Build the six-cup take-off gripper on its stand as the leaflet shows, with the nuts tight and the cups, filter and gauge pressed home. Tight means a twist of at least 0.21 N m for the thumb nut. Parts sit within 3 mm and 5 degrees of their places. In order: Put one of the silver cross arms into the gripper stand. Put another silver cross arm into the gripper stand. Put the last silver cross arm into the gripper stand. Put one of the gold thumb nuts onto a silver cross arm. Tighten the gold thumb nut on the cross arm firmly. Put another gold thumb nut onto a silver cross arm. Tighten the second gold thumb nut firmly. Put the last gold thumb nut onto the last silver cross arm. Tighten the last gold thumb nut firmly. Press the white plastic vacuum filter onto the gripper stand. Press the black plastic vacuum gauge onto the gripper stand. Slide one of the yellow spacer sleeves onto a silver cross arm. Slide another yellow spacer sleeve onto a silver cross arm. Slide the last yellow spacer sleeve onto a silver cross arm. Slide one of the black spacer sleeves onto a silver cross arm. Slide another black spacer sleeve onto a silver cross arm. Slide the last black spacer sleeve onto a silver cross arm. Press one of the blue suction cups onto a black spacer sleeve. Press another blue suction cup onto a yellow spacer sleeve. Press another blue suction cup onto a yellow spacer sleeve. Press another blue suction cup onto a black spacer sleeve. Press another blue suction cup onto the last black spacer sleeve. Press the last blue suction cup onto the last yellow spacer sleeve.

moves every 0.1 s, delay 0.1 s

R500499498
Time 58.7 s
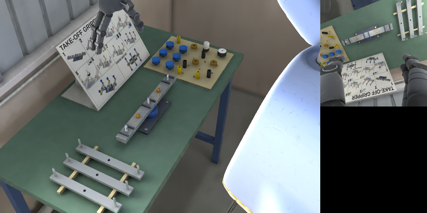C545 R468678517500600501423500436153t500408677i515590678m485590678e570588555

B498502505
B491508517
B482514534
B474520550
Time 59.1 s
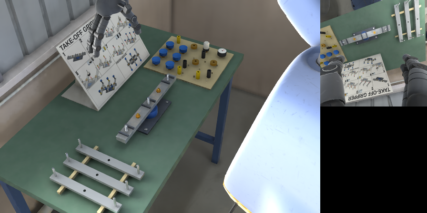C545 R464678510500600500425500433153t500408677i515590678m485590678e567588552

B468525561
B464529568
B462529571
B464527567
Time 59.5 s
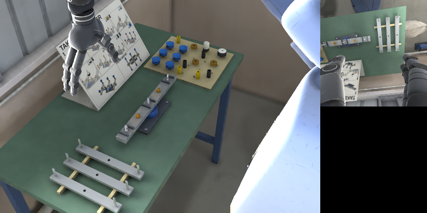C545 R451678464500600500439500421153t500408677i515590678m485590678e546588527

B469524559
B476520547
B484513531
hold
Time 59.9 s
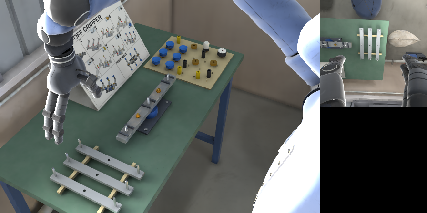C545 R446678424500600501452501413153t500408677i515590678m485590678e529588499

hold
hold
hold
hold
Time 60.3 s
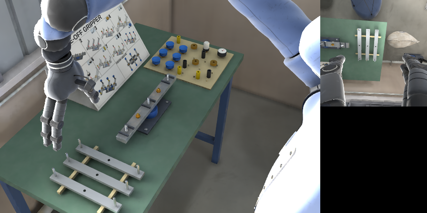C545 R446678423500600500453500412153t500408677i515590678m485590678e527588495

hold
hold
hold
hold
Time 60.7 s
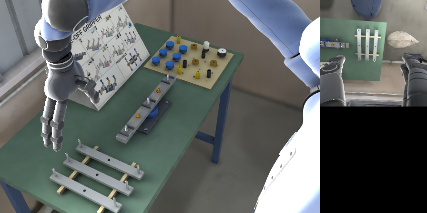C545 R446678422500600500453500412153t500408677i515590678m485590678e527588495

hold
hold
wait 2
Re497501501
hold
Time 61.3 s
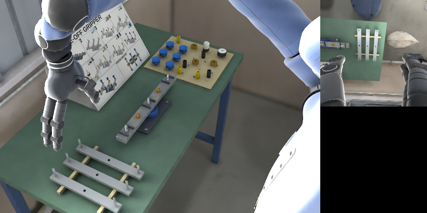C545 R446678422500600500452500412153t500408677i515590678m485590678e527588496

Re496498502
Re496498503
Re496496503
R501501498e496497503
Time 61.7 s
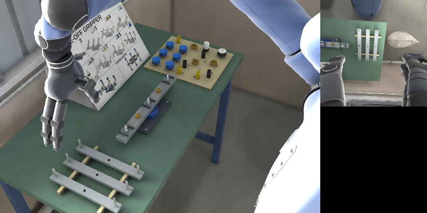C545 R446678422500600500452500412153t500408677i515590678m485590678e526587496

Re495496503
Re494496504
Re494496504
Re494495504
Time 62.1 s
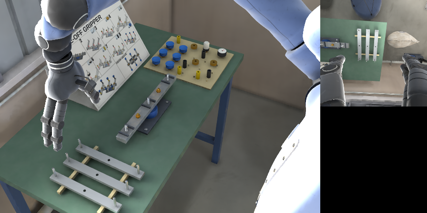C545 R446678422500600500452500412153t500408677i515590678m485590678e525584498

R500499499e494494504
Re493493505
Re493494505
Re493493504
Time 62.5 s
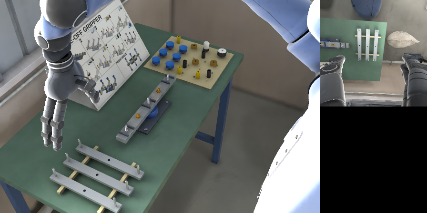C545 R446678422500600500452500412153t500408677i515590678m485590678e523581499

Re493493504
Re493492504
Re493493504
R501499498e493493504
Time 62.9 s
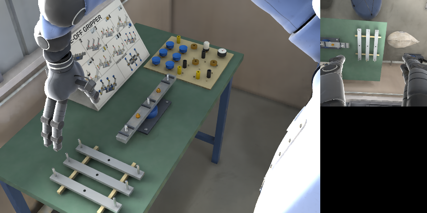C545 R446678422500600501452501412153t500408677i515590678m485590678e520577501

Re493493504
Re493493504
Re493493503
Re494493503
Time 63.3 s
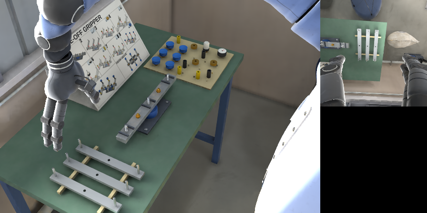C545 R446678422500600501453500412153t500408677i515590678m485590678e518573502

Re494493503
Re494493503
Re494493502
Re494494502
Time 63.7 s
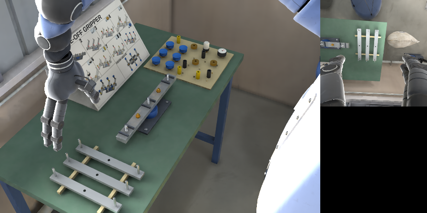C545 R446678422500600500452500412153t500408677i515590678m485590678e515570503

Re494494502
Re494493502
Re494493502
Re494493502
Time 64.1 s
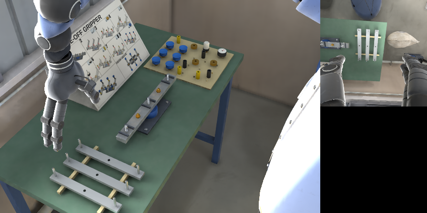C545 R446678422500600500453500412153t500408677i515590678m485590678e513566504

Re494493502
Re494493501
Re495492501
Re495494501
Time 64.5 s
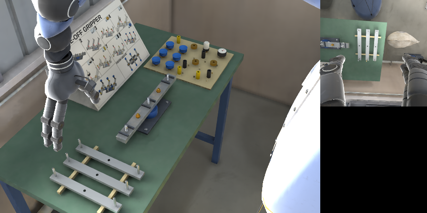C545 R446678422500600500452500412153t500408677i515590678m485590678e511562504

Re496495501
Re496496501
R501498498e497497501
Re497497501
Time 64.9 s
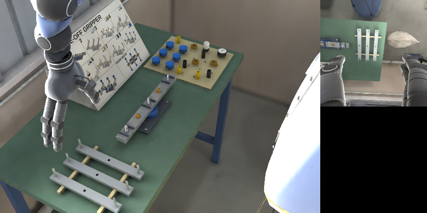C545 R446678422500600500452500412153t500408677i515590678m485590678e509559504

hold
R500497499e498498500
Re498499500
hold
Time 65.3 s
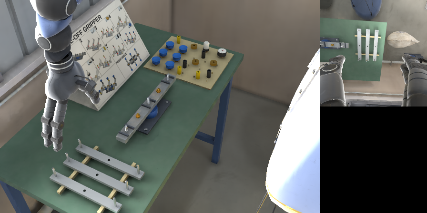C545 R446678422500600500452500412153t500408677i515590678m485590678e508558504

Re498500500
hold
hold
R501500498
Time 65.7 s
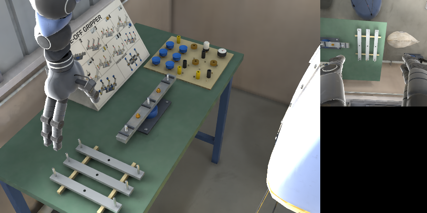C545 R446678422500600500452500412153t500408677i515590678m485590678e508556504

hold
hold
R504502501500485501500t500505500i500495500m500495500
R507506505500470502500t500512500i500488500m500488500
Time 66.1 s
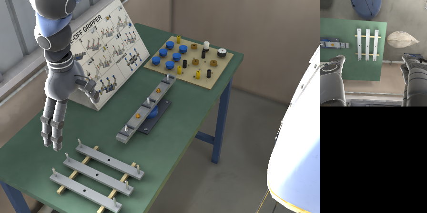C545 R446678422500600500454500411153t500408677i515590678m485590678e508557504

R510514508500459502500e506496508
R511522510500454502500t500510499i500489499m500489499e506498509
R510529510500452503500t500508500i500489500m500489500e504503508
R510534509499452503500t500507500i500489500m500489500e504508511
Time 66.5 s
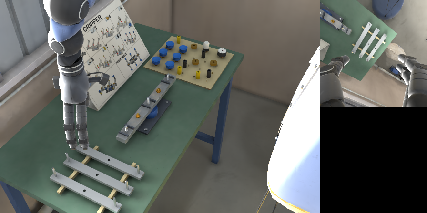C545 R450686426497600499513500401132t500422677i515576678m485576678e510555507

R511537509498452502500t500506500i500488500m500488500e503512511
R513540509498452502500t500506500i500489500m500489500e502514511
R513541510498453502500t500507500i500489500m500489500e501515510
R512541511497453502500t500508500i500488500m500488500e500515507
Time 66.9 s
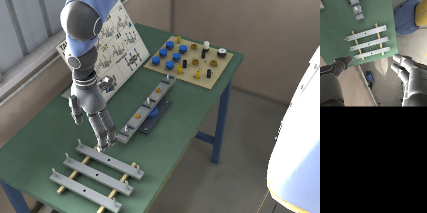C545 R454702430496600494574499433110t500430677i515562678m485562678e511558511

R511541512497454501500t500509500i500488500m500488500
R510541512497454501500t500509500i500488500m500488500
R510542512498453500500t500509500i500488500m500488500
R511543512498452500500t500509500i500488500m500488500e490516490
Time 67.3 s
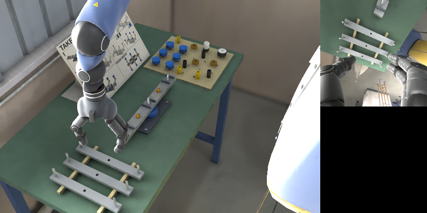C545 R459720436501599489600498493086t500440677i515548678m485548678e510564512

R511542512498452499500t500509500i500488500m500488500e487513483
R511540512498452499500t500509500i500489500m500489500e485510477
R511537511498452499500t500511500i500495500m500495500e484510474
R512534510498453499500t500512500i500496500m500496500e483511470
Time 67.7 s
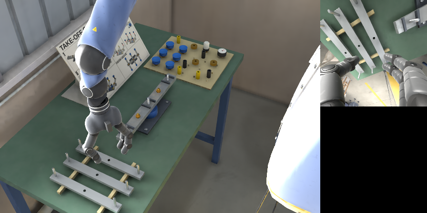C545 R464738441511599490581498559062t500451677i515535678m485535678e505569505

R509528508499465499500t500512500e488515481
R507520506500480499500t500501499i500497499m500497499e496521499
R504510504500492500500t500507498i500493498m500493498e500520506
Rt500501500i500499500m500499500
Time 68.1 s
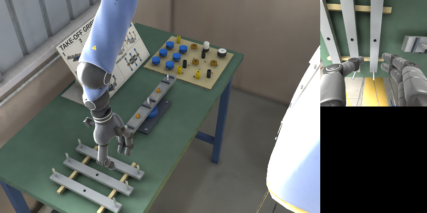C545 R467749445516599494548498588049t500461677i515532678m485532678e500575498

R500499499t500509499i500496500m500496500
Rt500513497i500493498m500493498
Rt500499500i500502500m500502500
Rt500498501i500505501m500505501
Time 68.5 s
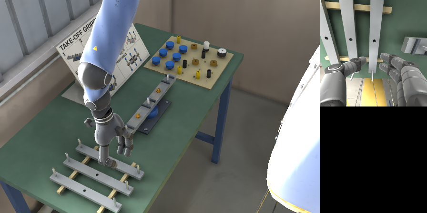C545 R467749445516599494548498588032t500472675i515526677m485526677e501577499

hold
R501498498t500499501
hold
hold
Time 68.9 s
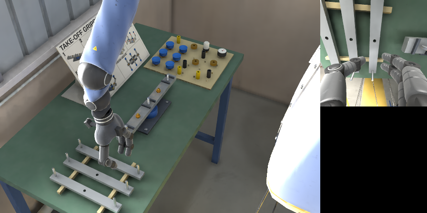C545 R467749445516599494548498588043t500467676i515532678m485532678e501577499

hold
R501511498e500519505
R501522498e501535510
R502526498e503544512
R501521499e504536512
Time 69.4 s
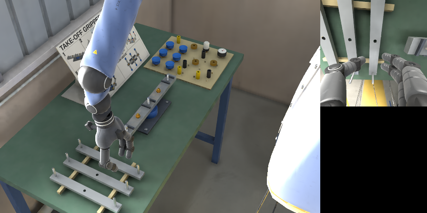C545 R467754445516599494548498588043t500467676i515532678m485532678e501583501

R501512499e502524509
R501503498e500509503
Re500503499
hold
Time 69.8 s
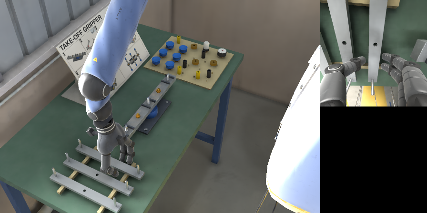C545 R467760445516599494548498588043t500467676i515532678m485532678e502592505

hold
hold
hold
hold
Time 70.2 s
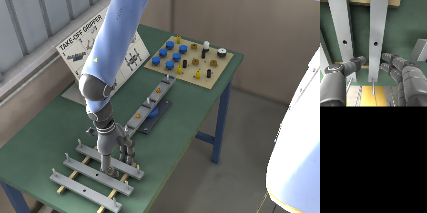C545 R468760445516599494548498588043t500467676i515532678m485532678e502592504

R501499500
hold
hold
hold
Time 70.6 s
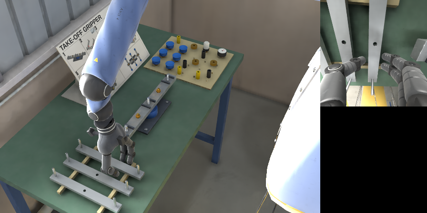C545 R468760445516599494548498588043t500467676i515532678m485532678e502592505

R499499499t500505500i500495500m500495500e501506502
R499500499e502509505
Rt500505500i500495500m500495500e502509504
Rt500505500i500495500m500495500
Rt500505500i500495500m500495500
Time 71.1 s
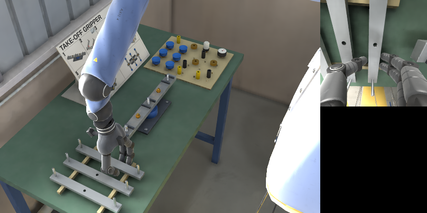C545 R468760445516599494548498588034t500471676i515528678m485528678e503594506

Rt500505500i500495500m500495500
Rt500505500i500499500m500499500
Rt500507498i500494498m500494498
Rt500515494i500488496m500488496
Rt500521490i500482493m500482493
hold
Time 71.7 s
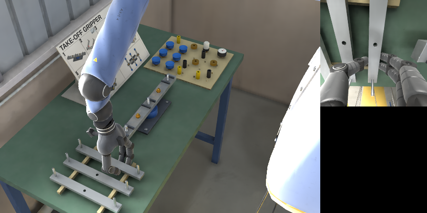C545 R467760445516599494548498588025t500477676i515524678m485524678e503595506

R500498499t500521492i500482494m500481494
R500495499t500521492m500482494e500502503
R500490499e504503508
R501485499e506506514
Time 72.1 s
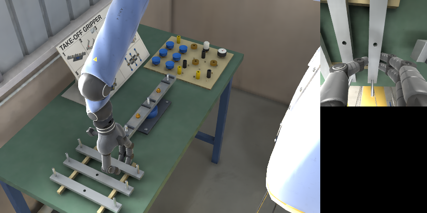C545 R467760445516599494548498588024t500477676i515523678m485523678e503595506

R501480499e509504516
R503473501e509493515
R503463505
R508461512
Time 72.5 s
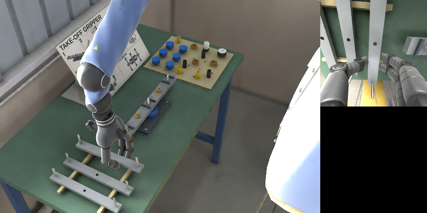C545 R468750446515599494548498588024t500477676i515523678m485523678e507594513

R512461521501500500500
R518467533501500501500
R523473541
R527481547
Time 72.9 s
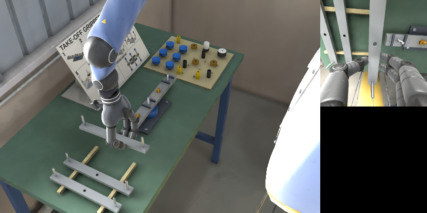C545 R474736457514599494548498588024t500477676i515523678m485523678e514582522

R528486548501500500500
R528491549501500501500e535487535
R529493550e536488533
R530494550e538489532
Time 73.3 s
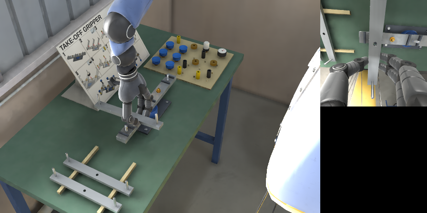C545 R485732477513599495548498588024t500477676i515523678m485523678e529575538

R530496550501500501500e540492531
R530497551
R530499552
R530501550502500501500
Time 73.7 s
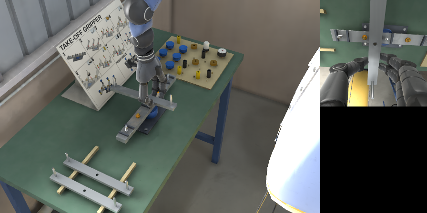C545 R498731499512599495548499588024t500477676i515523678m485523678e546570551

R528501550e540498524
R529503550e540499522
R528504549501500501500
R527505546e552517527
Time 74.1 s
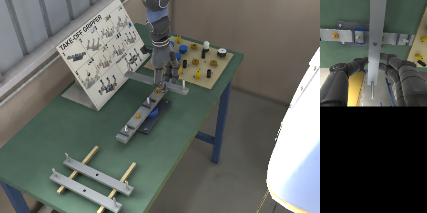C545 R510733521511599496548498588024t500477676i515523678m485523678e564569562

R524504543501500501500e558532529
R520505536e553538525
R515505528e543535518
R508507515e525527510
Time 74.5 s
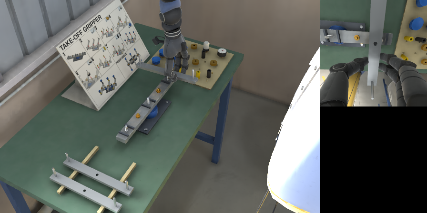C545 R519735538510599496548499588024t500477676i515523678m485523678e586579573

R504509506e512521505
R501505500
hold
R501498498501500501500
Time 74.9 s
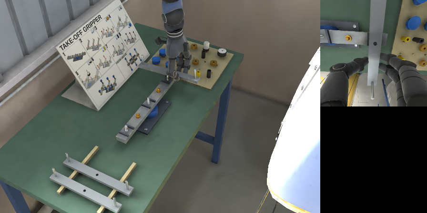C545 R521739541511599496548498588024t500477676i515523678m485523678e593588575

hold
hold
hold
hold
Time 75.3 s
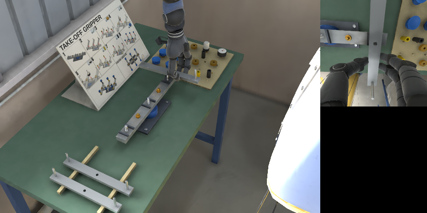C545 R521739541510599497548498588024t500477676i515523678m485523678e593588575

R499497498i500482493m500484495
R499497497
hold
hold
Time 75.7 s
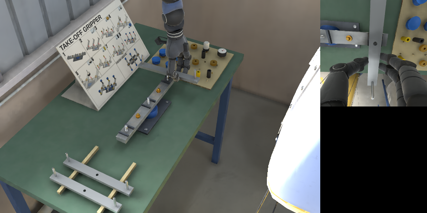C545 R521739541510599497548498588024t500477676i515523678m485523678e593588575

hold
R500500500503500503500
R499502501506499505500e510512503
R499502500505499504500
R499501500e507514502
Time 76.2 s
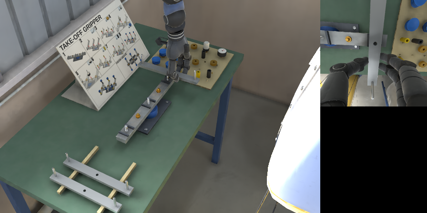C545 R520740541507600500547496588024t500477676i515523678m485523678e594589576

R500500499e507513502
R501501498e507513502
R500501498e507513502
R501503498500500501500e506513502
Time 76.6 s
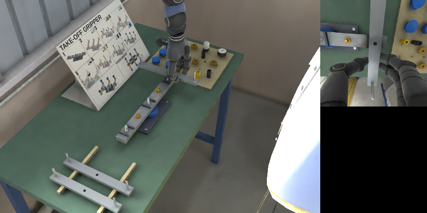C545 R520741541506600502547495588024t500477676i515523678m485523678e596594576

R500501499e505508502
Re502503501
hold
hold
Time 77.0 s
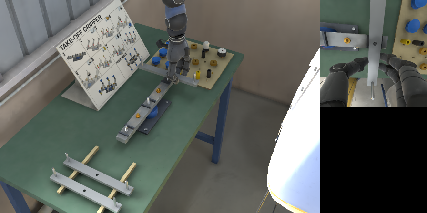C545 R520742541505600502547496588024t500477676i515523678m485523678e598597577

R501504499501500501500
R501511500
R501515500
R500512499
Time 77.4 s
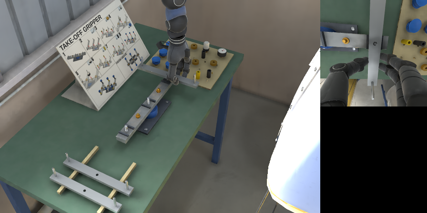C545 R520745541505600502547495588024t500477676i515523678m485523678e598598577

R500506498
hold
hold
Rt500516494i500486495m500488497
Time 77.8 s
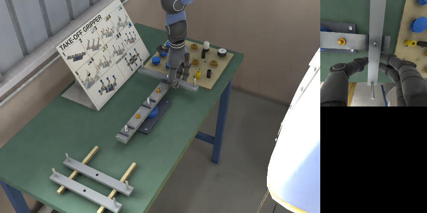C545 R520749542505600502547496588024t500477676i515523678m485523678e597600576

Rt500506498i500495498m500496499
Rt500499500i500501500m500501500
Rt500498500i500502500m500502500
Rt500497500i500503500m500503500
Rt500496500i500504500m500504500
Rt500493500i500507500m500507500
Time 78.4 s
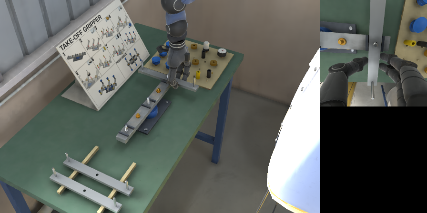C545 R520749542505600503547496588030t500474676i515526678m485526678e597600576

R501496499m500505500
R501488499
R499480497i500501500
R495475488
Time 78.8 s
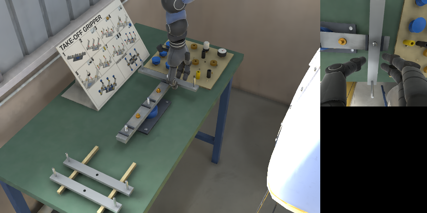C545 R520747542505600503547496588042t500467676i515532678m485531678e598599577

R489473477499500499500
R479477462499500498500
R472484450499500497500e452496487
R469493443499500497500e444499483
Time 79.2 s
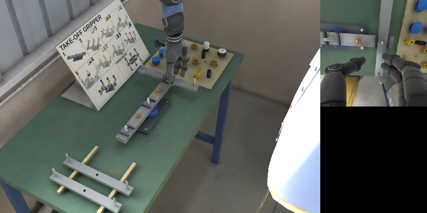C545 R516737533505600502547496588043t500467676i515532678m485532678e592596575

R468497440499500498500e444504481
R469501440499500498500e444510477
R469501440498500498500e447510475
R469502441e447511472
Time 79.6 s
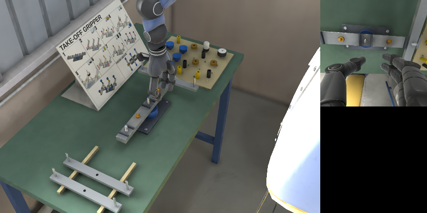C545 R503736510509600501547495588043t500467676i515532678m485532678e568596567

R469504442498500499500e449512470
R468504441498500499500e451512468
R468505441
R469504442499500499500
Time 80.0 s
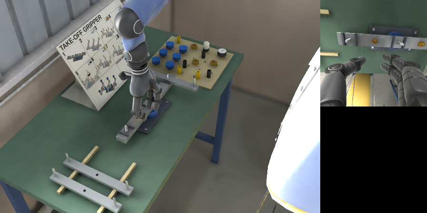C545 R489738485511599498547497588043t500467676i515532678m485532678e546601554

R469505442499500499500
R469506442499500499500
R470507441498500499500e459514456
R469508441498500499500
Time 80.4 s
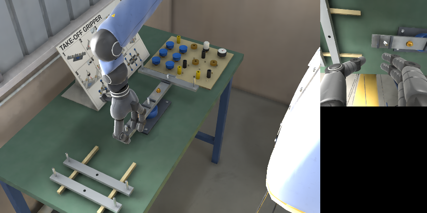C545 R476741462513599497547497588043t500467676i515532678m485532678e526607537

R470510444499501499500
R473511449499500499500
R478510458
R485511471
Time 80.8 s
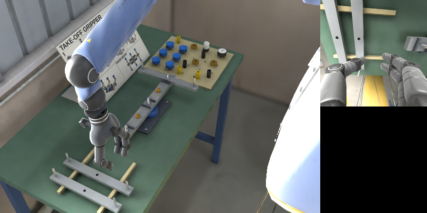C545 R463745439516599495547497588043t500467676i515532678m485532678e511612518

R492512482
R496507492
R499502497
hold
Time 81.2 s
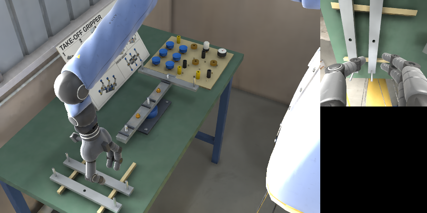C545 R458750430516599495547497588043t500467676i515532678m485532678e506617509

hold
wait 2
R501499499
hold
hold
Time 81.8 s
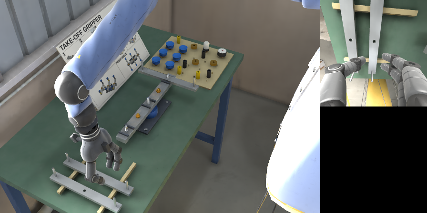C545 R458750430515599494547498588043t500467676i515532678m485532678e507617510

hold
R502509497
R502520496
R502524497
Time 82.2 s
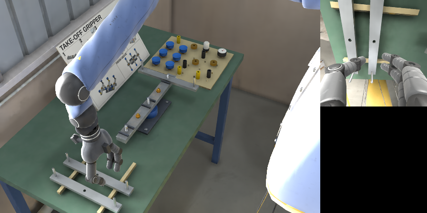C545 R459752430516599494547498588043t500467676i515532678m485532678e507617509

R501520498500501500500
R501512499
hold
hold
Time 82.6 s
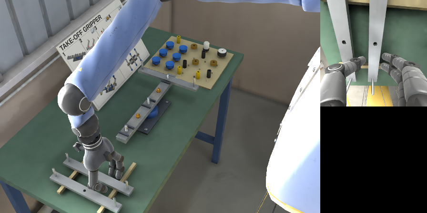C545 R459760429516599494548498588043t500467676i515532678m485532678e507624507

hold
R500500499t500504500i500495500m500496500
R500501499t500505500i500494500m500495500
Rm500495500
Rt500505500i500494500m500495500
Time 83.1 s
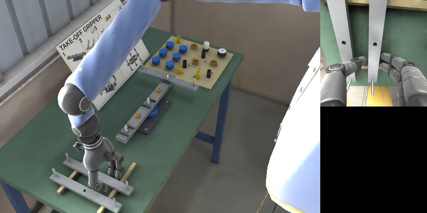C545 R459760430516599494548498588037t500470676i515529678m485529678e507624507

Rt500505500i500494500m500495500
Ri500494500m500495500
Rt500499500i500499499m500495500
Rt500507497i500493497m500494498
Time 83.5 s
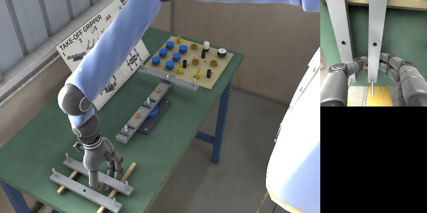C545 R459760430516599494548498588028t500474677i515524679m485524679e507624507

Rt500516494i500487495m500489496
Rt500524491i500483494m500485494
hold
R500498499i500483494m500485494
R500495499m500484494
R501491498
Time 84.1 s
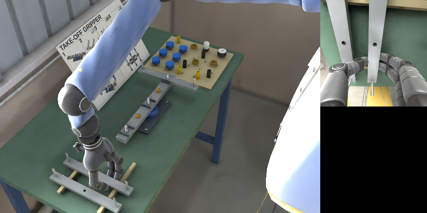C545 R459760430516599494548498588024t500476676i515522678m485522678e507624507

R501487498
R501484499
R502479501
R504473504
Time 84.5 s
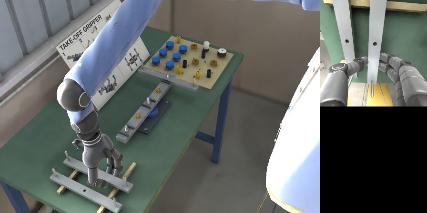C545 R459755430516599494548498588024t500476676i515523678m485522677e507621508

R508470512
R512470521
R518474532501500501500e518477532
R521477538
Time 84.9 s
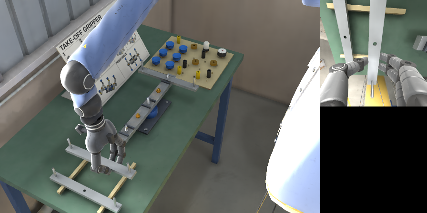C545 R463744436515599494548498588024t500476676i515522678m485522677e510614516

R525481543501500501500
R525484545
R526486546501500501500
R525487545
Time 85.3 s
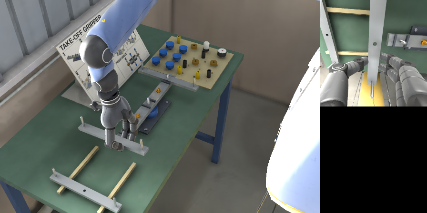C545 R473737455513599495548498588024t500476676i515523678m485522677e521606532

R526488545
R527490546501500501500
R526492547e540487533
R525493547
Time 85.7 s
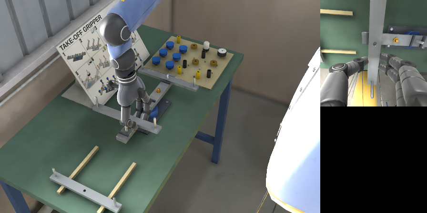C545 R484733475512599495548498588024t500476676i515523678m485522677e537601548

R524495546501500501500
R525498545
R523500542501500501500
R520501537
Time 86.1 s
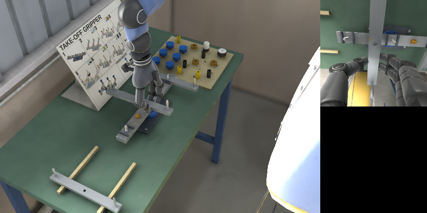C545 R494732494511599496548498588024t500476676i515523678m485522677e555597560

R517505528
R514508520
R509511511e508503504
R503510504502500501500e502505501
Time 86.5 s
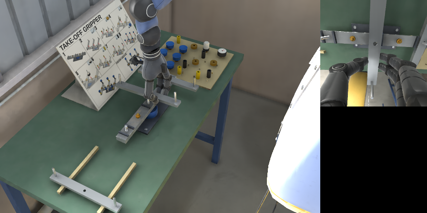C545 R501736506511599496548499588024t500476676i515523678m485522677e566598566

R500505499e500506500
Re500504500
hold
hold
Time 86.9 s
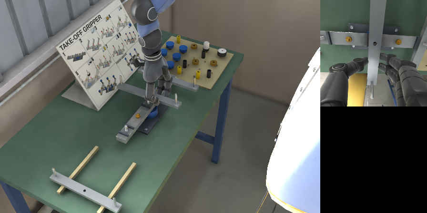C545 R501738506510599497548498588024t500476676i515523678m485522677e567599566

R502502498502499503500
R502503498504498505500
R502504498
R501503498
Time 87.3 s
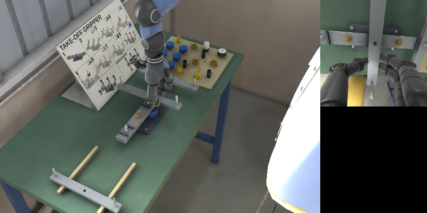C545 R502740506506600500547497588024t500476676i515523678m485522677e567600566

R500503498
R500502498501500501500
R500503498
R501503498
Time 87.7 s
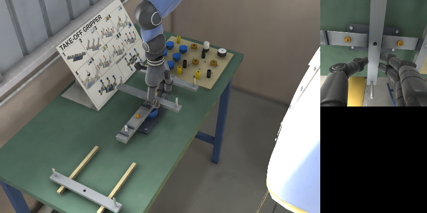C545 R501742506506600501547496588024t500476676i515523678m485522677e566601566

hold
hold
hold
hold
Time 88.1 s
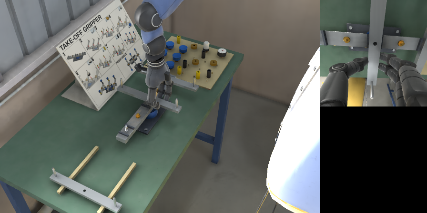C545 R501743506506600501547496588024t500476676i515523678m485522677e566602566

R500505499
R500511500500499500500
R501514500
R500511499
R501506498
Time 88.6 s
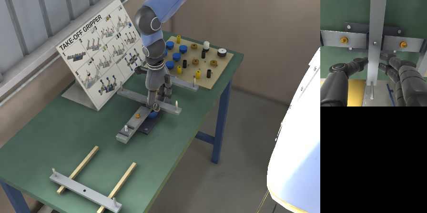C545 R501747506506600501546496589024t500476676i515523678m485522677e566605565

R500500498501500501500
hold
hold
R501499499t500511496i500491497m500492497
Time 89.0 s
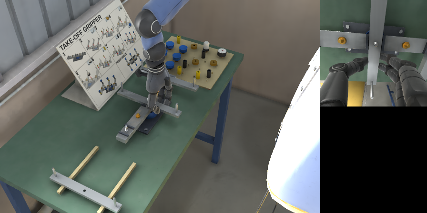C545 R501749506506600502546496589024t500476676i515523678m485522677e565606565

Rt500499500i500499500m500499500
Rt500498500i500501500m500501500
R501498499t500497500i500503500m500502500
Rt500497500i500504500m500504500
R500498498t500494500i500508500m500508500
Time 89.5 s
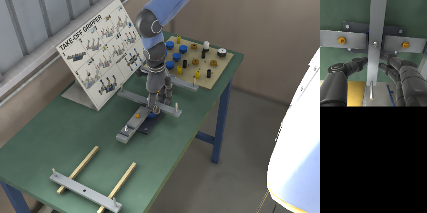C545 R502749506506600502546496589030t500473676i515525678m485524678e566606565

R500498498t500494500
R500496498t500496500e499495500
R501489499e501492501
R499480498500501500500
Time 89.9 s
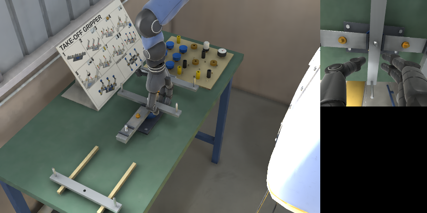C545 R501748506505600502546496589043t500467676i515532678m485531678e565605565

R495475493500508499500
R487473485499518499500
R478479475499531499500
R472486469499542499500
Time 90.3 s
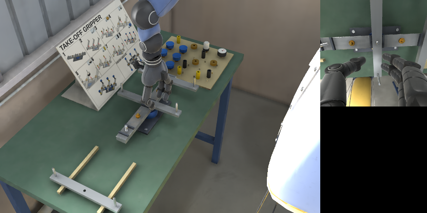C545 R498738503506600500561497579043t500467676i515532678m485532678e564601565

R468492463498547498500e474513485
R467495461498547499500e474514484
R466499459498547500500
R466502458498548500500
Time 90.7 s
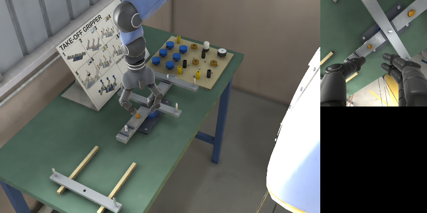C545 R484736487506600493597496525043t500467676i515532678m485532678e554605559

R465503457498548500500
R463503456499548501500
R462504455499548502500e474524476
R463505454499548502500e474524474
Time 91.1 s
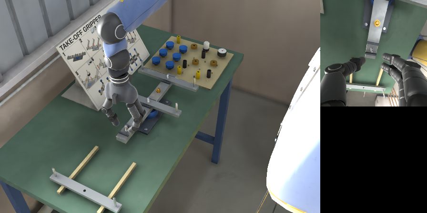C545 R469737470499599489590496457043t500467676i515532678m485532678e543615551

R463506454499548502500e473525471
R463507453499547503500e471528466
R463507454500547503500e470526463
R465508456500548503500e469524459
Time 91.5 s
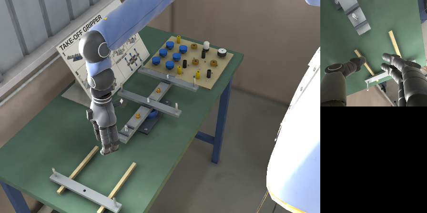C545 R453740451491599492543496410043t500467676i515532678m485532678e531625538

R465510456501548503500
R465512458501547503500e466520448
R467513460501542503500e463503446
R472512466501535502500e464486450
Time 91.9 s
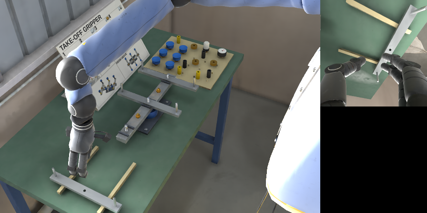C545 R438745434485599500476497403043t500467676i515532678m485532678e517634519

R480510477501521502500e474487463
R489510487501508501500
R495506496
hold
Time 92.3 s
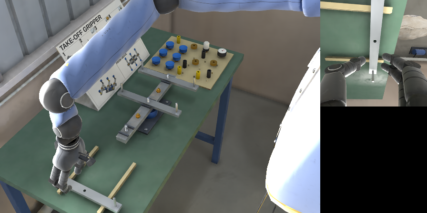C545 R430750426485599506452498412043t500467676i515532678m485532678e506631503

hold
hold
R501509499
R501519499
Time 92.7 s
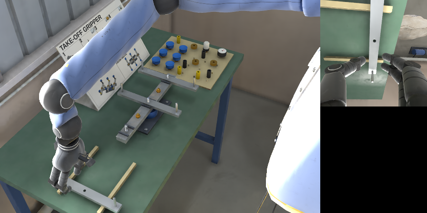C545 R430751426485599505452497412043t500467676i515532678m485532678e506631502

R502522498
R502518498
R502510499
hold
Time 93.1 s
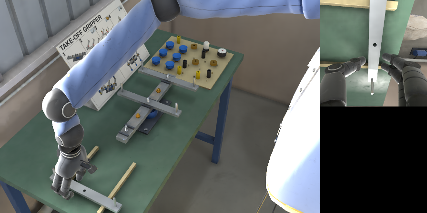C545 R430759426485599506452498412043t500467676i515532678m485532678e506636501

hold
R500500498t500503500i500495499m500496500
R499501498t500504500i500495499
Rt500504500i500495500m500496500
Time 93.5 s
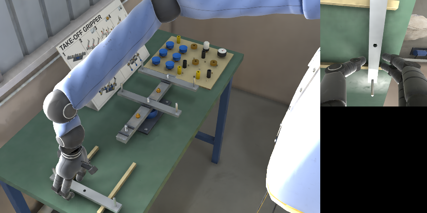C545 R430760426485599505452497412040t500468676i515531678m485530678e507637501

Rt500504500i500496500m500496500
R500499499t500504500i500496500m500496500
Rt500504500i500496500m500496500
Rt500504500i500496500m500496500
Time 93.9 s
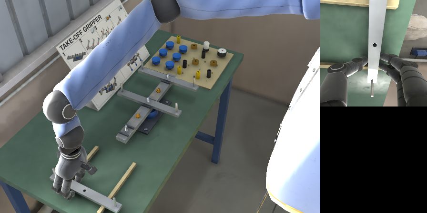C545 R430760426485599505452497412030t500473676i515525678m485526678e507637500

Rt500499500i500496500m500496500
Rt500501500i500499500m500501500
Rt500508497i500494498m500495498
Rt500518494i500489496m500489496
R501498499t500523491i500484494m500484494
R500495498t500521492
R500490498i500483495m500483495
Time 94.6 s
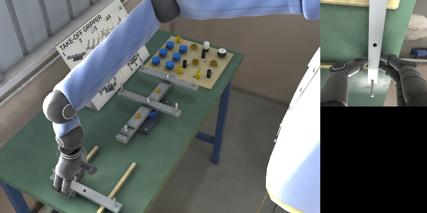C545 R430760426485599505452497412025t500476676i515523678m485523677e507637500

R500485498i500483494
R501482500m500484495
R504480507e501488509
R509479517e506486519
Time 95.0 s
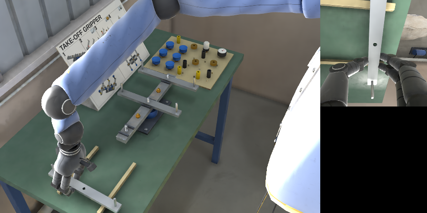C545 R430755426484599506453497412024t500476676i515523678m485523677e506635501

R515480529499500498500e513487530
R520480537e519488537
R523479543499500498500e524487542
R527479545499500497500e527486543
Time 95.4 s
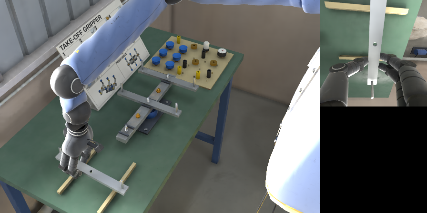C545 R436747439485599505452497412024t500476676i515523678m485523677e512629513

R528481547499500497500e529487542
R526481547499500497500e530483541
R525484548e527470538
R525485547499500497500e527470535
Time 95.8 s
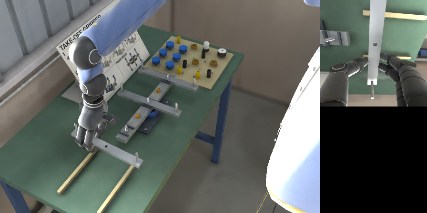C545 R448739459488599503452497412024t500476676i515523678m485523677e524622532

R524487545e529480532
R523490540499500497500e530490529
R519495533e526495523
R515498526
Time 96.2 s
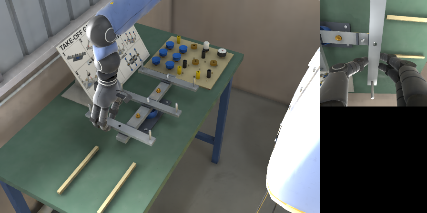C545 R457735477490599502452497412024t500476676i515523678m485523677e536613546

R510505515
R505509505
R502506500500500499500
R500501499
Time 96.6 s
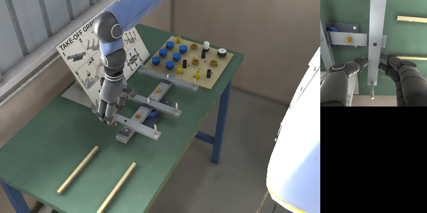C545 R461738483491600502453497412024t500476676i515523678m485523677e542614550

hold
hold
R501499499498500498500
R501501499497500497500
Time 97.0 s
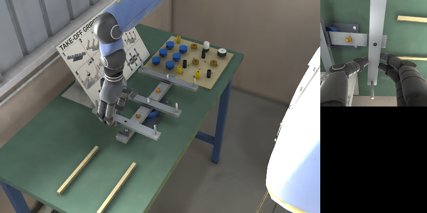C545 R461739483491600502452497412024t500476676i515523678m485523677e542614550

R501502499
R500502498
R500501498
R500501498
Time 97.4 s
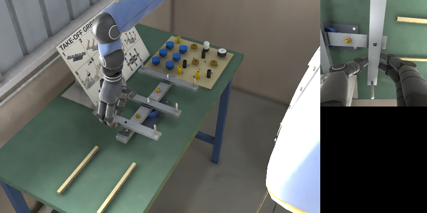C545 R461740483493600499452496412024t500476676i515523678m485523677e542615550

R501502499
R501502499
R501501499
hold
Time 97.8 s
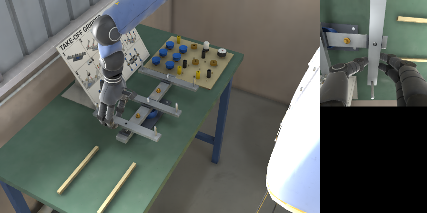C545 R461742483493600499452496412024t500476676i515523678m485523677e542616550

hold
hold
R500505498499499500500
R500512498
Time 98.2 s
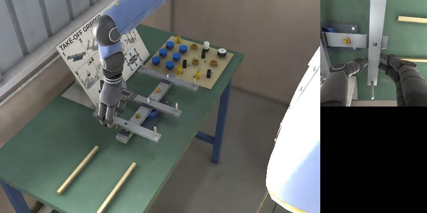C545 R461742483493600499453496412024t500476676i515523678m485523677e542617550

R500515499
R500512498
R500507498e498503498
hold
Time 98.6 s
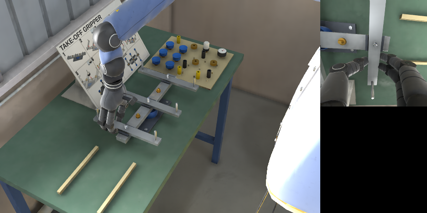C545 R461749483493600499453495412024t500476676i515523678m485523677e542621549

hold
hold
R501498499
hold
Ri500482493m500485496
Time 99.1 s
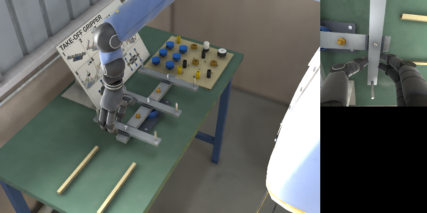C545 R461749483493600499453495412024t500476676i515523678m485523677e542620549

hold
hold
Rt500510497i500491497m500492498
R501497498t500501500i500499500m500500499
Rt500499500i500502500m500501500
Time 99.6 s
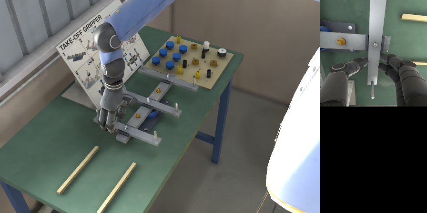C545 R461749483493600498453495412025t500476676i515523678m485523678e542620549

Rt500498500i500503500m500503500
Rt500497500i500504500m500503500
Rt500493500i500507500m500507500
R500498499t500493500
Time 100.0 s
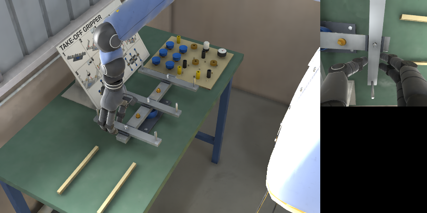C545 R461748483493600498453495412030t500473677i515526678m485526678e542620549

R500496499t500495500
R501489499
R502482501
R504474506
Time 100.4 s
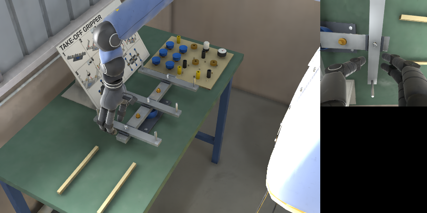C545 R461747483493600498453495412043t500466677i515532678m485531678e542619549

R509470514500498500500
R517471528500496500500
R526477539500493499500e536482526
R530485548500492499500e541482527
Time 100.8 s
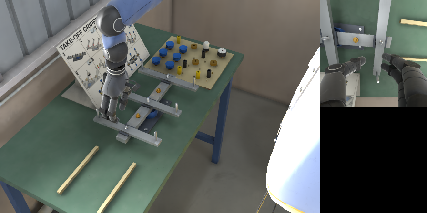C545 R465736489493600498456495411043t500466677i515532678m485532678e549612555

R531491551500492499500
R532496553499492499500
R532498554499493499500
R533500553500493499500e545493519
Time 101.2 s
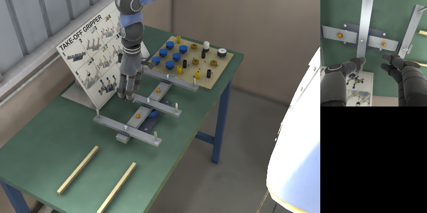C545 R477732510494600497466495406043t500466677i515532678m485532678e568607566

R533501552500493499500e542492516
R533502552500493499500
R532502553500493499500
R532503553500493499500
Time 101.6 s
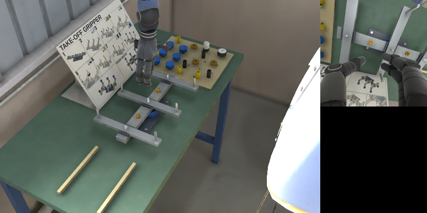C545 R491733533495600495476494403043t500466677i515532678m485532678e587604574

R531503554500494499500e535496508
R532503555501494499500e533496507
R531502556501494500500e533496505
R532504555500493500500e530500505
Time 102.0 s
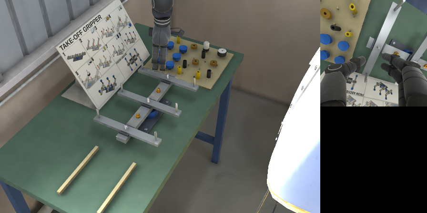C545 R504734556497600495486494401043t500466677i515532678m485532678e603602578

R531502555500493500500e527496503
R533506553501493499500
R533504552501494499500
R534506551501494499500
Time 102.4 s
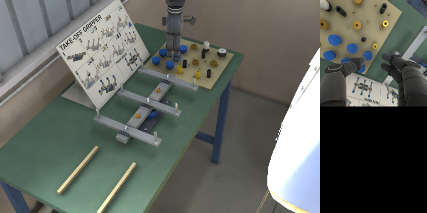C545 R518737579497600494496494400043t500466677i515532678m485532678e616601579

R534505552501493499500e514502501
R533505553501493500500e510499501
R530505551500493500500
R526506545501495499500
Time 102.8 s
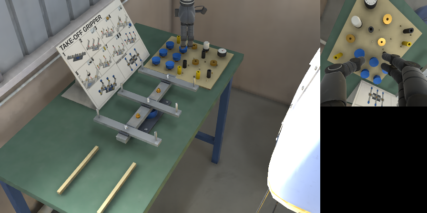C545 R532740602499600493506493400043t500466677i515532678m485532678e624601579

R522507537501496499500
R515506526
R510504516501499500500
R505501506
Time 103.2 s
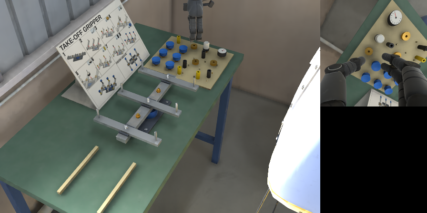C545 R541743618500600493512493401043t500466677i515532678m485532678e625602579

R503499501
hold
hold
R500507501t500503500i500497500m500497500
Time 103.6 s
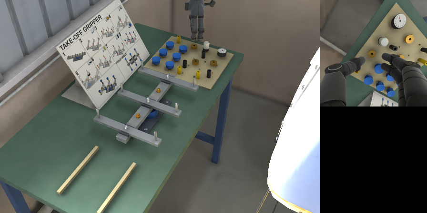C545 R542744620500600493512493401043t500466677i515532678m485532678e625603579

R501517503t500504499i500496499
R501526502t500503500i500498500
R500528500t500505499i500496499m500497500
R499525499t500500501i500500501m500500501
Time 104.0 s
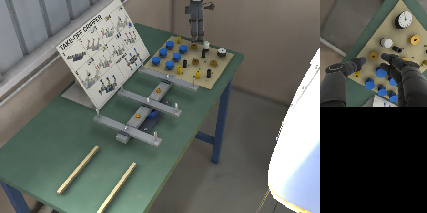C545 R543751622500600493512493401037t500469676i515529678m485529678e622606579

R500518499t500499500i500501500e487511498
R500508499i500501500m500501500
Rt500499500
hold
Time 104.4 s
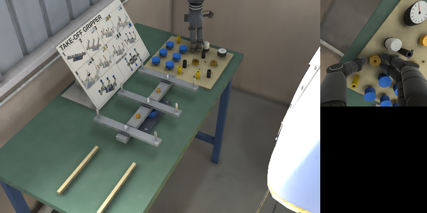C545 R542759622500600494512494401036t500470676i515529678m485529678e618610579

hold
R500500499t500507500i500492500m500491500
Rt500511500i500488500m500488500
R500501498t500508500i500493500m500493500
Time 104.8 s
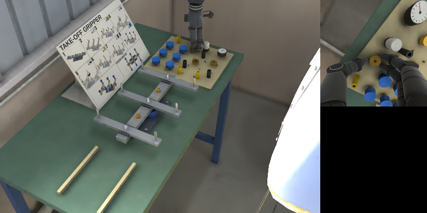C545 R542759622500600494512494401031t500473676i515526678m485526678e618610579

Rt500502499i500499499m500499499
Rt500509495i500494496m500494496
Rt500517492i500487494m500488494
Rt500518493m500487495
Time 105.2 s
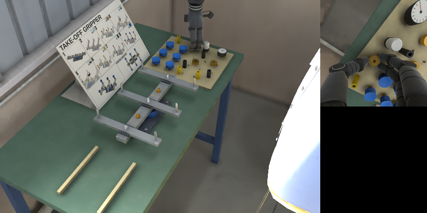C545 R542760622500600494512494401023t500477675i515522677m485522677e618610579

R501498498t500518493i500485495m500486495
R501495497
R500490497
R500482497
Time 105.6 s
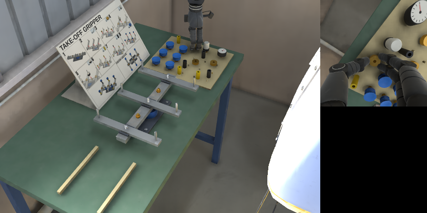C545 R542759622500600494512494401021t500478674i515521677m485521677e619610579

R498476494500498500500
R492472484500489500500
R486471471500478500500
R479472458500467500500e488482501
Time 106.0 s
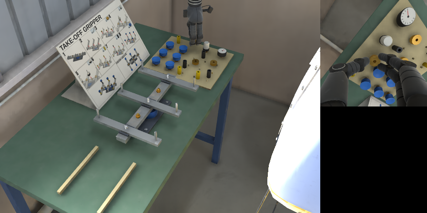C545 R540750618500600494522494403021t500478674i515521677m485521677e621606579

R475475449500459499500
R473479444500457499500
R474484443499457499500
R473488443499459500500e472488498
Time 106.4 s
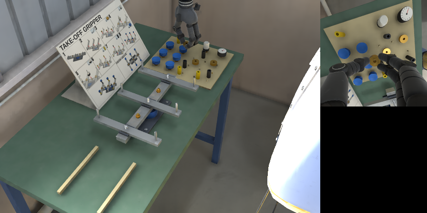C545 R530741597504600496571495430021t500478674i515521677m485521677e618598579

R473490442499460500500e472495497
R472491441500461500500e472504496
R473492441499461499500e467502495
R473492441499462499500
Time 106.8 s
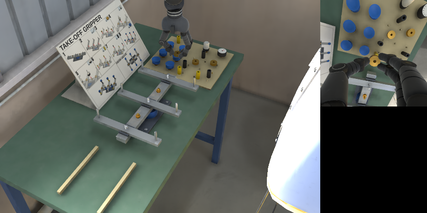C545 R518738573506600499598494481021t500478674i515521677m485521677e607595578

R472492441500463500500
R474494440500463500500
R474493441499463500500e459492489
R474493441499463500500
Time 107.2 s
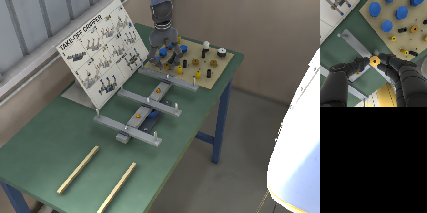C545 R507735550506600502593493535021t500478674i515521677m485521677e591593575

R472492441500463500500
R473494441500463500500
R474495442499463500500e455495480
R475496442499463500500e455493478
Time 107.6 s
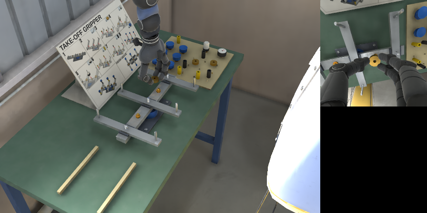C545 R495733526504600505562493578020t500478674i515521677m485521677e572589568

R475495441499463500500e454494475
R474496441500462501500e453495472
R474498442500461501500
R474498443499461500500
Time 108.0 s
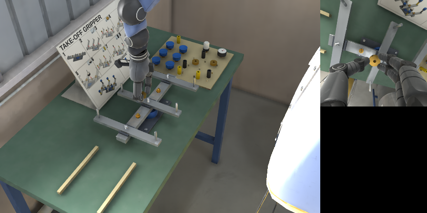C545 R484732502501600507512493599020t500478674i515521677m485521677e552586558

R475499445499463500500
R478500452500471500500
R483504461500480501500
R489509475500490501500
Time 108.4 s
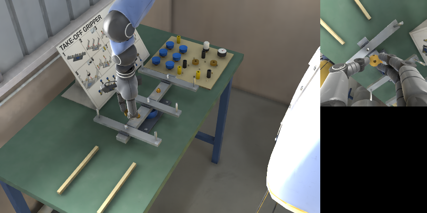C545 R474733481499600506465494593020t500478674i515521677m485521677e534585544

R495511488e490509491
R499509496
R501504499
R501501499
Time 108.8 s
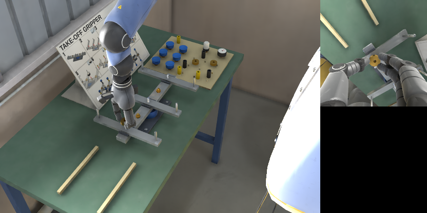C545 R471738477498600506460494591020t500478674i515521677m485521677e528587539

hold
hold
hold
R501499499
R502500499
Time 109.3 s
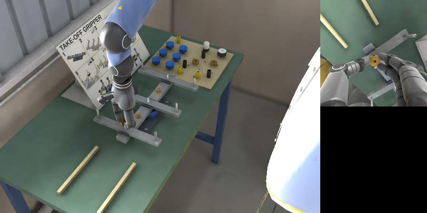C545 R471738476498600506460494591020t500478674i515521677m485521677e528588539

R502502499
R501503498
R501503498
R500502498
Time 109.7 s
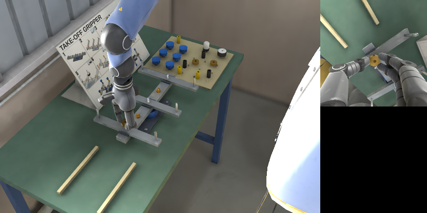C545 R472739477498600506460494591020t500478674i515521677m485521677e528589539

R500501498
hold
hold
hold
R501502499
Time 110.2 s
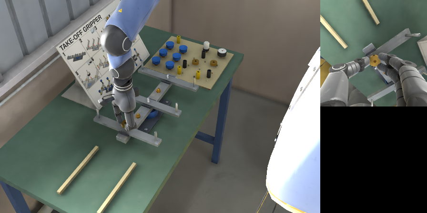C545 R472740476498600506460494591020t500478674i515521677m485521677e528590539

R501506499500502500500
R500505499500514500500
R499501498500528500500
R499499498500540500500
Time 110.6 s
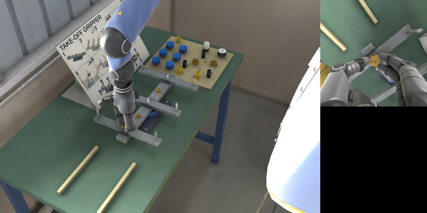C545 R472742476498600506473494596020t500479674i515521677m485521677e528592539

R499499499500547500500e501516502
R498499499500551500500
R498499499500553500500
R499499499500554500500
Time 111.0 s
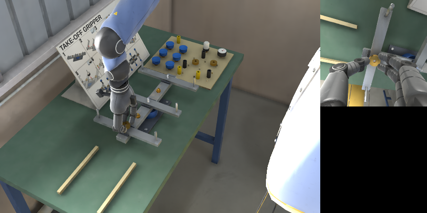C545 R471742476503600505539494592020t500479674i515522677m485521677e529598540

R499498500501554500500
R500499500501554499500e506519504
R500499499500554500500
R500499500500553500500
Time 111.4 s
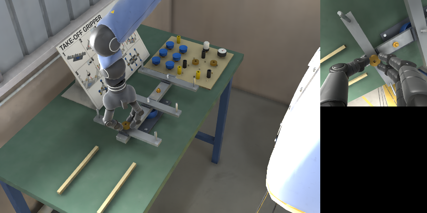C545 R471742477506600502592494538020t500478674i515521677m485521676e532606543

R501499501500553500500
R501499500500554500500e512516508
R501499500500553500500
R501498500500552500500
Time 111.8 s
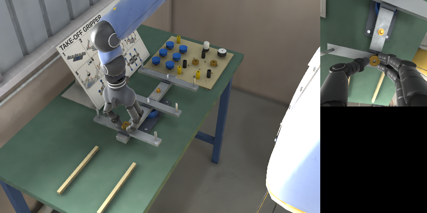C545 R471743477505600497592494462020t500478675i515521677m485520676e537614546

R502498500500552500500
R502498500500552500500
R502498499500551500500e514515507
R502498499500550500500
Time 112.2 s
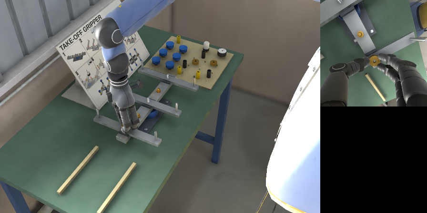C545 R471743478502600494542494409020t500478675i515521677m485520677e544621550

R503498498500550499500
R503498498500550500500
R502498498500550500500e511513504
R502497497500549500500
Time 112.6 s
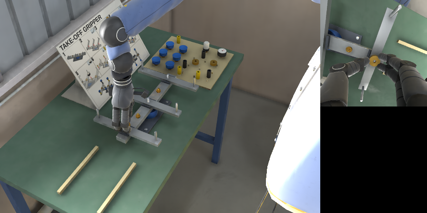C545 R471743478498600494471494404020t500478675i515521677m485520677e549627552

R502498497500548500500
R501498496500548500500
R501498496500548500500e503510499
R501497496500547500500e501508498
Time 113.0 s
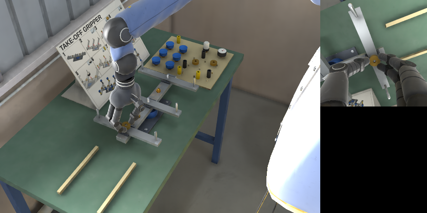C545 R472743478495600497416494446020t500478675i515521677m485520677e552633553

R501497496500547500500e500509497
R500498496500548500500e499510496
R500498496500548500500e497509495
R500498496501546500500e495508494
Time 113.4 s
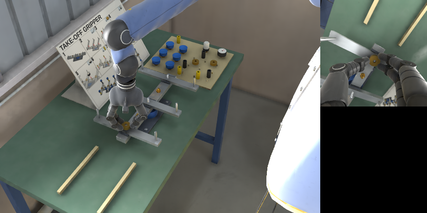C545 R472743477494600500401494512020t500478675i515521677m485520677e552636551

R500497497501532500500
hold
hold
hold
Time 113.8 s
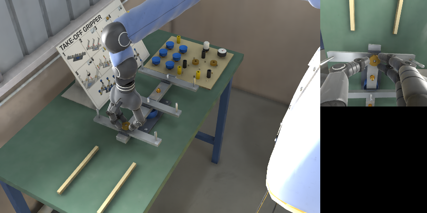C545 R472743477495600503412494547020t500478675i515521677m485520677e550639550

Rt500510497i500491497m500493498e500495502
R499496498t500502500i500498500m500499500e498491502
R496494499t500499500i500501500m500501500e495485502
R493492498500499500500t500498500i500503500m500502500e492481501
R489493494500489500500t500500499m500502500e488480498
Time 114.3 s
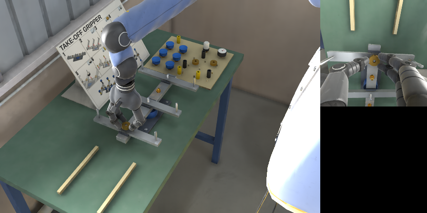C545 R472742477495600503412494546024t500475676i515521677m485521677e549635550

R485496489500479500500m500502500e487486495
R483498487500475500500e486492492
R483499489500476501500t500506498e488495492
R483500494500477501500t500507498
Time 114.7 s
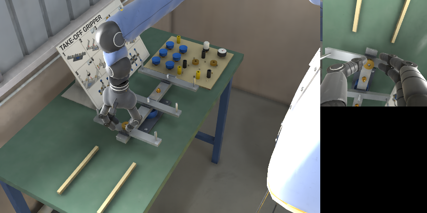C545 R466740474494600502403494524030t500471676i515524677m485523677e543629547

R484500499500478501500t500506498
R486499504500479500500t500503499i500501500m500501500
R490499508500479500500t500497501i500502500m500502500
R493499513500480500500t500495502m500503501
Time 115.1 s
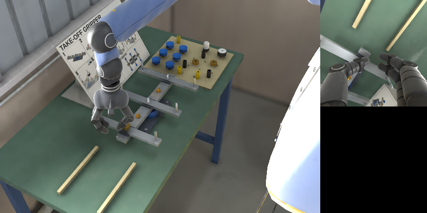C545 R460741473494600500400494493024t500478674i515524677m485523677e540627545

R498499516500481501500t500495502i500502501m500503501
R507499515500481501500t500497501
R516499511500481500500t500498501e515494513
R522499501500481500500e512492511
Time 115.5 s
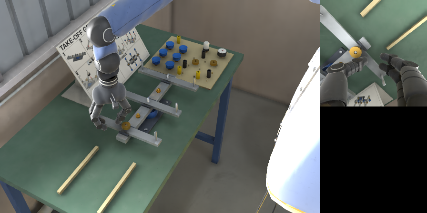C545 R459741479494600498407494465031t500473676i515527678m485526678e543624548

R523498493500482500500e509495508
R522499487500482500500
R518499483500482500500m500501500
R515500480500482500500
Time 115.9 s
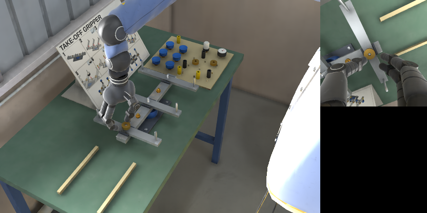C545 R467741479494600497419493441034t500470677i515527678m485526678e547622552

R511500479500483499500t500503499
R506499479500483499500t500504499
R501498478500483500500t500505499
R495498480499483500500t500506499
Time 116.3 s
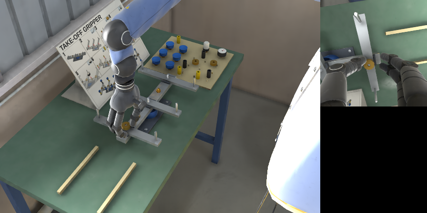C545 R472741471496600496437494423037t500468677i515527678m485527678e545621551

R490498483499483500500t500506498e486495490
R486498488500483500500t500506498
R483499493500483500500t500503499
R482500499500483500500t500500501
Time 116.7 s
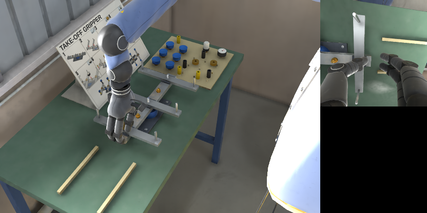C545 R469741465497600494458494410031t500474676i515527678m485527678e539620546

R483499504500483500500t500497501
R490498512500483501500
R498498518500483501500
R509498519500484500500
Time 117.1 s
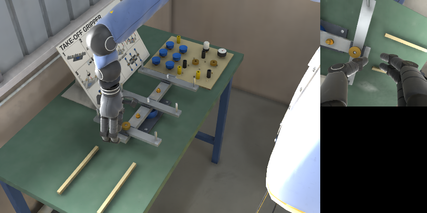C545 R463741467499600494481493402032t500473676i515527678m485527678e535617544

R516498516500484500500
R520499510500484500500e512492511
R522500506500484500500
R524501501500484500500
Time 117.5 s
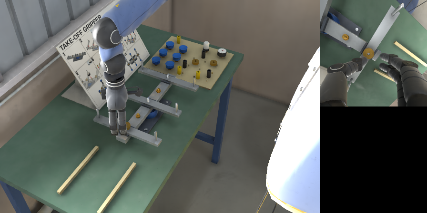C545 R468741474500600493505493400034t500471676i515527678m485527678e540614549

R524501497500484500500
R521501492500484499500
R517501487500484499500t500505500
R512501483500484499500t500505499
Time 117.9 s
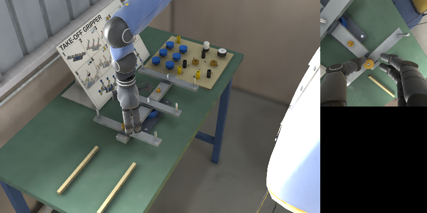C545 R477741475501600494528494404037t500468677i515527678m485527678e544612551

R507501480500484499500t500506499
R500500479499484500500t500506499
R494499480499484500500e485498488
R488499483500484500500e482495486
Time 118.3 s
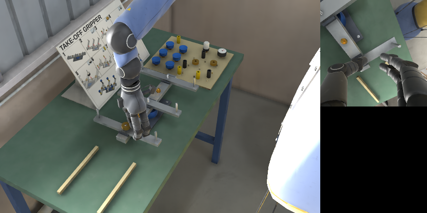C545 R481741468503600494549494413031t500473676i515527678m485527678e540612549

R485499488500484500500t500498500e483496486
R483499498500484500500t500497500e488496490
R483497509500484500500e494493495
R490498518500484500500e500491501
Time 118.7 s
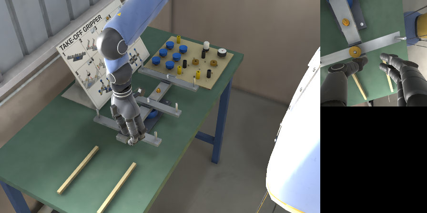C545 R474741464504600495568494427032t500473676i515527678m485527678e533609543

R497498522500485500500
R504500522500485500500
R508500520500485500500t500499501
R513501518500485500500
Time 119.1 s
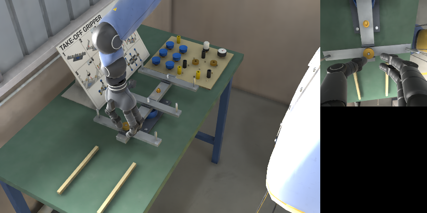C545 R472741472505600496583493444034t500471676i515527678m485527678e534605545

R516501515501485500500
R518501510501485500500t500504500
R519501504500485499500t500505499
R520501498500485499500t500506499
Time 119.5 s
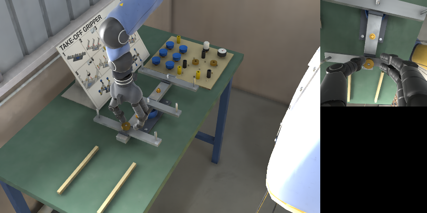C545 R477741480505600497593494464038t500467678i515527678m485527678e538602548

R519501492500485499500t500507498e501496501
R515501485500485499500t500507498
R510500481500485499500t500504499
R505499486500490499500
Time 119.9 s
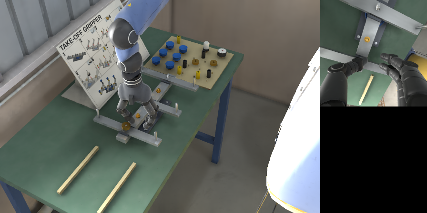C545 R484741479506600498598494484031t500474676i515527678m485527678e539600549

Rt500499501
Rt500497501
hold
hold
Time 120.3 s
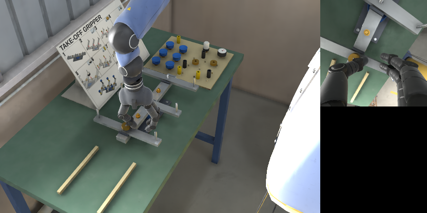C545 R485742476507600499599493492031t500474676i515527678m485527678e538600548

hold
R500498489500494501500t500499500
R497498482500488501500
R489498482500485500500
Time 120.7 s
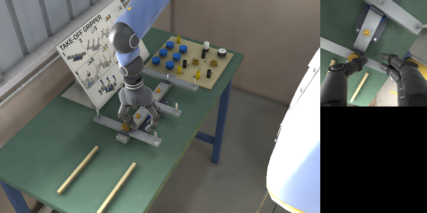C545 R485741475506600499600494495033t500472677i515527678m485527678e537600547

R482498489500486500500
R486499495500491500500
R494499498
hold
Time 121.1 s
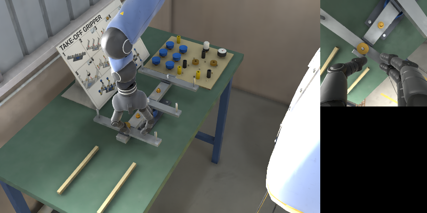C545 R479741470506600500599494514034t500471677i515527678m485527678e531599542

R501498499
hold
hold
R492499505501494500500
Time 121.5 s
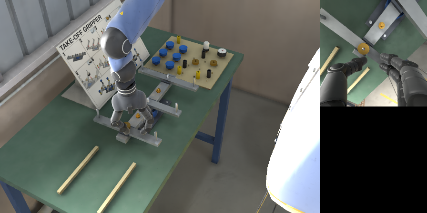C545 R479741470506600500599494514034t500471677i515527678m485527678e531599542

R485500513501488500500e495494497
R484500517500485500500e497492498
R489500517500485500500
R494500519500486500500
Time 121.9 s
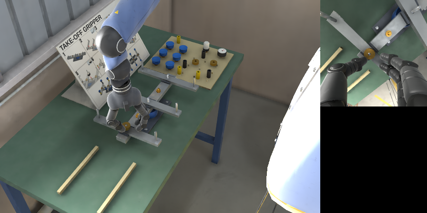C545 R475741474506600501596494528034t500471677i515527678m485527678e529597541

R498500520500486500500t500502500
R504500521500486500500
R509500519501485500500t500505499
R514500514501485500500
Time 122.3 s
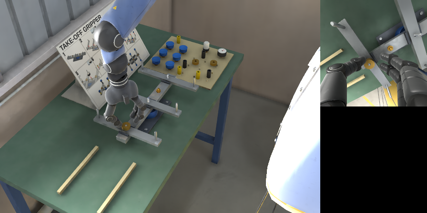C545 R473742483506600502588494547038t500467678i515527678m485527678e531594543

R518500508500485500500t500507498
R520499501500485500500t500508498e515511513
R520499493500485500500
R519499487500485499500
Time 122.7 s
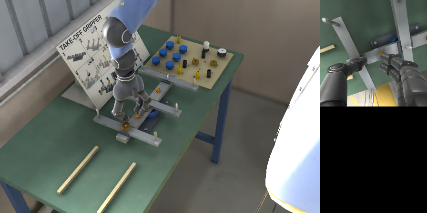C545 R478742488505600504577494564031t500473676i515527678m485527678e536593547

R514498483500484500500t500499500
R505500479500485500500t500497501
R494500479500486500500
R484499485500486499500t500497501
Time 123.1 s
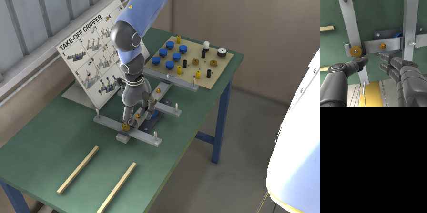C545 R483742482504600504561494579031t500474676i515527678m485527678e536594546

R479499492500485499500
R478498499500486500500
R479498504500486501500
R480498509501486501500
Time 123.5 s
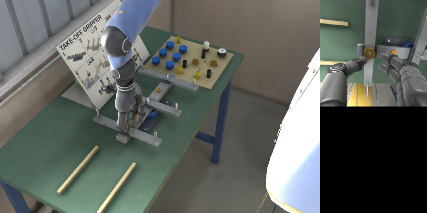C545 R476742478504600505543494590034t500471677i515527678m485527678e529593540

R483499512501486501500
R487499515500486500500t500505499e503504503
R492499518500486500500t500506498e510511510
R499499519500487500500t500507498e513508513
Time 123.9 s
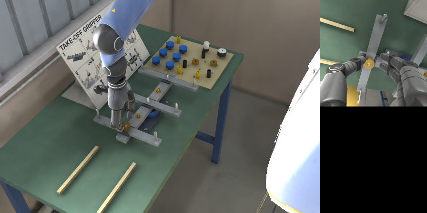C545 R468742482502600506523494597038t500466678i515527678m485527678e528592539

R506499518501486501500t500508498e511502513
R513499514501486500500t500508498e510496509
R518501509501485500500t500506499
R520499504500485500500t500501500
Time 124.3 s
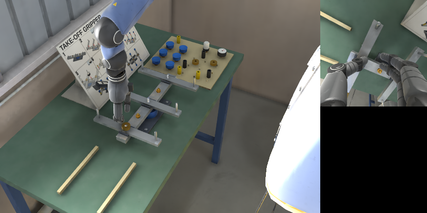C545 R468742489500600506504494600030t500475675i515527678m485527678e533592544

R519497500500485500500t500498501
R517500490500486499500t500496501
R510500481500486500500t500496501
R499499477500486500500
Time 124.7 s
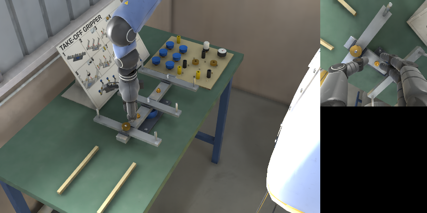C545 R476742489499600506483494598031t500474676i515527678m485527678e536590546

R491499477500486500500
R487499478500486500500
R487499480500487500500
R491501486499492499500
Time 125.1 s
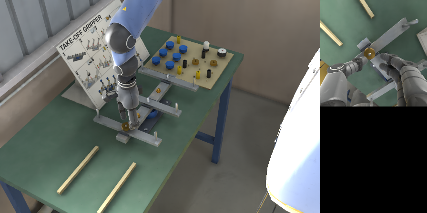C545 R474742481498600506463494593034t500471676i515527678m485527678e531589541

R497503492497498498500
R501502497497500499500
hold
hold
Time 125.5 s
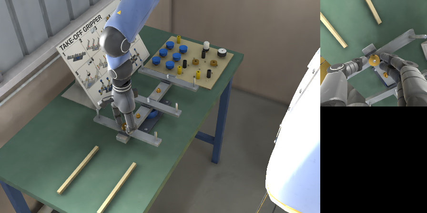C545 R472743477500600503457497590034t500471676i515527678m485527678e528590539

hold
R500499497500503500500t500504500i500495500m500496500
R500500498500506500500t500510500m500489500
R500500498500510500500i500495500m500490500
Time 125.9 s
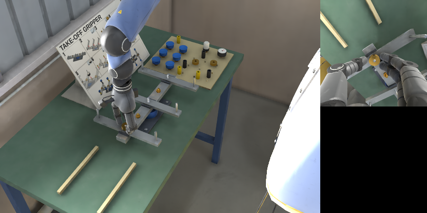C545 R472743477499600502458498591032t500472676i515526678m485527678e529591540

R500499499500515500500t500505500i500495500m500495500
R500498498500524500500t500501499i500499499m500498499
R499499498500532500500t500504498i500497499m500495498
R499499498500542500500t500508497i500495498m500493497e502515503
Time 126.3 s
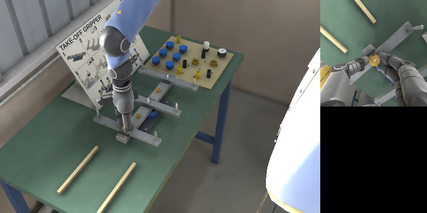C545 R472743476500600502479498598023t500477677i515522679m485522679e530593541

R499499498501549500500t500509497i500493498m500491497
R499499498501552500500t500509497
R500499499500553500500
R500499499500554500500e509520507
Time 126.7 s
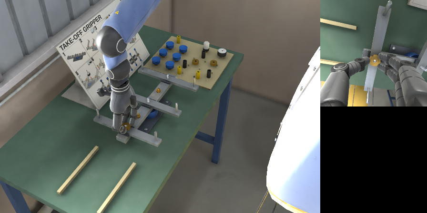C545 R471743476502600502544497590021t500479676i515522678m485522678e531600542

R500499500500554500500
R501499499500553500500
R501499499500553500500e509518506
R501499499500553500500
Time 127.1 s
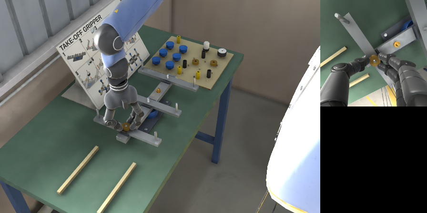C545 R471743477502600500594498534021t500478676i515521678m485521678e535608545

R501499499500553499500
R501499499500553499500
R501499499500552500500e510518505
R501499499501552500500
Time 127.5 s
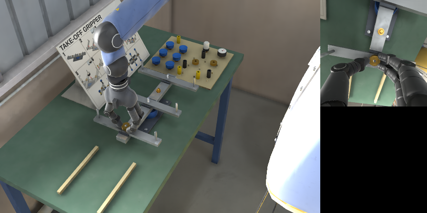C545 R471743477502600498591497459021t500478676i515521678m485521678e539615548

R502499499500551500500
R502499498500551500500e511516505
R501499498500542500500
R501499498500522500500
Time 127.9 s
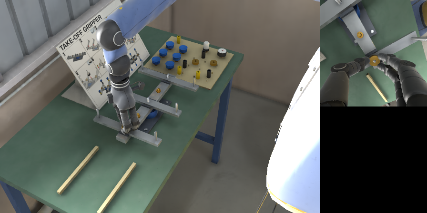C545 R471743478500600497540497408021t500478676i515521678m485521678e544621550

hold
R500499498500500500500
hold
R500499498500501500500t500514495i500491497m500489497e499498500
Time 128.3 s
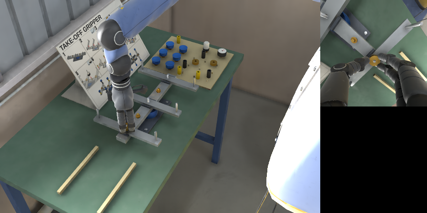C545 R471743478500600497521497402021t500478676i515521678m485521678e545623550

R501499498500504500500t500521491i500486495m500484494e498494500
R501499497500509500500t500522490i500485494m500483493e497490500
R501499497500514500500t500521491i500486495m500484494e497493499
R501499497500520500500
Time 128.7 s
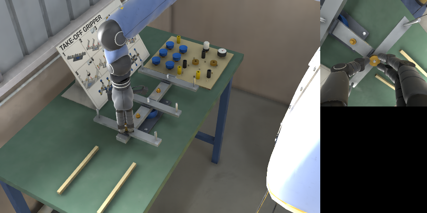C545 R471744478500600497511497401019t500479676i515520677m485520678e544620550

R501499498500525500500t500522491i500485495m500483494
R501499498500530500500e505508502
R501499497500533500500
R501499497500537500500
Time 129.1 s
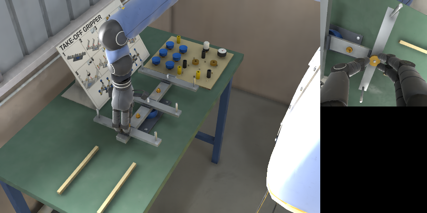C545 R471744478499600498474497404019t500479676i515520678m485520678e545622551

R501499497500543500500
R501499497500539500500e505510501
R500499497500522500500
hold
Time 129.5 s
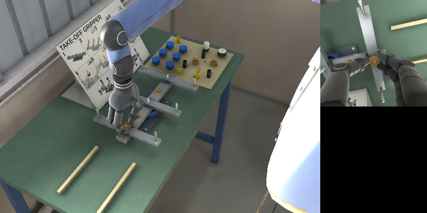C545 R472744478498600498428497431019t500479676i515520678m485520678e547626551

R500499498500501500500
hold
R500499498500505500500e499497500
R500499497500516500500e496489500
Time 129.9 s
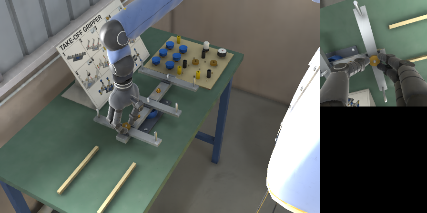C545 R472744478498600498426498432019t500478676i515520678m485520678e547626551

R500499497500520500500
hold
R500499498500504500500
hold
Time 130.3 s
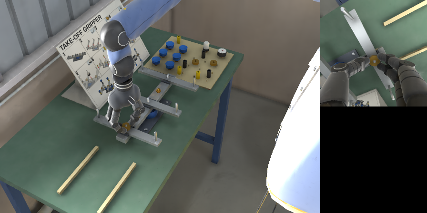C545 R472744478498600499415498448019t500478676i515519678m485520678e546623551

hold
Rt500513496i500492498m500490497
R500498498t500501500i500499500m500499500
Rt500499500i500501500m500501500
R500498498t500498500i500503500m500502500
R500497498t500497499i500504499m500503499
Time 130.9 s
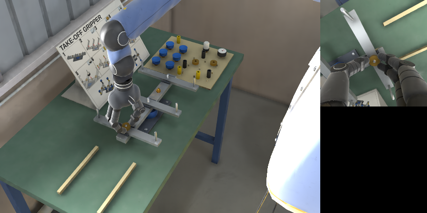C545 R472743477498600499415498448022t500476677i515520678m485522679e546623551

Rt500494500i500508500m500508500
R500499499500497501500t500493499m500507500e499496500
R500501499500492501500t500495500e499497500
R500500499500484500500t500498500i500503500
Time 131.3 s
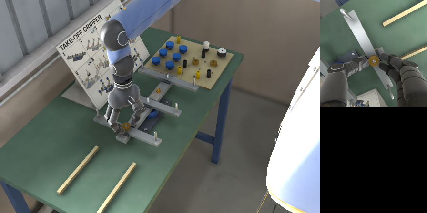C545 R472743477498600499415497447034t500471677i515527678m485528678e545622551

R500498499500475500500
R500495500500464500500
R501494500500455500500e495485499
R500494499500451500500e493482498
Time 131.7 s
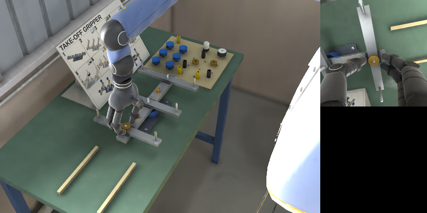C545 R471743477498600498439497421039t500468677i515530678m485530678e545620551

R499494498500450500500e492483497
R499495499500449500500e492485496
R499497499500449500500e492485496
R499498499500450501500
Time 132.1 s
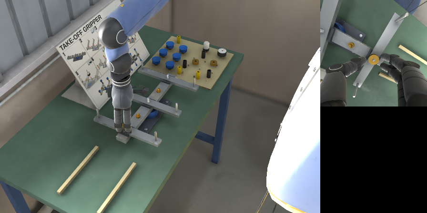C545 R471741477500600497506497400039t500468677i515530678m485530678e541612550

R501500498500450500500
R500498498500449500500e488482492
R500499497500448500500
R500499498500447501500
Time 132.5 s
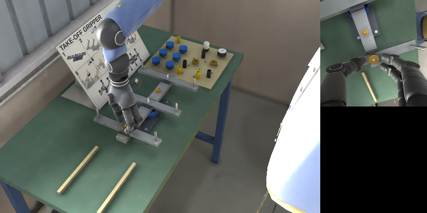C545 R471741477502600497571497430039t500468677i515530678m485530678e537606547

R500501498500447500500
R500503499501447500500
R500504497500447500500e486484488
R500502498500461500500e490486492
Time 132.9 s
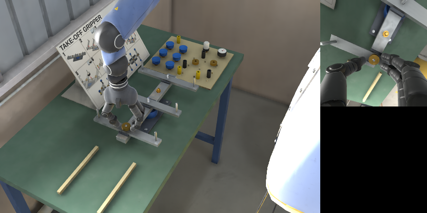C545 R471742477503600499600497499039t500468677i515530678m485530678e532600543

R500499498500481501500
hold
hold
hold
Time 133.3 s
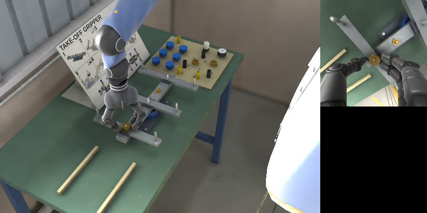C545 R471743477502600500594498534039t500468677i515530678m485530678e530595541

hold
R500499498500503500500t500505500i500496500m500494500
R500499499500506500500t500512500i500489500m500487500
R500499499500510500500t500512500i500489500
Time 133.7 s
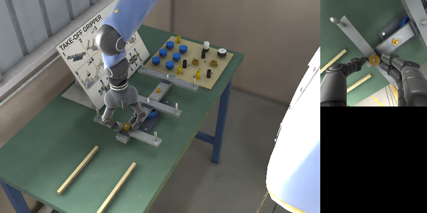C545 R471743477502600500594498533038t500469677i515529678m485529678e530596541

R500499499500515500500t500502499i500499500m500498499
R500499499500523500500t500502498i500499499m500498498
R500500499500532499500t500505497i500497498m500495497e506512505
R500500500500542499500t500506498i500495498
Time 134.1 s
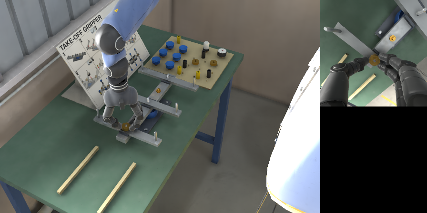C545 R471743477502600499599498511024t500476676i515524678m485522678e532598543

R500499500501549500500t500506498
R502500500501551500500m500493498e513520510
R501499499500552500500t500507498i500495499
R502499499500552500500
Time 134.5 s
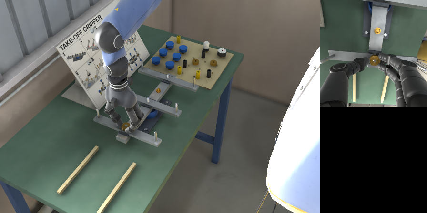C545 R471743477502600498586497448021t500478675i515522677m485521677e535605546

R502499499500552500500t500505499i500497500m500495499e511518507
R502500499500548500500t500507498i500496499m500495499
R501499498500530500500i500496499m500495499
R501499498t500506498i500497499
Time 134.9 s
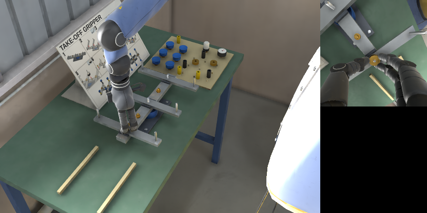C545 R471743478500600497529497404021t500478676i515522678m485521678e540612549

Rt500507498m500494498
Ri500497499
R500499498500501500500t500510496i500495498m500492497
R501499498500504500500t500517493i500489496m500487495
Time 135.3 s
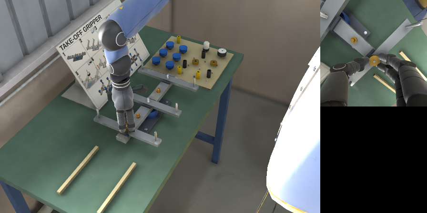C545 R471743478500600497520497402022t500477676i515521677m485521678e541613549

R501499498500508500500t500521491i500487495m500484494
R501499498500513500500t500521491i500486495m500483494
R502499498500519500500
R502499498500525500500e503507501
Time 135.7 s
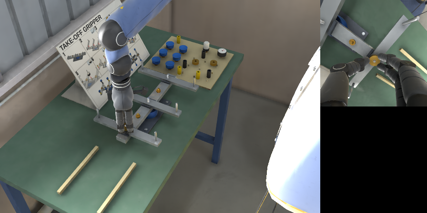C545 R471744478499600497507497400020t500478676i515520677m485520677e542614550

R501499498500530500500
R501499498500533500500
R500499498500536500500i500489496
R498499499500541500500
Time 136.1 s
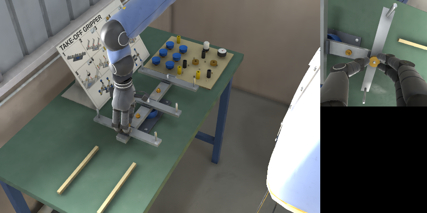C545 R472744477498600497466497406019t500478676i515517676m485521678e544617551

R498499499500541500500e503510500
R499499498500526500500
R498499499501511500500i500492497m500480492
Rt500521491i500495498
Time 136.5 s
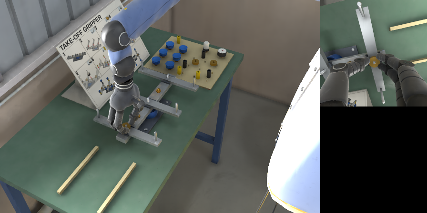C545 R472744477498600498430497429019t500478676i515516676m485522678e545621551

hold
R498499501500503500500
R498499501500513500500
R498499500500521500500
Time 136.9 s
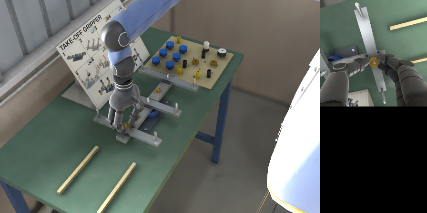C545 R472744477498600498427498432019t500478676i515516676m485523678e545621551

R498499501500516500500
hold
Ri500498500m500478492
hold
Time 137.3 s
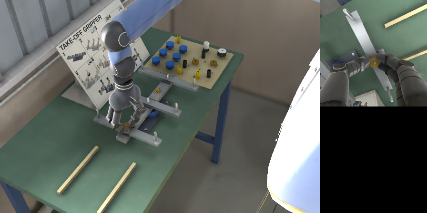C545 R472744477498600498417497444018t500478676i515514676m485523678e546623551

Rt500514495m500484495
Rt500504499i500499500m500495499
R497498502t500499500i500501500m500501500
Rt500498500i500503500m500502500
Rt500497500i500504500m500503500
R497498502t500496500i500507500m500504500
R497495502t500494500i500513502m500505500
R498487501i500515502m500503499e497482502
R501480501i500512502e496471503
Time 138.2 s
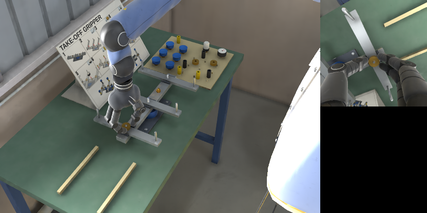C545 R472743477498600498416498445030t500473676i515521676m485528679e546623551

R507474505500499501500t500499501i500504502e504471508
R515474515500496500500i500500501m500499501
R525479528500492500500m500499500
R532485540500489500500
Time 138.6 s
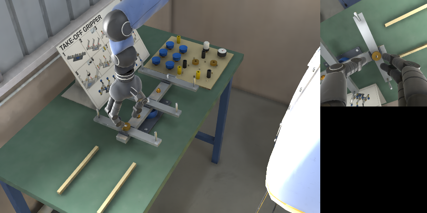C545 R474735480497600499417497444038t500470677i515531678m485530678e548612554

R537493547500488500500e551489530
R539497548500488500500
R539499547500488500500
R539501547500489500500
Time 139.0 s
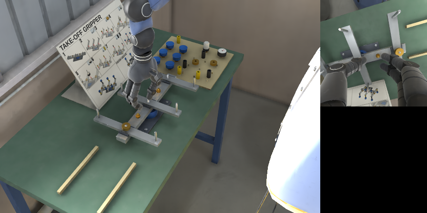C545 R489731499497600498428496431037t500470677i515530678m485528678e568607566

R540501547500489500500e557494520
R540502547500489499500e555493517
R539503546500490500500e555494514
R538505546500490500500e559504512
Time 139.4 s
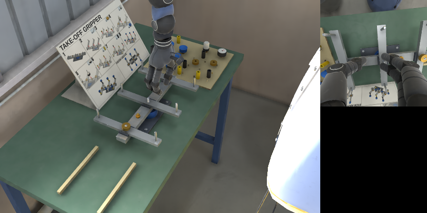C545 R505732519497600497440496420037t500470677i515530678m485529678e592605575

R539505548500490500500
R540506548500490500500
R539506548500490500500
R539507548500490500500e549497502
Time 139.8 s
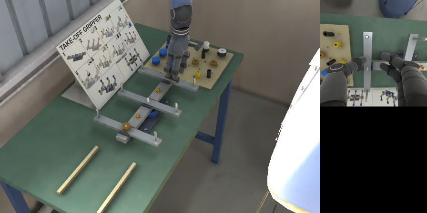C545 R521735539497600496453495412037t500470677i515530678m485529678e616605579

R539507548500489500500e544497500
R540507548500489500500e543496499
R539508547500490500500
R539509548500490500500
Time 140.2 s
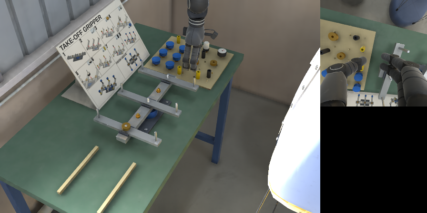C545 R538738560498600494467494406037t500470677i515530678m485529678e635604579

R538509547500489500500
R535510544501490500500
R531510537501492500500e518500497
R526511530501494500500e511500498
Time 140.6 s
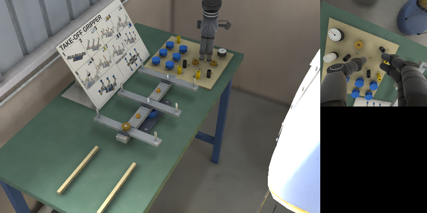C545 R554743579498600493482493402037t500470677i515530678m485529678e649604577

R518511520
R511510510501499500500
R505504503
R502500500
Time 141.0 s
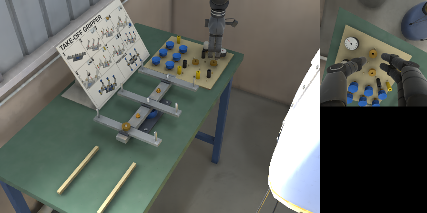C545 R562748589499600493487493401037t500470677i515530678m485529678e653604577

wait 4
R500498498
hold
R500497498
hold
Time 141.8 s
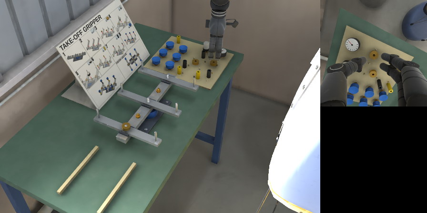C545 R562748589499600494487494401037t500470677i515530678m485529678e654604577

hold
R500500499
R501506498
R502512497
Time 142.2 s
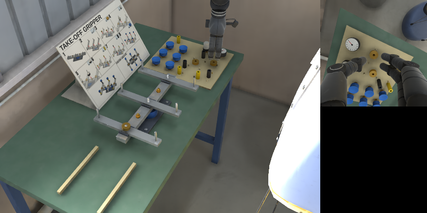C545 R562748589499600494487494401037t500470677i515530678m485529678e654604577

R503518497
R502520497
R501517498
R500512499
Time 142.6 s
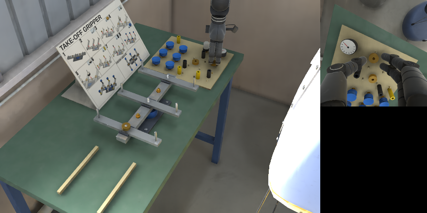C545 R563756589499600494487494401037t500470677i515530678m485529678e651607577

R501506498
hold
hold
Rt500499500
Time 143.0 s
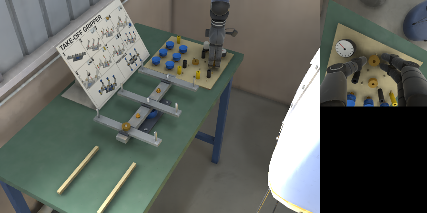C545 R563759589499600494487494401037t500470677i515530678m485529678e650608577

R500499499t500505500i500495500m500497501
R500500500t500512500i500487500m500489501
R499501500m500489500
Rt500506498i500495498m500495498
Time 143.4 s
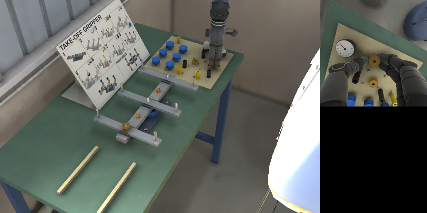C545 R563759589499600494487494401025t500476677i515523679m485524679e650608577

Rt500512495i500491496m500491496
Rt500519491i500486494m500486494
Rt500520491i500485494m500485494
Rm500485494
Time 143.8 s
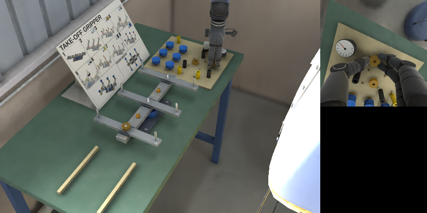C545 R562760589499600495487494401020t500479675i515521678m485522678e649609577

R500498498t500520492i500484494m500484494
R500495498
R500490498
R498484497500498500500
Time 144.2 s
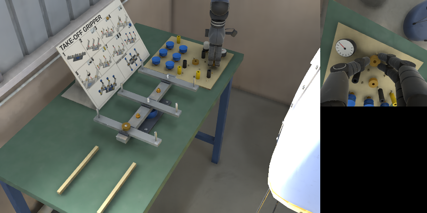C545 R562759589499600494487494401020t500479675i515521677m485521677e650608577

R495479493500494500500e498494501
R486478484500479500500e487491503
R477480476500462500500
R471482470500452499500
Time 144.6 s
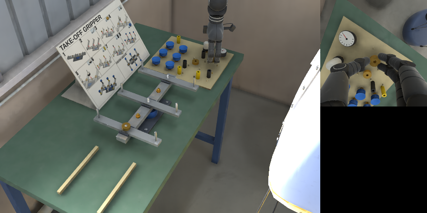C545 R558752585499600494508494400020t500479675i515521677m485521677e649605577

R470483467500451499500
R469485463500451500500e461494504
R468486461500451500500
R466486461500452500500
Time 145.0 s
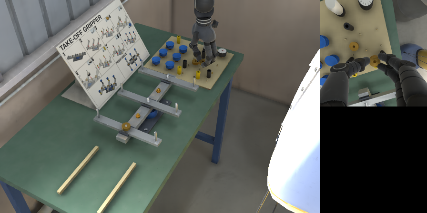C545 R546746571503600496571494430020t500479675i515521677m485521677e636603579

R465486460500452499500
R464488459500451499500
R463488458499451500500e450491496
R464488457499452500500e449489495
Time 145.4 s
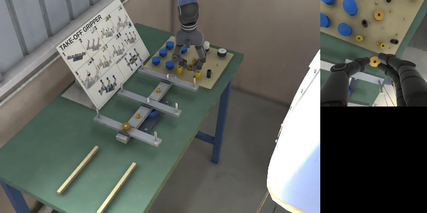C545 R531741555506600499600494492020t500479675i515521677m485521677e618600579

R464488458500452500500
R465490458500451500500
R464487459499451501500
R466491460499452501500e454492487
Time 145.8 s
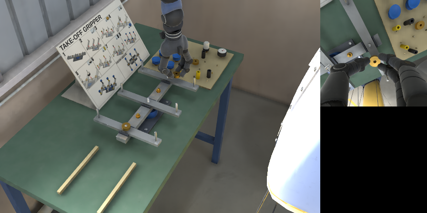C545 R515737538505600503580494559020t500479675i515521677m485522677e596596576

R467492460500452500500e454488486
R467491460500451500500
R467491461500452501500
R470494464500459501500
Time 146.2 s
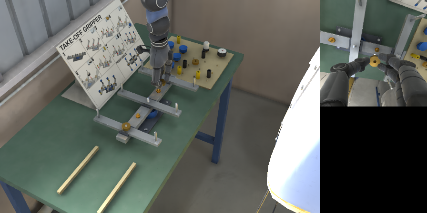C545 R501734523502600505523494597020t500479675i515521677m485522677e577591570

R474498469500467500500
R482506478499481500500
R491511488499493501500e488508494
R498510496
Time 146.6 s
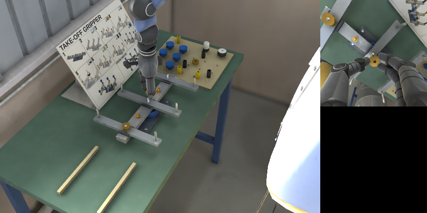C545 R491735512500600506484495598020t500479675i515521677m485522677e563590564

R500505499
R501502499
hold
hold
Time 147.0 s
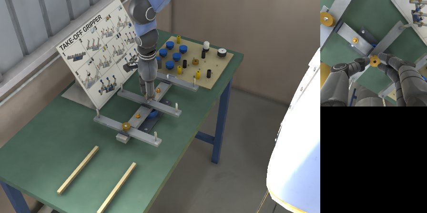C545 R491738511499600505484495598020t500479675i515521677m485522677e562592564

R500498499
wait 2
R501498499
R501498499
hold
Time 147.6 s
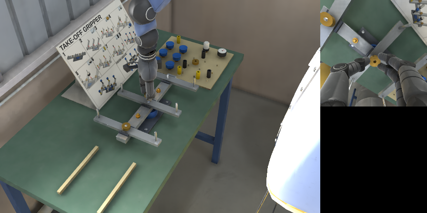C545 R491738512499600505484495599020t500479675i515521677m485522677e562592564

hold
R500500499
R500501499
R500502499
R500503498
R500504498
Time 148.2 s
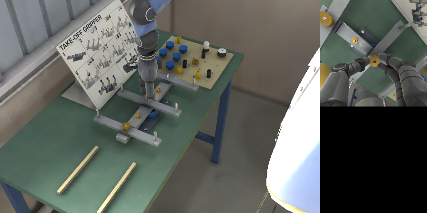C545 R491739512499600505484495599020t500479675i515521677m485522677e562592564

R501503499
R501501499
hold
hold
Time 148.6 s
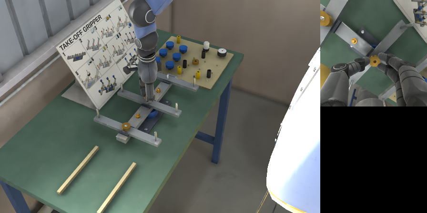C545 R491740512499600505484495599020t500479675i515521677m485521677e561594563

R501503499
R500506499501502500500
R500505499501513499500
R500501499500527500500
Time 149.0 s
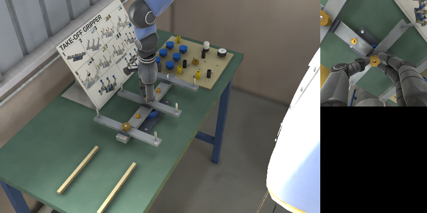C545 R491742512499600505485495599020t500479675i515521677m485521677e561595563

R499499499500540500500e500511500
R500498500500548500500
R500498500500552500500
R500498500501553500500
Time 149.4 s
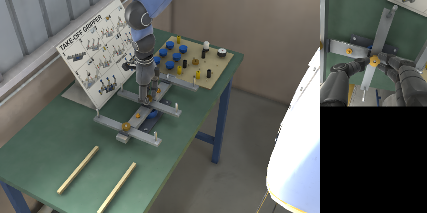C545 R490743512502600505535495593020t500479676i515520677m485521677e561599563

R500498501501554499500e503514501
R500498500500554499500
R500499500500554500500
R501499500500554500500e510514504
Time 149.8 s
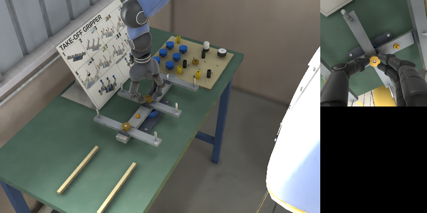C545 R490743512506600502590494542019t500479676i515520677m485521677e563605564

R501498500501554500500
R501498500500554500500
R501498500500554500500
R502498500500553500500e515514505
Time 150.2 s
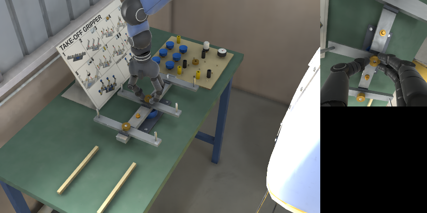C545 R490743513505600497594494467019t500479676i515520677m485521677e568610566

R502498499500552500500
R501498499500552500500
R501498499500552500500e515513504
R502498498500551500500
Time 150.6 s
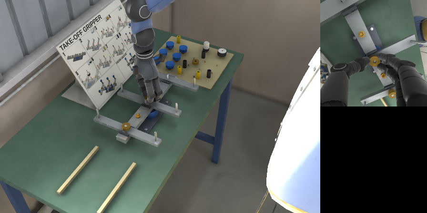C545 R490743513502600495545494411019t500479676i515520677m485521677e574616568

R501498498500551500500
R502499498499550500500e513511503
R501498498500550500500
R501498498500549500500
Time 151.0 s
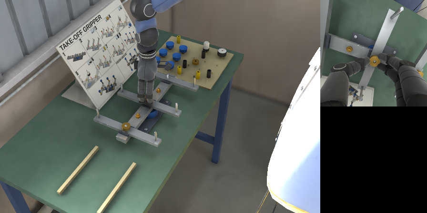C545 R491743513498600494474494404019t500479676i515520677m485521677e580621569

R501498498500549500500
R501498498500549500500e506509500
R500498497500549500500
R500498497500548500500
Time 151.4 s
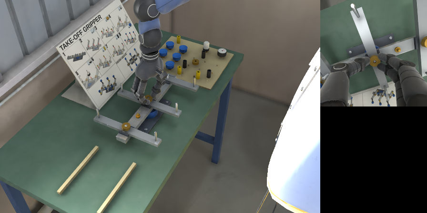C545 R491743513495600497417494444019t500479676i515520677m485521677e583625570

R500498497500547500500e500508498
R500498497500547500500
R499498498500548500500
R499498498500548500500e497508497
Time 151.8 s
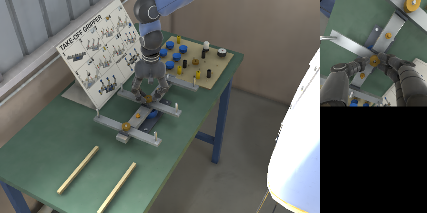C545 R491743512495600501401495509019t500479676i515520677m485521677e583628569

R499498498501547500500
R499498499501532500500
R500498499500514500500
hold
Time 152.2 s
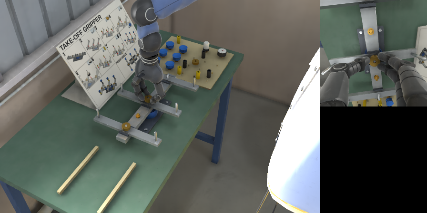C545 R491743512496600504424495565019t500479676i515520677m485521677e581631567

hold
Rt500517493i500487495m500488496e499494501
R500497500t500507497i500494498m500495498e497488502
R497495501t500499500i500501500m500501500e496487502
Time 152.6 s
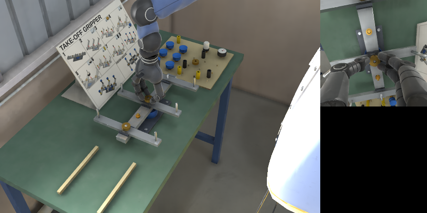C545 R491743512496600504426495567019t500479676i515520677m485521677e580631567

R494493502t500499500i500502500m500502500e494487501
R488493500501497501500t500498500i500504500m500504500e488483499
R483496497501494500500t500500499i500505500m500504500e482482497
R479497497500491500500t500503498e481487495
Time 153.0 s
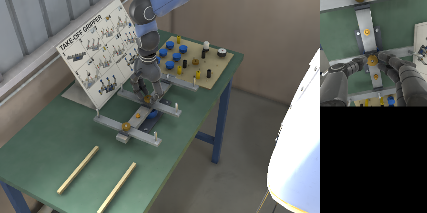C545 R489742512496600504425494566029t500471677i515522677m485522677e577625567

R479498500500490500500t500507497e485493495
R482498506500490500500t500510497
R486498513501490501500t500511497
R493499518501489501500t500508498
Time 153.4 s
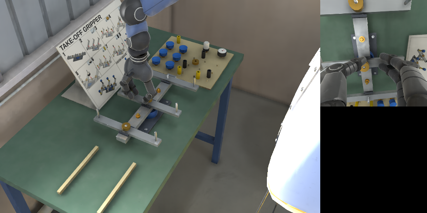C545 R481741512496600503418495557032t500470676i515525677m485525677e570621565

R499500519500488500500t500504499
R505499518500488500500t500498501i500501500m500501500
R510499516500489500500t500495502
R517498508500489501500t500494502i500502501m500502501
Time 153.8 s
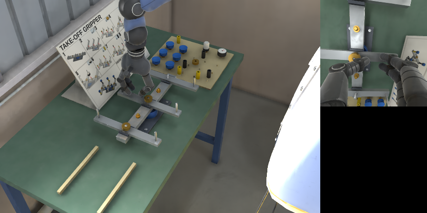C545 R479741520495600502410495543025t500478674i515525677m485525677e573619567

R522498499500489500500
R520499488501488500500e509496504
R514499480501488500500
R507499476500488500500
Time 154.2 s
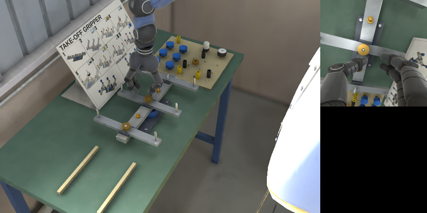C545 R487741521495600502404494528033t500472676i515527678m485527678e579618570

R503500475499489500500
R496500476499489500500
R491500478500488500500
R487499482500488500500
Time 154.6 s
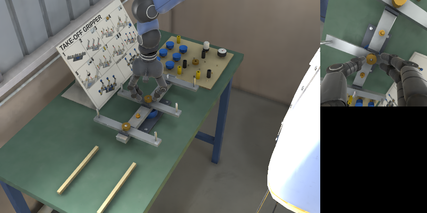C545 R489741512494600501401494511037t500468677i515527678m485527678e577618569

R483498486500488500500t500506499
R481497493500488500500t500507499
R480498499500488501500t500509499
R483498507500488501500t500509498e492495497
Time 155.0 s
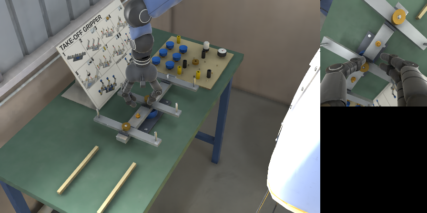C545 R483741506495600500400495494038t500467677i515527678m485527678e570619566

R487499513500487500500
R491498517500487500500t500501500
R496498519500487501500t500497501
R506497517501487501500t500496501
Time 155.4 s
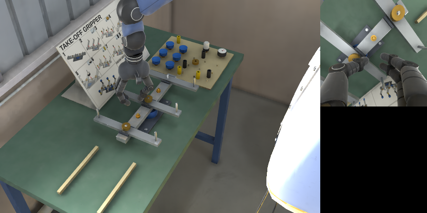C545 R477742511495600498403495476029t500476676i515527678m485527678e567616565

R517498513501487500500
R523498503500487500500t500498500
R524499493500487500500
R520499487500487500500e509498504
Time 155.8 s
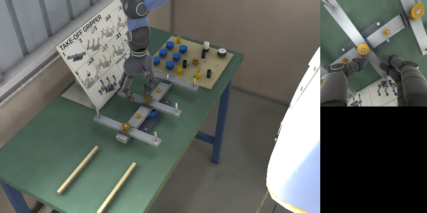C545 R482741516495600498409494458033t500472677i515527678m485527678e574615568

R516500483500487500500e504498502
R512500480500487500500e500500500
R508500478500487500500e496502498
R502499477500487500500e491502496
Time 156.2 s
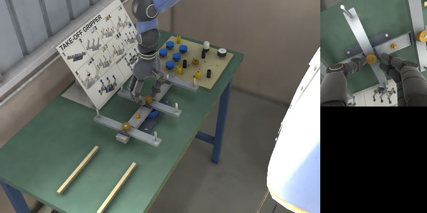C545 R489741511495600497419494441037t500468677i515527678m485527678e576614569

R496499478500487500500t500505499
R490498481499487500500t500506499e488507494
R485498485499486500500t500508499e487509493
R481498492500486500500t500509498e485503493
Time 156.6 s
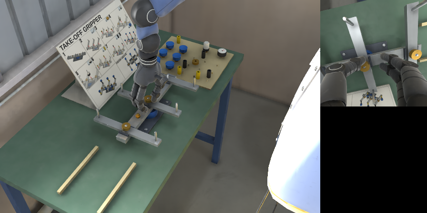C545 R490741503496600496431494427039t500466678i515527678m485527678e572614567

R479498499500486501500
R480498506500486501500t500503499
R484498510500485500500t500498500
R493498515501485500500t500497501
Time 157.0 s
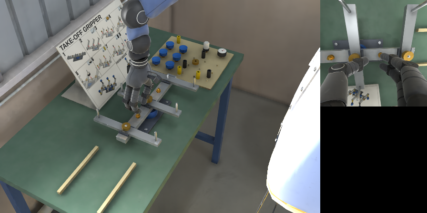C545 R482741502497600495447494415030t500475676i515527678m485527678e566615565

R503498519501486501500t500496501
R514499516500487501500
R521499510500486500500
R523500504500486500500e515496507
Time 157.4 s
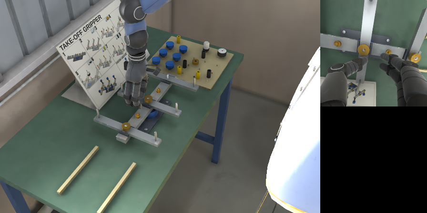C545 R482741509497600494466494406033t500472677i515527678m485527678e569613566

R523501499500486500500e513496506
R523501494500486499500e511498505
R521499489500486499500e507499503
R517499486500486500500t500505499e503500501
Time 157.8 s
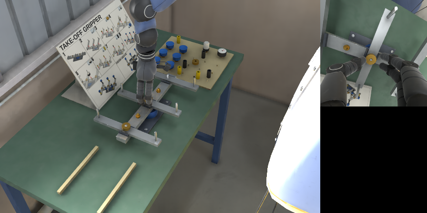C545 R491742510498600494486494401038t500467677i515527678m485527678e574610569

R513499483500486500500t500506499e500500500
R507500480500486500500t500507499e493501497
R500499478500486499500
R492499480499485499500t500506498
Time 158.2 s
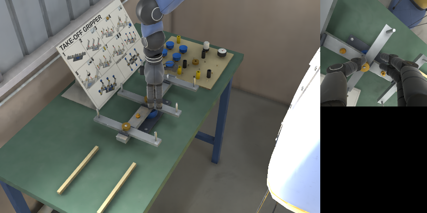C545 R497742505499600494506494400036t500469677i515527678m485527678e574610569

R488499484499486500500
R491500491500491500500
R498500496t500497501
hold
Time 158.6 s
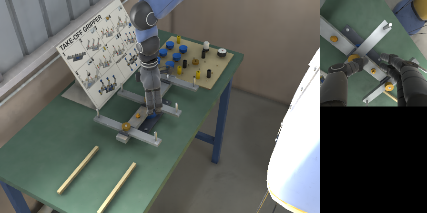C545 R493742499501600494524494403030t500475675i515527678m485527678e568610566

Rt500497501
hold
hold
hold
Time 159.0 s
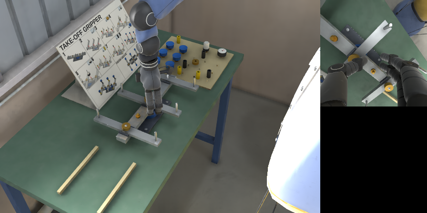C545 R494742499501600494524494403033t500472676i515527678m485527678e568610566

R499499498t500499500
hold
hold
hold
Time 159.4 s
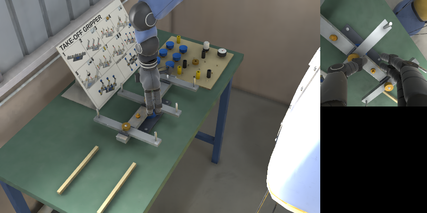C545 R493742499501600494524494403033t500472676i515527678m485527678e567610566

R492498497500494500500t500498501
R485498497500488500500
R482498504500485500500
R486500512500486500500t500500499
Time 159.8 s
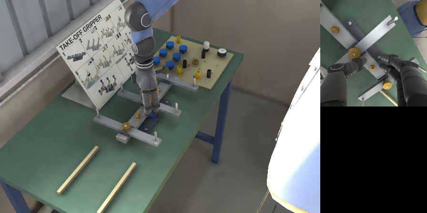C545 R489742498502600494534494406034t500471677i515527678m485527678e564609564

R492499510500491501500t500501500
hold
hold
hold
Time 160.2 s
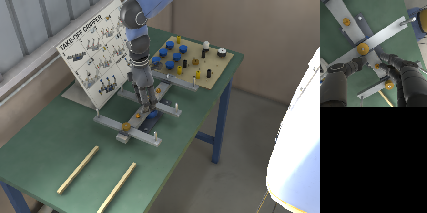C545 R487742502502600494544494411034t500471677i515527678m485527678e563608564

R503498508500494500500e503495502
R508498518500488500500
R512498520500486500500
R515499516500486500500
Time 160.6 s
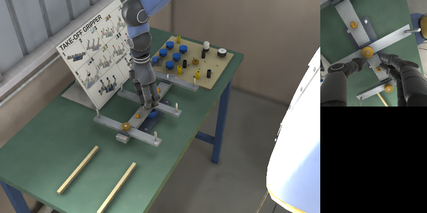C545 R488742507502600494554494416034t500471677i515527678m485527678e565606565

R518499512501485500500t500501499
R520499508501485500500
R522499503500486499500t500505498
R522500498500486499500t500507498
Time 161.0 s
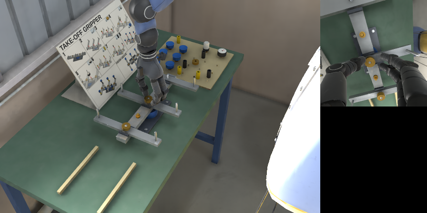C545 R495741512503600495570495429039t500466678i515527678m485527678e570604568

R518500491500485499500t500508498e502497501
R514500486500484499500t500509498e497496499
R508500481500484500500t500509498
R502500479499484500500t500506499
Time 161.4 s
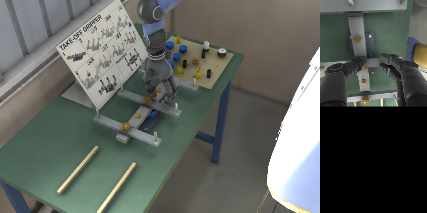C545 R502742510505600497583494445032t500473676i515527678m485527678e573602569

R496499478499484499500t500501500
R492500481500484499500t500497501
R486500489500484500500t500495502
R481500499500484500500
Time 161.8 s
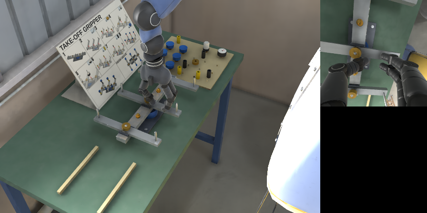C545 R500742502506600497594494465030t500475675i515527678m485527678e566602566

R482499511500485500500
R486499518500485500500t500499500e496494498
R492498520500485501500e500492502
R497498521501485501500
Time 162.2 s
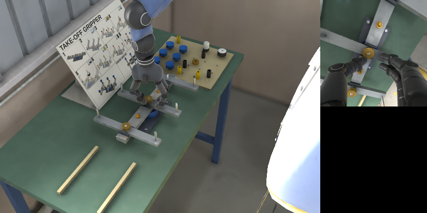C545 R493742507506600498599493487034t500471677i515527678m485527678e561600563

R502499521501485500500
R506499520500485500500
R510499517500485500500t500504499
R514499514500485500500t500505499
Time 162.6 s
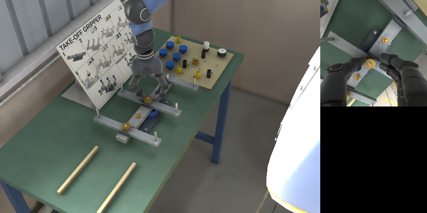C545 R493742516506600499599494509037t500468677i515527678m485527678e563597565

R517498508500485500500t500506499
R519498501500485500500e514503506
R518498494501484500500t500506498
R517498489500484500500e510511504
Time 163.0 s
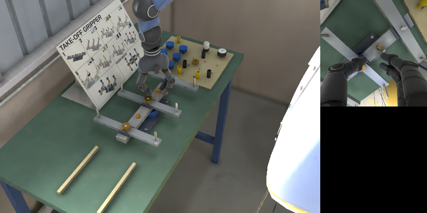C545 R499742520506600501595494530033t500472677i515527678m485527678e569595567

R513498482500484500500
R509499480500484500500t500498501
R499500480500484500500t500497501
R488499483500484500500t500497501
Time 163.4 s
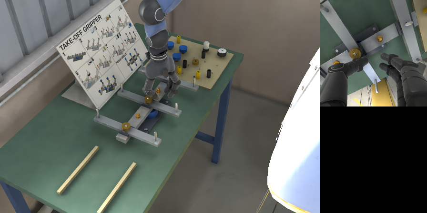C545 R504742514505600502586495551031t500474676i515527678m485527678e571597568

R480499490500484499500
R476498498500484499500
R477498506500485500500
R481499510500485501500
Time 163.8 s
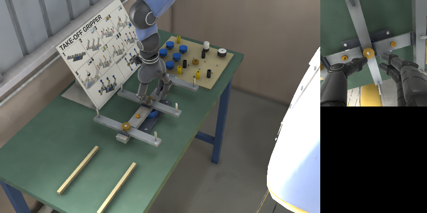C545 R495742511505600503571494570034t500471676i515527678m485527678e562597564

R485499514500485501500
R488498516501484501500
R492497518501484500500e504501503
R497498519501485500500t500504499e511507507
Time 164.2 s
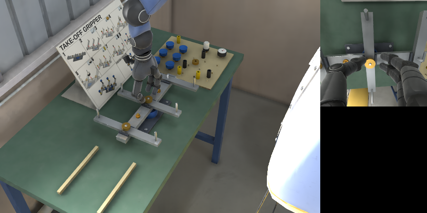C545 R489742517504600504553494584037t500468677i515527678m485527678e560595563

R504499517500485500500t500504499e515507508
R510499515500484500500t500505499
R514498511500484500500t500505499
R519499506501484500500
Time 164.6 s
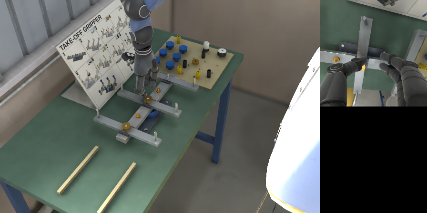C545 R489742524502600505534495594035t500470677i515527678m485527678e565596565

R525498499501483500500
R523497493500483500500t500501500
R514498486500483500500t500498501
R504500479500483500500
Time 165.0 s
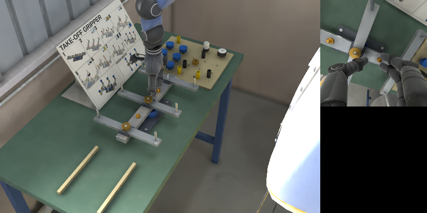C545 R498741524501600505511494599031t500474676i515527678m485527678e571594568

R493500478500484499500
R485499480500484499500t500499500
R481498483500484500500e478497489
R481498484500485501500
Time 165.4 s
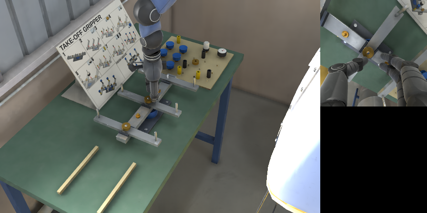C545 R495742516501600506487494599031t500474676i515527678m485527678e565594565

R487502489498491500500t500498500
R496505493497497499500
hold
Rt500501500
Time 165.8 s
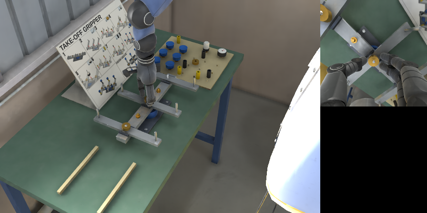C545 R490743512500600503476497597034t500471676i515527678m485527678e560593563

Rt500501500
hold
Rt500503500i500495500m500496500
R500499498500503500500t500510500i500489500m500490500
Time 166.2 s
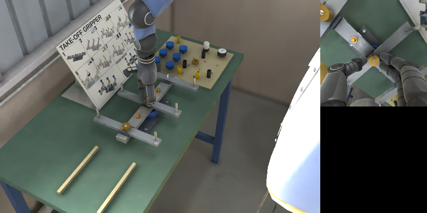C545 R490743512500600503476497597034t500471676i515527678m485527678e560594563

R501499498500506500500t500503499i500497499m500497499
R502499498500510500500t500502500i500497500m500497500
R502499498500515500500t500501499i500499499m500498499
R501499498500523500500t500506499i500495499m500495499
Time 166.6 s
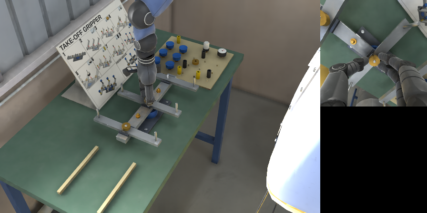C545 R491743512500600503486497599024t500476676i515522678m485523678e561594563

R500499498500532500500t500507498i500493498m500493498
R500499498500541500500
R501499499500548500500t500507498m500491498e506513503
R502499498500551500500t500508498m500489497
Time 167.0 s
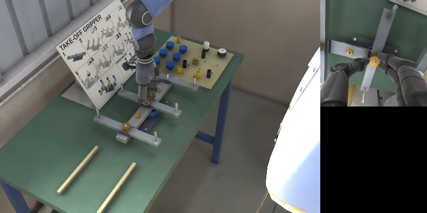C545 R490743512501600502535498594021t500478676i515519678m485523678e562598564

R501499498500552500500i500494498m500491497
R500499498500552500500m500492497e504515501
R501500498500553499500
R502499498500553500500
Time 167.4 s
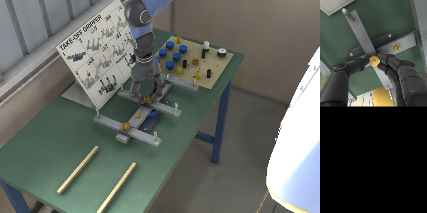C545 R490743512502600500589498545021t500478676i515520678m485521678e565604565

R501499499500553500500
R502499499500552500500e509514503
R501499497500552500500
R501499499500552499500t500508497i500496499m500496499
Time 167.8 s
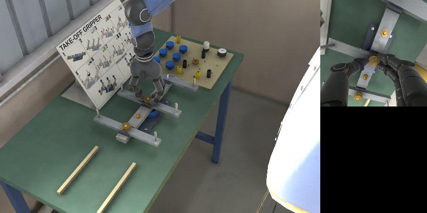C545 R490743512502600498596498473021t500477677i515519677m485520677e569609566

R501499500500552499500t500509497i500495499
R501499499500552500500t500510496i500496499m500494498e510511503
R501499498501552500500m500493498
R501498498500552500500
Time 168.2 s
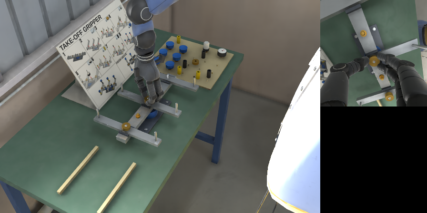C545 R490743513501600497552497415021t500477677i515519678m485521678e572614568

R501499498500550500500
R499499498500534500500
R499498498500514500500
R499498498500503500500t500508498i500498500
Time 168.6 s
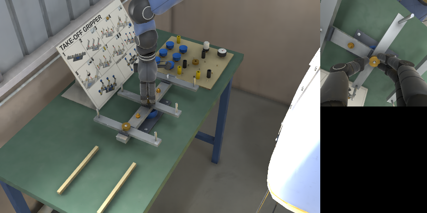C545 R491744513500600497498497400021t500477676i515518678m485522678e576619568

Rt500509497i500497499m500492498
Rt500511496i500495498m500491497
R500499498500503500500t500518493i500489496m500486495
R500499498500507500500t500522491i500486495m500482494
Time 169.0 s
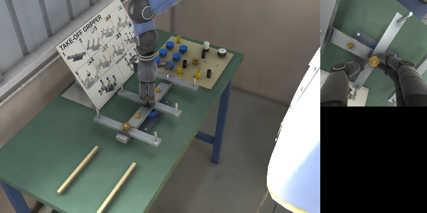C545 R491743513500600497497497400021t500477676i515519678m485521678e576619568

R501499498500512500500i500486495e503501501
R501499498500517500500t500522491
R501499498500523500500m500482493
R500499498501529500500
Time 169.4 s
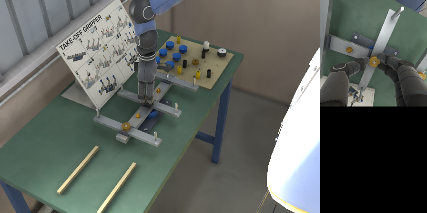C545 R491744513499600497478497403019t500478676i515516677m485522678e577619568

R499499499501532501500i500490496m500480493
R498499499500535501500e504506500
R498498499500540500500i500493497m500478492
R497498499500542500500
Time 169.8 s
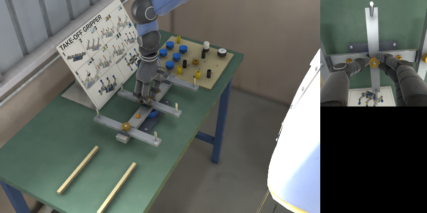C545 R492744512498600498436497423017t500479676i515513676m485524679e579622569

R497498500501530500500t500520491i500496498
R497498502501514500500i500501500m500477491
Rt500517493i500496498m500481493
hold
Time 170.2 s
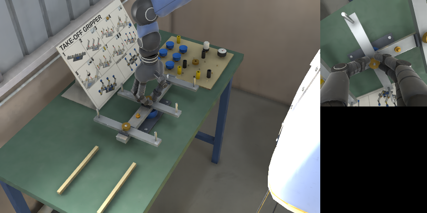C545 R492744511498600499414498448014t500480675i515509675m485524679e579625568

R497498503500502501500
R497498503500511501500
R497498503500520500500e498496500
R497498503501518500500
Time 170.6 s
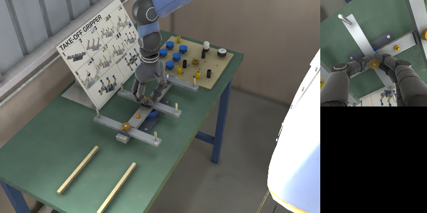C545 R492744511497600498410497456014t500480675i515507674m485525679e580626568

Ri500499499m500479493
Ri500499499m500480494
hold
Rt500514495m500484495
R497497504t500505498m500494498
Rt500499500i500501500m500501500
R497496504t500498500i500502500m500502500
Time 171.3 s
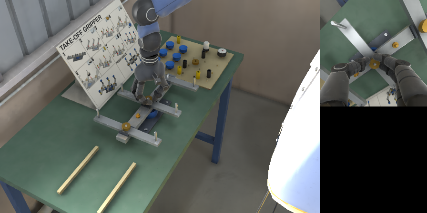C545 R492744511497600499406497466014t500479676i515507674m485526679e579624568

Rt500497500i500504500m500503500
Rt500497500i500505500m500504500
R499496503t500493500i500518503m500505500
R500489503t500492500i500523503m500501499e501492502
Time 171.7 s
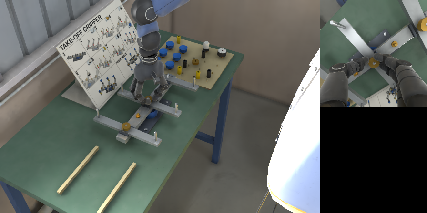C545 R491743511497600499406497467022t500475676i515509674m485529679e579624568

R501482503t500495500i500525504m500499499e500480504
R505475506500495500500t500499500i500513502e503470506
R509472511500488500500i500502501e511471508
R518478525500477500500i500496500e527477512
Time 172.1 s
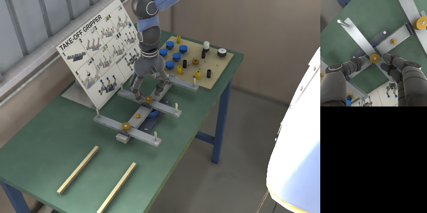C545 R492737513497600499406497465041t500469676i515533678m485530678e580616570

R526487538500468500500
R531496547499464500500
R533502550499463500500
R534507551500463500500e544494509
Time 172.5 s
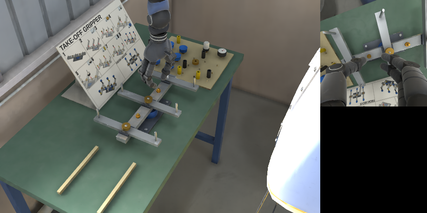C545 R501731527497600498428496431038t500469676i515530678m485530678e594609575

R533508551500463501500e541494507
R533509551500464500500e539493506
R534511552500464500500e535497504
R533510552500465500500e533503502
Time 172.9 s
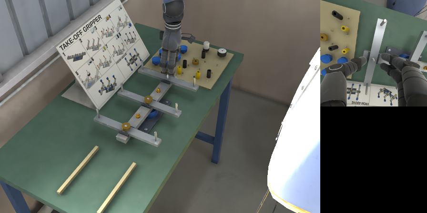C545 R515736549498600495473495404038t500469676i515530678m485530678e612606579

R533511551500465500500e529503501
R532513549500465500500e522501501
R531513549500465500500e516499501
R528512546500467500500e513498500
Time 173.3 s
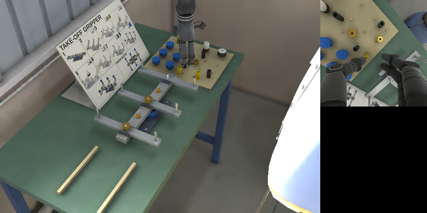C545 R529741571501600494524494403038t500469676i515530678m485530678e624606579

R525511539500470500500
R520510528501478500500
R515510518501489500500
R508506510
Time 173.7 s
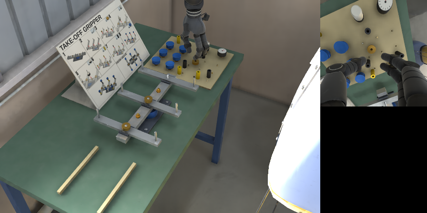C545 R540747588503600494561493421038t500469676i515530678m485530678e629605579

hold
R501499499
hold
hold
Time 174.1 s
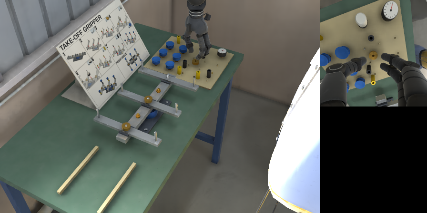C545 R542749591504600494563493423038t500469676i515530678m485530678e630606579

hold
R500510499
R499521499
R500526499
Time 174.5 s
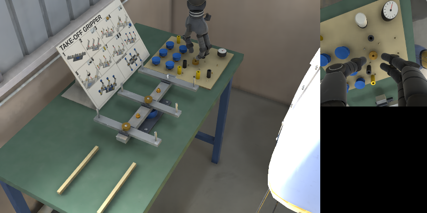C545 R542750591503600494563494422038t500469676i515530678m485530678e629606579

R500521500
R501512498
hold
Rt500500501
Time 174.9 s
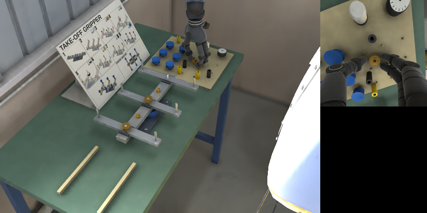C545 R541759591504600494563493423038t500470676i515529678m485530678e626611579

hold
R500499499t500503500i500497500m500496500
R500500499t500511500i500489500m500488500
R500501499t500512500i500489500
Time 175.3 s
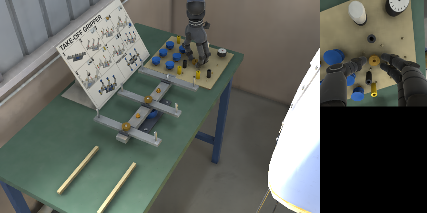C545 R542759591503600495563494423037t500470677i515529678m485529678e626611579

Rt500501500i500500501m500499500
Rt500504498i500497498m500497498
Rt500512494i500490496m500491496
Rt500521491i500484494m500484494
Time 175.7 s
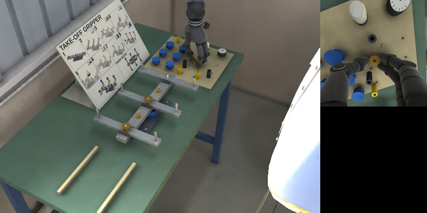C545 R541760591503600495563494422024t500476676i515524678m485522678e626611579

Rt500519492
Rt500519493i500485495m500485495
R500495499
R500491498
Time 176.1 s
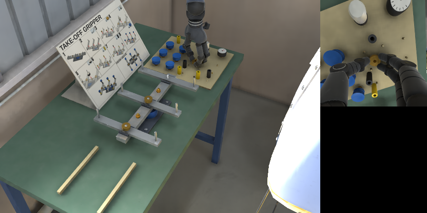C545 R541760591503600495563494422019t500479675i515521677m485520677e626611579

R498483497500498500500
R496477494500493500500e498491501
R491474486500478500500e493488501
R486475478500463500500e484485501
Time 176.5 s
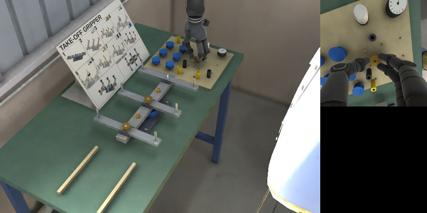C545 R541754590503600495566494425019t500479675i515521677m485520677e627608579

R482477472500454500500
R480479470500452500500
R479481468500453499500
R478482467500453499500
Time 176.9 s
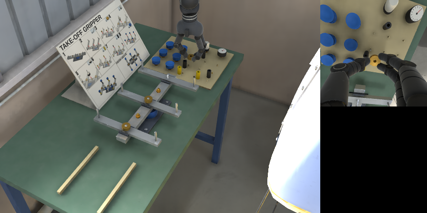C545 R534746580505600498597494476019t500479675i515521677m485520677e621602579

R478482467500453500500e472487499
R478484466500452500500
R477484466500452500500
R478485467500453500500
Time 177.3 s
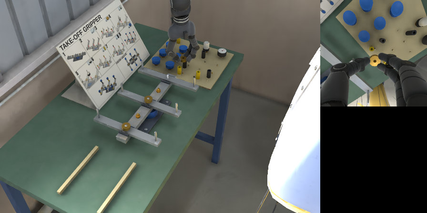C545 R525739567506600502590494543019t500479675i515521677m485520677e611597579

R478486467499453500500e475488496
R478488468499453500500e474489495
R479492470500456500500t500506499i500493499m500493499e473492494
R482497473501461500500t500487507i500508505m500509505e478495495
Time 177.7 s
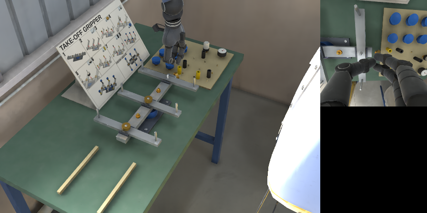C545 R515734554503600505543494590000t500495669i515509673m485508673e600591577

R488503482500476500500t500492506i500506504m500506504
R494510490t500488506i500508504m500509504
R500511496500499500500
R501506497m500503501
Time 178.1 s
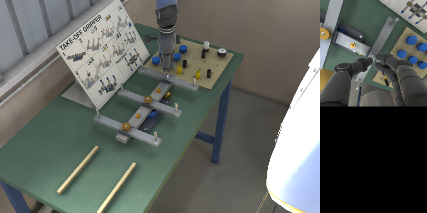C545 R509735547501600506507494600006t500486675i515514677m485514677e593591575

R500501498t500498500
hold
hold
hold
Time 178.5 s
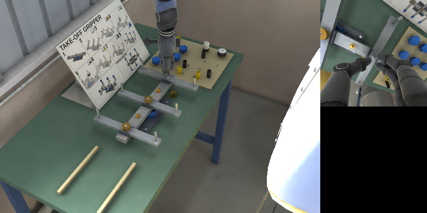C545 R509738547501600507507493600012t500482677i515516678m485517678e592592575

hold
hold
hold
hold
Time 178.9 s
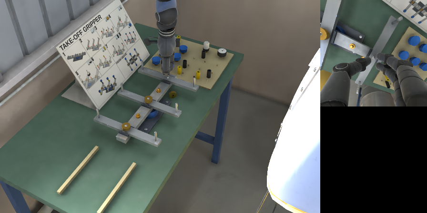C545 R509738547501600507507493600012t500482676i515516678m485517678e592592575

hold
R508500494499508500500t500498500i500502500m500502500
R516501489497517500500t500490500i500510500m500510500
R525503484496525501500t500483500i500517500m500516500
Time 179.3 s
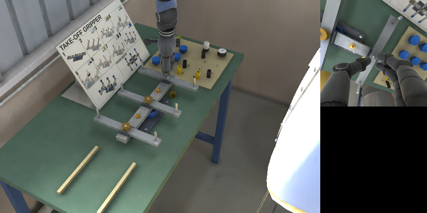C545 R510738546502600506511494599013t500482676i515517678m485517678e593592575

R528504482496530502500
R525506484497526501500m500509500e523511505
R516505489498518501500t500497500e515507503
R507503494499509501500
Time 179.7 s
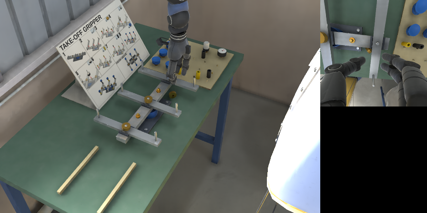C545 R520740540501600500547499589044t500466676i515532678m485532678e603597578

R502501497499503500500
hold
hold
R501498498
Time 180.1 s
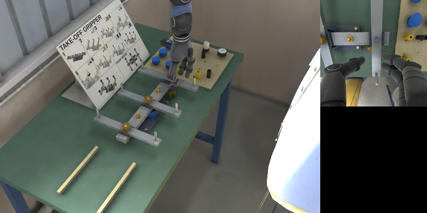C545 R522741538500600499554501584046t500465677i515533678m485533678e604597578

hold
R501498498
R502498498
hold
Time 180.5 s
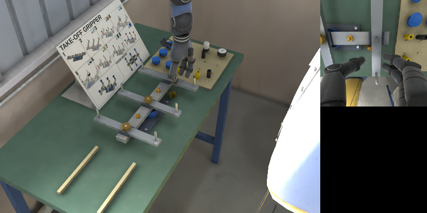C545 R522741538500600499553501585046t500465677i515533678m485533678e605597578

R501498499
R500498499
hold
R501501500
R503506502
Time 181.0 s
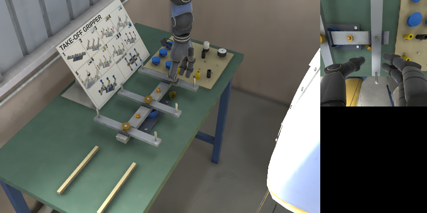C545 R522741538500600499553501585046t500465677i515533678m485533678e605597578

R504511503
R504513502500501501500
R503515501499501502500
R502516500498501503500
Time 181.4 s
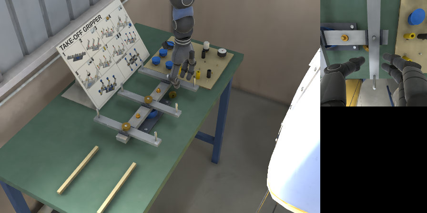C545 R524746540500600498554501584046t500465677i515534678m485533678e606600578

R501515499498502503500
R501514498498502504500
R500512497498502504500
R499511496498502504500e506507500
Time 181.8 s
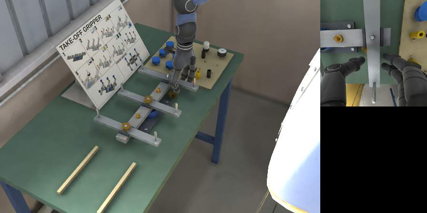C545 R524753540496600495556506583046t500465677i515534678m485533678e609604578

R497510495498502504500
R495509496498502504500
R494508496498502503500
R492506496498501503500
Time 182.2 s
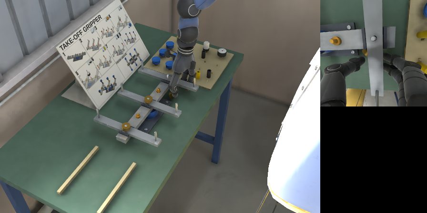C545 R522758538491599493558511581046t500465677i515534678m485533678e610607578

R493504496
hold
R500499498500500501500
hold
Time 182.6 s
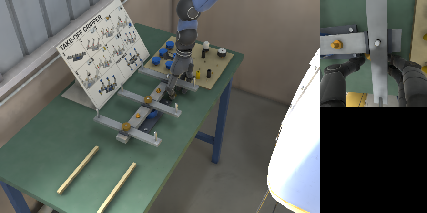C545 R519760538489599491558514580046t500465677i515534678m485533678e610609578

hold
R496500499t500502500i500498500m500498500
R492501499t500507498i500494498m500494498
R492501498t500502499i500498499m500498499
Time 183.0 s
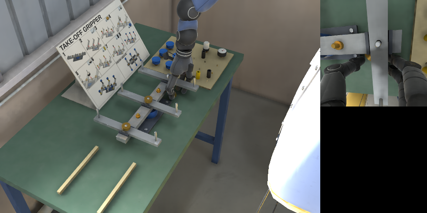C545 R518760538488599491558514580045t500466677i515533678m485533678e610609578

R495501498t500508498i500493498m500493498
R498500498t500498501i500501501m500502501
Rt500503500i500498500m500498500
Rt500497501i500502501m500502501
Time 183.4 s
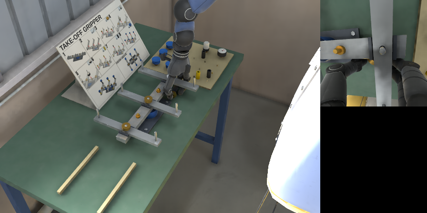C545 R516761537488599491558514580036t500470675i515529677m485529677e607610578

hold
Rt500498501
hold
R500499499
R500499500
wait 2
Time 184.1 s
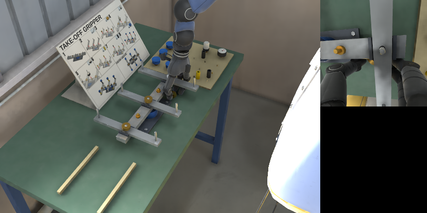C545 R516761538488599491558514580039t500468677i515530678m485529678e607610578

R500499499500501500500
hold
Rt500505500i500496500m500496500
hold
Rt500505500i500496500m500496500
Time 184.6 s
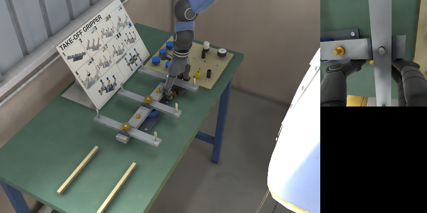C545 R516761538488599491558515580038t500469677i515529678m485529678e607610578

Rt500505500i500496500m500496500
Rt500505500i500496500m500496500
Rt500505500i500496500m500496500
Rt500505500i500496500m500496500
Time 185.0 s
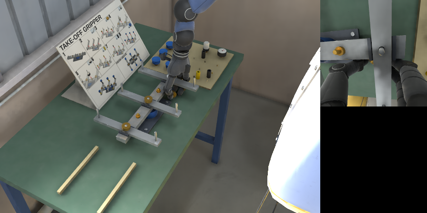C545 R516761538488599491558514580026t500475677i515524678m485524678e607610578

Rt500505500i500496500m500496500
Rt500505500i500496500m500496500
Rt500505500i500496500m500496500
Rt500501500i500501500m500496500
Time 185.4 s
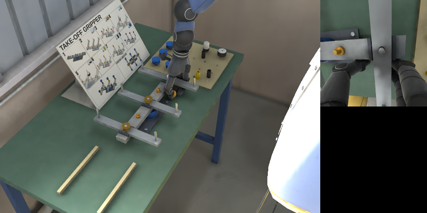C545 R516761538488599491558514580016t500481677i515520678m485519678e607610578

Rt500499500i500501500m500496500
Rm500496501
R500500498m500496501
Rm500495500
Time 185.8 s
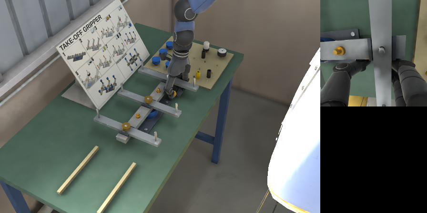C545 R516761538488599491558514580014t500481677i515521678m485515678e607610578

Rm500494500
Rt500501499m500498499
Rt500504498i500497499m500498498
Rt500507498i500495499m500496498
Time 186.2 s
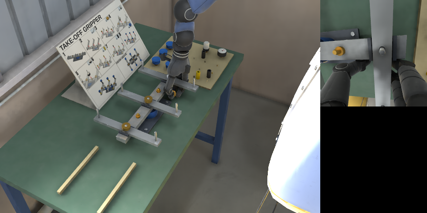C545 R516761537488599491558515580012t500481677i515521678m485511679e607610578

hold
Rt500504499i500496499
Rt500503499i500495499m500497499
Rt500503499
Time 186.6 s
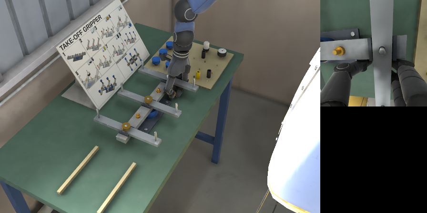C545 R516761537488599491558515580006t500485676i515519678m485509677e607610578

Rm500497499
Rt500504499
hold
hold
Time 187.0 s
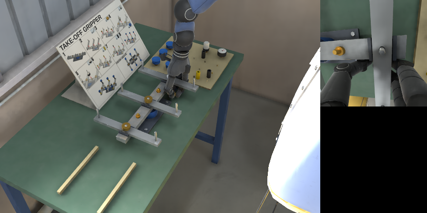C545 R516761537488599491558515580005t500485676i515518678m485508677e607610578

R501498499
R502498498500499501500
R504498497499499501500
R507498496498498501500
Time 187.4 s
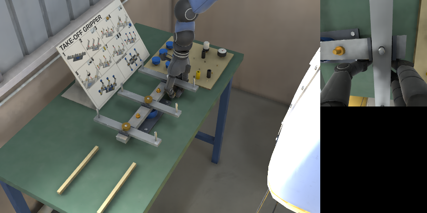C545 R516761537487599490558515580005t500486676i515518678m485508677e608610578

R509497495498498501500
R510497493499497501500
R511498492499497501500
R512498493499497501500t500504498i500495498
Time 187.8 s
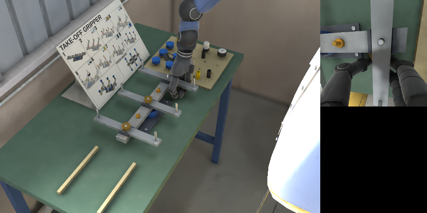C545 R520761536486598488555518582004t500486676i515518678m485507677e612610578

R513499493500497500500
R512499493500497500500m500499500
R510499494500497500500t500504499
R508498495
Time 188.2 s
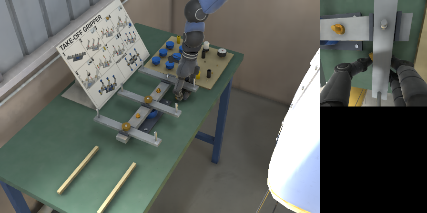C545 R524761533486598486551519584004t500486676i515517678m485507677e616610579

R506497496500499500500
R504498496500499500500e499498500
hold
R500498498
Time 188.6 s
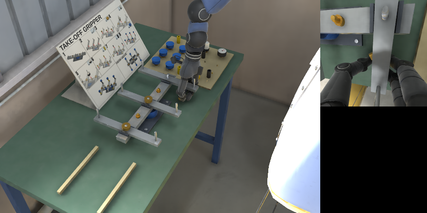C545 R527761532486598486549519585004t500486676i515517678m485507677e618610579

hold
hold
R501499499t500502499i500498499
R500500499t500499500i500499500m500499500
R500500499t500498500i500501500m500502500
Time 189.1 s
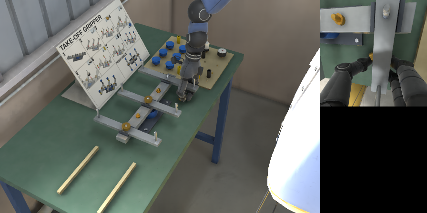C545 R527761532486598486549519585004t500486676i515518678m485507677e618609579

Rt500497500i500503500m500503500
Rt500496500i500504500m500505500
Rt500492500i500508500m500513501
R501498499502500499500t500485500i500516500m500521501
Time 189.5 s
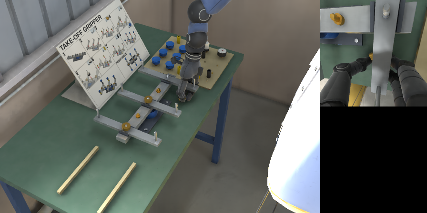C545 R527761532486598486549519585009t500483676i515520678m485509677e617609579

R501497500503500498500t500483500i500517500m500522501
R500497500504500498500i500512500
R500498499504500498500
R501498499503500498500m500504500
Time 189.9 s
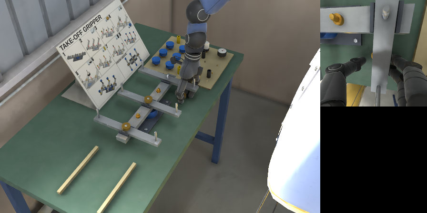C545 R527761532488599489549515586045t500466676i515537678m485531678e615609579

Ri500498500
Ri500497500
hold
R500498498501500500500
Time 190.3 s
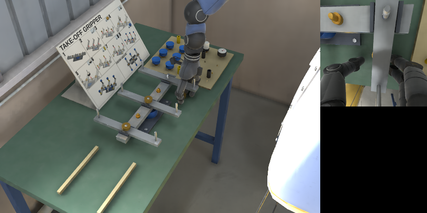C545 R527760532490599491550512586049t500464676i515536678m485534678e613609578

hold
hold
R500499499
R500499500501499499500t500501500m500499500
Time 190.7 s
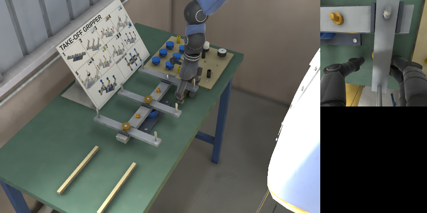C545 R527760532490599492550512586049t500464676i515535678m485535678e613609578

R499499501502498498500t500504499i500497499m500497499
R498499503504496496500t500506499i500495499m500495499
R497499504506495495500
R495499504507494494500t500499501i500501501m500501501e477506496
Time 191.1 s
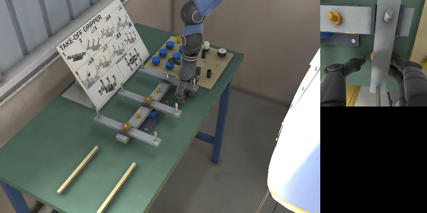C545 R527761534494600495546507588042t500468675i515532677m485531677e609608578

R495500503506494494500t500501500i500499500m500499500e480509496
R496500501505495495500t500498501i500500501m500501501e482509496
R497500500505496496500
R498499499
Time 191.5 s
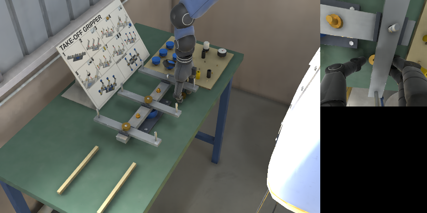C545 R525761536501600503540497592041t500468676i515532678m485531678e601610576

R499498499502499499500
hold
hold
hold
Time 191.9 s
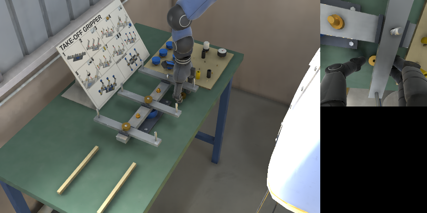C545 R525761536503600505538494592042t500467676i515532678m485532678e597611576

R500499499t500508500i500491500m500491500
R500500498t500512500i500488500m500488500
Rt500512500i500488500m500487500
Rt500502499i500498499m500498499
Rt500507497i500494497m500494497
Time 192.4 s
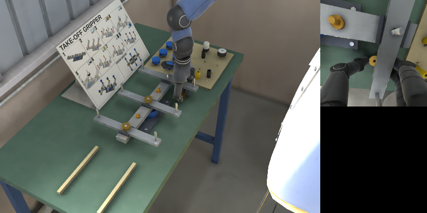C545 R524761535503600505538494592023t500477677i515522679m485522679e597611576

R501500499t500516493i500488495m500489495
Rt500521491i500484494m500485494
Rt500519492
Rt500519493i500484495m500485495
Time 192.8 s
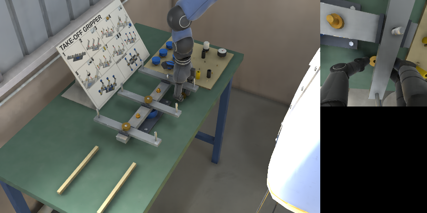C545 R525762536503600505538494592020t500479675i515521677m485521677e597611576

Rt500518493
R500497499
R500496499i500484494
R501494499
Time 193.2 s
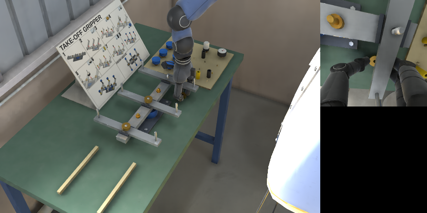C545 R525761536503600505538494592020t500479675i515521678m485521677e597611576

R502493498
R504493498
R505493498
R505493499
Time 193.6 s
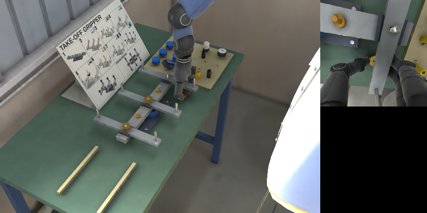C545 R526759535503600505538494592020t500479675i515521677m485521677e598610576

R504495499
hold
hold
R500498498
hold
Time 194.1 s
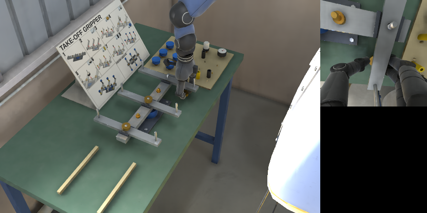C545 R527758535503600505538494592020t500479675i515521677m485521677e600609576

hold
R500498499
R505498498
R513499495
R523499491
R531499487
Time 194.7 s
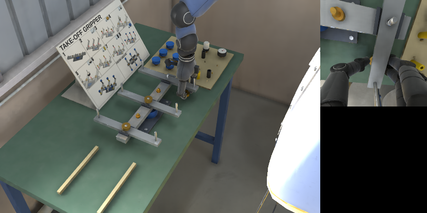C545 R529758535503600505538494592020t500479675i515521677m485520677e602609577

R534499484e521500503
R532498483
R525495485
R519491488
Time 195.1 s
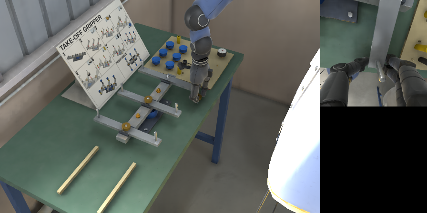C545 R542758529502600506538494592020t500479675i515521677m485520677e610609578

R512484493
R507476496
R502468497
R498461497
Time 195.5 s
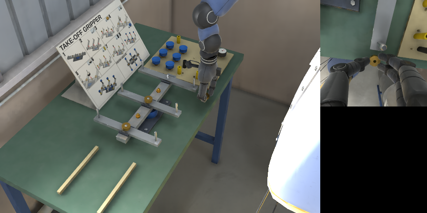C545 R547753526502600506538494592020t500479675i515521677m485520677e615607579

R495459498e505479501
R492461500
R488465502500498499500
R485470504500495499500
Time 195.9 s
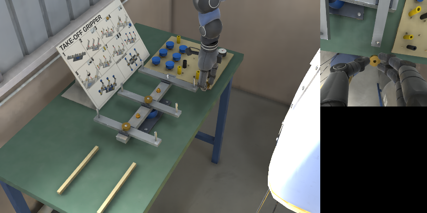C545 R546737526502600505538494592020t500479675i515521677m485520677e618599579

R480476508500492499500
R475482512500490500500
R471488515500488500500e489490499
R468492518500487500500
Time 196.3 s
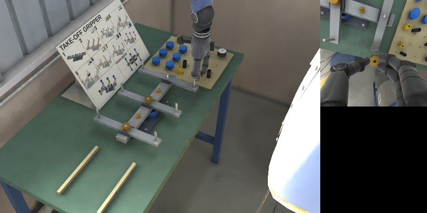C545 R538727530502600505529494596020t500479675i515521677m485520677e616595579

R466497520500486500500
R465501521500487500500
R466504520501489501500
R467506518501490501500e480502497
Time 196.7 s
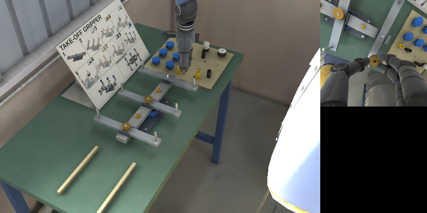C545 R524726538502600505510495599020t500479675i515521677m485520677e608592578

R473510516500492501500e482502497
R479513512500495500500e483506497
R487516508e488510498
R494518503e491513499
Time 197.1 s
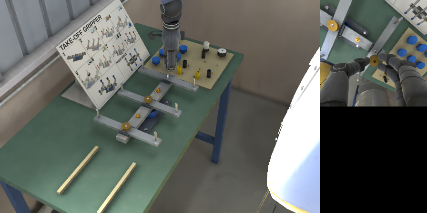C545 R512731546501600505498495600020t500479675i515521677m485520677e600593577

R498513501e497509500
R500509499e498506500
R500503498
R500499498501500501500
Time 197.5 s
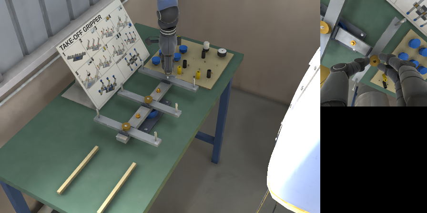C545 R510737547501600505498495600020t500479675i515521677m485520677e597596576

hold
hold
hold
R500499498500500498500
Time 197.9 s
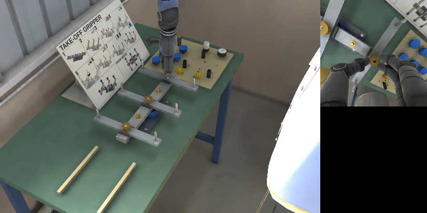C545 R510738547500600506498494600020t500479675i515521677m485520677e597596576

R500500497500500496500
R500501497
R500502498
R501502499
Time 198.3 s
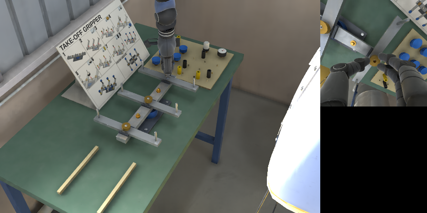C545 R510738547504600505498495600020t500479675i515521677m485520677e593597576

R501501499
R501502499
R501502498
R501501498
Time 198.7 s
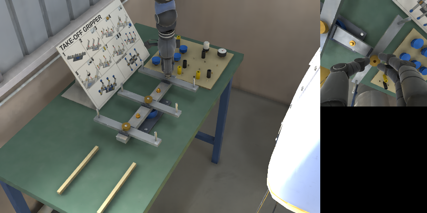C545 R510740547504600505498495600020t500479675i515521677m485520677e593597576

hold
hold
hold
hold
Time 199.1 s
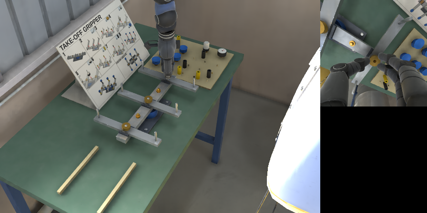C545 R510740547504600505498495600020t500479675i515521677m485520677e593598575

hold
hold
R501498498i500483494
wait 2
R501503498
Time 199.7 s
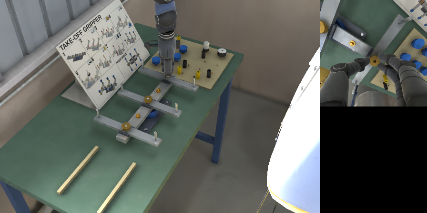C545 R510740546503600506498495600020t500479675i515521677m485520677e593598576

R501506498500502500500
R501505498500514500500
R500501498500528500500
R500498499500541499500
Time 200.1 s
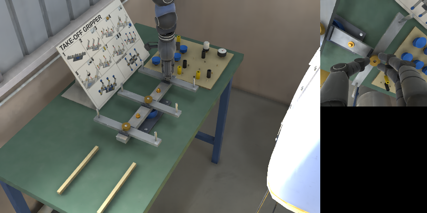C545 R510743546504600505505494600019t500479675i515521677m485520677e593600575

R500498499500549500500e501509500
R500498499500553500500
R500498499500554500500
R501498499500554500500
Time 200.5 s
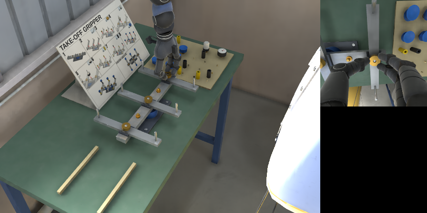C545 R509742547506600502565495576019t500479675i515521677m485520677e593603575

R501498500500554500500e508512501
R501498500499554500500
R501498499499554500500t500519492m500487496
R502498499500554500500e513510502
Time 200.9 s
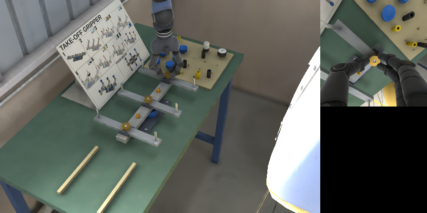C545 R509742547506600497599495510019t500478676i515520677m485520677e597608576

R502498499500553499500
R502498499500552499500
R503498499500552500500
R503498499500552500500e517508502
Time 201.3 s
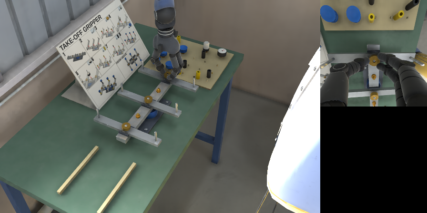C545 R509742548502600493579494439019t500478676i515520677m485519677e602612577

R503498498500552500500
R503498497500551500500
R503498497500551500500
R503498497500551500500e510507500
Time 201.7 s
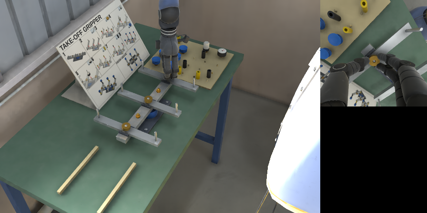C545 R510743548497600494517495402019t500478676i515519677m485519678e609615577

R503498497500550500500
R503498497499549500500
R503498497499549500500
R503498496500549500500e503507499
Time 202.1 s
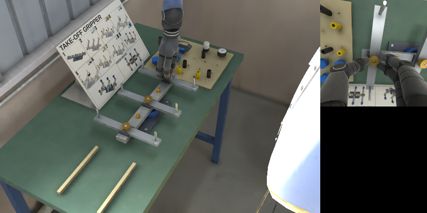C545 R510743548494600497449495414019t500478676i515519677m485519678e613618577

R502498496500548500500e500505499
R502498495500548500500e499506499
R502498495500548500500e499507499
R502498495500548500500e496508498
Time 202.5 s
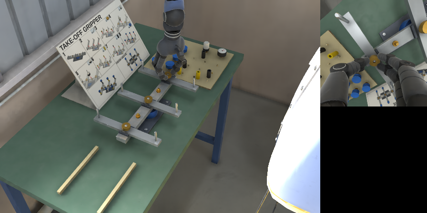C545 R510743547493600502406494467019t500478676i515519677m485520678e613620577

R501498495500547500500e494507498
R500498496500547500500i500485494m500485494e493507498
R500498496500548499500e490509497
R500498496499548499500e490508497
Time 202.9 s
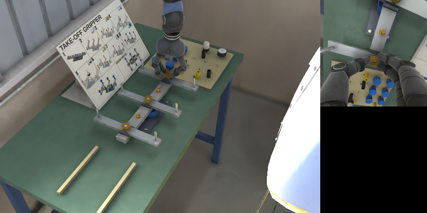C545 R510743547496600506406494534019t500479675i515520677m485521678e611623576

R499498497500549500500e490508497
R500498497500537500500
R501498497500518500500
R501498498
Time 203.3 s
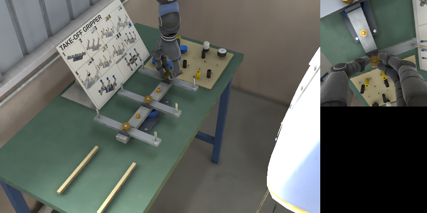C545 R510743547500600507444494583019t500479675i515521677m485521678e608626575

hold
Rt500517493
Rt500508497i500492498m500493498
R501497498t500499500i500500501m500500501e498494501
R499496499t500498500i500502500m500502500e495490501
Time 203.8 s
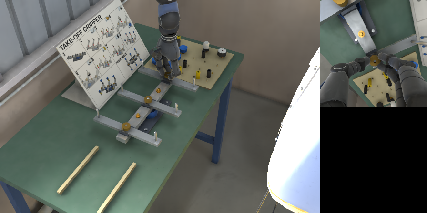C545 R510743547500600507448495585019t500479675i515521678m485521678e607626575

R496494502t500497500i500503500m500502500e494489501
R491494503500497500500t500497500i500504499m500504499e491492500
R485496502500491500500
R480497501500487500500t500501499
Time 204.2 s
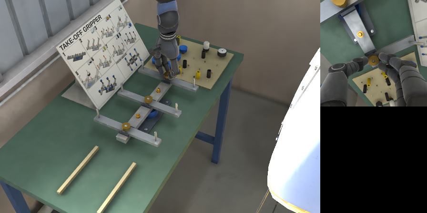C545 R509741547500600506446495584028t500473676i515524678m485524678e605622576

R479498502500486500500
R481498507501486501500t500506498
R486499512501486501500t500508498
R492499516501486501500t500508498
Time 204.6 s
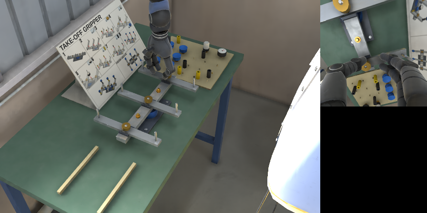C545 R501741548499600506431495573035t500469676i515526678m485526678e599621575

R499499517501485500500t500506498
R505499518501485500500
R509497516500485501500t500498501m500501500
R516497510500486501500t500495502i500501500e517494504
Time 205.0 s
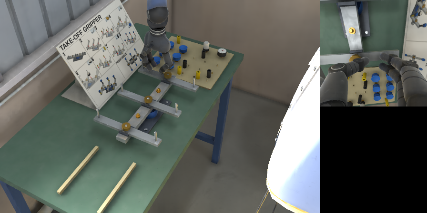C545 R499741555498600506418495557026t500477674i515526678m485526678e600620575

R521497500500486500500
R520498489500486500500t500496501
R514499480500486500500t500498501
R508500476500486500500
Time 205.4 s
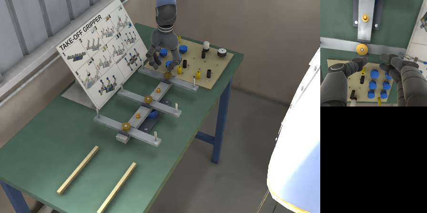C545 R506741557496600505408495539032t500473676i515527678m485527678e608618577

R502500476500486500500
R497500477500486500500
R492500478500486500500t500501500
R488499481500486500500
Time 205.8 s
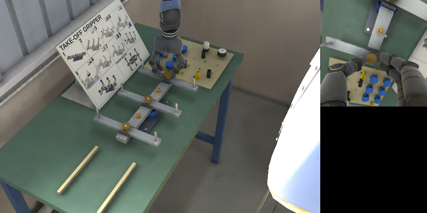C545 R508741548495600505402495519036t500469677i515527678m485527678e608619577

R485500484500486500500t500504499e483501497
R482500490500486500500t500505499e483500497
R481499497500486501500t500506498e485499497
R482498504500486501500t500507498
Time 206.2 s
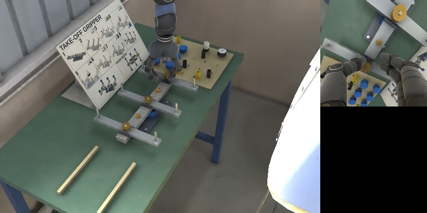C545 R503742541495600504400495499037t500468677i515527678m485527678e602619576

R486498510500486501500
R490498517500486500500
R495498519500485500500
R503498517500485501500t500498501
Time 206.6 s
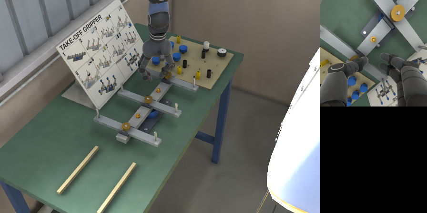C545 R497742545494600502402495479031t500474675i515527678m485527678e598618575

R513498514501486501500t500497501
R520498506501486500500
R523498496500486500500
R521499490500486500500e516497503
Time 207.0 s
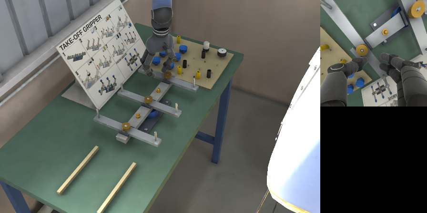C545 R501742551493600501409494459033t500472676i515527678m485527678e604616576

R518499485500486500500e511497502
R513499481500486500500e506498501
R509499479500487500500
R504498477499487500500
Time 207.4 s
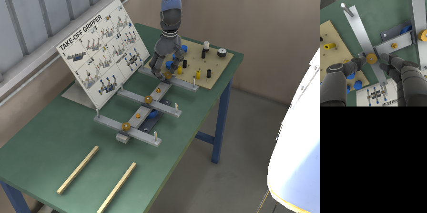C545 R508742547493600500419495441036t500469677i515527678m485527678e609615577

R499498477499486500500t500504499
R493498479500486500500t500505499
R488498483500486500500t500507499
R484498489500486500500
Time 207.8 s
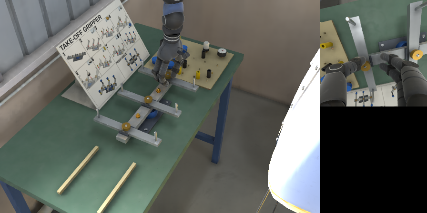C545 R509742538494600499432495427038t500467677i515527678m485527678e607615577

R481499495500485500500t500506499e486506497
R481500502500485500500
R482499507500486500500t500499500
R488497512500486501500t500497500
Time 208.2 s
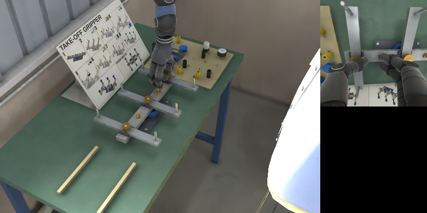C545 R503742536495600497449495414030t500475676i515527678m485527678e601617576

R498497517500486501500
R510498518500486501500
R518498515500486500500
R522499508500486500500
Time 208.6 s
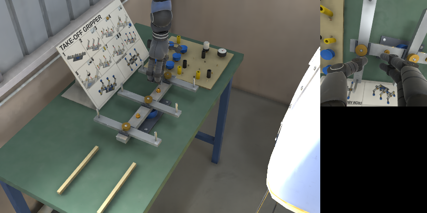C545 R501741543495600496467494406033t500472676i515527678m485527678e602615576

R524500503500486500500t500499501
R523501497500486500500t500499501e516495503
R522501492500487499500
R518500487500487499500
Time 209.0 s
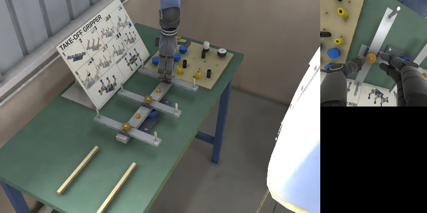C545 R510741546495600495488494401036t500469677i515527678m485527678e609613578

R515500484500486500500t500504499
R510500481500486500500t500505499
R504499479499486500500t500506499
R496499480499486500500t500506499
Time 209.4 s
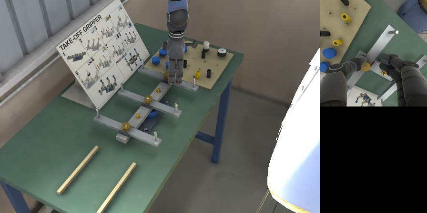C545 R516742541496600495507495400037t500468677i515527678m485527678e612612578

R490499482500485500500t500505499
R489499487500489500500
Rt500499500
Rt500498500
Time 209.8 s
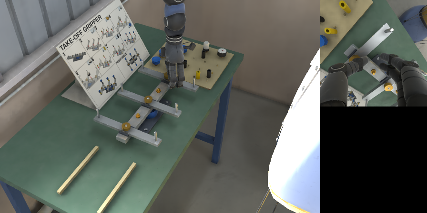C545 R514742534498600494526495404031t500474676i515527678m485527678e607613577

Rt500497500
R501498498500499500500
R494498497500496500500
R485498495500491500500
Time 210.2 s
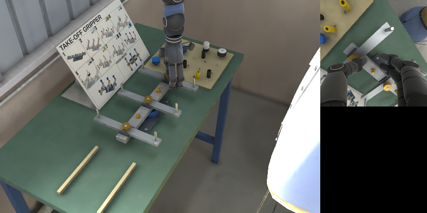C545 R514742534498600493527494404033t500472676i515527678m485527678e607613577

R481498500500487500500
R483498510500486500500e483497497
R490498513500490500500e492495499
R496498507
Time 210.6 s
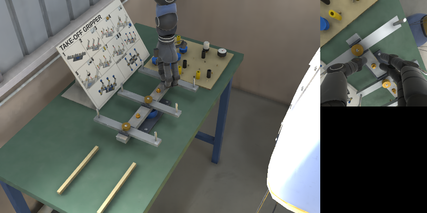C545 R507741535499600493542494409034t500471676i515527678m485527678e600612576

R500498500501499500500
hold
R500498498
R503500505500496500500
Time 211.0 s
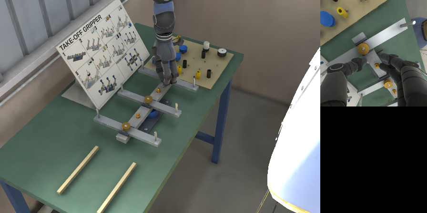C545 R506741537499600493546494411034t500471676i515527678m485527678e599611576

R507501515500491500500
R511500519500487500500
R514499517500486500500
R517499513500486500500
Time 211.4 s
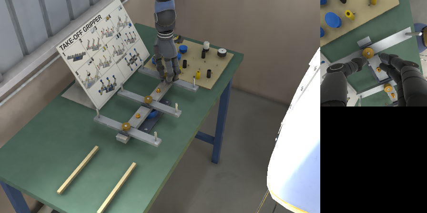C545 R508742542500600493556494417034t500471676i515527678m485527678e601610577

R520500510500487500500t500502500
R522500505500486500500t500504500
R523501500500486500500t500506499
R520500493500486499500t500507499
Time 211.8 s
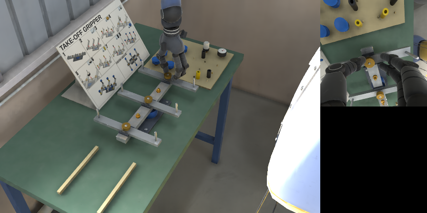C545 R515742548501600493571495430038t500467677i515527678m485527678e608609578

R516500488500486499500t500508499e504496501
R510499483500485500500t500507499
R504499481500485500500
R498498479500485499500
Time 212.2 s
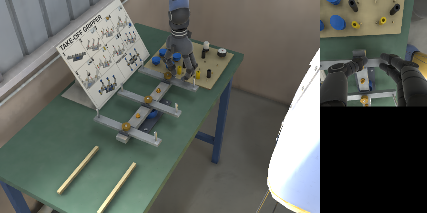C545 R522742545502600494584495445031t500474676i515527678m485527678e611607578

R493498479500486499500t500498500
R487498484500486500500t500497500
R481499493500486500500t500497500
R480499504500486500500
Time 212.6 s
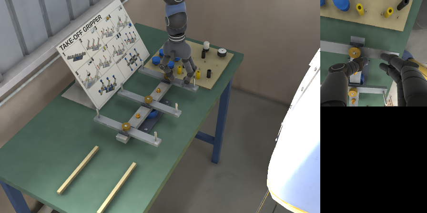C545 R519742537504600494593494464031t500473676i515527678m485527678e605608577

R484498514500486500500
R491498520500486500500
R496498521500486500500
R502498521501486500500e503493501
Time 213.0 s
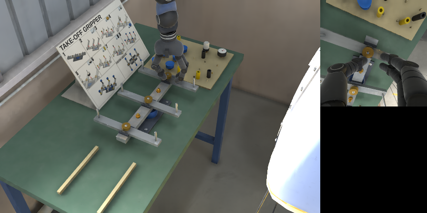C545 R512742542505600495598494484033t500472676i515527678m485527678e599607576

R507499520501486500500t500501500
R511500519500487500500t500503500
R515500515500487500500t500506499
R518500510501486500500t500508499
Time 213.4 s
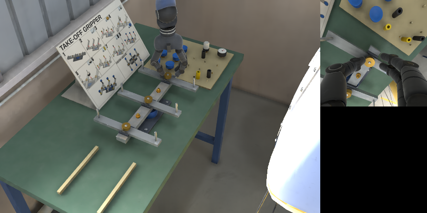C545 R513742551506600496600495504039t500466677i515527678m485527678e600604577

R521500503501486500500t500509498
R521500495500486499500t500510498
R519500488500485499500t500508498
R514499482500484499500
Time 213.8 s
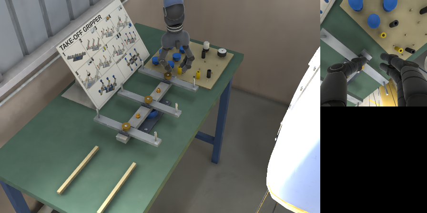C545 R520742555506600497597495523032t500473676i515527678m485527678e607603578

R510498480500485499500t500499500
R501498479500486500500t500496501e492497499
R490499482500486500500
R481500489500486500500t500497501
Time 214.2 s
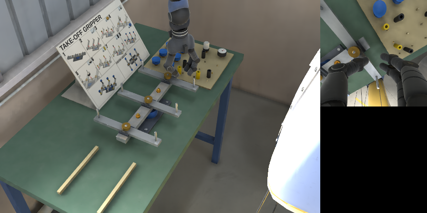C545 R524742547506600499590495543030t500475676i515527678m485527678e607602578

R476500498500486499500
R477499506500486500500
R480498510500486500500
R485498514500486501500
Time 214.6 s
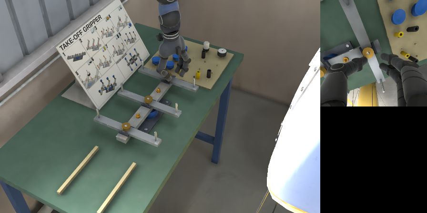C545 R515742546507600500579494561034t500471677i515527678m485527678e597602576

R489499517500487500500
R495499519501487500500
R499499520501486500500t500505499
R505499519501486500500
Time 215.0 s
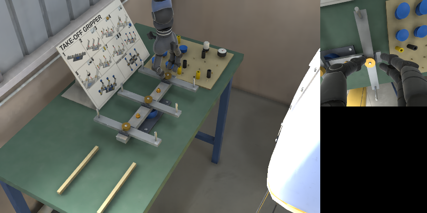C545 R509742552507600501565495576038t500467677i515527678m485527678e593601576

R512500516501486500500t500508498
R517500511501486500500t500508498e513497503
R521501506500486500500t500509498e512495503
R526502498500485499500e513497503
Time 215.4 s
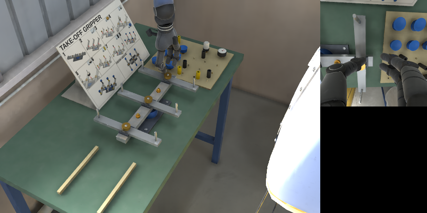C545 R510741559505600503549495587036t500468677i515527678m485527678e597599576

R531502491501484498500t500508498e515500503
R518498485501484500500t500501500
R506498480500485499500t500497501
R493499478500486499500t500496501
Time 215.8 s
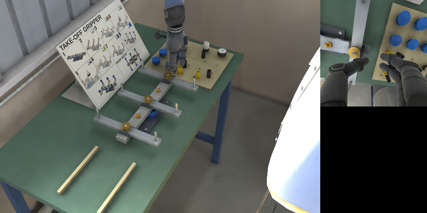C545 R520742557505600504530495595029t500476675i515527678m485527678e603597578

R483499481500486499500t500496501
R479499484500486500500
R480498487500486500500
R485500490499489502500
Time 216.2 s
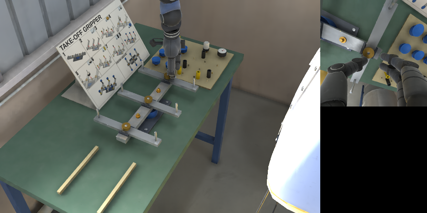C545 R514742550505600505510495599033t500472676i515527678m485527678e596597576

R493503493497495503500
R500503496497499503500
R501500498
hold
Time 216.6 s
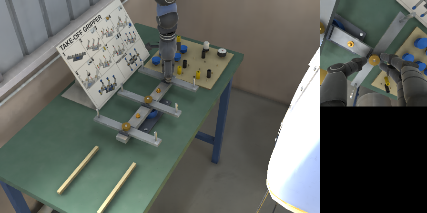C545 R510743547502600502500498600034t500471677i515527678m485527678e594598576

hold
R501499498500501500500t500501500
R501499498500503500500t500509500i500492500m500491500
R501499498500506500500t500502500i500499500m500499500
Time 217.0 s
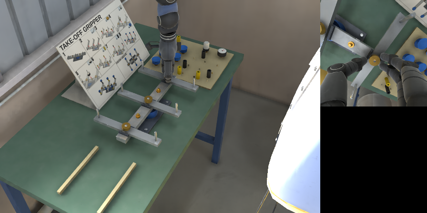C545 R510743547501600502500498600034t500471677i515527678m485527678e595598576

R500499498500510500500t500504498i500497499m500496499
R500499498500515500500t500505500i500501500m500495500e500503500
R500499498501523500500t500504500m500496500
R499498499501532500500t500498501i500501501m500501501
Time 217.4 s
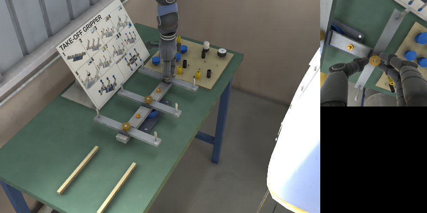C545 R510744547501600502514498599025t500477676i515524677m485523678e595599576

R498498499500541500500t500501499i500497499m500500499
R499498500500547500500t500505498i500495499m500497499e501509500
R500498500500550500500t500509497i500492498m500492498
R499498500501552500500m500493498
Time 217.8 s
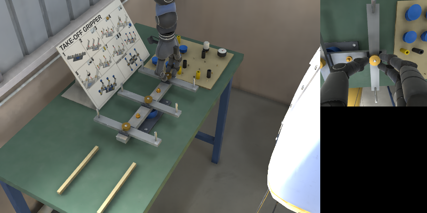C545 R510744547502600501564498577024t500477676i515524677m485522678e595602576

R500498500501552500500
R500499500500552500500t500509497e503510500
R500499500500553500500
R501499500500553500500
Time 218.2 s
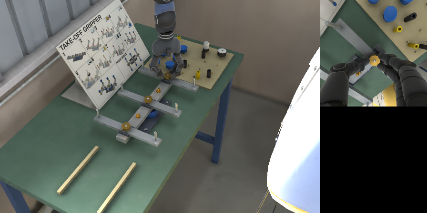C545 R509743547503600499599498512021t500478676i515522677m485521678e597606576

R502499499500553500500
R502499499500552500500e509509501
R502498499500553500500
R502498499500553499500
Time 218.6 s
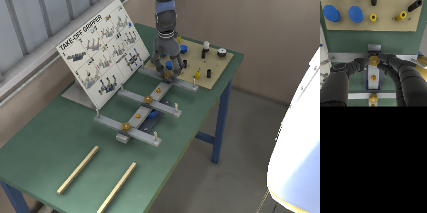C545 R509744547501600498581497441022t500477676i515522677m485520677e601610577

R503498499500551499500
R502498499500551500500e507509500
R502499498500551500500
R501498498500550500500i500498500m500492498
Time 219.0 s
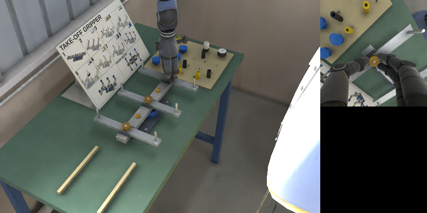C545 R510743548500600497519497402021t500477676i515520677m485522678e605614577

R501498498500538500500e505506500
R501499497500519500500
hold
hold
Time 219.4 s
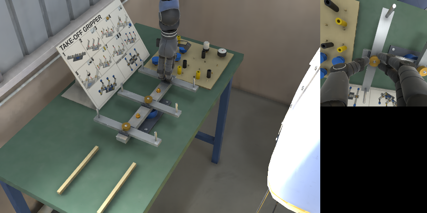C545 R510743548499600497467497405022t500477676i515520677m485522678e607615577

hold
R499498498500503500500t500514495i500495498m500487496
R499498498500507500500t500521491i500489496m500481493
R500498498500512500500t500522491
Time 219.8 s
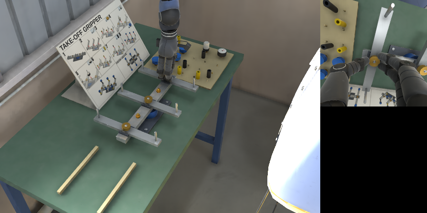C545 R510743548499600497465497406021t500477676i515520677m485522678e607616577

R500498498500517500500t500522491i500489496
R500498498501523500500m500481493
R499498498501528500500
R499498498500532500500e503503500
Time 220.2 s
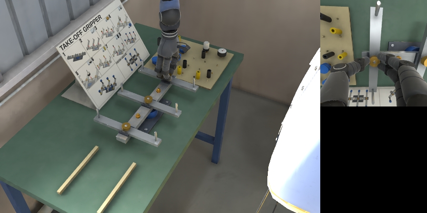C545 R510743548498600498445497417019t500479676i515518677m485522678e608617577

R499498498500535500500
R500498498500538500500
R500498498500538500500
R499498499500526501500
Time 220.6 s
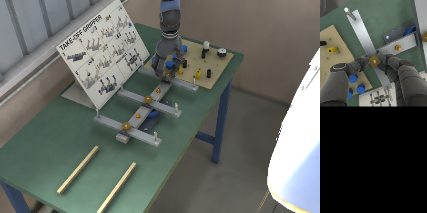C545 R511744547498600499412498452019t500478676i515517676m485523678e609619577

Ri500495498m500477491
hold
R499498501501501500500
hold
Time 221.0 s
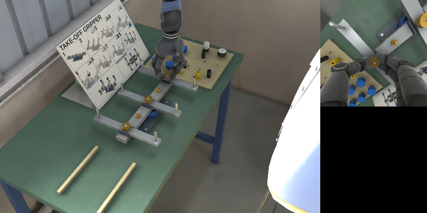C545 R511744547497600499404497472018t500479676i515515676m485524679e610620577

hold
R498498501500512500500i500497499m500476490
R498498501500521500500e500501500
R499498502500517500500
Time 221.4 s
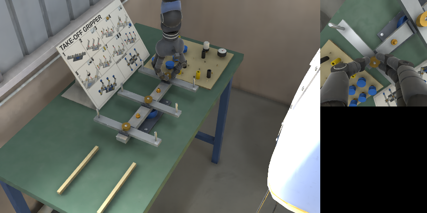C545 R511744547498600500403498478018t500479676i515514676m485524679e610620576

hold
hold
R499497503t500516494i500499500m500481493
Rt500505498i500500501m500493498
Rt500499500i500501500m500501500
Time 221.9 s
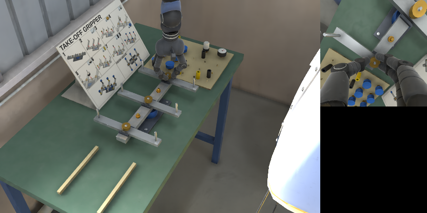C545 R511743546498600499400498491017t500479676i515513676m485524678e610620577

R499496503t500498500i500503500m500502500
R499497503t500497500i500504500m500503500
Rt500496500i500506500m500504500
R499498503t500493500i500515502m500505500
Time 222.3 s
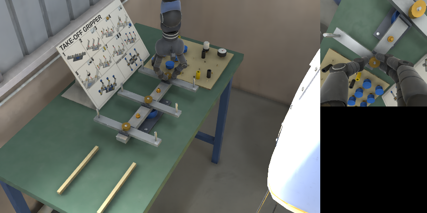C545 R510743546498600499400498492023t500476676i515514675m485527679e610620577

R500500502t500494500i500516502m500502499
Ri500515502
Ri500506501
Ri500500501
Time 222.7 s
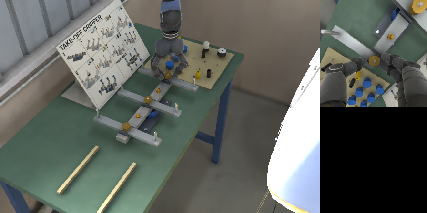C545 R510744548498600500400498493039t500469676i515532678m485530678e610620577

hold
hold
hold
Rt500508500i500492500m500492500
Rt500511500i500488500m500489500
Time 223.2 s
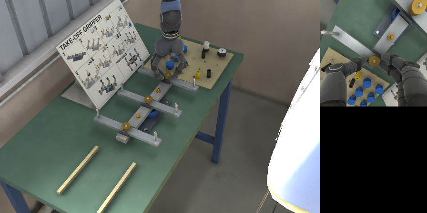C545 R510744547498600500400498492038t500469676i515530678m485530678e610620577

Rt500511500i500488499m500489500
Rt500502499i500497499m500498499
Rt500508497i500495498m500495498
Rt500516493i500489495m500489495
Rt500520491i500486494m500485494
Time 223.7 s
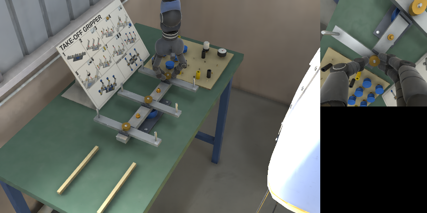C545 R510744547498600500400498492023t500477676i515521678m485522678e610620577

hold
Rt500520492i500485495m500484495
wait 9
R500498498500498500500
R500498498500492500500
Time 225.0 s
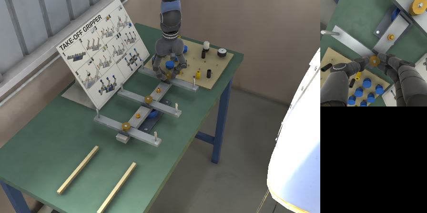C545 R510744547498600500400498492019t500478676i515519677m485520677e610620577

R500497499500485500500
R500498499500478500500
R500498499501474500500
R501498498501472500500e499494501
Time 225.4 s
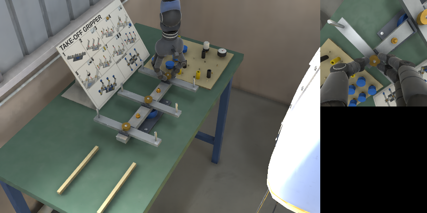C545 R510744548498600499405498469019t500478676i515520678m485519677e610620577

R501498498500470500500
R500498498500467500500
R500498498500465500500
R500499498500464500500
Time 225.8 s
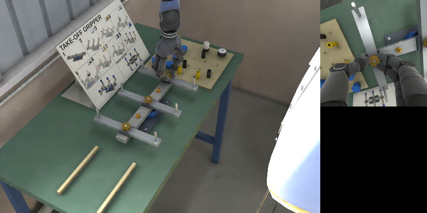C545 R510744548498600499427497432019t500478676i515520678m485519677e609618577

R500499498500463500500e494494500
R501498498500461500500
R501499498500459500500
R500499498500458500500
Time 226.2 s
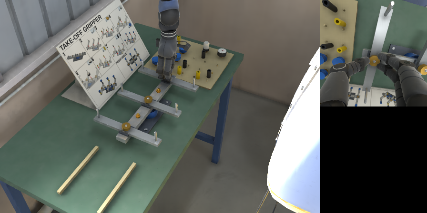C545 R510744548499600497473497404019t500478676i515520678m485519677e607616577

R500499498500467500500
R501499498500483500500
hold
R501499498500499500500
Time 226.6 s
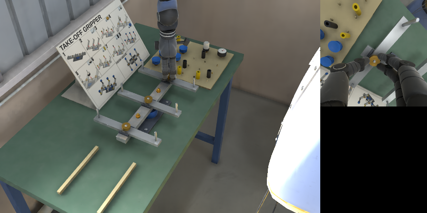C545 R509744548500600497510497401019t500478676i515520678m485519677e605614577

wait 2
R502498498t500511496i500492497m500493497
Rt500501500i500499500m500499500
Rt500499500i500502500m500501500
Rt500497500i500503500m500503500
R501498498t500497500i500504500m500504500
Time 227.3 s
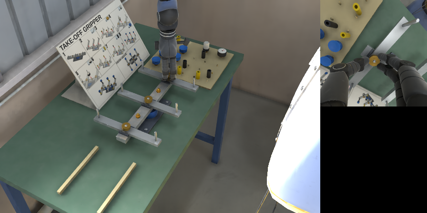C545 R510743548500600497510497401022t500476676i515521678m485520678e605614577

R501496499t500492500i500509500m500509500
R499489500t500488500i500511500m500513500e500492501
R497482501501503500500t500491500m500510500e499491501
R486481506501516500500e492496499
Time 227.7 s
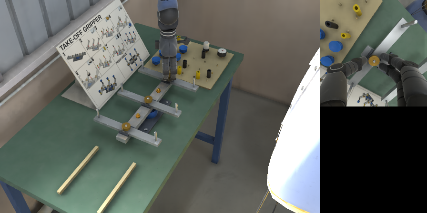C545 R510742548500600497510497401038t500469676i515529678m485528678e605613577

R475487512500529500500e484502497
R466494517500537500500i500501500e477507495
R467503518500537500500e475510494
R476514512500527500500
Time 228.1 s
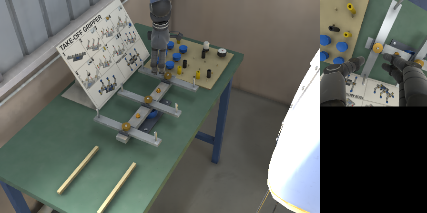C545 R500737553499600497475497403048t500464676i515534678m485534678e600612576

R488524506500514500500
R496525501501505500500
R500520499501502501500
R500510498
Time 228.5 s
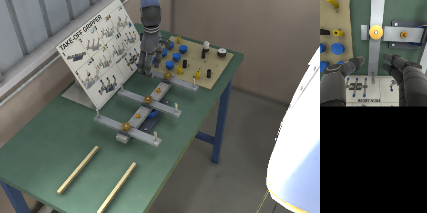C545 R493746557499600497451497413048t500464676i515534678m485534678e593618574

hold
hold
hold
hold
Rt500504500i500496500m500496500
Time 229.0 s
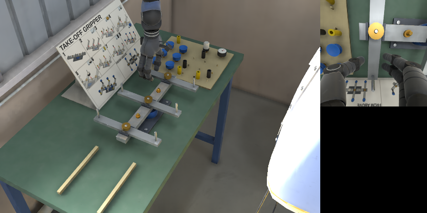C545 R493749557498600498450497413048t500464676i515534678m485534678e593620574

R501497499t500505500
Ri500496500m500496500
R500497498t500505500i500496500m500496500
Rt500505500i500496500m500496500
Ri500496500m500496500
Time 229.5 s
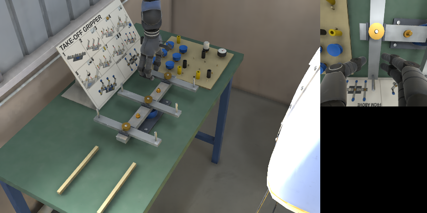C545 R493748557498600498450497413038t500469676i515530678m485530678e593619574

Rt500504500i500496500m500496500
Rt500504500i500496500m500496500
Rt500504500i500496500m500496500
Rt500499500i500496500m500496500
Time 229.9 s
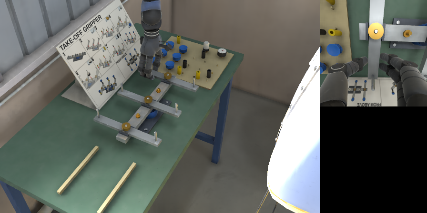C545 R493748557498600498450497413028t500474677i515525678m485525678e593619574

Rt500502499i500499499m500499499
Rt500507498i500496499m500496499
Rt500512496i500493498m500494498
Rt500512496i500492498m500493498
Ri500491497m500491497
hold
hold
Rm500492498
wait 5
R500498498
R500498497
hold
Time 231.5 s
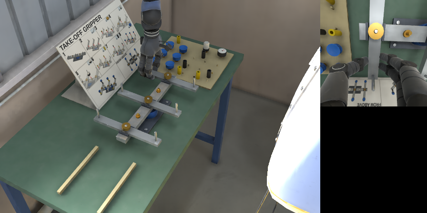C545 R493748557498600498450497413025t500476676i515523678m485524678e593619574

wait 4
R500499498
hold
hold
R500498498
hold
hold
Rt500508497i500494498m500494498
Rt500503499i500498499m500498499
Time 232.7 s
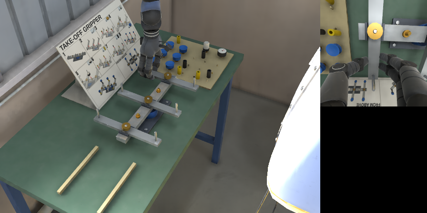C545 R493748556498600498450497413027t500475676i515523677m485524677e593620574

Rt500499500i500501500m500501500
Rt500498500i500502500m500502500
Rt500497500i500504500m500503500
Rt500496500i500505500m500505500
Rt500491500i500509500m500508500
hold
Rm500505500
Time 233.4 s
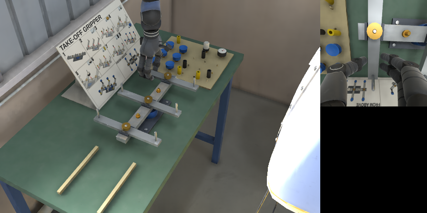C545 R493748556498600498450497413037t500470676i515529677m485529678e593620574

hold
hold
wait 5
R500496498t500505500i500496500m500496500
R500494498
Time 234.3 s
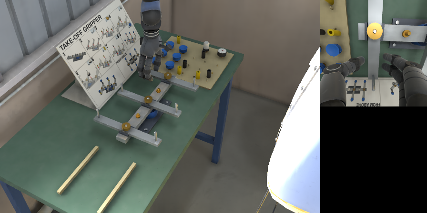C545 R493748556498600498450497413048t500464676i515534678m485534678e593620574

R500491498m500496500
R501490498t500501500i500500501m500499500
R501488499t500505499i500497500m500497500
R501486499500498500500t500501500i500499500m500499500
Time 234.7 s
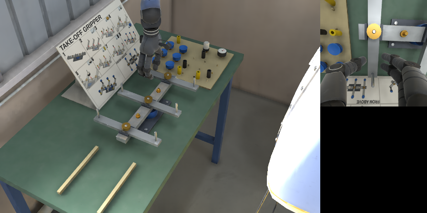C545 R493746556498600498450497413039t500469676i515530678m485530678e593618574

R502484498500491500500t500505499i500496499m500496499
R505484496500482500500t500498500i500499500m500500501
R508485494500470500500t500498501i500500501e501487502
R511488493500460500500i500501501m500501501e500485502
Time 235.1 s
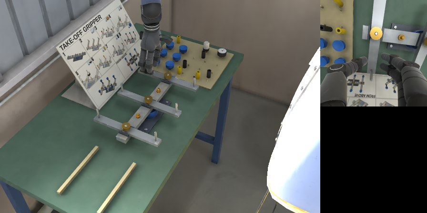C545 R494740555498600498462497408034t500472676i515528677m485528677e595615575

R512490492500454500500
R514492492500453499500
R513493492500453500500
R513494492500453500500e501491501
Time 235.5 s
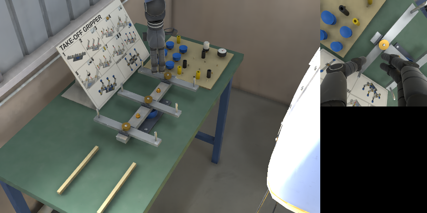C545 R499736553500600497523497403038t500469677i515529678m485529678e596610576

R513495492500453500500e501490501
R513495492500454500500e501491501
R514498491500454500500e502494501
R514499491500455500500e503494501
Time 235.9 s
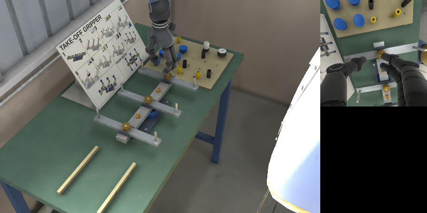C545 R504735550502600498579497439038t500469677i515529678m485529678e598605576

R512503492500464500500e503496501
R509505494500476500500
R505504496500488500500
R501499498
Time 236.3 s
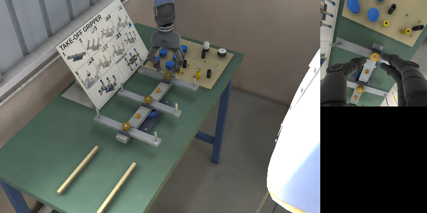C545 R509737547502600499599497486038t500469677i515529678m485529678e599603577

hold
hold
R501505499
R501512499
R501515499
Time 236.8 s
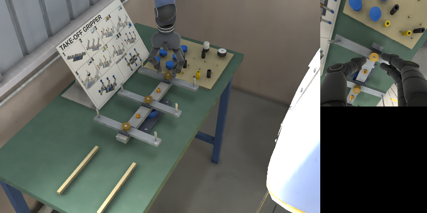C545 R509738547502600499599498490038t500469677i515529678m485529678e599604577

R500513499
R500507499
hold
hold
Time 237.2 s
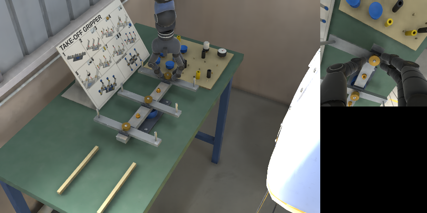C545 R509743547503600499599497490038t500469677i515529678m485529678e598607576

R501498499500502500500t500505500i500495500m500495500
R500498499500506500500t500513500i500488500m500488500
R500499499500510500500t500503499i500497499m500497499
R500499499501515500500t500503500i500497500m500497500
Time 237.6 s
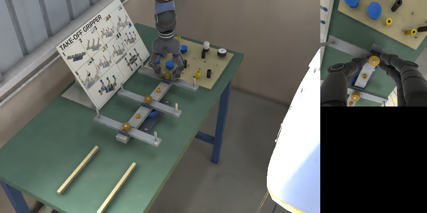C545 R509743547502600498599497486029t500474677i515525678m485525678e598607576

R501498499501523500500t500503499i500498499m500498499
R500498499500532500500t500507498i500495499m500494499e502505500
R501498500500540500500t500510497i500492498m500492498
R501498500500545500500t500510497m500492498
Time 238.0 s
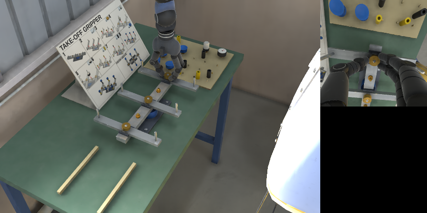C545 R509743547502600498589497455023t500477677i515522678m485522678e599608576

R502498499500548500500
R502498499500548500500i500493498e509507501
R502498499500548500500
R501498499500548500500
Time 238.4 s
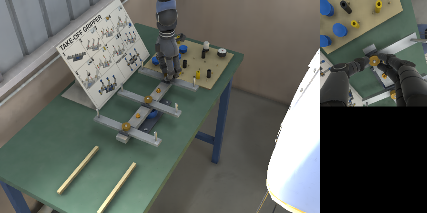C545 R509743548500600497542497409021t500477677i515521678m485521678e603612577

R501498498500548500500
R501498498500545500500e506507500
R501498498500529500500
R500498498500512500500
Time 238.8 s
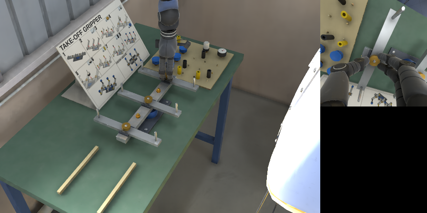C545 R510743548499600498476497403021t500477677i515520678m485522678e606615577

Ri500496499m500490497
hold
R499498499500500500500t500512495i500495498m500489496
R499498499500503500500t500519492i500490496m500483494
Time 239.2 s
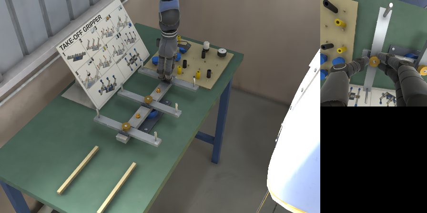C545 R510743548499600498466497406021t500477677i515519678m485522679e607615577

R499499499500507500500t500522491i500487495m500480493
R499498499500513500500t500522491
R499498499500518500500m500480492
R499498499500524500500
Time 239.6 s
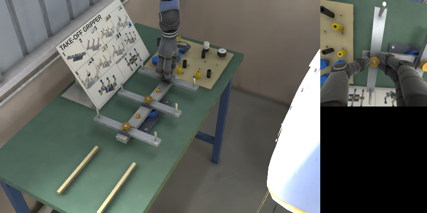C545 R511744548499600497454497411019t500479676i515518677m485522678e607616577

R498497499501528500500
R498497499501532500500e502503500
R498497499500535501500
R499498499500537501500
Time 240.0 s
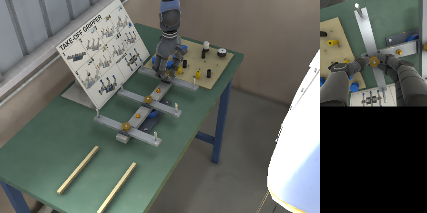C545 R510744548498600499423498437019t500478676i515518677m485522678e608618577

R500498499500536500500
R499498500501525500500
Ri500493497m500477491
hold
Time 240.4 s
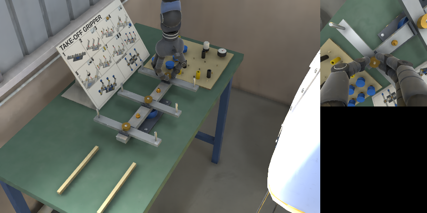C545 R511744547498600500404498472017t500479676i515514676m485524678e609620577

Rt500520491i500495498
R499497502500503500500
R499497502500512500500e499499500
R499497502500520500500
R499497502501516501500
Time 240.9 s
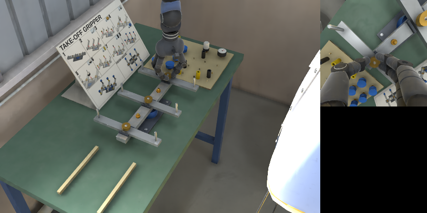C545 R511744546498600499402498478017t500480676i515514676m485524678e609620577

R499497503501508501500i500497499m500476491
hold
hold
Rt500515494i500499499m500481493
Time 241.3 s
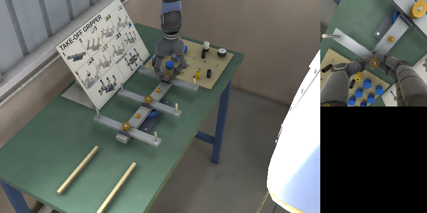C545 R511744546497600500400497492018t500479676i515512676m485525679e610620577

Rt500505498m500493498
Rt500499500i500501500m500501500
Rt500498500i500502500m500502500
R499496504t500497500i500504500m500503500
R499494504t500496500i500506500m500504500
R499487504t500491500i500517501m500507499
R499479505501499500500t500493501i500520502m500504500
R504474506500492500500m500500499
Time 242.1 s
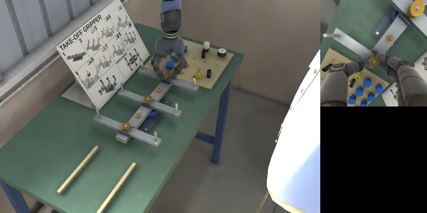C545 R510741547497600500400497493029t500473676i515519676m485530679e611619577

R509471511500483500500i500505501m500498500
R516476521500472500500e521483504
R520484527500463499500i500498500e521485503
R522491533500459499500e524487503
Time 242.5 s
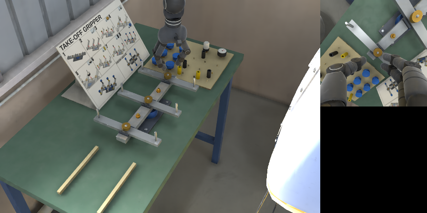C545 R514732553497600499405497470040t500469677i515532678m485531678e617614578

R523497534500459500500i500499500
R524500535500459500500
R524500536501460500500
R524503535501460500500
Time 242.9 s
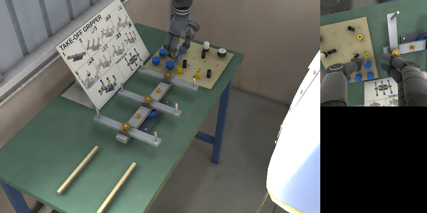C545 R523730567498600498438497422040t500469677i515530678m485530678e627609579

R525505536501460500500e515494500
R525506536500460500500
R525507537500461500500
R526509538501461500500
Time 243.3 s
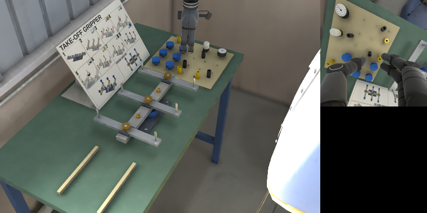C545 R533733583499600497491497400039t500469677i515530678m485530678e634607579

R526509538501460501500
R526508536501460501500
R526507535501460500500e507497499
R524507533501460500500e502496500
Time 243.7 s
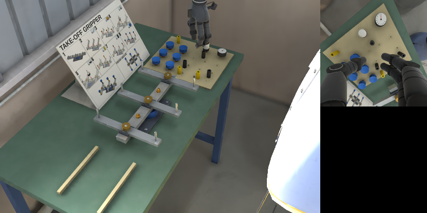C545 R544737599500600496546497411039t500469677i515530678m485530678e640607579

R522508532501461500500
R517509524501472500500
R512507516501486500500
R507504507
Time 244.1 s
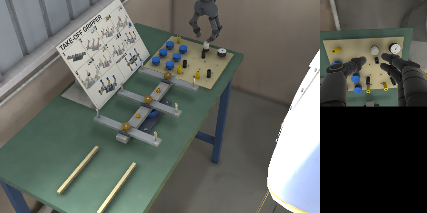C545 R553741612502600497584497446039t500469677i515530678m485530678e642606579

hold
hold
hold
hold
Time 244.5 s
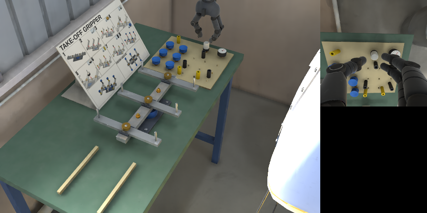C545 R555743614502600498586497449039t500469677i515530678m485530678e642606578

hold
R500506499
R500513499
R500519499
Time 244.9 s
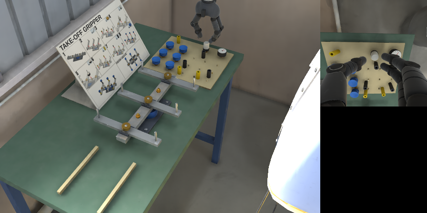C545 R555745614502600498586497449039t500469677i515530678m485530678e642606578

R499520499
R500518498
R501512498
R501505499
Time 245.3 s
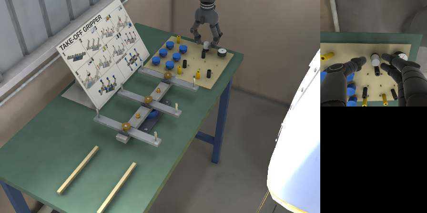C545 R555753615503600498586497449039t500469677i515530678m485530678e638610579

hold
hold
R500498498
hold
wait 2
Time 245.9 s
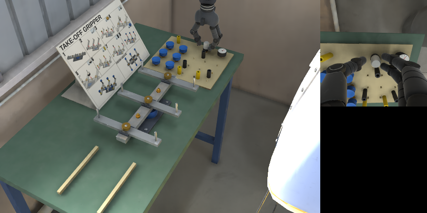C545 R555754614502600498586497449039t500469677i515530678m485530678e638611579

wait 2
Rt500506499i500496500m500495500
R500499499
Rt500506500i500496500m500495500
Rt500505500i500496500m500495500
Rt500504500i500496500m500495500
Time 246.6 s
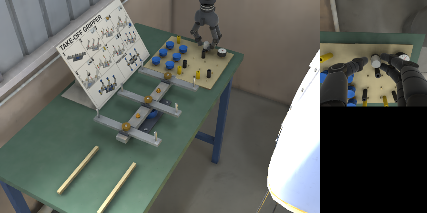C545 R555755615502600498586497449030t500474676i515527678m485526678e638611579

Rt500505500i500496500m500495500
Rt500505500i500496500m500495500
Rt500505500i500496500m500495500
R500494498t500499500i500496500m500500499
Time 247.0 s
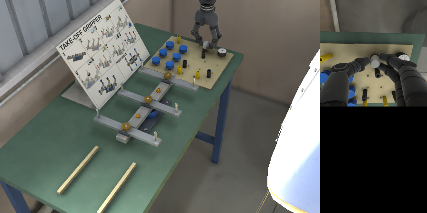C545 R555754615502600498586497449020t500479677i515522678m485521678e638611579

R500489498t500503499i500499500m500497499
R499481496t500510496i500494498m500492497
R498474492t500517493i500491496m500488496
R491469481t500513495i500492497m500490497e503489500
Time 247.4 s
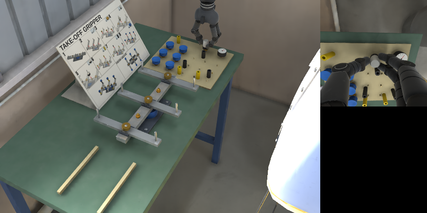C545 R554751614502600498586497449018t500480677i515521678m485520678e639609578

R483468468i500492497m500490497e497490501
R473472456t500513495i500490497m500488496e490494501
R467479449t500514494i500489496m500487495e480496502
R464484445t500516493i500487495m500486495
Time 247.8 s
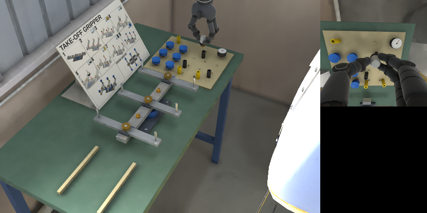C545 R548739603502600499586498449016t500482676i515521678m485520678e640605579

R463487444
R466489444t500514494i500489496m500488496
R466490444t500513495i500490497m500489496
R468490443t500511496i500492497m500490497e466502499
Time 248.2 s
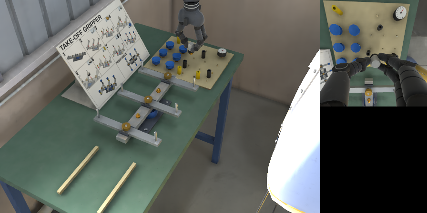C545 R533734580502600499586498449015t500482676i515520677m485519678e630605579

R468490443e463500499
R467491442e458501497
R466493441i500491497e458503496
R464492442
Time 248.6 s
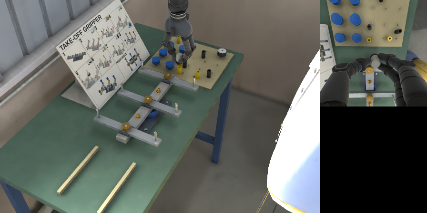C545 R519731557502600499586497449016t500482676i515520677m485520678e614605579

R466497442
R466495443e449501489
R466495443e446488487
R465495444e445491484
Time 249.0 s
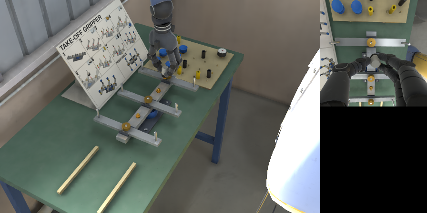C545 R504729534502600498586497449016t500482676i515520677m485520678e594606575

R466497445e448501482
R465499444e448506479
R467503445e450510477
R472504453e457509478
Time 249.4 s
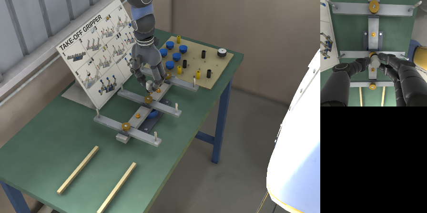C545 R489728511502600498586497449016t500482676i515520677m485520678e570604568

R479508463
R488512477
R495514489
R500512496
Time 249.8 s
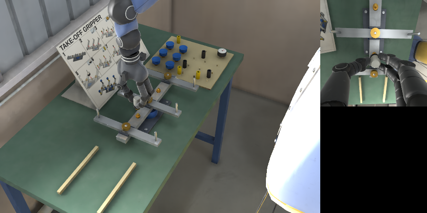C545 R480732496503600498586497449016t500482676i515520677m485520678e555608560

R500506498
hold
R500499499t500511496
hold
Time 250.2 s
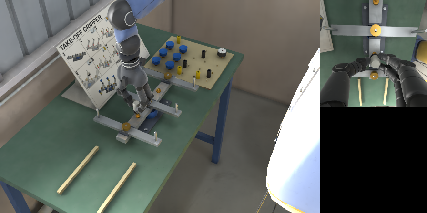C545 R479736495502600498586497449016t500482676i515520677m485520678e554610559

hold
hold
hold
R501499499
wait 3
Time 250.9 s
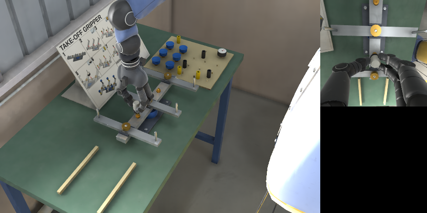C545 R479736495502600498586497449016t500482676i515520677m485520678e555610559

R502500499
R502502499
R502504499
R501504499
R501504499
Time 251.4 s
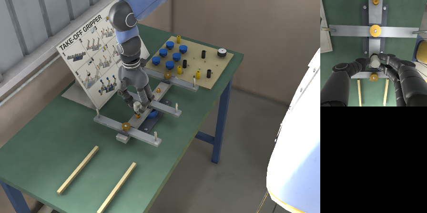C545 R480738495502600498586497449016t500482676i515520677m485520678e555611559

R501503499
hold
hold
hold
R500501499
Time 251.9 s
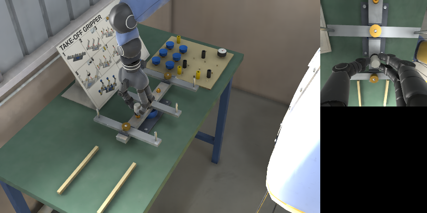C545 R480739495502600498586497449016t500482676i515520677m485520678e555612559

R500503499
R501504499
R501503499
R501503499t500512495i500490496m500489496
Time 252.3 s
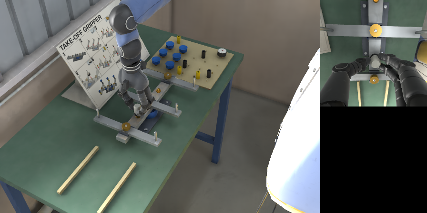C545 R480740495502600498586497449016t500482676i515520677m485520678e555613559

Rt500514494i500489496m500487495
Rt500516494i500487496m500486495
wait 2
R501501499t500511496i500491497m500490497
R501500499t500508497i500493498m500492498
R502499499t500506498i500495498m500494498
Rt500505499i500496499m500495499
R501497499t500504499
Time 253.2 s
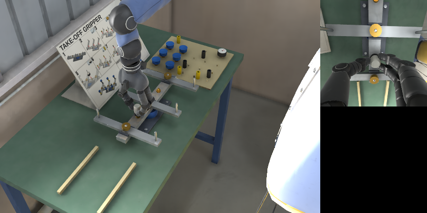C545 R480740495502600498586497449016t500481676i515520677m485520678e555613559

R501496499i500497499m500496499
Rt500504499i500497499
Rt500503499i500498499m500496499
Rm500497499
hold
Rt500502499m500498499
R501499499t500501500i500499500m500499500
R501500499t500499500i500501500m500501500
R501500500t500498500i500503500m500502500
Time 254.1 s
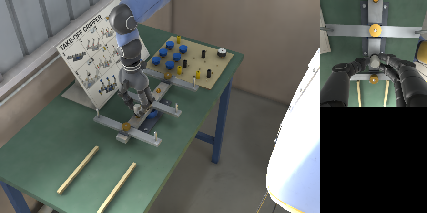C545 R480740495502600498586497449018t500480677i515521678m485520679e555613559

Rt500497500i500504500m500504500
Rt500496500i500505500m500505500
R500497498t500488500i500512501m500513500
R500490498t500486500i500512501m500513500
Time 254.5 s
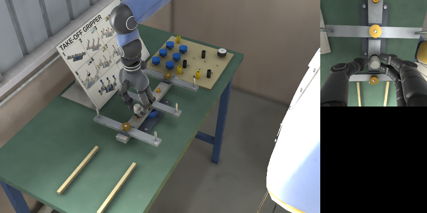C545 R480740496502600498586497449027t500476677i515525678m485524679e555613559

R501482499i500509500m500510499
R505479505i500504500e509487507
R512482512m500501500e515487510
R521488523
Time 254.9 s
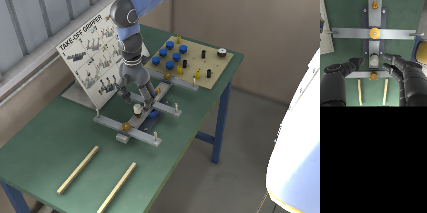C545 R482734497502600498586497449050t500463677i515535678m485536678e557609560

R529492533
R537497541
R540498546e552494522
R541501547
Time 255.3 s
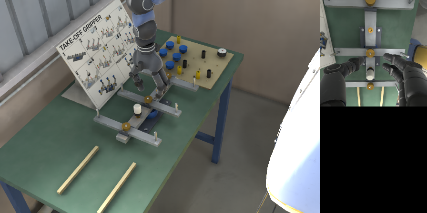C545 R494732512502600498586497449050t500463677i515535678m485536678e572606568

R539503547
R540505545
R541504545e553499512
R542503545e554498510
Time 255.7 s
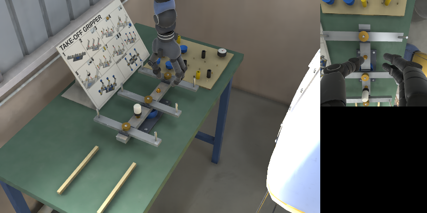C545 R511734532502600498586497449050t500463677i515535678m485536678e595605576

R541504546e554497508
R542505547e552500505
R542505548e552499504
R543505547e550499501
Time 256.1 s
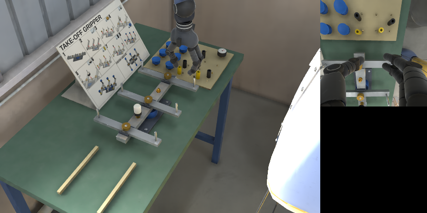C545 R528736552502600498586497449050t500463677i515535678m485536678e617604579

R541506546e547501500
R540503547e544498498
R541506547e540502497
R540504547e537499496
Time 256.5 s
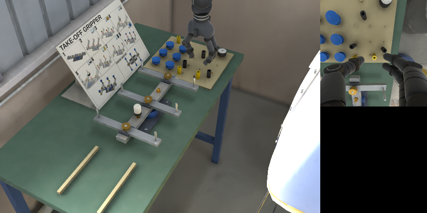C545 R546739572502600497586497449050t500463677i515535678m485536678e637604579

R540509546e531501496
R539509547
R538508546
R534509539
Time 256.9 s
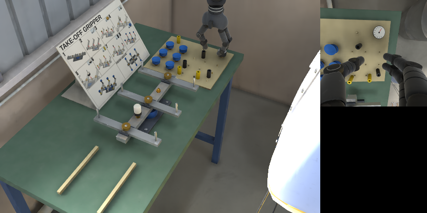C545 R562743592502600497586497449050t500463677i515535678m485536678e652603577

R527510531
R519510520
R511508511
R505505504
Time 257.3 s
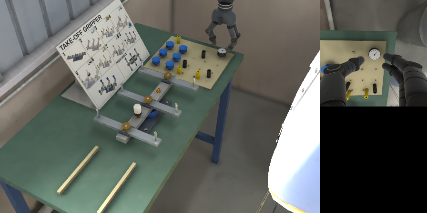C545 R572747604502600497586497449050t500463677i515535678m485536678e658604576

hold
hold
hold
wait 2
R500498498
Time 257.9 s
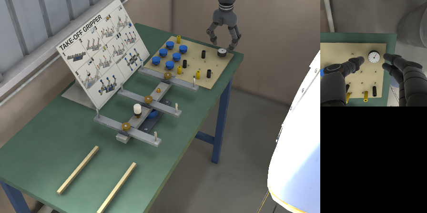C545 R573749605502600498586497449050t500463677i515535678m485536678e659605576

hold
R500497498
hold
hold
R500509498
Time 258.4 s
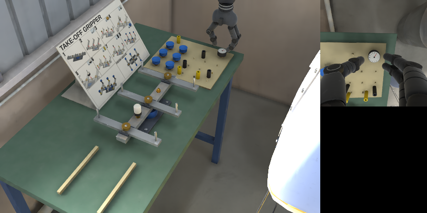C545 R573748605502600498586497449050t500463677i515535678m485536678e659605576

R500519498e488504502
R500522499
R499517499
R501509498
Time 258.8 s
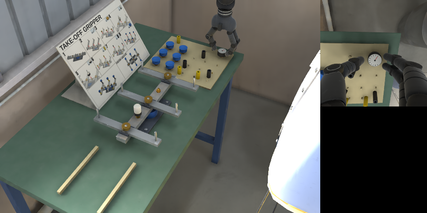C545 R573756605502600498586497449050t500463677i515535678m485536678e655606576

R501501498
hold
hold
R500499499t500505500i500496500m500495500
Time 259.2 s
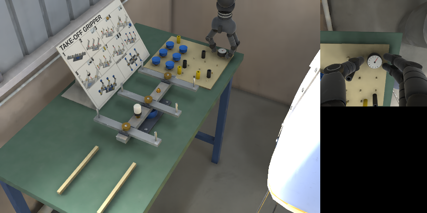C545 R573757604502600498586497449050t500463677i515535678m485536678e654607577

Rt500506500i500495500m500494500
Rt500506500i500495500m500494500
Rt500506500i500495500m500494500
Rt500506500i500495500m500494500
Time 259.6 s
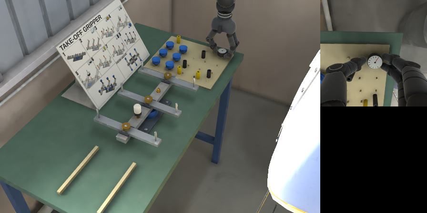C545 R573758604502600498586497449039t500469677i515531678m485530678e654607577

Rt500506500i500495500m500494500
Rt500504499i500498499m500497499
Rt500510496i500493498m500492497
R500495499t500516493i500488496m500487495
R499490498t500518493i500486496m500486495
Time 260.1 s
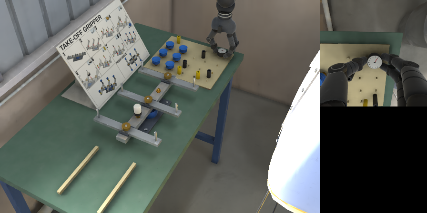C545 R573758604502600498586497449034t500472677i515529678m485527679e654607577

R496484494i500486496m500485496
R491481489
R480481478
R469482467
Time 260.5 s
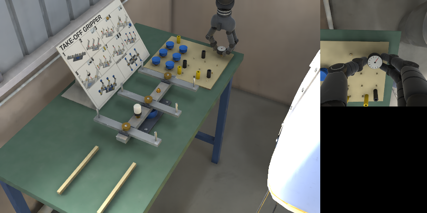C545 R571753603502600498586497449031t500473676i515528678m485526678e655606576

R461482458e472498505
R458482453t500517494i500485495m500490496e469497505
R455482452e463497505
R454483452
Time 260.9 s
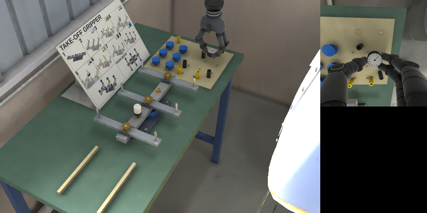C545 R556746587502600498586498449030t500473676i515529678m485523677e647604578

R454482453
R455483453
R456484452i500483495m500492498e455498501
R456485451
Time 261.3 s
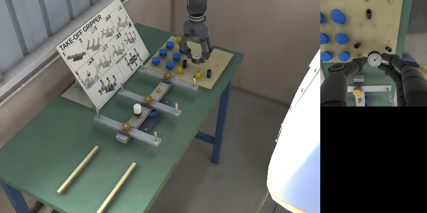C545 R537739568502600498586497449030t500473676i515529678m485523677e630604579

R455485451
R453486451
R454489453
R457491455e447501490
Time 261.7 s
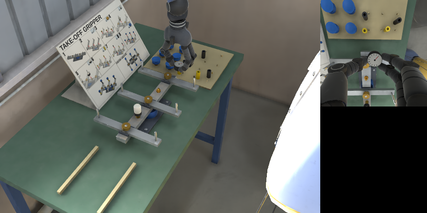C545 R517734548502600498586497449030t500473676i515529678m485523677e609604578

R464497461e455501490
R472503468
R484513480499499500500
R492515491
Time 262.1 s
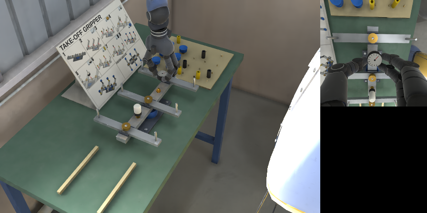C545 R502733532503600498586497449030t500473676i515529678m485523677e589604574

R499513498
R500507498
hold
hold
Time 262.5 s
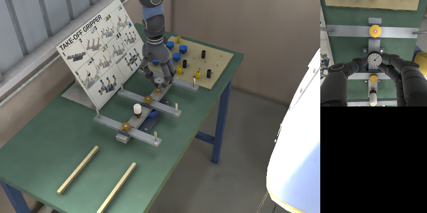C545 R499739530503600497586496449030t500473676i515529678m485523677e586608573

R501498499
hold
hold
hold
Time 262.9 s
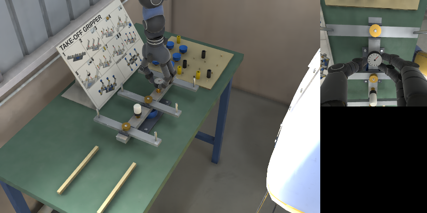C545 R499739530502600497586497449030t500473676i515529678m485523677e586608573

hold
R501499499
hold
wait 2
R498498496
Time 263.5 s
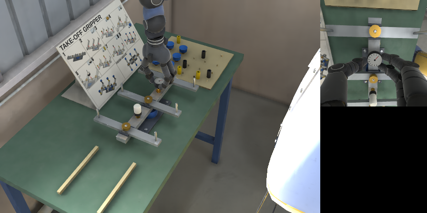C545 R500739530502600497586497449030t500473676i515529678m485523677e586608573

R497498494
R497499494
R499500497
R500501499
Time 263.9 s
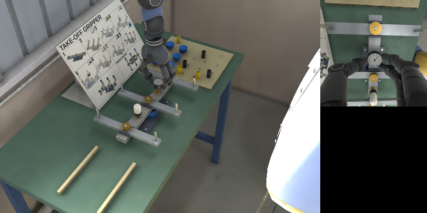C545 R499739529502600497586497449030t500473676i515529678m485523677e585608573

R501502499
R501503498
R500502498
hold
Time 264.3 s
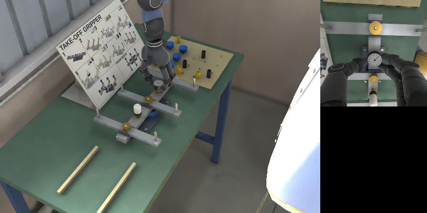C545 R499741529502600497586496449030t500473676i515529678m485523677e584609573

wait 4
Ri500482494m500493498
R499499498
hold
R500498498
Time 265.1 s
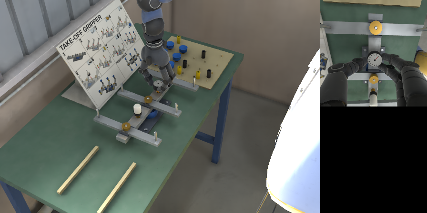C545 R499741529503600497586496449030t500474676i515530678m485523677e584609573

R500498498
hold
R500500498
R500502498
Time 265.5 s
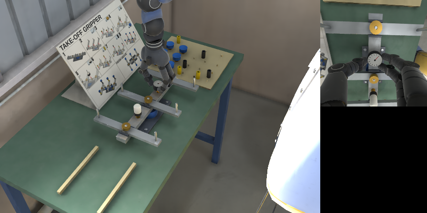C545 R499741529503600497586496449030t500474676i515530678m485523677e584609572

R500504498
R500504498
hold
hold
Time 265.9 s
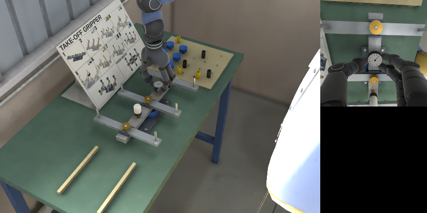C545 R499742529503600498586497449030t500474676i515530678m485523677e584610572

hold
R500500498t500511497i500486496m500495499
R500499498t500508498i500488497m500498500
Rt500506499i500490497m500499500
R500498497t500504499i500491498m500501500
R500497497i500492498
R499496497t500503499i500493498
hold
Rt500502500i500493499
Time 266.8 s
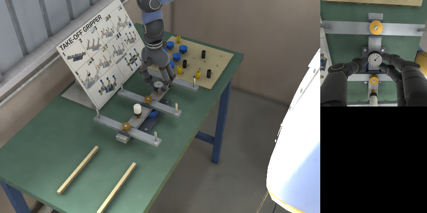C545 R499742529502600497586497449033t500473676i515531678m485525678e584610572

Ri500493499
Ri500494499m500501500
Rt500502499i500495499
R500498498t500501500i500498500m500500501
R500500498t500499500i500501500m500501500
Rt500498500i500502500m500502500
Rt500496500i500503500m500503500
Rt500495500i500504500m500505500
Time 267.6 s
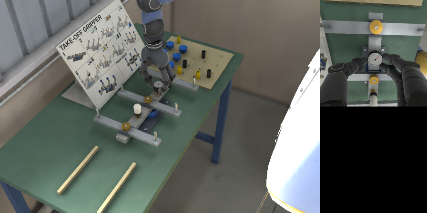C545 R498742529502600497586497449036t500472677i515533679m485527678e584610572

R501498499t500492500i500506499m500508500
R501494499i500503499
R501490498i500499499
R501484498
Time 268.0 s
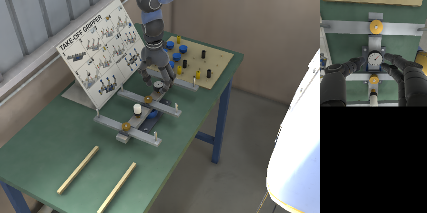C545 R498742529502600497586497449049t500464677i515538678m485534678e584610573

R501481499e501490501
R501485499
hold
hold
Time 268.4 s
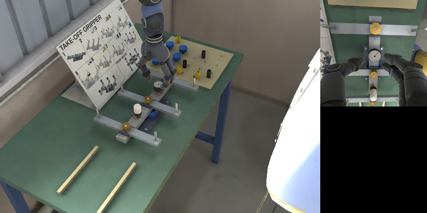C545 R499736529502600497586497449051t500463677i515536678m485536678e585606573

hold
R502494505t500505500i500496500m500495500
R504491513t500512500i500488500m500488500
R507492526t500513500i500488500m500487500
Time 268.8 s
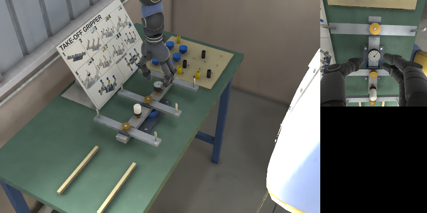C545 R499735529502600497586497449049t500464677i515535678m485535678e586606573

R509497538t500502500i500499500m500499500
R512500551t500505499i500497499m500496499e522498506
R514503558500500499500t500502500i500497500m500497500e523497506
R514505561t500504499i500497500m500496499e521499505
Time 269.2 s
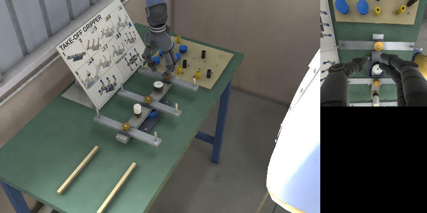C545 R502734545503600497586496450032t500473677i515528678m485527678e594604576

R514506561t500505498i500496499m500495499e519502504
R514504562t500501500i500498500m500499500e516501503
R516505561t500502500m500499500e512501502
R515505562t500504499i500497499m500497499
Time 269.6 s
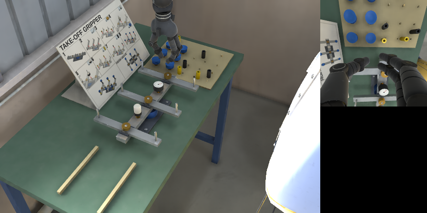C545 R508737571503600496586495450022t500478675i515523677m485521677e603604577

R514506562501500500500t500499501i500499501m500500501
R514507562m500501501
R515507561i500501501m500502501
R516508561501501499500e488507497
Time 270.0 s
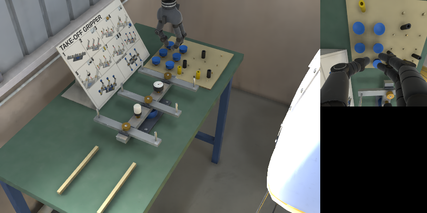C545 R514740597504600496586495450021t500478676i515522678m485521678e605605578

R515508560t500499500e481508496
R512508553501500500500e479509495
R511508545
R508506532
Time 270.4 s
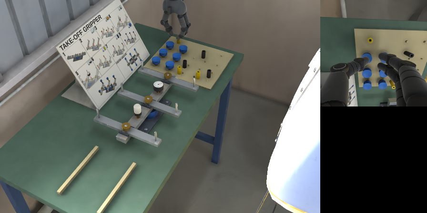C545 R521744622505600495586493449023t500477677i515522678m485522678e601607577

R506505519
R503502508
hold
hold
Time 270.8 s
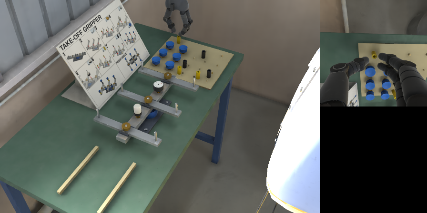C545 R523747633504600496586494449024t500476677i515522678m485522678e597609576

hold
R501506499
R502514499
R502520499
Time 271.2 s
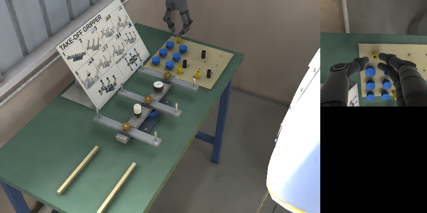C545 R523748633504600496586494449024t500476677i515522678m485522678e597610576

R501521498
R501518498
R501514498
hold
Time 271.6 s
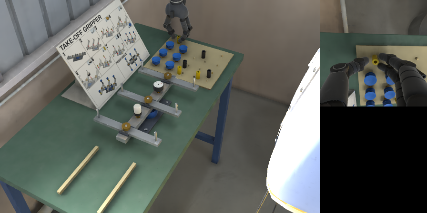C545 R523757633505600496586494449024t500476677i515522678m485522678e593616574

R501501498
R501498498
hold
hold
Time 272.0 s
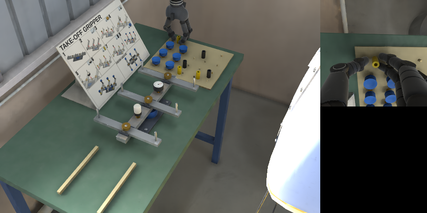C545 R523759633504600496586494449024t500476677i515522678m485522678e593617574

hold
Rt500505500i500495500m500494500
R501499498
Rt500505500i500495500
Rt500505500i500494500m500494500
Rt500505500i500495500m500494500
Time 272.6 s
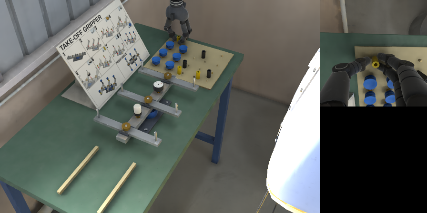C545 R523759633504600496586494449014t500481677i515518678m485517678e593617574

Rt500505500i500494500m500494500
Rt500501500i500498500m500494500
R501497498t500503499i500497499m500498499
R501494498t500506497i500495498m500496498
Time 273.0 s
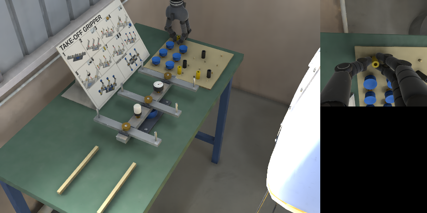C545 R523759633504600496586494449006t500484677i515514679m485512679e593617574

R501490498t500510496i500493497m500495497
R500483496i500493497
R499477491t500509497i500492497m500495498
R496474477500504500500
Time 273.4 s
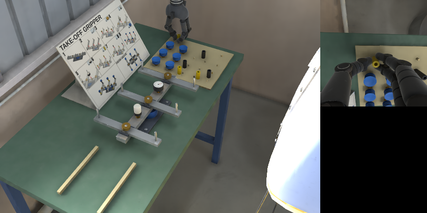C545 R523756632504600496586494449004t500486676i515514678m485511678e595615575

R495475461500509500500
R493477447500512499500
R492479439499513499500e514493503
R491482435499513500500e511495503
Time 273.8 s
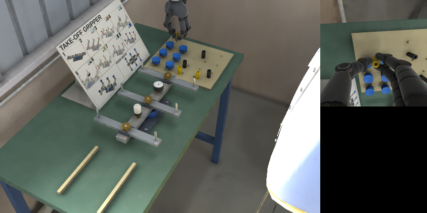C545 R521746619504600497580495440004t500486677i515514678m485511678e604609577

R490484434499513500500e510497501
R491486435499512500500e504501501
R491487435498512500500e502500500
R491488435498512500500
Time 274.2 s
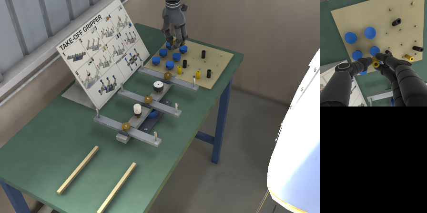C545 R517740592503600497568495427004t500486677i515514678m485511678e610606578

R491488434499512499500
R490490433499511499500
R489489432499511500500e486503498
R490489432499511500500e482504497
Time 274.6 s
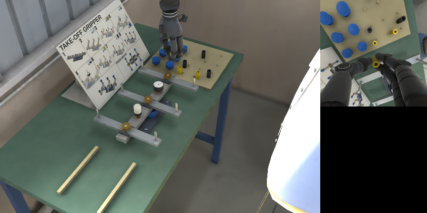C545 R513736566502600496555495416004t500486677i515514678m485511678e609607578

R491489432499511500500e482503497
R492491434498511500500e479505496
R492491435499511500500e476507495
R492490434499511500500e473505494
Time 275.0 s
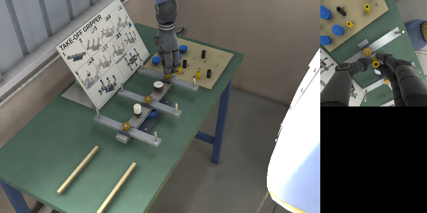C545 R509732538501600495541495409004t500486677i515514678m485511678e602608577

R493491432499511499500
R492491432499511499500e461496490
R491490432499511500500e456491487
R489490433499511500500i500491496e455493485
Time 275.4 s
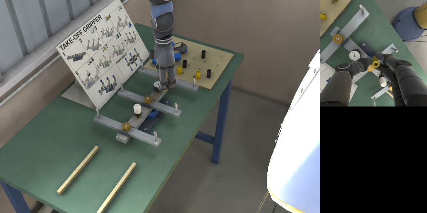C545 R505729511501600495525495403003t500486677i515514678m485511678e587608574

R489492433499512500500e454500482
R491493432499512500500e448492477
R493495435499511500500e449491475
R493497443500509500500
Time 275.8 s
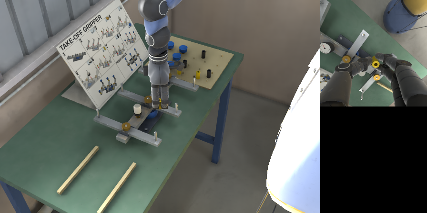C545 R501726483499600494509495401003t500486677i515513678m485510678e566605566

R495501455499506500500
R497506472499503500500
R499511486
R500511494
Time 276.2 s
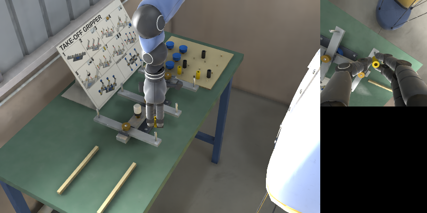C545 R498726465499600494499494400003t500486677i515513678m485511678e551606557

R501507498
hold
hold
hold
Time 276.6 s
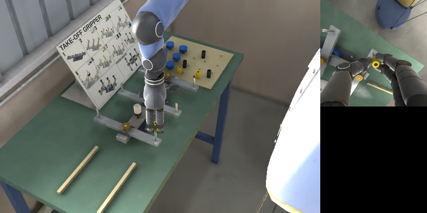C545 R498730464499600494499494400003t500486677i515513678m485510678e550609556

R499501499
R499503499
R499504499
R500503499
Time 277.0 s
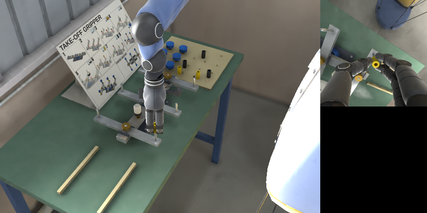C545 R498731464499600494499494400003t500486677i515513678m485511678e550610556

R500503499
R500503499
hold
hold
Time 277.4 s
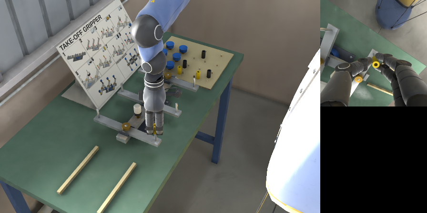C545 R497733464499600494499494400003t500486677i515513678m485510678e550611556

hold
R501505499
R501511499
R501518499e501511499
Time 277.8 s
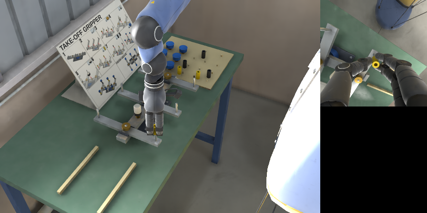C545 R498734464499600494499494400003t500486677i515513678m485510678e550612556

R501520498e500512498
R501518498
R501513499
R501506499
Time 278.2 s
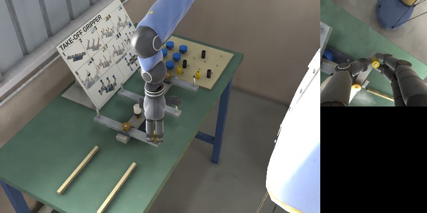C545 R498742464499600494499494400003t500486677i515513678m485510678e549616555

hold
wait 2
Rt500505498i500496498m500498499
Rt500500501i500499500m500499500
R500498499t500498500i500501500m500502500
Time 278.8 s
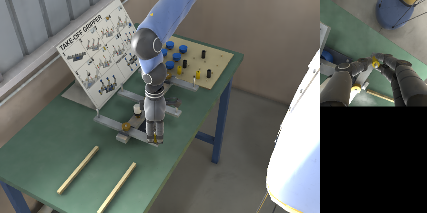C545 R498743464499600494499494400004t500486677i515514678m485511678e549618555

Rt500497500i500502500m500503500
R500498498t500496499i500504500m500504500
R500497498t500492500i500508500m500510500
R500490499t500493500i500508500m500510500
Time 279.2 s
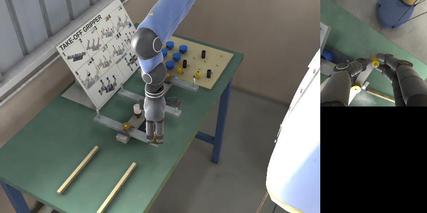C545 R498743464499600494499494400011t500482677i515517678m485514678e549617555

R501481500i500505500m500507500
R502471501i500501500
R504466504e507477507
R507469512
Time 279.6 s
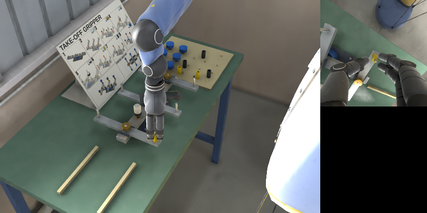C545 R498735465499600494499494400024t500476677i515523678m485522678e550613556

R512476522
R518484536
R522488547e551487527
R524492554
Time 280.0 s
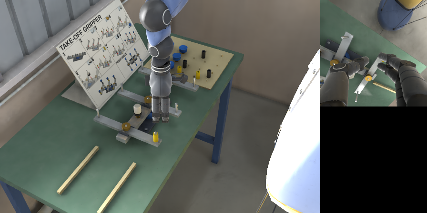C545 R504726476499600494499494400024t500476677i515522678m485522678e561606563

R523494557
R523496557
R523497556e559494518
R524499556e558492515
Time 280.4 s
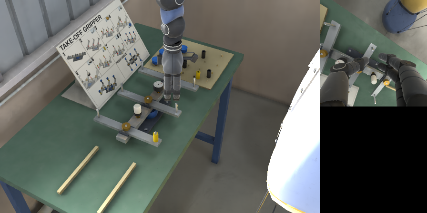C545 R513724500499600493499493400024t500476677i515522678m485522678e585602573

R526501556
R526502556
R526503556
R525505556e547499504
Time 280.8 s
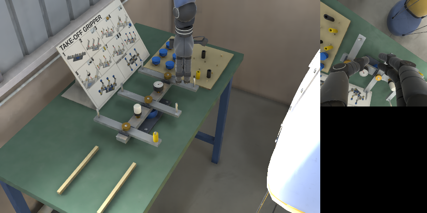C545 R524725524499600493499493400024t500476677i515522678m485522678e609600578

R525508555e543499502
R525510556e539500501
R524512555
R522516551
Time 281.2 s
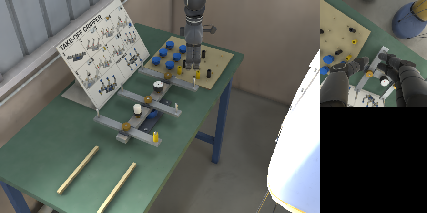C545 R534729548499600493499493400024t500476677i515522678m485522678e628600580

R519522544
R514528531
R508530518
R504526506e493508500
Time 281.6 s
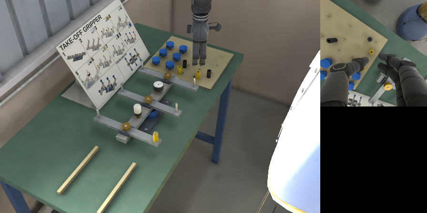C545 R542740565499600493499493400024t500476677i515522678m485522678e637603579

R502519500
R501509498
R501502498501500500500
hold
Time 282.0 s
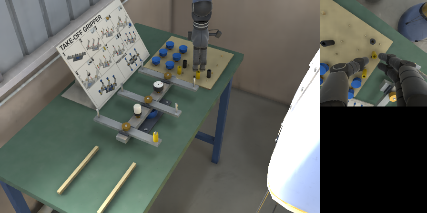C545 R542747566499600494499494400024t500476677i515522678m485522678e636605579

hold
R501506498
R502514498
R502520498
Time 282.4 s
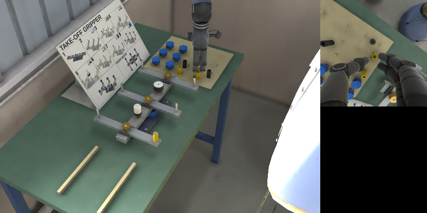C545 R542749566500600494499494400024t500476677i515522678m485522678e635606579

R501520499
R501518498
R501513498
R501506499
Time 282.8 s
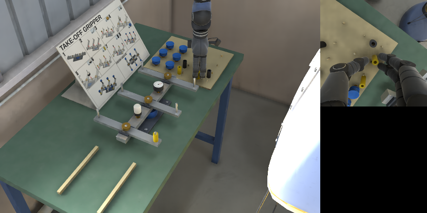C545 R543757566500600494499494400024t500476677i515522678m485522678e632609579

R500501499
hold
hold
Rt500506500i500495500m500495500
hold
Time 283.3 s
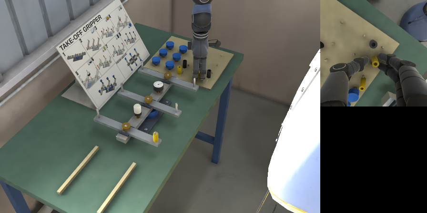C545 R543759566500600494499494400024t500476677i515522678m485522678e632610579

R501499499i500495500m500495500
Rt500506500i500495500m500495500
Rt500505500i500495500m500495500
R500498498t500506500i500495500m500495500
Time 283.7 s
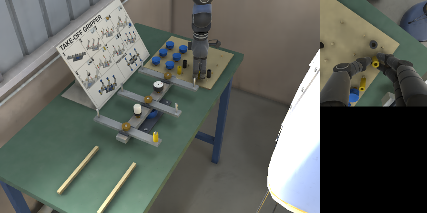C545 R543759566500600494499494400010t500484677i515516678m485516678e632610579

Rt500501500i500494500m500495500
Rt500503498i500498499m500498499
R500495499t500506497i500496498m500496498
R501490498t500511495i500495497m500495497
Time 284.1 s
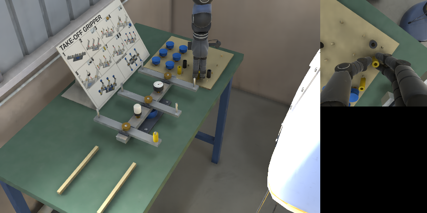C545 R543759566500600494499494400006t500485677i515513679m485514678e632610579

R500483498t500510496i500494497
R498478497m500494497e501490501
R487472493i500493498e493490501
R474468487e483492501
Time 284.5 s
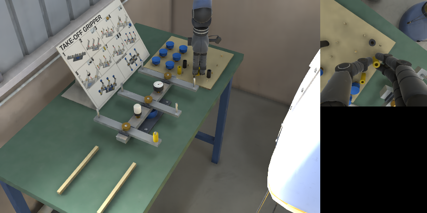C545 R542752565499600494499494400004t500487676i515513678m485514678e633608579

R462468480e469491501
R454470475
R450472473
R448474473
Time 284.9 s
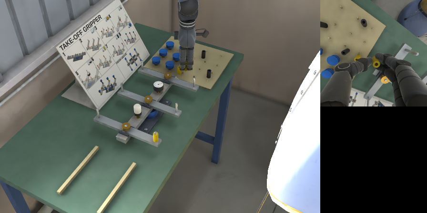C545 R525739557499600494499494400004t500487676i515513678m485514677e623604579

R448479473
R447479473
R447481471e446495490
R448482471e446495488
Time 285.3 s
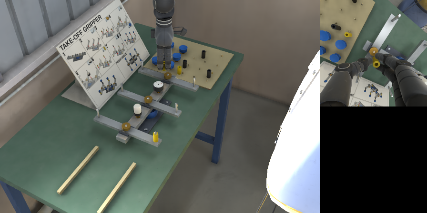C545 R503731547500600494499494400004t500487676i515513678m485514677e602602577

R447484471e446496486
R446485472e446498484
R448487473e449500482
R452489475e454500481
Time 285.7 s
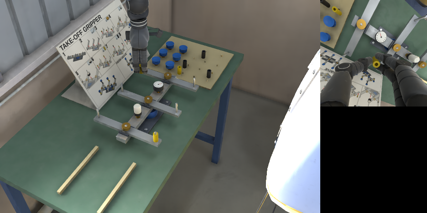C545 R481725536500600494499494400004t500487676i515513678m485514677e579600571

R461498478e460504483
R469505483e467507485
R482512490
R492513495
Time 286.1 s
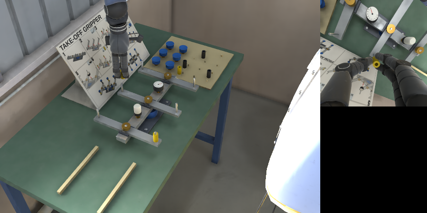C545 R465726528500600494499494400004t500487676i515513678m485514677e563600564

R500512498
R501506499
hold
hold
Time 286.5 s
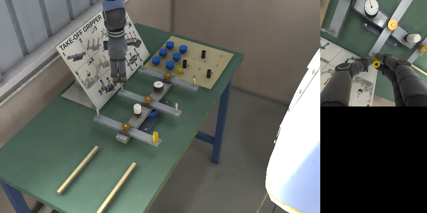C545 R464730527500600494499494400004t500487676i515513678m485514677e560603563

hold
R500500500499500499500t500508497i500493496m500494498
R500501501498500497500
R501501501498500498500
R501501500499500499500
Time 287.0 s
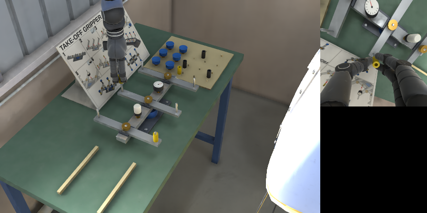C545 R464731528502600492499492400004t500487676i515512677m485514678e559604562

R502501499
R501502498
R501503498
R501503498
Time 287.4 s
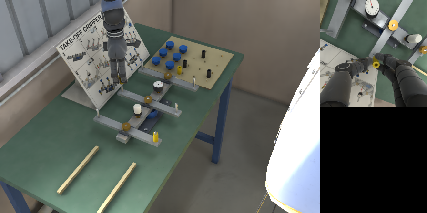C545 R464732528502600492499492400004t500487676i515512677m485514678e559604562

hold
hold
hold
hold
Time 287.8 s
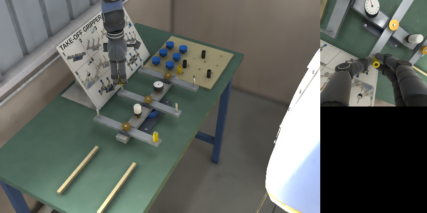C545 R464733528502600492499492400004t500487676i515512677m485514678e559605562

hold
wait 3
R501505499
R501511498
R501517498
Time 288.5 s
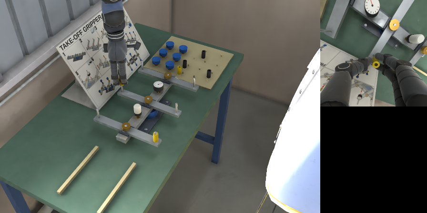C545 R464735528502600492499492400004t500487676i515512677m485514678e559605562

R501519498
R501517498
R501513498
R501506498i500494498
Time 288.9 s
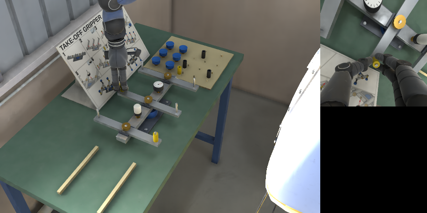C545 R464742528502600492499492400004t500487676i515512677m485514678e558610561

Re497500498
hold
hold
R501499499t500506498i500496499m500495499
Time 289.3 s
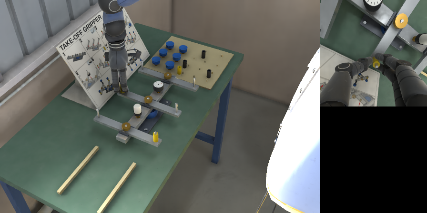C545 R464743528502600492499492400004t500487676i515512677m485514677e557610561

R501498499t500502499i500499499m500498499
Rt500499500i500501500m500501500
R501498499t500498500i500502500m500502500
R501497499t500497500i500503500m500503500
R501496499t500496500i500504500m500504500
R500489499t500492500i500508500m500508500
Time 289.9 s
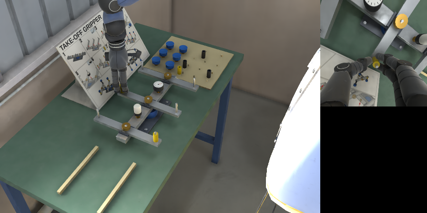C545 R465743528502600492499492400009t500484676i515514678m485516678e557610561

R500480499i500506500m500508500
R501469499m500504500
R504464501m500501500
R511465506m500498500
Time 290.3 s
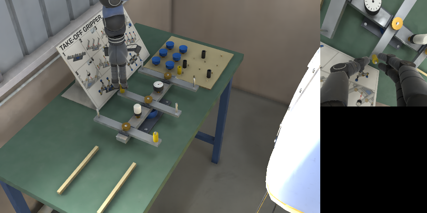C545 R465736528502600492499492400023t500477677i515521678m485524678e559607562

R519471513500499500500
R530483521e529489515
R537493528501498500500e535493516
R543504533501498500500e540500517
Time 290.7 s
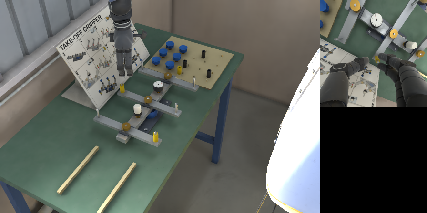C545 R472725534502600492500492400023t500477676i515521678m485522678e568600567

R545511535500498500500e542504516
R546516535500498500500e543505514
R545518534501498501500
R544521534
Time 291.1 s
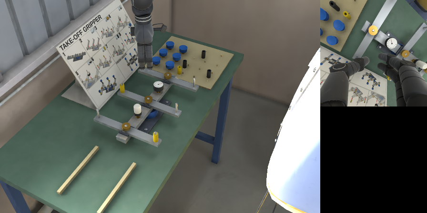C545 R490729548501600493503493400023t500477676i515521678m485522678e587600574

R542521534501498500500
R543521534
R542520533501498501500e536507506
R539517529e535503504
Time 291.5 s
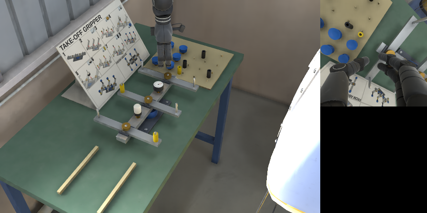C545 R508738563501600493506493400023t500477676i515521678m485522678e604604578

R532514522501499501500
R522511515
R512509509
R505503504
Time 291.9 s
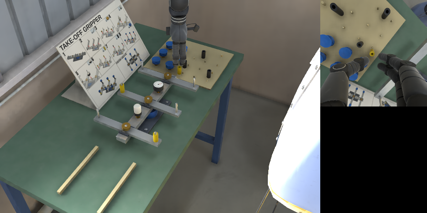C545 R522745573500600494507494400023t500476676i515521678m485522678e615605579

R502500500
hold
hold
R501506498
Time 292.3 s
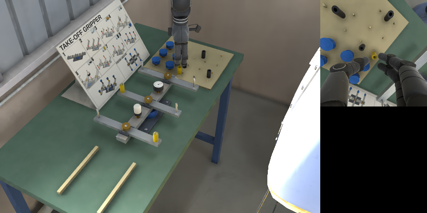C545 R523747575500600494507494400023t500476676i515521678m485522678e617605579

R500514498
R500521499
R499522500
R501519499
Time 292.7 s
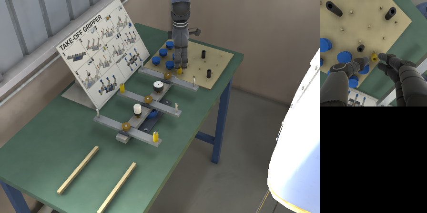C545 R523752575500600494507494400023t500476676i515521678m485522678e615608579

R500512498
R501505498
hold
hold
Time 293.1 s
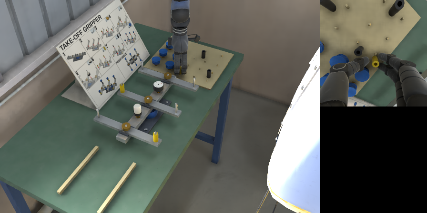C545 R523759575500600494507494400023t500476676i515521678m485522678e613611578

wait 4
R500498499
hold
hold
hold
R500499499t500505500i500496500m500495500
hold
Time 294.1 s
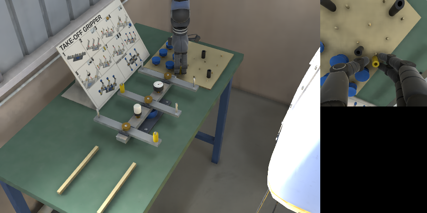C545 R523759575500600494507494400023t500477676i515521678m485522678e613611578

R500499498
Rt500505500i500496500m500495500
Rt500505500i500496500m500495500
Rt500505500m500495500
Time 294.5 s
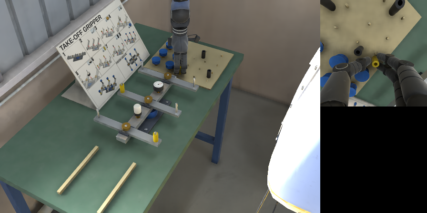C545 R523759575500600494507494400011t500483676i515517678m485516678e613612578

Rt500505500i500496500m500495500
R501498499t500499500i500501500m500495500
R501495499m500495500
R501491498t500502499i500499499m500499499
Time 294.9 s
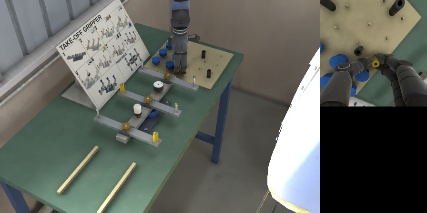C545 R523759575500600494507494400007t500484677i515516678m485512679e613612578

R502487496t500507498i500496499m500497498
R503484491t500509497i500494499m500497498
R506479481500501500500i500494498m500496498e507492501
R509475472500502500500i500493498e511488502
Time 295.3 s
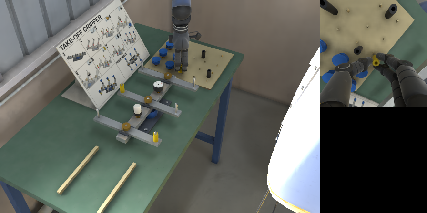C545 R523754572500600495507495400004t500487676i515516678m485510677e615610578

R513469464500502500500t500505498i500492497
R515465458499502499500m500499500
R515460455499503499500t500506498i500491497
R514461455499503499500t500507497i500490496m500499500
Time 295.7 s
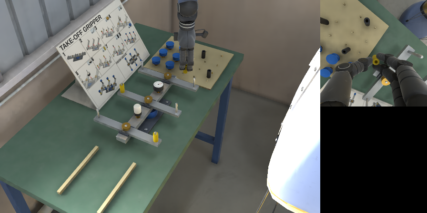C545 R529741558499600495504495400002t500487676i515516678m485507676e622604579

R514465457499503499500
R513471459499502499500t500507497
R511479464499502499500e503494500
R509488471e500497500
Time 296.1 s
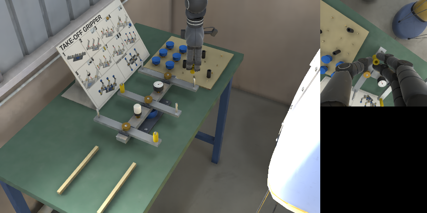C545 R534728541499600495500495400002t500488676i515516678m485507677e628601579

R506501482e499502500
R503510491t500506498e498506500
R501509497500500500500t500504499i500492497m500501501e499503500
R500506498i500491497
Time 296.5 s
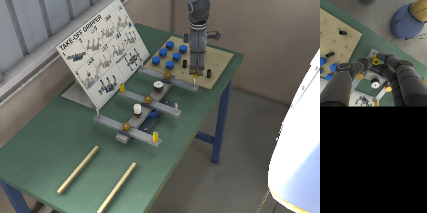C545 R536729535500600494499494400002t500488676i515516678m485507677e627601579

Rt500505498
Rt500506498
Rt500507497i500490496m500500499
Ri500489496m500499500
Ri500490496
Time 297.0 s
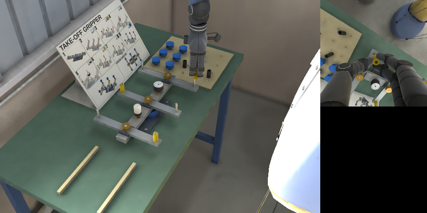C545 R536730534500600494499494400002t500488676i515516678m485507677e626601579

R500498498
R499497498
R498497499
R497497499t500504498i500492497m500502500
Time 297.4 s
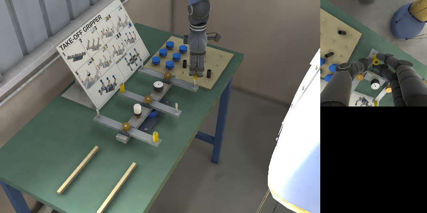C545 R536729534500600494499494400001t500488676i515516678m485507677e626601579

R498499499
R499502498
R500503498i500491497
R500503498
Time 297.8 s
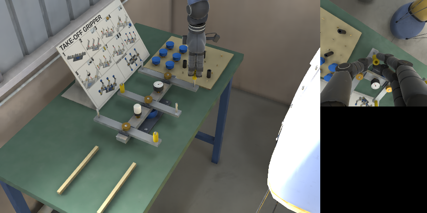C545 R535730534500600494499494400002t500487676i515516678m485508677e625601579

R501502499
hold
hold
R500498498
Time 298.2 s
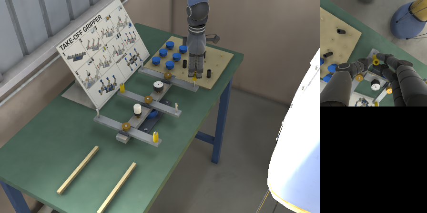C545 R535731535500600494499494400002t500487676i515516678m485508677e625602579

hold
hold
R501504499
R501510499
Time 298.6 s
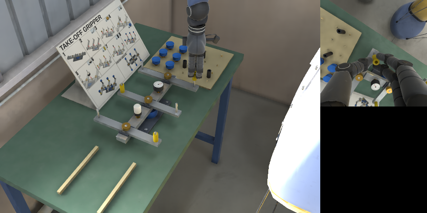C545 R535731534500600494499494400002t500487676i515516678m485508677e625602579

R501516499
R500518499
R500516498
R500511498
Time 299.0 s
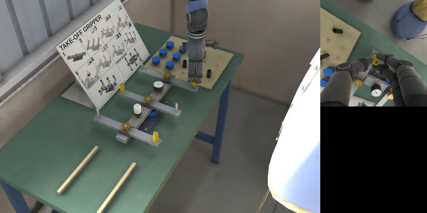C545 R535739535500600494499494400002t500487676i515516678m485508677e624605579

R500504499
hold
R501499498
hold
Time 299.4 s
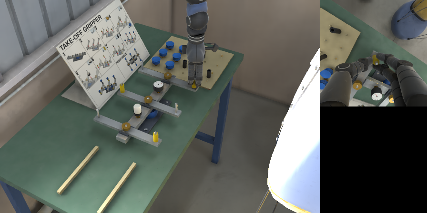C545 R535741535500600494499494400002t500487676i515516678m485508677e623606579

hold
hold
hold
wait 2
Rt500502499i500495498m500501500
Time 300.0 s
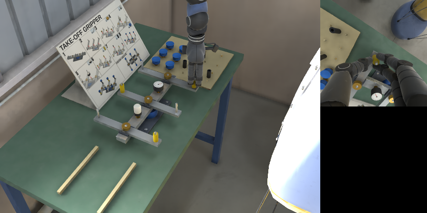C545 R535741534500600494499494400002t500487676i515516678m485508677e623606579

R500498498t500501500i500499500m500501500
Rt500499500i500502500m500502500
R500498499t500497500i500503500m500504500
Rt500496500i500504500m500505501
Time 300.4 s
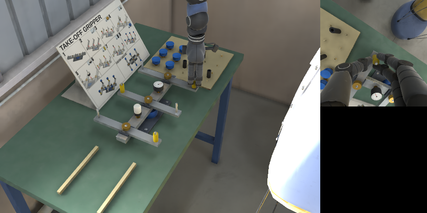C545 R535741534500600494499494400004t500486676i515518679m485508676e623606579

R501496499t500491500i500507500m500512501
R501489499i500507499m500513501
R500480499i500503500m500509501e505489501
R500473500i500499500
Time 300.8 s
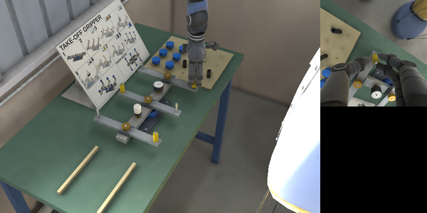C545 R535738535499600494499494400022t500478676i515524678m485520677e624606579

R501470503500501500500
R500478512500502500500
R498489523500504500500
R495501537500505499500
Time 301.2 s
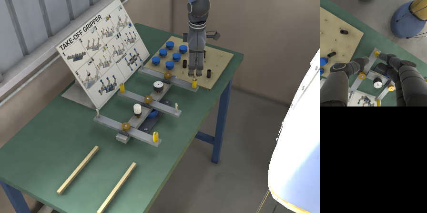C545 R535729538499600494497494400023t500477676i515523678m485522678e628601579

R494508547500505499500
R493514554500504500500e501502500
R493517556501505500500
R493519556501505500500
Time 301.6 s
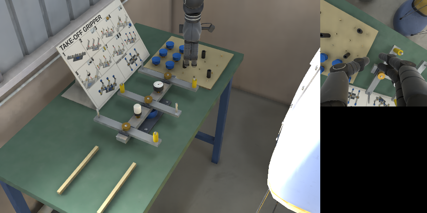C545 R533733559500600493490493401023t500477676i515522678m485522678e629601579

R493521554501505501500
R495521547501504501500
R496519537502504501500
R497515523
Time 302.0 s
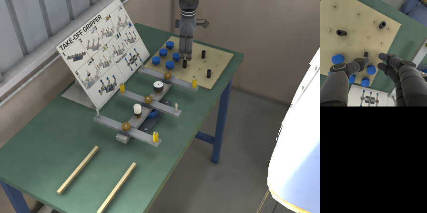C545 R530742580499600493484493402023t500477676i515522678m485522678e627604579

R499512512e490505500
R500506504501501500500
hold
hold
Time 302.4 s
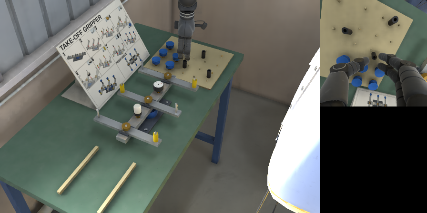C545 R529747586499600494481494402023t500477676i515522678m485522678e624606579

hold
R500505498
R500513498
R501519499
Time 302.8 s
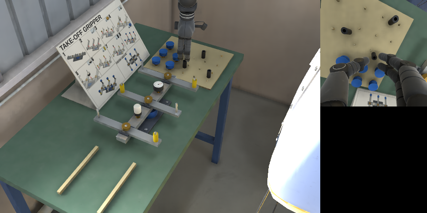C545 R529749586499600494481494402023t500477676i515522678m485522678e623606579

R501521499
R501518499
R501512498
hold
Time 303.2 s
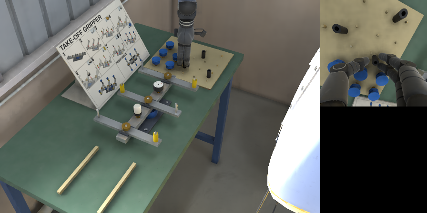C545 R529758586499600494481494402023t500477676i515522678m485522678e620610579

hold
R500498499
hold
hold
hold
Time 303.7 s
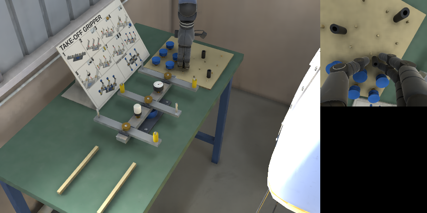C545 R530758586499600494481494402023t500477676i515522678m485522678e620611579

Rt500504500i500495500m500495500
R501499498
Rt500504500i500495500m500495500
R500499499t500504500i500494500m500495500
R500499499t500504500i500495500m500495500
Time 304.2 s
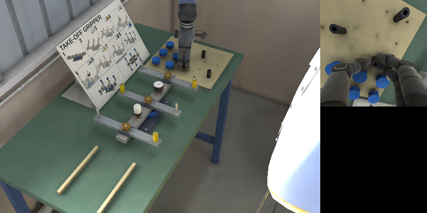C545 R530759586499600494481494402015t500481676i515518678m485518678e620611579

Rt500504500i500494500m500495500
Rt500504500i500494500m500495500
R501497499t500499500i500499500m500499500
R501494499t500503499i500498499m500497499
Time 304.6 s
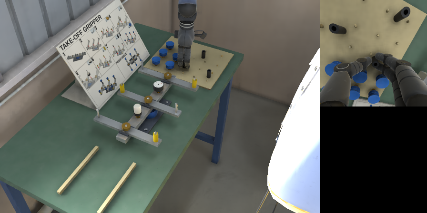C545 R530759586499600494481494402007t500484677i515513679m485513679e620611579

R500489498t500506497i500496497m500495497
R498482496t500509496i500494497m500494497
R495476493e501491500
R487473482500503500500t500508497m500494498e495490500
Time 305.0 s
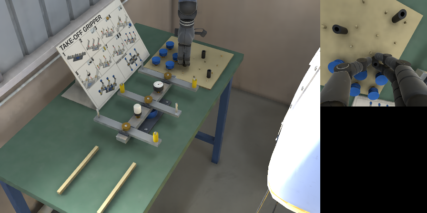C545 R529755585499600494481494402005t500485676i515511678m485512678e622610579

R477472470500507500500i500495498e486492500
R467474459500510500500e477498499
R460474454500511500500i500494498e469498498
R458478451500511499500e461500496
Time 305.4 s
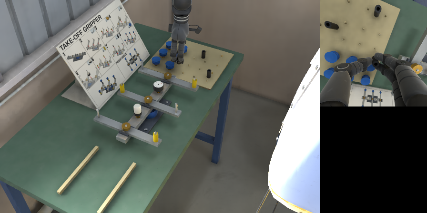C545 R520744575497600495473494404003t500486675i515511677m485512678e618606579

R458481452499511499500e461500495
R458480452499510500500e461499494
R459481452500510500500e458502492
R459481451500510500500e456502490
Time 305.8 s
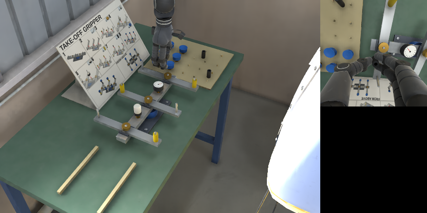C545 R503737556497600495458494410003t500486676i515511677m485512678e602605577

R458483451499510500500e454501488
R458485451499509500500e453503486
R457485451500509500500e453502484
R457487451500510500500e451504481
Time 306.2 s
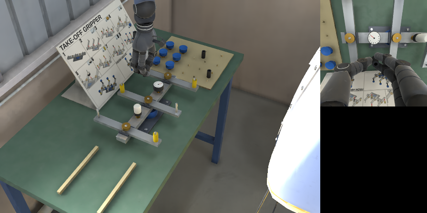C545 R485730536497600495445494416003t500486676i515511677m485512678e583605572

R457487451500510500500e451503479
R457489451500510500500e450503476
R458490450500510500500e451504474
R458491452500510501500e452504472
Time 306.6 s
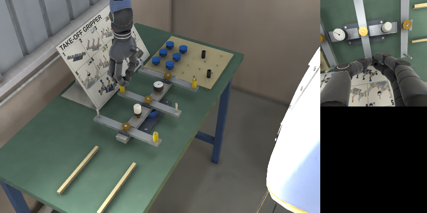C545 R467725516497600496434494425003t500486676i515511677m485512678e562606564

R460495454500510501500
R466499461500508501500
R474504468500506501500
R485510480
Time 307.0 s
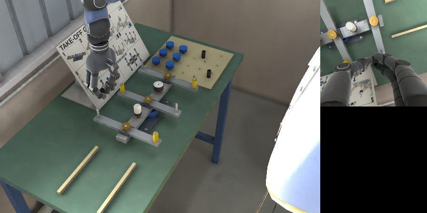C545 R450724498496600496424494435003t500486676i515511677m485512678e544608552

R494514489
R500512495
R501506497
R500501498
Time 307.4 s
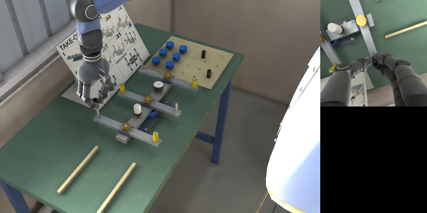C545 R446729492495600496423494437003t500486676i515511677m485512678e539612548

R500499498500500500500
R500499499
hold
hold
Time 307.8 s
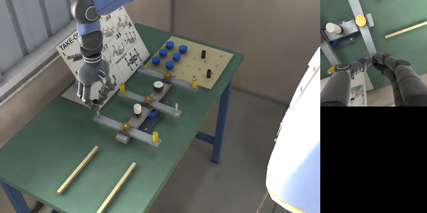C545 R445730492495600496423494437003t500486676i515511677m485512678e539612548

hold
R501498499
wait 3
R500500499
R501501499
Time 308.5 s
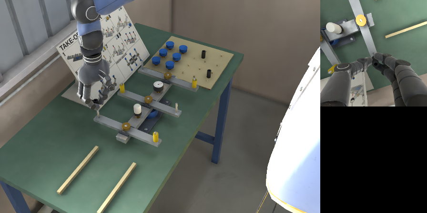C545 R446730492495600496423494437003t500486676i515511677m485512678e539612548

R501503498
R502504498
R502504498
R502503498e499500499
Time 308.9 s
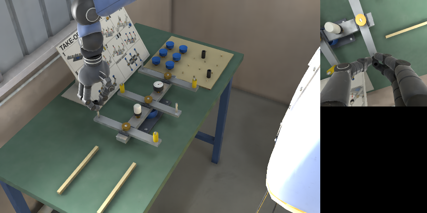C545 R446731492495600496423494437003t500486676i515511677m485512678e539613548

Re497498498
hold
hold
hold
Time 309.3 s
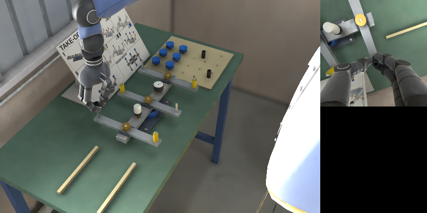C545 R446732492495600496423494437003t500486676i515511677m485512678e539613548

R501504499
R501511500
R501517499
R501520499
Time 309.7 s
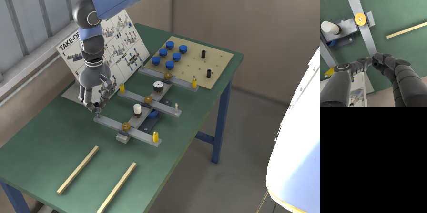C545 R446735492495600496423494437003t500486676i515511677m485512678e539614547

R501517499
R500512499
R500505498
R501501498
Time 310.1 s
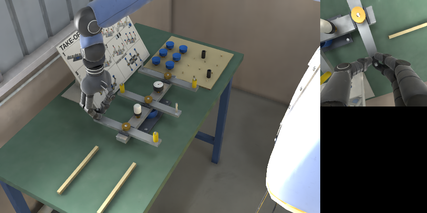C545 R446742492495600496423494437003t500486675i515511678m485512678e538619546

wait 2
Ri500495498
Rt500503499i500499499m500497499
Rt500496500i500506500m500504500
Rt500491501i500511500m500509500
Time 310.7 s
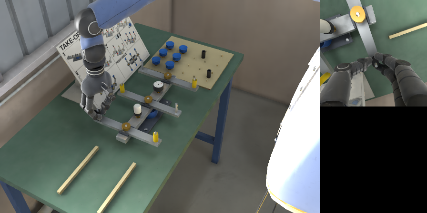C545 R446742492495600496423494437003t500486676i515511677m485512678e538619546

R500498499t500490501i500511501m500510500
R500496498t500493501i500509501m500508500
R500488498i500504500m500503500
R501479499i500501500
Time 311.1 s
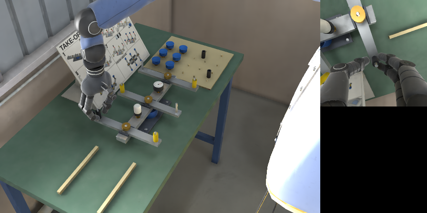C545 R446742492495600496423494437023t500477677i515522678m485522678e538619546

R501468500
R503462502i500499500
R510465509500502500500t500501500e510480511
R520474519500504499500
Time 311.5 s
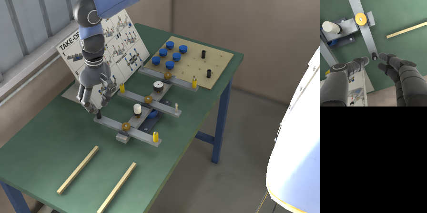C545 R446731493495600496423493437024t500476677i515523678m485522678e540613549

R530484530500506499500
R538492538500506499500
R543498545500506500500e547499529
R544501546500506500500e550498528
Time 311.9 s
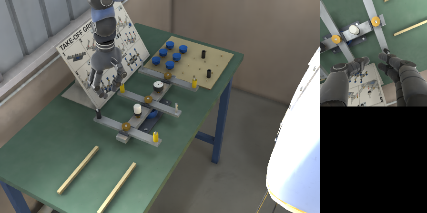C545 R458724504495600497418494443023t500477677i515522678m485522678e553608558

R546504546500506499500e552499526
R547506545500505499500e552501523
R545505545500504500500
R545506545500504500500
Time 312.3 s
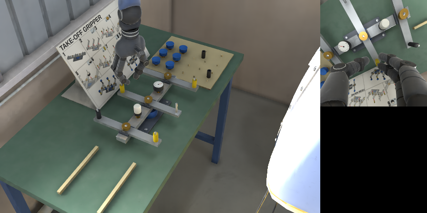C545 R477726524495600497414494449023t500477677i515522678m485522678e575607569

R546508544500505499500
R546509545500505499500e552499513
R545510545501505500500
R545510545501504500500
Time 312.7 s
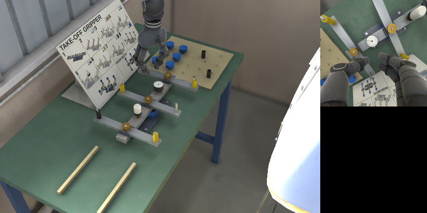C545 R496729543495600497411494455023t500477677i515522678m485522678e598608576

R546509545500504500500
R546507546500504500500e548500504
R547509545501505500500e545499502
R547511544501505500500e543499501
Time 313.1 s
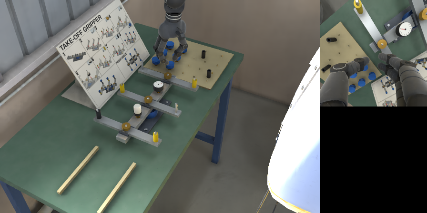C545 R515734563494600497408494461023t500477677i515522678m485522678e619608579

R546511544500505500500e540499500
R545509545500505500500
R543509545501505500500
R542513543501505500500
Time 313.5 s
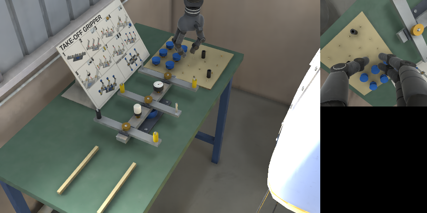C545 R534738582494600498406494467023t500477677i515522678m485522678e637607579

R538512538501505500500
R532510531501505500500
R523509522
R513507513
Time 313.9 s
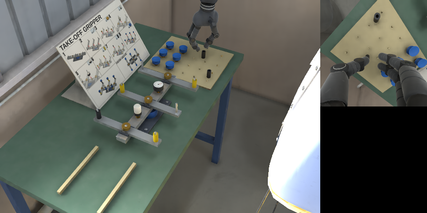C545 R550744599494600499404494474023t500477677i515522678m485522678e649608577

R506504505
R502500500500501500500
hold
hold
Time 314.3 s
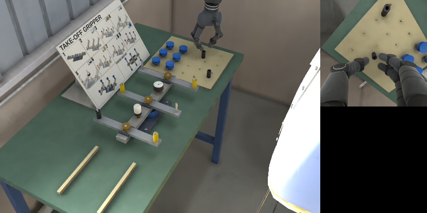C545 R553747602494600499403494475023t500477677i515522678m485522678e651608577

hold
hold
hold
R500498498
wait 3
R499506499e492501501
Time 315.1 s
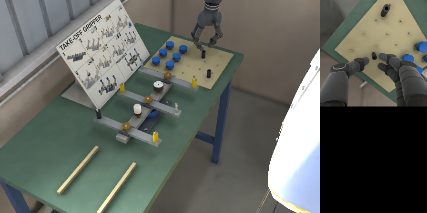C545 R553747602494600499403494476023t500477677i515522678m485522678e651608577

R499514499
R500521498
R501523498
R501519499
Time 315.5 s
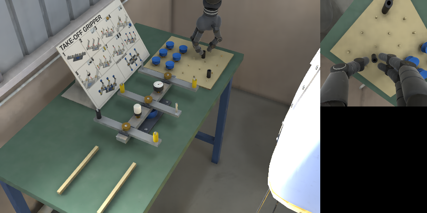C545 R553754602495600498403494476023t500477677i515522678m485522678e648609577

R501512500
R501505499
hold
hold
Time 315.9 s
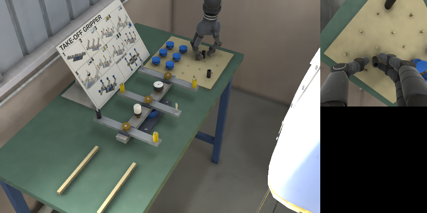C545 R553759602494600499403494476023t500477677i515522678m485522678e646612577

hold
Rt500505500i500496500m500495500
R499499499
Rt500505500i500496500
Rt500505500i500495500m500495500
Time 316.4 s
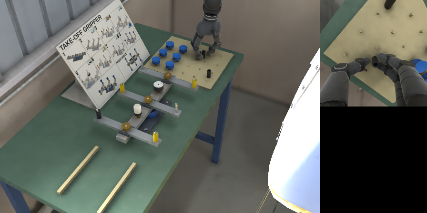C545 R553759602494600499403494476017t500480677i515520678m485519678e646612577

Rt500505500m500495500
Rt500505500i500495500
Rt500505500i500495500m500495500
Rt500501500i500499500m500499500
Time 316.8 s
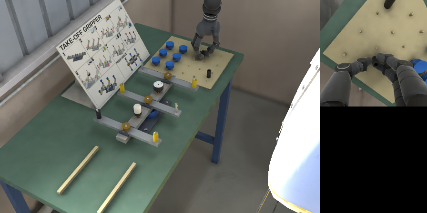C545 R553759602494600499403494476008t500485677i515515678m485515678e646612577

R501494499t500504498i500498499m500497499
R501490498t500507496i500496497m500495497
R500483495t500510495i500494497m500493496
R498479489m500493497
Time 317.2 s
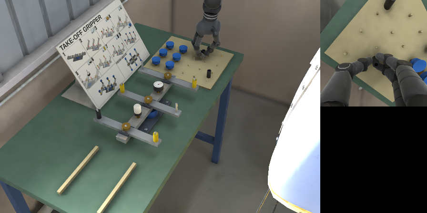C545 R553757602494600499403494476006t500486677i515514678m485514678e647612577

R494476476t500508497
R488475462m500493498e499492501
R483475450
R480476444
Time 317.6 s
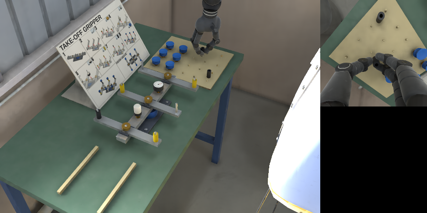C545 R550749593494600499403494476004t500487676i515514677m485514678e649609577

R481478440
R481480440
R482481440e480500502
R482482439e476497503
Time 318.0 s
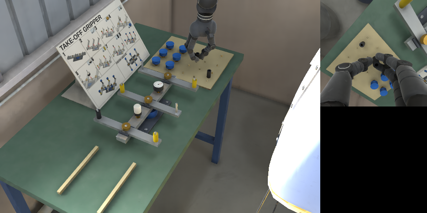C545 R542740570494600500403494476004t500487676i515514677m485514678e646608578

R481481440
R482482440
R481481440
R481483439e462501501
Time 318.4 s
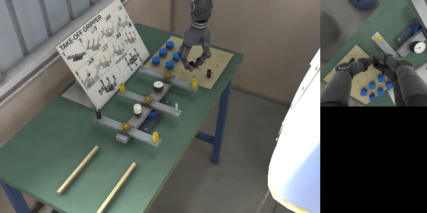C545 R534732546494600500403494476004t500487676i515514677m485514678e635607579

R480483440e456500499
R480484440e454501498
R481488441e452503496
R482492443e451504494
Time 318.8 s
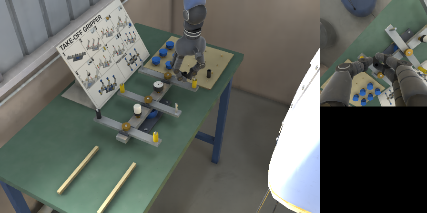C545 R526726521494600499403494476004t500487676i515514677m485514678e616608579

R484496451e455501493
R487502461e460494493
R492509476e475497495
R497514488e489504497
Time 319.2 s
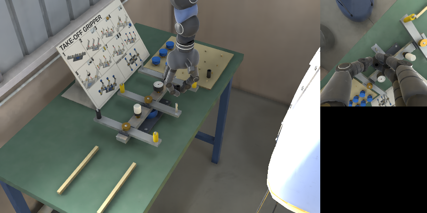C545 R519725501494600499403494476004t500487676i515514677m485514678e595607576

R500512496499500500500
R501507498
hold
hold
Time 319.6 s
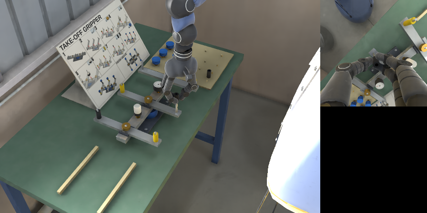C545 R518730498495600498403494476004t500487676i515514677m485514678e591609574

hold
R500500498501500501500
R501501498502500502500
R502502498502500502500
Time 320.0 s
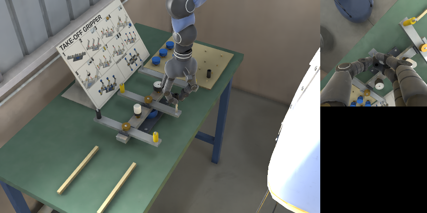C545 R518730498494600499403494476004t500487676i515514677m485514678e591609574

R501502499
R501502498
R501502498
R501503498
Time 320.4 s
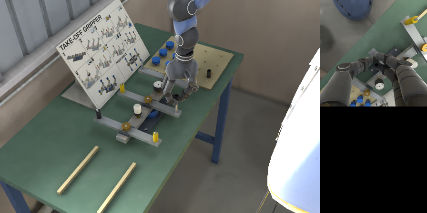C545 R518732498492600500403493476004t500487676i515514677m485514678e591610574

R500503498
hold
hold
hold
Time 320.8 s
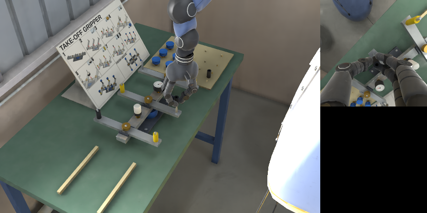C545 R518733498492600500403493476004t500487676i515514677m485514678e591611574

R501505498
R501512498
R500519498
R499520498t500507497m500492497
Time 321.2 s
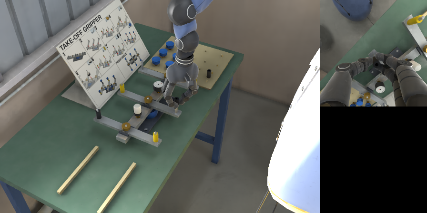C545 R518736498492600501403493476004t500487676i515514677m485514678e591613574

R499517498
R500511499e502504500
R500505499e502501500
hold
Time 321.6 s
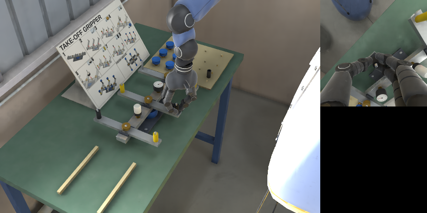C545 R518743498493600500403493476004t500487676i515513677m485513678e590617573

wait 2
Rt500504499i500498500m500497499
Rt500499500i500499500m500499500
Rt500498500i500502500m500502500
R501499499t500497500i500503500m500503500
R501498499t500497500i500505500m500504500
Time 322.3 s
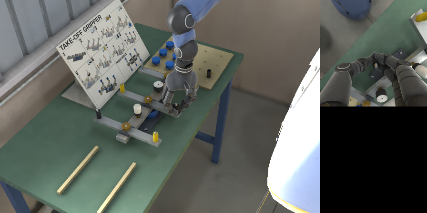C545 R518743498492600500403493476007t500484677i515514677m485514678e590617573

R501496499t500492500i500508500m500508500
R501488498i500507500
R502478498i500504501m500505500
R501464499
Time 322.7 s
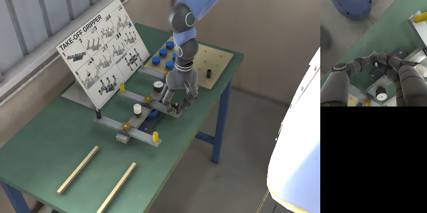C545 R518741498492600500403492476022t500477677i515521677m485521678e590616573

R502455502e508474504
R505453510500503499500
R511460520500506499500
R517473531500509499500
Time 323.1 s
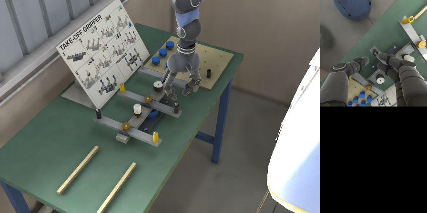C545 R520723501492600501403492478024t500476677i515522678m485522678e594606575

R521486540500512499500
R525500549500514499500e557497507
R527511553500514499500e558499505
R528520553500514499500e557503503
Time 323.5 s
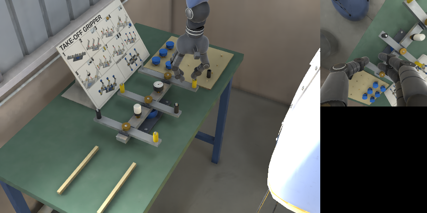C545 R529720519493600501400493495024t500476677i515522678m485522678e614602579

R527525550500513500500e554509500
R528527549500513500500e549507498
R529527549500513500500
R529527549500513500500
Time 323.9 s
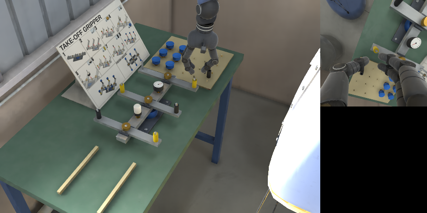C545 R540731541494600501401494515024t500476677i515522678m485522678e635604579

R530529547500513500500
R526526542501511500500
R521521536501510500500
R514515525
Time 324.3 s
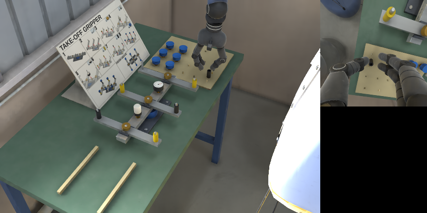C545 R552743560495600502405495531024t500476677i515522678m485522678e650607577

R510510515500503501500e508500498
R505505506
hold
R500498499501500500500
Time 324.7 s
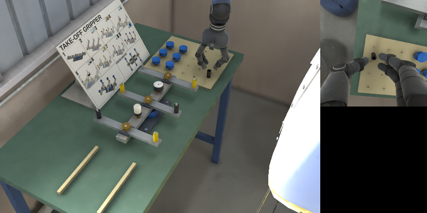C545 R555747566495600502407495536024t500476677i515522678m485522678e654607576

R500498498
hold
hold
hold
R501505499
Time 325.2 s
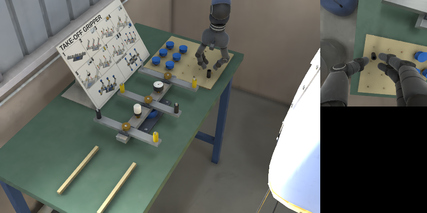C545 R555747566495600502407494535024t500476677i515522678m485522678e654607576

R502513500
R503520500
R502521499
R501517499
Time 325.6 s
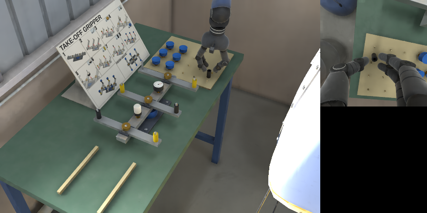C545 R556752567495600502407495535024t500476677i515522678m485522678e652609577

R501512499
R500505499
R500501499
hold
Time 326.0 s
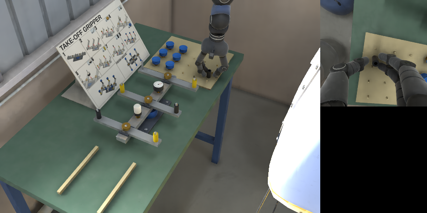C545 R556758567495600502407495536024t500476677i515522678m485522678e650611577

hold
R501499498t500504500i500496500m500497500
R501500498t500505500i500495500m500496500
Rt500505500i500495500m500496500
R500499498t500505500i500495500m500496500
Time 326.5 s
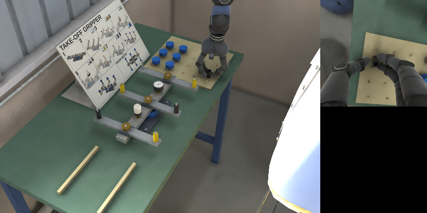C545 R556759567495600502407494535017t500480677i515518678m485520678e650611577

Rt500505500i500495500m500496500
Rt500505500i500495500m500496500
Rt500505500i500494500m500496500
R500497499t500500499i500499500m500496500
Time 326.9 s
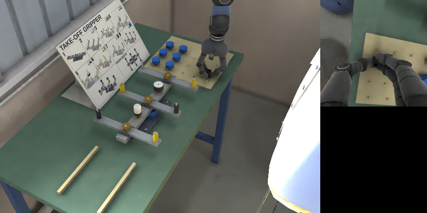C545 R556759567495600502407494535008t500485677i515514679m485516678e650611577

R500494499t500503499i500498499m500499500
R499491498500499500500t500506497i500496497m500497498
R494487498500497500500t500510496i500493497m500495497
R486484498500494500500
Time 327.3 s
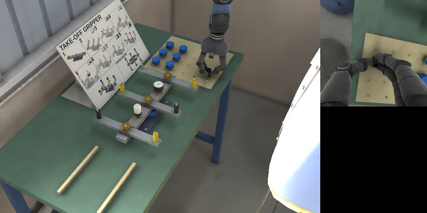C545 R556757566495600502406494535006t500486676i515512678m485515678e651611577

R471481497500488500500m500494498e476495504
R458479496500482500500
R447474496500478499500
R442471496500477499500
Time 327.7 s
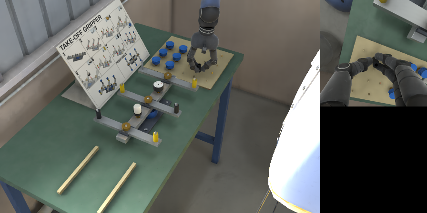C545 R542749566494600501401494515004t500487676i515512678m485515677e643609578

R440470496500477500500e448493502
R441471496501477500500e447491500
R442470495501478500500e446490498
R441469495500478500500e447488497
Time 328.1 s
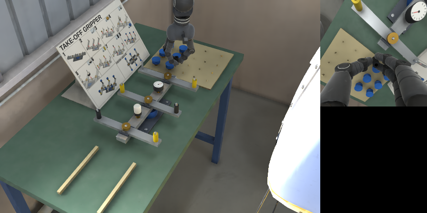C545 R517738565495600499402495482004t500487676i515512678m485515678e622606579

R441471495500478500500e446489494
R442474494500479500500e445491492
R450480494501482500500e451491490
R461490495501485500500e459498491
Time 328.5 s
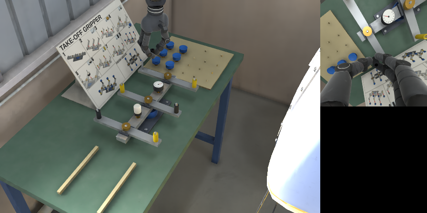C545 R493727563495600497412494453004t500487676i515512678m485515678e600600577

R475499497e473502493
R490512498500497500500e485508495
R498510499
R501506499
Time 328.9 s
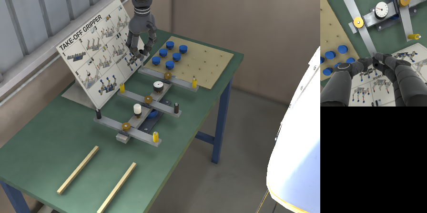C545 R484728563496600497417495444004t500487676i515512678m485515678e588600574

R502503498
hold
hold
hold
R501500498501500502500
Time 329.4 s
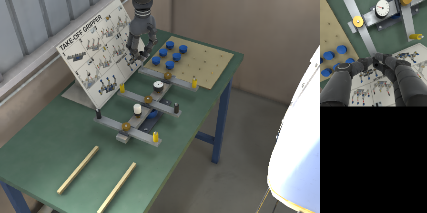C545 R484730562496600497417495444004t500487676i515512678m485515678e587601574

R502501498501500504500
R503502499
R502501500
R500501499
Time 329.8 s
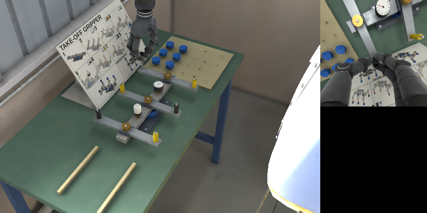C545 R485731563492600498418492444004t500487676i515512678m485515678e591602575

R500502498
R500502498
R501502498
hold
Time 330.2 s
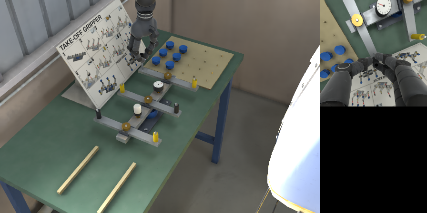C545 R484732562492600497418492444004t500487676i515512678m485515678e590603575

R501499499
hold
hold
R500504498
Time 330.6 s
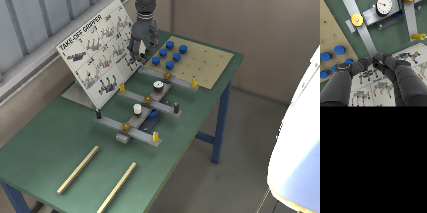C545 R485733563492600497418492444004t500487676i515512678m485515678e590603575

R500511498
R501518498
R501520499
R501517499
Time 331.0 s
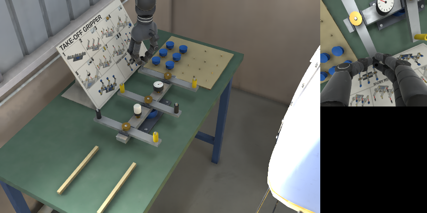C545 R484738562493600497418492444004t500487676i515512678m485515678e589605574

R501511498
R501504498
Rt500507497i500495498m500493497
hold
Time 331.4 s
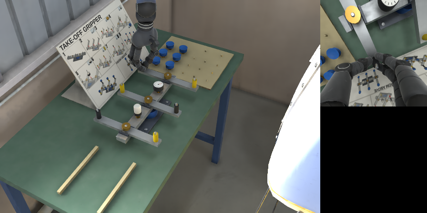C545 R485743562492600497418492444004t500487676i515511678m485515678e589608574

R500499499
Rt500505498i500496498m500495498
Rt500502500i500499500m500498500
Rt500499500i500501500m500501500
R501498499t500498500i500502500m500502500
Rt500497500i500504500m500504500
R500498499t500496500i500505500m500504500
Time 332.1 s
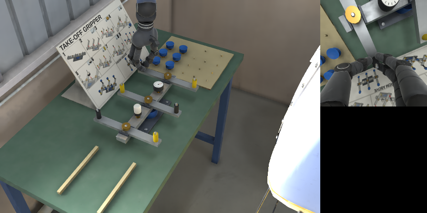C545 R485743563492600498418492444007t500485676i515513678m485517678e589609574

R500496499t500487500i500515500m500513500
R500488498t500481500i500521500m500519500e497494500
R501479498t500483500i500517500m500514500
R503470500500497500500
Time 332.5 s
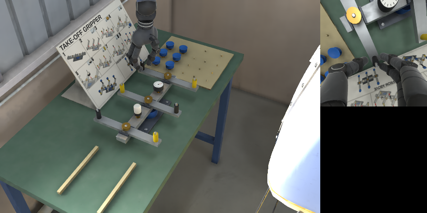C545 R484740563492600498418492444037t500470676i515529678m485531678e589607574

R507468503500492499500
R515474510500478499500
R524487515501464499500e512484504
R531499520501457498500
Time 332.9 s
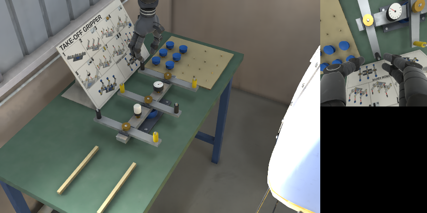C545 R489730566493600496432493427049t500464676i515535678m485535678e593601575

R532506521501456498500
R533513522501455498500
R533517524501455499500e509498502
R530522522501459499500e504499500
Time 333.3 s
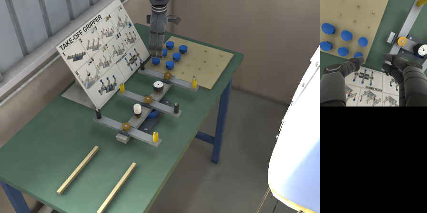C545 R502734575498600495489495401049t500464676i515535678m485535678e599597577

R527527519502464500500e502504501
R519527512502475500500
R511522505501489500500
R504513500
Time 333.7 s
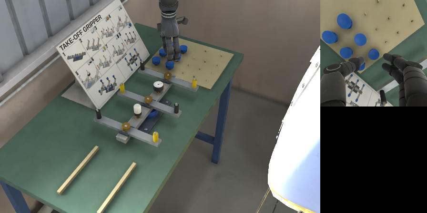C545 R512745582501600496533496406049t500464676i515535678m485535678e602597577

hold
R500499498
hold
hold
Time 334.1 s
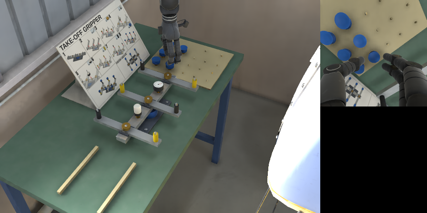C545 R513748582501600496533496406049t500464676i515535678m485535678e601599577

R500505499
R500515499
R500522498
R499522498
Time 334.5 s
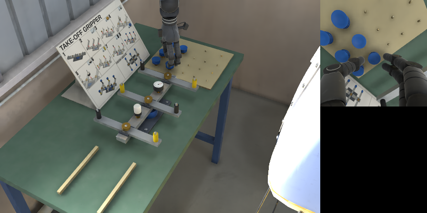C545 R513752582501600496533496406049t500464676i515535678m485535678e600601577

R499515498
hold
hold
hold
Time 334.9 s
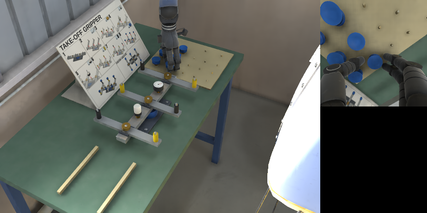C545 R512758582501600496533496406049t500464676i515535678m485535678e598605576

hold
R500499499t500504500i500495500m500496500
hold
Rt500504500m500496500
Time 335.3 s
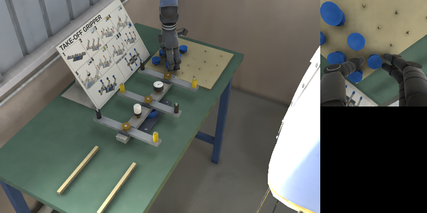C545 R512758582501600496533496406046t500465676i515533678m485533678e598605576

Rt500504500i500496500m500496500
Rt500504500i500496500m500496500
Rt500504500i500496500m500496500
Rt500504500i500496500m500496500
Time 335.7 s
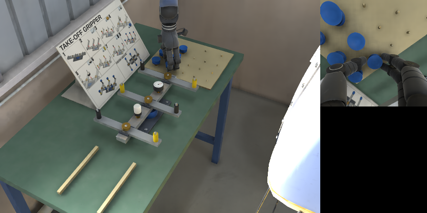C545 R512758582501600496533496406036t500470676i515528678m485528678e598605576

Rt500504500i500496500m500496500
R501495499t500504500i500496500m500496500
R501489498t500499500i500501500m500496500
R501480498t500502500i500498500m500499500e501490501
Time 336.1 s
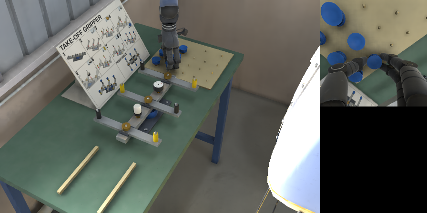C545 R512757582501600496533496406030t500473677i515526678m485525678e598605576

R499472496t500508497i500494498m500496498
R492464487t500514495i500490497m500493497
R484460476t500511497i500492498m500493498
R474462463t500511496i500491497m500492498
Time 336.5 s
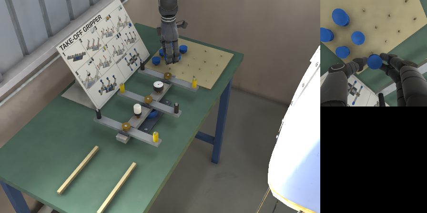C545 R510745579500600496533497406027t500475676i515525678m485524677e600599577

R467467453t500512496i500489497m500491498e472489494
R463475448t500513495m500490497e463491491
R462479448t500513496i500488497e461495489
R462484447e458497487
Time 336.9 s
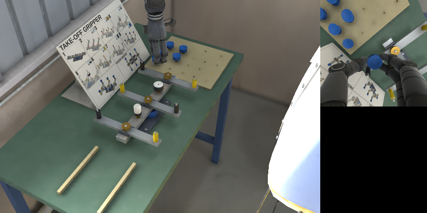C545 R496733560500600497533497406027t500475676i515525678m485524677e591593575

R463487446e458500486
R461487445e455500483
R461486445e455499482
R461488445e454502479
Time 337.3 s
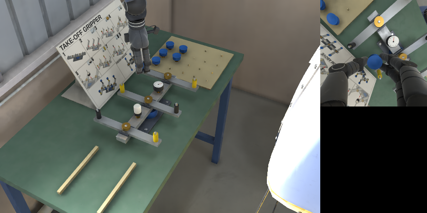C545 R480728539501600497533496406027t500475676i515525678m485524677e574592569

R461490445e454503477
R460493445e452503473
R459492444
R461494444
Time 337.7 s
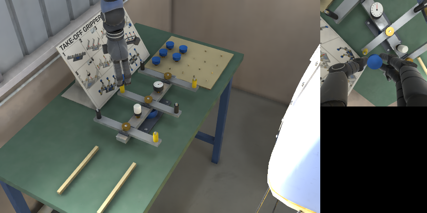C545 R463725516501600496533496406027t500475676i515525678m485524677e554591560

R463494446
R468499454e462506471
R474504464
R484508477
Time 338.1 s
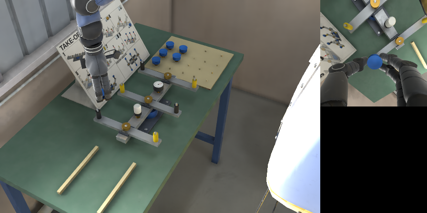C545 R448724496501600496533496406027t500475676i515525678m485524677e536593547

R492511488
R498510497
R500505499
R501501499
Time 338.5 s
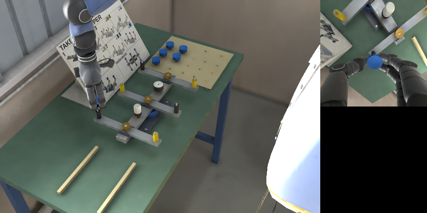C545 R445729492501600496533496406027t500475676i515525678m485524677e530597542

hold
hold
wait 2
R501499499
hold
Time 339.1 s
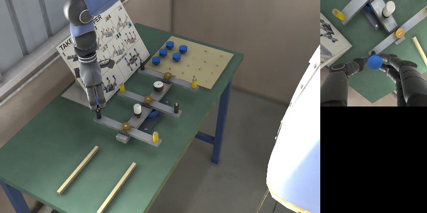C545 R445729492501600496533496406027t500475676i515525678m485524677e531597542

R501499499
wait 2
R500500498
R500502498
R500504498
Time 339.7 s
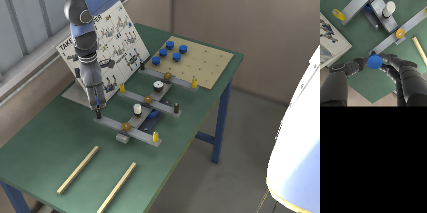C545 R445729492501600496533496406027t500475676i515525678m485524677e531597542

R500504498
R500503499
R501502499
R501501499
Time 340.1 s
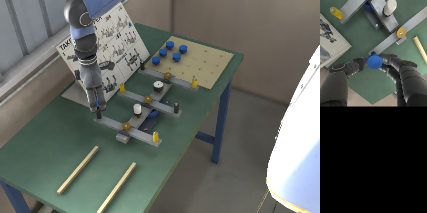C545 R445731492501600496533496406027t500475676i515525678m485524677e530599541

hold
hold
hold
R500501499
R500502499
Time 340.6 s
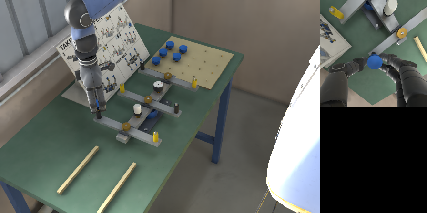C545 R445732492501600496533496406027t500475676i515525678m485524677e530599541

R501504499
R501503499
hold
R501502499
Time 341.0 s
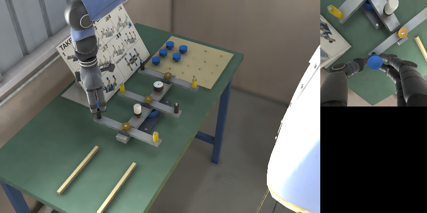C545 R445733492501600496533496406027t500475676i515525678m485524677e530600541

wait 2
R501501499t500509497i500491497m500493498
R501499499t500507498i500493498m500495499
Rt500505499i500494498m500496499
R501498499t500504499i500495498m500497499
R501497499t500503499
R501496499t500503499i500496498m500497499
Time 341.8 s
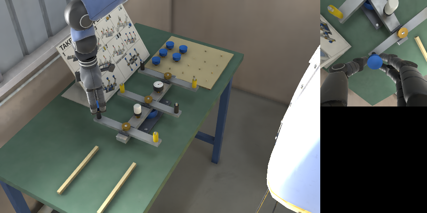C545 R445733492501600496533496406028t500475676i515525678m485525678e530600541

Rt500502500i500496499m500498500
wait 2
R501498499t500501499i500498499m500499499
R500500499t500500499i500500499
Rt500499500i500502500m500501500
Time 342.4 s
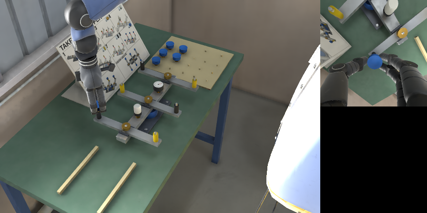C545 R445733492501600496533496406029t500474677i515526678m485525678e530600541

Rt500497500i500503500m500503500
Rt500496500i500504500m500504500
Rt500491500i500508500m500509500
Ri500506500
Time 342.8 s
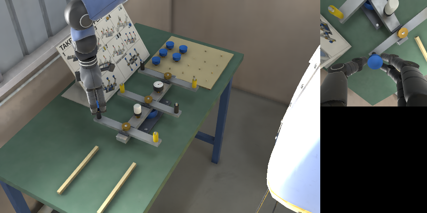C545 R445733492501600496533496406035t500471676i515529678m485528678e530600541

R501497498
R501488499m500502500
R501478500t500499500e502488502
R502467503e504480505
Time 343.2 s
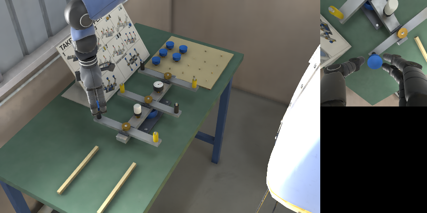C545 R445732492501600496533496406048t500464677i515535678m485535678e531599542

R506460507e509476508
R511461519500499500500
R518470531
R524483546500499499500
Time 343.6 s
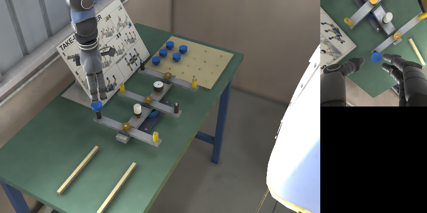C545 R447717496500600496533497406049t500464677i515535678m485535678e535589546

R528493554500498499500e534493525
R530500559e538496526
R530504559500498500500e539500525
R531509557e538505523
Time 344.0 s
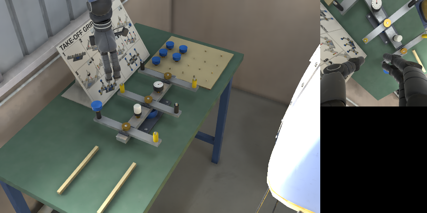C545 R458713518501600496536496407049t500464677i515535678m485535678e550585557

R531511555500499500500e534505519
R531515553500499499500
R529516552501499500500
R529518553501498500500
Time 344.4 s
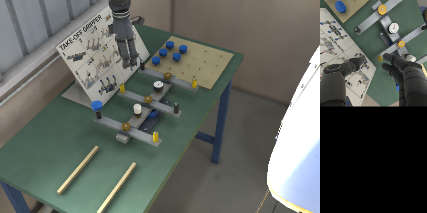C545 R471718542501600495537495407049t500464677i515535678m485535678e566586566

R530521554e525509511
R530522553
R529523553501499500500
R531525552501498500500
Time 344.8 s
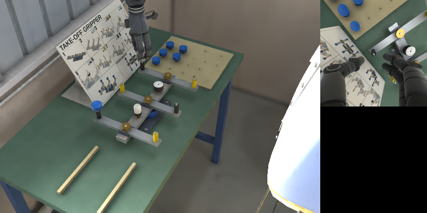C545 R483727564501600495539495408049t500464677i515535678m485535678e578590571

R529526548
R525528540e510517503
R517528530e501517500
R510524518e496515498
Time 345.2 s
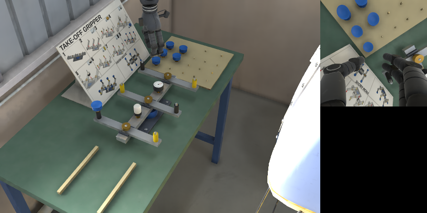C545 R494739585502600495541495409049t500464677i515535678m485535678e585596573

R505518507501499501500
R502509501
hold
hold
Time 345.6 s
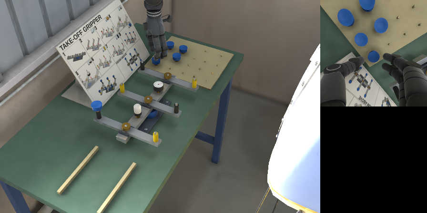C545 R497748590501600496542496409049t500464677i515535678m485535678e585600573

hold
hold
hold
R500498498
hold
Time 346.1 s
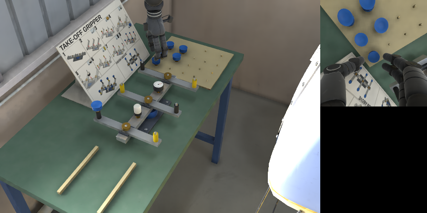C545 R497748590501600496542496409049t500464677i515535678m485535678e585600573

R500497498
hold
hold
hold
R500510500
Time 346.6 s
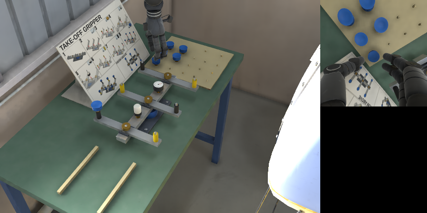C545 R497748590501600496542496409049t500464677i515535678m485535678e585600573

R500521500
R500526500
R500520498
R500510498
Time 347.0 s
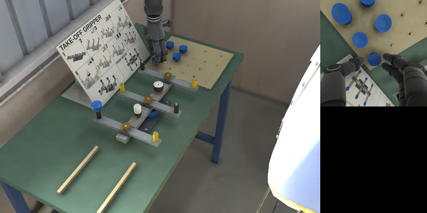C545 R497755591501600496542496409049t500464677i515535678m485535678e583605572

R501502498
hold
hold
Rt500504500i500496500m500496500
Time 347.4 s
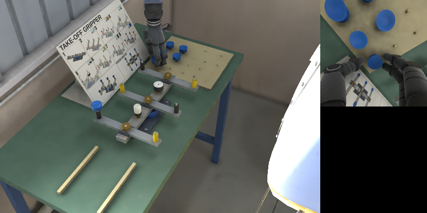C545 R497758590501600496542496409049t500464677i515535678m485535678e582607572

R500499499t500505500i500495500m500495500
Rt500505500m500495500
Rt500505500i500495500m500495500
Rt500505500i500495500m500495500
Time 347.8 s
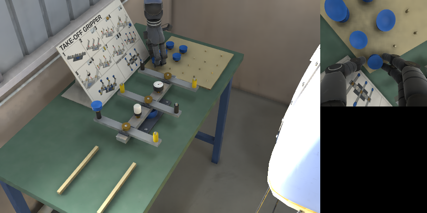C545 R497758590501600496542496409041t500468677i515531678m485531678e582607572

Rt500505500m500495500
Rt500505500i500495500m500495500
Rt500505500i500495500m500495500
R501495499t500499500i500501500m500499500
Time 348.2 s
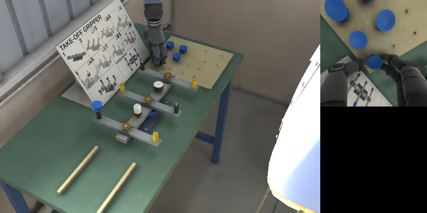C545 R497758590501600496542496409030t500473677i515526678m485526678e582607572

R500489498t500505498i500497499m500496499
R500482497t500511496i500492497m500492497
R500476492t500513496i500490497m500491497
R501473479t500510497i500492498m500493498
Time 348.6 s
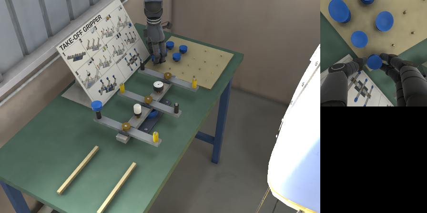C545 R497755590501600496542496409028t500475676i515525678m485524678e583605572

R501472463m500493498e504485503
R501473449t500510497i500491498m500493498e503485502
R500473441t500511496i500489497m500492498
R499476436t500513496i500488497
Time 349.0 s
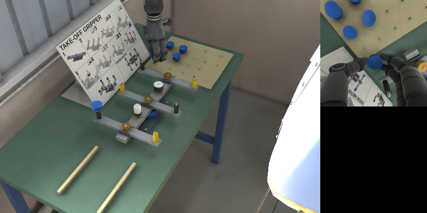C545 R497744577500600497542497409026t500476676i515526678m485523678e587597574

R500480434t500513495i500488496m500491497
R500483434
R501483434i500488496
R502483434
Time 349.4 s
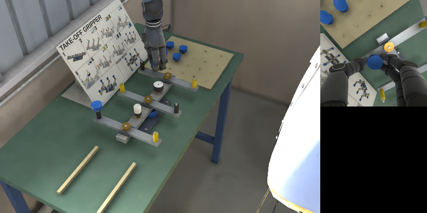C545 R496736551500600497542497409026t500476676i515525678m485523678e587595574

R502483432
R502484432
R501485432
R502487433
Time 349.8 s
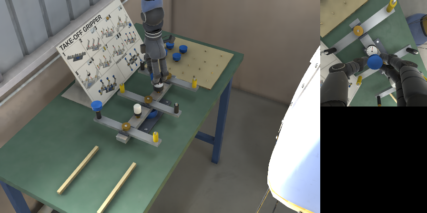C545 R497729524500600497542497409026t500476676i515525678m485523678e581594572

R502488433
R501489434
R499491435
R499493435
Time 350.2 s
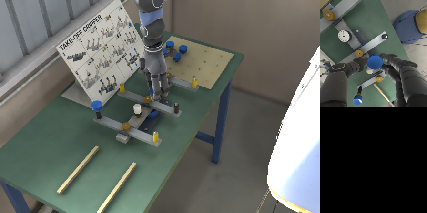C545 R497724496500600497542497409026t500476676i515525678m485523678e568596567

R499495437
R501499445e458488475
R502505456e465489478
R501510473e481503487
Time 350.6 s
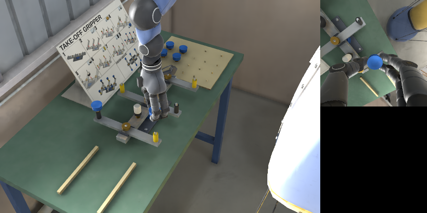C545 R497723471501600497542497409026t500476676i515525678m485523678e550596557

R503516487e494516495
R501511497e500508500
R501506499e501505500
R501503498
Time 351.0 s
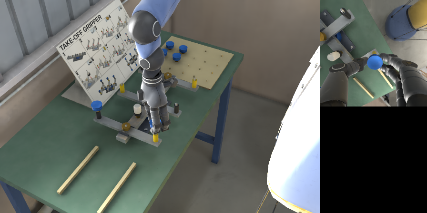C545 R497728464501600497542496409026t500476676i515525678m485523678e544597552

hold
hold
hold
R501500497
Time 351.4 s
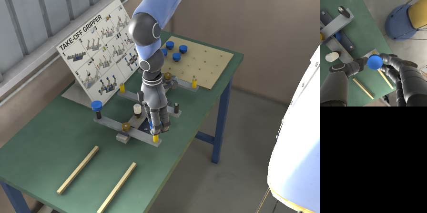C545 R497729464501600496542496409026t500476676i515525678m485523678e543598552

R501501496
R501503496
R500504498
R501504499
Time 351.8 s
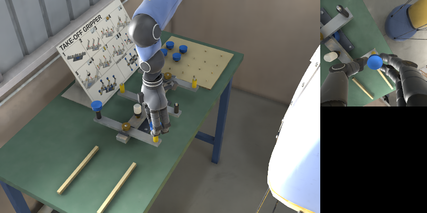C545 R497730463501600496542496409026t500476676i515525678m485523678e543599552

R501503499
hold
hold
hold
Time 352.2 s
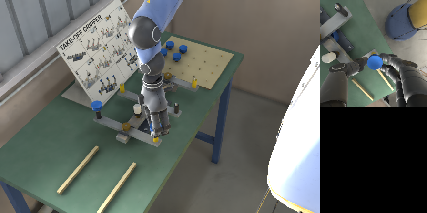C545 R497732463501600496542496409026t500476676i515525678m485523678e543600552

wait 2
R501502498
R501504498
R501505498
R501505498
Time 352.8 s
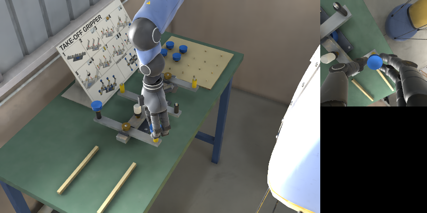C545 R497733463501600496542496409026t500476676i515525678m485523678e543601552

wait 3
R501501498t500511497i500491497m500492498
R501499498t500509498i500493498m500495499
Rt500507499i500494499m500496499
R501498498t500505499i500495499m500497499
R501497499i500496499m500498499
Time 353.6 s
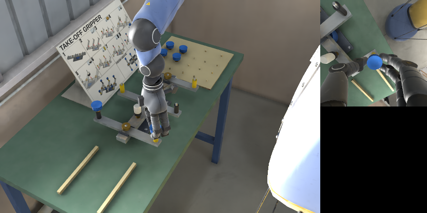C545 R497733463501600496542496409027t500474676i515525678m485523678e543602552

R501497499t500504499
Ri500497499m500498500
Rt500503499
Rm500498500
Ri500497499
Rt500502499i500498499m500499499
R500499498t500501500i500499500m500499500
R500500498t500499500i500501500m500501500
Rt500498500i500502500m500502500
R500500499t500497500i500504500m500504500
Rt500496500i500505500m500505500
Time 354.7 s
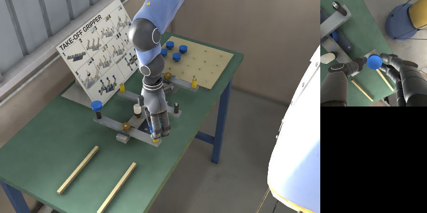C545 R497733463501600496542496409032t500472677i515527678m485525678e543602552

Rt500492500i500508500m500510500
Rm500508500
R501497498
R501489498
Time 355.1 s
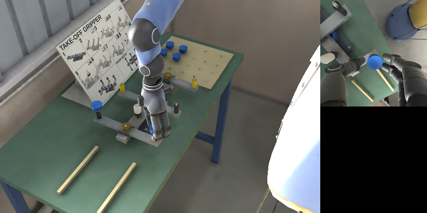C545 R497733463501600496542496409047t500465677i515534678m485534678e543602552

R500481499
R500474501e506481506
R502471505500501500500e509479508
R504475518e520481514
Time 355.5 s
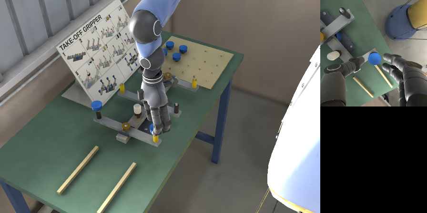C545 R497726464500600496542496409049t500464677i515535678m485535678e544597553

R507484532500501499500
R510495546500501499500
R511500555
R511504559500501500500e550499526
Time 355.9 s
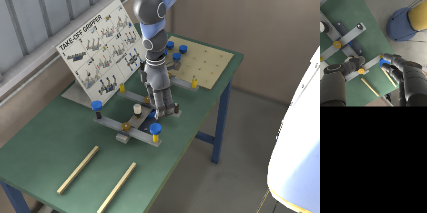C545 R500720479501600496540496408049t500464677i515535678m485535678e555591560

R510505559500502500500e548497523
R510507559
R509508560501501500500
R510513559501501500500
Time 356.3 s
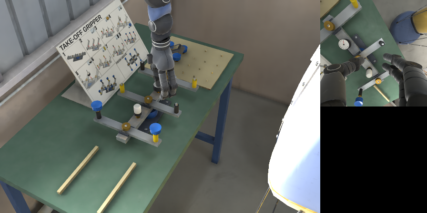C545 R505723504501600495539495408049t500464677i515535678m485535678e575590570

R510512559e538503512
R511512558501501500500e534501510
R510511558e531504508
R511511559501501500500e531505508
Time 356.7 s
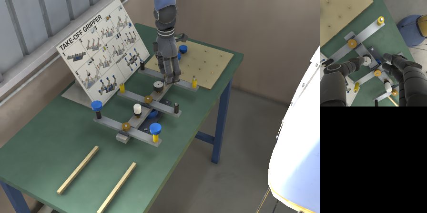C545 R509729530501600495537495407049t500464677i515535678m485535678e591592575

R511510559e527504506
R512512560501502501500e525504505
R512513561
R512514560
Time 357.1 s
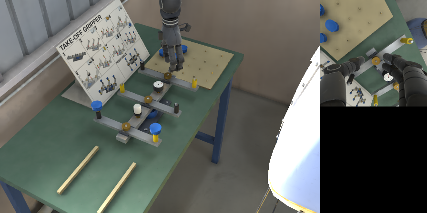C545 R514734555501600495536495407049t500464677i515535678m485535678e603593578

R512514558501501500500
R510512557e505505501
R509512555501501500500
R508512548502501500500
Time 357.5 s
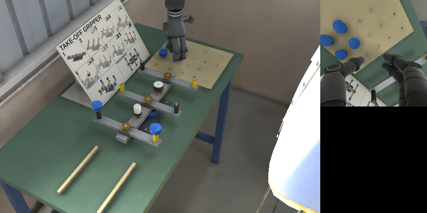C545 R518741580501600495535495406049t500464677i515535678m485535678e609595578

R508511540
R506511527501501501500
R503510516
R501505506
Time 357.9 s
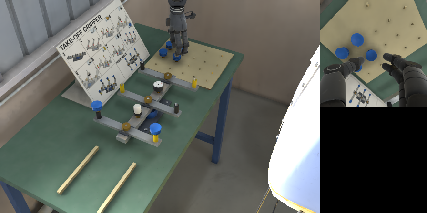C545 R521747596501600495533495406049t500464677i515535678m485535678e609598578

hold
hold
R500509500
R499520501
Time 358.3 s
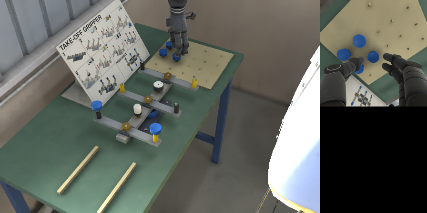C545 R521748597500600496533496406049t500464677i515535678m485535678e608599578

R499524500
R498519499e487511497
R499510498
hold
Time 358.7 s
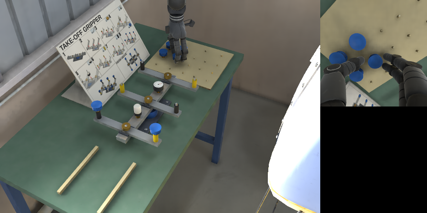C545 R520758597501600496533496406049t500464677i515535678m485535678e604604577

hold
hold
R501499498t500505500i500496500m500495500
R501500498i500495500m500494500
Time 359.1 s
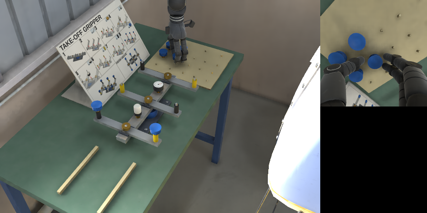C545 R520758597500600496533496406049t500464677i515535678m485535678e604604577

R501500498t500505500i500495500
Rt500505500i500495500m500494500
Rt500505500i500495500m500494500
Rt500505500i500495500m500494500
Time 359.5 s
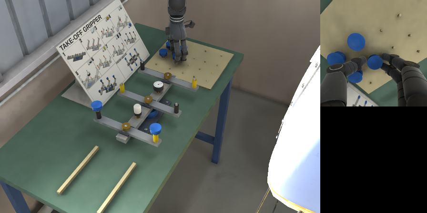C545 R520758597500600496533496406036t500470677i515529678m485528678e604604577

Rt500505500i500495500m500494500
Rt500502500i500495500m500499500
R500495499i500499500m500498500
R499490499t500506498i500496499m500494498
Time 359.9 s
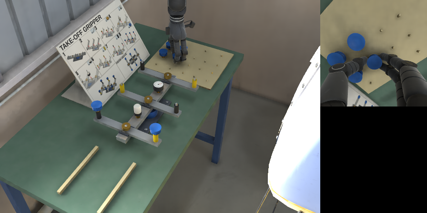C545 R521758597500600496533496406030t500473677i515525679m485525679e604604577

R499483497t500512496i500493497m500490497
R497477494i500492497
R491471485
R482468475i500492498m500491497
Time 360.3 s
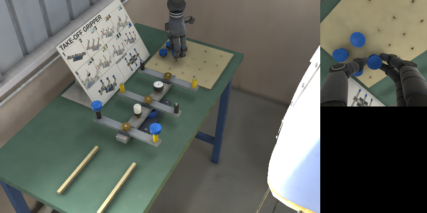C545 R519751596500600496533496406027t500475677i515524678m485524678e606602578

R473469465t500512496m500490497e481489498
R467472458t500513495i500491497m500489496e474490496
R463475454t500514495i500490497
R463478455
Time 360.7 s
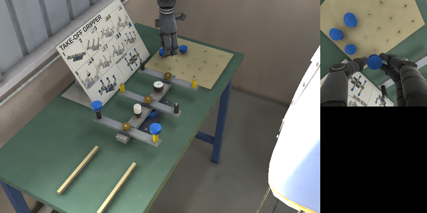C545 R508739581500600497533497406027t500475676i515524678m485524678e601596577

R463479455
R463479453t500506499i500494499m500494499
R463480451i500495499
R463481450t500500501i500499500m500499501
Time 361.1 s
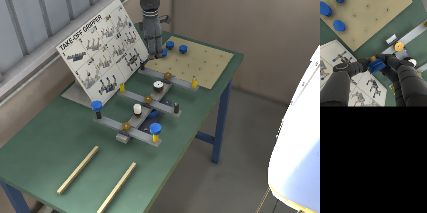C545 R492731563500600496533497406001t500489672i515514675m485512674e589594574

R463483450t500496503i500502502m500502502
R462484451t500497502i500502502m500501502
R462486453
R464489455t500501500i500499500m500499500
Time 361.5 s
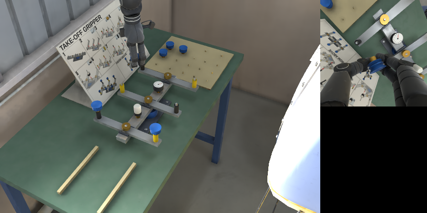C545 R476725543500600496533496406004t500487674i515514676m485512676e573593569

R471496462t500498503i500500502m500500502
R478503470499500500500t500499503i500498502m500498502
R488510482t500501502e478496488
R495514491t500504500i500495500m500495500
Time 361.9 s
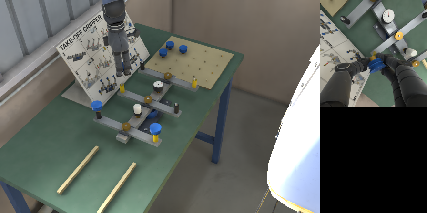C545 R464725528501600496533495406005t500486677i515514679m485512679e559595562

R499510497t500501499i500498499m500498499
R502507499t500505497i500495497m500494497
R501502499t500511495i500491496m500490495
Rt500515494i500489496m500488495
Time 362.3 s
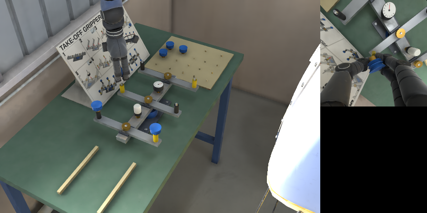C545 R464729528501600495533495406001t500487676i515512678m485510678e556594560

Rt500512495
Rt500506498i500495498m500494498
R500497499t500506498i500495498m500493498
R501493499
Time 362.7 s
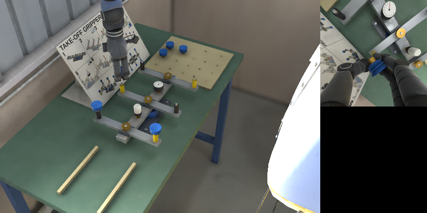C545 R463729527501600495533495406000t500494674i515506676m485506676e556595560

R501489498t500508497i500494498m500492497
R501486496t500508496
R500485493501499500500t500509496
R499486487501494500500i500493497m500491496
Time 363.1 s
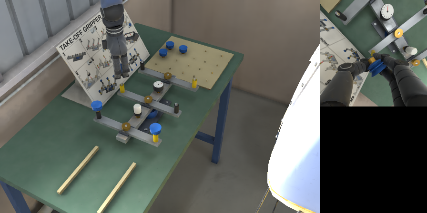C545 R464725527500600495533496406000t500494674i515506676m485505677e556593561

R497489480500490500500
R497492474500486499500
R497494469500484499500
R497496464500482500500e481496487
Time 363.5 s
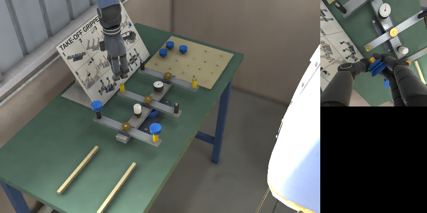C545 R462722519501600496548496412000t500494674i515506676m485505677e553590559

R496499460500482500500e479496486
R496501456500481500500e476499483
R495502454500481500500e473500480
R495506454500481500500
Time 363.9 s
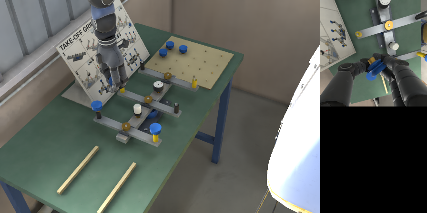C545 R461722502502600497569496428000t500494674i515506676m485505677e545588553

R493506455500481501500
R494509455500481501500
R495509454500481500500
R496510455500482500500e472506473
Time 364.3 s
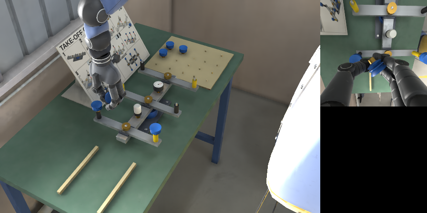C545 R458726484502600498586497450000t500494674i515506676m485505677e534589544

R496512455500482500500e473504474
R495513456500482501500
R494515457500482501500
R494516458500483501500
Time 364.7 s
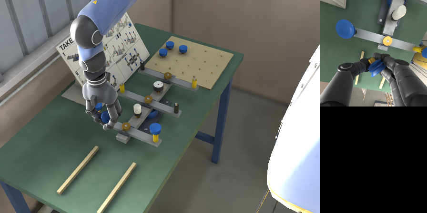C545 R456731466503600499597497474000t500494674i515506676m485505677e522591533

R495519460500483500500
R496522463500484500500
R496523468500485501500
R496524474500489501500
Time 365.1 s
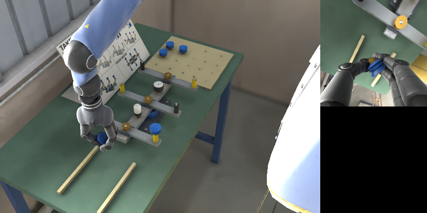C545 R453740450503600499600497498000t500494674i515506676m485505677e512596521

R497524480500493501500e487516479
R500527485500496500500
R501527490
R502526494
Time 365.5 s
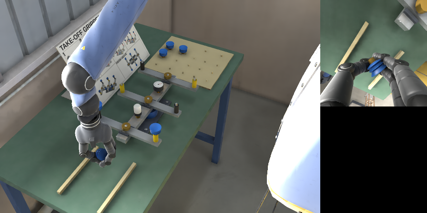C545 R452751443503600500600497508000t500494674i515506676m485505677e506602512

R500521498
R500516499
R501511499
R500505499
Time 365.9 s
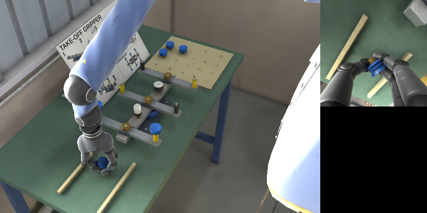C545 R452760442503600500600497508000t500494674i515506676m485505677e506610509

R500501499500500501500
hold
hold
Ri500494498
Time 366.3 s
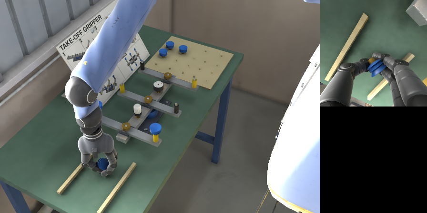C545 R452761442502600500600498508000t500494674i515506676m485505677e506611509

hold
R501499499
Rm500490496
Ri500493497
hold
Rt500509496
hold
Rt500505498i500497499m500495498
R501500499t500500499i500499500m500499500
R501501499t500499500i500502500m500501500
Rt500497500i500503500m500503500
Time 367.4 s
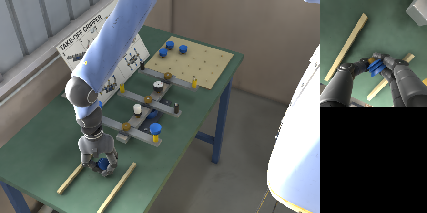C545 R452762442502600500600498508000t500493674i515506677m485505677e506611510

Rt500497500i500504500m500504500
Rt500491500i500509500m500510500
Rt500487501i500512501m500513501
Rt500489502
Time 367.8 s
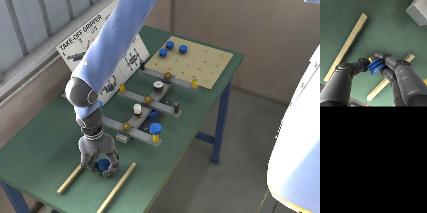C545 R452762442502600500600498508003t500487675i515512677m485512677e506611509

Rt500493502i500507501m500507501
Rt500496501
hold
Rt500496501m500501500
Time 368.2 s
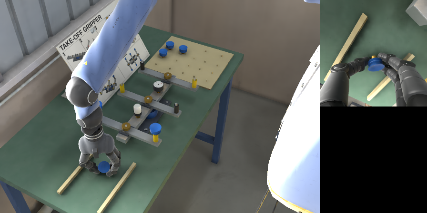C545 R452762442502600500600498508020t500478676i515521678m485521678e506611510

hold
hold
Rt500497501
hold
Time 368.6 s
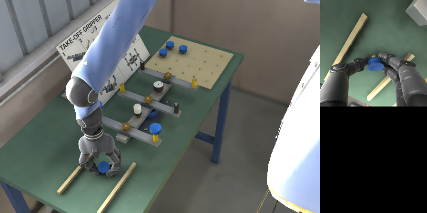C545 R452762442502600500600498508022t500477676i515521678m485521678e506611510

R500499499498500499500t500494501i500503500m500503500
R499499500493500496500t500493501
R499500501488500494500
R500501501486500493500
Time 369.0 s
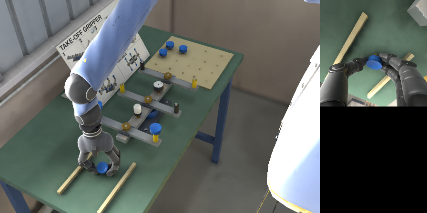C545 R452761442506600493600495508028t500474677i515524678m485524678e507612511

R500501501489500495500t500496501
R500502499494500497500
Rt500499501m500499500
R501502498t500503499i500497499m500497499
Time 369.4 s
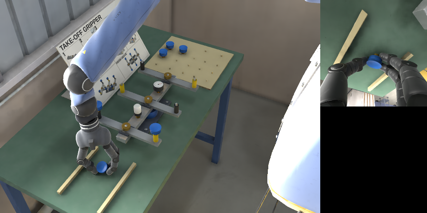C545 R452761443511598481599491509028t500474676i515524678m485524678e511615517

Rt500505499i500495499m500494499
Rm500495499
hold
R503501499t500502500i500498500m500499500
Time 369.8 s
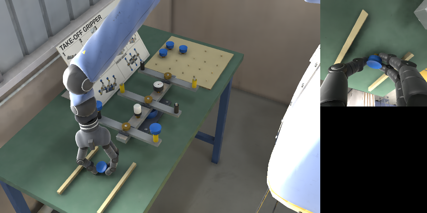C545 R452761443511598481599491509025t500475675i515523678m485522678e511615517

R504501500502500500500t500500499i500501500m500501500
R505500501504499500500t500498500i500502500m500502500
R505499502506499501500t500497500i500503500m500504500
R504498502508499503500m500503500
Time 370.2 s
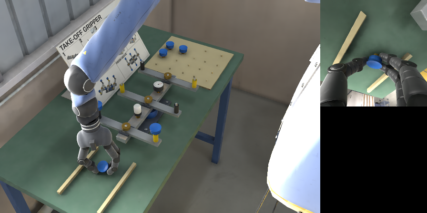C545 R453761443510598484599491509028t500474675i515524678m485523678e511615517

R504497501509500504500
R504496500509500503500i500502500m500502500
R503497500508499503500i500502500m500502500
R502498499506499502500m500502500
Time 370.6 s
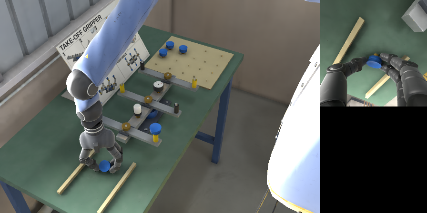C545 R454761445505600495600495509032t500472676i515526678m485526678e509612514

hold
Rt500499501
hold
hold
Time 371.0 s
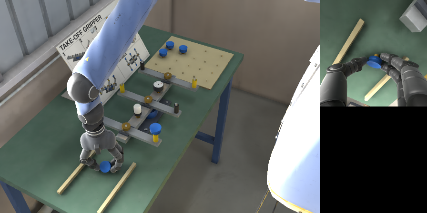C545 R454761445504600499600496509034t500471676i515528678m485528678e508610512

hold
hold
Rt500497500i500503500m500503500
Rt500492500i500509500m500508500
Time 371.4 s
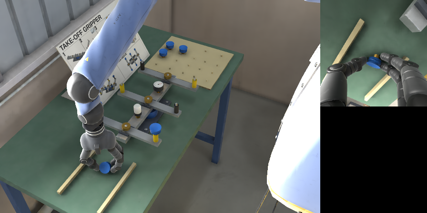C545 R454760445504600499600496509035t500471676i515528678m485528678e507610512

Rt500492500m500508500
hold
hold
Rt500499500
hold
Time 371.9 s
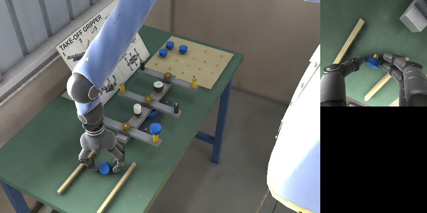C545 R454760445504600499600496509052t500462677i515536678m485536678e507610512

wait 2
R501497499
R501495499
R500492498
R500489498
R499485497
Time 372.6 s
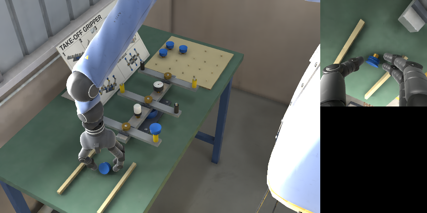C545 R454758445504600499600496509052t500462677i515536678m485536678e508609512

R499482496
R499482495
R499484495
R498487495e497490496
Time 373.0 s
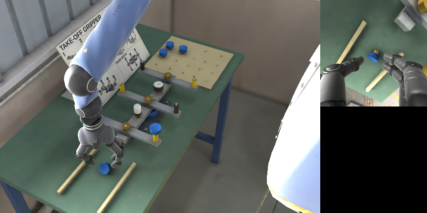C545 R454752444504600499600496509052t500462677i515536678m485536678e507605513

R498491496e497494496
hold
R501499497
hold
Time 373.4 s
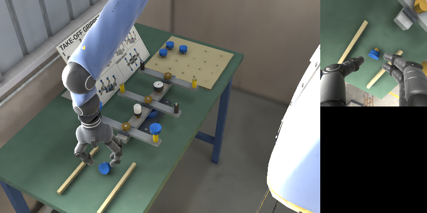C545 R453749443504600499600496509052t500462677i515536678m485536678e507603512

hold
R499499493511509501500i500499500m500499500
R498499488521518502500t500501500
R497499482526522501500e466515427
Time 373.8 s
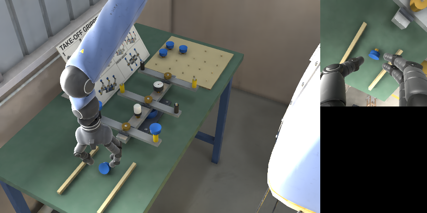C545 R453749441503600508600496501052t500462677i515536678m485536678e505602509

R496499484526521499500e471520424
R497499487523518497500e476519425
R498498490519516496500e482514431
R500498492517514496500e483505427
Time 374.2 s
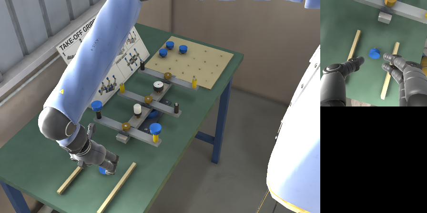C545 R451749437512592537596498472050t500463677i515536678m485536678e493608481

R499497493514511497500e487497434
Re492497459
hold
R501499501501500500500
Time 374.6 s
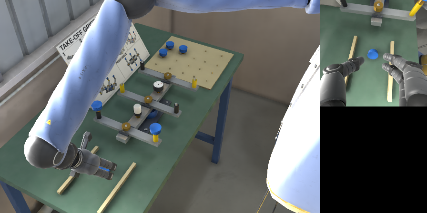C545 R451748435521585548592500460050t500463677i515536678m485535678e488608458

hold
R501502502
R502508506500499499500e499499493
R503513510499498498500e499499494
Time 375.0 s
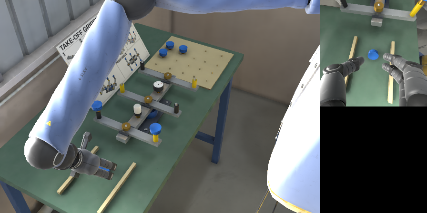C545 R451749436521585548592500460050t500463677i515536678m485535678e488608458

R504515511498497497500e500505499
R505517512
R505516511499499499500
R504512508500499500500
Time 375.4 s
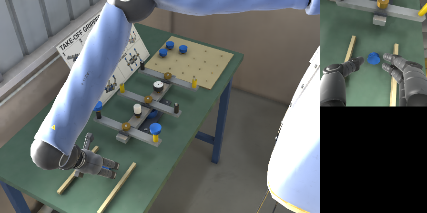C545 R453757441523585547593496463050t500463677i515536678m485535678e488609457

R503508505
R502504502
R502501500
hold
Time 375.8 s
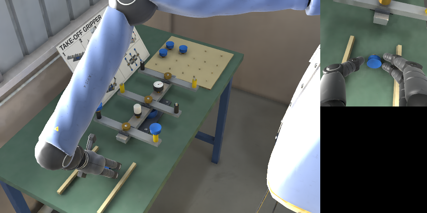C545 R453760443523585547593496463050t500463677i515536678m485535678e488612458

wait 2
R501500499t500505500i500495500m500495500
R501502499
Rt500505500i500495500m500495500
Rt500505500i500495500m500494500
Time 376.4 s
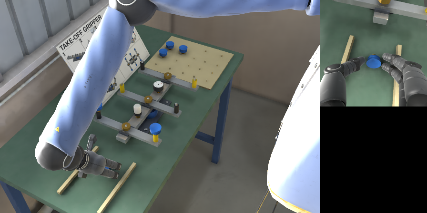C545 R454760443523585547593496463045t500466677i515533678m485534678e488613458

Rt500505500i500495500
Rt500505500i500495500
Rt500505500i500495500m500494500
Rt500505500i500495500
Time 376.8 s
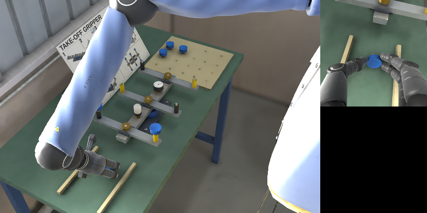C545 R454760443523585547593495464036t500472676i515527678m485533678e488613458

Rt500499500i500499500
Rt500499500m500493500
hold
hold
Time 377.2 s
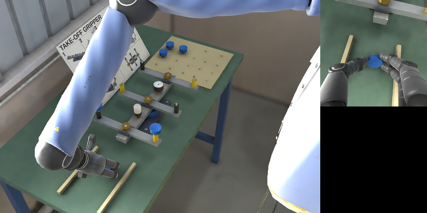C545 R454760443523585547593495464034t500473677i515526678m485532679e488613458

Rm500493499
R500501500m500492499
R500498500
R500495500
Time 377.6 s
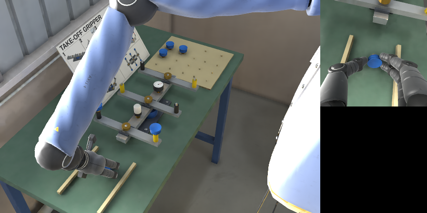C545 R454760443523585547593495464033t500473677i515526678m485530679e488613458

R501492500t500504499i500497499m500498499
R502489499t500510497i500493498m500496498
R502484499m500495498
R501479500i500495499
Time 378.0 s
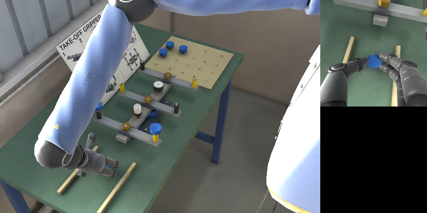C545 R454758443522585547593496463030t500473677i515524678m485527678e488611459

R500477501t500509497i500494498m500493498
R500480500t500510497i500493498m500492498
R500487500
Ri500492498
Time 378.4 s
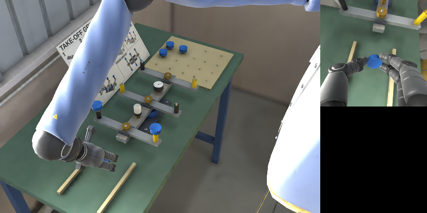C545 R453750443522585547593496463029t500474676i515524678m485527678e488604462

hold
hold
R501489499
R502479502e501485506
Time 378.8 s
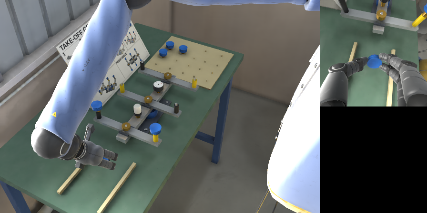C545 R453749443522585547593496463029t500475676i515524678m485527678e488603462

R502467511496500501500e503470526
R503461522492500502500
R504464535489501503500t500511497m500492498e517456563
R506470540487501504500t500512496i500491497m500490497e524460570
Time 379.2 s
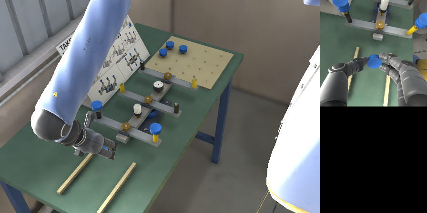C545 R454737447521588543593496464029t500475676i515524678m485527678e490592473

R507476544486500504500t500514495i500490497m500489497e531469576
R507480546486500504500i500489497e537477578
R507483547486500504500e541483575
R507485549486501504500e546489574
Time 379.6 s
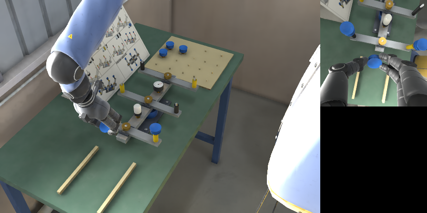C545 R456727465515595527593495465028t500475676i515524678m485527678e502577502

R507488551485501504500e550493571
R507490553485500505500
R508491554485500505500
R509493554485500505500
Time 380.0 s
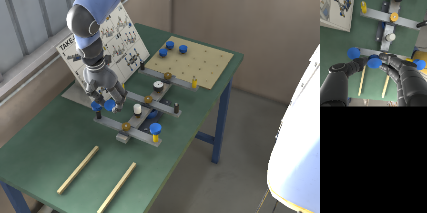C545 R459723485509599507594494465028t500475676i515523678m485527678e522572531

R508493557484500505500t500512496i500490497m500490498e559507553
R508495558483500505500t500514495i500489496m500489497e558510547
R508497558483500506500e558518543
R507503553485500505500t500512496i500491497m500491497e550532536
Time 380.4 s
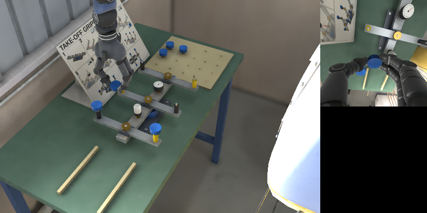C545 R462720508502599484594493467028t500475676i515523678m485527678e546574553

R506509544489501504500t500513495i500490497m500490497e538539526
R503514529493501503500t500514495m500489497e521531514
R502517513t500512496m500490498e506520504
R500513502t500509497i500493498m500493498e498514499
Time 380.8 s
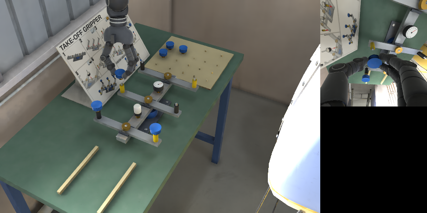C545 R464724527496595468594493468028t500475676i515523678m485527678e563586564

R500506498t500510497i500492498m500492498
Rt500509497i500493498
hold
R501498499
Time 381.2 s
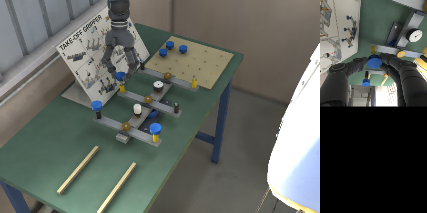C545 R464728528496594467594493468028t500475676i515523678m485527678e563589564

R500500499
R499502498
R499503498
R500501498
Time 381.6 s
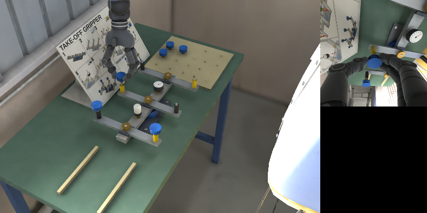C545 R464728528496594467594493468028t500475676i515523678m485527678e563589564

hold
hold
hold
R501499499
hold
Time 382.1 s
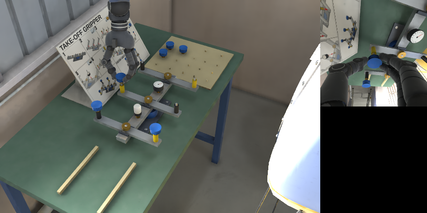C545 R464729528496594467594493468028t500475676i515523678m485527678e563590564

R501500499
R501500499
R501501499
hold
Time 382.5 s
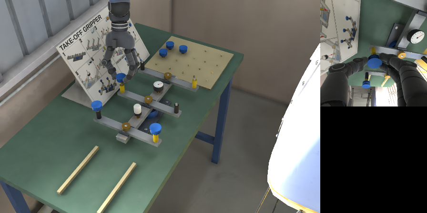C545 R464730528496594467594493468028t500475676i515523678m485527678e563590564

R501500498
R501500498
hold
hold
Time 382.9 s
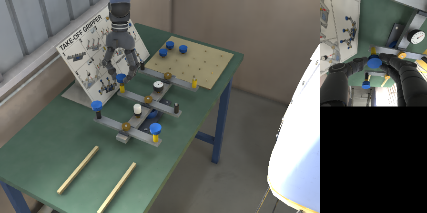C545 R464730528496594467594493468028t500475676i515523678m485527678e563590564

R501501498
R501502498
Rt500510497i500492497
Rt500512496i500491497m500491498
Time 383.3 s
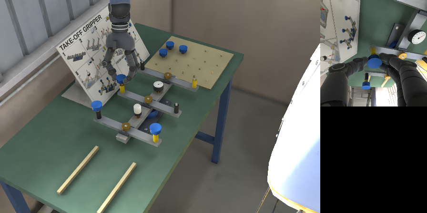C545 R464731528496594467594493468028t500475676i515523678m485527678e562591564

R501499499
Rt500513496i500490497
Rt500510497i500492498m500492498
R500500498t500511496i500492497
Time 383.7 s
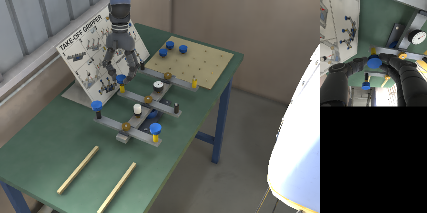C545 R464731528496594467594493468028t500475676i515523678m485526678e562591564

R500502498t500513496i500491497m500491498
R500503498t500511496m500492498
R501503499t500510497i500493498m500493498
R501502499t500511496i500492497m500492497
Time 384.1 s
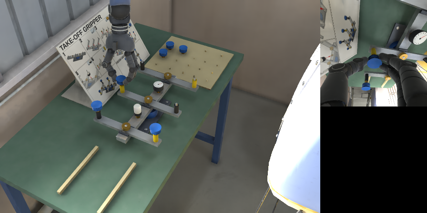C545 R464732528496594467594493468028t500475676i515523678m485527678e562592564

Rt500513496i500491497m500491497
Rt500514495i500489496m500489497
Ri500489497
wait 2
R501499499t500510497i500492498m500492498
R501498499t500508498i500494499m500494499
Rt500506499i500495499m500495499
R501498499t500505499i500496499m500496499
R501496499t500504499m500496499
R501495499i500497499m500497499
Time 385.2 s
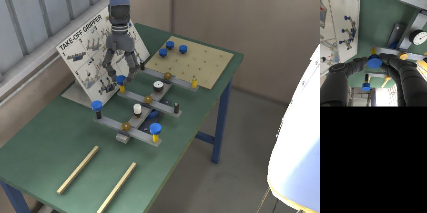C545 R464732528496594467594493468029t500474677i515524678m485527678e562592564

Rt500504499
Rt500504499
hold
Rt500504499i500498500m500498500
Rt500505498i500497499m500497499
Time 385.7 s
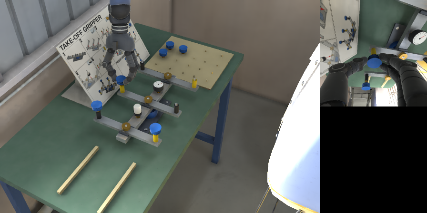C545 R464732528496594468594493468030t500473677i515524678m485528678e562592564

Rt500510497i500494498m500493498
R500498499t500515495i500490497m500489497
Ri500489496m500488496
Rt500515494i500488496m500487496
R501498499
hold
R501495499t500514495
R500492499
R500488499
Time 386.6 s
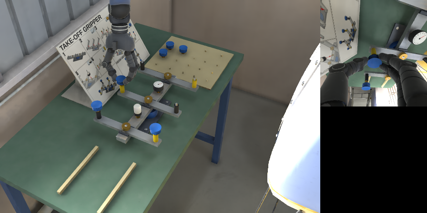C545 R464731528496594468594493468028t500475676i515523677m485527678e562592564

R501488499t500512496i500491497m500490497
R501492499t500511497i500492498m500491498
Rt500510497
hold
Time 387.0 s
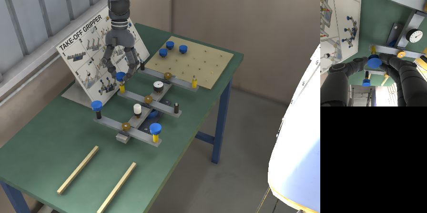C545 R464728528496594467594493468028t500475677i515523678m485527678e563589564

R500498499
hold
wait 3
R501500498
R501502498
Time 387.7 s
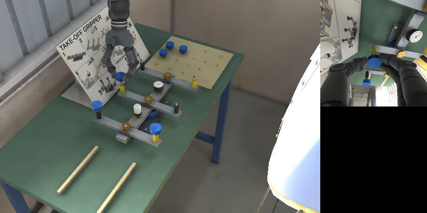C545 R464728528496594467594493468028t500475677i515523678m485527678e563589564

hold
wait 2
R501498499
hold
hold
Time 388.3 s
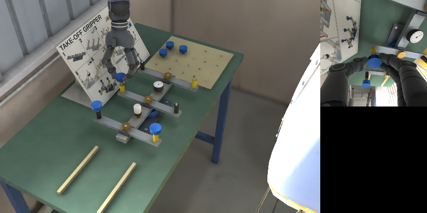C545 R464729528496594467594493468028t500475677i515523678m485527678e563590564

hold
R501499499
hold
R500500499
R500500499
R500501499
R501500499
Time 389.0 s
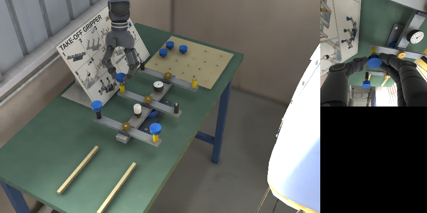C545 R464729529496594467594493468028t500475677i515523678m485527678e563590564

R501500499
hold
hold
R501499498
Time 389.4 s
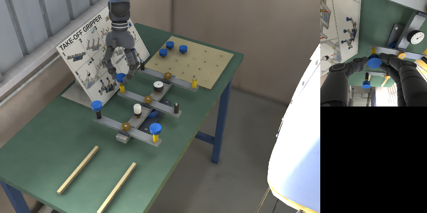C545 R464730529496594467594493468028t500475677i515523678m485527678e563591564

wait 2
R501497498
R501495498
R500496498
R500498498
hold
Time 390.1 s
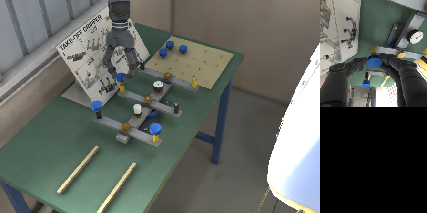C545 R464729528496594467594493468028t500475677i515523678m485527678e563590564

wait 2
R500499498
R500500498
hold
R501500498
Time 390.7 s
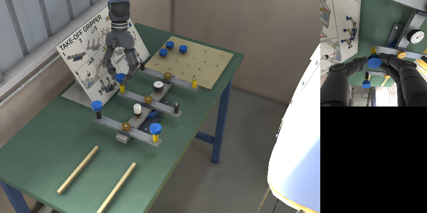C545 R464730528496594467594493468028t500475677i515523678m485527678e563590564

R501500498
R501500498
R500500499
hold
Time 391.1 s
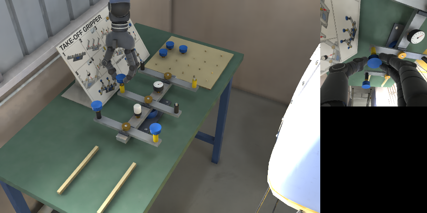C545 R464730528496594467594493468028t500475677i515523678m485527678e563591564

hold
hold
R501500498
R501501498
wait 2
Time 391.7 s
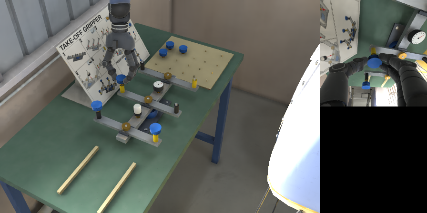C545 R464731528496594467594493468028t500475677i515523678m485527678e563591564

hold
R500500499
R501502499
R501504499
R501505499e495503498
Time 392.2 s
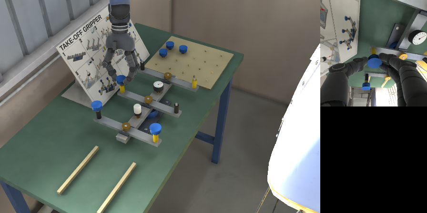C545 R464732528496594467594493468028t500475677i515523678m485527678e562592564

Rt500512496
Rt500513495i500490497m500489497
R501503499t500515495i500489497m500488497
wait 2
R501501499t500511497i500492498m500491498
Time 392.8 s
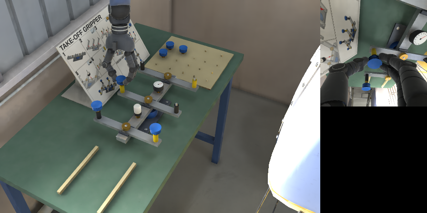C545 R464732528496594467594493468027t500476676i515523677m485527678e562592564

R501499499t500508497i500493498m500492498
R501498499t500506498i500495498m500494498
R501498499t500505499i500496499m500494499
R501496499t500505499m500495499
R501495499t500504499i500497499
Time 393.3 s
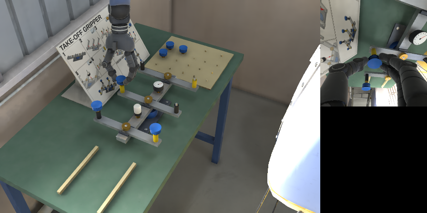C545 R464732528496594467594493468028t500475676i515523678m485528678e562591564

Rm500496499
hold
Rt500504499
Ri500498500
Rt500503499m500497499
R500498499t500501500i500499500m500499500
R500499499t500499500i500501500m500501500
R501499499t500498500i500502500m500502500
Rt500496500i500503500m500503500
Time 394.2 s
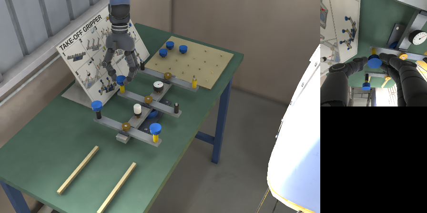C545 R464732528496594468594493468031t500473677i515524678m485529679e562591564

Rt500496500i500505500m500504500
Rt500491500i500510500m500508500
Rm500505499
R501497498
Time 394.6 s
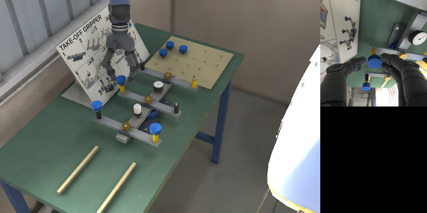C545 R464732528496594467594493468044t500466677i515531678m485535679e562591564

R501489498m500500499
R501480498
R502472499501502500500
R505469500503505499500
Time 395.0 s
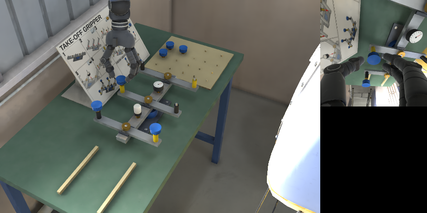C545 R464727528495595468594493467050t500463677i515535678m485536678e563589564

R514474502509514497500
R521482504514522496500e513485505
R526489505517526494500e508487503
R525492507516526493500e496490497
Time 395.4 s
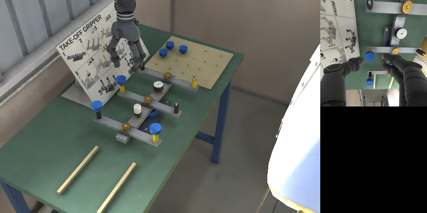C545 R471718530493598483584496446050t500463677i515535678m485536678e570582567

R520500504512521493500
R513506502508514495500
R507506501
R503502500502502498500
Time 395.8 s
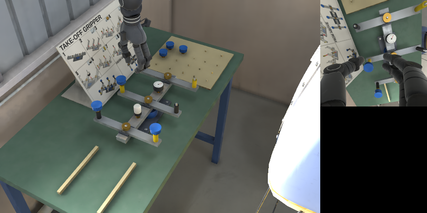C545 R478719533498600499566500425050t500463677i515535678m485536678e569580566

hold
hold
hold
hold
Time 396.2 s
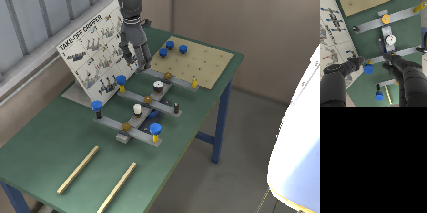C545 R478719533499600500566500425050t500463677i515535678m485536678e568580566

hold
R500498497
hold
hold
R501499499
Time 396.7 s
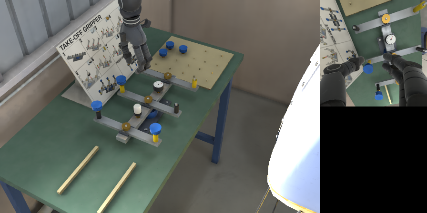C545 R478719533500600500566500425050t500463677i515535678m485536678e567580566

hold
R502498503t500501500m500499500
R505498511
R509501523
R513506534499500500500
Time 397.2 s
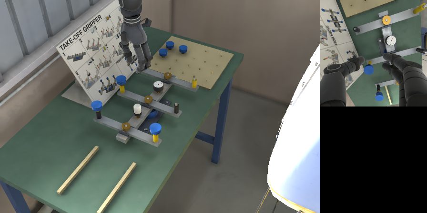C545 R479719535500600500566500425050t500463677i515535678m485535678e569580566

R517513544e520507509
R521519551
R522521554500500499500
R521522554e523528510
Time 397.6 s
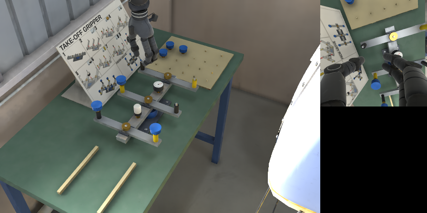C545 R485725553500600499566499425049t500464677i515535678m485535678e577582570

R520523554
R522525556500500500500
R521523555500500500500
R523523555e505515503
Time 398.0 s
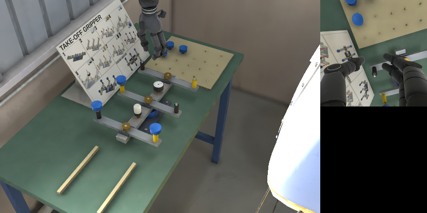C545 R494735576501600497566497425049t500464677i515535678m485535678e586591574

R520520552500500500500e505521501
R517517545e504525501
R515515535e501521500
R509511523e496514499
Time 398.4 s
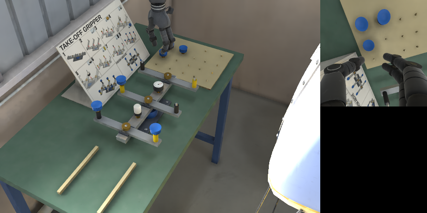C545 R503744598502600496566495425049t500464677i515535678m485535678e589598574

R504505512e494511499
R502502503
R501499499
hold
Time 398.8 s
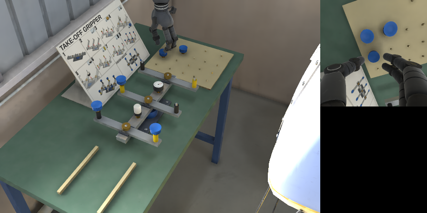C545 R505748605502600496566496425049t500464677i515535678m485535678e590602574

hold
hold
R500509500
R500519500
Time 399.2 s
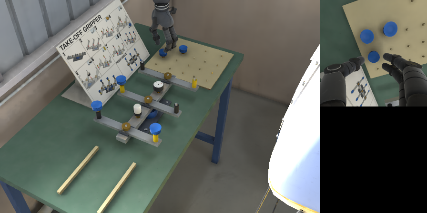C545 R505748605502600497566496425049t500464677i515535678m485535678e590602574

R500523499
R499518498
R500509498
hold
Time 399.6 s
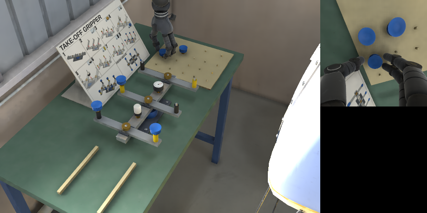C545 R505758605502600496566496425049t500464677i515535678m485535678e587607573

R501498498
hold
Rt500505500i500495500m500496500
R500499499t500506500m500495500
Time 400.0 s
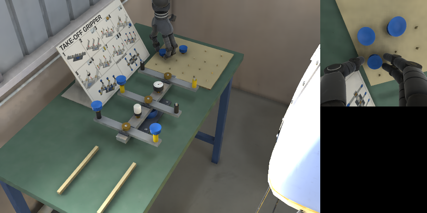C545 R505758605502600497566496425049t500464677i515535678m485535678e587608573

Rt500506500i500495500m500495500
Rt500506500i500495500m500495500
Rt500506500i500495500m500495500
Rt500506500i500495500m500495500
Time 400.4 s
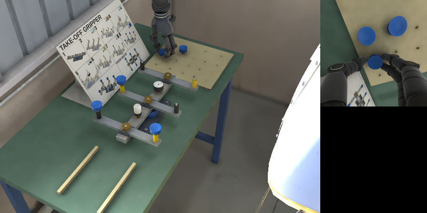C545 R505758605502600497566496425035t500471677i515529678m485529678e586608573

Rt500506500i500495500m500495500
Rt500501500i500499500m500495500
Rt500506498i500496499m500496499
R501495498t500512495i500491497m500493497
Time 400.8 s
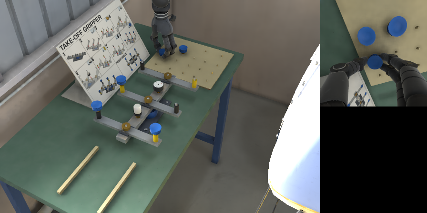C545 R505758605502600497566496425030t500474678i515527679m485526679e587608573

R501490498t500514495i500490497m500491497
R501483495t500511496i500492497m500493497
R501478489i500491498m500492498
R502476476
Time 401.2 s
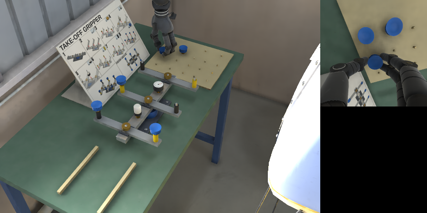C545 R505754604501600497566497425027t500476676i515526678m485525678e588606574

R504477461e511487504
R506477449t500511496i500490497m500491498e513485504
R507477442t500513495i500489496m500490497
R507479438t500514495i500488496m500489497
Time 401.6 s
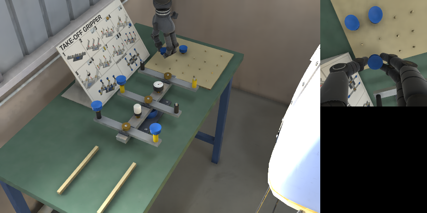C545 R506745588501600497566497425027t500476676i515526678m485525678e595599576

R506481437t500515495
R506481438i500488496
R507482438
R507483438e495494500
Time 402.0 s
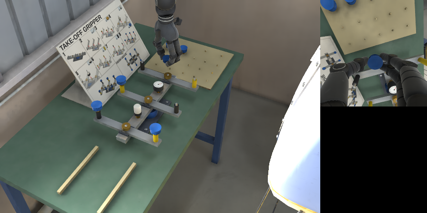C545 R509737563501600498566498425027t500476676i515526678m485525678e600596577

R507483438
R507483438
R507484438
R508485439
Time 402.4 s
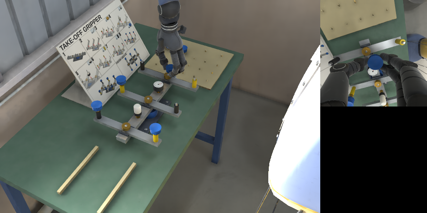C545 R512730537501600498566497425026t500477676i515526678m485524678e599593577

R508485439
R508487440
R508489442
R506494450e474497493
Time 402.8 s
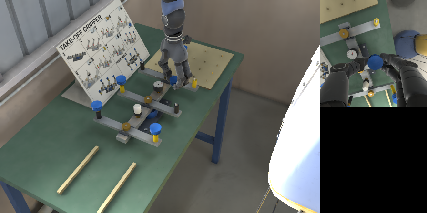C545 R515725513501600497566497425026t500477676i515526678m485524678e592594575

R504499459e476498493
R502506473e484503496
R501511487
R500510496
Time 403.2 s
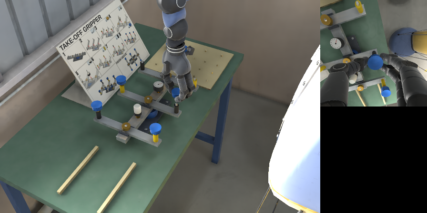C545 R516726498502600497566497425026t500477676i515526678m485524678e581593572

R500505499
hold
hold
hold
R500503498
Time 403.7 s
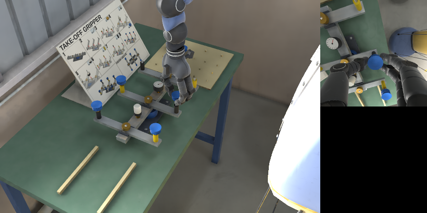C545 R516729498502600497566496425026t500477676i515526678m485524678e580596572

R499506498
R500507498
R500505498
R501504498
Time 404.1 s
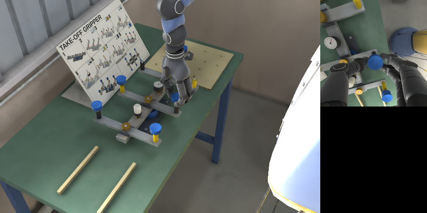C545 R516731498502600497566496425026t500477676i515526678m485524678e579597571

R501503499
hold
hold
hold
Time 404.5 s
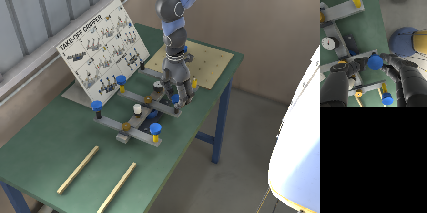C545 R516733498502600497566496425026t500477676i515526678m485524678e579598571

R500500498
R500501498
R501502498
R501503499
hold
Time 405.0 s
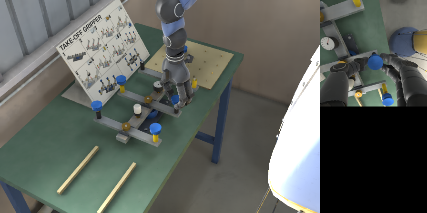C545 R516734498502600497566496425026t500477676i515526678m485524678e579599571

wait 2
R501500498t500512496i500489497m500491497
R501499498t500509498i500491498m500493498
R501498498t500507498i500493498m500495498
Rt500506499i500494499m500496499
R501497499t500505499i500495499m500497499
R501495499t500504499m500497499
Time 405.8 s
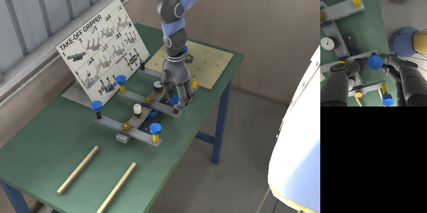C545 R516734498502600497566497425027t500476677i515526678m485524678e579599571

Ri500495499m500497499
Rm500498499
Ri500496498
Rt500504498
R500497499t500503499i500497499m500498499
R500498499t500501500i500499500m500499500
R500499499t500499500i500501500m500501500
Rt500498500i500502500m500502500
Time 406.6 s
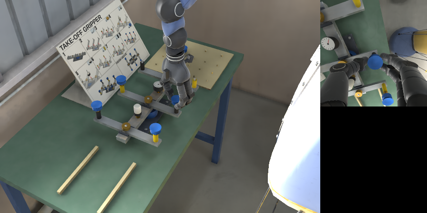C545 R516733498502600497566496425029t500475677i515527678m485526678e579599571

Rt500496500i500503500m500503500
Rt500495500i500504500m500504500
R501499498t500489500i500509500m500510500
Rt500492500i500506500m500507500
R501497498
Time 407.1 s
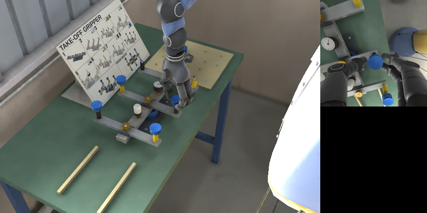C545 R516733498502600497566496425040t500469677i515532679m485531678e579599571

R501489498
R501480499
R501472502500501500500t500500499e508482504
R501470506500502500500i500499499
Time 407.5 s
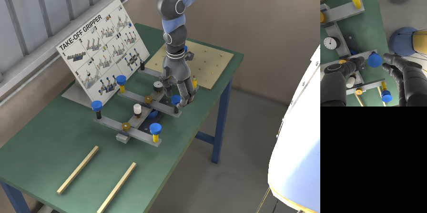C545 R516729498501600497566497425050t500464677i515536679m485535678e580597572

R502476519500505500500
R504487533500507499500
R506498548500508499500
R507504558500509500500e543500510
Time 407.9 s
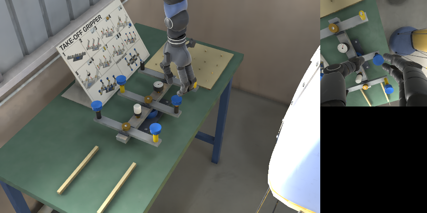C545 R517721506501600497561496421049t500464676i515534678m485535678e589591574

R508509564500509500500e543501509
R507510564501508500500e538505507
R507512562501507500500e532506505
R506513562501507500500e527506504
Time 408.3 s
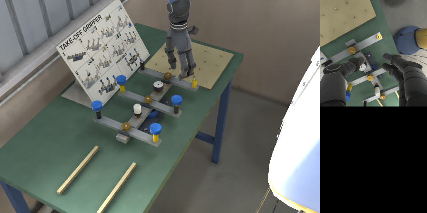C545 R520724532501600496551495414049t500464676i515534678m485535678e605591578

R506512561501507500500e522505503
R508512561501507500500e519505503
R508514562501507501500e516505502
R508515563501508501500
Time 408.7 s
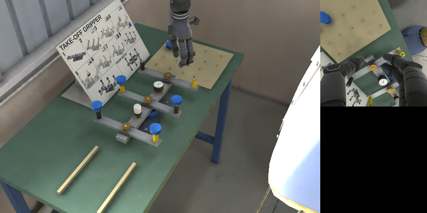C545 R523730558502600495542495410049t500464676i515534678m485535678e615593579

R508516563501508500500
R508516562502507500500
R507516561502507500500
R506517557502508500500e490511499
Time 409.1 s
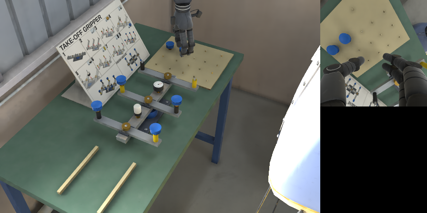C545 R526737585501600495532495405049t500464676i515534678m485535678e618596579

R505515550501508501500e488509499
R504514541501507501500
R504512529
R503511516502502500500
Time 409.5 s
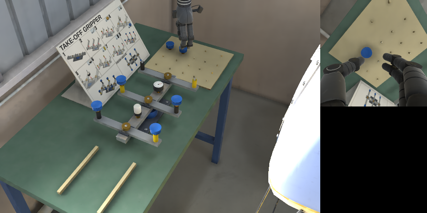C545 R528744607500600495522495403049t500464676i515534678m485535678e615600579

R501506506
hold
hold
hold
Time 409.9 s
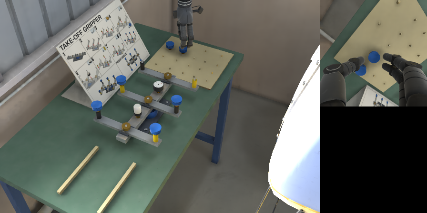C545 R529748612500600496520496402049t500464676i515534678m485535678e613602579

R500509498
R499520499
R499524499
R500519499
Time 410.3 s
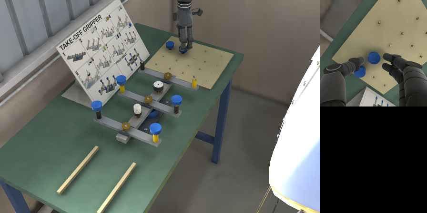C545 R529752612501600496520496402049t500464676i515534678m485535678e611604578

R501509499
R501501498
R500497498
hold
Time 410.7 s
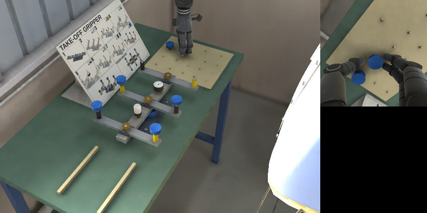C545 R529758612501600496520496402049t500464676i515534678m485535678e610607578

hold
hold
hold
R500498499
hold
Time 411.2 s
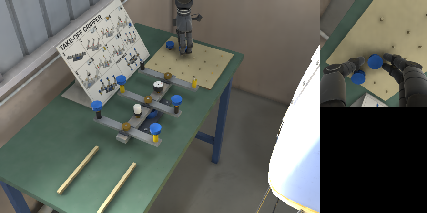C545 R528758612500600496520496402049t500464676i515534678m485535678e610607578

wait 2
R501499498t500505500i500496500m500495500
hold
R501499498i500496500m500495500
Rt500505500i500496500m500495500
Rt500505500i500496500m500495500
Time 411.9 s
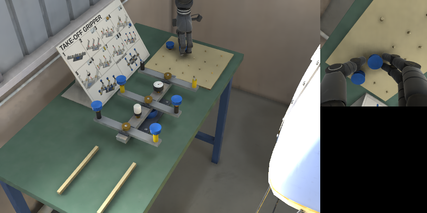C545 R529758612500600496520496402041t500468676i515531678m485531678e610607578

Ri500496500m500495500
Rt500505500i500496500m500495500
R501497499t500505500i500496500m500495500
R501494499t500499500i500496500m500499500
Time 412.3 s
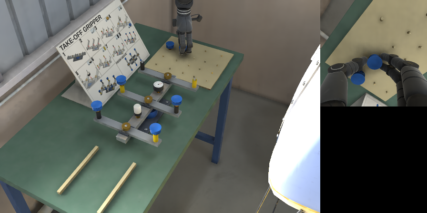C545 R529758612500600496520496402031t500473676i515527678m485526678e610607578

R500490497t500503499i500499500m500497499
R497486493t500509497i500495498m500493497
R492483489t500514495i500493497m500490496
R483481480i500492498e489494499
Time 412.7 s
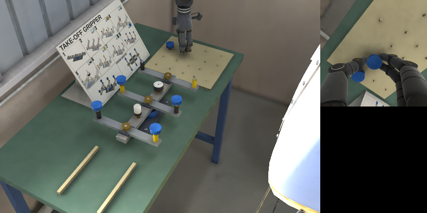C545 R528755611500600496520496402029t500474677i515525678m485524678e611606578

R473479471t500513496i500492498m500490497e481491498
R465474464i500491498m500489497
R463471460
R463469458t500513496
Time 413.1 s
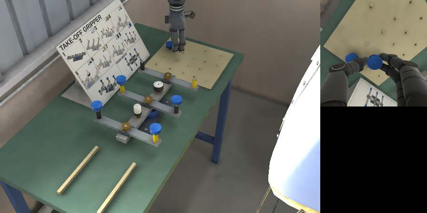C545 R518747601500600497520497402027t500475676i515525678m485524678e606601578

R463469457t500514495i500490497m500488497
R462468456e472490494
R462468456e469489493
R462471457e465491493
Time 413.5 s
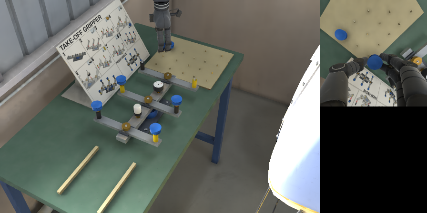C545 R502735584500600497520497402027t500476676i515525678m485524678e598597577

R462476459e465495491
R468484464e468498491
R476492471e474502493
R485501482e480504495
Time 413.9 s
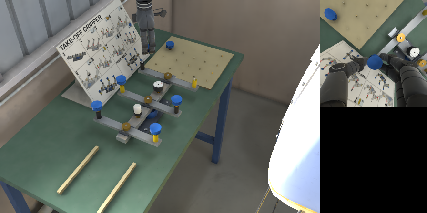C545 R487725568500600497520497402027t500476676i515525678m485524678e585593573

R494509490
R499509496
R501506498
R501502499
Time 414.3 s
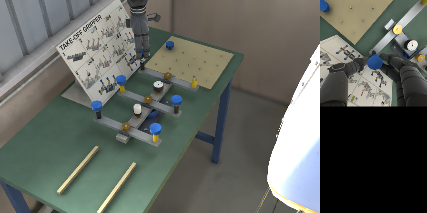C545 R483728563501600496520496402027t500476676i515525678m485524678e580595572

hold
hold
hold
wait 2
R501498499
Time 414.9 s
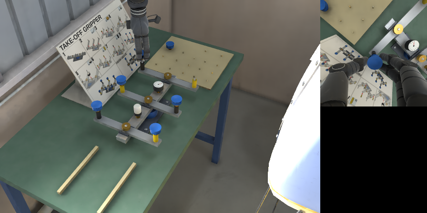C545 R483729563500600496520496402027t500476676i515525678m485524678e580595572

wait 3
R501500498
R502502497
R502504497
R501504498
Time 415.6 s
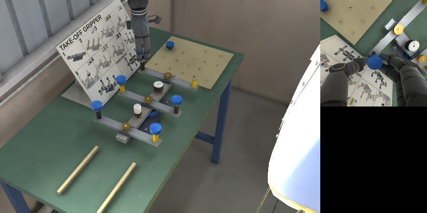C545 R483730562500600496520496402027t500476676i515525678m485524678e580596572

R501504499
R501503499
hold
R501500498
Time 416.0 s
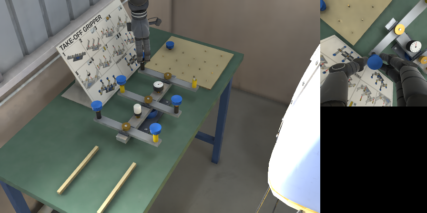C545 R483732563500600496520496402027t500476676i515525678m485524678e580597572

hold
hold
R500501498
R500503498
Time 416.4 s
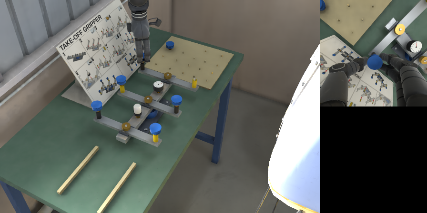C545 R483732562500600496520496402027t500476676i515525678m485524678e580597572

R500504498
R500503499
R501503498
hold
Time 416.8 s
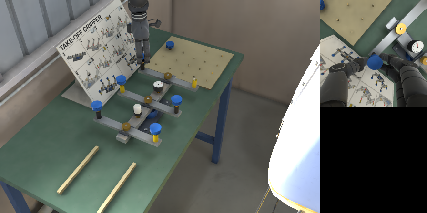C545 R483733563500600496520496402026t500476676i515525677m485524678e579598571

hold
R501501498t500509497i500492498m500491497
R501499498t500507498i500494498m500493498
Rt500505499i500496499m500494498
R500499498t500505499i500497499m500495499
R500497499t500504499
R501496499t500503499i500498499m500496499
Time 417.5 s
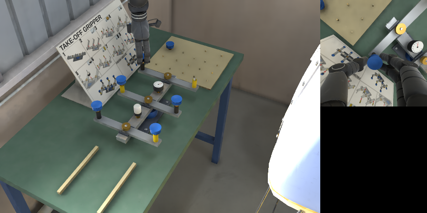C545 R483733562500600496520496402028t500475676i515525677m485525678e580598571

hold
Rm500496499
Rt500503500
Ri500498500
Rt500502500m500497499
R500499499t500501500i500499500m500499500
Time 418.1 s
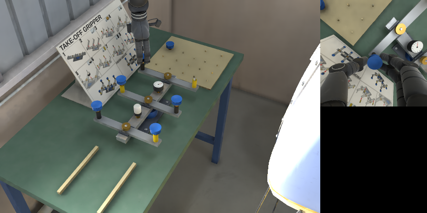C545 R483733563500600496520496402029t500474677i515526678m485525679e580598572

R500500498t500499500i500501500m500501500
Rt500498500i500502500m500502500
R501500499t500496500i500504500m500503500
Rt500496500i500505500m500505500
Rt500492500i500507500m500508500
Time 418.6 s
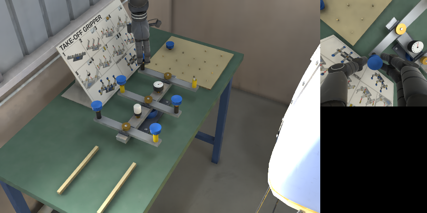C545 R483734563500600496520496402034t500472677i515529678m485528679e580598571

hold
R500496498m500504499
R500489498t500498499
R501480499
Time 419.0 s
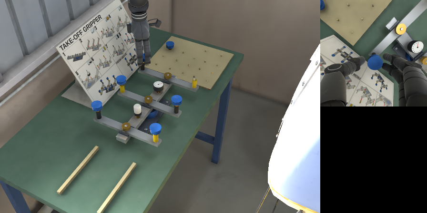C545 R483733563500600496520496402048t500465677i515534678m485534678e580598571

R502473502t500499500
R505470506
R509475516
R514486526e511492503
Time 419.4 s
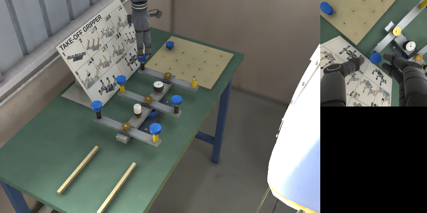C545 R484722565500600497520497402049t500464677i515535678m485535678e583593573

R519500537e513499504
R522510544e514506505
R526519549e514512504
R529524550e512512504
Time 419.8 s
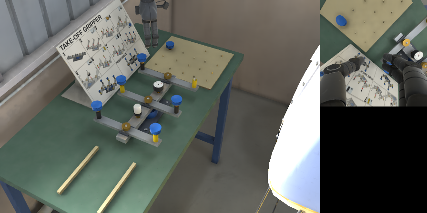C545 R492724581500600496520496402049t500463677i515535678m485535678e590592575

R527526549
R525526548
R524528546
R523527544
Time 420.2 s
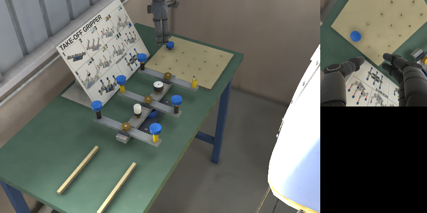C545 R503736602501600496520495402049t500463677i515535678m485535678e594597576

R521524538
R519519532e494515498
R514514522e494511497
R509509513
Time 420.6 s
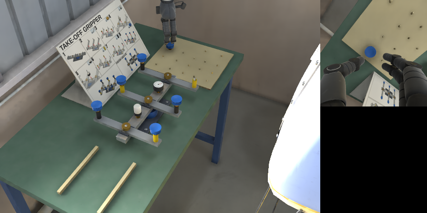C545 R511746618501600496520495402049t500463677i515535678m485535678e595603576

R504504505
hold
hold
hold
R502509498
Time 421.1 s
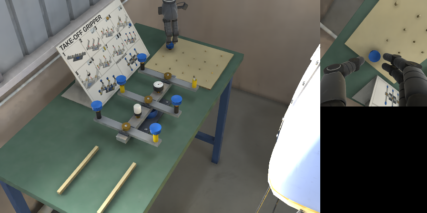C545 R513748621500600496520496402049t500463677i515535678m485535678e594605575

R504519498
R504523498
R501518499
R500510499
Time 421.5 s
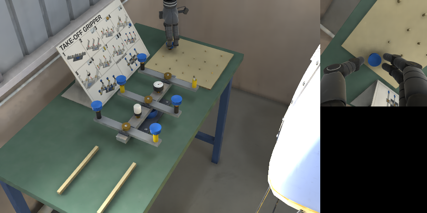C545 R514755621501600496520496402049t500463677i515535678m485535678e593609575

hold
hold
hold
hold
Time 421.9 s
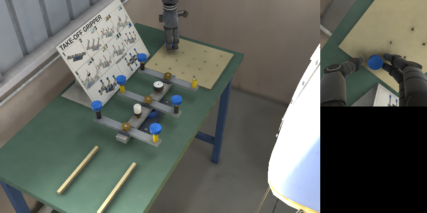C545 R514758621500600496520496402049t500463677i515535678m485535678e592611574

R500498498
hold
R500498497
hold
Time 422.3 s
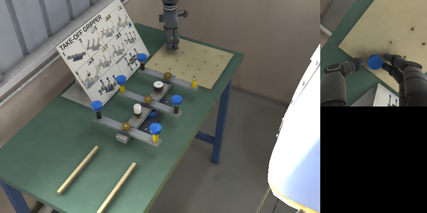C545 R514758621500600496520496402049t500463677i515535678m485535678e592611574

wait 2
Rt500505500i500495500m500495500
R500499498
Rt500506500i500495500
Rt500505500i500495500m500496500
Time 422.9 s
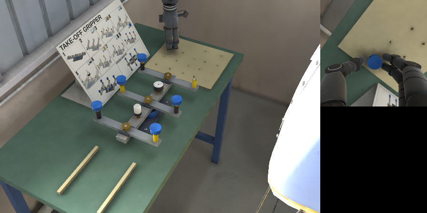C545 R513758620500600496520496402043t500467677i515532678m485532678e592611574

Rt500505500i500495500m500496500
Rt500505500i500495500m500496500
Rt500505500i500495500m500496500
R501497499t500502500i500495500m500496500
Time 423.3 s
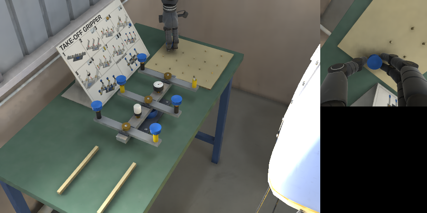C545 R513758620500600496520496402032t500473677i515526678m485527678e592611574

R501494499t500500499i500501500m500496500
R501490497t500505498i500497499m500498499
R502485490t500511496i500493497m500495498
R505483480t500513496i500491497m500494498
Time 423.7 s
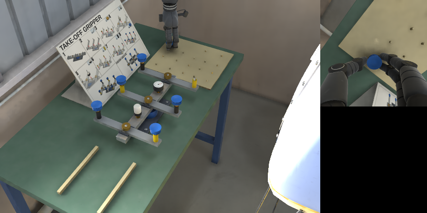C545 R514757620500600496520496402030t500473677i515525678m485525678e593610574

R509481466t500511497m500493498
R512479454e526485506
R515477445t500511497i500491498m500492498
R515475440t500513496i500490497m500491497
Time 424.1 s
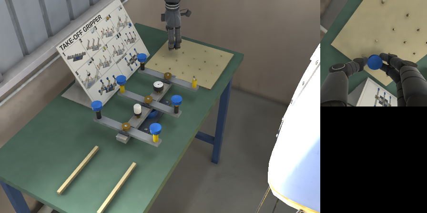C545 R517750608500600497520497402027t500475676i515525678m485525678e603604577

R515474439t500514495i500489497m500489497
R515475439
R515475440i500488496e518491502
R515474439e516490501
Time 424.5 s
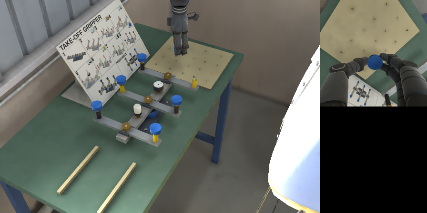C545 R522739583500600498520498402027t500476676i515525678m485525678e617599579

R515475438e513493501
R516477437e510495501
R517480437e508498500
R516480440e504496501
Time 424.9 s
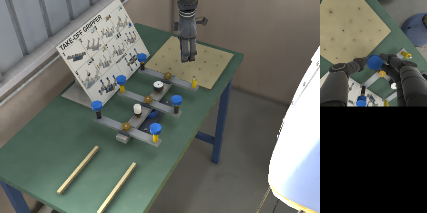C545 R529730558500600498520498402027t500476676i515524678m485525678e623595580

R515488448
R511495459
R508504473
R505511486
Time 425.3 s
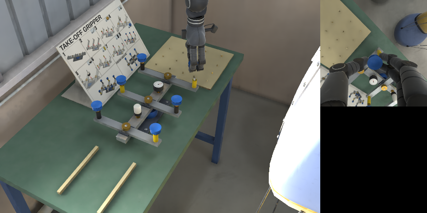C545 R534725537500600497520497402027t500476676i515524678m485525678e624594580

R502511494
R500506497
hold
R501499498
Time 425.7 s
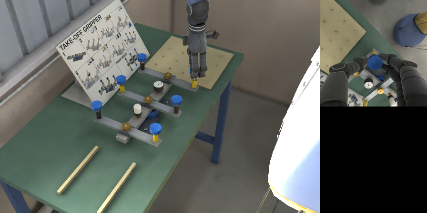C545 R535729534500600497520497402027t500476676i515524678m485525678e622596579

hold
hold
R500501498
R500503497
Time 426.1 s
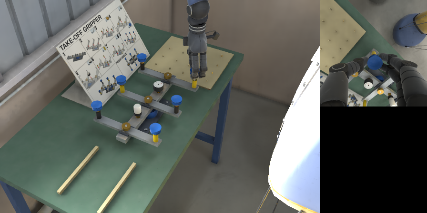C545 R536729534500600496520496402027t500476676i515524678m485525678e622596579

R501503497
R501503497
R501503498
R500503498
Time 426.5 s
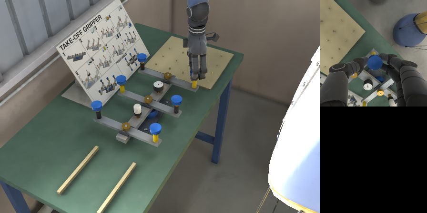C545 R536731533500600496520496402027t500476676i515524678m485525678e622597579

hold
hold
hold
hold
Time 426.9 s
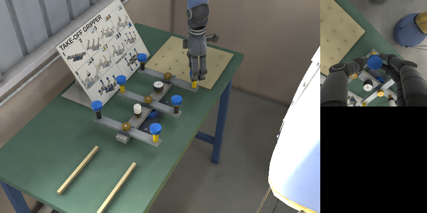C545 R536732533500600497520497402027t500476676i515524677m485525678e621598579

R501502498
R501504498
R501505498
R501504498
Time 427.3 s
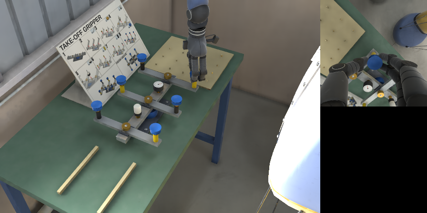C545 R536733533500600497520497402027t500476676i515524677m485525678e621598579

hold
R501503497i500490498m500490497
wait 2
R501501498t500511497i500493498m500493498
R500500498t500509498i500495499m500495499
R500499498t500507498i500496499m500496499
R500498498t500506498i500497499m500497499
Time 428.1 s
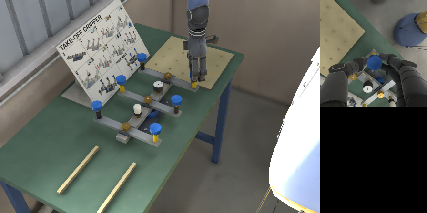C545 R536733533500600496520497402027t500475676i515523678m485524677e621599579

R501497498t500505499i500498499m500497499
R501496498m500498499
Rt500504499
Ri500498500
R500497498
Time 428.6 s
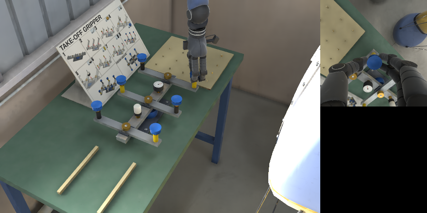C545 R536733533500600496520496402029t500474677i515524678m485525677e621598579

Rt500504499i500499500m500498500
Rt500503500m500499500
R500499498t500501500
R501500498t500499500i500501500m500501500
Rt500498500i500502500m500502500e500498500
Rt500497500i500504500m500504500
Rt500496500i500505500m500505500
R500499499t500488499i500512500m500512500
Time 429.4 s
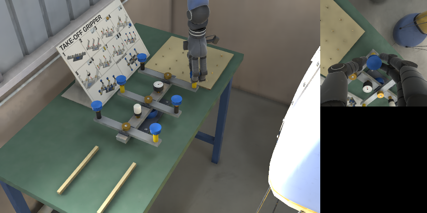C545 R536733533500600496520496402033t500471678i515526678m485527678e621598579

Rt500481499i500519500m500520500
R500497499t500481499i500520500m500520500
R500490499m500513500
R500483499500501500500m500506500
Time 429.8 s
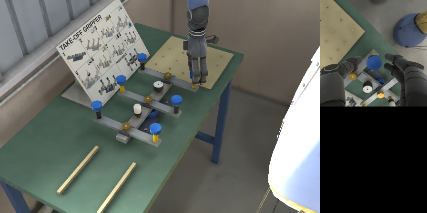C545 R536733533500600496520496402067t500454677i515543678m485544678e621598579

R498475497500504500500
R496470492500509500500
R491464485501517500500
R486461479502525499500e486485500
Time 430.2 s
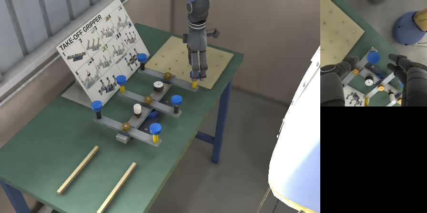C545 R535724532500600496514496401079t500449676i515550678m485550678e623595580

R483458475502528499500e477483498
R482458473502528499500e475479498
R486464475501525499500e475474496
R488472480501522499500e478475496
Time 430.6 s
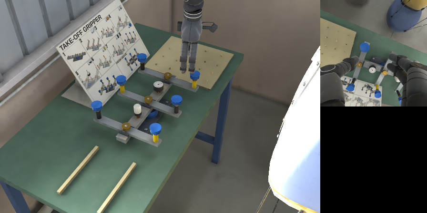C545 R528708523499600499476499403079t500448676i515550678m485550678e615587579

R492485485500516499500e483486496
R494496489500510499500
R497500494
R499500497500501500500
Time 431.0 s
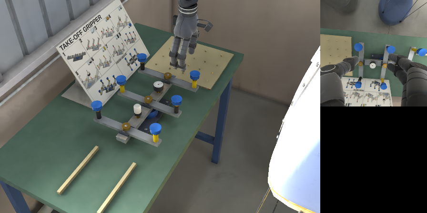C545 R524701517500600500453500412079t500448676i515550678m485550678e606580577

hold
hold
hold
hold
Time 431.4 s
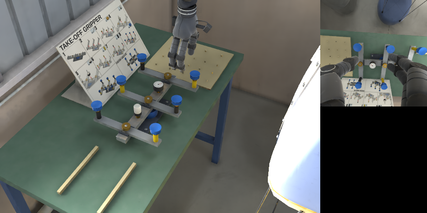C545 R524701517500600500453500412079t500448676i515550678m485550678e605580577

hold
hold
hold
hold
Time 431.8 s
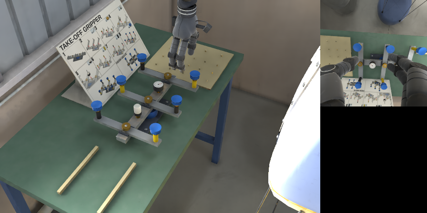C545 R524701517500600500453500412079t500448676i515550678m485550678e605580577

hold
hold
hold
hold
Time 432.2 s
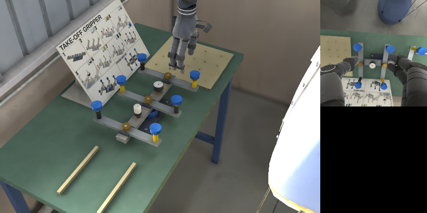C545 R524701517500600500453500412079t500448676i515550678m485550678e605580577

done
